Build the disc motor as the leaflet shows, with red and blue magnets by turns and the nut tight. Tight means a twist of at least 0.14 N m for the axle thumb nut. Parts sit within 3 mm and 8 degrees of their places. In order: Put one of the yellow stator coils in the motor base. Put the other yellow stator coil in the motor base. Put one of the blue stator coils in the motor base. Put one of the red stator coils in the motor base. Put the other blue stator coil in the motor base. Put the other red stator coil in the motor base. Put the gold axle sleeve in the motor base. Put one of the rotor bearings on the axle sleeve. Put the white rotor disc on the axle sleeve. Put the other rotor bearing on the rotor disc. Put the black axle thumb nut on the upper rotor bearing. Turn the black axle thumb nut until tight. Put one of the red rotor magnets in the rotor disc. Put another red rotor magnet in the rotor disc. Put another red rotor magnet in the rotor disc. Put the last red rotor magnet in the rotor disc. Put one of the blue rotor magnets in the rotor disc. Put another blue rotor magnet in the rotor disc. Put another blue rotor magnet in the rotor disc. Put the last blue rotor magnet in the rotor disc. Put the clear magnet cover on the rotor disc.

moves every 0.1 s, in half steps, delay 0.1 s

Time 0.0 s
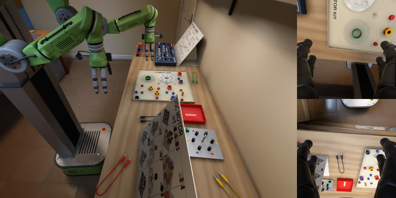C543 R451594384500600500495500600126t518426647i518574647m482574647r482426647e380558371 L505606487500600500505500400126t518574647i518426647m482426647r482574647e430559477

R498500500 L498498500
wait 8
R498498500 L500498498
R496498510 L510488490500502496500
R496498522 L522476478500506490500
R496500540 L542460464500510482500
R496500554 L558448452500512478500
R494500560 L566440446500514476500
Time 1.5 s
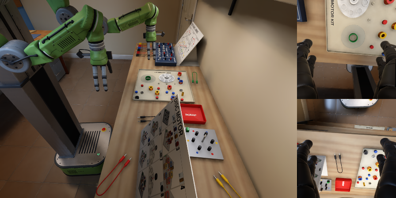C543 R451594391500600500495500600126t518426647i518574647m482574647r482426647e382558371 L512600481509600500500500400126t518574647i518426647m482426647r482574647e433556474

R494500556 L568438442500514474500
R496498544 L570438442498514472500
R496498530 L570436442496516472500
R496498516 L566438444496516474500
L560444448496514474500
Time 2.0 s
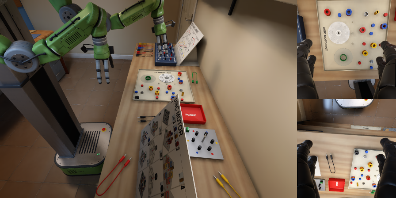C543 R450594403500600500495500600126t518426647i518574647m482574647r482426647e385559372 L532584466531595496486500401126t518574647i518426647m482426647r482574647e441550469

L546456462496510480500
L532470474496506486500
L514484486498504492500
L502494496
hold
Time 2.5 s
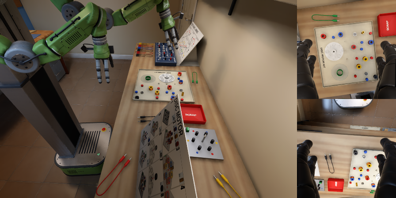C543 R450594403500600500495500600126t518426647i518574647m482574647r482426647e385559372 L542576458542590491479500402126t518574647i518426647m482426647r482574647e444547467

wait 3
L496498500
hold
R496498500
L496498500
hold
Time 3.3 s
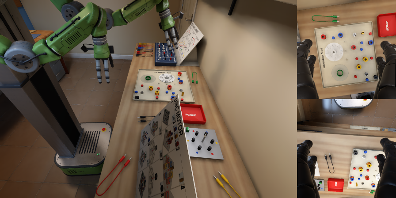C543 R450594403500600500495500600126t518426647i518574647m482574647r482426647e385559372 L542576458543590491479500402126t518574647i518426647m482426647r482574647e443547467

hold
R498500500 L496498502
L496498504 B500500499
L496498508 B501499498
L494498510500498500500 B501499496
L492498514 B501499495
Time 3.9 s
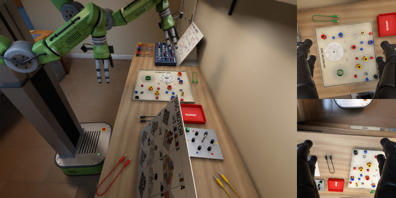C543 R450594402500600500496500600126t518426647i518574647m482574647r482426647e385559372 L542575458543590491479500402126t518574647i518426647m482426647r482574647e443548467

L492498516500498500500 B501499494
L490498520500496500500 B502498494
L488500524 B502498493
L488500526500496500500 B502498491
L487498530500496500500 B503497490
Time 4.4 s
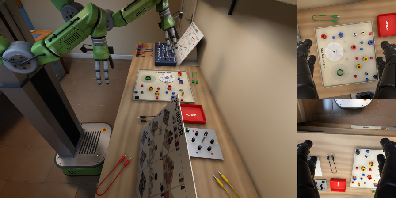C543 R450594399500600500498500600126t518426647i518574647m482574647r482426647e384559370 L542576459543590491479500402126t518574647i518426647m482426647r482574647e444549466

L485498532500496500500e492514512 B503497489
L485498535500496500500e493514514 B503497488
L484500537500494500500e491510514 B503497487
L480498543502494500500e487508517 B504496486
L481498545500494500500e487508519 B504496485
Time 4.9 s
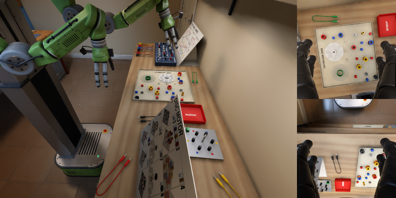C543 R451594394500600500503500600126t518426647i518574647m482574647r482426647e384559368 L542576459543590491479500402126t518574647i518426647m482426647r482574647e445552465

L479498546500494500500e487508519 B504496484
L478498550500492500500e488508519 B504495483
L479498552500492500500e488508519 B505495482
L478498553500494500500e488508521 B505495482
L477500555502492502500e487508522 B505495481
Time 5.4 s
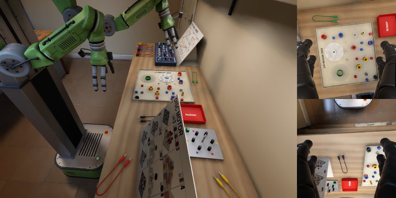C543 R452594386500600500509500600126t518426647i518574647m482574647r482426647e383559364 L542575458544590490479500402126t518574647i518426647m482426647r482574647e446555463

L474500558500492502500e487510522 B505495480
L473498561500492500500 B505495479
L474498563500492500500 B505494479
L473498564500490500500 B506494478
L473498565502490500500 B506494477
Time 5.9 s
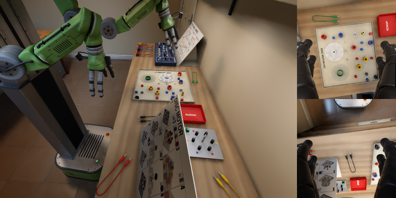C543 R452594376500600500517500599126t518426647i518574647m482574647r482426647e381559359 L542575459543590490479499402126t518574647i518426647m482426647r482574647e448558460

L472500566502490502500 B506494477
L471500569500490502500 B506494477
L471496570500490500500 B506494476
L470498571500492500500 B506493476
L469500572500490500500 B506493476
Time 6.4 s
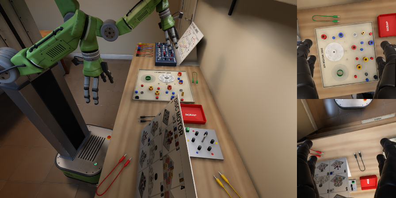C543 R451594365500600500525500597126t518426647i518574647m482574647r482426647e379559354 L542575458543590491479500402126t518574647i518426647m482426647r482574647e449559456

L468498571500490500500 B507493475
L469498572503490501500e486508526 B507494475
L471500572503490501500e486508526 B506494475
L470498573500490500500e484506525 B506493475
L468496576500490500500e483502526 B507493474
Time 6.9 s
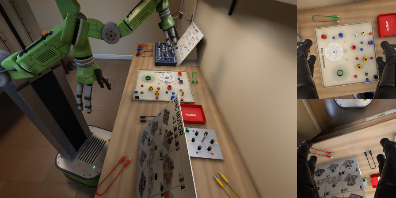C543 R449594353500600500534500594126t518426647i518574647m482574647r482426647e377559350 L542576458543590491479500402126t518574647i518426647m482426647r482574647e451561451

L467498575500490500500e482502525 B507493475
L468498571500490500500e485502524 B506493475
L470500572501490502500e485504525 B506493475
L469498571503490501500e488502521 B506494475
L468498573502490499500e486502521 B507494475
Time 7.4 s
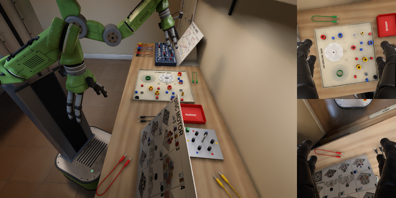C543 R446594341500600500543500590126t518426647i518574647m482574647r482426647e374559345 L542576458543590490479500402126t518574647i518426647m482426647r482574647e454562446

L470498571500490500500e486500521 B507494475
L472498571500490500500e489500520 B506493476
L471498569501490502500e490502522 B506493477
L468498567501490502500 B506494477
L470498567500490500500 B506494477
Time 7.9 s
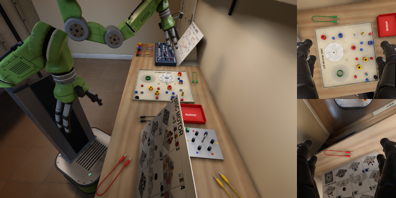C543 R442594331500600500551500586126t518426647i518574647m482574647r482426647e370559340 L542575458543590490479500402126t518574647i518426647m482426647r482574647e456562440

L472500567500490500500 B505494477
L474498564502490499500 B506494478
L473498561502492499500 B506495479
L474498559500492500500 B505495480
L476498557501492502500 B505495480
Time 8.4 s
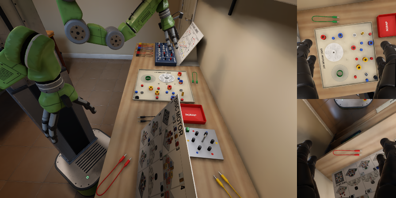C543 R437594321500600500558500581126t518426647i518574647m482574647r482426647e367559337 L542576458543590490479500402126t518574647i518426647m482426647r482574647e458562435

L475496556501492502500 B505494481
L475496554500492500500 B505495481
L477498551502492499500 B504495482
L478498548502494499500 B504496483
L480498547500494500500e496502517 B504496485
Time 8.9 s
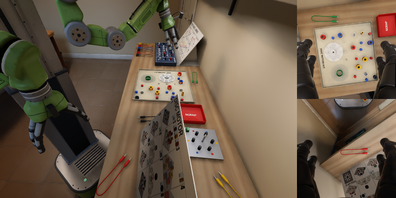C543 R433594314500600500564500577126t518426647i518574647m482574647r482426647e364559334 L542576457543590491479500402126t518574647i518426647m482426647r482574647e459561431

L481498544500494500500e498502515 B504496485
L482500542500494500500e497500514 B504496486
L482498536500494500500e495498513 B504497487
L483496534e497498511 B503497488
L484498532501496501500e497498511 B503497489
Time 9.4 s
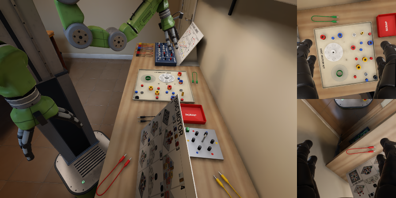C543 R429594308500600500568500574126t518426647i518574647m482574647r482426647e362559332 L542576457543590490479499402126t518574647i518426647m482426647r482574647e461561428

L486498531500494500500e497500509 B502497490
L488498527e497500509 B502498491
L488498521501498499500e499500507 B502498492
L491498519501498499500e497500506 B502498493
L492498514500496500500e499498504 B502498495
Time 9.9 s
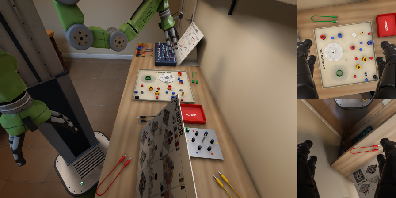C543 R426594305500600500570500571126t518426647i518574647m482574647r482426647e360559331 L542576457543590490478500402126t518574647i518426647m482426647r482574647e461561426

L492496512e500498506 B501499496
L495498509e500500503 B501499497
L496498507e500500503 B500500498
Le500500500
L496498502
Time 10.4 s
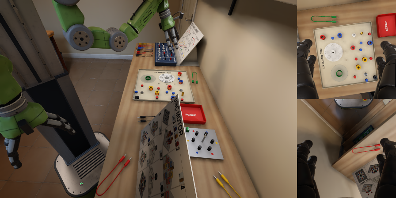C543 R426594303500600500571500570126t518426647i518574647m482574647r482426647e359559331 L542575457543590490479500402126t518574647i518426647m482426647r482574647e462560426

hold
hold
hold
E505500
E523499
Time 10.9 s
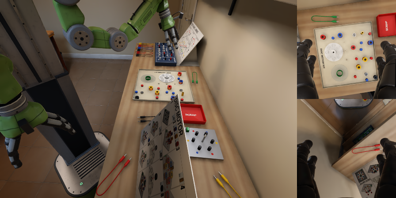C543 R426594303500600500571500570126t518426647i518574647m482574647r482426647e359559331 L542576457543590490479500402126t518574647i518426647m482426647r482574647e462560426

E553497
E587495
E616494
E635493
E641493
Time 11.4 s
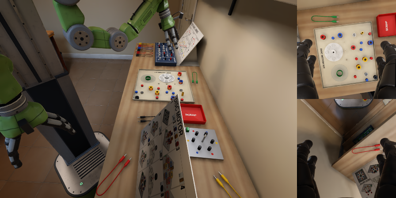C543 R426594303500600500571500570126t518426647i518574647m482574647r482426647e359559331 L542576457543590490479500402126t518574647i518426647m482426647r482574647e462560426

E634494
E614495
E583496
E548497
hold
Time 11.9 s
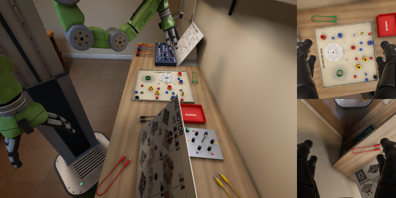C543 R426594303500600500571500570126t518426647i518574647m482574647r482426647e359559331 L542576457543590490479500402126t518574647i518426647m482426647r482574647e462560426

hold
hold
hold
hold
hold
L494506499500506500500t500496500i500504500m500504500r500496500
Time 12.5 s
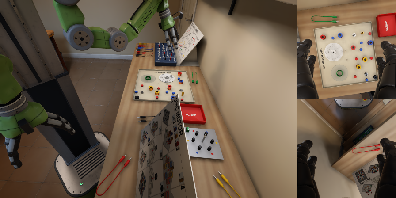C543 R426594303500600500571500570126t518426647i518574647m482574647r482426647e359559331 L542576457543590490479500402126t518574647i518426647m482426647r482574647e462560426

L491512496500510500500t500490500i500510500m500510500r500490500
L487514493500512500500t500488500i500512500m500512500r500488500
L487516493502514500500t500490500i500511500m500511500r500489500
L483524492502520500500t500493500i500511500m500511500r500489500
L480532489500526502500t500495500i500511500m500511500r500489500
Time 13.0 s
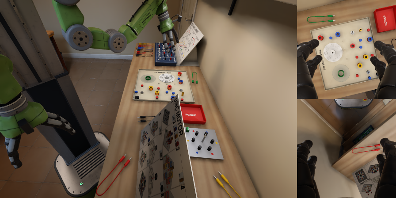C543 R426594303500600500571500570126t518426647i518574647m482574647r482426647e359559331 L539580456541590486466501406101t518559647i518442647m482442647r482558647e460563425

L478536487500530502500t500495500i500511500m500511500r500489500
L478536487500530500500t500494500i500511500m500511500r500489500
L476538488500530500500t500493500i500511500m500511500r500489500
L474540488502532502500t500492500i500511500m500511500r500489500
L474540486502532502500t500491500i500512500m500512500r500488500
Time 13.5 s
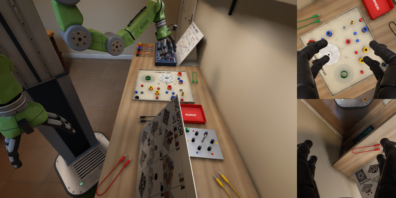C543 R426594303500600500571500570126t518426647i518574647m482574647r482426647e359559331 L534591452534591475441500419074t518549647i518459647m482459647r482541647e457566424

L476540486500532502500t500491500i500512500m500512500r500488500
L474540486500532502500t500491500i500512500m500512500r500488500
L474538486502532500500t500490500i500506500m500506500r500494500
L474540488502532500500t500488500i500505500m500505500r500495500
L474540486500532500500t500488500
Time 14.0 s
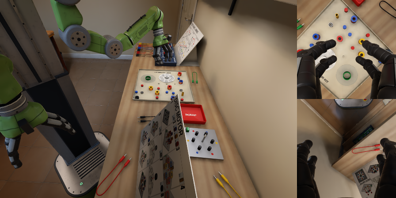C543 R426594303500600500571500570126t518426647i518574647m482574647r482426647e359559331 L527602448525591467419500441045t518533647i518472647m482472647r482528647e454569423

L474540486502532500500t500493498i500513497m500513497r500487497
L474540488502532502500t500498500i500501500m500501500r500499500
L474540488502534502500t500499500e497502495
L474540488502534500500i500495501m500495501r500505501e495500493
L474540488502532500500
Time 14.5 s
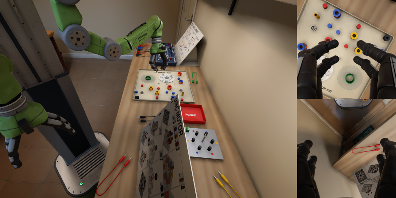C543 R426594304500600500571500570126t518426647i518574647m482574647r482426647e359559331 L520614445513592462405500468034t518526647i518476647m482476647r482524647e453571422

L474540486502532500500
L474540488502534500500
L474540488502532500500
L474540488502532500500
L476538490502530500500
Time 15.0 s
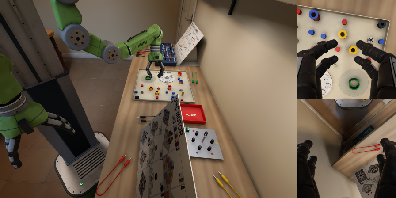C543 R426594303500600500571500570126t518426647i518574647m482574647r482426647e359559331 L513625441500592462400500499035t518526647i518475647m482475647r482525647e452575420

L476536490500530500500
L476534488500528498500
L483528492502520498500
L489520495502512500500
L492516498500508500500
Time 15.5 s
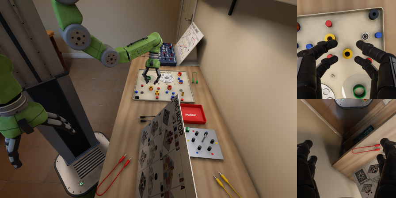C543 R426594303500600500571500570126t518426647i518574647m482574647r482426647e359559331 L509634439493593463402500520035t518526647i518475647m482475647r482525647e450579418

L492516498500506500500
L494508499500504500500
hold
hold
hold
hold
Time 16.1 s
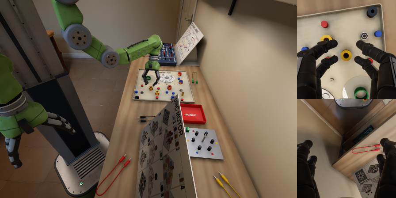C543 R426594303500600500571500570126t518426647i518574647m482574647r482426647e359559331 L508636439491593463403500523035t518526647i518475647m482475647r482525647e450579418

L498498498
Le497490497
hold
hold
hold
L496512499
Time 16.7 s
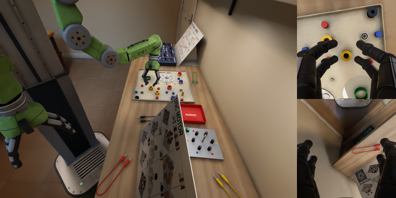C543 R426594303500600500571500570126t518426647i518574647m482574647r482426647e359559331 L508636439491593463403500523035t518526647i518475647m482475647r482525647e450579418

L496528499502500498500
L498532500
L498530500
L498522500500500500500
L496516499
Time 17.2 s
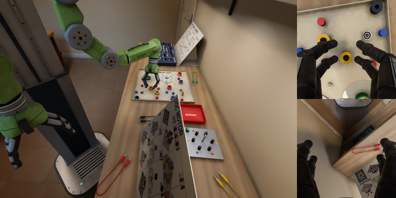C543 R426594303500600500571500570126t518426647i518574647m482574647r482426647e359559331 L508643439491593464403500523035t518526647i518475647m482475647r482525647e450581417

hold
hold
L498498500
hold
Lm500509500r500491500
Lm500515495r500485495
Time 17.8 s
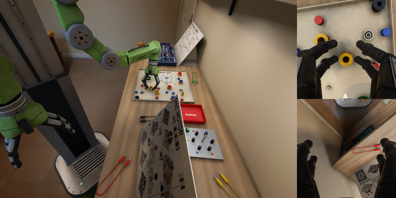C543 R426594303500600500571500570126t518426647i518574647m482574647r482426647e359559331 L508645439491593464403500523035t518526647i518475647m482475647r482525647e450581417

Lm500515495r500485495
Lm500515495r500485495
Lm500515494r500485494
hold
hold
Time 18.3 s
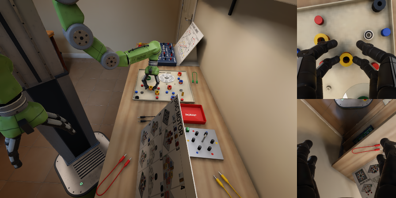C543 R426594303500600500571500570126t518426647i518574647m482574647r482426647e359559331 L508645439491593464403500523035t518526647i518475647m482480646r482520646e450581417

hold
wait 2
L498480500
L501460496
L513442480
L526436459500496500500
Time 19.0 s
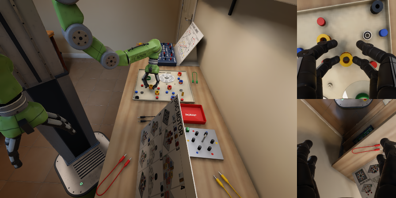C543 R426594303500600500571500570126t518426647i518574647m482574647r482426647e359559331 L508640438492593464403500523035t518526647i518475647m482480646r482520645e450579417

L543444438500494500500
L555460422498494500500
L558466415498494500500
L555466412498492500500
L547466410498492500500
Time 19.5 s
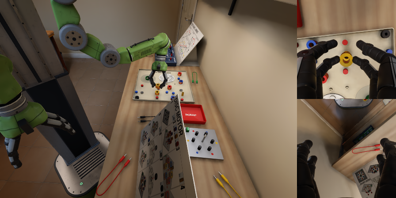C543 R426594303500600500571500570126t518426647i518574647m482574647r482426647e359559331 L522627419493593464402500518035t518526647i518475647m482480646r482520645e455575412

L544466407498492500500
L542464407498492500500
L544464407498492498500
L549466411498494498500
L555468414500494500500
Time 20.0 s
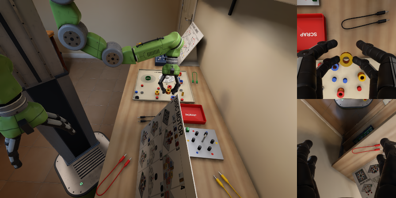C543 R426594303500600500571500570126t518426647i518574647m482574647r482426647e359559331 L535619394496593463401500511035t518526647i518475647m482480646r482520645e463570406

L565466421500492500500e559478477
L572466428498492498500e565474476
L573466431498494498500e563468475
L571464430498494498500
L566464425498492498500
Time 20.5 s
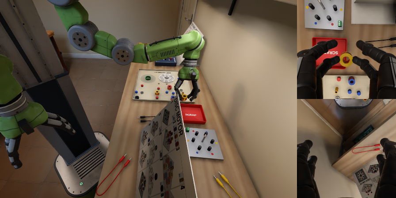C543 R426594303500600500571500570126t518426647i518574647m482574647r482426647e359559331 L554610374498593463400499505035t518526647i518475647m482480646r482520645e480561399

L554466418500492498500
L523468409500492498500
L494470402499492496500
L479470403499494496500
L476472408500496498500
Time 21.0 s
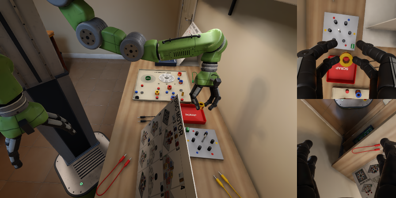C543 R426594303500600500571500570126t518426647i518574647m482574647r482426647e359559331 L562603349501593463400500498035t518526647i518475647m482480646r482520645e486555388

L479480430500496500500
L486488452
L493492476498498500500
hold
hold
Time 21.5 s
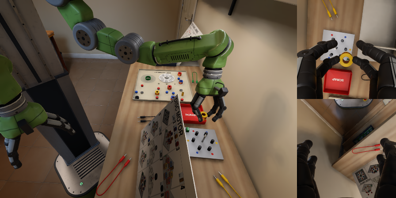C543 R426594303500600500571500570126t518426647i518574647m482574647r482426647e359559331 L558599335502593463400500495035t518526647i518475647m482480646r482520645e485554382

hold
hold
hold
R498504500 L498502500
R498516500e500514500 L498514502e502520498
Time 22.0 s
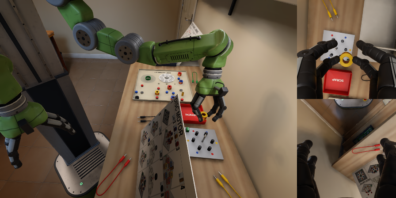C543 R426594303500600500571500570126t518426647i518574647m482574647r482426647e359559331 L558599335502593463400500495035t518526647i518475647m482480646r482520645e485554382

R498530502e500530500 L498530502e502538498
R496544501e502548498 L498544502e502550498
R498552500e502556498 L498548500e502552498
R498556500e502558498 L498554500e500552498
R496556499e500554500 L496554499e500550498
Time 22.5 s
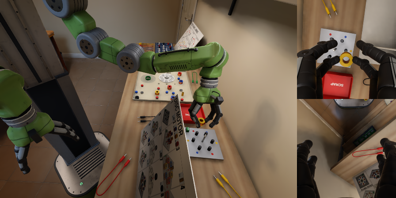C543 R426606303500600500571500570126t518426647i518574647m482574647r482426647e359571331 L558612335502593463400500495035t518526647i518475647m482480646r482520645e485566382

R496548499e500548500 L496546501e500546498
R496536501e502540498 L496534501e502540498
R498520502e502524498 L498518502e502530498
hold
hold
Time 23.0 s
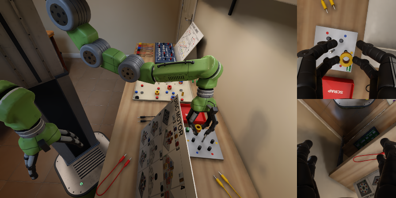C543 R426615303500600500571500570126t518426647i518574647m482574647r482426647e359580331 L558620335502593463400500495035t518526647i518475647m482480646r482520645e485576383

hold
L496500499
hold
L498504500
L498514502500498500500
L498528502
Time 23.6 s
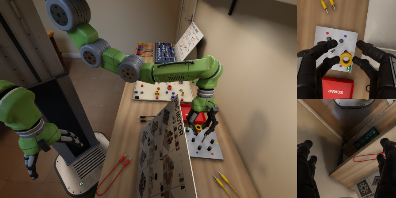C543 R426615303500600500571500570126t518426647i518574647m482574647r482426647e359580331 L559621335502593463400500495035t518526647i518475647m482480646r482520645e485576382

L498542502500498500500
L498546502
L498538502
L498524502
hold
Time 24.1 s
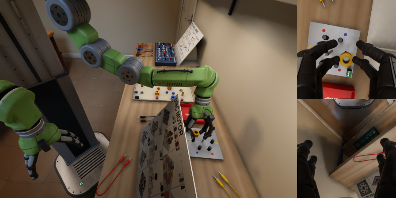C543 R426615303500600500571500570126t518426647i518574647m482574647r482426647e359580331 L559632335502593463400500494035t518526647i518475647m482480646r482520645e484579383

L498500500
hold
hold
L498508500
L498520498
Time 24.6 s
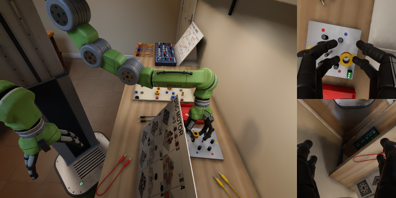C543 R426615303500600500571500570126t518426647i518574647m482574647r482426647e359580331 L559633335502593463400500494035t518526647i518475647m482480646r482520645e484580383

L498520498
L498516500
L498514500
L496514501
L496516501
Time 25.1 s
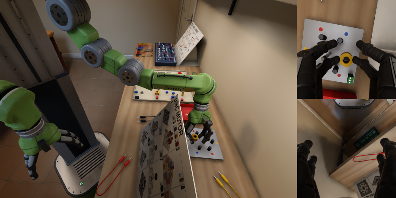C543 R426615303500600500571500570126t518426647i518574647m482574647r482426647e359580331 L559638335502593463400500494035t518526647i518475647m482480646r482520645e484581383

L498520500
L498518500
L498514500
hold
hold
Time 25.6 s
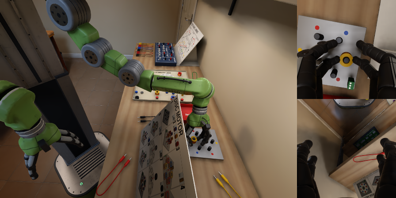C543 R426615303500600500571500570126t518426647i518574647m482574647r482426647e359580331 L559643335502593463400500494035t518526647i518475647m482480645r482520645e484581383

hold
Lm500494500r500506500
Lm500491500r500509500
Lm500491499r500509499
Lm500493500r500505500
Lr500499500
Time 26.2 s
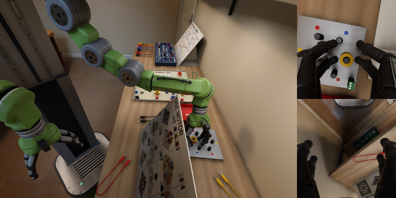C543 R426615303500600500571500570126t518426647i518574647m482574647r482426647e359580331 L559643335502593463400500494035t518526647i518475647m482473645r482528645e484581383

Lm500500501r500497501
Lm500504501
Lm500508502r500498500
Lm500508501
Lm500509500
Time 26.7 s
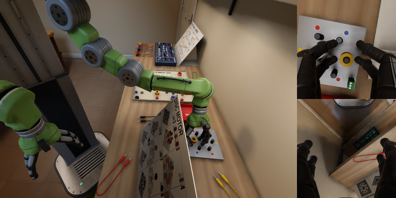C543 R426615303500600500571500570126t518426647i518574647m482574647r482426647e359580331 L559643335502593463400500494035t518526647i518475647m482476647r482526646e484581383

Lm500504499
Lm500498499
L496496501m500494500r500500501
L496478501m500494500
L498456502
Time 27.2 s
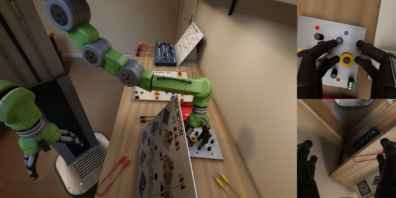C543 R426615303500600500571500570126t518426647i518574647m482574647r482426647e359580331 L559642335502593463400500494035t518526647i518475647m482476646r482526646e484581383

L497422503m500499500
L495402513498498500500
L490416553494496499500
L484450597492496500500
L480482625487494501500e471528565
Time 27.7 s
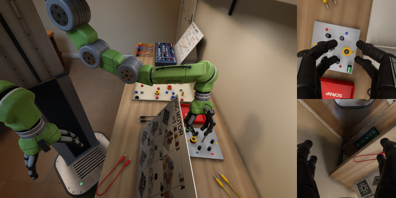C543 R426615303500600500571500570126t518426647i518574647m482574647r482426647e359580331 L558623343505592460400501492035t518526647i518475647m482474646r482525646e480580389

L475506634485494501500e468536569
L469516636485494501500
R498500500 L461514633486494499500
L452508629488494499500
L444502627488492499500
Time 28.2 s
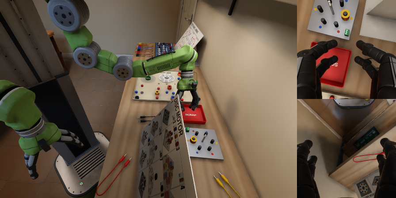C543 R426615304500600500571500570126t518426647i518574647m482574647r482426647e359580331 L550624377509586449401501485035t518526647i518475647m482474646r482525646e468588406

L438506627486492499500
L435516625486494499500
L428526617486494499500
L424530610486494499500e456514531
L421530601488494499500e461512526
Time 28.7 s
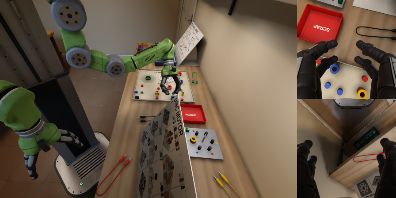C543 R426615303500600500571500570126t518426647i518574647m482574647r482426647e360580331 L533628410515578439402501478035t518526647i518475647m482474646r482525646e454591416

L426530590490496500500e468508523
L444528563492496500500
L466524539
L484514517
L495504505500500500500
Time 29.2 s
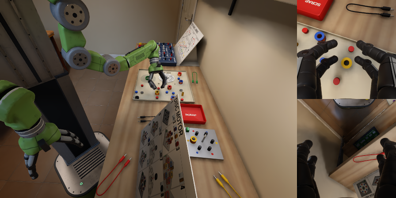C543 R426615304500600500571500570126t518426647i518574647m482574647r482426647e359580331 L520635427518573434403500475035t518526647i518475647m482474646r482525646e449593420

hold
hold
L498512500
L498528498
L500532498
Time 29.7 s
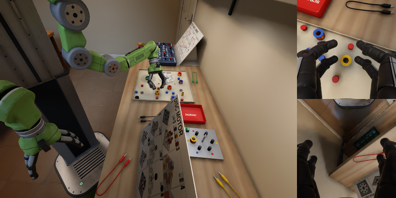C543 R426615303500600500571500570126t518426647i518574647m482574647r482426647e359580331 L520637428517573434403500475035t518526647i518475647m482474646r482525646e449594420

L500530500
L498522500
L496516499
hold
L498500500
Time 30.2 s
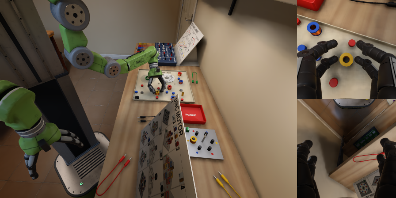C543 R426615303500600500571500570126t518426647i518574647m482574647r482426647e359580331 L520644427517573434403500475035t518526647i518475647m482474646r482525646e449596420

hold
hold
Lm500508501r500492501
Lm500515495r500485495
Lm500515495r500485495
Lm500515495r500485495
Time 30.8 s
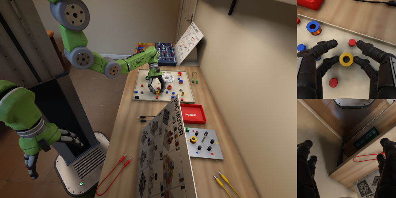C543 R426615303500600500571500570126t518426647i518574647m482574647r482426647e359580331 L520644427518573434403500475035t518526647i518475647m482480646r482520646e449596420

Lm500515494r500485494
hold
hold
hold
hold
L498480500
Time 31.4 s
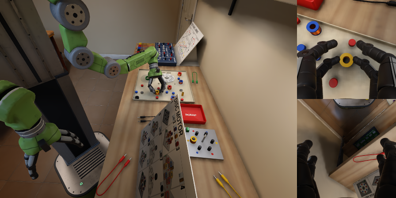C543 R426615303500600500571500570126t518426647i518574647m482574647r482426647e359580331 L520644427518573434403500475035t518526647i518475647m482480645r482520645e449596420

L500462498
L514446485500498500500
L530438468500494500500
L550448452500490500500
L565464439500488500500
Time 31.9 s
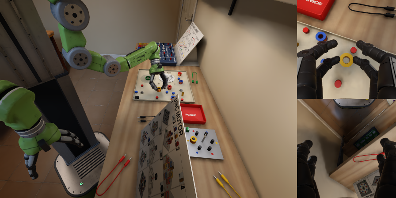C543 R426615303500600500571500570126t518426647i518574647m482574647r482426647e359580331 L525632423520573435404500471035t518526647i518475647m482480645r482520645e451592418

L571472430500486500500
L570474428498486500500
L565474423498484498500e519508480
L558474417500484498500
L547484410500484498500
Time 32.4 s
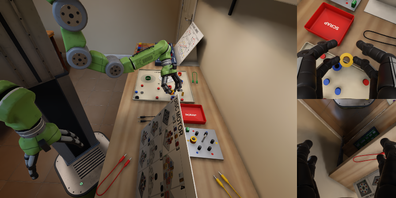C543 R426615303500600500571500570126t518426647i518574647m482574647r482426647e359580331 L544626404527574438409500460035t518526647i518475647m482480645r482520645e457593413

L544490407498484498500
L540496407498484498500
L540496405500484498500
L540496405500484498500
L542494407498484498500
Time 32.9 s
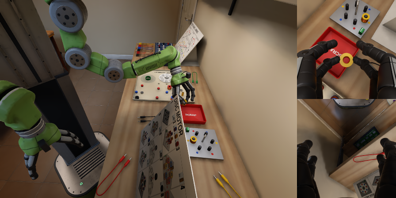C543 R426615303500600500571500570126t518426647i518574647m482574647r482426647e359580331 L556624378535574443415500447035t518526647i518475647m482480645r482520645e460594404

L545492410498484498500
L549488411500484498500
L551486411500484498500
L553484414500484498500
L553484414500484498500
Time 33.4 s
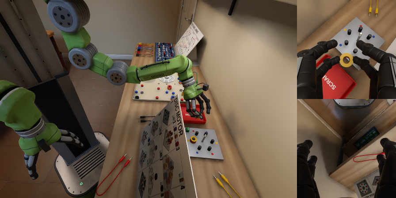C543 R426615303500600500571500570126t518426647i518574647m482574647r482426647e359580331 L570622354543574448423500436035t518526647i518475647m482480645r482520645e469590395

L552490416498484498500
L545518428498488498500
L535542446500490498500
L517548471
L504540493
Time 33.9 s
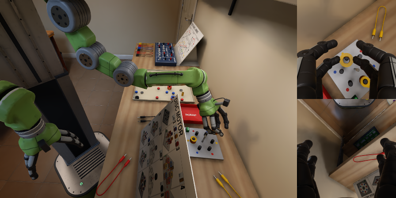C543 R426615303500600500571500570126t518426647i518574647m482574647r482426647e359580331 L583626335549573453431500428035t518526647i518475647m482480645r482520645e478585387

L498524502
hold
hold
hold
L498512500
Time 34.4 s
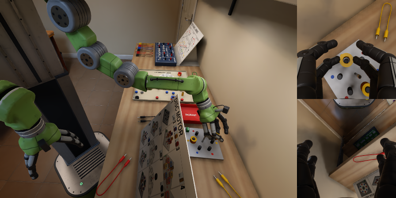C543 R426615303500600500571500570126t518426647i518574647m482574647r482426647e359580331 L583631335550573453431500428035t518526647i518475647m482480645r482520645e478586387

L498522500
L496522499
L498516500
L496514501
L498512502
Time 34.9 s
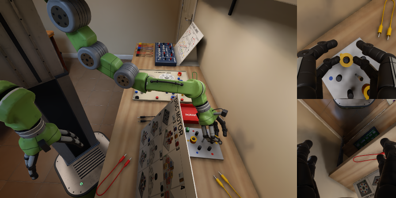C543 R426615303500600500571500570126t518426647i518574647m482574647r482426647e359580331 L583636335550573453431500428035t518526647i518475647m482480645r482520645e478587386

L498518502
L498520500
L496518499
L496512501
L498506502
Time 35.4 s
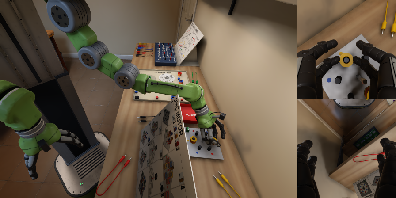C543 R426615303500600500571500570126t518426647i518574647m482574647r482426647e359580331 L583641335550573453431500428035t518526647i518475647m482480645r482520645e478588386

hold
hold
hold
hold
Lm500492500r500508500
Lm500491499r500509499
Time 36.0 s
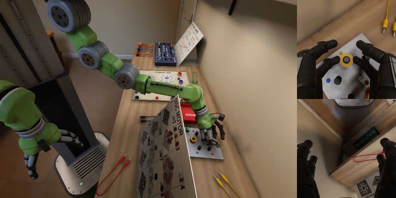C543 R426615303500600500571500570126t518426647i518574647m482574647r482426647e359580331 L583642335550573453431500427035t518526647i518475647m482479645r482521645e478588386

Lm500491499r500509499
Lm500496500r500504500
Lm500501502r500499502
Lm500503502r500496502
hold
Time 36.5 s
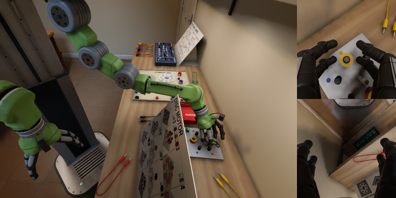C543 R426615303500600500571500570126t518426647i518574647m482574647r482426647e359580331 L583642335550573453431500427035t518526647i518475647m482473646r482527646e478588386

Lm500502501
hold
Lm500501500
Lm500501500
hold
L498494500m500499500r500501500
L498480500m500499500
L496460499
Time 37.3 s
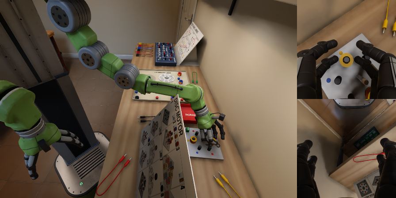C543 R426615303500600500571500570126t518426647i518574647m482574647r482426647e359580331 L583640335550573453431500428035t518526647i518475647m482475647r482525647e478588386

L496432501
Re502498500 L494410507e500490502
L482412535503506505500e499490514
L466430568506512508500e493494529
L456464595510516510500
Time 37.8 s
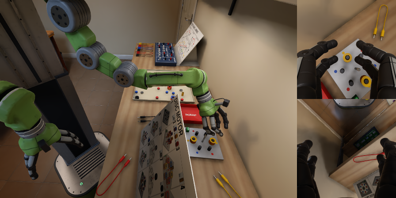C543 R426615303500600500571500570126t518426647i518574647m482574647r482426647e359579331 L579621342546575453428501430035t518526647i518475647m482474647r482526647e476586390

L448494609512518511500
L447508613512520511500
L447510613512520511500
L446510611514520511500
L444512610514520511500
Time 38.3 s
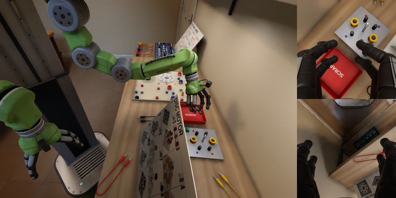C543 R426615303500600500571500570126t518426647i518574647m482574647r482426647e359580331 L565622372532584455418501443035t518526647i518475647m482474647r482526647e470587401

L444512612514520509500
L445510615514520509500
L445510613514520509500
L446514611514518509500e491500531
L451532596513516507500e488508526
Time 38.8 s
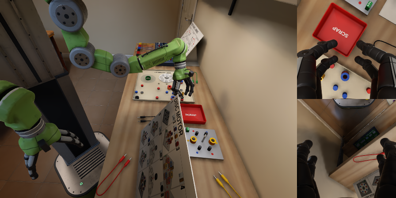C543 R426615303500600500571500570126t518426647i518574647m482574647r482426647e359580331 L551625402519590462409501459035t518526647i518475647m482474647r482526647e466587410

L461548573511514507500
L476550544
L490542518
L495524503
hold
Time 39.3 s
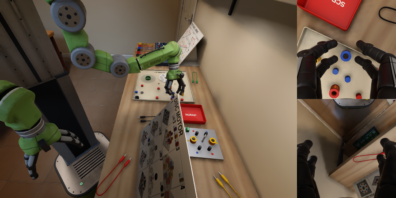C543 R426615303500600500571500570126t518426647i518574647m482574647r482426647e359580331 L546636413513593465407500464035t518526647i518475647m482474647r482526647e464590413

hold
L496498501
hold
hold
L500512502
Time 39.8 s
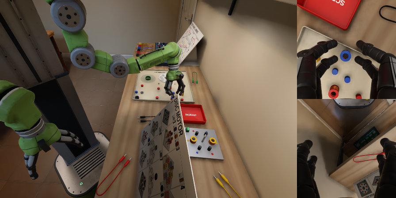C543 R426615303500600500571500570126t518426647i518574647m482574647r482426647e359580331 L545636413513593465407500464035t518526647i518475647m482474647r482526647e464590413

L500526502
L498530502
L498528502
L498522502
L498514502
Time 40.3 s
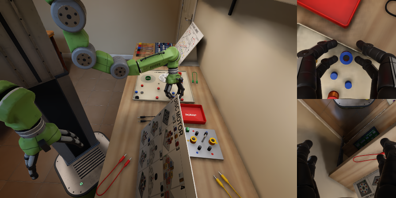C543 R426615303500600500571500570126t518426647i518574647m482574647r482426647e359580331 L546644413513593465407500464035t518526647i518475647m482474647r482526647e464592413

L496506499
hold
L498498500
hold
Lm500509500r500490500
Lm500515495r500485495
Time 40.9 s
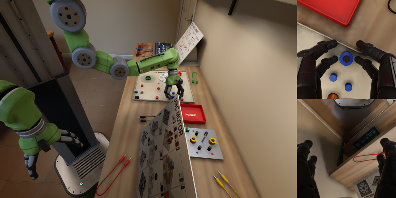C543 R426615303500600500571500570126t518426647i518574647m482574647r482426647e359580331 L546645413513593465407500464035t518526647i518475647m482476647r482524647e464593413

Lm500515495r500485495
Lm500515495r500485495
Lm500515494r500485494
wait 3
Lm500515495r500485495
hold
hold
L498480500
L498458500
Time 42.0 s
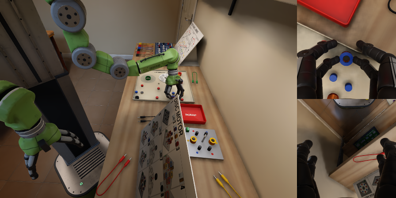C543 R426615303500600500571500570126t518426647i518574647m482574647r482426647e359580331 L546645413513593465407500464035t518526647i518475647m482480645r482520645e464592413

L499432494
L504416484e511474496
L518424457500494500500e517476488
L533444429500488500500e524482477
L539468412500484502500e523486470
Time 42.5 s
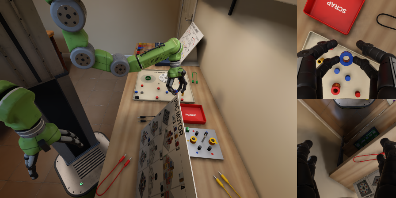C543 R426615303500600500571500570126t518426647i518574647m482574647r482426647e359580331 L549627407515593466408501461035t518526647i518475647m482480645r482520645e467587410

L542482405500482500500e524490467
L543488403500482500500e525490465
L543486403498482498500e527490463
Re500498500 L542486405498482498500e531490462
L542488405500484498500
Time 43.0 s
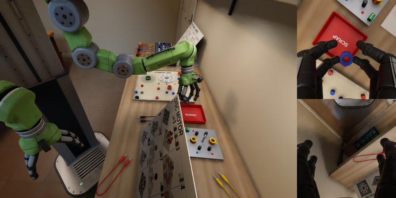C543 R426615303500600500571500570126t518426647i518574647m482574647r482426647e359579331 L561623381520593469415500447035t518526647i518475647m482480645r482520645e475584400

L543488403500482498500
L543488403498482498500
L542488405498482498500
L542494407498482498500
L537520420500486498500
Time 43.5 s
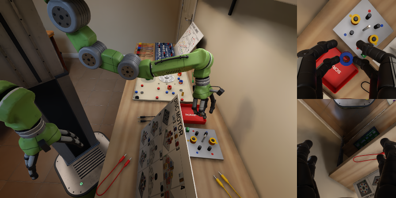C543 R426615303500600500571500570126t518426647i518574647m482574647r482426647e359579331 L574621355524593472425500434035t518526647i518475647m482480645r482520645e485576388

L526544438500488498500
L513550468
L502542490
L498524502
hold
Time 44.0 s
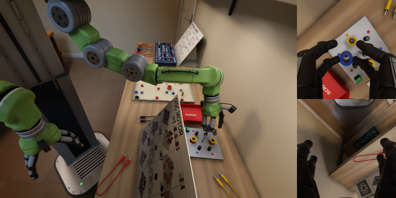C543 R426615303500600500571500570126t518426647i518574647m482574647r482426647e359579331 L579632344526593474430500429035t518526647i518475647m482480645r482520645e488575383

hold
hold
L498510502
L496520501
L496522501
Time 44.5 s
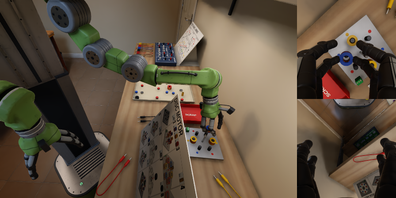C543 R426615303500600500571500570126t518426647i518574647m482574647r482426647e359579331 L579634345527593474430500429035t518526647i518475647m482480645r482520645e488576383

L496516501
L498512502
L498512502
L498516500
L498518500
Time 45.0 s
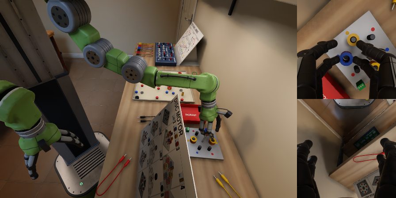C543 R426615303500600500571500570126t518426647i518574647m482574647r482426647e359579331 L579639345527593474430500429035t518526647i518475647m482480645r482520645e488577383

L498518500
L496516501
hold
hold
hold
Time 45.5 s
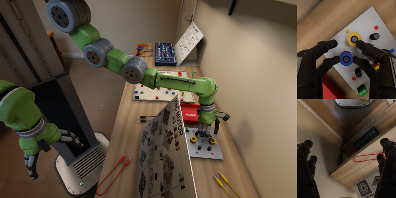C543 R426615303500600500571500570126t518426647i518574647m482574647r482426647e359579331 L579643345527593474430500429035t518526647i518475647m482480645r482520645e488578383

L498498500
Lm500494500r500506500
Lm500491500r500509500
Lm500491499r500509499
Lm500495500r500505500
Lm500501501r500499501
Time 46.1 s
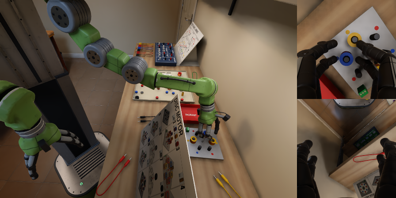C543 R426615303500600500571500570126t518426647i518574647m482574647r482426647e359579331 L579643345527593474430500429035t518526647i518475647m482471645r482529645e488578383

Lm500503501r500497501
Lm500504501r500496501
hold
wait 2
L496480499m500499500r500501500
L496456501
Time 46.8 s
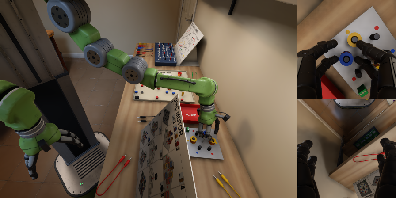C543 R426615303500600500571500570126t518426647i518574647m482574647r482426647e359579331 L579643345527593474430500429035t518526647i518475647m482475646r482525646e488578383

L498426502
L494406509498500500500
L482412541497498497500
L470432577495498495500
L459466606493498494500
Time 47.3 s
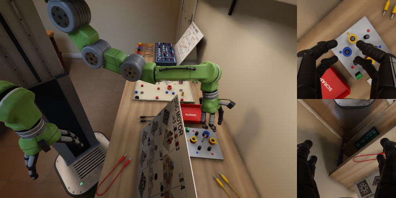C543 R426615303500600500571500570126t518426647i518574647m482574647r482426647e359579331 L577623350529592473431501428035t518526647i518475647m482474646r482526646e483578388

L456492619492496492500
L455506625492496492500
L455506623492498492500
L453508625492498492500
L453508623492496492500
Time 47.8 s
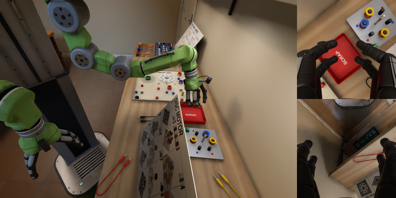C543 R426615303500600500571500570126t518426647i518574647m482574647r482426647e359579331 L565621382538586467433501426035t518526647i518475647m482474646r482526646e466588403

L453508625492496492500
L453508625492496490500
L453508625492496490500
L455506623492496490500
L455506623492496492500
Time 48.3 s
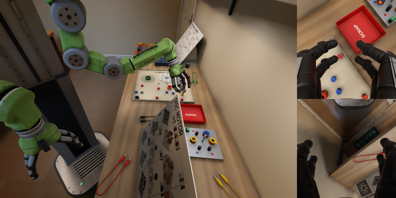C543 R426615303500600500571500570126t518426647i518574647m482574647r482426647e359579331 L554623416547580461436501423035t518526647i518475647m482474646r482526646e454592413

L454512619492496492500
L460528604494498492500
L467544583495498493500
L481546549
L492540519
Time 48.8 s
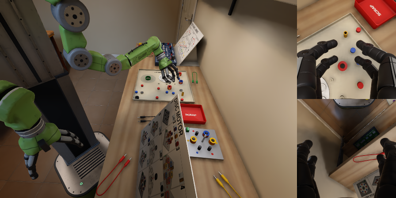C543 R426615304500600500571500570126t518426647i518574647m482574647r482426647e359579331 L544631443553573457437500422035t518526647i518475647m482474646r482526646e451593421

L497524503
hold
hold
hold
L500512498
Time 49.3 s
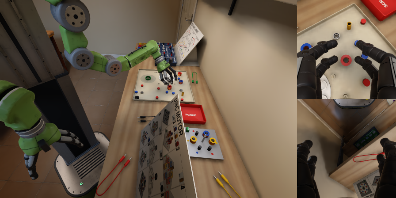C543 R426615303500600500571500570126t518426647i518574647m482574647r482426647e359579331 L544635444553573458438500422035t518526647i518475647m482474646r482526646e451594421

L500526498
L498532498
L498528500
L498522500
L498514500
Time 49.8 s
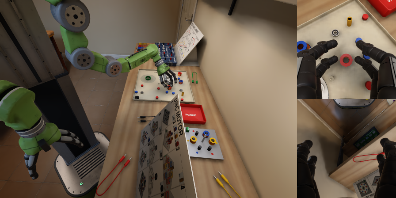C543 R426615303500600500571500570126t518426647i518574647m482574647r482426647e359579331 L544642444553573458438500422035t518526647i518475647m482474646r482526646e451596421

L498508500
hold
hold
hold
Lm500508501r500492501
Lm500515495r500485495
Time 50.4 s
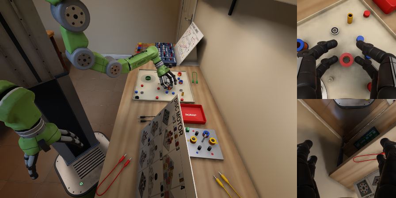C543 R426615303500600500571500570126t518426647i518574647m482574647r482426647e359579331 L544644444553573458438500422035t518526647i518475647m482476647r482525647e451596421

Lm500515495r500485495
Lm500515495r500485495
Lm500515494r500485494
hold
hold
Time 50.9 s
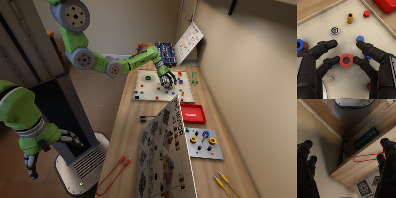C543 R426615303500600500571500570126t518426647i518574647m482574647r482426647e359579331 L544644444553573458438500422035t518526647i518475647m482480645r482520646e451596421

hold
hold
L498480500
L498458500
L497434493
L502418482500502500500
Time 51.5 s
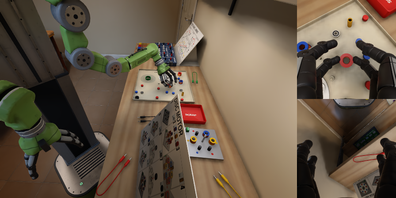C543 R426615303500600500571500570126t518426647i518574647m482574647r482426647e359579331 L544636443553573458438500422035t518526647i518475647m482480645r482521645e451594421

L510424455498508500500
L519446426498512500500
R498500500 L524470405500514500500
L525486399500516500500
L526492397498518500500
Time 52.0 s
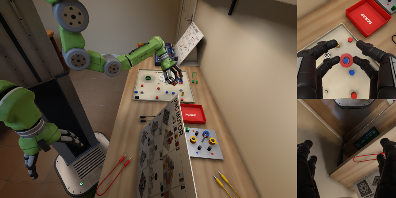C543 R426615303500600500571500570126t518426647i518574647m482574647r482426647e359579331 L549624423549574453430500428035t518526647i518475647m482480645r482520645e453591416

L526490397498516500500
L526490397500516500500
L523492399500516500500
L523492399498516498500
L526492397498516498500
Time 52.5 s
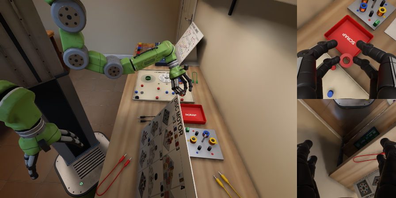C543 R426615303500600500571500570126t518426647i518574647m482574647r482426647e359579331 L557622395541574446420500440035t518526647i518475647m482480645r482520645e458590410

L525490399498516500500
L525490399498516500500
L525492399500516500500e539494474
L525492399500516498500
L525490399498516498500
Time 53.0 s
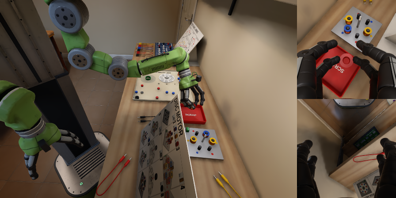C543 R426615303500600500571500570126t518426647i518574647m482574647r482426647e359580331 L564621367532574440412500453035t518526647i518475647m482480645r482520645e468588403

L525488399498516500500
L523490399500514500500
L525492399500514498500
L525492399500516498500
L524496403498514500500
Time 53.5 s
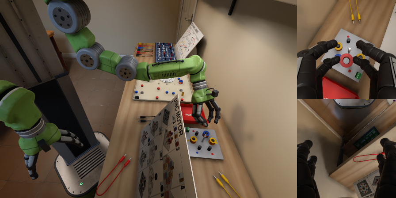C543 R426615303500600500571500570126t518426647i518574647m482574647r482426647e359580331 L571620339523574436406500466035t518526647i518475647m482480645r482520645e481581392

L521522419498512498500
L514548438500510498500
L508552467
L502540490
L498522502
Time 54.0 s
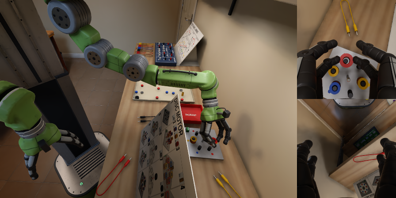C543 R426615303500600500571500570126t518426647i518574647m482574647r482426647e359580331 L575630325518573435404500473035t518526647i518475647m482480645r482521645e489577386

hold
hold
L498498502
L498500500e504486499
L500510500
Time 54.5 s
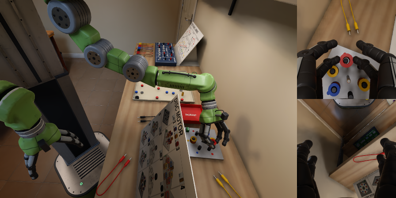C543 R426615303500600500571500570126t518426647i518574647m482574647r482426647e359579331 L575631325518573435404500473035t518526647i518475647m482480645r482521645e489576386

L500518498
L498524500
L498514500
L496514501
L498514502
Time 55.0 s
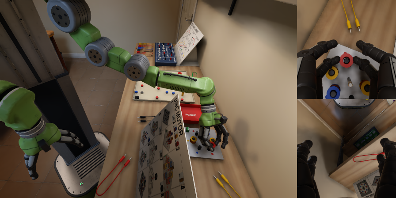C543 R426615303500600500571500570126t518426647i518574647m482574647r482426647e359579331 L575636325518573434404500473035t518526647i518475647m482480645r482521645e490576385

L498516500
L498518500
L498518502
L498514502
hold
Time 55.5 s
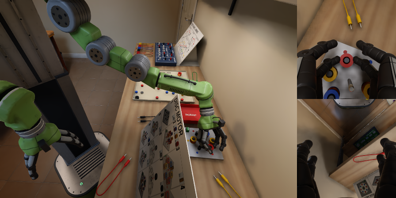C543 R426615303500600500571500570126t518426647i518574647m482574647r482426647e359579331 L576641325518573434404500473035t518526647i518475647m482481645r482521645e491576385

hold
L496500501
hold
Lm500494500r500504500
Lm500491500r500507500
Lm500491499r500510500
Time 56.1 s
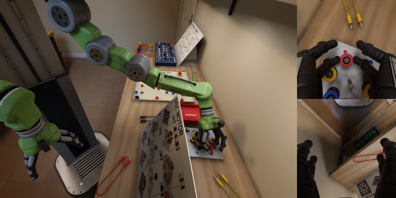C543 R426615303500600500571500570126t518426647i518574647m482574647r482426647e359579331 L576642325518573435404500473035t518526647i518475647m482479645r482522645e491576385

Lm500495500r500510500
Lm500501500
Lm500503501r500505501
Lm500503500r500500501
Lm500502500r500496502
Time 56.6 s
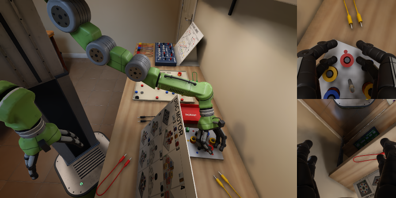C543 R426615303500600500571500570126t518426647i518574647m482574647r482426647e359579331 L576642325519573435404500473035t518526647i518475647m482474645r482529645e491576385

Lr500492502
Lm500501500r500491501
L498500500r500489499
Lr500492497
Lr500499497
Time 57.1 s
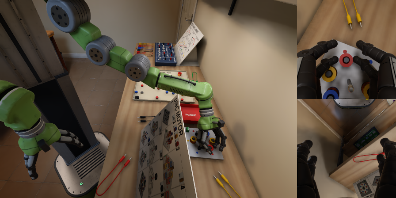C543 R425615303500600500571500570126t518426647i518574647m482574647r482426647e359579331 L575642325518573435404500473035t518526647i518475647m482476645r482521647e491576385

L500496502m500499502r500506500
L500480502r500507501
L498458502r500506501
L498424502r500502500
L496402509500498500500
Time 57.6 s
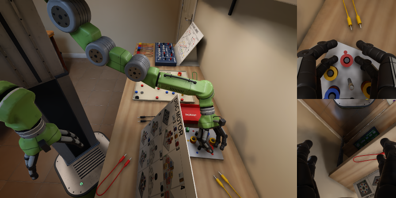C543 R426615303500600500571500570126t518426647i518574647m482574647r482426647e359579331 L576636325518573435404500473035t518526647i518475647m482475647r482527647e490576385

L494410546500484500500r500499500
L491434584502470500500r500499500
L491468613502460502500e439538543
L492490625502454502500e439540543
L490504631502452502500e440536540
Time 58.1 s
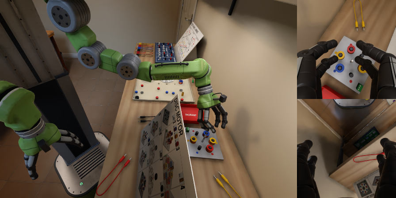C543 R425615303500600500571500570126t518426647i518574647m482574647r482426647e359579331 L574620345533574442413500450035t518526647i518475647m482475647r482526647e476582395

L490506631502452500500e442530536
L490508631503452503500e450526532
L490504631503452503500
L490504633502452502500
L490506633502450502500
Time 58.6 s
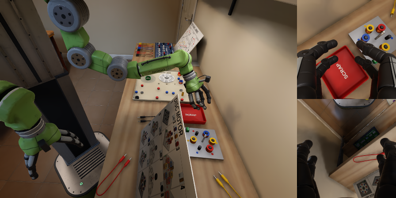C543 R426615303500600500571500570126t518426647i518574647m482574647r482426647e359579331 L573621380553576463443500418035t518526647i518475647m482475647r482526647e463588403

L492506634503450503500
L492504634503452503500
L490504633502452502500
L490506633502450502500
L490506635502450502500
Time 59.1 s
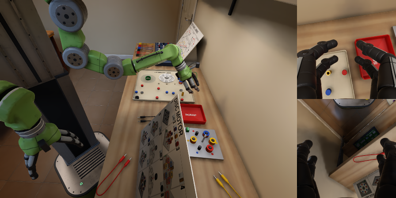C543 R426615303500600500571500570126t518426647i518574647m482574647r482426647e359579331 L571623417562578489484499401035t518526647i518475647m482475647r482526647e458589409

L490504635502450502500
L490504635502450502500
L490508631502452502500
L490524617502458502500
L491540594502464502500
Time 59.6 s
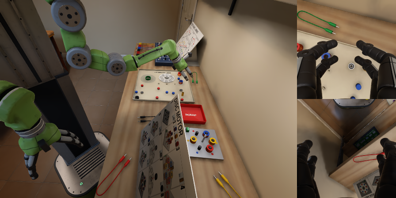C543 R426615303500600500571500570126t518426647i518574647m482574647r482426647e359579331 L569626453558580516527499404035t518526647i518475647m482475647r482526647e462587416

L493546556502478500500
L497542522
L497524505
L496506501500498500500
L496498499500498500500
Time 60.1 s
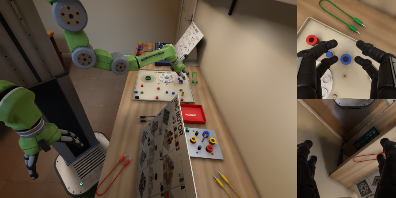C543 R426615303500600500571500570126t518426647i518574647m482574647r482426647e359579331 L568635463555580524539500408035t518526647i518475647m482475647r482526647e463589417

L498498500
L498502500
L498514500
L498526500
L498530500
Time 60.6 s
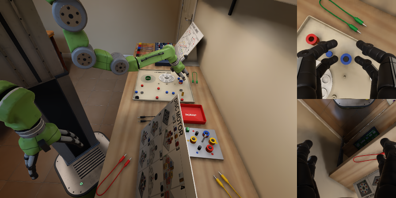C543 R426615303500600500571500570126t518426647i518574647m482574647r482426647e359579331 L568638463555580524540500408035t518526647i518475647m482475647r482526647e463589417

L498528500
L498522502
L498514502
L498506500
hold
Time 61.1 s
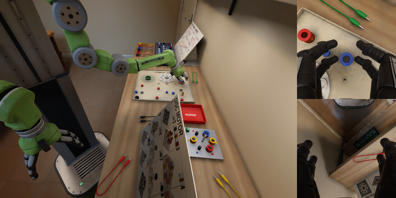C543 R426615303500600500571500570126t518426647i518574647m482574647r482426647e359579331 L568644464555580524540500408035t518526647i518475647m482475647r482526647e463591417

L496498499
hold
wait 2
Lm500508501r500492501
Lm500515495r500485495
Lm500516495r500485495
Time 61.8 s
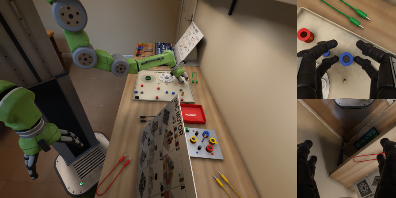C543 R426615303500600500571500570126t518426647i518574647m482574647r482426647e359579331 L568644463555580524540500408035t518526647i518475647m482479647r482521647e463591417

Lm500515495r500485495
Lm500515495r500485495
hold
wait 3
L498480500
L498458500
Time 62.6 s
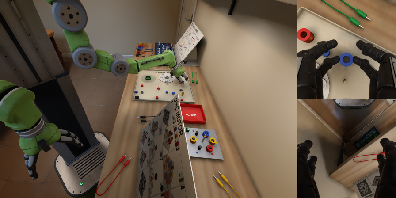C543 R426615303500600500571500570126t518426647i518574647m482574647r482426647e359579331 L568644463555580524540500408035t518526647i518475647m482480646r482520646e463590417

L497432495500502500500
L496418483500506500500
L496426454500518500500
L497446423500528500500
L497470407500534500500
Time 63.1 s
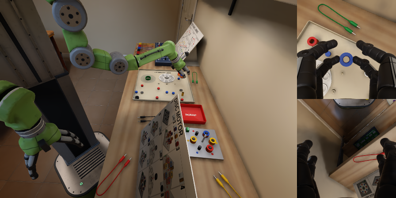C543 R426615303500600500571500570126t518426647i518574647m482574647r482426647e359579331 L568627456557580519532500405035t518526647i518475647m482480646r482520646e460587415

L498486401500538500500
L498494401498538500500
L498494401498538502500e491508484
L496494401500538502500e493508484
L496494401500538500500
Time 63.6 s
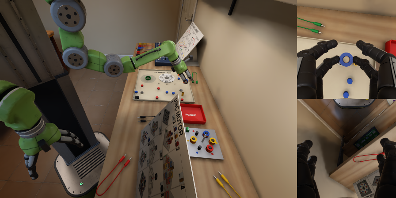C543 R426615303500600500571500570126t518426647i518574647m482574647r482426647e359579331 L568624430560580500499501400035t518526647i518475647m482480646r482520646e457589409

L494494400498538500500
L494492400498540500500
L496494401498538500500
L496494401500538502500
L494494400500538500500
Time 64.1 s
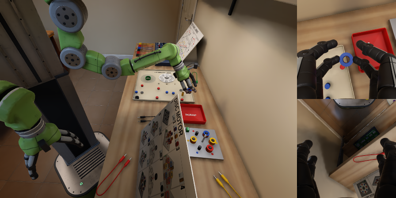C543 R426615303500600500571500570126t518426647i518574647m482574647r482426647e359579331 L567623402557580479465501406035t518526647i518475647m482480646r482520646e457588405

L494492400498538500500
L494494402498538500500
L496492403498538500500
L496492403498538502500
L496492403500538502500
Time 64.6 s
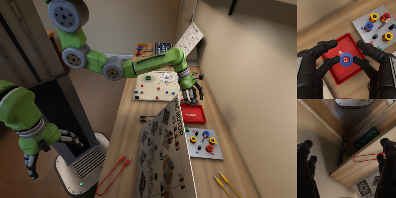C543 R426615303500600500571500570126t518426647i518574647m482574647r482426647e359579331 L566621375546580461435500424035t518526647i518475647m482480646r482520646e463586400

L494492402500538500500
L494492402500538500500
L494492402498538500500
L494492402498536500500
L493494404500536500500
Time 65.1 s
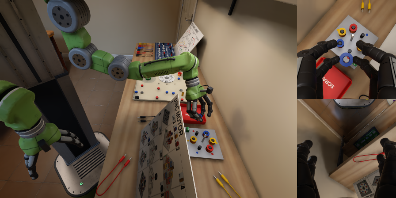C543 R426615303500600500571500570126t518426647i518574647m482574647r482426647e359579331 L565620348529580448413500451035t518526647i518475647m482480646r482520646e473581393

L495500406500536500500
L496524419498532500500
L496546437498524500500
L495552466500514500500
L496542489
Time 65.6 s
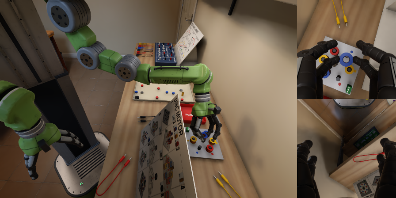C543 R426615303500600500571500570126t518426647i518574647m482574647r482426647e359579331 L564627326513580442403499478035t518526647i518475647m482480646r482520646e482577385

L498522502
L497506503498498498500
hold
hold
hold
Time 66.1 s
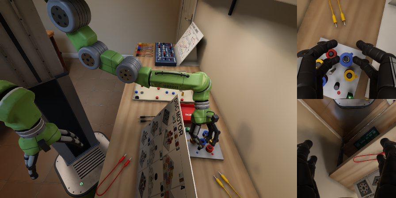C543 R426615303500600500571500570126t518426647i518574647m482574647r482426647e359579331 L564631326513580441402500478035t518526647i518475647m482480646r482520646e482579385

hold
L496510499
L496520499
L496522499
L498516500
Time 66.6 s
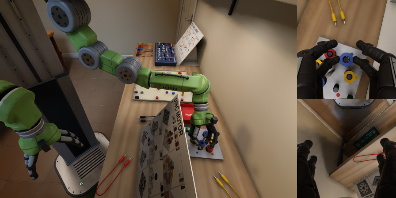C543 R426615303500600500571500570126t518426647i518574647m482574647r482426647e359579331 L564635326513580441402500478035t518526647i518475647m482480646r482520646e482580385

L498514500
L496514501
L498516502
L498518502
L498516500
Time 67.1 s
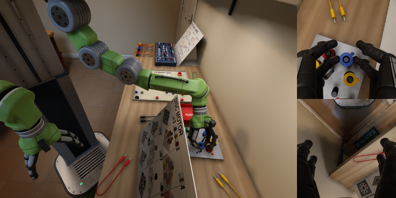C543 R426615303500600500571500570126t518426647i518574647m482574647r482426647e359579331 L564640326513580441402500478035t518526647i518475647m482480646r482520646e482581385

L498512500
L496508499
hold
hold
Lm500496500r500504500
Lm500493500r500507500
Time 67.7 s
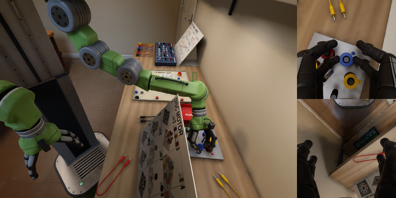C543 R426615303500600500571500570126t518426647i518574647m482574647r482426647e359579331 L564642326513580441402500478035t518526647i518475647m482479646r482521646e482581385

Lm500491500r500509500
Lm500491500r500505500
Lr500499500
L500496500m500496501r500496500
Lm500499502r500496500
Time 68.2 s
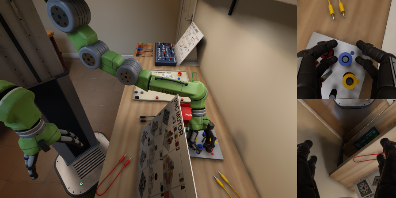C543 R425615303500600500571500570126t518426647i518574647m482574647r482426647e359579331 L563642326513580441402500478035t518526647i518475647m482473646r482526646e482581385

Lm500503502
Lm500506502
Lm500507501
Lm500506500
Lm500504499
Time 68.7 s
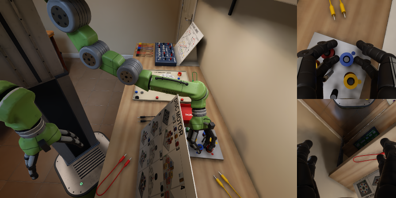C543 R426615303500600500571500570126t518426647i518574647m482574647r482426647e359579331 L564642326513580441402500478035t518526647i518475647m482479648r482524646e482581385

L496496499m500495499r500502501
L494480499m500494499
L496458499m500494499
L498428502m500497499
L498406510500498500500m500500499
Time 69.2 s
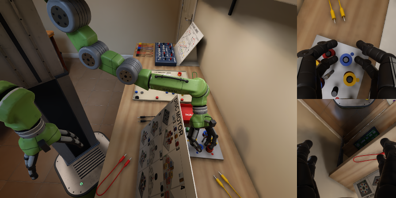C543 R426615303500600500571500570126t518426647i518574647m482574647r482426647e359579331 L564633326514580441402500478035t518526647i518475647m482473646r482525647e481579385

L500412545502486500500m500501500e483492519
L501432584502472502500e472506533
L501464611502462502500e462518542
L504490626502458502500e457524544
L503506632502456502500
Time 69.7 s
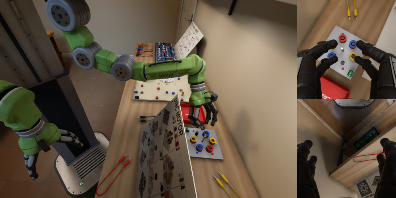C543 R425615304500600500571500570126t518426647i518574647m482574647r482426647e359579331 L565619348528580448412500453035t518526647i518475647m482474646r482525647e473582394

L505506630504456501500
L505506630504456501500
L505504632503456503500
L503504632502456502500
L503506632502454502500
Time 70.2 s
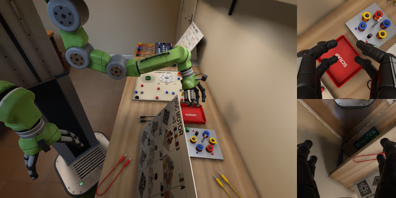C543 R426615303500600500571500570126t518426647i518574647m482574647r482426647e359579331 L567621384544582463437499422035t518526647i518475647m482474646r482525647e464585403

L502506634503454503500
L502504634503456503500
L505504632502456500500
L505504632502454500500
L502504634503454503500
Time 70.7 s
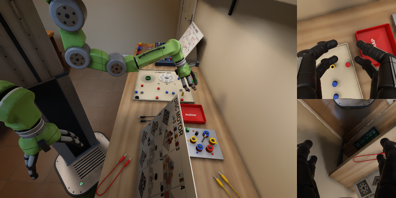C543 R426615303500600500571500570126t518426647i518574647m482574647r482426647e359579331 L569623420553583485474499404035t518526647i518475647m482474646r482525647e462585411

L500504633503454503500
L500504633502454502500
L503502632502454502500
L502502634502454502500
L502504634502454500500
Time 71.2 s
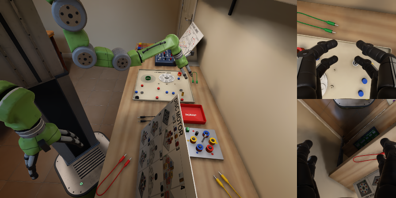C543 R426615303500600500571500570126t518426647i518574647m482574647r482426647e359579331 L570624456552585507515499401035t518526647i518475647m482474646r482525647e468582420

L500504633502454500500
L499506631502456502500
Re500498500 L498522615502462502500e537484545
L499540592502470500500
L498546555502480500500
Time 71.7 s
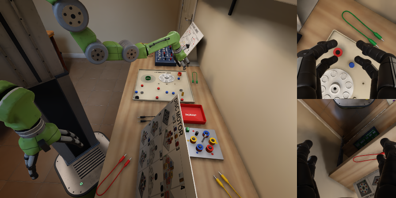C543 R426615303500600500571500570126t518426647i518574647m482574647r482426647e359579331 L570630488545586524549499413035t518526647i518475647m482474646r482525647e477577432

L499538522
L497524503
L496506499
hold
hold
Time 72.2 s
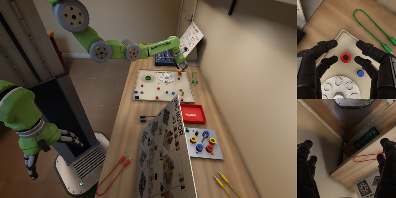C543 R426615303500600500571500570126t518426647i518574647m482574647r482426647e359579331 L570636491544586527552500415035t518526647i518475647m482474646r482525647e477577433

L500512502
L499528504
L498534502
L498528500
L496520499
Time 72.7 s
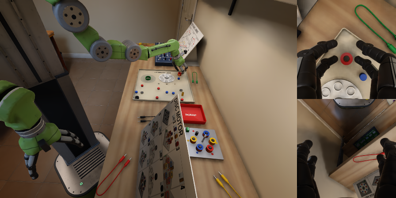C543 R426615303500600500571500570126t518426647i518574647m482574647r482426647e359579331 L571642492544586527552500415035t518526647i518475647m482474646r482525647e478578434

L496514499
L496508499
hold
L498498500
hold
Lm500509500r500491500
Lm500515496r500485495
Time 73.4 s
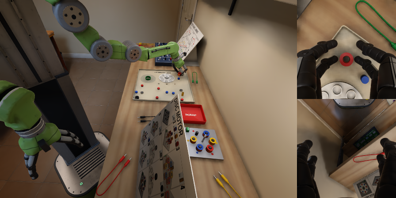C543 R426615303500600500571500570126t518426647i518574647m482574647r482426647e359579331 L570645492544586527552500415035t518526647i518475647m482475646r482525647e478579434

Lm500515495r500485495
Lm500515495r500485495
Lm500515494r500485494
hold
hold
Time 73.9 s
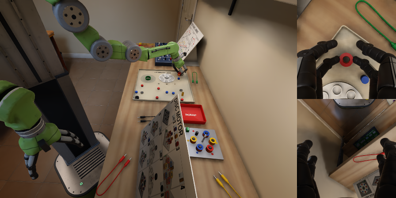C543 R426615303500600500571500570126t518426647i518574647m482574647r482426647e359579331 L570645492544586527552500415035t518526647i518475647m482480646r482520646e478579434

Lr500485495
hold
hold
L498480500
L496458499
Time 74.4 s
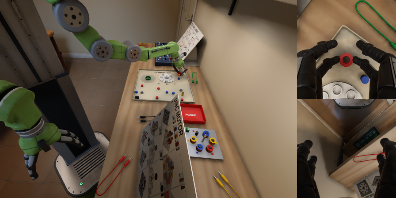C543 R426615303500600500571500570126t518426647i518574647m482574647r482426647e359579331 L570643492544586527552500415035t518526647i518475647m482480646r482520646e478579434

L495430493500502500500
L496414481500506500500
L499424452500516500500
L497450423498524500500
L497472405498532500500
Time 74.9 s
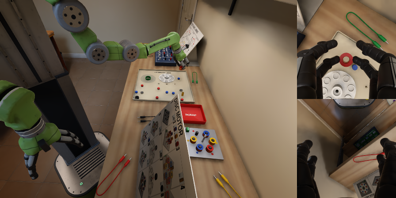C543 R426615303500600500571500570126t518426647i518574647m482574647r482426647e359579331 L570626482547585522543500410035t518526647i518475647m482480645r482520646e474578429

L497486397500536500500
L498492393500536502500
L498494393500536502500
L496494392498538500500
L496494392498538500500
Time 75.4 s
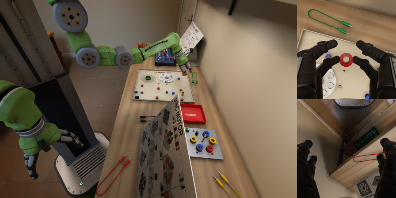C543 R426615303500600500571500570126t518426647i518574647m482574647r482426647e359579331 L570624453552585506511501401035t518526647i518475647m482480645r482520646e468582419

L496494392498538502500
L496494392498536502500
L496494392498536500500
L496492392500538500500
L496494392500538500500
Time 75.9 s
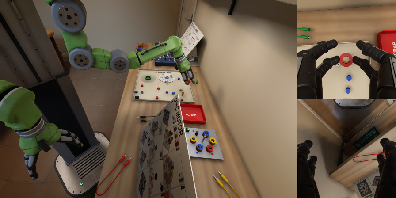C543 R426615303500600500571500570126t518426647i518574647m482574647r482426647e359579331 L570622424550586489478501402035t518526647i518475647m482480645r482520646e465583411

L496494392498536500500
L494494392498536502500
L494492394498538502500
L495492394498538500500
L495492394498536500500
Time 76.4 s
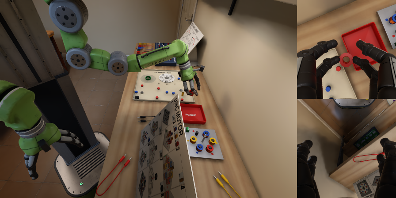C543 R426615303500600500571500570126t518426647i518574647m482574647r482426647e359579331 L569621395544586473447500415035t518526647i518475647m482480645r482520646e466582405

L494492394500536500500
L494492394500536500500
L494492392498536500500
L494492394498536500500
L493494396500536500500
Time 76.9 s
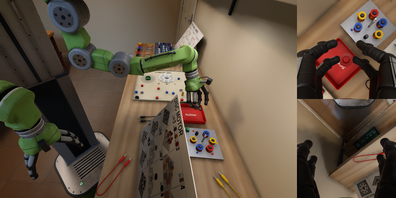C543 R426615303500600500571500570126t518426647i518574647m482574647r482426647e359579331 L568620366532586460422500437035t518526647i518475647m482480645r482520646e471579398

L492500400500536500500
L493524414498530500500
L494546435498522500500
L496552464498514500500
L496542489
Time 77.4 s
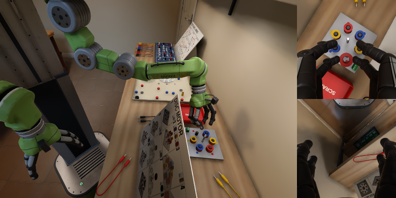C543 R426615303500600500571500570126t518426647i518574647m482574647r482426647e359579331 L567628345521586453409500458035t518526647i518475647m482480645r482520646e478578391

L496524499
hold
hold
hold
L498510500
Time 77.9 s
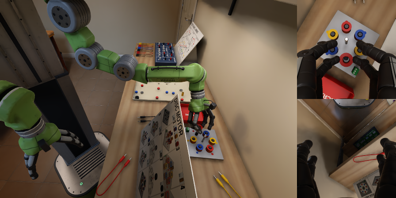C543 R426615303500600500571500570126t518426647i518574647m482574647r482426647e359579331 L566631345521585453409500459035t518526647i518475647m482480645r482520646e477580391

L498522500
L498522500
L498516500
L498512502
L496512501
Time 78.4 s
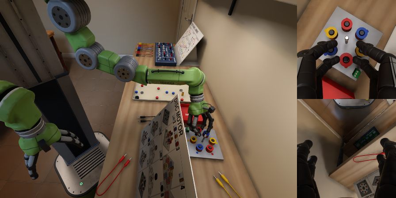C543 R426615303500600500571500570126t518426647i518574647m482574647r482426647e359579331 L567637345521586453409500459035t518526647i518475647m482480645r482520646e477581391

L496516499
L498520500
L498516500
L498512502
L498506502
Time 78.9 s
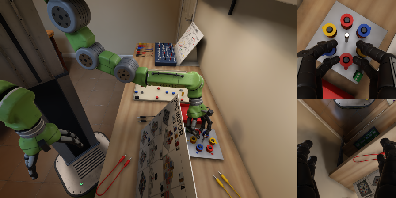C543 R426615303500600500571500570126t518426647i518574647m482574647r482426647e359579331 L566642345521586453409500458035t518526647i518475647m482480645r482520646e478582391

hold
L496498499
hold
hold
hold
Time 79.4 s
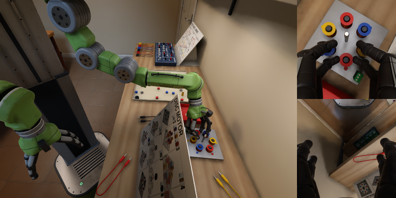C543 R426615303500600500571500570126t518426647i518574647m482574647r482426647e359579331 L566642345521585453409500458035t518526647i518475647m482480645r482520646e477583391

Lm500492500r500508500
Lm500491499r500509499
Lm500491499
Lm500496500r500504500
Lm500502501r500499501
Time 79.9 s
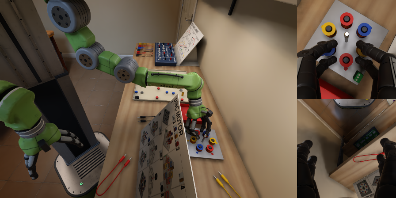C543 R426615303500600500571500570126t518426647i518574647m482574647r482426647e359579331 L566642345521585453409500458035t518526647i518475647m482471645r482528645e477583391

Lm500504502r500497502
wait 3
Lm500501500r500499500
hold
hold
L498480502
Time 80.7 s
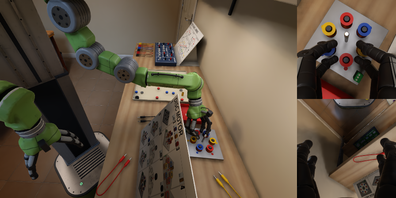C543 R426615303500600500571500570126t518426647i518574647m482574647r482426647e359579331 L566642345521585453409500458035t518526647i518475647m482475647r482525647e477583391

L498460502
L498432500
L497412505500496500500
L496412536500478500500
L498428571498460500500
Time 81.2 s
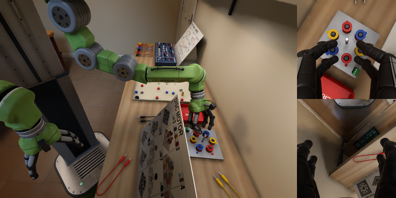C543 R426615303500600500571500570126t518426647i518574647m482574647r482426647e359579331 L566627346524585453411500455035t518526647i518475647m482475647r482525647e475578392

L496462600496444499500
L495492612497436497500
L496508618498434498500
L497510618498432498500
L496510618499432496500
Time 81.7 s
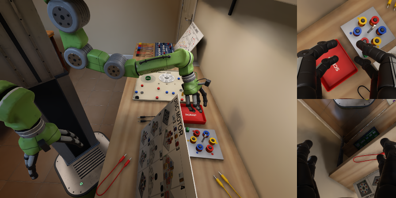C543 R426615304500600500571500570126t518426647i518574647m482574647r482426647e359579331 L567621375546584470446500416035t518526647i518475647m482475647r482525647e461583399

L496508618499432496500
L493508619501430496500
L493510619501430496500
L493510619501430494500
L492512615503434495500
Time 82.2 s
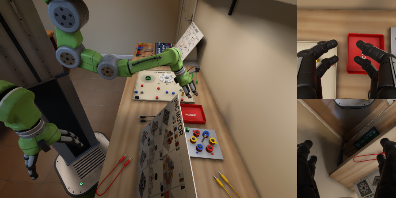C543 R426615303500600500571500570126t518426647i518574647m482574647r482426647e359579331 L566624407558582503507499400035t518526647i518475647m482476647r482525647e454586403

L492530599503442497500
L494548581503452497500
L495550548502470498500
L497540520502488498500
L497522505
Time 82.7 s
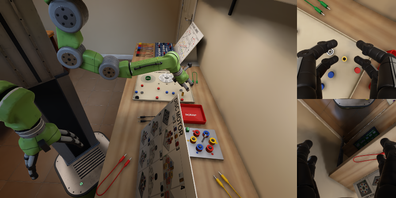C543 R426615303500600500571500570126t518426647i518574647m482574647r482426647e359579331 L565633428553580527546500411035t518526647i518475647m482476647r482525647e455588404

L496506501
hold
hold
L496502501500498500500t500497500i500503500m500503500r500497500
L496504501t500495500i500505500m500505500r500495500
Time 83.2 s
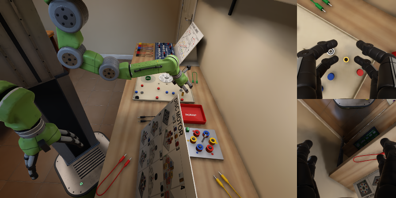C543 R426615303500600500571500570126t518426647i518574647m482574647r482426647e359579331 L565635428554580528546500411035t518526647i518475647m482476647r482525647e454589404

L496506499t500495500i500505500m500505500r500495500
L498508500t500499500i500502500m500501500r500498500
L498510500t500493498i500511497m500510497r500489497
L498510502t500498500i500502500m500501500r500499500
L496514501t500495499i500507498m500507498r500493498
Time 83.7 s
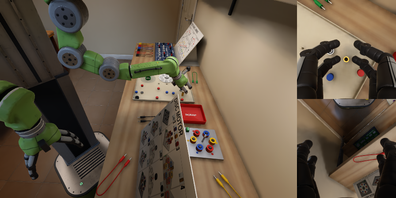C543 R426615303500600500571500570126t518426647i518574647m482574647r482426647e359579331 L565638428553580528547500412018t518518646i518484646m482484645r482516646e454590404

L496516501t500502501i500497501m500497501r500504501
L498516500i500497501m500497501
L498516500
L496514499
L496510499
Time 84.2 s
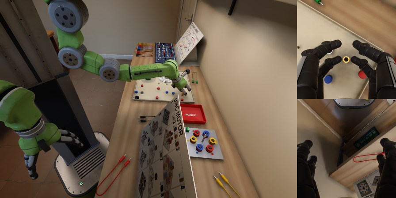C543 R426615303500600500571500570126t518426647i518574647m482574647r482426647e359579331 L564643428553580528547500412021t518519646i518482646m482482646r482518646e454591404

L498504500
hold
hold
Lm500508500r500492500
Lm500515494r500485494
Lm500515494r500485494
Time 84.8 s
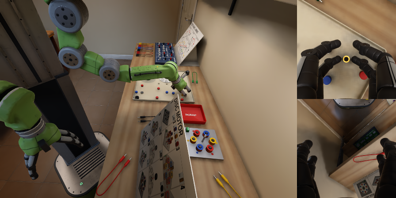C543 R426615303500600500571500570126t518426647i518574647m482574647r482426647e359579331 L564644428553580528547500412021t518519647i518481647m482485646r482515646e454591404

Lm500515493r500485493
Lm500515493r500485493
hold
hold
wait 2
L498478502
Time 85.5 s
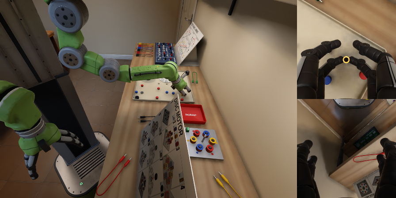C543 R426615303500600500571500570126t518426647i518574647m482574647r482426647e359579331 L564644428553580528547500412022t518519647i518481647m482488645r482512644e454591404

L498456500
L497430493500504500500
L498414481500510500500
L501424459500522500500
L504448439500532500500
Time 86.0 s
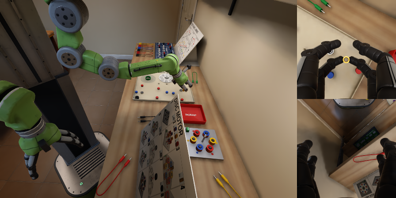C543 R426615303500600500571500570126t518426647i518574647m482574647r482426647e359579331 L565629425555580525542500409022t518519647i518481647m482488645r482512644e454587403

L506470430500536500500
L504486427500538500500
L505490425498540500500
L505490425498538500500
L504490427500538500500
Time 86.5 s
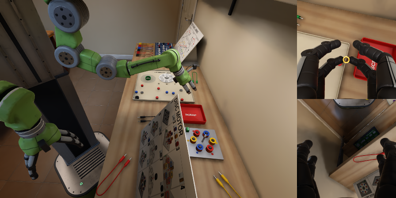C543 R426615303500600500571500570126t518426647i518574647m482574647r482426647e359579331 L567623405560580505509500400022t518519647i518481647m482488645r482512644e453586401

L504490427500538500500
L502490427498538500500
L502492427498540500500
L502492429498540500500
L504490429500538500500
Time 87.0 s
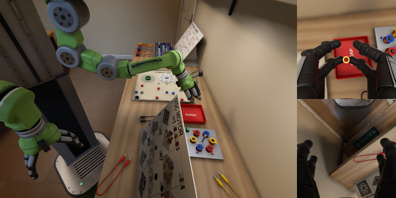C543 R426615303500600500571500570126t518426647i518574647m482574647r482426647e359579331 L568621385558580484473501404022t518519647i518481647m482488645r482512644e456585399

L504490427500538500500
L502490427498538500500
L502490427498538502500
L502492429500538502500
L502490427500538500500
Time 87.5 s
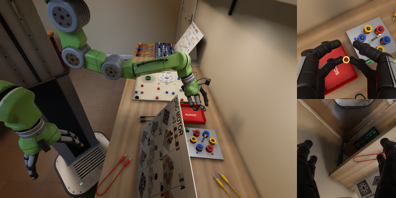C543 R426615303500600500571500570126t518426647i518574647m482574647r482426647e359579331 L570619364549580465441500419022t518519647i518481647m482488645r482512644e465581396

L502490429498538500500
L502488429498538500500
L502492429500538500500
L502500429500538500500
L503510433498536500500
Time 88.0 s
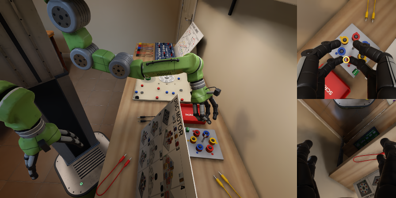C543 R426615303500600500571500570126t518426647i518574647m482574647r482426647e359579331 L571618344533580450417500445022t518519647i518481647m482488645r482512644e476576391

L500522455498524500500
L499530479500512500500
L497522495
hold
hold
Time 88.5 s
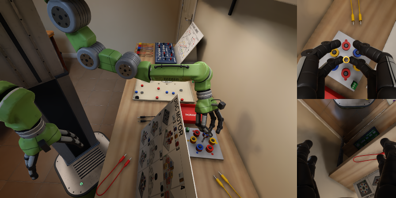C543 R426615303500600500571500570126t518426647i518574647m482574647r482426647e359579331 L571624335524580445409500459022t518519647i518481647m482488645r482512644e481575388

hold
L498504498
L499508496
L498512498
L498512500
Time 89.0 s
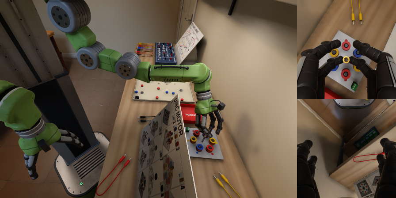C543 R426615303500600500571500570126t518426647i518574647m482574647r482426647e359579331 L571625335525580445409500459022t518519647i518481647m482488645r482512644e481576388

L496514501
L496512501
L496508501
hold
hold
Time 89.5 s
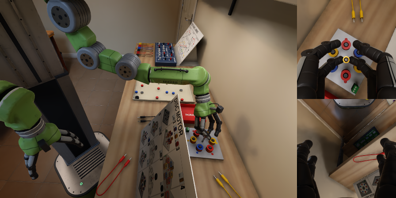C543 R426615303500600500571500570126t518426647i518574647m482574647r482426647e359579331 L571629335525580445409500459022t518519647i518481647m482488645r482512644e480577388

L498496500
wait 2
L498508502
L498520502
L496530499
L496538499
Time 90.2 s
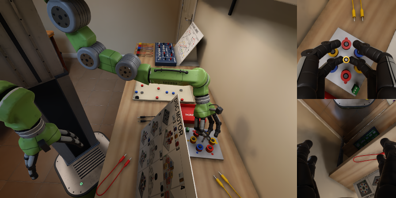C543 R426615303500600500571500570126t518426647i518574647m482574647r482426647e359579331 L571632335525580445409500458022t518519647i518481647m482488645r482512644e481578388

L498540500
L498538502
L498528502
L496518501
hold
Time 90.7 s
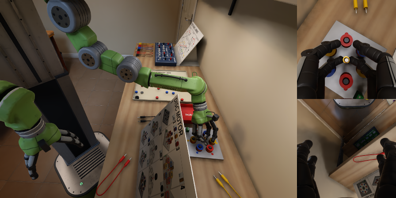C543 R426615303500600500571500570126t518426647i518574647m482574647r482426647e359579331 L571642335524580445409500459022t518519647i518481647m482488645r482512644e481580388

hold
hold
hold
L498500500m500492500r500508500
Lm500493499r500507499
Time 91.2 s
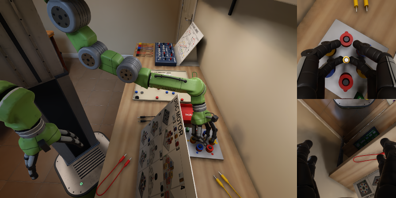C543 R426615303500600500571500570126t518426647i518574647m482574647r482426647e359579331 L571642335525580445409500458022t518519647i518481647m482488645r482512644e481580388

Lm500493498r500507498
Lm500492499r500508499
Lm500493501r500508501
Lm500496503r500506503
Lm500503502r500498502
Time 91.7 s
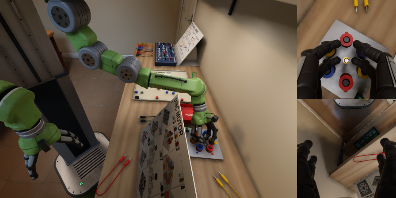C543 R426615303500600500571500570126t518426647i518574647m482574647r482426647e359579331 L571642335525580445409500458022t518519647i518481647m482479643r482521643e481580388

Lm500507502r500493502
Lm500507502r500493502
Lm500508501r500493501
Lm500507499r500492499
Lm500504497r500495498
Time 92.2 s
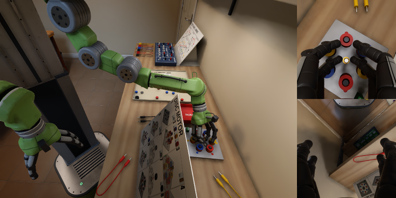C543 R426615303500600500571500570126t518426647i518574647m482574647r482426647e359579331 L571642335525580445409500458022t518519647i518481647m482486647r482514646e481580388

L498498502m500498498r500499497
L498484502m500499500r500500499
L498464502r500501501
L498434502t500501500i500499500m500500501r500502502
L497408503498498498500t500502500i500498500m500498501r500504501
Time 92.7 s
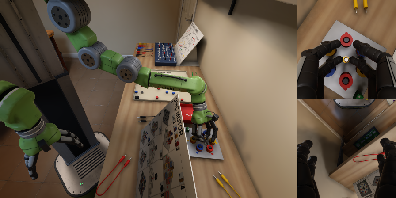C543 R426615303500600500571500570126t518426647i518574647m482574647r482426647e359579331 L571638335525580446409500458022t518519647i518481647m482485646r482514645e480579388

L495406532500486500500t500501500i500499500m500495501r500505501
L493422568500470500500e464504524
L491456601500456500500
L491488621500448500500r500502500
L491504627500444500500
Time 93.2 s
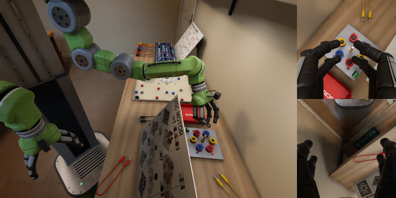C543 R426615303500600500571500570126t518426647i518574647m482574647r482426647e359579331 L570620352538580453422500437024t518521647i518480647m482481647r482519646e469581395

L493508630500442500500
L491510629500442500500
L490510631500442500500
L490508631500442500500
L489506631500442500500
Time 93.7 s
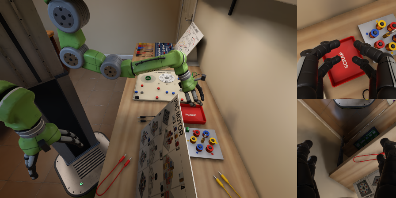C543 R426615303500600500571500570126t518426647i518574647m482574647r482426647e359579331 L568623387556580478464499407024t518521647i518480647m482481647r482520646e456585402

L489506631502442500500
L489506631502442500500
L489506631502440498500
L489510629502442498500
L491526613502448500500
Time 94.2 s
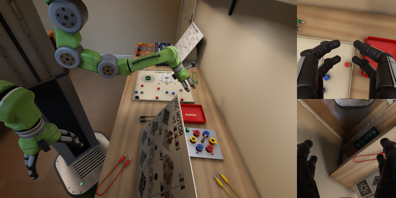C543 R426615303500600500571500570126t518426647i518574647m482574647r482426647e359579331 L566625423559580509517499401024t518520647i518480647m482481647r482520646e453586406

L491544592502458500500
L492550560502474498500
L496544526502488498500
L496524507
L496508501
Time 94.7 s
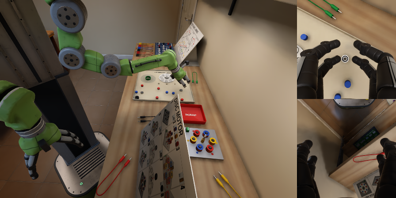C543 R426615303500600500571500570126t518426647i518574647m482574647r482426647e359579331 L565636440555580525541500409024t518520647i518480647m482481647r482520646e455588408

L496500499
hold
hold
L498510502
L495524503
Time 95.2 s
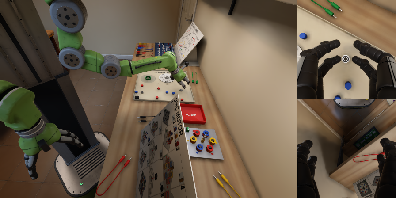C543 R426615303500600500571500570126t518426647i518574647m482574647r482426647e359579331 L565637440555580525541500409024t518520647i518480647m482481647r482520646e455588408

L495530503
L498530502
L498524500
L498514500
L498506500
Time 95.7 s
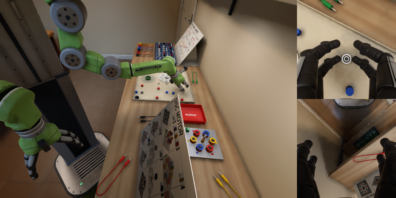C543 R426615303500600500571500570126t518426647i518574647m482574647r482426647e359579331 L564645441555580525541500409024t518520647i518480647m482481647r482520646e455590408

hold
L496498499
hold
L498498500m500505500r500495500
Lm500515494r500485494
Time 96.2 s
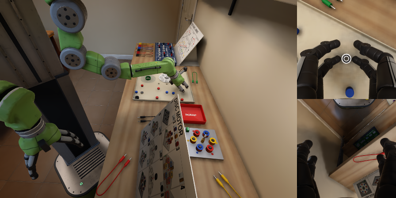C543 R426615303500600500571500570126t518426647i518574647m482574647r482426647e359579331 L564645441555580525541500409024t518520647i518480647m482481647r482520646e455590408

Lm500515494r500485494
Lm500515494r500485494
Lm500515493r500485493
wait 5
L498480500
L496458499
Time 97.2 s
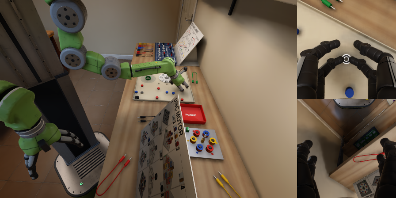C543 R426615303500600500571500570126t518426647i518574647m482574647r482426647e359579331 L564645441555580525541500409024t518521647i518480647m482488645r482513644e455590408

L497426493500504500500
L499412479498508500500
L502424453500520500500
L503448431500532500500
L506470419500538500500
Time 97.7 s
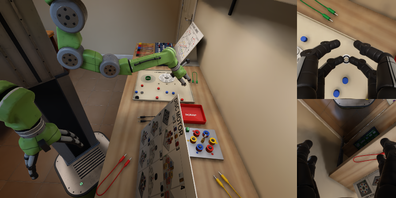C543 R426615303500600500571500570126t518426647i518574647m482574647r482426647e359579331 L565628433557580519531500405024t518520647i518480647m482488645r482513644e453586406

L505482415500540500500
L505488415498540500500
L505490417498540500500
L505492415500540500500e508502492
L505492417500538500500e512502492
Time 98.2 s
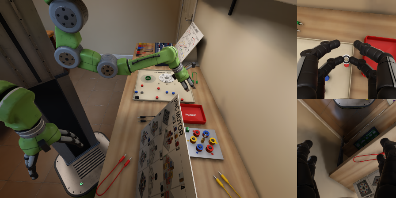C543 R426615303500600500571500570126t518426647i518574647m482574647r482426647e359579331 L567624410560580498496500400024t518520647i518480647m482488645r482513644e453585404

L503490416498538500500e514498493
L503490415498540500500e516494491
L503492416498540500500e523494491
L505490417498540500500e525492489
L505488417498538500500e529492488
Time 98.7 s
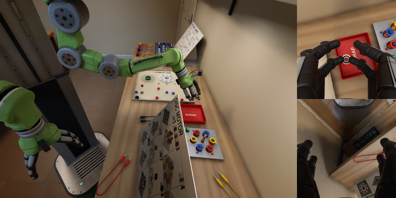C543 R426615303500600500571500570126t518426647i518574647m482574647r482426647e359579331 L568622387555580476460500408024t518520647i518480647m482488645r482513644e458584401

L502490418500538500500
L500490418500540500500
L503490416500540500500
L503490416498538500500
L503490416498538500500
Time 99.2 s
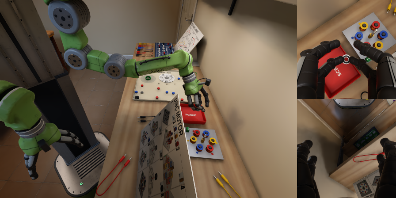C543 R426615303500600500571500570126t518426647i518574647m482574647r482426647e359579331 L570620363543580459430501428024t518521647i518480647m482488645r482513644e467581397

L502490418500538500500
L502490418500538500500
L502498418500538500500
L500508426500536500500
L501522451498524500500
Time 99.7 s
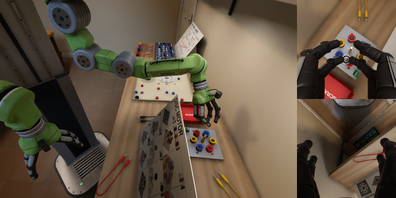C543 R426615303500600500571500570126t518426647i518574647m482574647r482426647e359579331 L571619341526580446410500457024t518521647i518480647m482488645r482513644e480574390

L499532477498512500500
L497522495
hold
hold
hold
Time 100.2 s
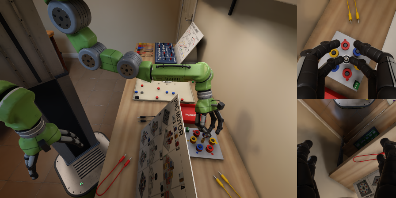C543 R426615303500600500571500570126t518426647i518574647m482574647r482426647e359579331 L571624336521580444406500465024t518520647i518480647m482488645r482513644e482575389

L498504498e502488498
Re502496500 L498510498e502492498
L498512500
L496514501
L498512500
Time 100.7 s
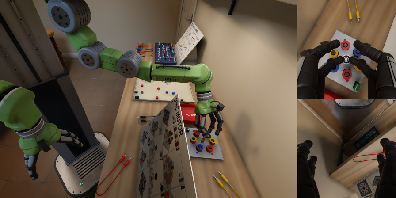C543 R426615303500600500571500570126t518426647i518574647m482574647r482426647e359579331 L571627335521580444406500465024t518520647i518480647m482488645r482513644e482574389

L498512500
L498506500
hold
hold
L498508500
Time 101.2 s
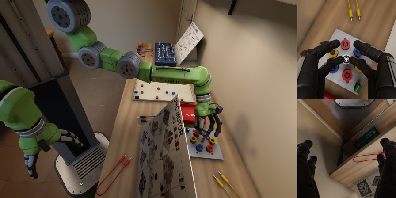C543 R426615303500600500571500570126t518426647i518574647m482574647r482426647e359579331 L571629335521580444406500465024t518520647i518480647m482488645r482513644e482575388

L498518500
L496524499
L496526501
L498522502
L498514500
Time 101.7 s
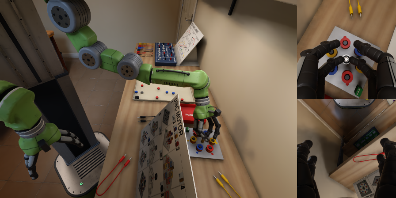C543 R426615303500600500571500570126t518426647i518574647m482574647r482426647e359579331 L571635335521580444406500465024t518520647i518480647m482488645r482513644e483577388

L498504500
hold
hold
Lm500492499r500508499
Lm500493498r500507498
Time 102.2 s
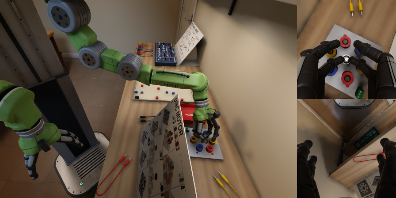C543 R426615303500600500571500570126t518426647i518574647m482574647r482426647e359579331 L571637335521580444406500465024t518520647i518480647m482488645r482513644e483577388

hold
L496498501m500495502r500505502
Lm500499503r500500503
Lm500501502r500498502
L498498500m500502501r500498502
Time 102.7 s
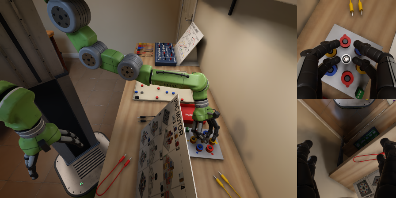C543 R426615303500600500571500570126t518426647i518574647m482574647r482426647e359579331 L571637335521580444406500465024t518520647i518480647m482480645r482520645e483577388

Lm500502501
Lm500501501r500499501
hold
hold
L498478502t500505500i500494500m500493500r500507500
L497454503500498500500t500507500i500492500m500490500r500510500
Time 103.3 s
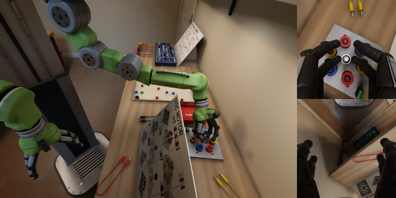C543 R426615303500600500571500570126t518426647i518574647m482574647r482426647e359579331 L571635335521580444406500465026t518522647i518479647m482481647r482519646e483577388

L495426513500494500500
L489414530502488500500t500503500
L483434572503472503500
L477470610505456503500
L473494627507450506500
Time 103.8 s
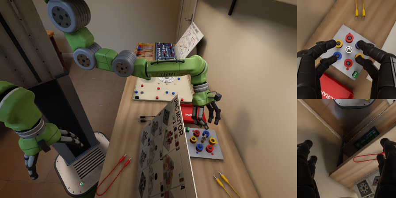C543 R426615303500600500571500570126t518426647i518574647m482574647r482426647e359579331 L568620350532581451416500446039t518528647i518472647m482472647r482528646e472576394

L474502630508448508500
L476508632510446510500
L476508632513446515500
L476508632512448517500
L476508634511448517500
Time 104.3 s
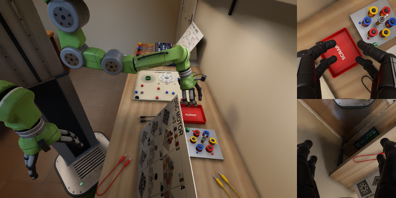C543 R426615303500600500571500570126t518426647i518574647m482574647r482426647e359579331 L562621386541588476451499413039t518528647i518472647m482472647r482528646e461577401

L475508636509446516500
L475506636505446513500
L473508637504446509500
L471506637503446507500
L471506637503446505500
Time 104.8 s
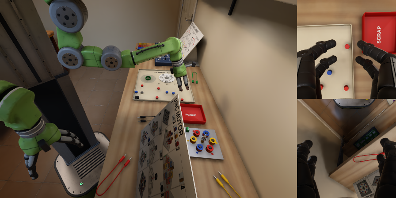C543 R426615303500600500571500570126t518426647i518574647m482574647r482426647e359579331 L556623423537593498498499400039t518528647i518472647m482472647r482528646e458576408

L471506637502446502500
L468506638502446498500
L466504638503446495500
L465504636507446489500
L466506632512446484500
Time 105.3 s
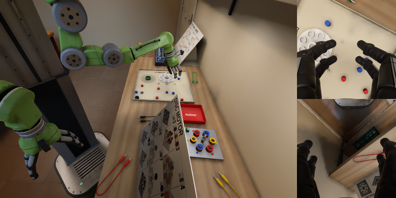C543 R426615303500600500571500570126t518426647i518574647m482574647r482426647e359579331 L548625459536592517545499411039t518528647i518472647m482472647r482528646e456576415

L467524616514452483500
L472542594514462485500
L483548556508476492500
L493542523505490497500
L497526505
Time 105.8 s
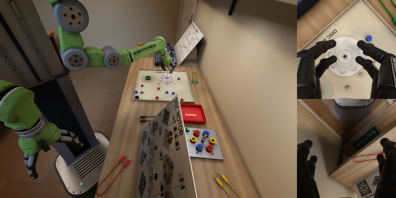C543 R426615304500600500571500570126t518426647i518574647m482574647r482426647e359579331 L543635480537586534569499427039t518528647i518472647m482472647r482528646e454581418

hold
hold
hold
L498512502
L498528502
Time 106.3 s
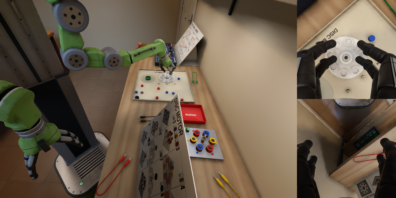C543 R425615303500600500571500570126t518426647i518574647m482574647r482426647e359579331 L543637481537586535569500427039t518528647i518472647m482472647r482528646e454582418

L498534500
L498528500
L496522499500500498500
L496514499
L496506499
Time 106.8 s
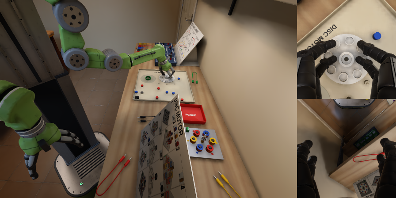C543 R426615303500600500571500570126t518426647i518574647m482574647r482426647e359579331 L543644481538586535569500427039t518528647i518472647m482472647r482528646e454585418

L498502500
L498500500
hold
Lm500508500r500490500
Lm500513498r500486497
Lm500516495r500485495
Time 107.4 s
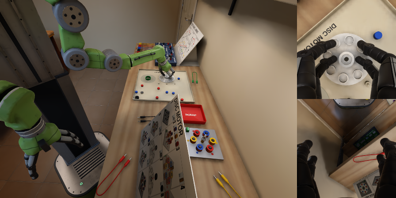C543 R426615303500600500571500570126t518426647i518574647m482574647r482426647e359579331 L543645481538586535569500427039t518528647i518472647m482476647r482524647e454585418

Lm500515495r500485495
Lm500515495r500485495
Lr500485495
hold
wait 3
L498478500
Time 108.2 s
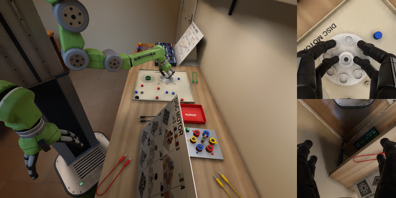C543 R426615303500600500571500570126t518426647i518574647m482574647r482426647e359579331 L543645481538586535569500427039t518528647i518472647m482478646r482522646e454585418

L498454498
L500428492500504502500
L502414482497510503500
L509426461494520507500
L515452444491530510500
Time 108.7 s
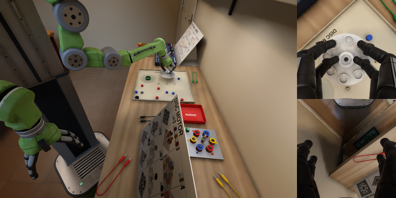C543 R426615303500600500571500570126t518426647i518574647m482574647r482426647e359579331 L543629478538587533565500424039t518528647i518472647m482478646r482522646e454579417

L519476435491536512500
L519490435491536512500
L518496432493538513500
L516494430495538513500
L513494427496538509500
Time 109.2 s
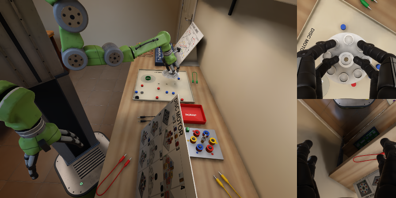C543 R426615304500600500571500570126t518426647i518574647m482574647r482426647e359579331 L549625460536592515537501407039t518528647i518472647m482478646r482522646e458575416

L509494426496538507500
L507494426497538505500
L505494425497540503500
L502494427500540502500
L500494426500538500500
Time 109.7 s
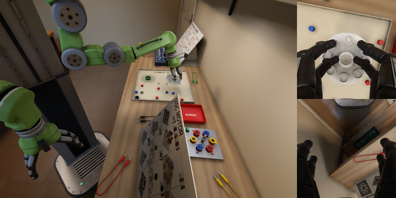C543 R426615303500600500571500570126t518426647i518574647m482574647r482426647e359579331 L551624439533594501501501400039t518528647i518472647m482478646r482522646e458574412

L499494426498538500500
L497494425498540502500
L497492425498540500500
L492494426498538500500
L492494426498538498500
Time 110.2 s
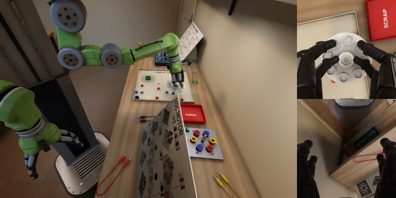C543 R426615303500600500571500570126t518426647i518574647m482574647r482426647e359579331 L551623419531594489465500406039t518528647i518472647m482478646r482522646e457574408

L492492426498538498500
L492492426497538497500
L492492428495538495500
L492492428493538494500
L494492429493538494500
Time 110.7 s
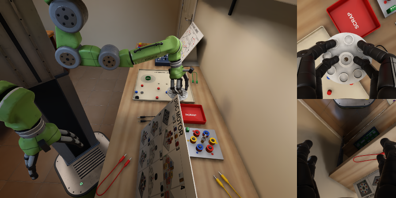C543 R426615303500600500571500570126t518426647i518574647m482574647r482426647e359579331 L550622398528593476435501424039t518528647i518472647m482478646r482522646e456574404

L495494431491538494500
L495494433491538494500
L495492431491538494500
L497492432491538496500
L499492432493538496500
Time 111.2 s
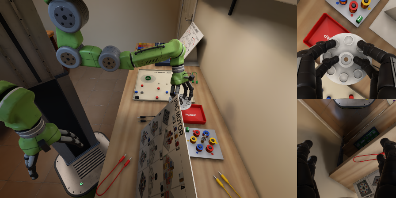C543 R426615303500600500571500570126t518426647i518574647m482574647r482426647e359579331 L549620379522589461412500452039t518528647i518472647m482478646r482522646e460574402

L499494432493538496500
L499492432492538498500
L499492434494538499500
L499492440494532499500
L498494454496526499500
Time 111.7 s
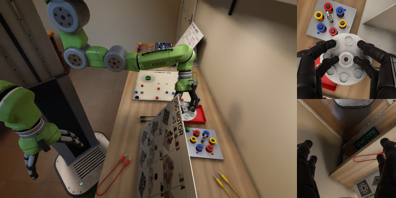C543 R426615303500600500571500570126t518426647i518574647m482574647r482426647e359579331 L549619360507587451401500486039t518528647i518472647m482478646r482522646e469572397

L498496475498514500500
L495496493498504500500
hold
L498496502
L500498500
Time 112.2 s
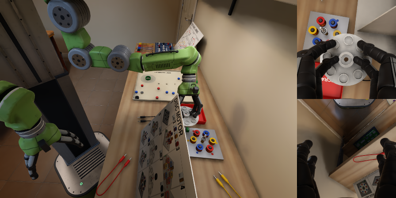C543 R426615303500600500571500570126t518426647i518574647m482574647r482426647e359579331 L549619355503586449400500494039t518528647i518472647m482478646r482522646e471571397

L508500492
L517500479
L531502464500502500500
L544504453
L551506446500502498500
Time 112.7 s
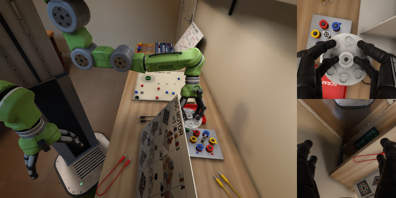C543 R426615303500600500571500570126t518426647i518574647m482574647r482426647e359579331 L555620350502586448400500496039t518528647i518472647m482478646r482522646e479569393

L554506445500502498500
L551506446500502498500
Re502498500 L546506451e554488471
L530512468e535502479
L514518485498500498500
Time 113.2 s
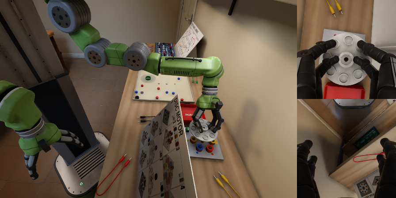C543 R426615303500600500571500570126t518426647i518574647m482574647r482426647e359579331 L568623336500586449400499498039t518528647i518472647m482478646r482522646e493564386

L503520495
L498514500
L498514502
L498514500
L498514500
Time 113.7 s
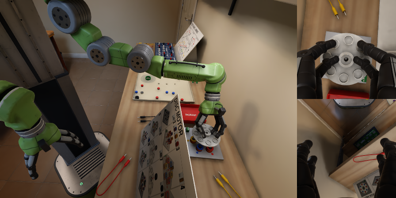C543 R426615303500600500571500570126t518426647i518574647m482574647r482426647e359579331 L570628335501586448400500498039t518528647i518472647m482478646r482522646e495565385

L498510500
L496506501
hold
hold
hold
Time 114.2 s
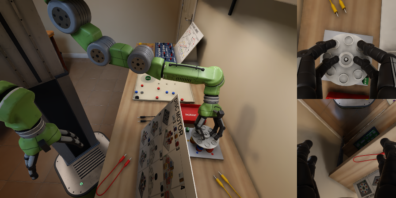C543 R426615303500600500571500570126t518426647i518574647m482574647r482426647e359579331 L570631335501586448400500498039t518528647i518472647m482478646r482522646e495566385

L498504500e505490497
L498512500
L496516501
L496518501
L498516502
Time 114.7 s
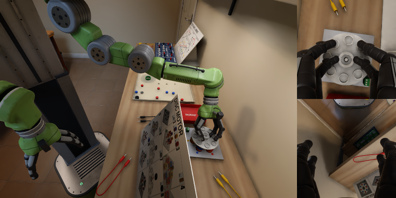C543 R426615303500600500571500570126t518426647i518574647m482574647r482426647e359579331 L570634335501586448400500498039t518528647i518472647m482478646r482522646e495566385

L498510502
hold
hold
hold
hold
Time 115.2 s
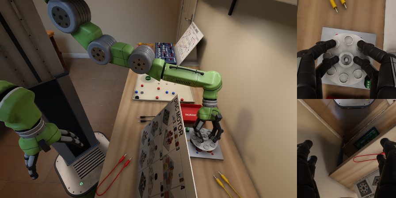C543 R426615303500600500571500570126t518426647i518574647m482574647r482426647e359579331 L570636335501586448400500498039t518528647i518472647m482478646r482522646e496566385

hold
L496496499
hold
hold
hold
Lm500494500r500506500
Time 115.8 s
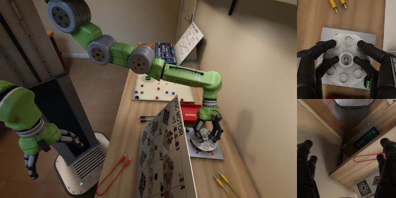C543 R426615303500600500571500570126t518426647i518574647m482574647r482426647e359579331 L570636335501586448400500498039t518528647i518472647m482478646r482522646e495566385

Lm500492500r500508500
Lm500490500r500510500
Lm500496500r500504500
L496498501m500502500r500499500
Lr500496501
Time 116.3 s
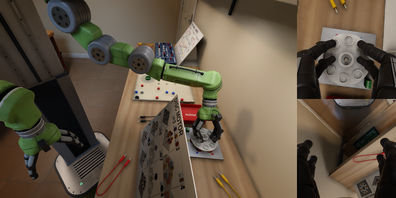C543 R426615303500600500571500570126t518426647i518574647m482574647r482426647e359579331 L570636335501586448400500498039t518528647i518472647m482470646r482530646e495566385

Lm500504501
hold
Lm500501500
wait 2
R498496500 L498494500
R498486500e502488498 L498484500e502484498
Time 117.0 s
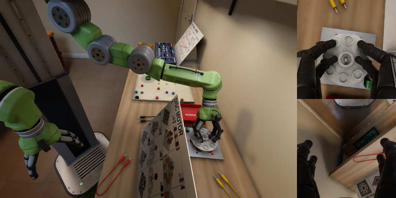C543 R426615303500600500571500570126t518426647i518574647m482574647r482426647e359579331 L570636335501586448400500498039t518528647i518472647m482474646r482526647e495566385

R496470501e502474498 L496468501e500470498
R496456501e502460498 L496456501e500460500
R496448501e504456499 L496446501e500456498
R496450499e504456499 L496446501e500454498
R498452500e504456499 L496452499e500454498
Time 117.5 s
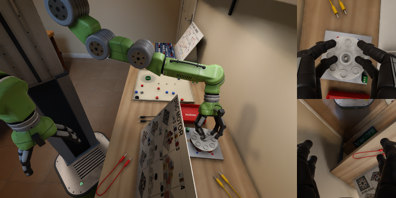C543 R426604303500600500571500570126t518426647i518574647m482574647r482426647e359569331 L570625335501586448400500498039t518528647i518472647m482474646r482526647e495556385

R498454500e502456498 L496454499e502454498
R498454500e502456498 L498452500e502452498
R498456502e502456498 L498454502e502452498
R496454501e502456500 L496454501e500454498
R496456501e502456500 L496454501e500456498
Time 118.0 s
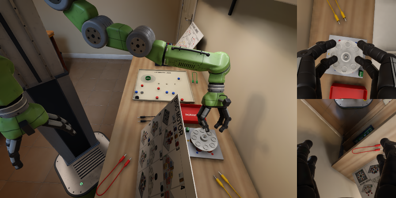C543 R426592303500600500571500570126t518426647i518574647m482574647r482426647e359556331 L570614335501586448400500498039t518528647i518472647m482474646r482526647e495544385

R496460499e502458498 L496456499e502456498
R498470500e500462500 L496466499e503460497
R498482500e500478500 L496480499e502474498
hold
L498498502
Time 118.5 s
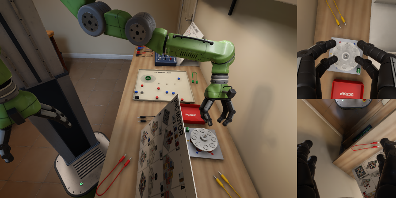C543 R426584303500600500571500570126t518426647i518574647m482574647r482426647e359549331 L570606335501586448400500498039t518528647i518472647m482474646r482526647e495536385

hold
hold
L495498503
L490498516502502500500
L481500537502504498500
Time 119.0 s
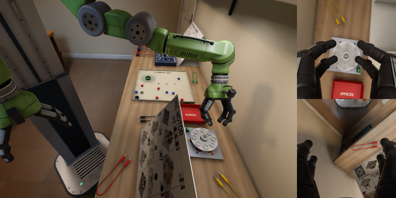C543 R426584303500600500571500570126t518426647i518574647m482574647r482426647e359549331 L569606335501586448400500498039t518528647i518472647m482474646r482526647e495536386

L473504566500506498500
L463508590500508500500
L457510607502512500500
L453512616502514500500
L452512620502512502500
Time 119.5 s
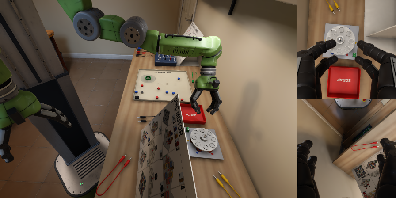C543 R426584304500600500571500570126t518426647i518574647m482574647r482426647e359549331 L561608357498586450400501506039t518528647i518472647m482474646r482526647e485543397

L452512620502512502500
L452512620504514501500
L452512620504514501500e476512544
L452512620504512501500e480512545
L452514620502512500500e484506544
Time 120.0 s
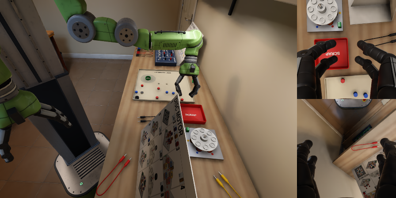C543 R426584303500600500571500570126t518426647i518574647m482574647r482426647e359549331 L549612390493587452401501517039t518528647i518472647m482474646r482526647e477547410

L452512620502514500500e488502544
L451512622504514501500e492502545
L454512621504514501500e496500546
L454512619504512501500e497500549
L456512613504512501500e499500547
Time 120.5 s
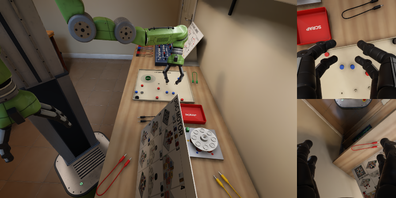C543 R426584303500600500571500570126t518426647i518574647m482574647r482426647e359549331 L536616422487588455404501528039t518528647i518472647m482474646r482526647e474548422

L458510601502512500500
L468506577502508500500
L478502550502504498500
L488500524
L495498505502502500500
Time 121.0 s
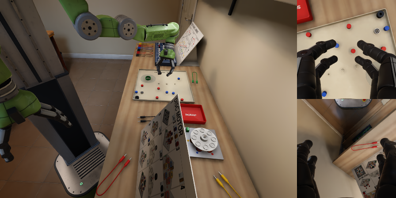C543 R426584304500600500571500570126t518426647i518574647m482574647r482426647e359549331 L528618443485589456406501535039t518528647i518472647m482474646r482526647e473547430

L498498500
hold
B501499500
B506493500
B516482499
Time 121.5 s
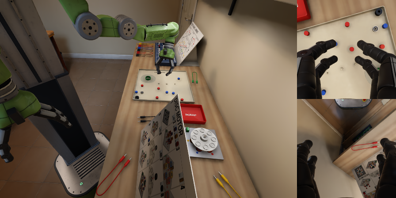C543 R426584303500600500571500570126t518426647i518574647m482574647r482426647e359549330 L528618443484589457406500535039t518528647i518472647m482474646r482526647e474547429

B526470499
B532463499
B533462498
B529467498
B521476499
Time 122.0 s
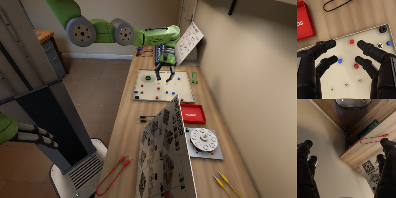C543 R423585279500600501572499570126t518426647i518574647m482574647r482426647e357549306 L527618418484589458407500536039t518528647i518472647m482474646r482526647e472547404

B509489500
hold
hold
hold
hold
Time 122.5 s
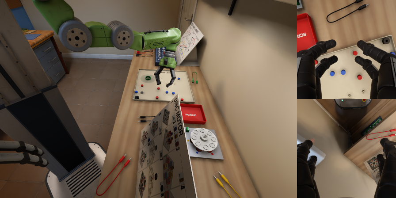C543 R423584277500600500571500570126t518426647i518574647m482574647r482426647e357549303 L526619415484589457407500536039t518528647i518472647m482474646r482526647e472547402

hold
hold
hold
hold
hold
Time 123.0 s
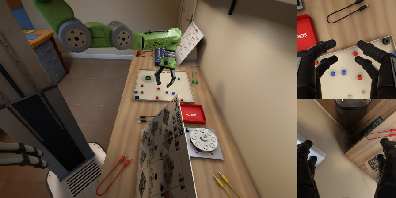C543 R423585274500600501572500570126t518426647i518574647m482574647r482426647e357549303 L526618413484589458407500536039t518528647i518472647m482474646r482526647e472547401

L483506511500502500500
L466514513
L444524520500506498500
L426532531502508498500
L409542541502510500500
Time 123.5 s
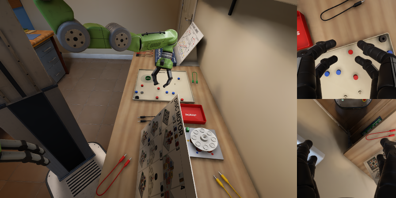C543 R423584275500600500571500570126t518426647i518574647m482574647r482426647e357549303 L518623418483589458408501539039t518528647i518472647m482474646r482526647e465552401

L401548548502510500500
L404548546502510500500
L417542541502510500500
L442534528
L466526513500504500500
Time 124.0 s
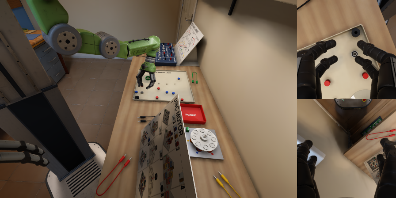C543 R423584275500600500571500570126t518426647i518574647m482574647r482426647e357549303 L495635429480590460411501546039t518528647i518472647m482474646r482526647e454560401

L485514503
L494504501
L498500500502500500500
hold
Lt500497500i500503500m500502500r500497500
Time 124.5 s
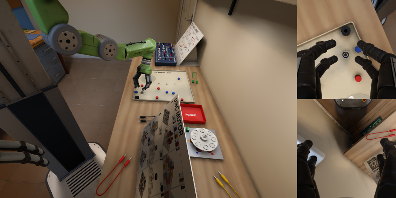C543 R423584275500600500571500570126t518426647i518574647m482574647r482426647e357549303 L492638430479590461412500547039t518528647i518472647m482474646r482526647e453561401

L497502497t500495500i500505500m500505500r500495500
L497504493t500495500i500505500r500495500
L497506493t500495500i500505500m500505500r500496500
L498508498t500496499i500505499m500505499r500495499
L498510500t500489497i500516495m500515495r500484495
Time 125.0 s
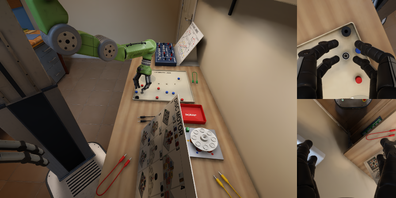C543 R423584275500600500571500570126t518426647i518574647m482574647r482426647e357549303 L492639429479590461412500548027t518521647i518478647m482479646r482521647e453562401

L498512500t500498499i500503499m500503499r500496499
L498514500t500502501i500497501m500496501r500504501
L500514500t500505502
L498516500
L498516500m500498501
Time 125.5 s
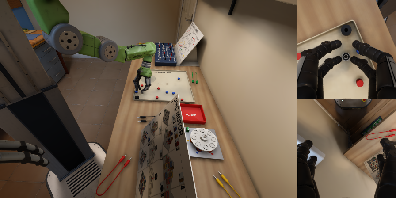C543 R423584275500600500571500570126t518426647i518574647m482574647r482426647e357549303 L492643429479590461412500547022t518519646i518481646m482481646r482519646e454563402

L498514500
L498510500
hold
hold
hold
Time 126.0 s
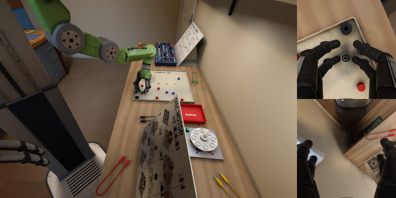C543 R423584275500600500571500570126t518426647i518574647m482574647r482426647e357549303 L492646430479590461412500547024t518520647i518480646m482479647r482520646e454564402

hold
hold
L500500498
hold
L498500498
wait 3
Lm500512497r500488497
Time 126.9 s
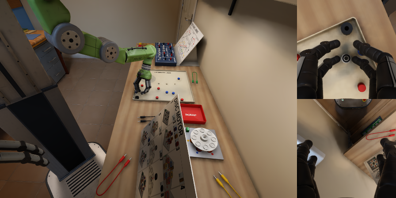C543 R423584275500600500571500570126t518426647i518574647m482574647r482426647e357549303 L492646429479590461412500547024t518520647i518480646m482479647r482520646e454564402

Lm500515495r500485495
Lm500515494r500485494
Lm500515493r500485493
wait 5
L498482500
L503462497500498500500e495496493
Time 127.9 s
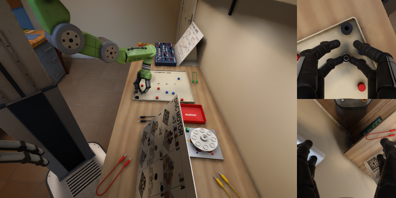C543 R423584275500600500571500570126t518426647i518574647m482574647r482426647e357549303 L492646429479590461412500547024t518520647i518480646m482487644r482513644e454563401

L520444486500492500500
L539438470500488502500
L563446455500482502500
L581462442500478500500
L586472435498474500500
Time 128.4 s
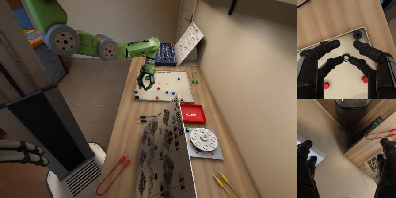C543 R423584275500600500571500570126t518426647i518574647m482574647r482426647e357549303 L502632422483590460407499537024t518520647i518480646m482487644r482513644e457558398

L587474433498474500500
L581474430498474500500
L576474425498472498500
L573480422498472498500
L574484418500472498500
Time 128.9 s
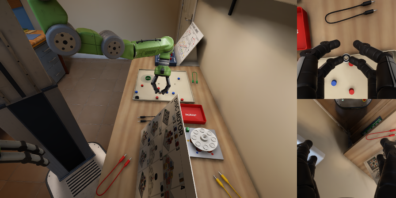C543 R423584275500600500571500570126t518426647i518574647m482574647r482426647e357549303 L525626403493590457401499514024t518520647i518480646m482487644r482513644e464554393

L572490416500472498500e521504472
R498500500 L570496415498472498500
L570498415498472498500
L568494415498472498500
L566490414500472498500
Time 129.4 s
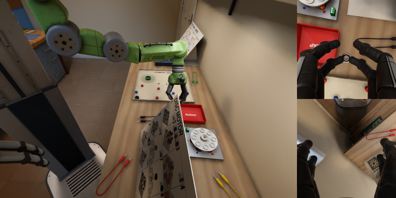C543 R423584275500600500571500570126t518426647i518574647m482574647r482426647e357549303 L545625380504590456401499489024t518520647i518480646m482487644r482513644e471554385

L562486413500472498500
L559484411500472498500
L555482408498472498500
L552482405498472498500
L546486404500474498500
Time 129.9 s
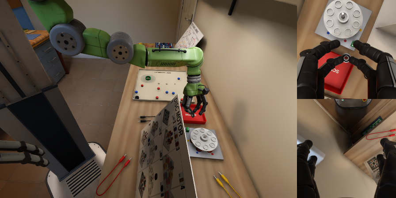C543 R423584275500600500571500570126t518426647i518574647m482574647r482426647e357549303 L562622356515590459407499464024t518520647i518480646m482487644r482513644e478551375

L541492407500476498500
L535502416500476498500
L523518444500484498500
L510530475
L501522494
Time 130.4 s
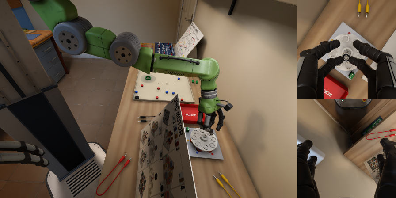C543 R423585274500600500571500570126t518426647i518574647m482574647r482426647e357549303 L572623336522590463415499448024t518520647i518480646m482487644r482512644e484549367

L498506502498498498500
hold
hold
hold
hold
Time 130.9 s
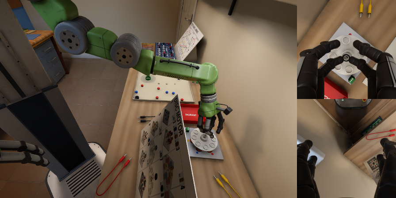C543 R423584275500600500571500570126t518426647i518574647m482574647r482426647e357549303 L572625336523590462415499447024t518520647i518480646m482487644r482512644e483549367

L495502497
L493506496500502500500
L493510496
L496512499
L496512501
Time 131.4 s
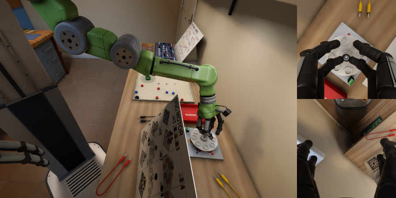C543 R423584275500600500571500570126t518426647i518574647m482574647r482426647e357549303 L571628335522590462415499448024t518520647i518480646m482487644r482512644e483550367

L498512502
hold
L496506501
hold
hold
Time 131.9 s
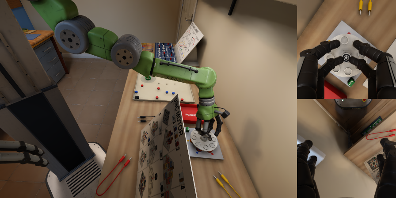C543 R423584275500600500571500570126t518426647i518574647m482574647r482426647e357549303 L571630335522590462415499448024t518520647i518480646m482487644r482513644e484550367

L498506500500500498500
L496512499
L498514500
L498510500
L498506500
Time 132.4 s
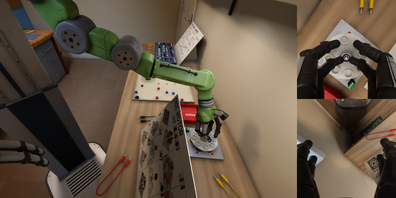C543 R423584275500600500571500570126t518426647i518574647m482574647r482426647e357549303 L571633335523590462415500448024t518520647i518480646m482487644r482513644e485551366

hold
hold
hold
Lm500492499r500508500
Lm500493498r500508499
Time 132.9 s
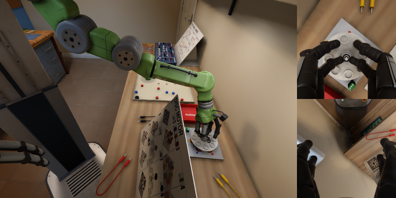C543 R423584275500600500571500570126t518426647i518574647m482574647r482426647e357549303 L571634335523590462415500448024t518520647i518480646m482487644r482513644e485551366

Lr500507499
Lm500495502r500504501
Lm500500503r500500502
Lm500502502r500498502
Lm500502502r500498502
hold
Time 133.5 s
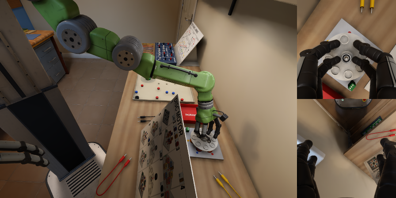C543 R423584275500600500571500570126t518426647i518574647m482574647r482426647e357549303 L571634335523590462415500448024t518520647i518480646m482481645r482519645e484551366

Lr500499501
hold
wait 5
R505500505 L496478501t500501500i500499501m500497501r500503500
R515500514 L493456505
R529498525 L486438526498502500500i500499500m500498500
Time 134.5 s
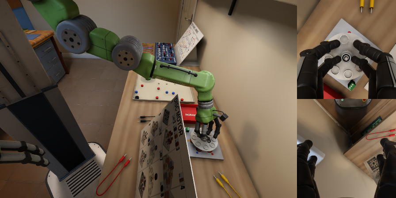C543 R425585275500600500571500570126t518426647i518574647m482574647r482426647e358549302 L571631335523590462415500448025t518520647i518479647m482480647r482519647e483551367

R540498533 L474436552496504499500e463506527
R545498539 L461460583495506497500
R545498539 L449492610493510496500
R534498530 L439510618492510498500
R522498519 L432514614492510498500
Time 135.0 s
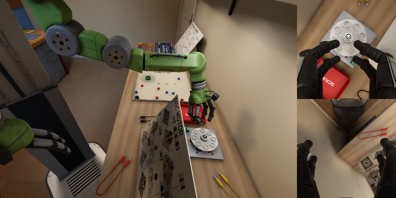C543 R436584284499600500571501570126t518426647i518574647m482574647r482426647e367549301 L562621355524587457412501452026t518521647i518479646m482479647r482521647e470555377

R508500508 L421514607493512496500
R500500500 L411510603491512496500
L404506598491510496500
R496498499 L401504595490510498500
L400504592490512498500
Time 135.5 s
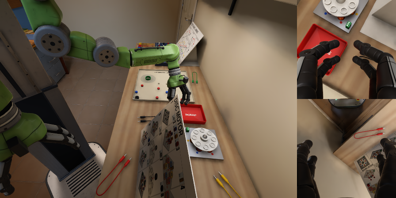C543 R438584286500600500571500570126t518426647i518574647m482574647r482426647e368550301 L540624383523583449408501460026t518521647i518479646m482479646r482521647e454559386

L400504590490512498500
L395510585492512498500
L391518576492512498500
L383524564492510500500e467510517
L381528555492510500500e468510515
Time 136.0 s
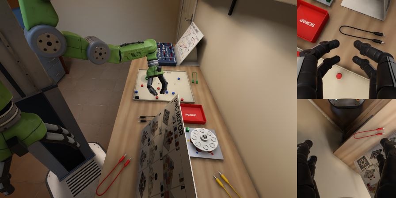C543 R438584286500600500571500570126t518426647i518574647m482574647r482426647e368550301 L512626405520577440405501469026t518521647i518479646m482479646r482521647e444560391

L385528546492510498500e472508514
L397526539492510498500e480504516
L426526527494508501500e488506516
L455522517
L478514505
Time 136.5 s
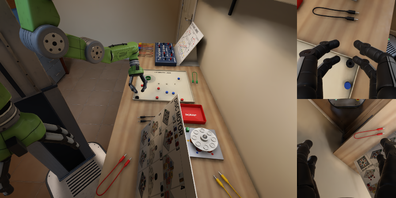C543 R438584286500600500571500570126t518426647i518574647m482574647r482426647e368550301 L488633415517573434403501476026t518521647i518479646m482479646r482521647e439562395

hold
L498500500
hold
hold
hold
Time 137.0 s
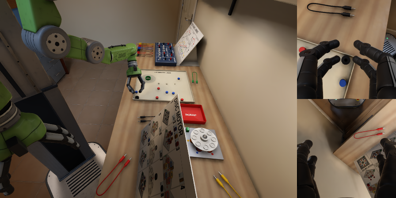C543 R438584286500600500571500570126t518426647i518574647m482574647r482426647e368550301 L486635416516573434403500476026t518521647i518479646m482479647r482521647e439562395

hold
R497500497 L500500500
hold
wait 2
L498512498
L498526498
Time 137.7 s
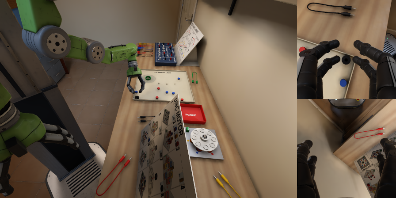C543 R438584286500600500571500570126t518426647i518574647m482574647r482426647e368550301 L486635416516573434403500476026t518521647i518479646m482479646r482521647e439563396

L498532498
L498530500
L498524500
L498514500
hold
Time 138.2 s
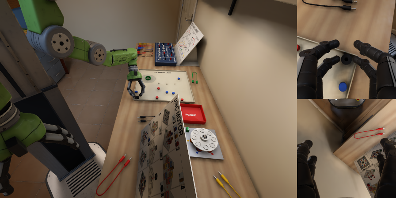C543 R438584286500600500571500570126t518426647i518574647m482574647r482426647e368550301 L486643416516573433403500476026t518521647i518479646m482479646r482521647e440566397

L498500498
hold
L498500500
Lm500509500
Lm500515495
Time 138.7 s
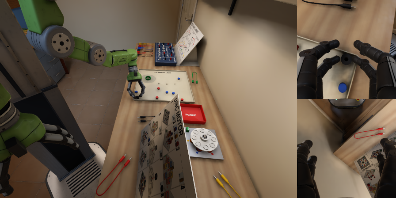C543 R438584286500600500571500570126t518426647i518574647m482574647r482426647e368550301 L486643416516573434403500476026t518521647i518479646m482481647r482520647e440566397

Lm500515494r500492501
Lm500515494r500486496
Lm500514493
Lm500514493
Lm500514493r500490496
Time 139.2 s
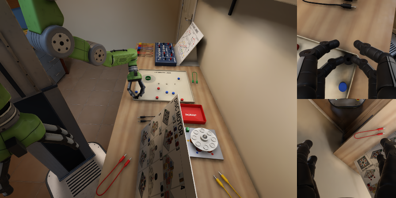C543 R438584286500600500571500570126t518426647i518574647m482574647r482426647e368550301 L486643416516573434403500476026t518521647i518479646m482490644r482518647e440566397

hold
Lm500513494
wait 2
Lm500493499r500503500
Lr500505500
Lm500493498r500506500
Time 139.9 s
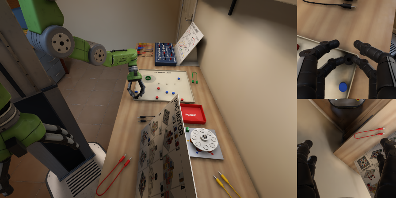C543 R438584286500600500571500570126t518426647i518574647m482574647r482426647e368550301 L486643416516573434403500476026t518521647i518479646m482488642r482520647e440566397

Lm500492499r500506501
Lm500492501
Lr500505502
Lm500497501r500504503
Lr500502503
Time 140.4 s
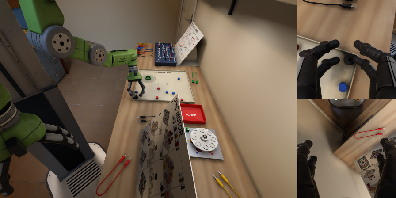C543 R438584286500600500571500570126t518426647i518574647m482574647r482426647e368550301 L486643416516573434403500476026t518521647i518479646m482478642r482521647e440566397

Lr500501502
Lr500501501
Lr500501500
Lr500501499
L498498498m500501504
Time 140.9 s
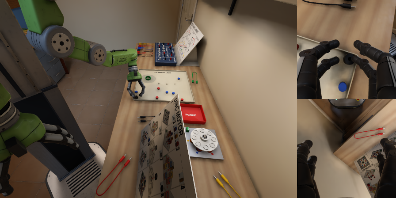C543 R438584286500600500571500570126t518426647i518574647m482574647r482426647e368550301 L486643416516573434403500476026t518521647i518479646m482478642r482520647e440566397

L498484498r500501499
L498468500r500501499
L498458500
L498460498
L498476500
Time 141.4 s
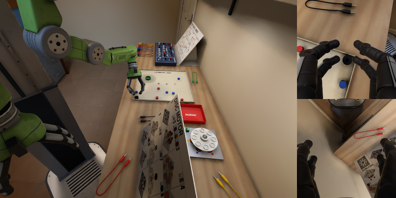C543 R438584286500600500571500570126t518426647i518574647m482574647r482426647e368550301 L486636416516574434403500476026t518521647i518479646m482479646r482521646e439563395

L498492500
hold
hold
L498500500500498500500
L496504499500494500500
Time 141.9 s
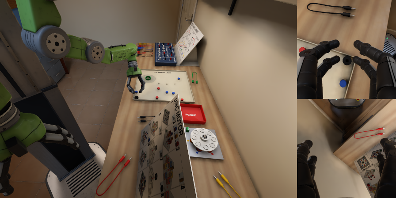C543 R438584286500600500571500570126t518426647i518574647m482574647r482426647e368550301 L486635416516573434403500476026t518521647i518479646m482479646r482521646e439562395

L494514499500490500500
L494524499500490500500
L496528499
L498528502
L498524500
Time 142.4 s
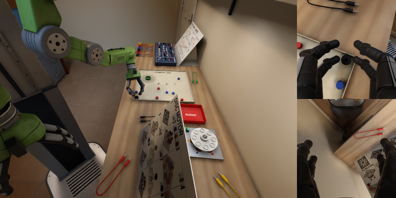C543 R438584286500600500571500570126t518426647i518574647m482574647r482426647e368550301 L486641416520573435405499470026t518521647i518479646m482479646r482521646e438565395

L498516500
hold
Lr500500501
L497500497
hold
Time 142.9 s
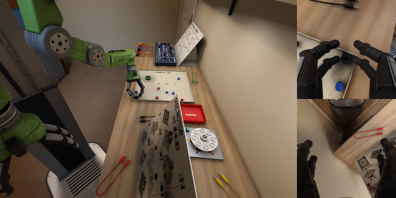C543 R438584286500600500571500570126t518426647i518574647m482574647r482426647e368550301 L486643416520573435405499470026t518521647i518479646m482479646r482520646e438566395

L498498500r500502501
L500484500
L498468500
L498460500500500498500
L498460498
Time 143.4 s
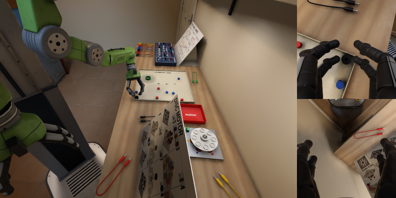C543 R438584286500600500571500570126t518426647i518574647m482574647r482426647e368550301 L486638416521573435405500470026t518521647i518479646m482479646r482521647e437564394

L498474498
hold
hold
hold
L498502500500504500500
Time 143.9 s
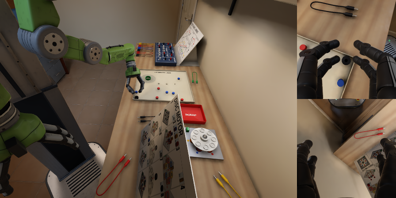C543 R438584286500600500571500570126t518426647i518574647m482574647r482426647e368550301 L486635416521573435405500470026t518521647i518479646m482479646r482521647e437562393

L498504500500508500500
L498512500500508500500
L498522500500508500500
L498528500
L498530500
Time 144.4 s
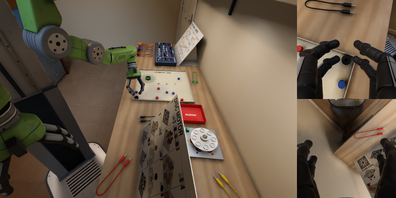C543 R438584286500600500571500570126t518426647i518574647m482574647r482426647e368550301 L486640416516573434403500476026t518521647i518479646m482479646r482521647e439564396

L498524500
L498514500
L498506498
hold
Lr500501500
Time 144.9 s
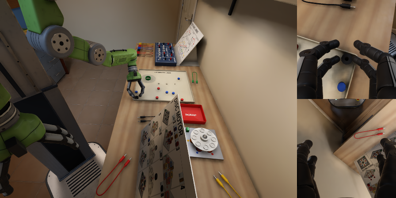C543 R438584286500600500571500570126t518426647i518574647m482574647r482426647e368550301 L486643416516573434403500476026t518521647i518479646m482479646r482520646e440565397

hold
L498500500
L498484500
L496468499r500502501e494492490
L498460498r500501500e494490490
L498460498e497490493
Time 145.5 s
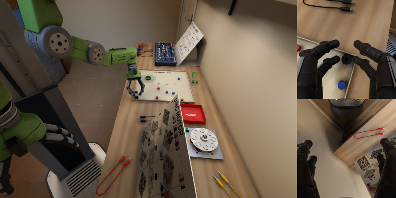C543 R438584286500600500571500570126t518426647i518574647m482574647r482426647e368550301 L486638416516573434403500476026t518521647i518479646m482479646r482521647e439564395

L498474500
hold
hold
L498500500498506500500
L497504497500508500500
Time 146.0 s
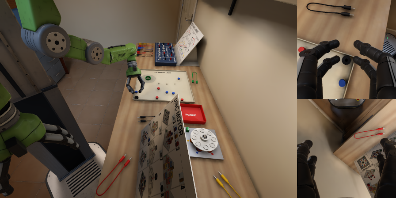C543 R438584286500600500571500570126t518426647i518574647m482574647r482426647e368550301 L485635416515573433403500478026t518521647i518479646m482479646r482521646e439563395

L497514497500510500500
L498522500500510500500
L498528500
L498530500
L496524499
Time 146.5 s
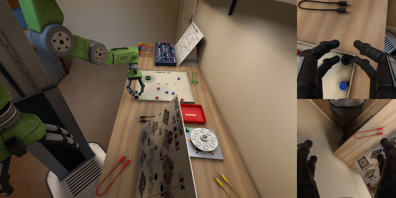C543 R438584286500600500571500570126t518426647i518574647m482574647r482426647e368550301 L485641415511573432401499483026t518521647i518479646m482479646r482521646e441565398

L498514500
L498506500
Lr500500501
Lr500501501
hold
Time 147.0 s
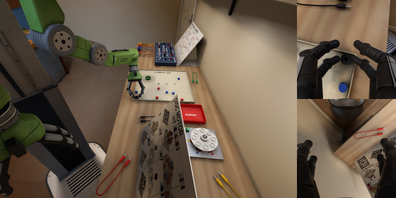C543 R438584286500600500571500570126t518426647i518574647m482574647r482426647e368550301 L485643416511573433401500483026t518521647i518479646m482479646r482519646e441566398

L498500500r500502501
L498486500r500503502
L498468498
L498458498r500501500
R497500497 L497460497r500499499
L496474499
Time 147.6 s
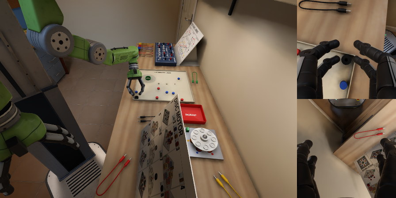C543 R438584286500600500571500570126t518426647i518574647m482574647r482426647e368550301 L485637415511573433401500483026t518521647i518479646m482479646r482522647e440563396

hold
hold
hold
L500514500
L498528500
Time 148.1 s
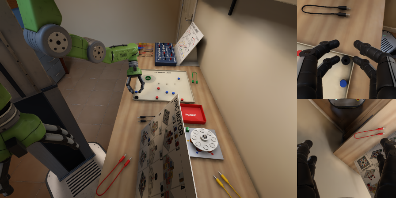C543 R438584286500600500571500570126t518426647i518574647m482574647r482426647e368550301 L485635416511573433401500483026t518521647i518479646m482479646r482521646e440563397

L498532500
L498528500
L498522500
L498516500
hold
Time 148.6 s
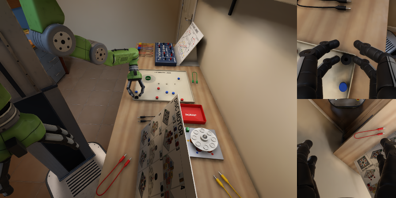C543 R438584286500600500571500570126t518426647i518574647m482574647r482426647e368550301 L485643416511573432401500483026t518521647i518479646m482479646r482521646e441565398

hold
Lr500502501
hold
Lr500503501
L498484498
L497468497
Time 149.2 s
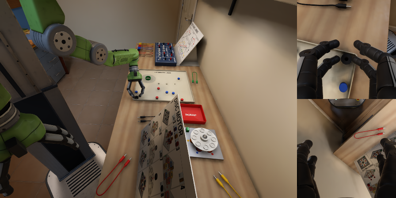C543 R438585286500600500571500570126t518426647i518574647m482574647r482426647e368550301 L485642416511573433401500483026t518521647i518479646m482479646r482521646e441565398

L498458500
L498460500r500499500
L498476500r500499500
hold
L498498500
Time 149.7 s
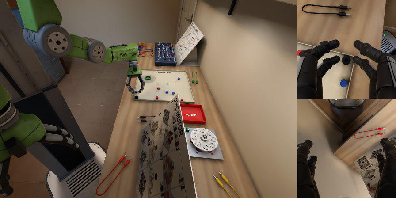C543 R438585286500600500571500570126t518426647i518574647m482574647r482426647e368550301 L485635416511573433401500483026t518521647i518479646m482479646r482521647e440562396

L498498500
hold
hold
hold
L498512500
L498528500
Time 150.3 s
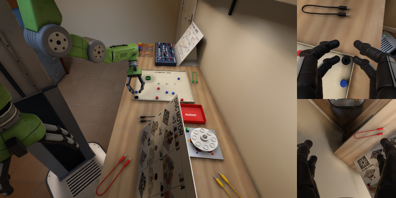C543 R438584286500600500571500570126t518426647i518574647m482574647r482426647e368550301 L485635416511573433401500483026t518521647i518479646m482479646r482521647e440562397

L498532500
L498530500
L500522500
L498516500
hold
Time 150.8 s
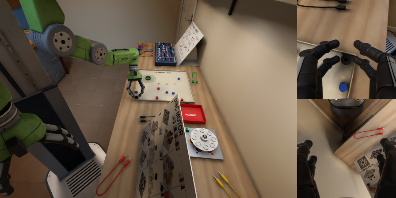C543 R438584286500600500571500570126t518426647i518574647m482574647r482426647e368550301 L485643416511573432401500483026t518521647i518479646m482479646r482521647e441565399

hold
hold
Lr500503501
L498498498
L498484498r500504501
L498468500
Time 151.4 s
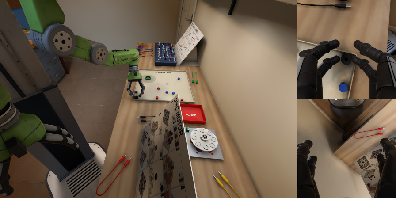C543 R438585286500600500571500570126t518426647i518574647m482574647r482426647e368550301 L485643415511573433401499483026t518521647i518479646m482479646r482520646e441565398

L498458500r500501500
L496460499r500499500
L498476500
L498492500
hold
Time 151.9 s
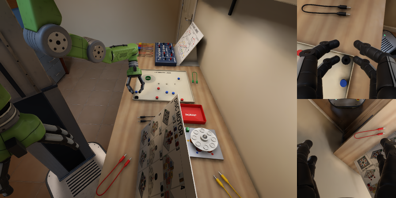C543 R438585286500600500571500570126t518426647i518574647m482574647r482426647e368550301 L485635416511573433401500483026t518521647i518479646m482479646r482521647e440562397

hold
L498512498e500512500
L498526498
L498532500
L500528502
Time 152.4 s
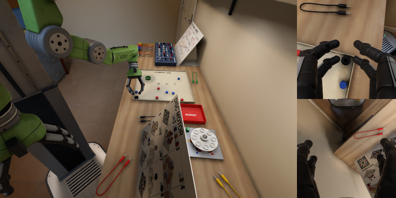C543 R438584286500600500571500570126t518426647i518574647m482574647r482426647e368550301 L485639415511573432401500483026t518521647i518479646m482479646r482521647e441564397

L498524500
L498516500
hold
L497502497
hold
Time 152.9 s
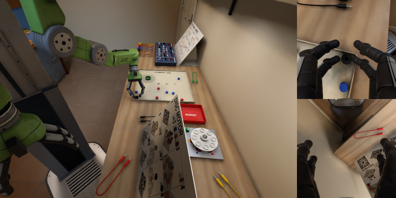C543 R438585286500600500571500570126t518426647i518574647m482574647r482426647e368550301 L485643416511573433401500483026t518521647i518479646m482479646r482519646e441566398

Lr500502501
L497498497r500503501
L497484497
L498468498r500504501
L498458500r500501500
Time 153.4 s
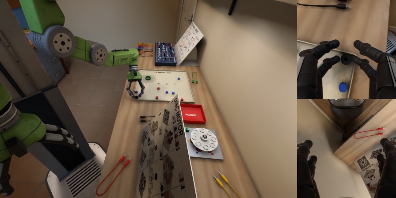C543 R438584286500600500571500570126t518426647i518574647m482574647r482426647e368550301 L485641416511573433401500483026t518521647i518479646m482479646r482521647e441565397

L496460499
L498476500r500499500
hold
hold
hold
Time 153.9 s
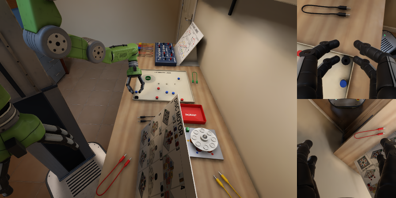C543 R438585286500600500571500570126t518426647i518574647m482574647r482426647e368550301 L485635415511573433401500483026t518521647i518479646m482479646r482521647e440562396

L508506502
L518516504
L521522505
L520524504
L512522503
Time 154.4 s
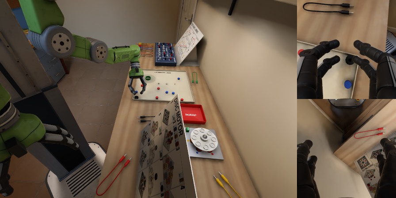C543 R438584286500600500571500570126t518426647i518574647m482574647r482426647e368550301 L489639416511573432401499484026t518521647i518479646m482479646r482521647e444564400

L502520500
L498514500
L498508500
hold
hold
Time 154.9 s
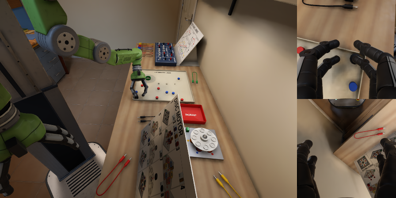C543 R438584286500600500571500570126t518426647i518574647m482574647r482426647e368550301 L490643417511573432401500483026t518521647i518479646m482479646r482521647e444565401

hold
L502502500r500501500
L506502501
L507502504
L509500506
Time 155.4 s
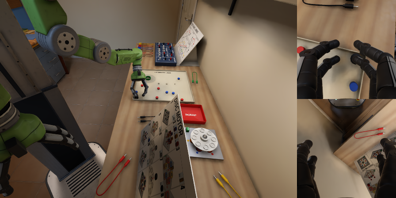C543 R438585286500600500571500570126t518426647i518574647m482574647r482426647e368550301 L491643417511573433401499483026t518521647i518479646m482479646r482522647e445565402

L513500507
L515502507r500497500
L515504505r500495500
L513504505r500494499
L510504502r500491499
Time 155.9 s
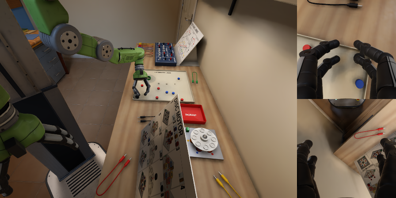C543 R438584286500600500571500570126t518426647i518574647m482574647r482426647e368550301 L494643419510573432401499483026t518521647i518479646m482479646r482527648e448564405

L506504501r500490498
Lr500488498
Lr500486497
Lr500485497
Lr500484496
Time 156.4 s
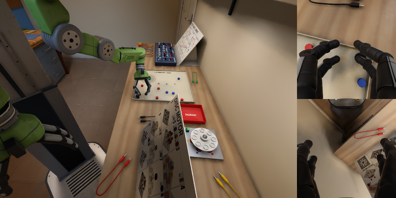C543 R438584286500600500571500570126t518426647i518574647m482574647r482426647e368550301 L495643420510573432401498483026t518521647i518479646m482479646r482527648e449563406

L504504499r500483496
Lr500482495
L504502499r500481495
Lr500480495
Lr500480494
L502498500r500499500
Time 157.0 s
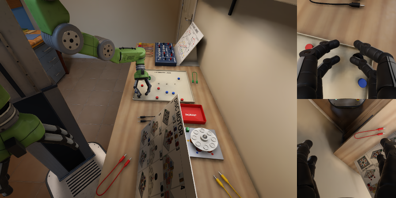C543 R438584286500600500571500570126t518426647i518574647m482574647r482426647e368550301 L496643419511573432401499483026t518521647i518479646m482479646r482510643e449564405

L498494500r500509503
Lr500512503
L495494497r500508502
L498492500
L498492500
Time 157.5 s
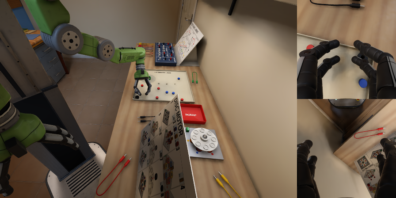C543 R438584286500600500571500570126t518426647i518574647m482574647r482426647e368550301 L496642419511573433401500483026t518521647i518479646m482479646r482520646e448563405

L496490501
L492488500r500501500
L486486497
L483486494
L482490496
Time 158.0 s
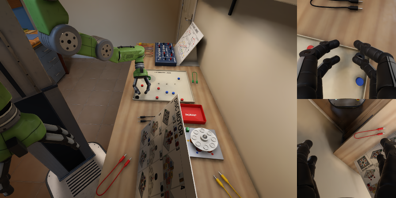C543 R438584286500600500571500570126t518426647i518574647m482574647r482426647e368550301 L494639419511573433401500483026t518521647i518479646m482479646r482521646e446563403

L484494497
L490496498
hold
hold
L485504493
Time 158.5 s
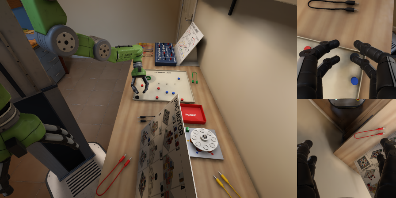C543 R438584286500600500571500570126t518426647i518574647m482574647r482426647e368550301 L492638419511573433401500483026t518521647i518479646m482479646r482521646e445562402

L474508488e484512482
L472510486e482514482
L478512489
L487514495
L494516499
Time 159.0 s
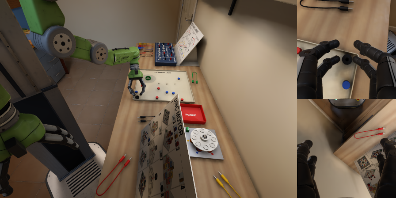C543 R438584286500600500571500570126t518426647i518574647m482574647r482426647e368550301 L486641416511573433401500483026t518521647i518479646m482479646r482521646e442565399

L500512500
L498508500
L498504500
hold
hold
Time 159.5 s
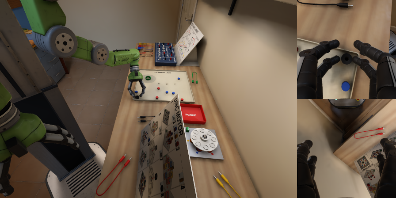C543 R438585286500600500571500570126t518426647i518574647m482574647r482426647e368550301 L486644416511573433401500483026t518521647i518479646m482479646r482520646e442566399

hold
L500498500r500502501
L502498498
L506498499
L508498500
L510498500r500499500
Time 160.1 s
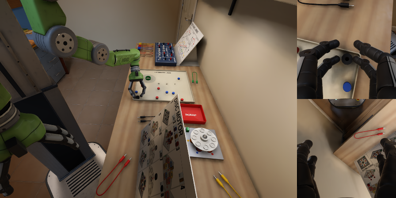C543 R438584286500600500571500570126t518426647i518574647m482574647r482426647e368550301 L488644416511573433401500483026t518521647i518479646m482479646r482522647e443566400

L510498500
L510498500
L508500500
L504500501
L502498500
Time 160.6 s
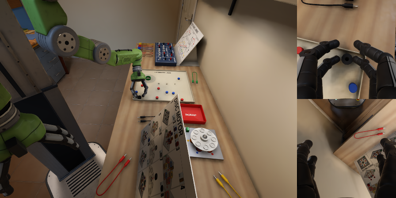C543 R438584286500600500571500570126t518426647i518574647m482574647r482426647e368550301 L491644417511573432401500483026t518521647i518479646m482479646r482521647e444566401

hold
L500498500
hold
hold
L497498497t500502500i500499500m500499500r500502500
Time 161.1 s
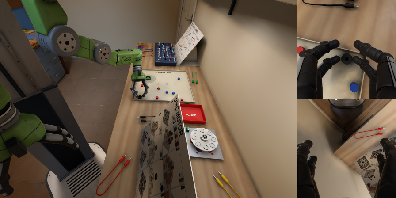C543 R438585286500600500571500570126t518426647i518574647m482574647r482426647e368550301 L491644417511573433401500483026t518521647i518479646m482479646r482521647e445565401

Lt500503500i500497500m500497500r500503500
L497500497
hold
L498504498
L498504500
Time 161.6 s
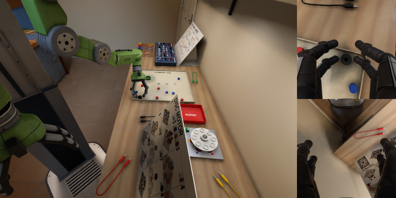C543 R438585286500600500571500570126t518426647i518574647m482574647r482426647e368550301 L491644416511573433401500483032t518524647i518476647m482476646r482524647e444566401

L498504500
hold
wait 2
Lm500509500r500490499
Lm500515495r500485495
Lm500515495r500485495
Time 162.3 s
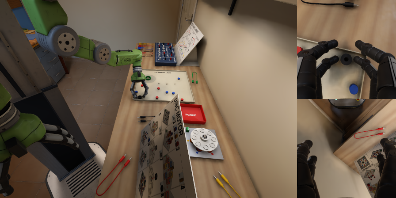C543 R438585286500600500571500570126t518426647i518574647m482574647r482426647e368550301 L491645416511573433401500483032t518524647i518476647m482480646r482519647e444566401

Lm500515494r500485494
Lm500515494
hold
Lr500485494
hold
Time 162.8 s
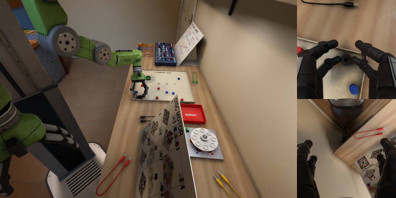C543 R438585286500600500571500570126t518426647i518574647m482574647r482426647e368550301 L491645416511573433401500483032t518524647i518476647m482482645r482518646e444566401

hold
L498482500e498484498
L500460498
L518444485500498498500
L536436469
L557442455500496500500
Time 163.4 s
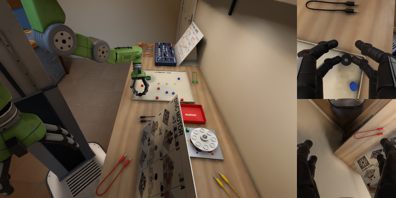C543 R438585286500600500571500570126t518426647i518574647m482574647r482426647e368550301 L493636414512573433402501482032t518524647i518476647m482482645r482518646e444561397

L574456445498494502500
L584464443498492500500
L586464443498492500500
L586464445498494500500
L587464448498494498500
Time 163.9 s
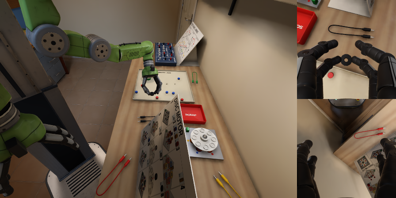C543 R438585286500600500571500570126t518426647i518574647m482574647r482426647e368550301 L515625400515574434403499477032t518524647i518476647m482482645r482518646e450557393

L582464443498492498500
Re500498500 L578464435498492498500e526498483
L579464438500492498500
L586464445500492498500
L590464453498492498500
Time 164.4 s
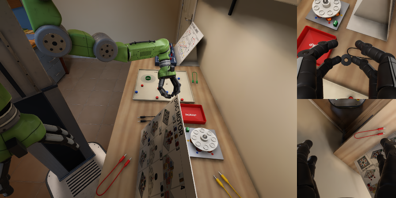C543 R438585286500600500571500570126t518426647i518574647m482574647r482426647e368549301 L537616384519574435404500471032t518524647i518476647m482482645r482518646e460555390

L590464454498492500500
L587464450500492498500
L581462440500492498500
L568462427500492498500
L552462415500492498500
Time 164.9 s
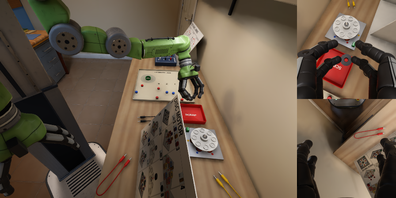C543 R438585286500600500571500570126t518426647i518574647m482574647r482426647e368549301 L561607370523573436406499466032t518524647i518476647m482482645r482518646e474549387

L533466405500492498500
L520466402500494498500
L512470402500494498500
L512472408498494500500
L508478428498496500500
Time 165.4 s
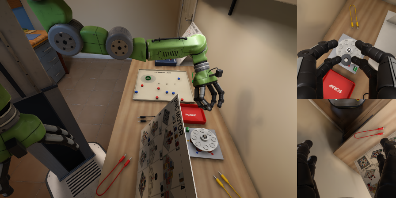C543 R438585286500600500571500570126t518426647i518574647m482574647r482426647e368549301 L569599344527574438408500460032t518524647i518476647m482482645r482518646e475547376

L507482452
L501492476
L497496493
hold
hold
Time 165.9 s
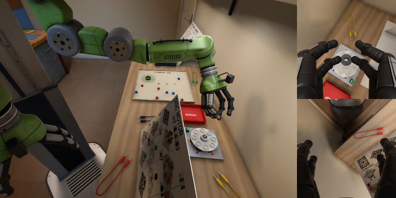C543 R438585286500600500571500570126t518426647i518574647m482574647r482426647e368549301 L571596336528573438409500459032t518524647i518476647m482482645r482518646e476546373

L496498499500498500500
hold
R498502500 L498500500
R498512500 L498510502e502518500
R496528501 L498526502e502534500
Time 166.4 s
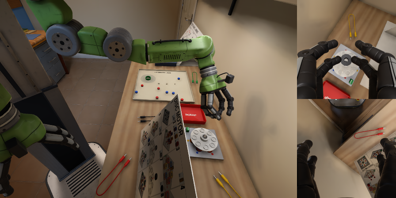C543 R438585286500600500571500570126t518426647i518574647m482574647r482426647e368551301 L571597335528573438409500458032t518524647i518476647m482482645r482518646e476548373

R496542501e500544500 L496542501e500546500
R498550500e502552498 L498548500e502552500
R498558500e502558498 L498556500e502554500
R498558500e500558500 L498556500e502550500
R496552499e500552500 L496552499e500548500
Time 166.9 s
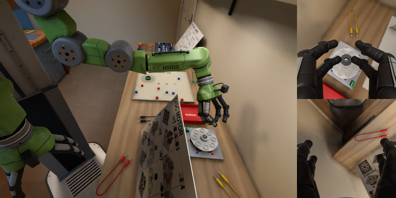C543 R438599286500600500571500570126t518426647i518574647m482574647r482426647e368565301 L571610336528573438409500458032t518524647i518476647m482482645r482518646e476561373

R496546501e500546500 L496544499e500546500
R496542501e502542500 L496538501e500544500
R496540499e502542500 L496538501e502542500
R496536499e502538498 L498536500e502540500
R498526500e502530498 L498526500e502536500
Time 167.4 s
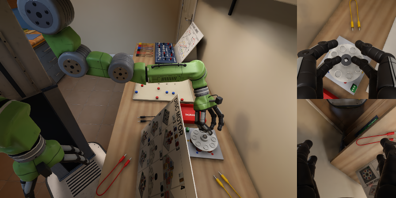C543 R438611286500600500571500570126t518426647i518574647m482574647r482426647e368576301 L571623336528573438409500458032t518524647i518476647m482482645r482518646e476573373

R498514500e502516498 L498512500e500522500
hold
hold
L496498501
hold
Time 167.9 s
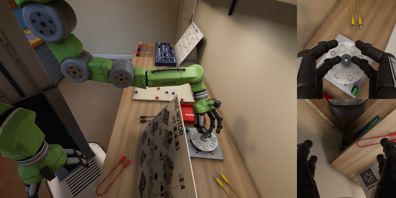C543 R438614286500600500571500570126t518426647i518574647m482574647r482426647e368578301 L571625336529573438409500458032t518524647i518476647m482482645r482518646e476576373

hold
L498500500
L498502498
L497506497
L496510499
L498514502
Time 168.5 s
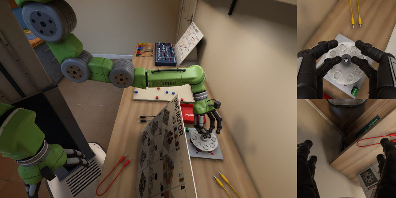C543 R438614286500600500571500570126t518426647i518574647m482574647r482426647e368578301 L571627335528573438409500458032t518524647i518476647m482482645r482518646e476577373

L498514502
L498510500
L498506500
hold
hold
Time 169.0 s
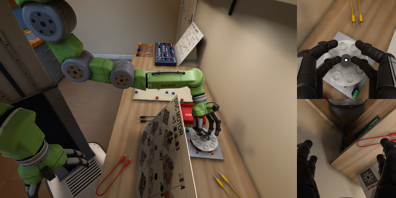C543 R438614286500600500571500570126t518426647i518574647m482574647r482426647e368578301 L571630335528573438409500458032t518524647i518476647m482482645r482518646e476577373

Lm500501499r500499499
Lm500491500r500509500
Lm500491499r500509499
Lm500491499r500509499
Lm500499501r500502501
L496498499m500503502r500498502
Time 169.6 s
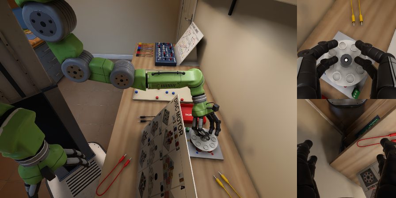C543 R438614286500600500571500570126t518426647i518574647m482574647r482426647e368578301 L571630335528573438409500458032t518524647i518476647m482473644r482527645e476577373

Lr500496501
Lm500503501
Lr500498500
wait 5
L496496501
hold
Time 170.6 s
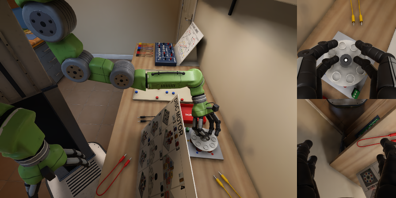C543 R438614286500600500571500570126t518426647i518574647m482574647r482426647e368578301 L571630335528573438409500458032t518524647i518476647m482477647r482523646e476578373

hold
L498498500
L498498500502500500500t500501500m500499500r500501500
L498496502515498505500
L495494505531494515500
L492490507546492523500
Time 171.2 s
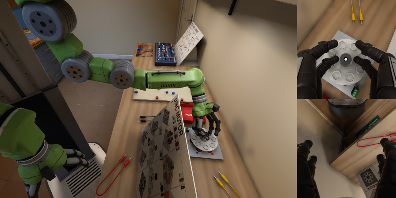C543 R438614286500600500571500570126t518426647i518574647m482574647r482426647e368578301 L571630336527579444410500457033t518524647i518476647m482476647r482524646e477575371

L490486510555488529500
L489480514559484531500
L487476513554476533500e554446451
L486480509543450530500e544466457
L483488502527422525500
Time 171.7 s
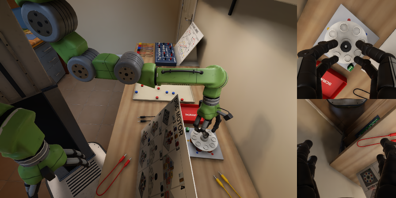C543 R438614286500600500571500570126t518426647i518574647m482574647r482426647e368579301 L568627340507599489419499441033t518525647i518476647m482476647r482524646e488562360

L485496493513404513500
L487504487505396505500
L489514485500396500500
L495520487500404500500
L498526489500434500500
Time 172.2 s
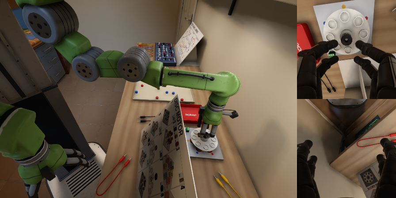C543 R438614286500600500571500570126t518426647i518574647m482574647r482426647e368579301 L565629338500600500496500400033t518525647i518476647m482476647r482524646e491556356

L499526494500466500500
L497518497500486500500
hold
R496498501 Le489552502
hold
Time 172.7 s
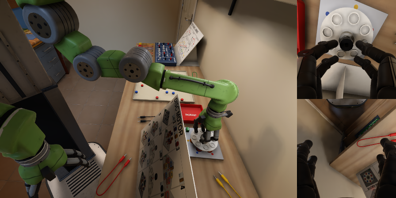C543 R438614286500600500571500570126t518426647i518574647m482574647r482426647e368579301 L565633337499600500520500402033t518525647i518476647m482476647r482524646e492556356

Lt500497500i500503500m500503500r500498500
L498498500500502498500t500491500i500508500m500508500r500492500
L498498502500504498500t500496500i500503500m500503500r500497500e498512502
Re502498498 L498498502498506500500t500495498i500507498m500507498r500493498e500518502
L497498503500516500500t500493497i500512496m500511496r500489496
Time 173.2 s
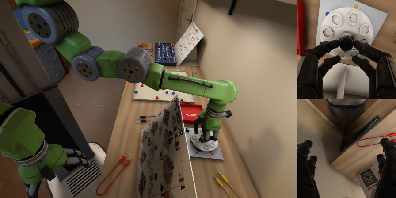C543 R438614286500600500571500570126t518426647i518574647m482574647r482426647e368578301 L565633337500600500518500402024t518520647i518480647m482481647r482519646e491558356

L498498508500552500500t500490496i500515495m500514495r500486495
L499496514500590500500
L500496516500606500500t500490497i500515495m500506498r500494498
L505496515500610500500t500489497i500515495
L507496514500612498500
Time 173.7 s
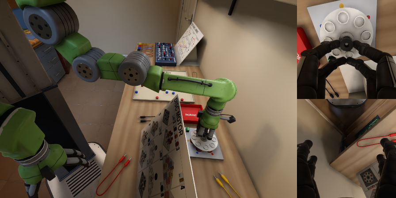C543 R438614286500600500571500570126t518426647i518574647m482574647r482426647e368578301 L566633340500600500453500412021t519518646i518481646m482493642r482507642e491562358

L510498510500612498500
L510498508500610500500
L513498505500612500500
L514498501500612500500
L515496497500612500500
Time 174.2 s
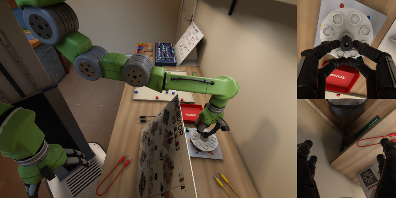C543 R438614286500600500571500570126t518426647i518574647m482574647r482426647e368578301 L569633342500600500400500496020t519518647i518481646m482493642r482507642e495563358

L513498495500610500500
L512498490500610498500
L509498488498610498500
L505498485500612500500
L503498484500612500500
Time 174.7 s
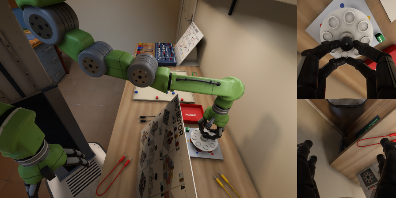C543 R438614286500600500571500570126t518426647i518574647m482574647r482426647e368578301 L574633340500600500445500584020t519518647i518482646m482493642r482507642e499562356

L500498484500612498500
L496496483500610498500
L491498484500610500500
L489498485500612500500
L487498485500612500500
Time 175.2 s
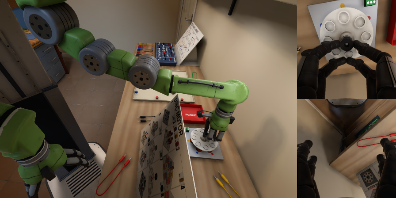C543 R438614286500600500571500570126t518426647i518574647m482574647r482426647e368578301 L574633336500600500545500589020t519518647i518482646m482493642r482507642e499564354

L484498488500610500500
L481498492500610500500
L480498496500610500500
L480498498500610500500
L479498502500612500500
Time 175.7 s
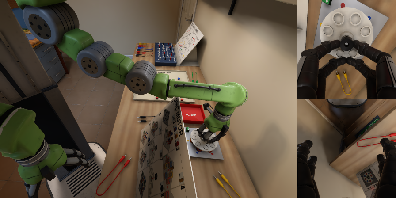C543 R438614286500600500571500570126t518426647i518574647m482574647r482426647e368578301 L570634333500600500600500507020t519518647i518482646m482493642r482507642e495570354

L481498504500604500500
L487498505500566500500
hold
hold
L498498500500500500500
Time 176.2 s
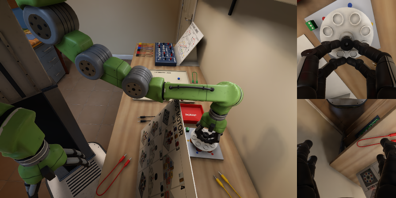C543 R438614286500600500571500570126t518426647i518574647m482574647r482426647e368578301 L567634334500600500586500449020t519518647i518482646m482493642r482507642e493573354

hold
hold
L498498500500496500500t500492497i501511496
L498498500500484500500t500497499i500504499m500501500r500499500
L504496499500448500500t500501500i500499500m500499500r500501500
L511498498500410500500t500501500i500499500
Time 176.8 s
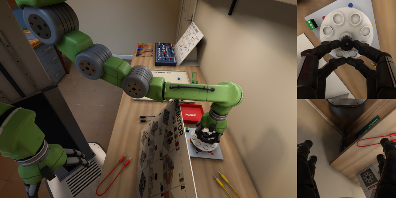C543 R438614286500600500571500570126t518426647i518574647m482574647r482426647e368578301 L568634334500600500591500458022t519519647i518481646m482493642r482507642e493572354

L513498499500392500500t500501500i500498500m500498500r500502500
L512496501500390500500t500502500i500498500m500497500r500503500
L513496505500388498500t500506500i500495500m500491502r500509502
L512496509500388498500i500496500m500488503r500511503
L510496510500390500500t500502500i500498500m500489503r500511503
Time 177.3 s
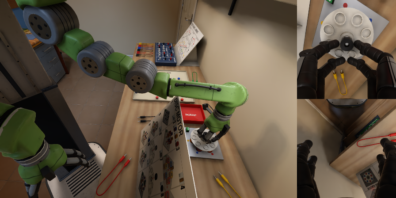C543 R438614286500600500571500570126t518426647i518574647m482574647r482426647e368578301 L572634334500600500584500554031t519524647i518477647m482487643r482513643e498564354

L505498513500390500500m500492502r500508502
L503498515500388500500e503488507
L500496516500388498500m500497501r500503501
L498496518500388498500m500498501r500502501
L494496517498388500500
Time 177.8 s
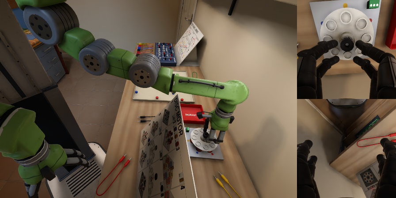C543 R438614286500600500571500570126t518426647i518574647m482574647r482426647e368578301 L574634338500600500496500600033t519524647i518475647m482477646r482523646e499561356

L488498516498390500500m500499500
L487496513500390500500e490504508
L483498511500388500500e488516506
L484498509500388500500e487514505
L480500508500388500500
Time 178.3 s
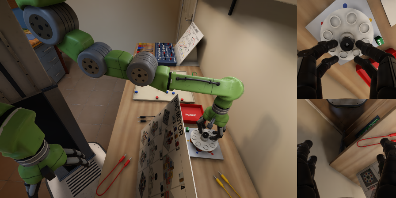C543 R438614286500600500571500570126t518426647i518574647m482574647r482426647e368578301 L572634341500600500412500547033t519524647i518475647m482476646r482524647e496563358

L481498504500390500500e485508503
Re502502498 L480498500500390500500e485510501
L480496496500388500500
L481498492500388500500e488504497
L482498488498390500500
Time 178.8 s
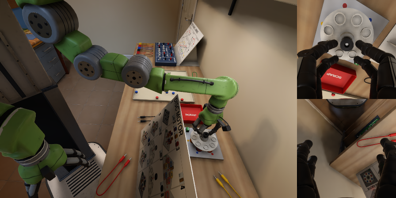C543 R438614286500600500571500570126t518426647i518574647m482574647r482426647e368578301 L568633342500600500415500448033t519524647i518475647m482476646r482524647e491565358

L487498487498388500500e493502494
L489496485500388500500e497504493
L491498484500390502500e502498490
L495498485500396500500e506494491
L498498491500434500500
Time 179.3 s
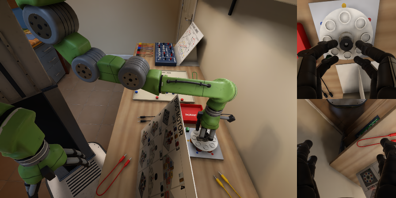C543 R438614286500600500571500570126t518426647i518574647m482574647r482426647e368578301 L565633338500600500501500400033t519524647i518475647m482476646r482524647e490565356

L497498497
hold
L496496499500500500500
hold
L498498500
hold
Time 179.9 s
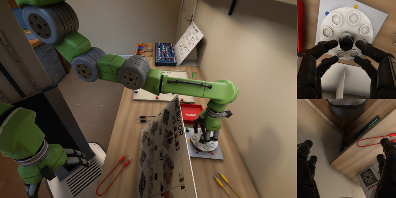C543 R438614286500600500571500570126t518426647i518574647m482574647r482426647e368579301 L565633337500600500520500402033t519524647i518475647m482476646r482524647e491564356

hold
L496498501500502500500t500496499i500503500m500502500r500497500
L496498501500504500500t500490499i500509500m500508500r500491500
L498496502500506498500t500496500i500503500m500503500r500498500
L497496503500516498500t500496499i500507498m500507498r500493498
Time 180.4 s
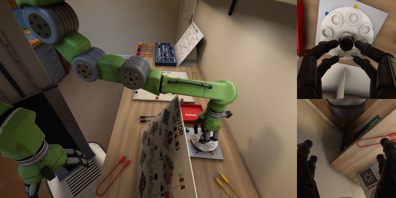C543 R438614286500600500571500570126t518426647i518574647m482574647r482426647e368579301 L565634337500600500518500402023t519519647i518480647m482480647r482519647e490564356

L498498510500552500500t500493497i500511495m500510496r500490496
L499498514500590500500t500490496i500515494m500513495r500487495
L500496516500606500500i500513495
L502496517500610500500t500489496i500514495m500506498r500494498e505516507
L507496514500612500500m500503500
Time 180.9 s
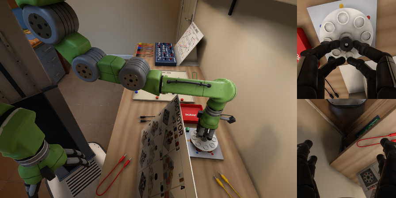C543 R438614286500600500571500570126t518426647i518574647m482574647r482426647e368579301 L566634340500600500453500412021t519518646i518481646m482492642r482507642e490567358

L510496510500612500500i500514496
L512496509500612498500
L513496505500610498500
L514498501500610500500
L515498499500612500500
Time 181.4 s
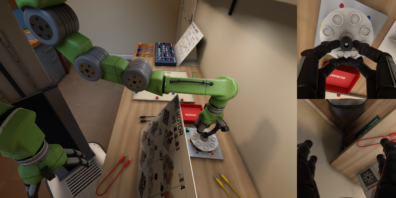C543 R438614286500600500571500570126t518426647i518574647m482574647r482426647e368579301 L569634342500600500400500496020t519518646i518481646m482493642r482507642e494568358

L513496495500610500500
L512496490500610500500
L509498488500612500500
L507496487498612498500
L503496484498610498500
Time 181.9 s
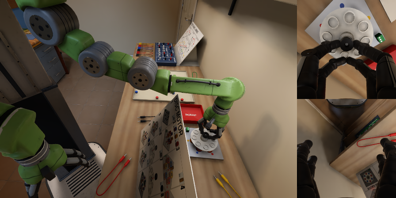C543 R438614286500600500571500570126t518426647i518574647m482574647r482426647e368579301 L574634340500600500446500584020t519518646i518482646m482493642r482507642e498565357

L500498484500610500500
L496498483500612500500
L494496482500612500500
L489498483500612498500
L487498487500610498500
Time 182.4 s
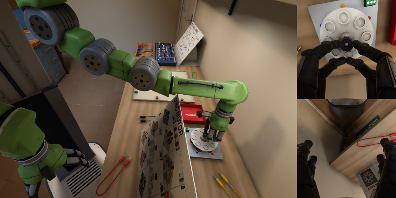C543 R438614286500600500571500570126t518426647i518574647m482574647r482426647e368579301 L574634336500600500545500589020t519518646i518482646m482493642r482507642e498566354

L484496488500610500500
L481498492500610500500
L480498496500610500500
L480498498500612500500
L479498502500612500500
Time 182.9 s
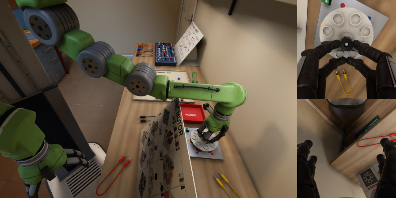C543 R438614286500600500571500570126t518426647i518574647m482574647r482426647e368579301 L570634333500600500600500507020t519518646i518482646m482493642r482507642e495572354

L481498504500602500500
L487498503500564500500
L493498503500524500500
hold
hold
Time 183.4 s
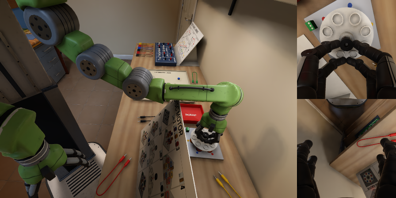C543 R438614286500600500571500570126t518426647i518574647m482574647r482426647e368579301 L568634334500600500586500449020t519518646i518482646m482493642r482507642e493575354

L496496499500496500500t499492497i501511496
L498496500500484500500t500497499i500504499m500501500r500499500
L505498497500448498500t500501500i500499500m500499500r500501500
L511498496500410498500i500499500r500501500
L513496499500392500500t500502500i500498500m500498500r500502500
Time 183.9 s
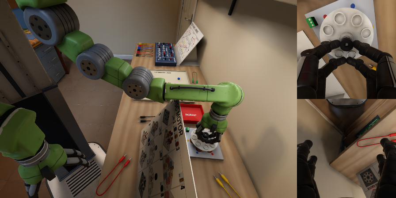C543 R438614286500600500571500570126t518426647i518574647m482574647r482426647e368579301 L569634334500600500596500474023t519519646i518480647m482492643r482508643e494572354

L514496501500388500500t500502500i500498500m500497500r500503500
L513498505500388500500t500505500i500495500m500492501r500508501
L510498508500388500500i500497500m500488503r500511503
L510496512500390498500t500502500m500489503r500511503
L507496514500390498500m500491503r500509503
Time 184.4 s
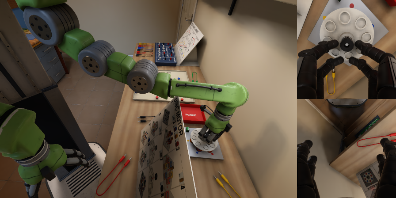C543 R438614286500600500571500570126t518426647i518574647m482574647r482426647e368579301 L573634335500600500572500570032t519525646i518476647m482483645r482517644e498565354

L503496515498388500500
L501496515498388500500r500503501
L496498518500390500500r500502500
L494496517500390500500m500499500
L490498516500388500500
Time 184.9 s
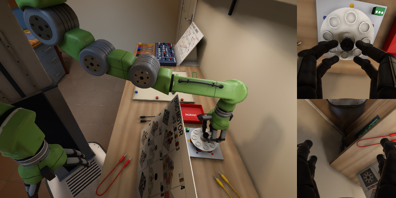C543 R438614286500600500571500570126t518426647i518574647m482574647r482426647e368579301 L574634339500600500476500597032t519524646i518476647m482477647r482524646e499562356

L487498513500388500500
L483498513500390500500
L481496510500390500500
L480498506500388500500
L481498504500388500500
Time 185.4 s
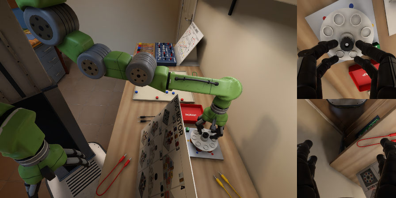C543 R438614286500600500571500570126t518426647i518574647m482574647r482426647e368579301 L571634342500600500404500529032t519524646i518476647m482476647r482524646e495561358

L480498500500388500500
L480498496500388500500
L481498492500390500500
L484496488500390500500
L487498487500388500500
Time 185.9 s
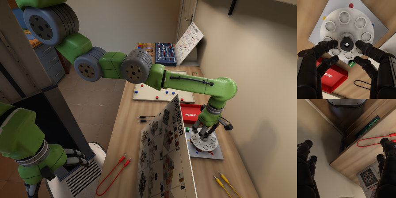C543 R438614286500600500571500570126t518426647i518574647m482574647r482426647e368579301 L567634341500600500427500432032t519524646i518476647m482476647r482524646e492558358

L489496485498388500500
L491498484498388500500
L495498485500396500500
L498498491500436500500
L497496495500476500500
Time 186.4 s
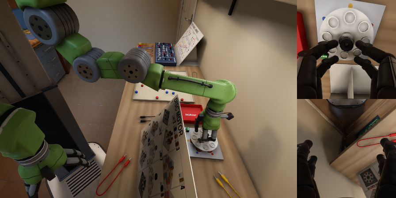C543 R438614286500600500571500570126t518426647i518574647m482574647r482426647e368579301 L565634337500600500516500401032t519524646i518476647m482476647r482524646e491557356

hold
hold
L498498502500504500500t500497500i500503500m500503500r500498500e500508500
L498498502500506500500t500492500i500509500m500509500r500492500e500514500
L496498501500506500500t500496500i500503500m500503500r500497500
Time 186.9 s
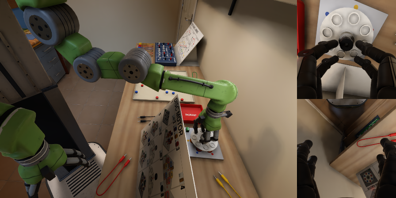C543 R438614286500600500571500570126t518426647i518574647m482574647r482426647e368579301 L565634337500600500519500402029t519522646i518477647m482477647r482523646e491559356

L498496502500514500500t500496499i500507498m500507498r500493498
L498498508500552500500t500493497i500512495m500511496r500489496
L499498514500590500500t500490496i500516494m500514495r500486495
L500498516500608500500m500510496r500490497
L502496517500612500500t500490497i500516495m500506498r500494498
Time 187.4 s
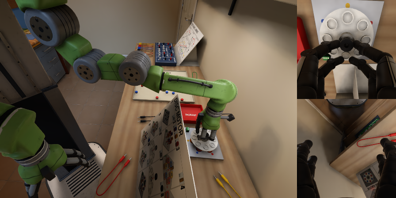C543 R438614286500600500571500570126t518426647i518574647m482574647r482426647e368579301 L566634339500600500472500404020t519518646i518482646m482492643r482509642e491561357

L507496514500612498500
L510498510500610498500i500515495
L510496508500610500500
L513498505500612500500
L514498501500612500500
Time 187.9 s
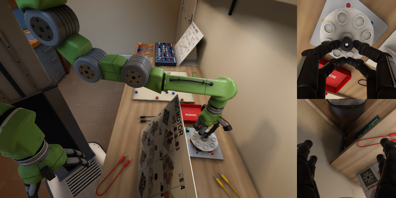C543 R438614286500600500571500570126t518426647i518574647m482574647r482426647e368579301 L569634342500600500403500475020t519518646i518482646m482494642r482507642e494564358

L513496499500612500500
L513498495500610500500
L512498492500610500500
L508496490498612498500
L507498487498612498500
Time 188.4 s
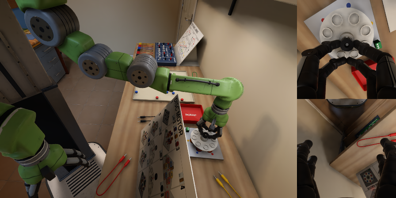C543 R438614286500600500571500570126t518426647i518574647m482574647r482426647e368579301 L573634341500600500429500571020t519518646i518482646m482494642r482507642e498563357

L503498484500612500500
L500496484500610500500
L498496483500610498500
L493498484500612498500
L489498485500612498500
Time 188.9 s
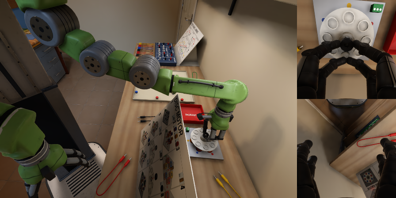C543 R438614286500600500571500570126t518426647i518574647m482574647r482426647e368579301 L574634337500600500525500597020t519518646i518482646m482494642r482507642e499564355

L487498487500610500500
L484498488500610500500
L484498490500612500500
L480498496500612500500
L480496498500610500500
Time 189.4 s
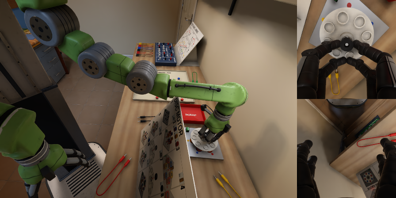C543 R438614286500600500571500570126t518426647i518574647m482574647r482426647e368579301 L571634334500600500596500527020t519518646i518482646m482494642r482507642e496570354

L481498502500610500500
L483498504500604500500
L487498503500566500500
hold
hold
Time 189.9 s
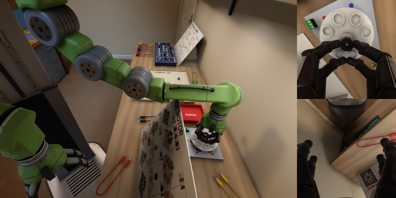C543 R438614286500600500571500570126t518426647i518574647m482574647r482426647e368579301 L567634334500600500586500449020t519518646i518482646m482494642r482507642e493574354

L498498500500500500500
hold
hold
R498502500 L498496500500496500500t499492497i501511496m500502499
L498498500500486500500t500497499i500504499m500501500r500499500
L505498497500448498500t500501500i500499500m500499500r500501500
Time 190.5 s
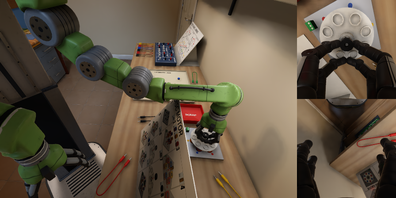C543 R438614286500600500571500570126t518426647i518574647m482574647r482426647e368579301 L568634334500600500587500451020t519518646i518482647m482494642r482507642e493574354

L509498496500410498500t500501500i500499500
L513496499500392500500t500502500i500499500m500498500r500502500
L514498501500390500500t500502500i500498500m500497500r500503500
L513498505498390500500t500505500i500495500m500491501r500508501
L512496509498388500500t500503500m500488503r500511503
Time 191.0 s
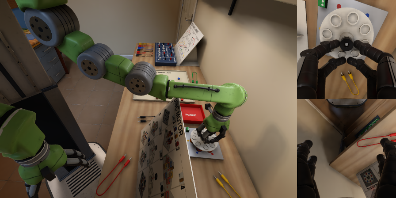C543 R438614286500600500571500570126t518426647i518574647m482574647r482426647e368579301 L571634333500600500594500535026t519521647i518479647m482491643r482510642e497567354

L510494512500388500500t500502500i500498500m500488503r500511503
L505496513500390500500m500491503r500508503
L503498515500390498500r500505502
L500498516500388500500m500497501r500503501e501492506
L496498518500388500500e502498509
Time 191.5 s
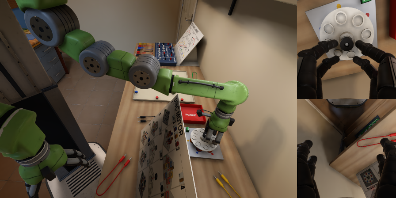C543 R438614286500600500571500570126t518426647i518574647m482574647r482426647e368579301 L574634337500600500518500598032t519524647i518476647m482477646r482523646e499562355

L494498517500388500500
L490498516500390500500r500501500
L487496513500390500500e490508508
L483496511500388500500e486516507
L481498510500388500500
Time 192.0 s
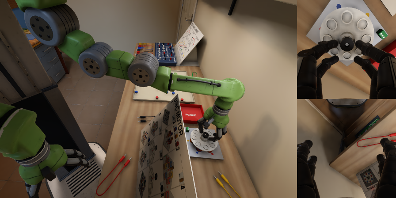C543 R438614286500600500571500570126t518426647i518574647m482574647r482426647e368579301 L573634341500600500424500565032t519524647i518476647m482476647r482524646e497563357

L480498506500388500500
L479498503500390500500e485512503
L480498500500390500500
L480498496500388500500
L483496492500388500500e490504498
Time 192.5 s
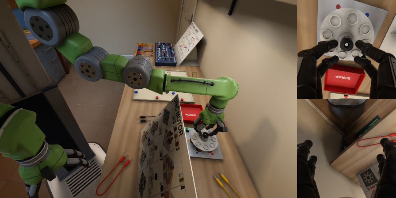C543 R438614286500600500571500570126t518426647i518574647m482574647r482426647e368579301 L568634342500600500405500467032t519524647i518476647m482476647r482524647e492565358

L484498488498388500500e491510496
L487498487500390500500e493506494
L489496485500388500500e497500493
L491500484500388502500e502498492
L495498485500396500500e504498493
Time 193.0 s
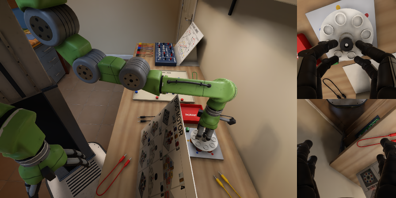C543 R438614286500600500571500570126t518426647i518574647m482574647r482426647e368579301 L565634339500600500481500402032t519524647i518476647m482476647r482524647e490566357

L496498491500434500500
hold
hold
hold
Lt500494500i500506500m500506500r500495500
L498498500500504500500t500489500i500511500m500511500r500489500
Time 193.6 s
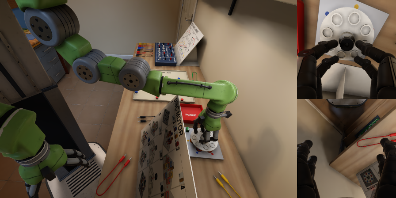C543 R438614286500600500571500570126t518426647i518574647m482574647r482426647e368579301 L565634337500600500520500402032t519524647i518476647m482476647r482524647e490566356

L498498500500508500500t500497499i500505499m500505499r500496499
L497498503500516498500t500495498i500509497m500508497r500492497
L498498510500552498500t500492496i500514494m500511495r500489495
L499496514500590500500t500491497r500489496
L501496515500608500500t500489496i500515494m500508497r500491497
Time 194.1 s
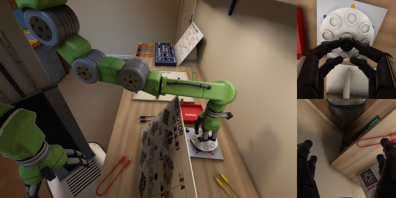C543 R438614286500600500571500570126t518426647i518574647m482574647r482426647e368579301 L565634338500600500491500400020t519518646i518482646m482490643r482511643e490568357

L505496515500610500500
L507496514500610500500i500516494e509514506
L510496510500610500500
L512496509500612500500
L513496505500612498500
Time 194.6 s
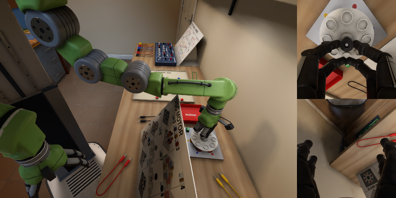C543 R438614286500600500571500570126t518426647i518574647m482574647r482426647e368579301 L568634342500600500410500456020t519518646i518482646m482493642r482507642e493570358

L514496501500612498500
L515496499500610500500
L513496495500610500500
L512496490500612500500
L509496488500612500500
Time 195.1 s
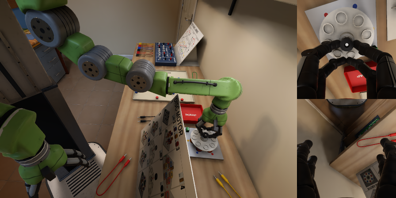C543 R438614286500600500571500570126t518426647i518574647m482574647r482426647e368579301 L572635342500600500416500555020t519518646i518482646m482493642r482507642e497568357

L507496487498612500500
L503496484498612500500
L500496484500610498500
L496496483500610498500
L493496484500612500500
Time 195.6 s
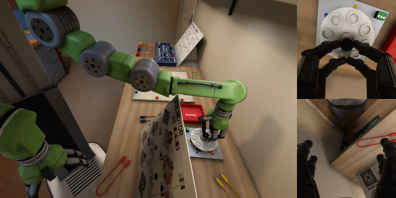C543 R438614286500600500571500570126t518426647i518574647m482574647r482426647e368579301 L574635338500600500505500600020t519518646i518482646m482493642r482507642e499567355

L491496486500612500500
L487496487500610500500
L484496488500610500500
L483496492500612500500
L480496496500612500500
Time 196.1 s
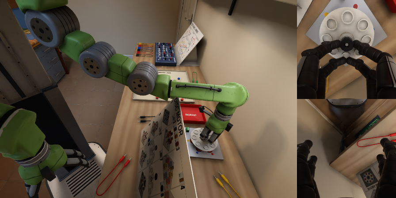C543 R438614286500600500571500570126t518426647i518574647m482574647r482426647e368579301 L572635334500600500588500547020t519518646i518482646m482493642r482507642e497571354

L480496498500610500500
L481498502500610500500
L481498504500604500500
L487498503500566500500
L493500503500524500500
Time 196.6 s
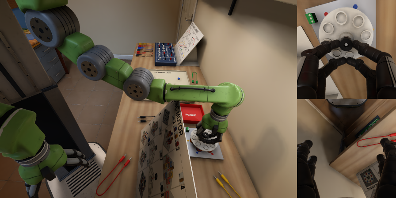C543 R438614286500600500571500570126t518426647i518574647m482574647r482426647e368579301 L568634334500600500588499453020t519517646i518481647m482493642r482507642e493576354

hold
hold
L496498501500494500500t499493498i500513496r500498500
L498498500500484500500t500498499i500504499m500501500r500499500
L504500499500448500500t500501500i500499500m500499500r500501500
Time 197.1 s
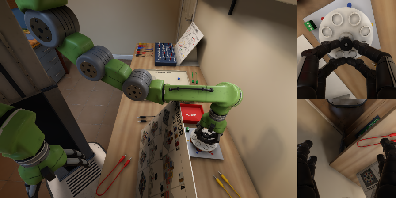C543 R438614286500600500571500570126t518426647i518574647m482574647r482426647e368579301 L568634334501600499587499451021t519518646i518481647m482493642r482507642e493577354

L511498496500408500500i500499500m500499500
L515498499500390502500t500501500i500498500m500498500r500502500
L514498501500388502500t500502500i500498500m500497500r500503500
L513498505500388500500t500505499i500495499m500492501r500508501e515480499
L510496508500388498500t500504500i500496500m500489503r500511503
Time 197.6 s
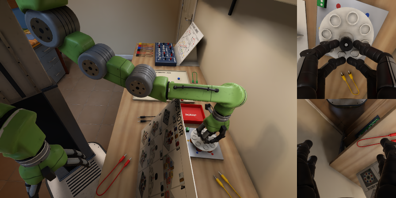C543 R438614286500600500571500570126t518426647i518574647m482574647r482426647e368579301 L572635334500600499594501535026t519521646i518478647m482490642r482510642e497570354

L508496512500390500500i500498500m500489503r500511503
L505496513500390500500m500491503r500509503
L505496515500388500500
L500500516500388500500m500497501r500503501
L496498518500390500500m500498500e498500508
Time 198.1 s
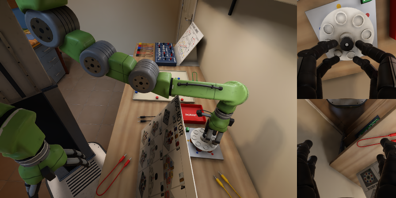C543 R438614286500600500571500570126t518426647i518574647m482574647r482426647e368579301 L574634337500600500517500599033t519524646i518475647m482477646r482523646e499566355

L494498517500390500500r500501500e496510509
L490496516500388500500m500499500r500501500e494510507
L487496513500388500500
L485498511500388500500
L481500510500390500500
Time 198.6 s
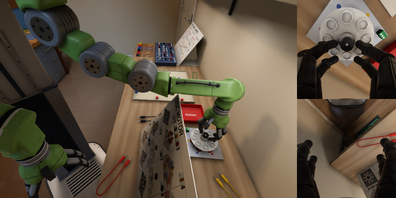C543 R438614286500600500571500570126t518426647i518574647m482574647r482426647e368579301 L573634341500600500424500564033t519524646i518475647m482476646r482524646e497569358

L480498506500390500500
L479498503500388500500
L480496500500388500500
L480498496500390500500
L481498492500388500500e491500496
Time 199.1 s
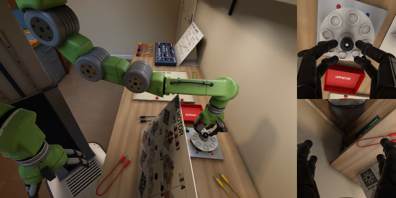C543 R438614286500600500571500570126t518426647i518574647m482574647r482426647e368579301 L568634342500600500406500467033t519524646i518475647m482476646r482524646e492570358

L484498488500388500500e491502496
L487496485500390500500
L489498485500390500500
L493498484500388500500
L495498485500396500500
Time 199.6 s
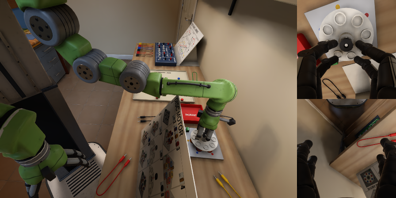C543 R438614286500600500571500570126t518426647i518574647m482574647r482426647e368579301 L566635339500600500481500402033t519524646i518475647m482476646r482524646e490568357

L496496491498434500500
L497496497
hold
hold
L498498500500502500500t500495500i500506500m500505500r500495500
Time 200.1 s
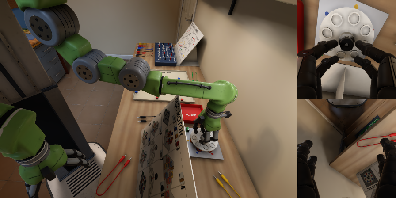C543 R438614286500600500571500570126t518426647i518574647m482574647r482426647e368579301 L565635337500600499520499402033t519524646i518475647m482476646r482524646e490566356

L498498500500504500500t500489500i500512500m500511500r500489500
L498496502500506500500t500497499i500505498m500504499r500496499
L497496503500516498500t500495498i500509496m500508497r500492497
L496498507500552498500t500492496i500514494m500511495r500489495
L499496514500590500500t500490497i500514495m500511496r500489496
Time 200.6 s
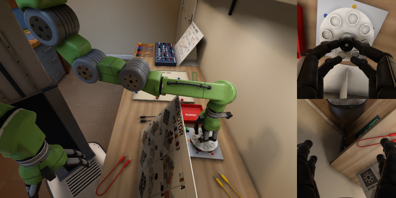C543 R438614286500600500571500570126t518426647i518574647m482574647r482426647e368579301 L565635338500600500501500400021t519518646i518481646m482487644r482513644e490567357

L500496516500610500500i500515495m500508497r500492497e505516505
L505496515500614498500t500490497m500504499r500496499e507518506
L507496514500614498500e509512504
L510496510500612500500e514504503
L512498509500612500500
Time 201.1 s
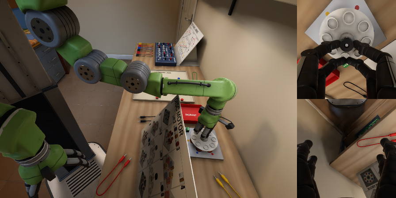C543 R438614286500600500571500570126t518426647i518574647m482574647r482426647e368579301 L567635342500600500414500449020t519518646i518482646m482493642r482507642e492571358

L515496505500612498500
L514496501500614498500
L515496497500614500500
L513498495500612500500
L512498490500612498500
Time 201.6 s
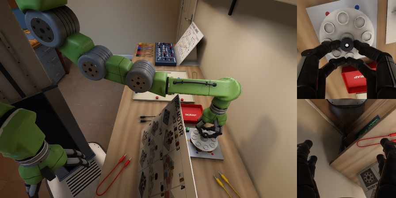C543 R438614286500600500571500570126t518426647i518574647m482574647r482426647e368579301 L572635342499600500413500549020t519518647i518482646m482493642r482507642e497569358

L509496488500614498500
L507496485500614498500
L503496484500612500500
L500496484500612500500
L496498483500612500500
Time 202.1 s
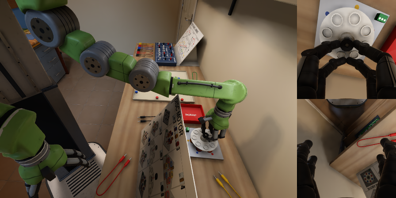C543 R438614286500600500571500570126t518426647i518574647m482574647r482426647e368579301 L574635338500600500499500600020t519518646i518482646m482493642r482507642e499566355

L493496484500612500500
L489496485498614500500
L487498487498614500500
L484498488500612498500
L483498492500604498500
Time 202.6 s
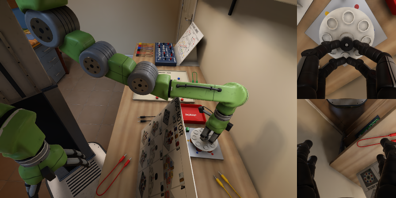C543 R438614286500600500571500570126t518426647i518574647m482574647r482426647e368579301 L572635334500600500587500550020t519518646i518482646m482493642r482507642e497570354

L487498495500566500500
L494496499500526500500
hold
R498500500 L498498498500500500500
hold
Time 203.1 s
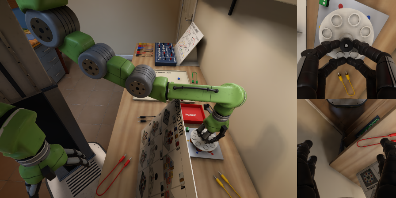C543 R438614286500600500571500570126t518426647i518574647m482574647r482426647e368579301 L571635334500600500598500522020t520517646i518481646m482493642r482507642e496572354

Lt498490496i501515495
L498492500i501515495
Li501515495
Li502515495
Li502515495
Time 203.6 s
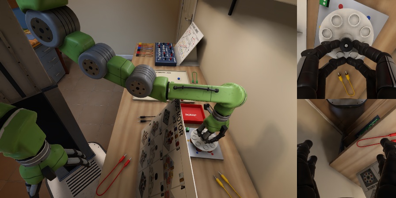C543 R438614286500600500571500570126t518426647i518574647m482574647r482426647e368579301 L571635334500600500597500522020t519517646i518481647m482493642r482507642e496572354

Lt499492497i501513496
L497496497500498500500t500496499i501506499m500501500r500499500
L497498495500496500500t500501500i500499500m500499500r500501500
L497498495500494500500
Lt500501500i500498500m500498500r500502500
L498500500500496500500t500501499i500498499m500497500r500503500
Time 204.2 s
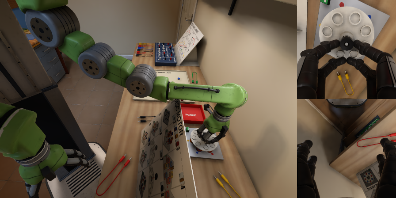C543 R438614286500600500571500570126t518426647i518574647m482574647r482426647e368579301 L571635333500600500597500525024t519520647i518479647m482492642r482508642e496571353

L498498502500496500500t500504500i500496500m500494501r500506501
Lt500506500i500496500m500489503r500511503
Lt499504500m500488503r500512503
Lm500490503r500510503
Lm500494502r500506502
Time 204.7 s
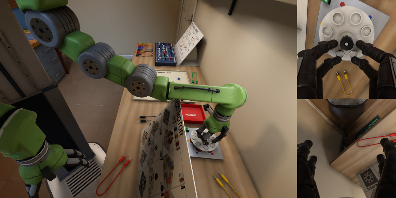C543 R438614286500600500571500570126t518426647i518574647m482574647r482426647e368579301 L571635333500600500596500527034t518525646i518475647m482479645r482521646e496571353

L496498499m500496501r500504501
hold
hold
L496498501
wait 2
L494496501500522498500t500499500i500502500m500501500r500498500
L490498500500540498500t500493500i500508500m500507500r500493500
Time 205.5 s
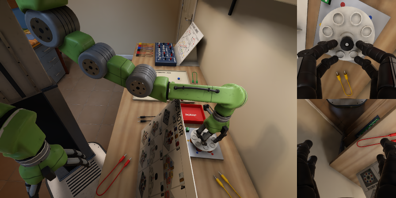C543 R438614286500600500571500570126t518426647i518574647m482574647r482426647e368579301 L571635333500600500597500525034t518525646i518475647m482475647r482525647e496572354

L492498500500530500500t500489500i500513500m500512500r500488500
L494498501500512500500t500489500i500508500m500511500
Lt500496498i500508496m500507497r500493497
L496498501500502500500t500490495i500519491m500513493r500486493
Lt500482491i500528485m500520488r500479488
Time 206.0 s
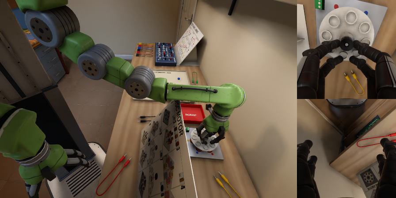C543 R438614286500600500571500570126t518426647i518574647m482574647r482426647e368579301 L570635333500600500600500506021t518519647i518482647m482488645r482512645e495573354

L496496501500506500500i500527487m500517491
L494496501500520500500t500480491i500528487m500515493r500485493
L492496500500534500500m500514494
L492496500500540500500
L489496502500542500500
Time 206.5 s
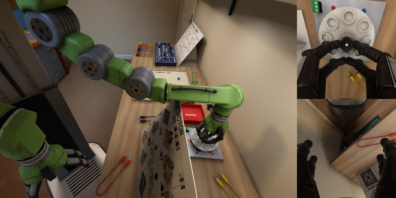C543 R438614286500600500571500570126t518426647i518574647m482574647r482426647e368579301 L569635333500600500599500489019t519518646i518482646m482494642r482505642e494574354

L491496502500540500500
L491498502500536500500
L493498503502522500500
L495498505502510500500
hold
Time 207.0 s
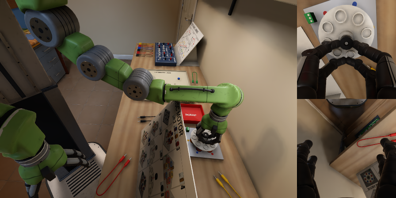C543 R438614286500600500571500570126t518426647i518574647m482574647r482426647e368579301 L568635333500600500592500462018t519517646i518482647m482494642r482505642e493576354

hold
L498492502500500500500
hold
Li501529486
hold
Lt500484494i501525489m500512494r500488494
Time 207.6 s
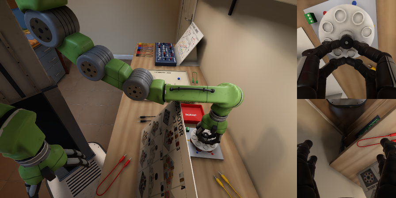C543 R438614286500600500571500570126t518426647i518574647m482574647r482426647e368579301 L568635333500600499592500461018t519517646i518483647m482494642r482505642e493576354

L499496504502496498500t500493498i500511497m500505498r500495498
L499498506502492498500t500501500i500499500m500499500r500501500
L499498506502492500500m500498500r500502500
L499498506502494500500t500501499i500499499m500498500r500502500
L499496504t500501500i500498500m500498500r500502500
L498496502500498500500t500504499i500496499m500495500r500505500
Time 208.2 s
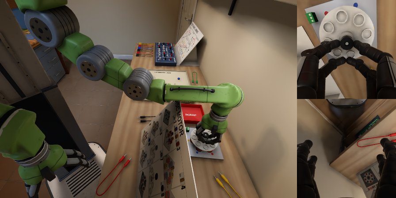C543 R438614285500600500571500570126t518426647i518574647m482574647r482426647e368579301 L568634333500600500594500466024t519520646i518480647m482492642r482507643e494575354

L498496502t500507500i500495499m500488502r500512502
Li500496500m500487503r500514503
Lt500502501m500489503r500511503
Lt500499500m500494502r500507502
Lt500498500m500497501r500504501
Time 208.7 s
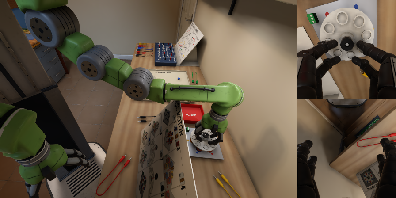C543 R438614286500600500571500570126t518426647i518574647m482574647r482426647e368579301 L568634334500600500594500466035t519526646i518475647m482478645r482522646e494575354

Lt500499500m500498501e502490500
hold
hold
hold
hold
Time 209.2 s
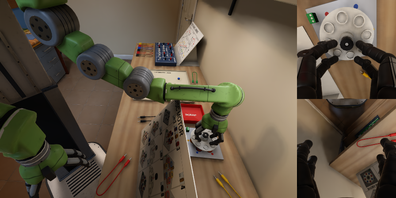C543 R438614286500600500571500570126t518426647i518574647m482574647r482426647e368579301 L568634334500600500594500466034t519525646i518475647m482475647r482524646e494574354

hold
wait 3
R496492499e500494500 L496498499e500494500
R496482499e500484500 Le500486500
R498474502e500476500 Le500478500
R498470502e502470500 Le500472500
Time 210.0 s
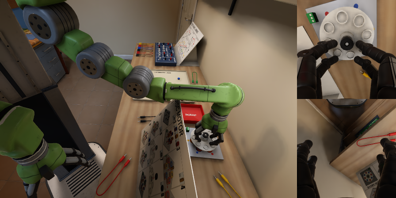C543 R438611286500600500571500570126t518426647i518574647m482574647r482426647e368576301 L568634334500600500594500466034t519525646i518475647m482475647r482524646e494572354

R498468500e502470500 Le500470500
R496472499e502474500 Le500474500
R496478499e500480500 L498496502e500480500
R498488500e500488500 Le500488500
hold
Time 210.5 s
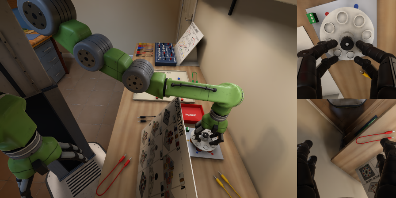C543 R438604286500600500572500570126t518426647i518574647m482574647r482426647e368569301 L568634334500600500594500466034t519525646i518475647m482475647r482524646e494566354

L496498499
hold
R496498501
Lt500499500i500502500m500501500
L500496500500486500500t500494500i500507500m500507500r500494500
L502498498500466500500t500489500i500513500m500512500r500489500
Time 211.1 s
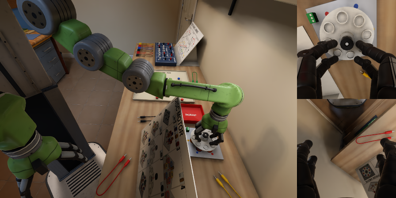C543 R438604286500600500571500570126t518426647i518574647m482574647r482426647e368569301 L568634334500600500595500467032t519524646i518476647m482476647r482524646e494566354

L504498499500462500500t500489500m500511500r500489500
L502500500500468500500t500498499i500506498m500504498r500496499
L498500500500480498500t500491495i500517491m500512493r500489494
Lt500483491i500528485m500521488r500479489
L498498500t500480490i500529485m500522488r500479488
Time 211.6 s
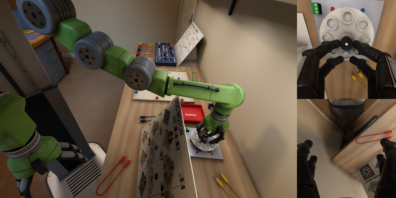C543 R438605286500600500571500570126t518426647i518574647m482574647r482426647e368569301 L569635333500600500600500493020t518519646i518483646m482492643r482510643e495564354

L498498500498502500500t500477490i500530486m500517492r500483492
Lt500478491r500484492
L496496499500504500500
L496498501500512500500i500531485
L494498501500520500500
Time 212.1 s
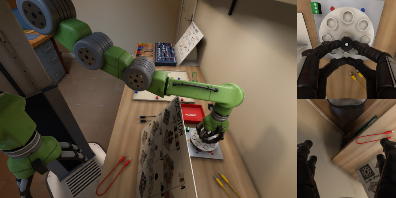C543 R438604286500600500571500570126t518426647i518574647m482574647r482426647e368569301 L569634333500600500600500490019t518517646i518482646m482496641r482506642e495564354

L492498500500526500500
L492498500500528500500
L491498502500528500500
L493498503500528500500
L494498501500520500500
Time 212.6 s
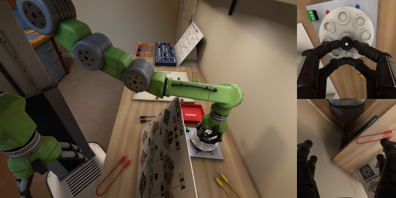C543 R438604286500600500571500570126t518426647i518574647m482574647r482426647e368569301 L568634334500600500594500467019t519517646i518482646m482496641r482506642e494566354

hold
hold
L498498502500498500500t499481491i500528486m500514492r500485492
L498496502500494500500t500491497i500514495m500507497r500493497
L498496502500494500500t500501500i500500501m500500501r500500501
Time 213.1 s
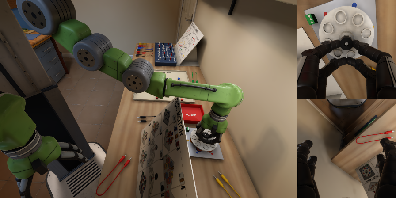C543 R438604286500600500571500570126t518426647i518574647m482574647r482426647e368569301 L568634333500600500593500463019t519518646i518482646m482496641r482506642e494566354

L498496502500496498500i500499500m500499500r500501500
L498494500t500501500i500498500m500499500r500501500
L498494500500500500500t500502500i500498499m500498499r500502499
Lt500503500i500497500m500497500r500503500
Lt499506500i500495500m500487503r500511502
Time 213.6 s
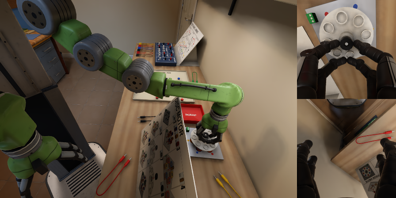C543 R438604286500600500571500570126t518426647i518574647m482574647r482426647e368569301 L568634334500600500594500466026t519521647i518479647m482493642r482509642e494566354

Lt499503500i500496500m500485504r500513503
Lt499502500i500498500m500487503r500511503
L496496499500498500500t500497500i500504500m500499502r500501502
L498498500500484500500t500491500i500510500m500505501r500492501
L500500500500472500500t500488500i500512500m500509501r500491501
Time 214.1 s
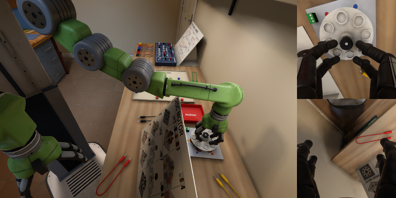C543 R438604286500600500571500570126t518426647i518574647m482574647r482426647e368569301 L568634334500600500595500468030t519523647i518477647m482480646r482521646e494565354

L502502500500472500500t500493498i500510497m500508497r500492497
L500502500500478500500t500486494i500522490m500520491r500482491
Lt500478488i500535480m500529483r500472483
Lt500476488i500535480m500525485r500475485
Lt500474487i500537480m500524486r500476487
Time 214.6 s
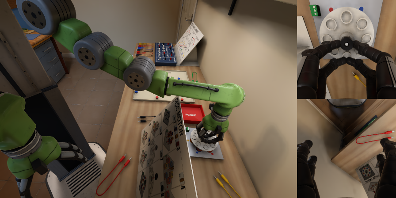C543 R438604286500600500571500570126t518426647i518574647m482574647r482426647e368569301 L569634333500600500599500486018t518517646i518483646m482495642r482505641e495564354

Lm500523486r500477487
L496498501500502498500
L496498501500506498500
L494498501500516500500
L491498502500526500500
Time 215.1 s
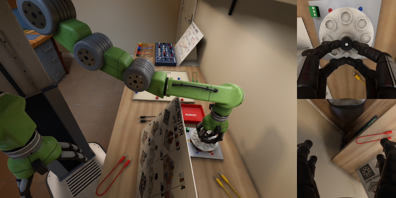C543 R438604286500600500571500570126t518426647i518574647m482574647r482426647e368569301 L569634333500600500598500480018t518517646i518483646m482495642r482505642e494565354

L491498502500532500500
L491498502500534500500
L491498502500534500500
L493498505500530500500
L497498505500518500500
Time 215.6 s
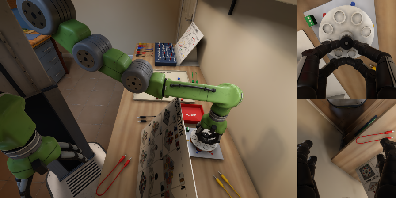C543 R438604285500600500572500570126t518426647i518574647m482574647r482426647e368569301 L567634333500600500588500453018t519517646i518483646m482495642r482505642e493567354

hold
hold
R500500502500500498500 L498498502
hold
hold
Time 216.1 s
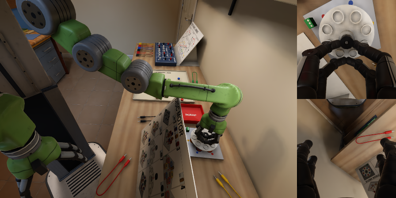C543 R438605286500600501571499570126t518426647i518574647m482574647r482426647e367570301 L567634333500600500587500451018t519517646i518483646m482495642r482505642e493567354

hold
L501498504500496500500t500478490i500532484m500520489r500480489
L503496507500494500500t500491497i500514495m500509496r500491496
L501496506500494500500t500501500i500500501m500499500r500501500
L501496506500494498500t500501500i500499500m500498500r500502500
Lt500501500i500499500m500498500r500503500
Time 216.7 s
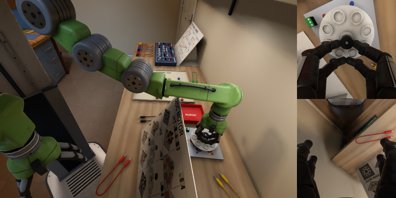C543 R438605286500600501571499570126t518426647i518574647m482574647r482426647e367570301 L568634333500600500589500455022t519519646i518481647m482493643r482507643e493567354

L499494504t500501500i500499499m500498500
L498492502500500500500t500504499i500497499m500495500r500505500
R496500499 Lt500507499i500494499m500487502r500513502
Lt500506500i500495500m500486503r500514503
Lt500502501i500497500m500489503r500511503
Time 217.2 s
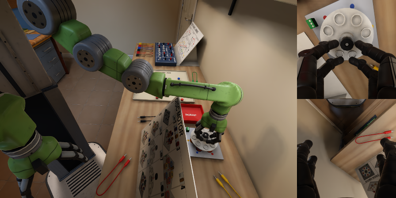C543 R438605286500600501571499570126t518426647i518574647m482574647r482426647e367570301 L568634334500600500589500455034t519526646i518475646m482482645r482518644e493567354

L498498500t500499501m500494502r500506502
Lm500497501r500503501
R498494502 L498492502
R498480502e504482499 L496480501e502480500
R496464499e502466498 L496462501m500499500e502462498
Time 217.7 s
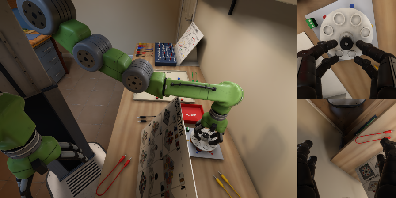C543 R438603286500600501572499570126t518426647i518574647m482574647r482426647e368568301 L568632334500600500589500455034t519525647i518475646m482476646r482524646e493565354

R496454499e502454498 L496450499e502454498
R496454499e504454499 L496450499e502456498
R498458502e504458499 L496456499e502456498
R498470500e502470498 L498470502e502460498
L496488501
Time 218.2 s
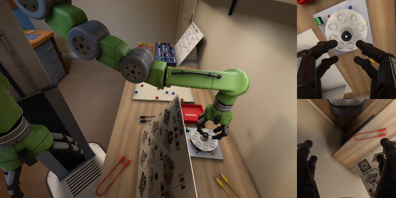C543 R438592286500600501571499570126t518426647i518574647m482574647r482426647e368557301 L568621334500600500589500455034t519525647i518475646m482475646r482524646e493554354

hold
R496500501
hold
hold
L495498521500480500500
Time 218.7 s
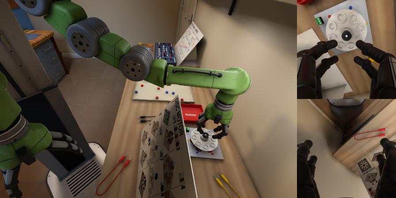C543 R438592286500600501571499570126t518426647i518574647m482574647r482426647e367557301 L568621334500600500589500455034t519525647i518475646m482475646r482524646e493554354

L494500546498456500500
L489502575496426499500
L486502597496402501500
L484504607498388502500
L482504607500382502500
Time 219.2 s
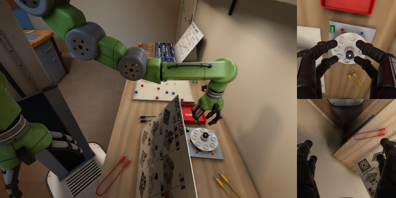C543 R438592286500600501571499570126t518426647i518574647m482574647r482426647e367557301 L566622355501600498596500526034t519525647i518475646m482475646r482524646e488560365

L480504598505384503500
L476502589508386508500
L472502580508390512500
L469500575507394514500
L468500571505398515500
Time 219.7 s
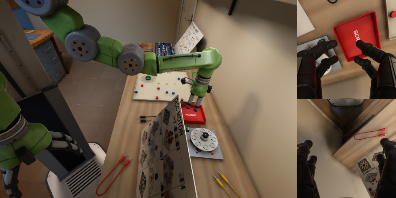C543 R438592286500600501571499570126t518426647i518574647m482574647r482426647e368557301 L559623379494600501525501597034t519525647i518475646m482475646r482524646e486560375

L467500566501400515500
L467500564498404516500e505484542
L466502562495408515500
L468500562493410513500
L468500561491410512500
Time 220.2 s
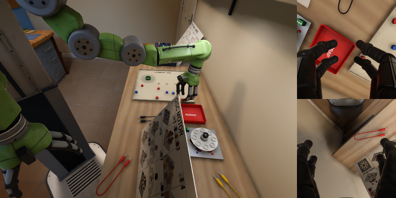C543 R438592286500600501571499570126t518426647i518574647m482574647r482426647e367557301 L551624396484598487440501580034t519525647i518475646m482475646r482524646e486556387

L470500561490414510500
L470500561490418508500
L468500561488420506500
L467500558487420503500
L465500558485422501500e451516534
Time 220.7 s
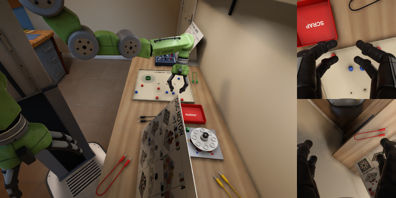C543 R438592286500600501571499570126t518426647i518574647m482574647r482426647e368557301 L544625412496595468401500514034t519525647i518475646m482475646r482524646e477555398

L465500558484426500500e446520529
L463500557482428498500
L463500557481430494500
L459500554480432489500
L457502554480432487500
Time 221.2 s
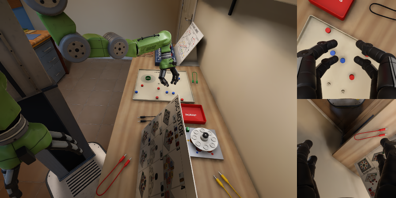C543 R438592286500600501571499570126t518426647i518574647m482574647r482426647e368557301 L535625427525587458414500449034t519525647i518475646m482475646r482524646e461560403

L455502554481432485500
L456506552484432482500
L456522550488434481500
L459538544490442481500
L473546529494462488500
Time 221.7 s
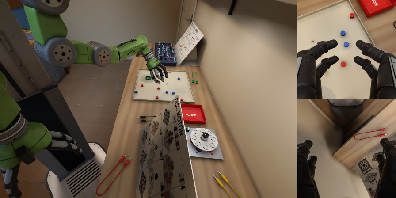C543 R438592286500600501571499570126t518426647i518574647m482574647r482426647e368557301 L525629441560575473459500409034t519525647i518475646m482475646r482524646e442569396

L489544514499482494500
L497528503500494498500
hold
hold
hold
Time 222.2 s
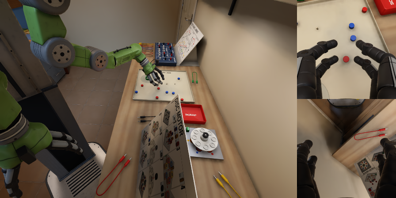C543 R438592286500600501571499570126t518426647i518574647m482574647r482426647e368557301 L524635443564573477467499406034t519525647i518475646m482475646r482524646e441571395

hold
L498498500
L500500500
hold
L500498498
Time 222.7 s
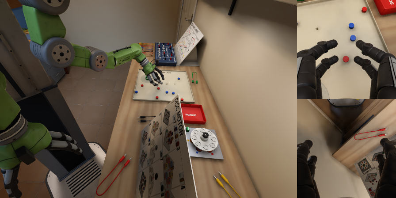C543 R438592286500600501571499570126t518426647i518574647m482574647r482426647e368557301 L524635443564573477467500406034t519525647i518475646m482475646r482524646e441572395

hold
hold
hold
L500502500t500494500i500504500m500505500r500496500
L502506498
L502508498t500494499i500504500r500496500
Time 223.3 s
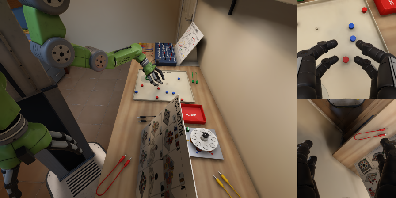C543 R438592286501600501571499570126t518426647i518574647m482574647r482426647e368557301 L524636443564573477467500406029t519522647i518476646m482477646r482523646e441572396

L500508500t500497500i500504500m500504500r500496500
L498508500i500504500
L498512500t500495498i500507498m500507498r500494498
L498514500t499500500i500501500m500501500r500499500
L498516500i500500501r500500501
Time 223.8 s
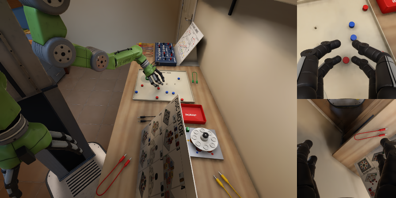C543 R438592286500600501571499570126t518426647i518574647m482574647r482426647e368557301 L524639443564573477467500406016t519515646i518483645m482484646r482516645e442572396

L496516499t500502501
L498516500
L498514500
L498510498
L498506500
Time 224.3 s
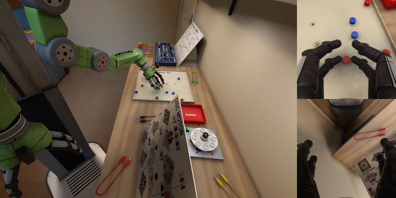C543 R438592286500600501571499570126t518426647i518574647m482574647r482426647e368557301 L524644442564573477467499406019t519517647i518482647m482483646r482518647e442574397

L498500500
hold
hold
Lm500508501r500491500
Lm500515494r500485494
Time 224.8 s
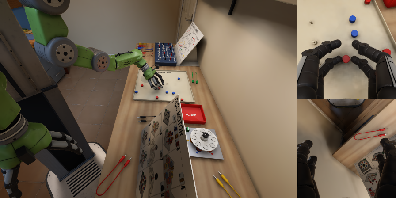C543 R438592286500600501571499570126t518426647i518574647m482574647r482426647e368557301 L524644442564573477467500406019t519517647i518482647m482484647r482516647e442574397

Lm500515494r500485494
Lm500515493r500485493
Lm500515493r500485493
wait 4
L498482500
L498458498
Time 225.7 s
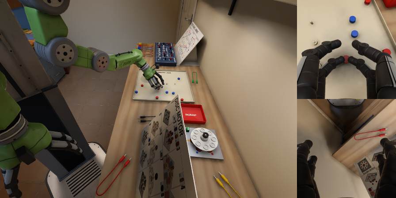C543 R438592286500600501571499570126t518426647i518574647m482574647r482426647e368557301 L524644442564573477467499406019t519517647i518482647m482489645r482511645e442573397

L503428495
L514414485500502498500
L535426461500506498500
L557450437500510500500
L570474423500512500500
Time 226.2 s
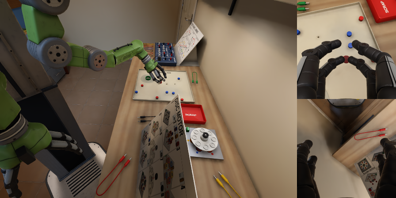C543 R438592286501600500571499570126t518426647i518574647m482574647r482426647e368557301 L530626436564573476464501407019t519517647i518482647m482489645r482511645e442569392

L575484420498512500500
L568490415498512500500
L561490409500512498500
L554490405500512498500
L548490402498512500500
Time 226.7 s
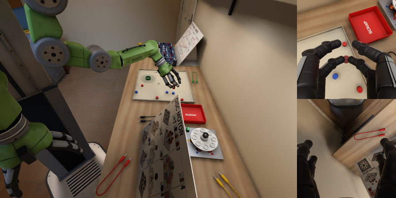C543 R438592286500600500571499570126t518426647i518574647m482574647r482426647e368557301 L549623414561573469454500411019t519517647i518482647m482489645r482511645e448568388

L547490400498512500500
L543492399500512498500
L539492398500512498500
L537490398498512500500
L533488397498512500500
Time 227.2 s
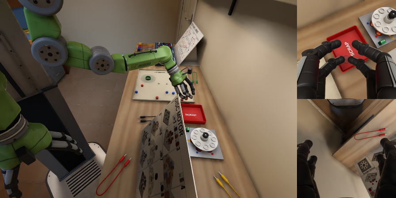C543 R438592286500600501571499570126t518426647i518574647m482574647r482426647e368557301 L561621386557573463445500417019t519517647i518482647m482489645r482511645e454567382

L531488396500512498500
L529490396500512498500
L525494395498512500500
L524506403498512500500
L521520415500510500500
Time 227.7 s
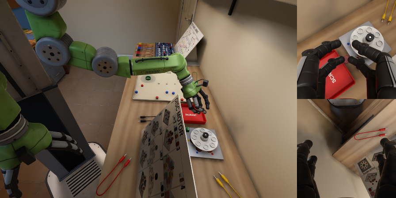C543 R438592286500600501571499570126t518426647i518574647m482574647r482426647e368557301 L570619357552573456436500423019t519517647i518482647m482489645r482511645e462566376

L512532447500506498500
L503536478
L497524495498502500500
L496506501
hold
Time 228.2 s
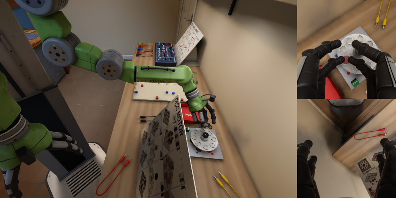C543 R438592286500600501571499570126t518426647i518574647m482574647r482426647e368557301 L573627347550573454433500426019t519517647i518482647m482489645r482511645e465567374

hold
L498512502
L497526503
L497524503
L498516502
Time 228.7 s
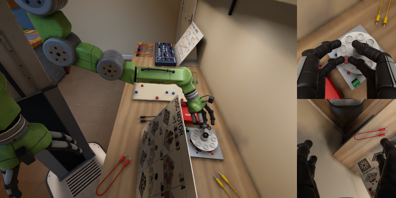C543 R438592286500600501571499570126t518426647i518574647m482574647r482426647e368557301 L572631348550573454432500426019t519517647i518482647m482489645r482511645e466568374

L496512501
L496510501
hold
hold
hold
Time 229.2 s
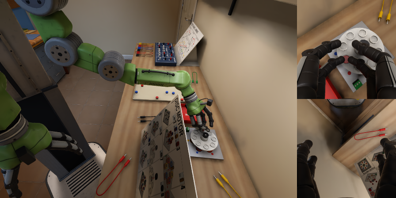C543 R438592286500600501571499570126t518426647i518574647m482574647r482426647e368557301 L572634348550573454433500426019t519517647i518482647m482489645r482511645e466568374

Lm500492500r500506500
Lm500493499r500508500
Lm500493498r500508499
Lm500496501r500504501
Lm500500502r500499501
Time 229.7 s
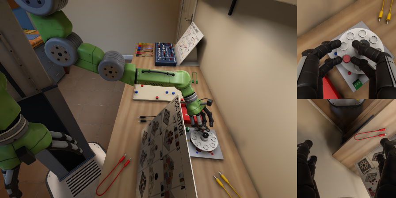C543 R438592286500600501571499570126t518426647i518574647m482574647r482426647e368557301 L572634348550573454433500426019t519517647i518482647m482483644r482518645e466568374

Lm500503502r500497502
Lm500503501
L498498500m500502501
hold
hold
L496478499
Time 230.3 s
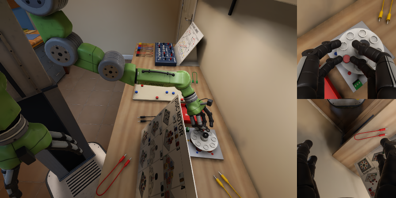C543 R438592286500600501571499570126t518426647i518574647m482574647r482426647e368557301 L572634348550573454433500426019t519517647i518482647m482485647r482515647e466568374

L497456503500498500500
L494434517503486503500
L492426537508472508500
L488450561511454515500
L488482579510440521500
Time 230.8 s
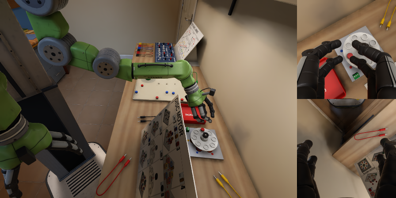C543 R438592286500600501571499570126t518426647i518574647m482574647r482426647e368557301 L571620356554578468449500414019t519517647i518482647m482485647r482515647e461564374

L488502590509434525500e500490500
L489508594507432524500
L486510597504428519500
L484508601503428515500
L481508602502428511500
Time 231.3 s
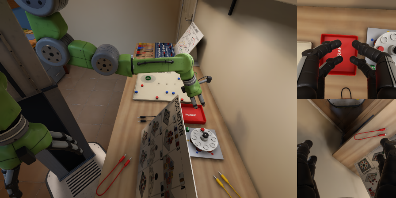C543 R438592286500600501571499570126t518426647i518574647m482574647r482426647e368557301 L568622383546589504509499400019t519517647i518482647m482485647r482515647e462561375

L477510603500426508500
L477510603498426508500
L477514602496428507500
L481528596497434505500
L481546584497442505500
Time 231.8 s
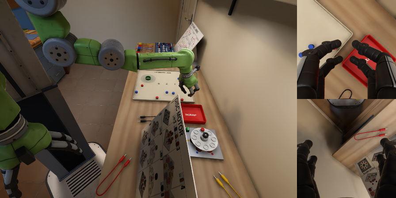C543 R438592286501600501571499570126t518426647i518574647m482574647r482426647e368557301 L562627410529592526568499427019t519517647i518482647m482485647r482515647e469558380

L486550552497464503500
L493542521500484502500
L495524505
L496506499
hold
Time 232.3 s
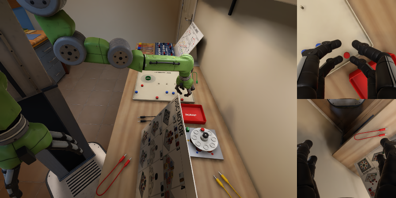C543 R438592286500600501571499570126t518426647i518574647m482574647r482426647e368557301 L561636417523593530579500439019t519517647i518482647m482485647r482515647e473559383

hold
L498500500500496498500m500497500r500503500
L498502500500492500500
L498504500500490500500
L498508500500490500500m500499500r500501500
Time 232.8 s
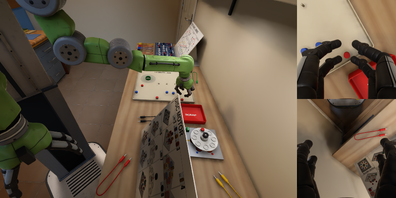C543 R438592286500600501571499570126t518426647i518574647m482574647r482426647e368557301 L561637417521593531582500443019t519517647i518482647m482483647r482517647e474559383

L498516498
L498520500
L496522499
L496522499
L498518500
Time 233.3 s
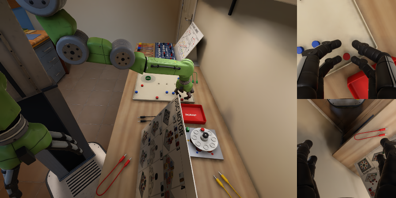C543 R438592286500600501571499570126t518426647i518574647m482574647r482426647e368557301 L561643417520593531584500445019t519517647i518482647m482482647r482518647e476560383

L498512500e502512500
L498506500
hold
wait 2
Lm500508500r500492500
Lm500515494r500485494
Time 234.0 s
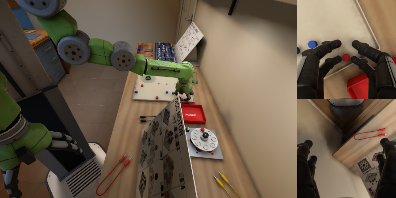C543 R438592286500600501571499570126t518426647i518574647m482574647r482426647e368557301 L561645417521593531584500445019t519517647i518482647m482483647r482517647e476562383

Lm500515494r500485494
Lm500515493r500485493
Lm500515493r500485493
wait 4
L496480501
L496458499
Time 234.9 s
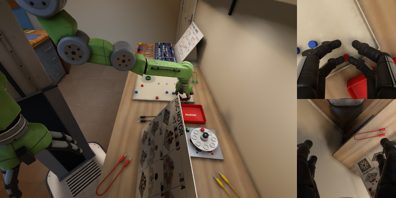C543 R438592286500600501571499570126t518426647i518574647m482574647r482426647e368557301 L561645417520593531584500445019t519517647i518482647m482489645r482511645e476561383

L499428494500506498500
L501414486500512500500
L503424470500522500500
L506446456500532500500
L507468450500538502500
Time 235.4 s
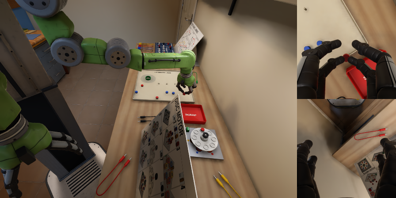C543 R438592286500600501571499570126t518426647i518574647m482574647r482426647e368557301 L561627412525593529576500435019t519517647i518482647m482489645r482511645e470558380

L509480449500538500500
L507488448500538500500
L505490448500540500500
L505488448500540500500
L505488448500538500500
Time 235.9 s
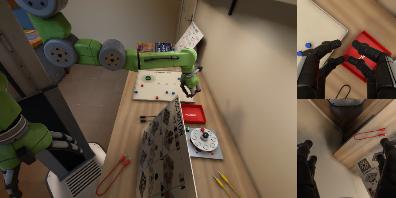C543 R438592286500600501571499570126t518426647i518574647m482574647r482426647e368557301 L564623398533593518548500412019t519517647i518482647m482489645r482511645e467558377

L507486450498538500500
L505488450498538500500
L507486448500538500500
L507484448500538500500
L507484448498538500500
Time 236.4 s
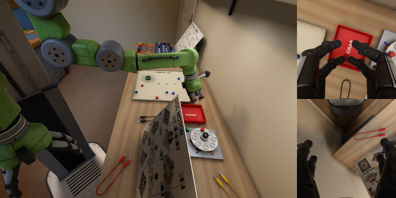C543 R438592286500600501571499570126t518426647i518574647m482574647r482426647e368557301 L567620383537593506514501401019t519517647i518482647m482489645r482511645e467558375

L505486450498538500500
L505486450500538500500
L507486448500538500500
L507488448500538500500
L503490449498538500500
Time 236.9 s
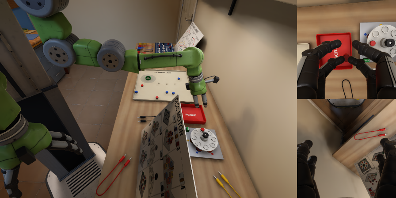C543 R438592286500600501571499570126t518426647i518574647m482574647r482426647e368557301 L569617369537593492478501402019t519517647i518482647m482489645r482511645e469556373

L504490448498540500500
L501490449500540500500
L501492449500538500500
L501494449498538500500
L499498449500538500500
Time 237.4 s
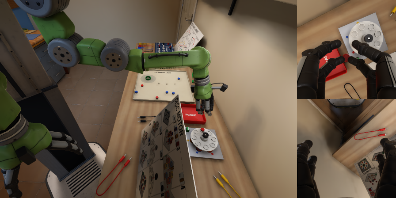C543 R438592286500600501571499570126t518426647i518574647m482574647r482426647e368557301 L571615355532593480445501416019t519517647i518482647m482489645r482511645e474554370

L497500448500538500500
L497502448498538500500
L497504450498538500500
L495504450500538500500
L493506449500538500500
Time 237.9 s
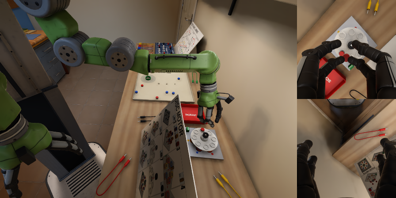C543 R438592286500600501571499570126t518426647i518574647m482574647r482426647e368557301 L571616340522593470419500441019t519517647i518482647m482489645r482511645e480552367

L495508450500538500500
L495510450500538500500
L494522452500538500500
L494534456498534500500
L494540470498522500500
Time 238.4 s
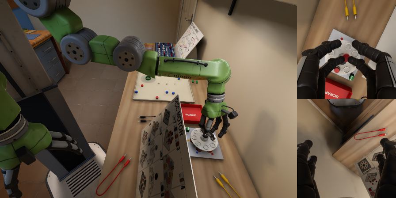C543 R438592286501600501571499570126t518426647i518574647m482574647r482426647e368557301 L569622327510593464404500474019t519517647i518482647m482489645r482511645e489550361

L497538487500512498500
L497524497
hold
hold
hold
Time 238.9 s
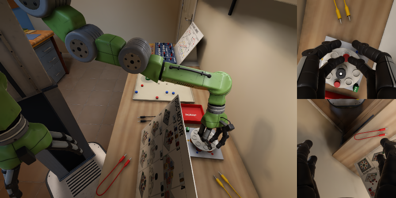C543 R438592286500600501571499570126t518426647i518574647m482574647r482426647e367557301 L569628324507593463402500482019t519517647i518482647m482489645r482511645e491550360

hold
hold
L498512500
L498526500
L498526500
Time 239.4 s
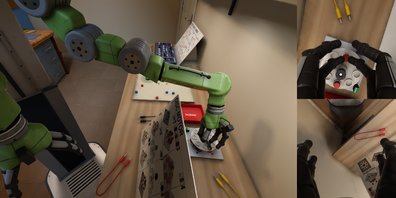C543 R438592286500600501571499570126t518426647i518574647m482574647r482426647e368557301 L569631324507593463402500481019t519517647i518482647m482489645r482511645e492551360

L498516500500500500500
L496510501
L496508501
hold
hold
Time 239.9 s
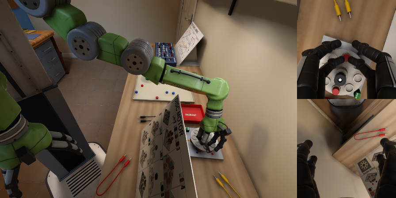C543 R438592286500600501571499570126t518426647i518574647m482574647r482426647e367557301 L569635324507593463402500481019t519517647i518482647m482489645r482511645e493551360

hold
hold
L496498499
hold
hold
L496496501
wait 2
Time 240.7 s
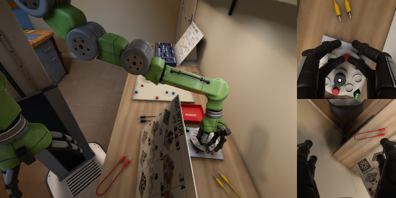C543 R438592286500600501571499570126t518426647i518574647m482574647r482426647e367557301 L569635324507593463402500481019t519517647i518482647m482489645r482511645e493551360

Lm500502498r500497498
Lm500493500r500508499
Lm500492500r500507499
Lm500492501r500509500
Lm500499501r500502502
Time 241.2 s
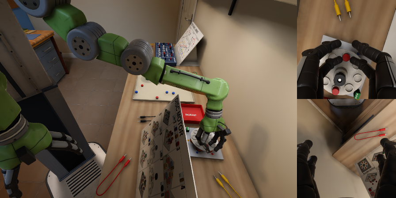C543 R438592286500600501571499570126t518426647i518574647m482574647r482426647e367557301 L569635324507593463402500481019t519517647i518482647m482482645r482517644e493551360

Lm500502501r500498502
Lm500504501
Lr500497501
hold
hold
hold
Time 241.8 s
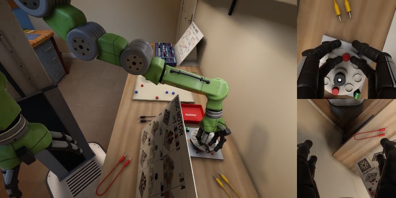C543 R438592286500600501571499570126t518426647i518574647m482574647r482426647e367557301 L569635324507593463402500481019t519517647i518482647m482485646r482515646e493551360

L496480499
L495458503
L494434517498498500500
L492424537496494499500e474498523
L489444575492490498500
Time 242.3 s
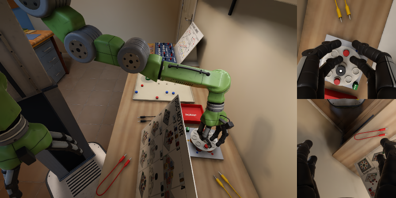C543 R438592286500600501571499570126t518426647i518574647m482574647r482426647e367557301 L569623327509592462402501479019t519517647i518482647m482486646r482515646e488551363

L485476611490488498500
L482498627488486499500
L478504628488484497500
L466508626488482497500
L455506621488482497500
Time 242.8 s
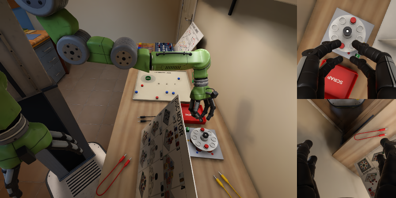C543 R438592286500600501571499570126t518426647i518574647m482574647r482426647e368557301 L564621359517588455406500466019t519517647i518482647m482486646r482515646e477557379

L443506616489484495500
L436506611489484495500
L427508607489482495500
L424508604489482495500
L418508601489484495500e436522521
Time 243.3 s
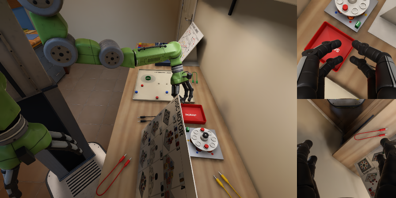C543 R438592286500600501571499570126t518426647i518574647m482574647r482426647e368557301 L547623389529581449413500451019t519517647i518482647m482486646r482515646e459563388

L413508595491484494500
L408508592491484494500
L409510586491484494500
L420528574491486496500
L436546557493490496500
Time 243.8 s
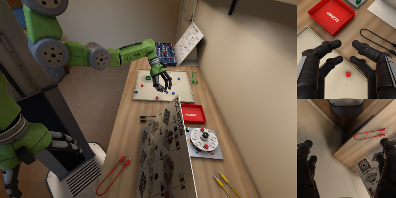C543 R438592286500600501571499570126t518426647i518574647m482574647r482426647e368557301 L524626413542574448422500438019t519517647i518482647m482486646r482515646e444567392

L462550534
L484542515500498500500
L495524503
L498508500
hold
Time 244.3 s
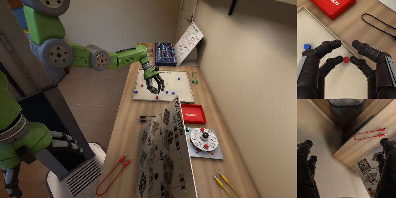C543 R438592286500600501571499570126t518426647i518574647m482574647r482426647e368557301 L520635418544573447423500436019t519517647i518482647m482486646r482515646e444569394

hold
L498504498m500497500r500503500
L499512496
L498518498
L498520500
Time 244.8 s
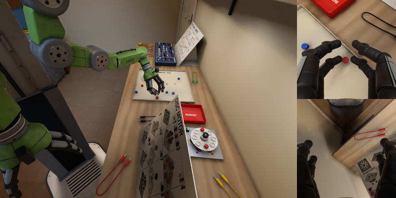C543 R438592286500600501571499570126t518426647i518574647m482574647r482426647e368557301 L520638417544573447423500436019t519517647i518482647m482483646r482517646e444570394

L498522500
L498522500
L498520500
L498514500
hold
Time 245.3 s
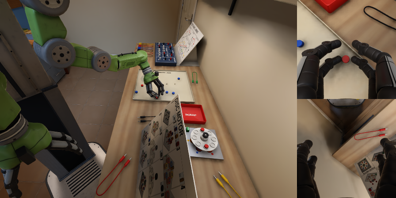C543 R438592286500600501571499570126t518426647i518574647m482574647r482426647e368557301 L520644417544573447423500436019t519517647i518482647m482483646r482518647e445572395

L498502500
hold
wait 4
L500498498
hold
hold
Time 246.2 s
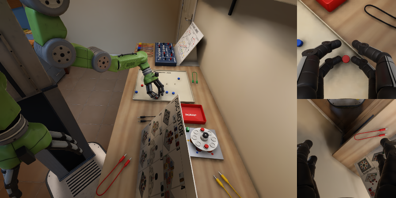C543 R438592286500600501571499570126t518426647i518574647m482574647r482426647e368557301 L520644417544573448423500436019t519517647i518482647m482483646r482518647e445572395

hold
Lm500515494r500485494
hold
Lm500515494r500485494
Lm500514493r500486493
hold
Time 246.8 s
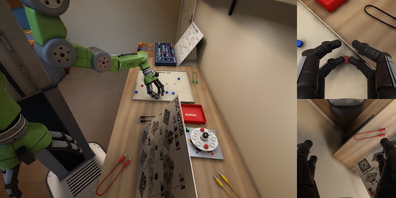C543 R438592286500600501571499570126t518426647i518574647m482574647r482426647e368557301 L520644417544573448423500436019t519517647i518482647m482489644r482511644e445572395

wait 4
L498482500
L498460500
L501432494
L509416486500504500500
L531424464500508500500
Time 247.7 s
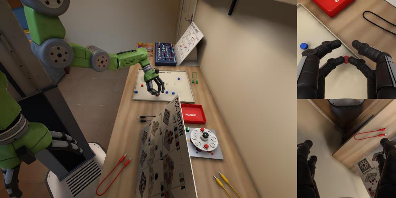C543 R438592286500600500571499570126t518426647i518574647m482574647r482426647e368557301 L520634416544573448423500436019t519517647i518482647m482489644r482511644e443568392

L552446440498512500500
L566468426498514500500
L568484423498516500500
L568490417498516500500
L564490414500516498500
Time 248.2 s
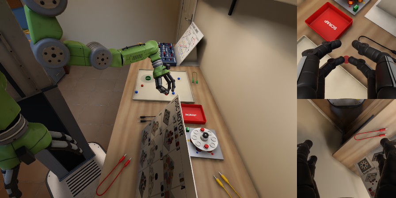C543 R438592286500600501571499570126t518426647i518574647m482574647r482426647e368557301 L536624399537573443416500446019t519517647i518482647m482489644r482511644e452565390

L558488413500516498500
L555488410498514498500
L551488407498514498500
L546490406500516500500
L538488402500516500500
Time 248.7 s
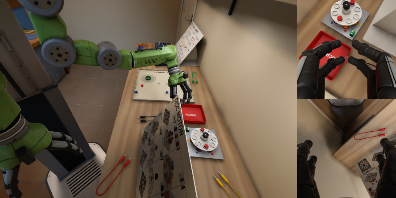C543 R438592286500600501571499570126t518426647i518574647m482574647r482426647e368557301 L551621374528573438409500459019t519517647i518482647m482489644r482511644e464563386

L531490398500516498500
L519490396500514498500
L511492396498514498500
L507506403498514500500
L506522417500512500500
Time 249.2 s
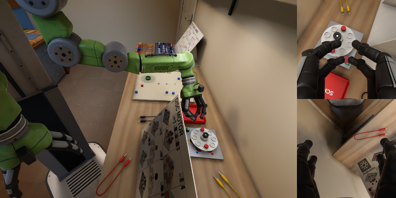C543 R438592286500600501571499570126t518426647i518574647m482574647r482426647e368557301 L558620346519573435404500472019t519517647i518482647m482489644r482511644e471561377

L505534450
L500536480
L497522497498500498500
L496506501
hold
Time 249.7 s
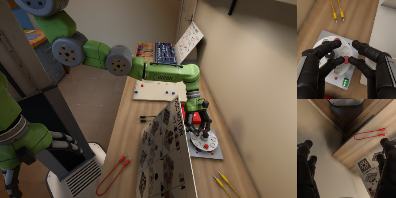C543 R438592286500600501571499570126t518426647i518574647m482574647r482426647e368557301 L559627337516573434403500476019t519517647i518482647m482489644r482511644e474563375

hold
L498512500
L498528498
L498528500
L498518502
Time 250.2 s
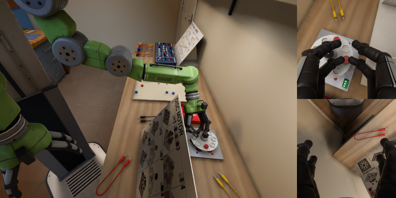C543 R438592286500600501571499570126t518426647i518574647m482574647r482426647e368557301 L559631337516573434403500476019t519517647i518482647m482489644r482511644e475564375

L498510502
L496508499
L496504499
hold
hold
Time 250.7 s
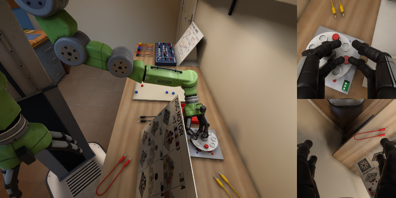C543 R438592286500600501571499570126t518426647i518574647m482574647r482426647e368557301 L559634337516573434403500476019t519517647i518482647m482489644r482511644e475564375

hold
Lm500492499r500508499
Lm500493498r500507498
hold
Lm500497502r500503502
Lm500502502r500498502
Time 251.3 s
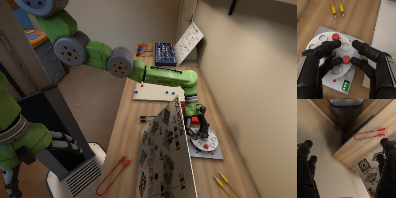C543 R438592286500600501571499570126t518426647i518574647m482574647r482426647e368557301 L559634337517573434403500476019t519517647i518482647m482483642r482517642e475564375

Lm500504502r500496502
Lm500503502r500497502
Lm500501502r500499502
hold
Lm500500501
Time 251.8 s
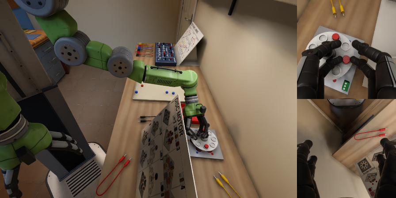C543 R438592286500600501571499570126t518426647i518574647m482574647r482426647e368557301 L559634337517573434403500476019t519517647i518482647m482485647r482515646e475564375

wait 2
L498478500
L497458503
L494434519502502500500
L490424543504502501500
L488448581506504501500
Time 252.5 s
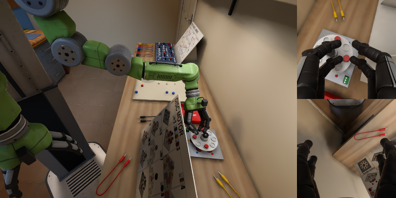C543 R438592286500600501571499570126t518426647i518574647m482574647r482426647e368557301 L559622341516574435403501477019t519517647i518482647m482485647r482515646e472561376

L483486613507506504500
L476506626509508504500
L470512626510508502500
L458514622512508503500e493504541
L447512619512506503500
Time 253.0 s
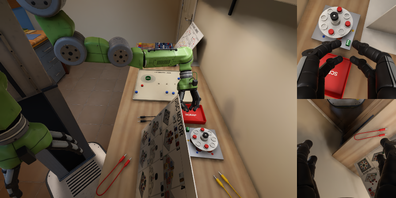C543 R439592286500600501571499570126t518426647i518574647m482574647r482426647e368557301 L552623373511579440402501482019t519517647i518482647m482485647r482515646e472559388

L437508617512506503500
L434504614512508503500
L432502614512508503500
L430502611512508503500
L430500611512508503500
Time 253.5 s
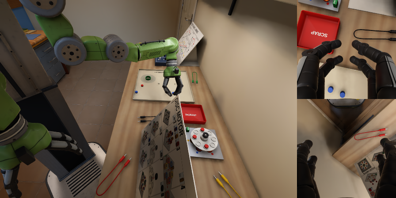C543 R438592286500600501571499570126t518426647i518574647m482574647r482426647e368557301 L535624404507585448401501488019t519517647i518482647m482485647r482515646e465559397

L427504609512508503500
L421512607512508503500
L414520600512506503500
Re500498500 L408526592512506501500e464522523
L402530583512506501500e460528516
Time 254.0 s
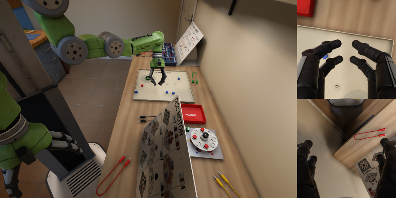C543 R438592286500600501571499570126t518426647i518574647m482574647r482426647e368557301 L513628432503590456400501494019t519517647i518482647m482485647r482515646e457560405

L402530572512508503500e462524512
L410526564510506502500
L435524545506504501500
L461522526504502501500
L483514513504502501500
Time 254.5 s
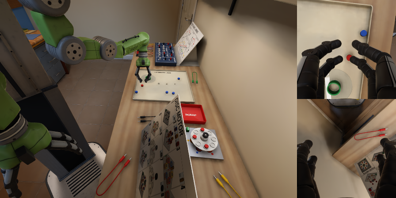C543 R438592286501600501571499570126t518426647i518574647m482574647r482426647e368557301 L494636447501592461400501498019t519517647i518482647m482485647r482515646e450565408

L493504503
hold
hold
L498506502m500497500r500502500
L496514501
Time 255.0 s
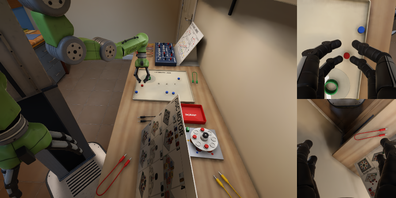C543 R438592286500600501571499570126t518426647i518574647m482574647r482426647e368557301 L493637447501593463400500499019t519517647i518482647m482485647r482515646e450566408

L496518501r500502500
L496522499m500499500
L498524500
L498522500
L498518498
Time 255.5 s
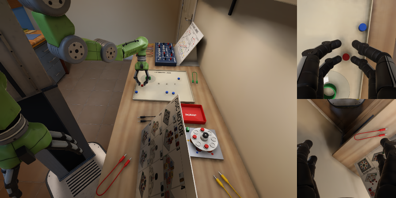C543 R438592286501600501571499570126t518426647i518574647m482574647r482426647e368557301 L493643447501593462400500499019t519517647i518482647m482482647r482517646e450568409

L498514498
L498508500
hold
hold
hold
Lm500515494r500485494
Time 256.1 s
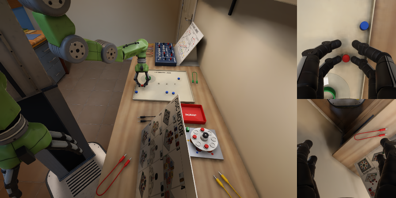C543 R438592286500600501571499570126t518426647i518574647m482574647r482426647e368557301 L493645447501593463400500499019t519517647i518482647m482482647r482517646e450569409

hold
Lm500515494r500485494
Lm500514493r500486493
hold
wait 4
L498480498
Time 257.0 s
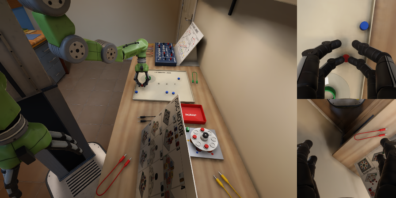C543 R438592286501600501571499570126t518426647i518574647m482574647r482426647e368557301 L493645447501593463400500499019t519517647i518482647m482489644r482511644e450569409

L503460497
L520442482500492500500
L539436464500482500500
L557446445500472500500
L574460433498466500500
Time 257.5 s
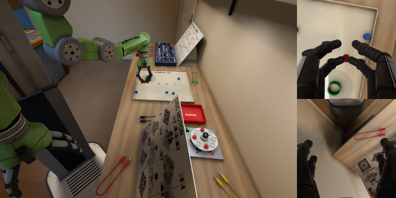C543 R438592286500600500571499570126t518426647i518574647m482574647r482426647e368557301 L501632440505593464401500486019t519517647i518482647m482489644r482511644e450564403

L582466428498464500500e509496467
L580464428498462500500
L576464427498462500500
L576462427498462500500
L574466426498464498500
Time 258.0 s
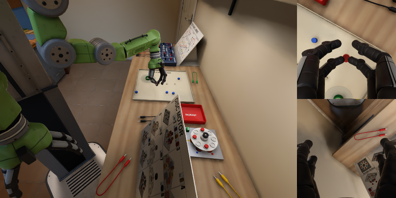C543 R438592286500600500571499570126t518426647i518574647m482574647r482426647e368557301 L523623421517593467411500454019t519517647i518482647m482489644r482511644e452562394

L576472425498462498500
L575478422498462498500
L573482420498462498500
L572490418498462498500
L570492417500460498500
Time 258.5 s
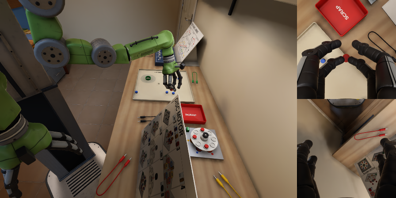C543 R438592286500600501571499570126t518426647i518574647m482574647r482426647e368557301 L544618400527593475433500426019t519517647i518482647m482489644r482511644e456561386

L568494417500460498500
Re500498500 L565494418500462498500e529504472
L566494416500462498500
L566492416500460498500
L562492415500460498500
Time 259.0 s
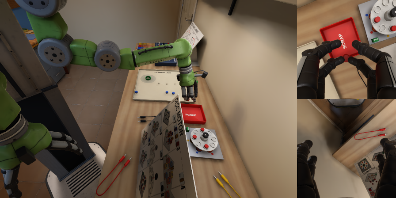C543 R438592286500600500571499570126t518426647i518574647m482574647r482426647e368557301 L563617378534593487464500407019t519517647i518482647m482489644r482511644e465559377

L558490413500462498500
L555494408500462498500
L550498407500462498500
L544504403500462498500
L540512404500464498500
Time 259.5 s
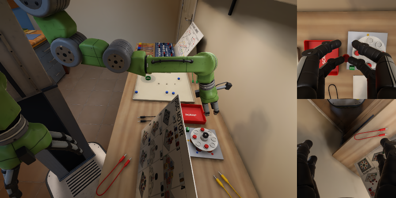C543 R438592286500600500571499570126t518426647i518574647m482574647r482426647e368557301 L578617353537593500499500400019t519517647i518482647m482489644r482511644e479553365

L534528411500466498500
Re502498500 L529542426500472498500e550492450
L516546454500482498500e534506467
L504540482e518508485
L497524497
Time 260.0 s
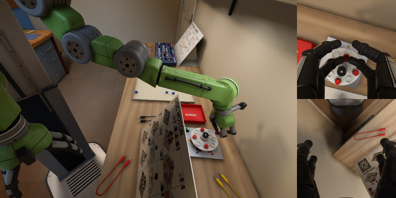C543 R439592285500600501572499570126t518426647i518574647m482574647r482426647e367557301 L585627338536593508520501402019t519517647i518482647m482489644r482511644e490551354

L496504501498500498500
hold
hold
L498514502
L496530501
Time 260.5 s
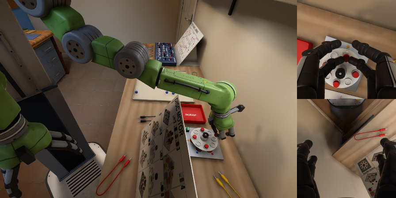C543 R438592286501600501571499570126t518426647i518574647m482574647r482426647e367557301 L585629338537593507520500402019t519517647i518482647m482489644r482511644e490551354

L496528501
L498516502
L498510502
L494508501
L496502499
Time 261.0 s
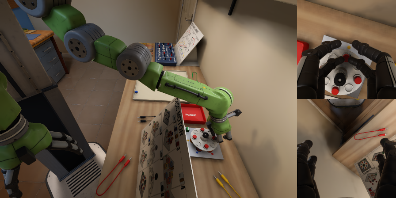C543 R438592286500600501571499570126t518426647i518574647m482574647r482426647e367557301 L584635338537593507520500402019t519517647i518482647m482489644r482511644e491552354

hold
hold
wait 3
L496496501
L494496501
hold
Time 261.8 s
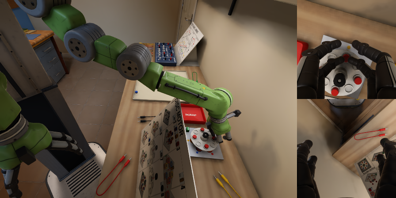C543 R438592286500600501571499570126t518426647i518574647m482574647r482426647e367557301 L584635338537593507520500402019t519517647i518482647m482489644r482511644e490553354

hold
hold
Lm500492500r500508500
Lm500493498r500507498
hold
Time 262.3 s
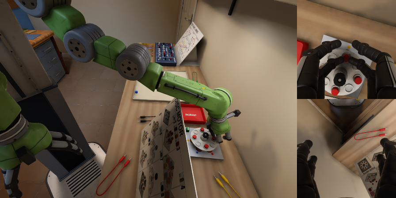C543 R438592286500600501571499570126t518426647i518574647m482574647r482426647e367557301 L584635338537593507520500402019t519517647i518482647m482487643r482512643e490553354

Lm500497501r500503501
Lm500502502r500498502
Lm500504502r500496502
Lm500503502r500497502
Lm500501502r500499502
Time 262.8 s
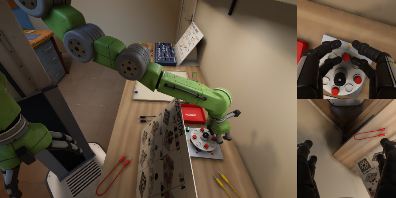C543 R438592286500600501571499570126t518426647i518574647m482574647r482426647e367557301 L584635338537593507520500402019t519517647i518482647m482485645r482515645e490553354

hold
hold
hold
L498480502
L497458503500502500500
L493432513500506498500
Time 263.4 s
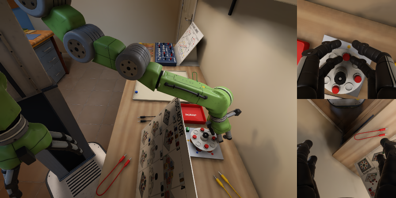C543 R438592286500600501571499570126t518426647i518574647m482574647r482426647e367557301 L584631338537593507520500402019t519517647i518482647m482485646r482515646e489552354

L485420529501514496500
L475434566501530494500
L466460599502544492500
L458482616500550490500
L455494619499548487500e434546567
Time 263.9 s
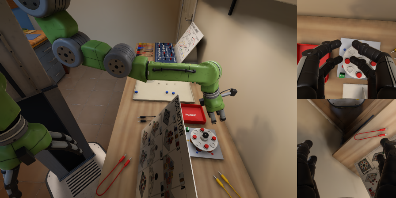C543 R438592286500600501571499570126t518426647i518574647m482574647r482426647e368557301 L578617357544590495490500401019t519517647i518482647m482485646r482515646e473559368

L452508616499538487500
L448516613498530489500
L446520613496524489500
L444518615494518489500
L442516614496516489500
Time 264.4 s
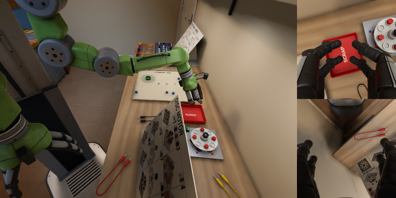C543 R438592286500600501571499570126t518426647i518574647m482574647r482426647e368557301 L564621387550584480463500407019t519517647i518482647m482485646r482515646e458568381

L440514614496514489500
L436512613494508489500
L436508611494500489500
L433508608496492489500
L430510603496486489500
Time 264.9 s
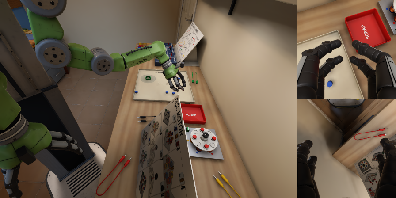C543 R438592286500600501571499570126t518426647i518574647m482574647r482426647e368557301 L548624417558577474459500409019t519517647i518482647m482485646r482515646e448571389

L437528588498484491500
L452544567497486493500
L471550539
L488540516500496498500
L497524503
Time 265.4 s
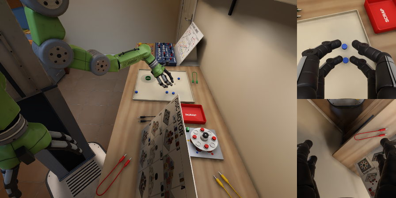C543 R438592286501600501571499570126t518426647i518574647m482574647r482426647e368557301 L538634433565573478468500405019t519517647i518482647m482485646r482515646e444575392

hold
hold
hold
hold
hold
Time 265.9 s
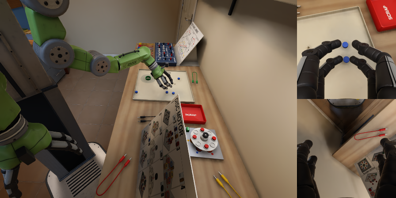C543 R438592286500600501571499570126t518426647i518574647m482574647r482426647e368557301 L538635433565573478468500405019t519517647i518482647m482485646r482515646e444575392

hold
L500500500
hold
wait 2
L498504498m500497500r500503500
L501512496
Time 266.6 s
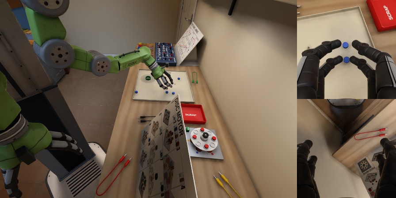C543 R438592286500600501571499570126t518426647i518574647m482574647r482426647e368557301 L538636433565573479468500405019t519517647i518482647m482485646r482515646e444575392

L501518496m500498500
L498522498
L498524500
L498524500
L498518500
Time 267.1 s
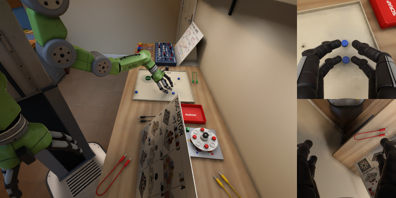C543 R438592286500600501571499570126t518426647i518574647m482574647r482426647e368557301 L538642432565573478468500405019t519517647i518482647m482483646r482517646e445577393

L496514499
L498506500
hold
L498498500
hold
Lm500508501r500492501
Lm500515494r500485494
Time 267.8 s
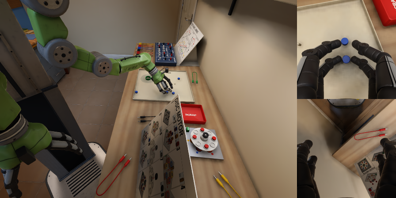C543 R438592286500600501571499570126t518426647i518574647m482574647r482426647e368557301 L538644432565573478468500405019t519517647i518482647m482483647r482517646e445577393

Lm500515494r500485494
Lm500515494r500485494
Lm500515493r500485493
hold
hold
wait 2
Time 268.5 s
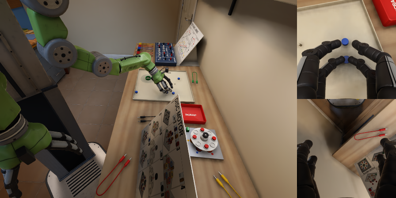C543 R438592286500600501571499570126t518426647i518574647m482574647r482426647e368557301 L538644432565573479468500405019t519517647i518482647m482490645r482511645e445577393

hold
L498484500
L498462498
L501432494
L506416483500504500500
L524424458500510500500
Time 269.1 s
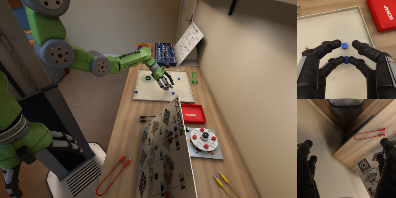C543 R438592286500600501571499570126t518426647i518574647m482574647r482426647e368557301 L539632431565573478468501405019t519517647i518482647m482490645r482511645e444574391

L540446433500518500500
L548468414498522500500
L551482409498522500500
L548490404500524500500
L540490402500524500500
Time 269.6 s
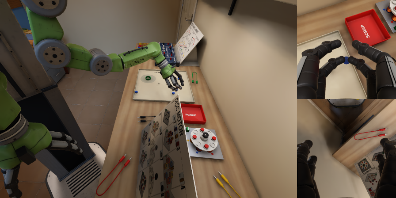C543 R438592286500600501571499570126t518426647i518574647m482574647r482426647e368557301 L552623408559573467451501413019t519517647i518482647m482490645r482511645e449572388

L531488398498524500500
L525486397498524500500
L521488396498524500500
L519490396500524500500
L517490397500524498500
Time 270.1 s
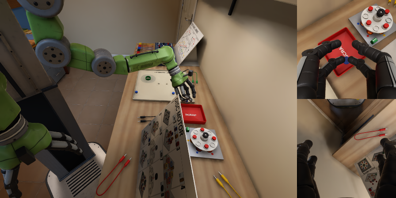C543 R438592286500600501571499570126t518426647i518574647m482574647r482426647e368557301 L559621380550574455433500426019t519517647i518482647m482490645r482511645e455570383

L515488397498524498500
L511490396498522500500
L509492395498522500500
L509506404498522500500
L508522418500518500500
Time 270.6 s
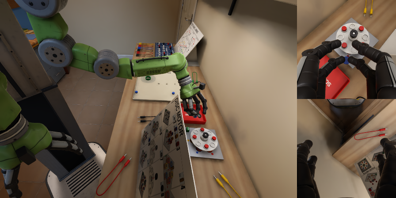C543 R438592286500600501571499570126t518426647i518574647m482574647r482426647e368557301 L563620352540573445419500442019t519517647i518482647m482490645r482511645e462569377

L503534449500512500500
L498534479
L497520497
L496506501
hold
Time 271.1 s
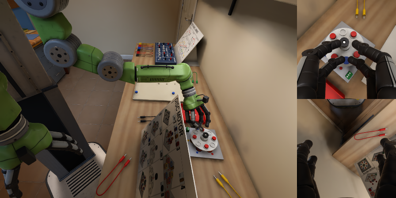C543 R438592286500600501571499570126t518426647i518574647m482574647r482426647e368557301 L564627345537573443416500446019t519517647i518482647m482490645r482511645e464570375

hold
hold
hold
L500512498
L501526496
L498526498
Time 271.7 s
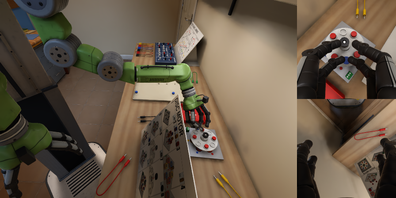C543 R438592286500600501571499570126t518426647i518574647m482574647r482426647e368557301 L564629345536573443416500446019t519517647i518482647m482490645r482511645e465570375

L498516500
L498512502
L498508500
hold
L496500499
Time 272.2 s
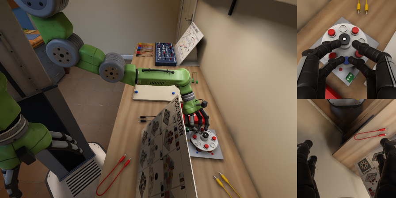C543 R438592286500600501571499570126t518426647i518574647m482574647r482426647e368557301 L564634344537573443416500446019t519517647i518482647m482490645r482511645e466571375

hold
hold
Lm500506497r500494497
Lm500492499r500508499
Lm500493499r500507499
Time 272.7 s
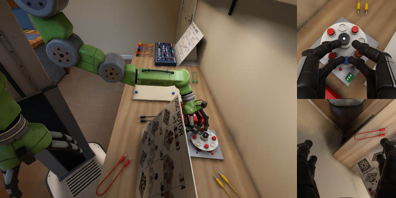C543 R438592286500600501571499570126t518426647i518574647m482574647r482426647e368557301 L564634344537573443416500446019t519517647i518482647m482490645r482511645e466571375

Lm500492499r500508499
Lm500497501r500502501
Lm500501502r500499502
Lm500503502r500497502
Lm500502502r500497502
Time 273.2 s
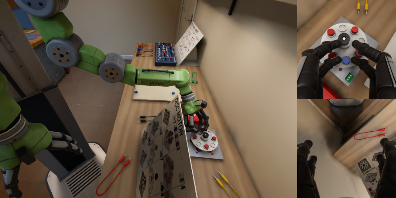C543 R438592286500600501571499570126t518426647i518574647m482574647r482426647e368557301 L564634344537573443416500446019t519517647i518482647m482483645r482517645e466571375

Lr500498501
hold
Lm500501500
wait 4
L496496501
hold
hold
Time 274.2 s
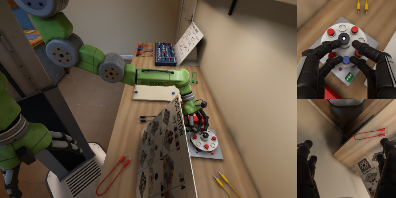C543 R438592286500600501571499570126t518426647i518574647m482574647r482426647e368557301 L564634345537573443416500446019t519517647i518482647m482485647r482515647e465571375

L498498500
hold
L498488500
L498470500
L495448511500494500500
L492426529504486501500e473494502
L487434561507470506500e462496506
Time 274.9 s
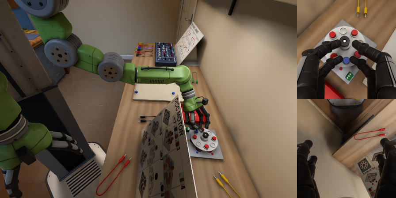C543 R438592286500600501571499570126t518426647i518574647m482574647r482426647e368557301 L564626346538574444418500443019t519517647i518482647m482485647r482515647e462570376

L481466596508452508500e453502508
L479496620510442510500e453508510
L480508629510438512500e461506510
L479510631509436514500
L479512631507434516500
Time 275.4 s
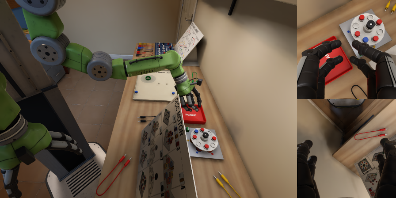C543 R438592286500600501571499570126t518426647i518574647m482574647r482426647e368557301 L559621375551581472452500412019t519517647i518482647m482485647r482515647e451570378

L477512632505434515500
L476510634505436515500
L476510634504436517500
L478510634500436516500
L478522626499440514500
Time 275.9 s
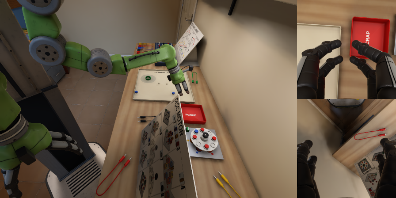C543 R438592286500600501571499570126t518426647i518574647m482574647r482426647e368557301 L554624411545589503509499400019t519517647i518482647m482485647r482515647e454568384

L478538606499448514500
L483548574500464510500
L489546539501482504500
L493534513
L496516501
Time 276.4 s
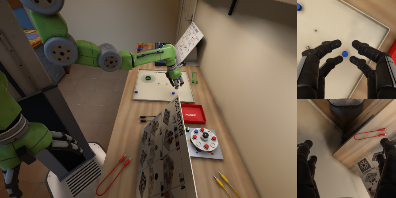C543 R438592286500600501571499570126t518426647i518574647m482574647r482426647e368557301 L550635432534593515541500409019t519517647i518482647m482485647r482515647e460567389

hold
hold
hold
hold
hold
L500498502
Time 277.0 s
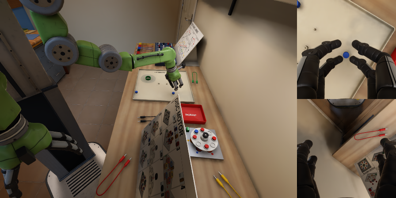C543 R438592286500600501571499570126t518426647i518574647m482574647r482426647e368557301 L550636432534593516541500409019t519517647i518482647m482485647r482515647e460567389

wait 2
L496498499
hold
Lm500497500r500503500
L498504500
L496512501
L496518501
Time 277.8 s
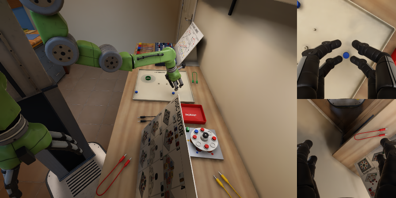C543 R438592286500600501571499570126t518426647i518574647m482574647r482426647e368557301 L550638432534593516541500409019t519517647i518482647m482483647r482517647e460568389

L498520500
L498522500
L498522500
L496520499500498500500
L496512499
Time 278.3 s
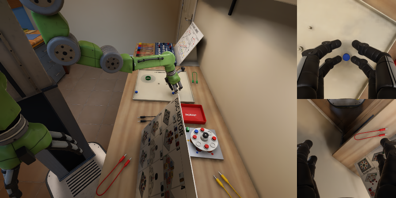C543 R438592286500600501571499570126t518426647i518574647m482574647r482426647e368557301 L550644432534593516541500409019t519517647i518482647m482483647r482517647e461569390

L498504500
L498500500
hold
hold
Lm500515494r500485494
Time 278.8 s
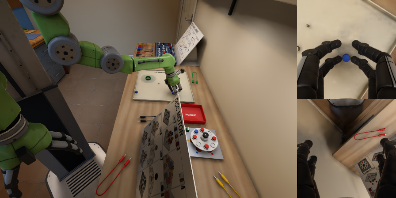C543 R438592286500600501571499570126t518426647i518574647m482574647r482426647e368557301 L550645432534593516542500409019t519517647i518482647m482483647r482517647e461569390

hold
Lm500515494r500485494
Lm500514493r500486493
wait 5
L498482502
L498460500
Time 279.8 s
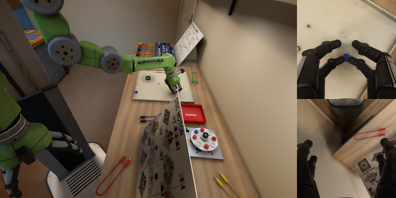C543 R438592286500600501571499570126t518426647i518574647m482574647r482426647e368557301 L550644432534593516542500409019t519517647i518482647m482489644r482511644e461569390

L499434494500502500500
L502420484500506500500
L511426459500516500500
L517446432500524500500
L523466413500530500500
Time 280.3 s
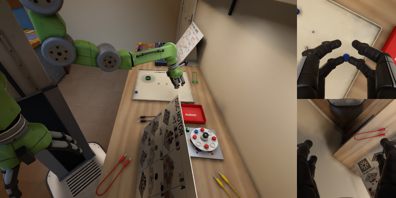C543 R438592286500600501571499570126t518426647i518574647m482574647r482426647e368557301 L553627423536592513532501405019t519517647i518482647m482489644r482511644e459565386

L528482404498534502500
L528488402498536502500
L528488400500538500500
L526486401500536500500
L524484401498536500500
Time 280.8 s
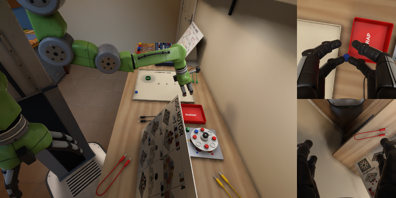C543 R438592286500600501571499570126t518426647i518574647m482574647r482426647e368557301 L561623396537593501500501400019t519517647i518482647m482489644r482511644e462564380

L524480401498536500500
L526476401498536500500
L526476403498534500500e530492478
L524478403498534500500
L524480403500536500500
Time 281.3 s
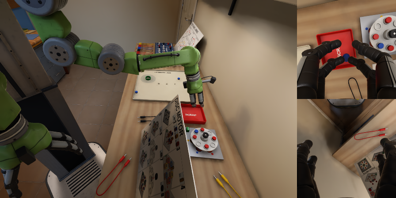C543 R438592286500600501571499570126t518426647i518574647m482574647r482426647e368557301 L568618369535593488467500405019t519517647i518482647m482489644r482511644e469561374

L526482401498536500500
L524490401498536500500
L524496401498536500500
L524504403500536500500
L523514405498534498500
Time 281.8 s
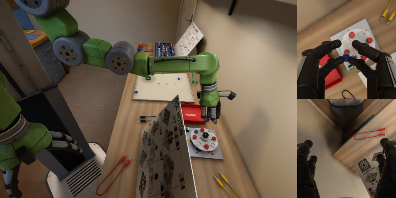C543 R438592286501600501571499570126t518426647i518574647m482574647r482426647e368557301 L576617342529593477438500422019t519517647i518482647m482489644r482511644e481555366

L519528414498530498500
L515540432498524500500
L509542461498516500500
L502538484
L497522497
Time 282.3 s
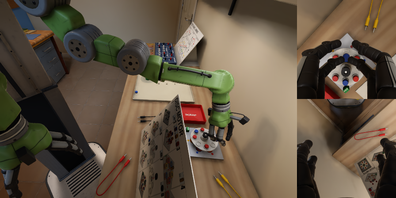C543 R438592286500600501571499570126t518426647i518574647m482574647r482426647e367557301 L580627327524593471424499435019t519517647i518482647m482489644r482511644e491552360

L495506503500500498500
hold
hold
L498512502
L497526503
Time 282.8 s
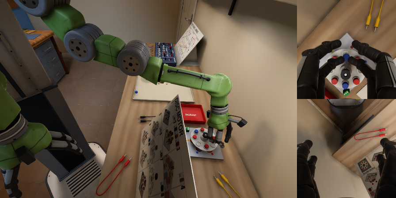C543 R438592286501600501571499570126t518426647i518574647m482574647r482426647e368557301 L579630327524593472424500435019t519517647i518482647m482489644r482511644e491552359

L497526505
L495518503
L496510501
L496508499
hold
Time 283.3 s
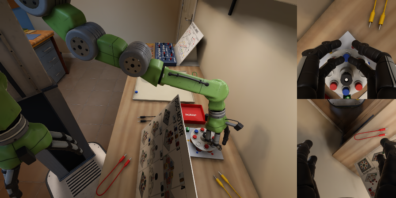C543 R438592286500600501571499570126t518426647i518574647m482574647r482426647e367557301 L579635327524593472424500435019t519517647i518482647m482489644r482511644e492553360

L496500501
hold
hold
hold
hold
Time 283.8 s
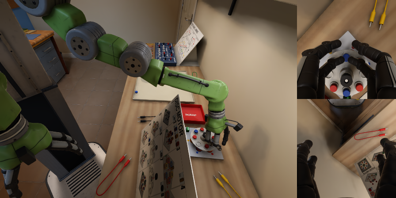C543 R438592286500600501571499570126t518426647i518574647m482574647r482426647e368557301 L579635327524593472424500435019t519517647i518482647m482489644r482511644e492553360

L496496499
L494496499
hold
L496496501
hold
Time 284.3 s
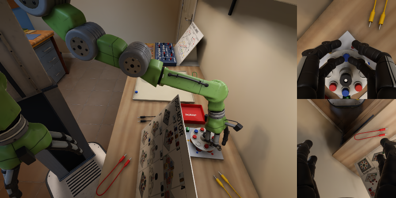C543 R438592286500600501571499570126t518426647i518574647m482574647r482426647e368557301 L579635327524593472424500435019t519517647i518482647m482489644r482511644e491553360

hold
Lm500493500r500507500
Lm500493499r500507499
Lm500493498r500507498
Lm500496501r500504501
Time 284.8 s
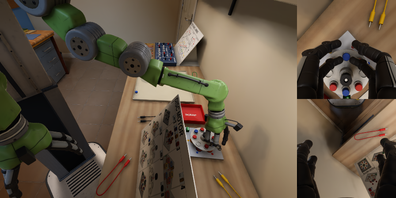C543 R438592286500600501571499570126t518426647i518574647m482574647r482426647e367557301 L579635327524593472424500435019t519517647i518482647m482484643r482516643e491553360

Lm500501503r500499503
Lm500504502r500496502
Lm500503502r500497502
hold
hold
hold
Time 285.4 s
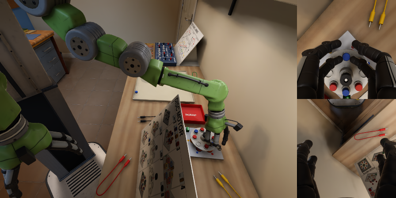C543 R438592286500600501571499570126t518426647i518574647m482574647r482426647e368557301 L579635327524593472424500435019t519517647i518482647m482485646r482515646e491553360

hold
R498488500e502488498 L496486499e500492500
R498472500e502472498 L496470499e500476500
R496458501e502460498 L496456499e500464500
R496456501e502458500 L496454501e500460500
R496464499e502464498 L496462501e504458499
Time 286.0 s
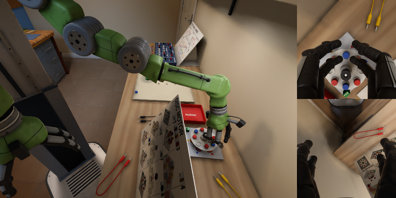C543 R438584286501600501571499570126t518426647i518574647m482574647r482426647e368550301 L579627327524593472424500435019t519517647i518482647m482485646r482515646e491547360

R496480499e502478498 L498478502e504470499
Re502492498 Le502486498
hold
R498498500
L496496499
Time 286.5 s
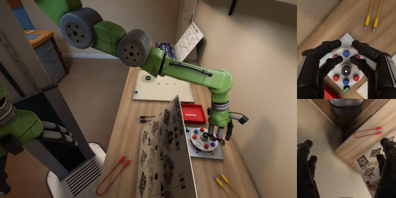C543 R438582286500600501571499570126t518426647i518574647m482574647r482426647e367547301 L579625327524593472424500435019t519517647i518482647m482485646r482515646e491543360

hold
L493486505
L492470510500504500500
L480468536500518500500
L464484572500536500500
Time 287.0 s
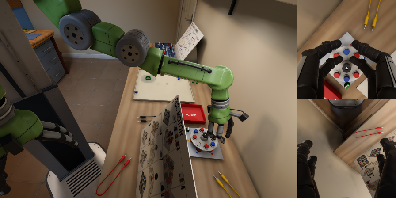C543 R438582285500600501571499570126t518426647i518574647m482574647r482426647e367547301 L577621331523593471421500439019t519517647i518482647m482485646r482515646e489544362

L451502602500548500500
L445508617500554500500
L440512622500558502500
L436514621500560502500
L433512618500560502500
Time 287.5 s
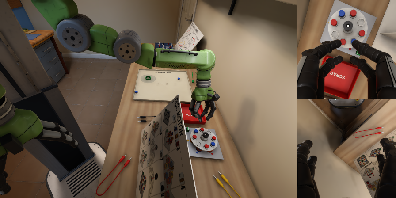C543 R438582286500600501571499570126t518426647i518574647m482574647r482426647e368547301 L563623360507593463401501484019t519517647i518482647m482485646r482515646e483549377

L427510617500562502500
L419506615502562502500e487506548
L414502612502562500500e480510543
L408500609500562502500e477508538
L407498606502562502500e476510534
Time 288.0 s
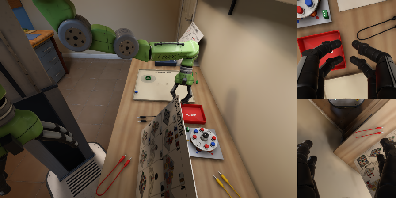C543 R438582286500600501571499570126t518426647i518574647m482574647r482426647e367547301 L541625391486593465408501539019t519517647i518482647m482485646r482515646e478551389

L401500603502564502500
L398502600502564502500
L393508595502562502500
L389516586502562502500
L383524574502560502500
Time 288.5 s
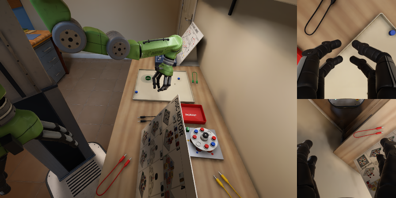C543 R438582286500600501571499570126t518426647i518574647m482574647r482426647e368547301 L514627417470593479444501583019t519517647i518482647m482485646r482515646e465557394

L377528563502556502500
L378528551502552502500
L384526544502550502500e425552471
Re502500500 L407524532502540502500e440546474
L440524521502526502500
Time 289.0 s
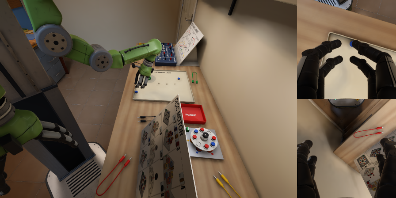C543 R438582286500600501572499570126t518426647i518574647m482574647r482426647e368547301 L484634430464593494486500599019t519517647i518482647m482485646r482515646e446570388

L469518511
L487510503500504502500
L496500501
hold
hold
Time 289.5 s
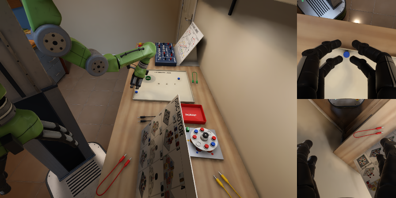C543 R438582286500600501571499570126t518426647i518574647m482574647r482426647e368547301 L481636432463593496491500600019t519517647i518482647m482485646r482515646e443572387

hold
hold
L500500498
hold
hold
L498500500
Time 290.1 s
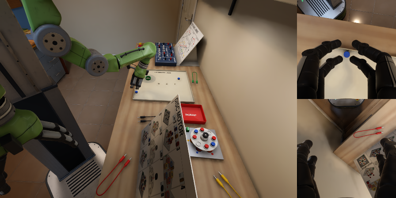C543 R438582286500600501571499570126t518426647i518574647m482574647r482426647e368547301 L481636432462593496492500600019t519517647i518482647m482485646r482515646e444572387

hold
L496500499m500497500r500503500
L496506501
L493512503m500498500
L496518501
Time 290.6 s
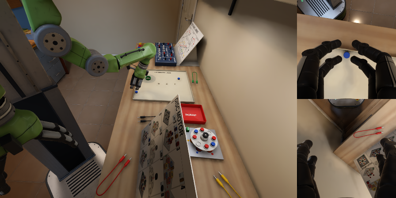C543 R438582286500600501571499570126t518426647i518574647m482574647r482426647e368547301 L480638432462593496492501600019t519517647i518482647m482483646r482517646e443572387

L498522502
L498524500
L496522499
L498518500
L498514500
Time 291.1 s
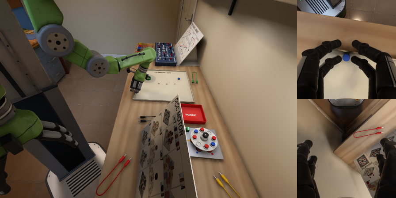C543 R438582286500600501571499570126t518426647i518574647m482574647r482426647e368547301 L480644432462593496491501600019t519517647i518482647m482483646r482518646e444574387

hold
hold
Lm500501500r500498500
Lm500515494r500485494
Lr500485494
Lm500515494r500485494
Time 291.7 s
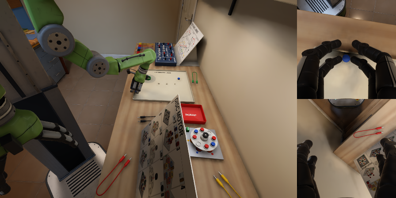C543 R438582286500600501571499570126t518426647i518574647m482574647r482426647e368547301 L480645432463593496492500600019t519517647i518482647m482489644r482511644e444574387

L498500500m500514493r500486493
hold
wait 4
L498482500
L500462498
L521444490500494500500
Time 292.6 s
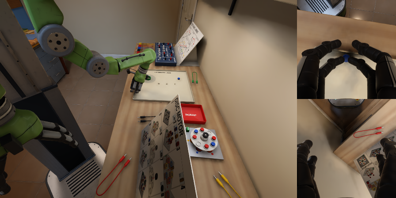C543 R438582286500600501571499570126t518426647i518574647m482574647r482426647e368547301 L480643432463593497492500600019t519517647i518482647m482489644r482511644e444573387

L547440482500486500500
L574452471500478500500
L592466465500470500500
L599474463500468500500
L597476460498466500500
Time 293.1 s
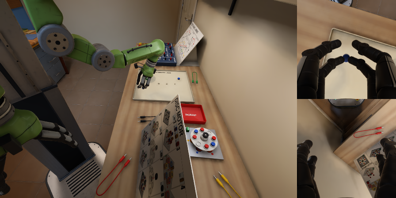C543 R438582286501600501571499570126t518426647i518574647m482574647r482426647e368547301 L498631425464593491473499596019t519517647i518482647m482489644r482511644e457563392

L583478459498464498500
L568478460498462498500
L559480458498462498500
L555484455500462498500e534480502
L554490449500462498500e531486497
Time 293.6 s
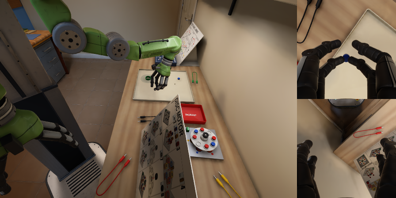C543 R438582286500600501571499570126t518426647i518574647m482574647r482426647e368547301 L519626414469593479443500582019t519517647i518482647m482489644r482511644e470555394

L559492439498464498500e530486492
L563492430498466498500e532484487
L565494420498466500500e533484481
L564490414500468500500e534484475
L565484412500470498500
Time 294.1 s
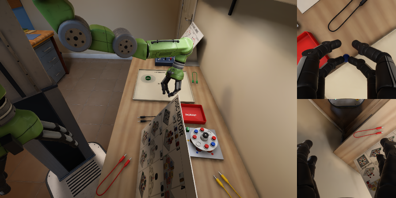C543 R438582286500600501571499570126t518426647i518574647m482574647r482426647e368547301 L536624395477593470419499559019t519517647i518482647m482489644r482511644e480550389

L563480412499472496500
L559480411498472498500
L553480407498472498500
L546482406500474498500
L536482402500478498500
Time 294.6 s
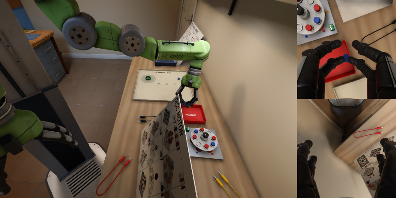C543 R438582286500600501571499570126t518426647i518574647m482574647r482426647e368547301 L553620370486593465407499536019t519517647i518482647m482489644r482511644e487545380

L525480397498484498500
L515480395498494498500
L507482395498504498500
L503484396498508500500
L501484404500508500500
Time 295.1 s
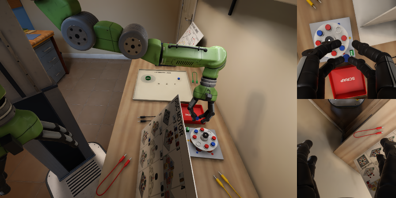C543 R438582286500600501571499570126t518426647i518574647m482574647r482426647e368547301 L559616342489593465404500530019t519517647i518482647m482489644r482511644e491541368

L502486425
L499490451498504500500
L497494477
hold
hold
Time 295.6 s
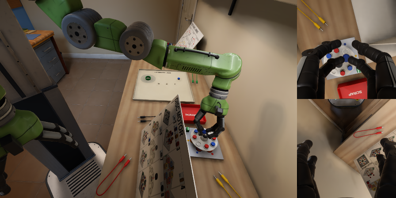C543 R438582286500600501571499570126t518426647i518574647m482574647r482426647e368547301 L560614328487593465406500533019t519517647i518482647m482489644r482511644e493538362

hold
hold
hold
R496504499 L496502499e500510498
R496516501 L496514499e500524498
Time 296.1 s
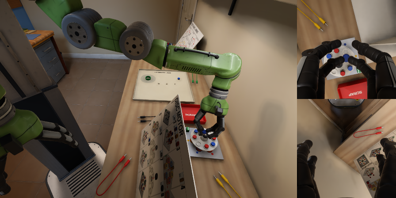C543 R438582286500600501571499570126t518426647i518574647m482574647r482426647e368547301 L560614328488593464406500533019t519517647i518482647m482489644r482511644e493539362

R498532502e502532500 L496532499e500538498
R498544500e502544498 L498544500e502546498
R498550500e502550498 L498548502e502548498
R498546500e502548500 L498544502e500546500
R496534501e502536500 L498532500e500536498
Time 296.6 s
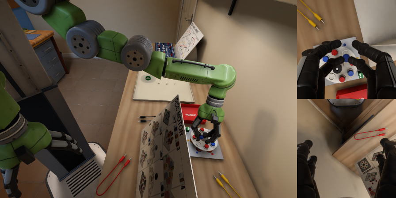C543 R439594286500600501571499570126t518426647i518574647m482574647r482426647e368559301 L560626328487593464406500533019t519517647i518482647m482489644r482511644e493551362

R496518501 L496514499e500518498
hold
L496498501
hold
hold
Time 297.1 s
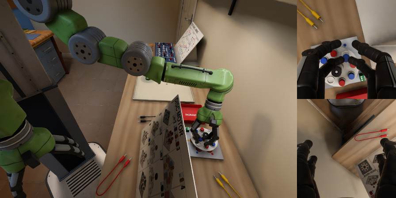C543 R438596286501600501571499570126t518426647i518574647m482574647r482426647e368561301 L560628328487593464406500533019t519517647i518482647m482489644r482511644e493554362

L498514500
L498528500
L496526499
L496518499
L496512499
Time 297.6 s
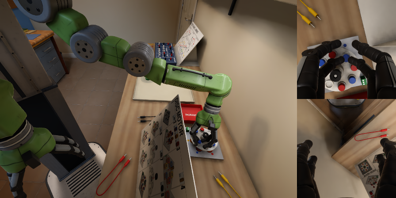C543 R439596286500600501571499570126t518426647i518574647m482574647r482426647e368561301 L560634327487593464406500533019t519517647i518482647m482489644r482511644e494554362

L496510501
hold
hold
hold
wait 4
Lm500492499r500508499
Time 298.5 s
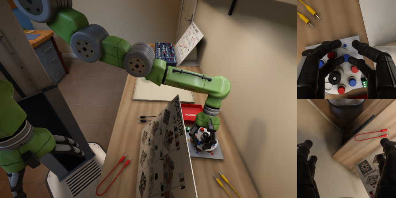C543 R438596286500600501571499570126t518426647i518574647m482574647r482426647e368561301 L560635328488593464406500533019t519517647i518482647m482489644r482511644e495555362

Lm500493498r500507498
hold
Lm500497502r500503502
Lm500502502r500498502
Lm500504502r500496502
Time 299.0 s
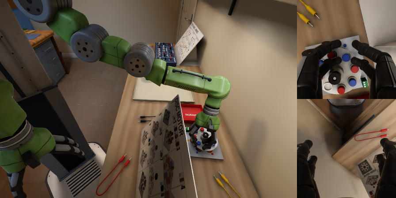C543 R438596286500600501571499570126t518426647i518574647m482574647r482426647e368561301 L560635328488593464406500533019t519517647i518482647m482482644r482518644e495555362

Lm500503502r500497502
Lm500501502r500499502
hold
hold
hold
L496478501
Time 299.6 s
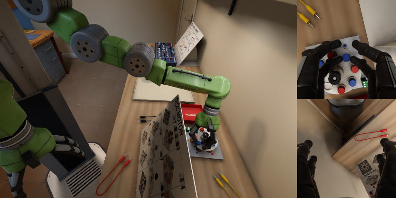C543 R438596286500600501571499570126t518426647i518574647m482574647r482426647e368561301 L560635328488593464406500533019t519517647i518482647m482485646r482515646e495555362

L495456503500498500500
L498432520500490500500
L498422545498478502500
L500444582494460501500
R496498501 L503478615491442502500
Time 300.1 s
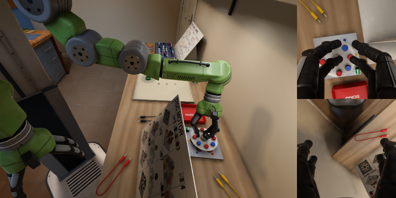C543 R438596286500600501571499570126t518426647i518574647m482574647r482426647e368561301 L561620337494592461401501517019t519517647i518482647m482485647r482515646e487555368

L503498634489434502500
L506502637490432500500e452532561
L505504634490434498500e453532555
L503504634491434496500
L501504633491434496500
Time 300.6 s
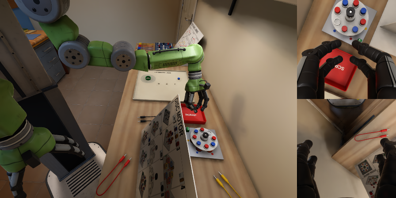C543 R438596286500600501571499570126t518426647i518574647m482574647r482426647e368561301 L563621373521588457410500456019t519517647i518482647m482485647r482515646e474562384

L501504635493432494500
L501504635495432493500
L499506635495434493500
L499504633496434491500
L501504633498432489500
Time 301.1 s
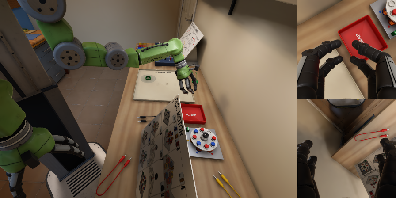C543 R438596286500600501571499570126t518426647i518574647m482574647r482426647e368561301 L565622410549583473453499412019t519517647i518482647m482485647r482515646e465566392

L499506635498432489500
L499504635500432490500
L499502633502432490500
L497502633502432490500
L497504633505432489500
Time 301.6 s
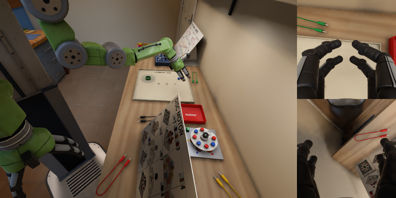C543 R438596286501600501571499570126t518426647i518574647m482574647r482426647e368561301 L565624448562578508514499401019t519517647i518482647m482485647r482515646e463568399

L498508629507434489500
L498524610506442491500
L499540588506452493500
L498546553505470497500
L500540520504488499500
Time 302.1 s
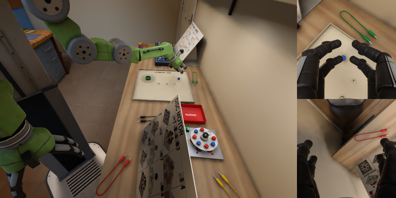C543 R438596286501600501571499570126t518426647i518574647m482574647r482426647e368561301 L565632475556573538557499418019t519517647i518482647m482485647r482515646e470566406

L498524502
hold
hold
hold
hold
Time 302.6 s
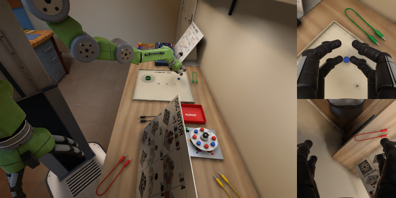C543 R438596286500600501571499570126t518426647i518574647m482574647r482426647e368561301 L565635476556573540558500419019t519517647i518482647m482485647r482515646e470567406

hold
L500498500
L502498500
L500498500
hold
hold
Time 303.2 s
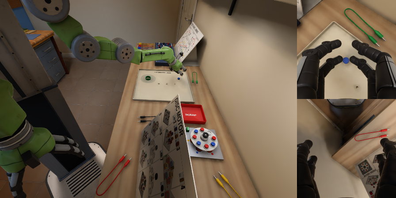C543 R438596286500600501571499570126t518426647i518574647m482574647r482426647e368561301 L565635476556573540558500418019t519517647i518482647m482485647r482515646e471566407

L498512500m500497500r500503500
L500526500
L500532502m500498500
L498530502
L496522499500498500500
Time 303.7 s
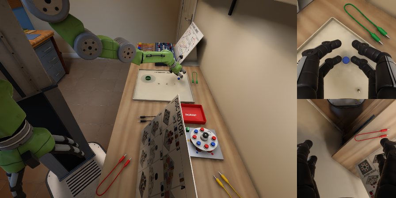C543 R438596286500600501571499570126t518426647i518574647m482574647r482426647e368561301 L566642476556573540558500418019t519517647i518482647m482483647r482518646e473566408

L497514497
L496506499
hold
L498496500
hold
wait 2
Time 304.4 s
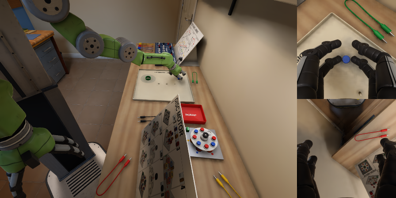C543 R438596286500600501571499570126t518426647i518574647m482574647r482426647e368561301 L565644476555573540559500419019t519517647i518482647m482483647r482518646e474566409

hold
L496496499
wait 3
Lm500515494r500485494
hold
Lm500515494r500485494
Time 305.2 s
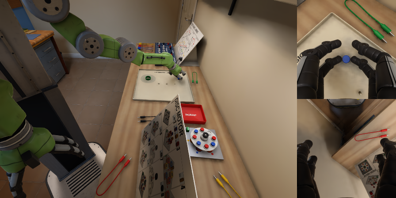C543 R438596286500600501571499570126t518426647i518574647m482574647r482426647e368561301 L565644476555573540559500419019t519517647i518482647m482489644r482511644e474566409

Lm500514493r500486493
hold
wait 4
L496480499
L497458497
L497432493500504500500
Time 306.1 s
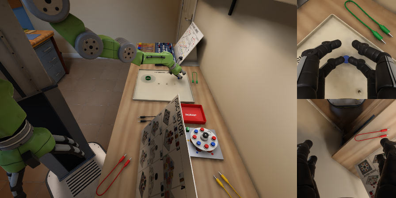C543 R438596286500600501571499570126t518426647i518574647m482574647r482426647e368561301 L565640476555573540559500419019t519517647i518482647m482489644r482511644e472567407

L500416482500508500500
L502424453500518500500
L507448424498528500500
L509472406498534500500e473518465
L510486400500538500500e476520468
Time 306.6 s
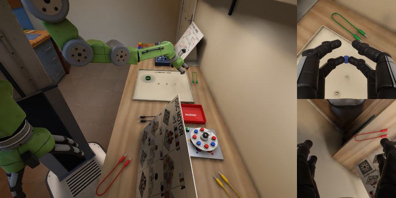C543 R438596286500600501571499570126t518426647i518574647m482574647r482426647e368561301 L567624461562573529542500409019t519517647i518482647m482489644r482511644e465568400

L510494400500538500500e480518471
L510494400498538500500
L510496398498540500500
L510494398500540500500
L509494397500540500500
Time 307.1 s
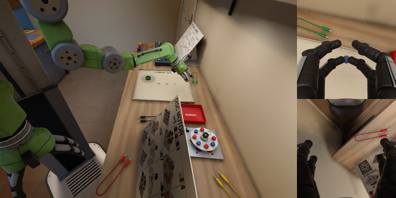C543 R438596286500600501571499570126t518426647i518574647m482574647r482426647e368561301 L570623433568573507509501400019t519517647i518482647m482489644r482511644e460571392

L509492397498538500500
L510494398498538500500
L510494398498540500500
L509494397498540500500
L508494399498540500500
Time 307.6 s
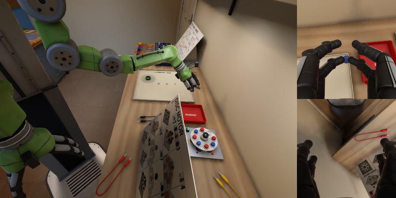C543 R438596286500600501571499570126t518426647i518574647m482574647r482426647e368561301 L573621405566573483474501403019t519517647i518482647m482489644r482511644e460572387

L508494399500538500500
L508492399500538500500
L509492397498540500500
L510492398498540500500
L508494399498538500500
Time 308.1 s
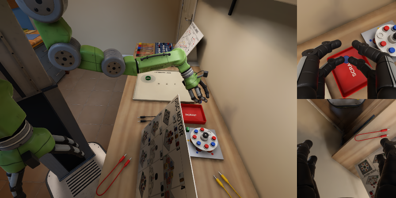C543 R438596286500600501571499570126t518426647i518574647m482574647r482426647e368561301 L576620378556573461442501419019t519517647i518482647m482489644r482511644e466570383

L508492399498538500500
L508492399500538500500
L507494403500538500500
L506508409500536500500
L505524421498530500500
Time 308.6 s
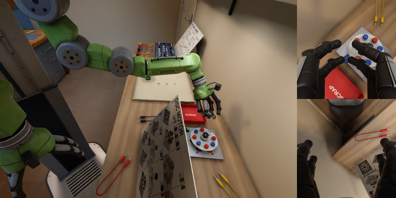C543 R438596286500600501571499570126t518426647i518574647m482574647r482426647e368561301 L579620351539573444418501443019t519517647i518482647m482489644r482511644e478565378

L501534451498518500500
L498534481500508500500
L497522495
hold
hold
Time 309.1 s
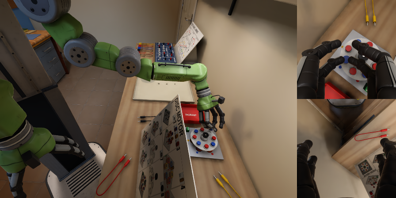C543 R438596286500600501571499570126t518426647i518574647m482574647r482426647e367561301 L579627344534573441413500451019t519517647i518482647m482489644r482511644e482564376

hold
L498514500
L498528500
L498526500
L498516500
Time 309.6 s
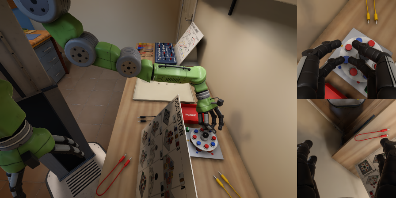C543 R438596286500600501571499570126t518426647i518574647m482574647r482426647e368561301 L579632344534573441413500451019t519517647i518482647m482489644r482511644e483565376

L498510502
L496508501
hold
L496500499
L498498500
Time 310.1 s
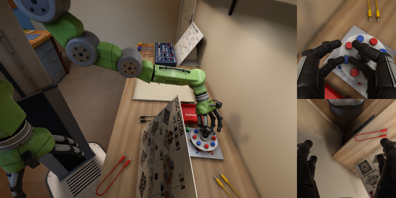C543 R438596286500600501571499570126t518426647i518574647m482574647r482426647e368561301 L579634344534573441413500451019t519517647i518482647m482489644r482511644e484566376

hold
Lm500501498r500499498
Lm500492499r500508499
Lm500493498r500507498
Lm500492501r500508501
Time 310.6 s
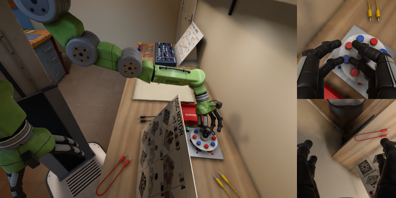C543 R438596286500600501571499570126t518426647i518574647m482574647r482426647e368561301 L579634344534573441413500451019t519517647i518482647m482485643r482516643e484565376

Lm500499503r500501503
Lm500504502r500496502
Lm500504502r500495502
Lr500497501
Lm500501501
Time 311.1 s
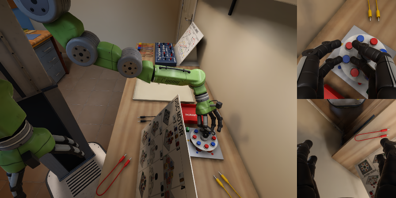C543 R438596286500600501571499570126t518426647i518574647m482574647r482426647e368561301 L579634344534573441413500451019t519517647i518482647m482485646r482515646e484565376

Lr500500501
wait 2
L496484499
L496472499
L496468499
L498470500
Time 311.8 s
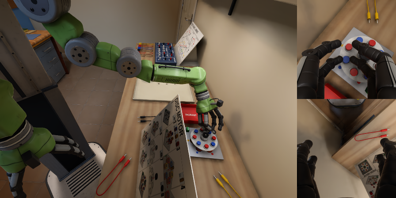C543 R438596286500600501571499570126t518426647i518574647m482574647r482426647e368561301 L579630344534573441413500450019t519517647i518482647m482486646r482515647e483565376

L498480500
hold
hold
L497480503500498500500t500502500i500498500m500495501r500505500
L493460513500494500500t500508500i500493500m500489501r500510500
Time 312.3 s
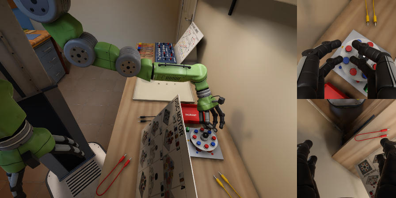C543 R438596286500600501571499570126t518426647i518574647m482574647r482426647e368561301 L579626344534573441413500450020t519518647i518482647m482485646r482516647e482564376

L486454544502480502500t500513500i500487500m500484500r500515500
L477462577503464503500t500512500i500488500m500487500r500513500
L470478606505450505500
L465496621507440508500m500496500
L462504625508436510500
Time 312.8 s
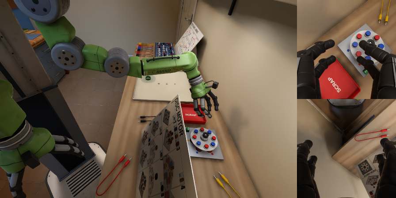C543 R438596286500600501571499570126t518426647i518574647m482574647r482426647e368561301 L574619366550577459437500423047t519532647i518469647m482469647r482531647e467568379

L456506623511436515500e447512507
L451506620510436521500e462506506
L444506621507436522500
L441506620505436522500
L436506621504434519500
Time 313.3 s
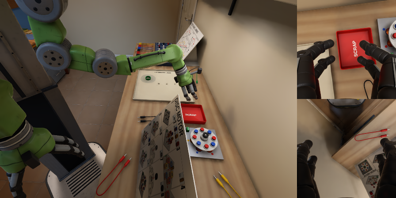C543 R438596286500600501571499570126t518426647i518574647m482574647r482426647e368561301 L561621399549587494490499400048t519532647i518468647m482468647r482532647e456569382

L434506623501434515500
L432508622499434512500
L432506622500434510500
L430506622498434508500
L428506619499434504500
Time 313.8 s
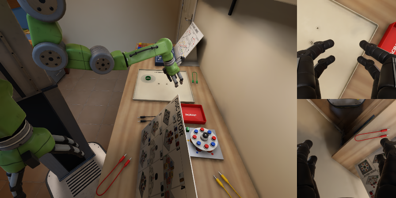C543 R438596286500600501571499570126t518426647i518574647m482574647r482426647e368561301 L543623433535592519549499413048t519532647i518468647m482468647r482532647e452567386

L424506618499434504500
L419506615502436502500
L414504612504436499500
L406504602511436496500
L401508593515438495500
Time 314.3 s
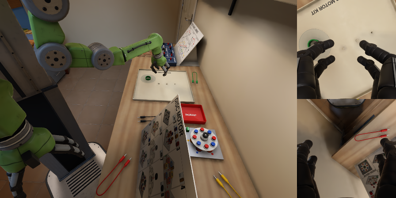C543 R438596286500600501571499570126t518426647i518574647m482574647r482426647e368561301 L520624463519591537589499455048t519532647i518468647m482468647r482532647e448567391

L410524580517446496500
L428540564517456498500
L457548538513472499500
L480544516506488499500
L493528505
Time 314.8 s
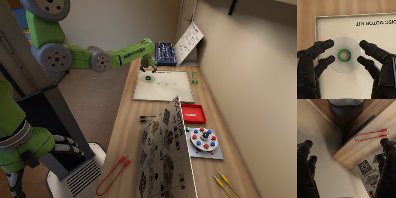C543 R438596286500600501571499570126t518426647i518574647m482574647r482426647e368561301 L505634478507586551599500487048t519532647i518468647m482468647r482532647e446571392

hold
hold
hold
L496512501
L495528503
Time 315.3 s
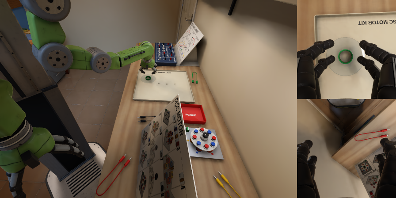C543 R438596286501600501571499570126t518426647i518574647m482574647r482426647e368561301 L504636478507586551599500487048t519532647i518468647m482468647r482532647e446572393

L496534501
L498528500
L498522500
L498516500
hold
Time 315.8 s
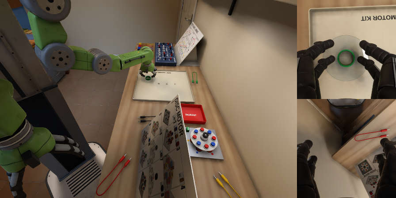C543 R438596286500600501571499570126t518426647i518574647m482574647r482426647e368561301 L504644478507586551599500487048t519532647i518468647m482468647r482532647e446574393

hold
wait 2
Lm500509501r500491501
Lm500516496r500484496
Lm500516496r500484496
Lm500515495r500485495
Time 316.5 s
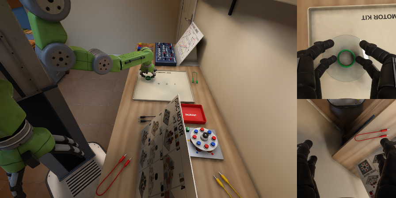C543 R438596286500600501571499570126t518426647i518574647m482574647r482426647e368561301 L504644478507586551599500487048t519532647i518468647m482477646r482522645e446574393

Lm500515495r500485495
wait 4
L497482497
L498458498
L505428495498504500500
L511414486496510499500
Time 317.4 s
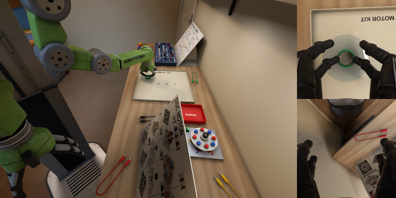C543 R438596286500600500571499570126t518426647i518574647m482574647r482426647e368561301 L504638478507586551599500487048t519532647i518468647m482478645r482521645e445572392

L525426471493520503500
L540454458489530504500
L548476449485534505500
L549490447485536505500
L549494447487536505500
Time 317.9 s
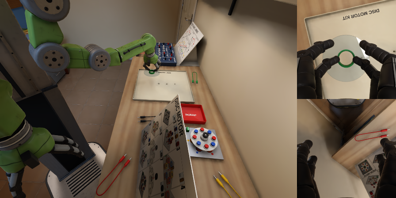C543 R438596286500600501571499570126t518426647i518574647m482574647r482426647e368561301 L514625468515590540593500464048t519532647i518468647m482478645r482521645e447567391

L549494445488538506500
L546494441490538506500
L545494438493538505500
L541494435493538503500
L539494435496538501500e507504489
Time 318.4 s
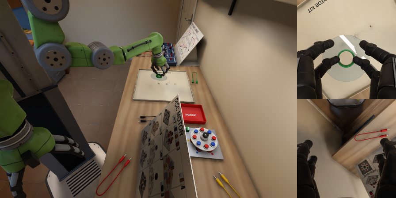C543 R438596286500600501571499570126t518426647i518574647m482574647r482426647e368561301 L527624452522594526575501434048t519532647i518468647m482478645r482521645e451565390

L537494435498538500500e505506487
L536494432498538500500e505502487
L534492432498538500500e505500487
L532494431500538500500e507500487
L532494431500538500500e507500487
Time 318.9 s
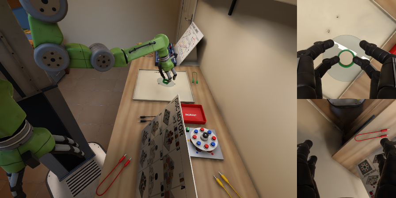C543 R438596286500600501571499570126t518426647i518574647m482574647r482426647e368561301 L538623433529594516547500412048t519532647i518468647m482478645r482521645e452566386

L532492431498540498500e507500489
L530492431498540498500e507500489
L530492431499538496500e507500489
L530492431499538496500e507504489
L528492430499538494500
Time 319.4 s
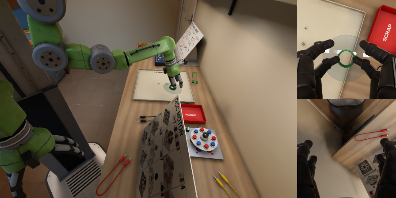C543 R438596286500600501571499570126t518426647i518574647m482574647r482426647e368561301 L547621414534594505513500401048t519532647i518468647m482478645r482521645e454566383

L527492432500538492500
L525494432498538491500
L525494432498538491500
L525494434498536491500
L525492434496536489500
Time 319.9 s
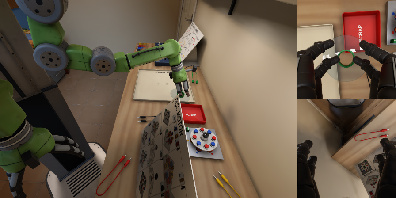C543 R438596286500600501571499570126t518426647i518574647m482574647r482426647e368561301 L555620395540591491477501403048t519532647i518468647m482478645r482521645e456567381

L523492433494538490500
L523492433496538491500
L523492433495538493500
L521492433495538493500
L520492431495538495500
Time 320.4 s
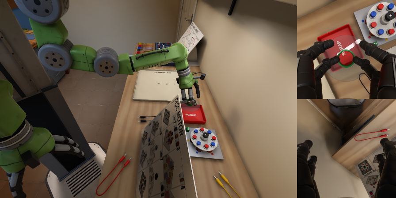C543 R438596286500600501571499570126t518426647i518574647m482574647r482426647e368561301 L563618376540588474445500417048t519532647i518468647m482478645r482521645e462566379

L520492431497538497500
L518492428497538497500
L514492427498538498500
L510492426498538498500
L509492424498538500500
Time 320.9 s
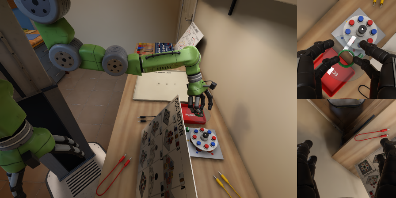C543 R438596286500600501571499570126t518426647i518574647m482574647r482426647e368561301 L568617356530586459419500441048t519532647i518468647m482478645r482521645e473563376

L509494424500538500500
L508500426500538500500
L507510432498536500500
L504524454498524500500
L501532478500510498500
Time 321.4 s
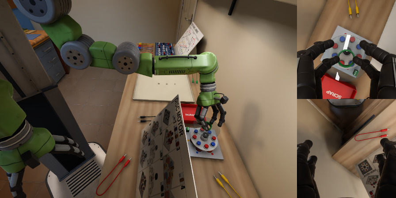C543 R438596286501600501571499570126t518426647i518574647m482574647r482426647e368561301 L571619337514586450404500472048t519532647i518468647m482478645r482521645e485557370

L497522493500504498500
hold
hold
hold
L498508502
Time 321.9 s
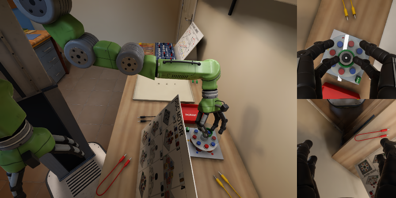C543 R438596286501600501571499570126t518426647i518574647m482574647r482426647e368561301 L571623335513586450403500475048t519532647i518468647m482478645r482521645e486558370

L495516503
L495516503
L496514501
L496512501
L496512499
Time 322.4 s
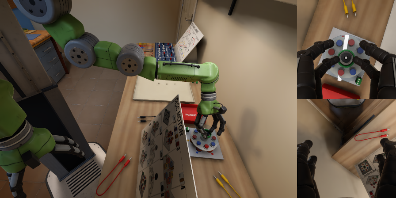C543 R438596286500600501571499570126t518426647i518574647m482574647r482426647e368561301 L570627335513586450403500475048t519532647i518468647m482478645r482521645e486560370

L498510500
L498508500
L498506502
L498504502
hold
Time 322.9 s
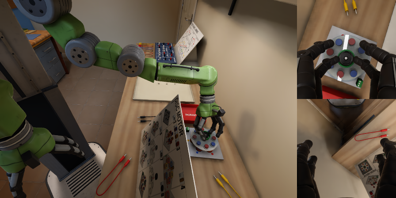C543 R438596286500600501571499570126t518426647i518574647m482574647r482426647e368561301 L570630335513586450403500475048t519532647i518468647m482478645r482521645e486560370

L496498499
hold
hold
L498500502
L498504502
L496504499
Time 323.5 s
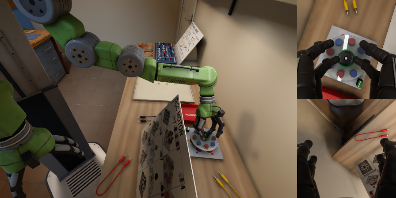C543 R438596286500600501571499570126t518426647i518574647m482574647r482426647e368561301 L571631335513586450403500475048t519532647i518468647m482478645r482521645e487560370

L496504499
hold
hold
L496500501
L496496501
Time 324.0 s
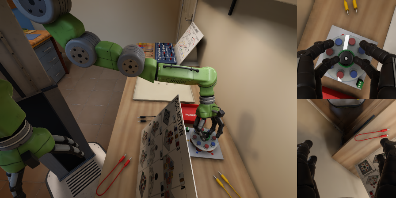C543 R438596286500600501571499570126t518426647i518574647m482574647r482426647e368561301 L570631335513586450403500475048t519532647i518468647m482478645r482521645e487560370

L496494501
L496490501
hold
hold
L498494500500502500500
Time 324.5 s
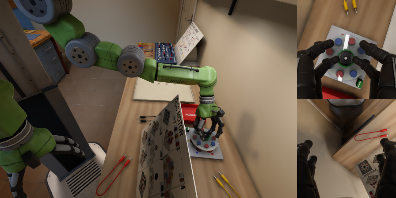C543 R438596286500600501571499570126t518426647i518574647m482574647r482426647e367561301 L570631335513586450403500475048t519532647i518468647m482478646r482521645e486561370

L498496500500504500500
hold
hold
hold
Lm500491500r500510500
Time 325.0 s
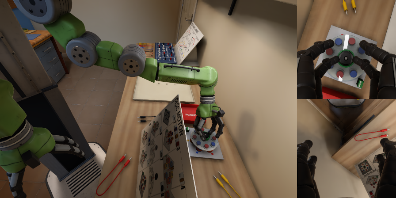C543 R438596286500600501571499570126t518426647i518574647m482574647r482426647e368561301 L570631335512586450403500477048t519532647i518468647m482478646r482521645e487560370

Lm500490500
Lm500490500r500509499
Lr500506500
Lm500500501r500501501
hold
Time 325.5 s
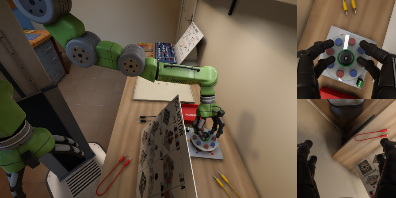C543 R438596286500600501571499570126t518426647i518574647m482574647r482426647e368561301 L570631335512586450403500477048t519532647i518468647m482469646r482530646e487560370

Lm500502501
Lr500499501
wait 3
L496478501t500502500i500498500m500496500r500504500
L498452502t500507500i500492500m500490500r500510500
L496420507t500510500i500489500m500487500r500513500
L492396517
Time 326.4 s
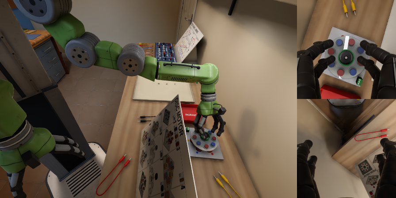C543 R438596286500600501571499570126t518426647i518574647m482574647r482426647e368561301 L570624336512586450403500477056t519536647i518464647m482465647r482536647e486557370

L485390538
L482400553t500502500r500502500
L485426550500502502500e497476522
L490452535
L494476517
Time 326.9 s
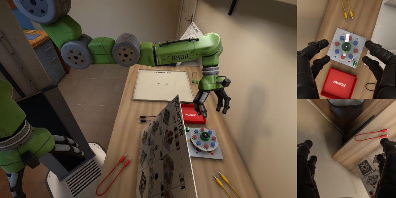C543 R438596286500600501571499570126t518426647i518574647m482574647r482426647e368561301 L567600346513586450403501477070t519543647i518457647m482457647r482543647e483551375

L497490505
hold
hold
L496498501
hold
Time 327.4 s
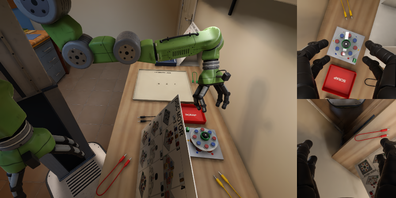C543 R438596286500600501571499570126t518426647i518574647m482574647r482426647e368561301 L567598347512586450403500477070t519543647i518457647m482457647r482543647e483550375

L496498501
L496498501
hold
hold
hold
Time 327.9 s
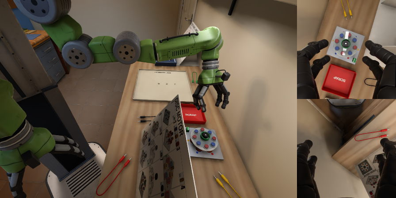C543 R438596286500600501571499570126t518426647i518574647m482574647r482426647e368561301 L567598348512586450403500477070t519543647i518457647m482457647r482543647e483550375

hold
hold
hold
hold
hold
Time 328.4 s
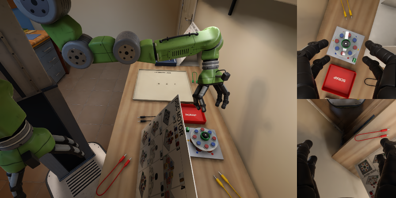C543 R438596286500600501571499570126t518426647i518574647m482574647r482426647e368561301 L567598348512586450403500477070t519543647i518457647m482457647r482543647e483550375

done
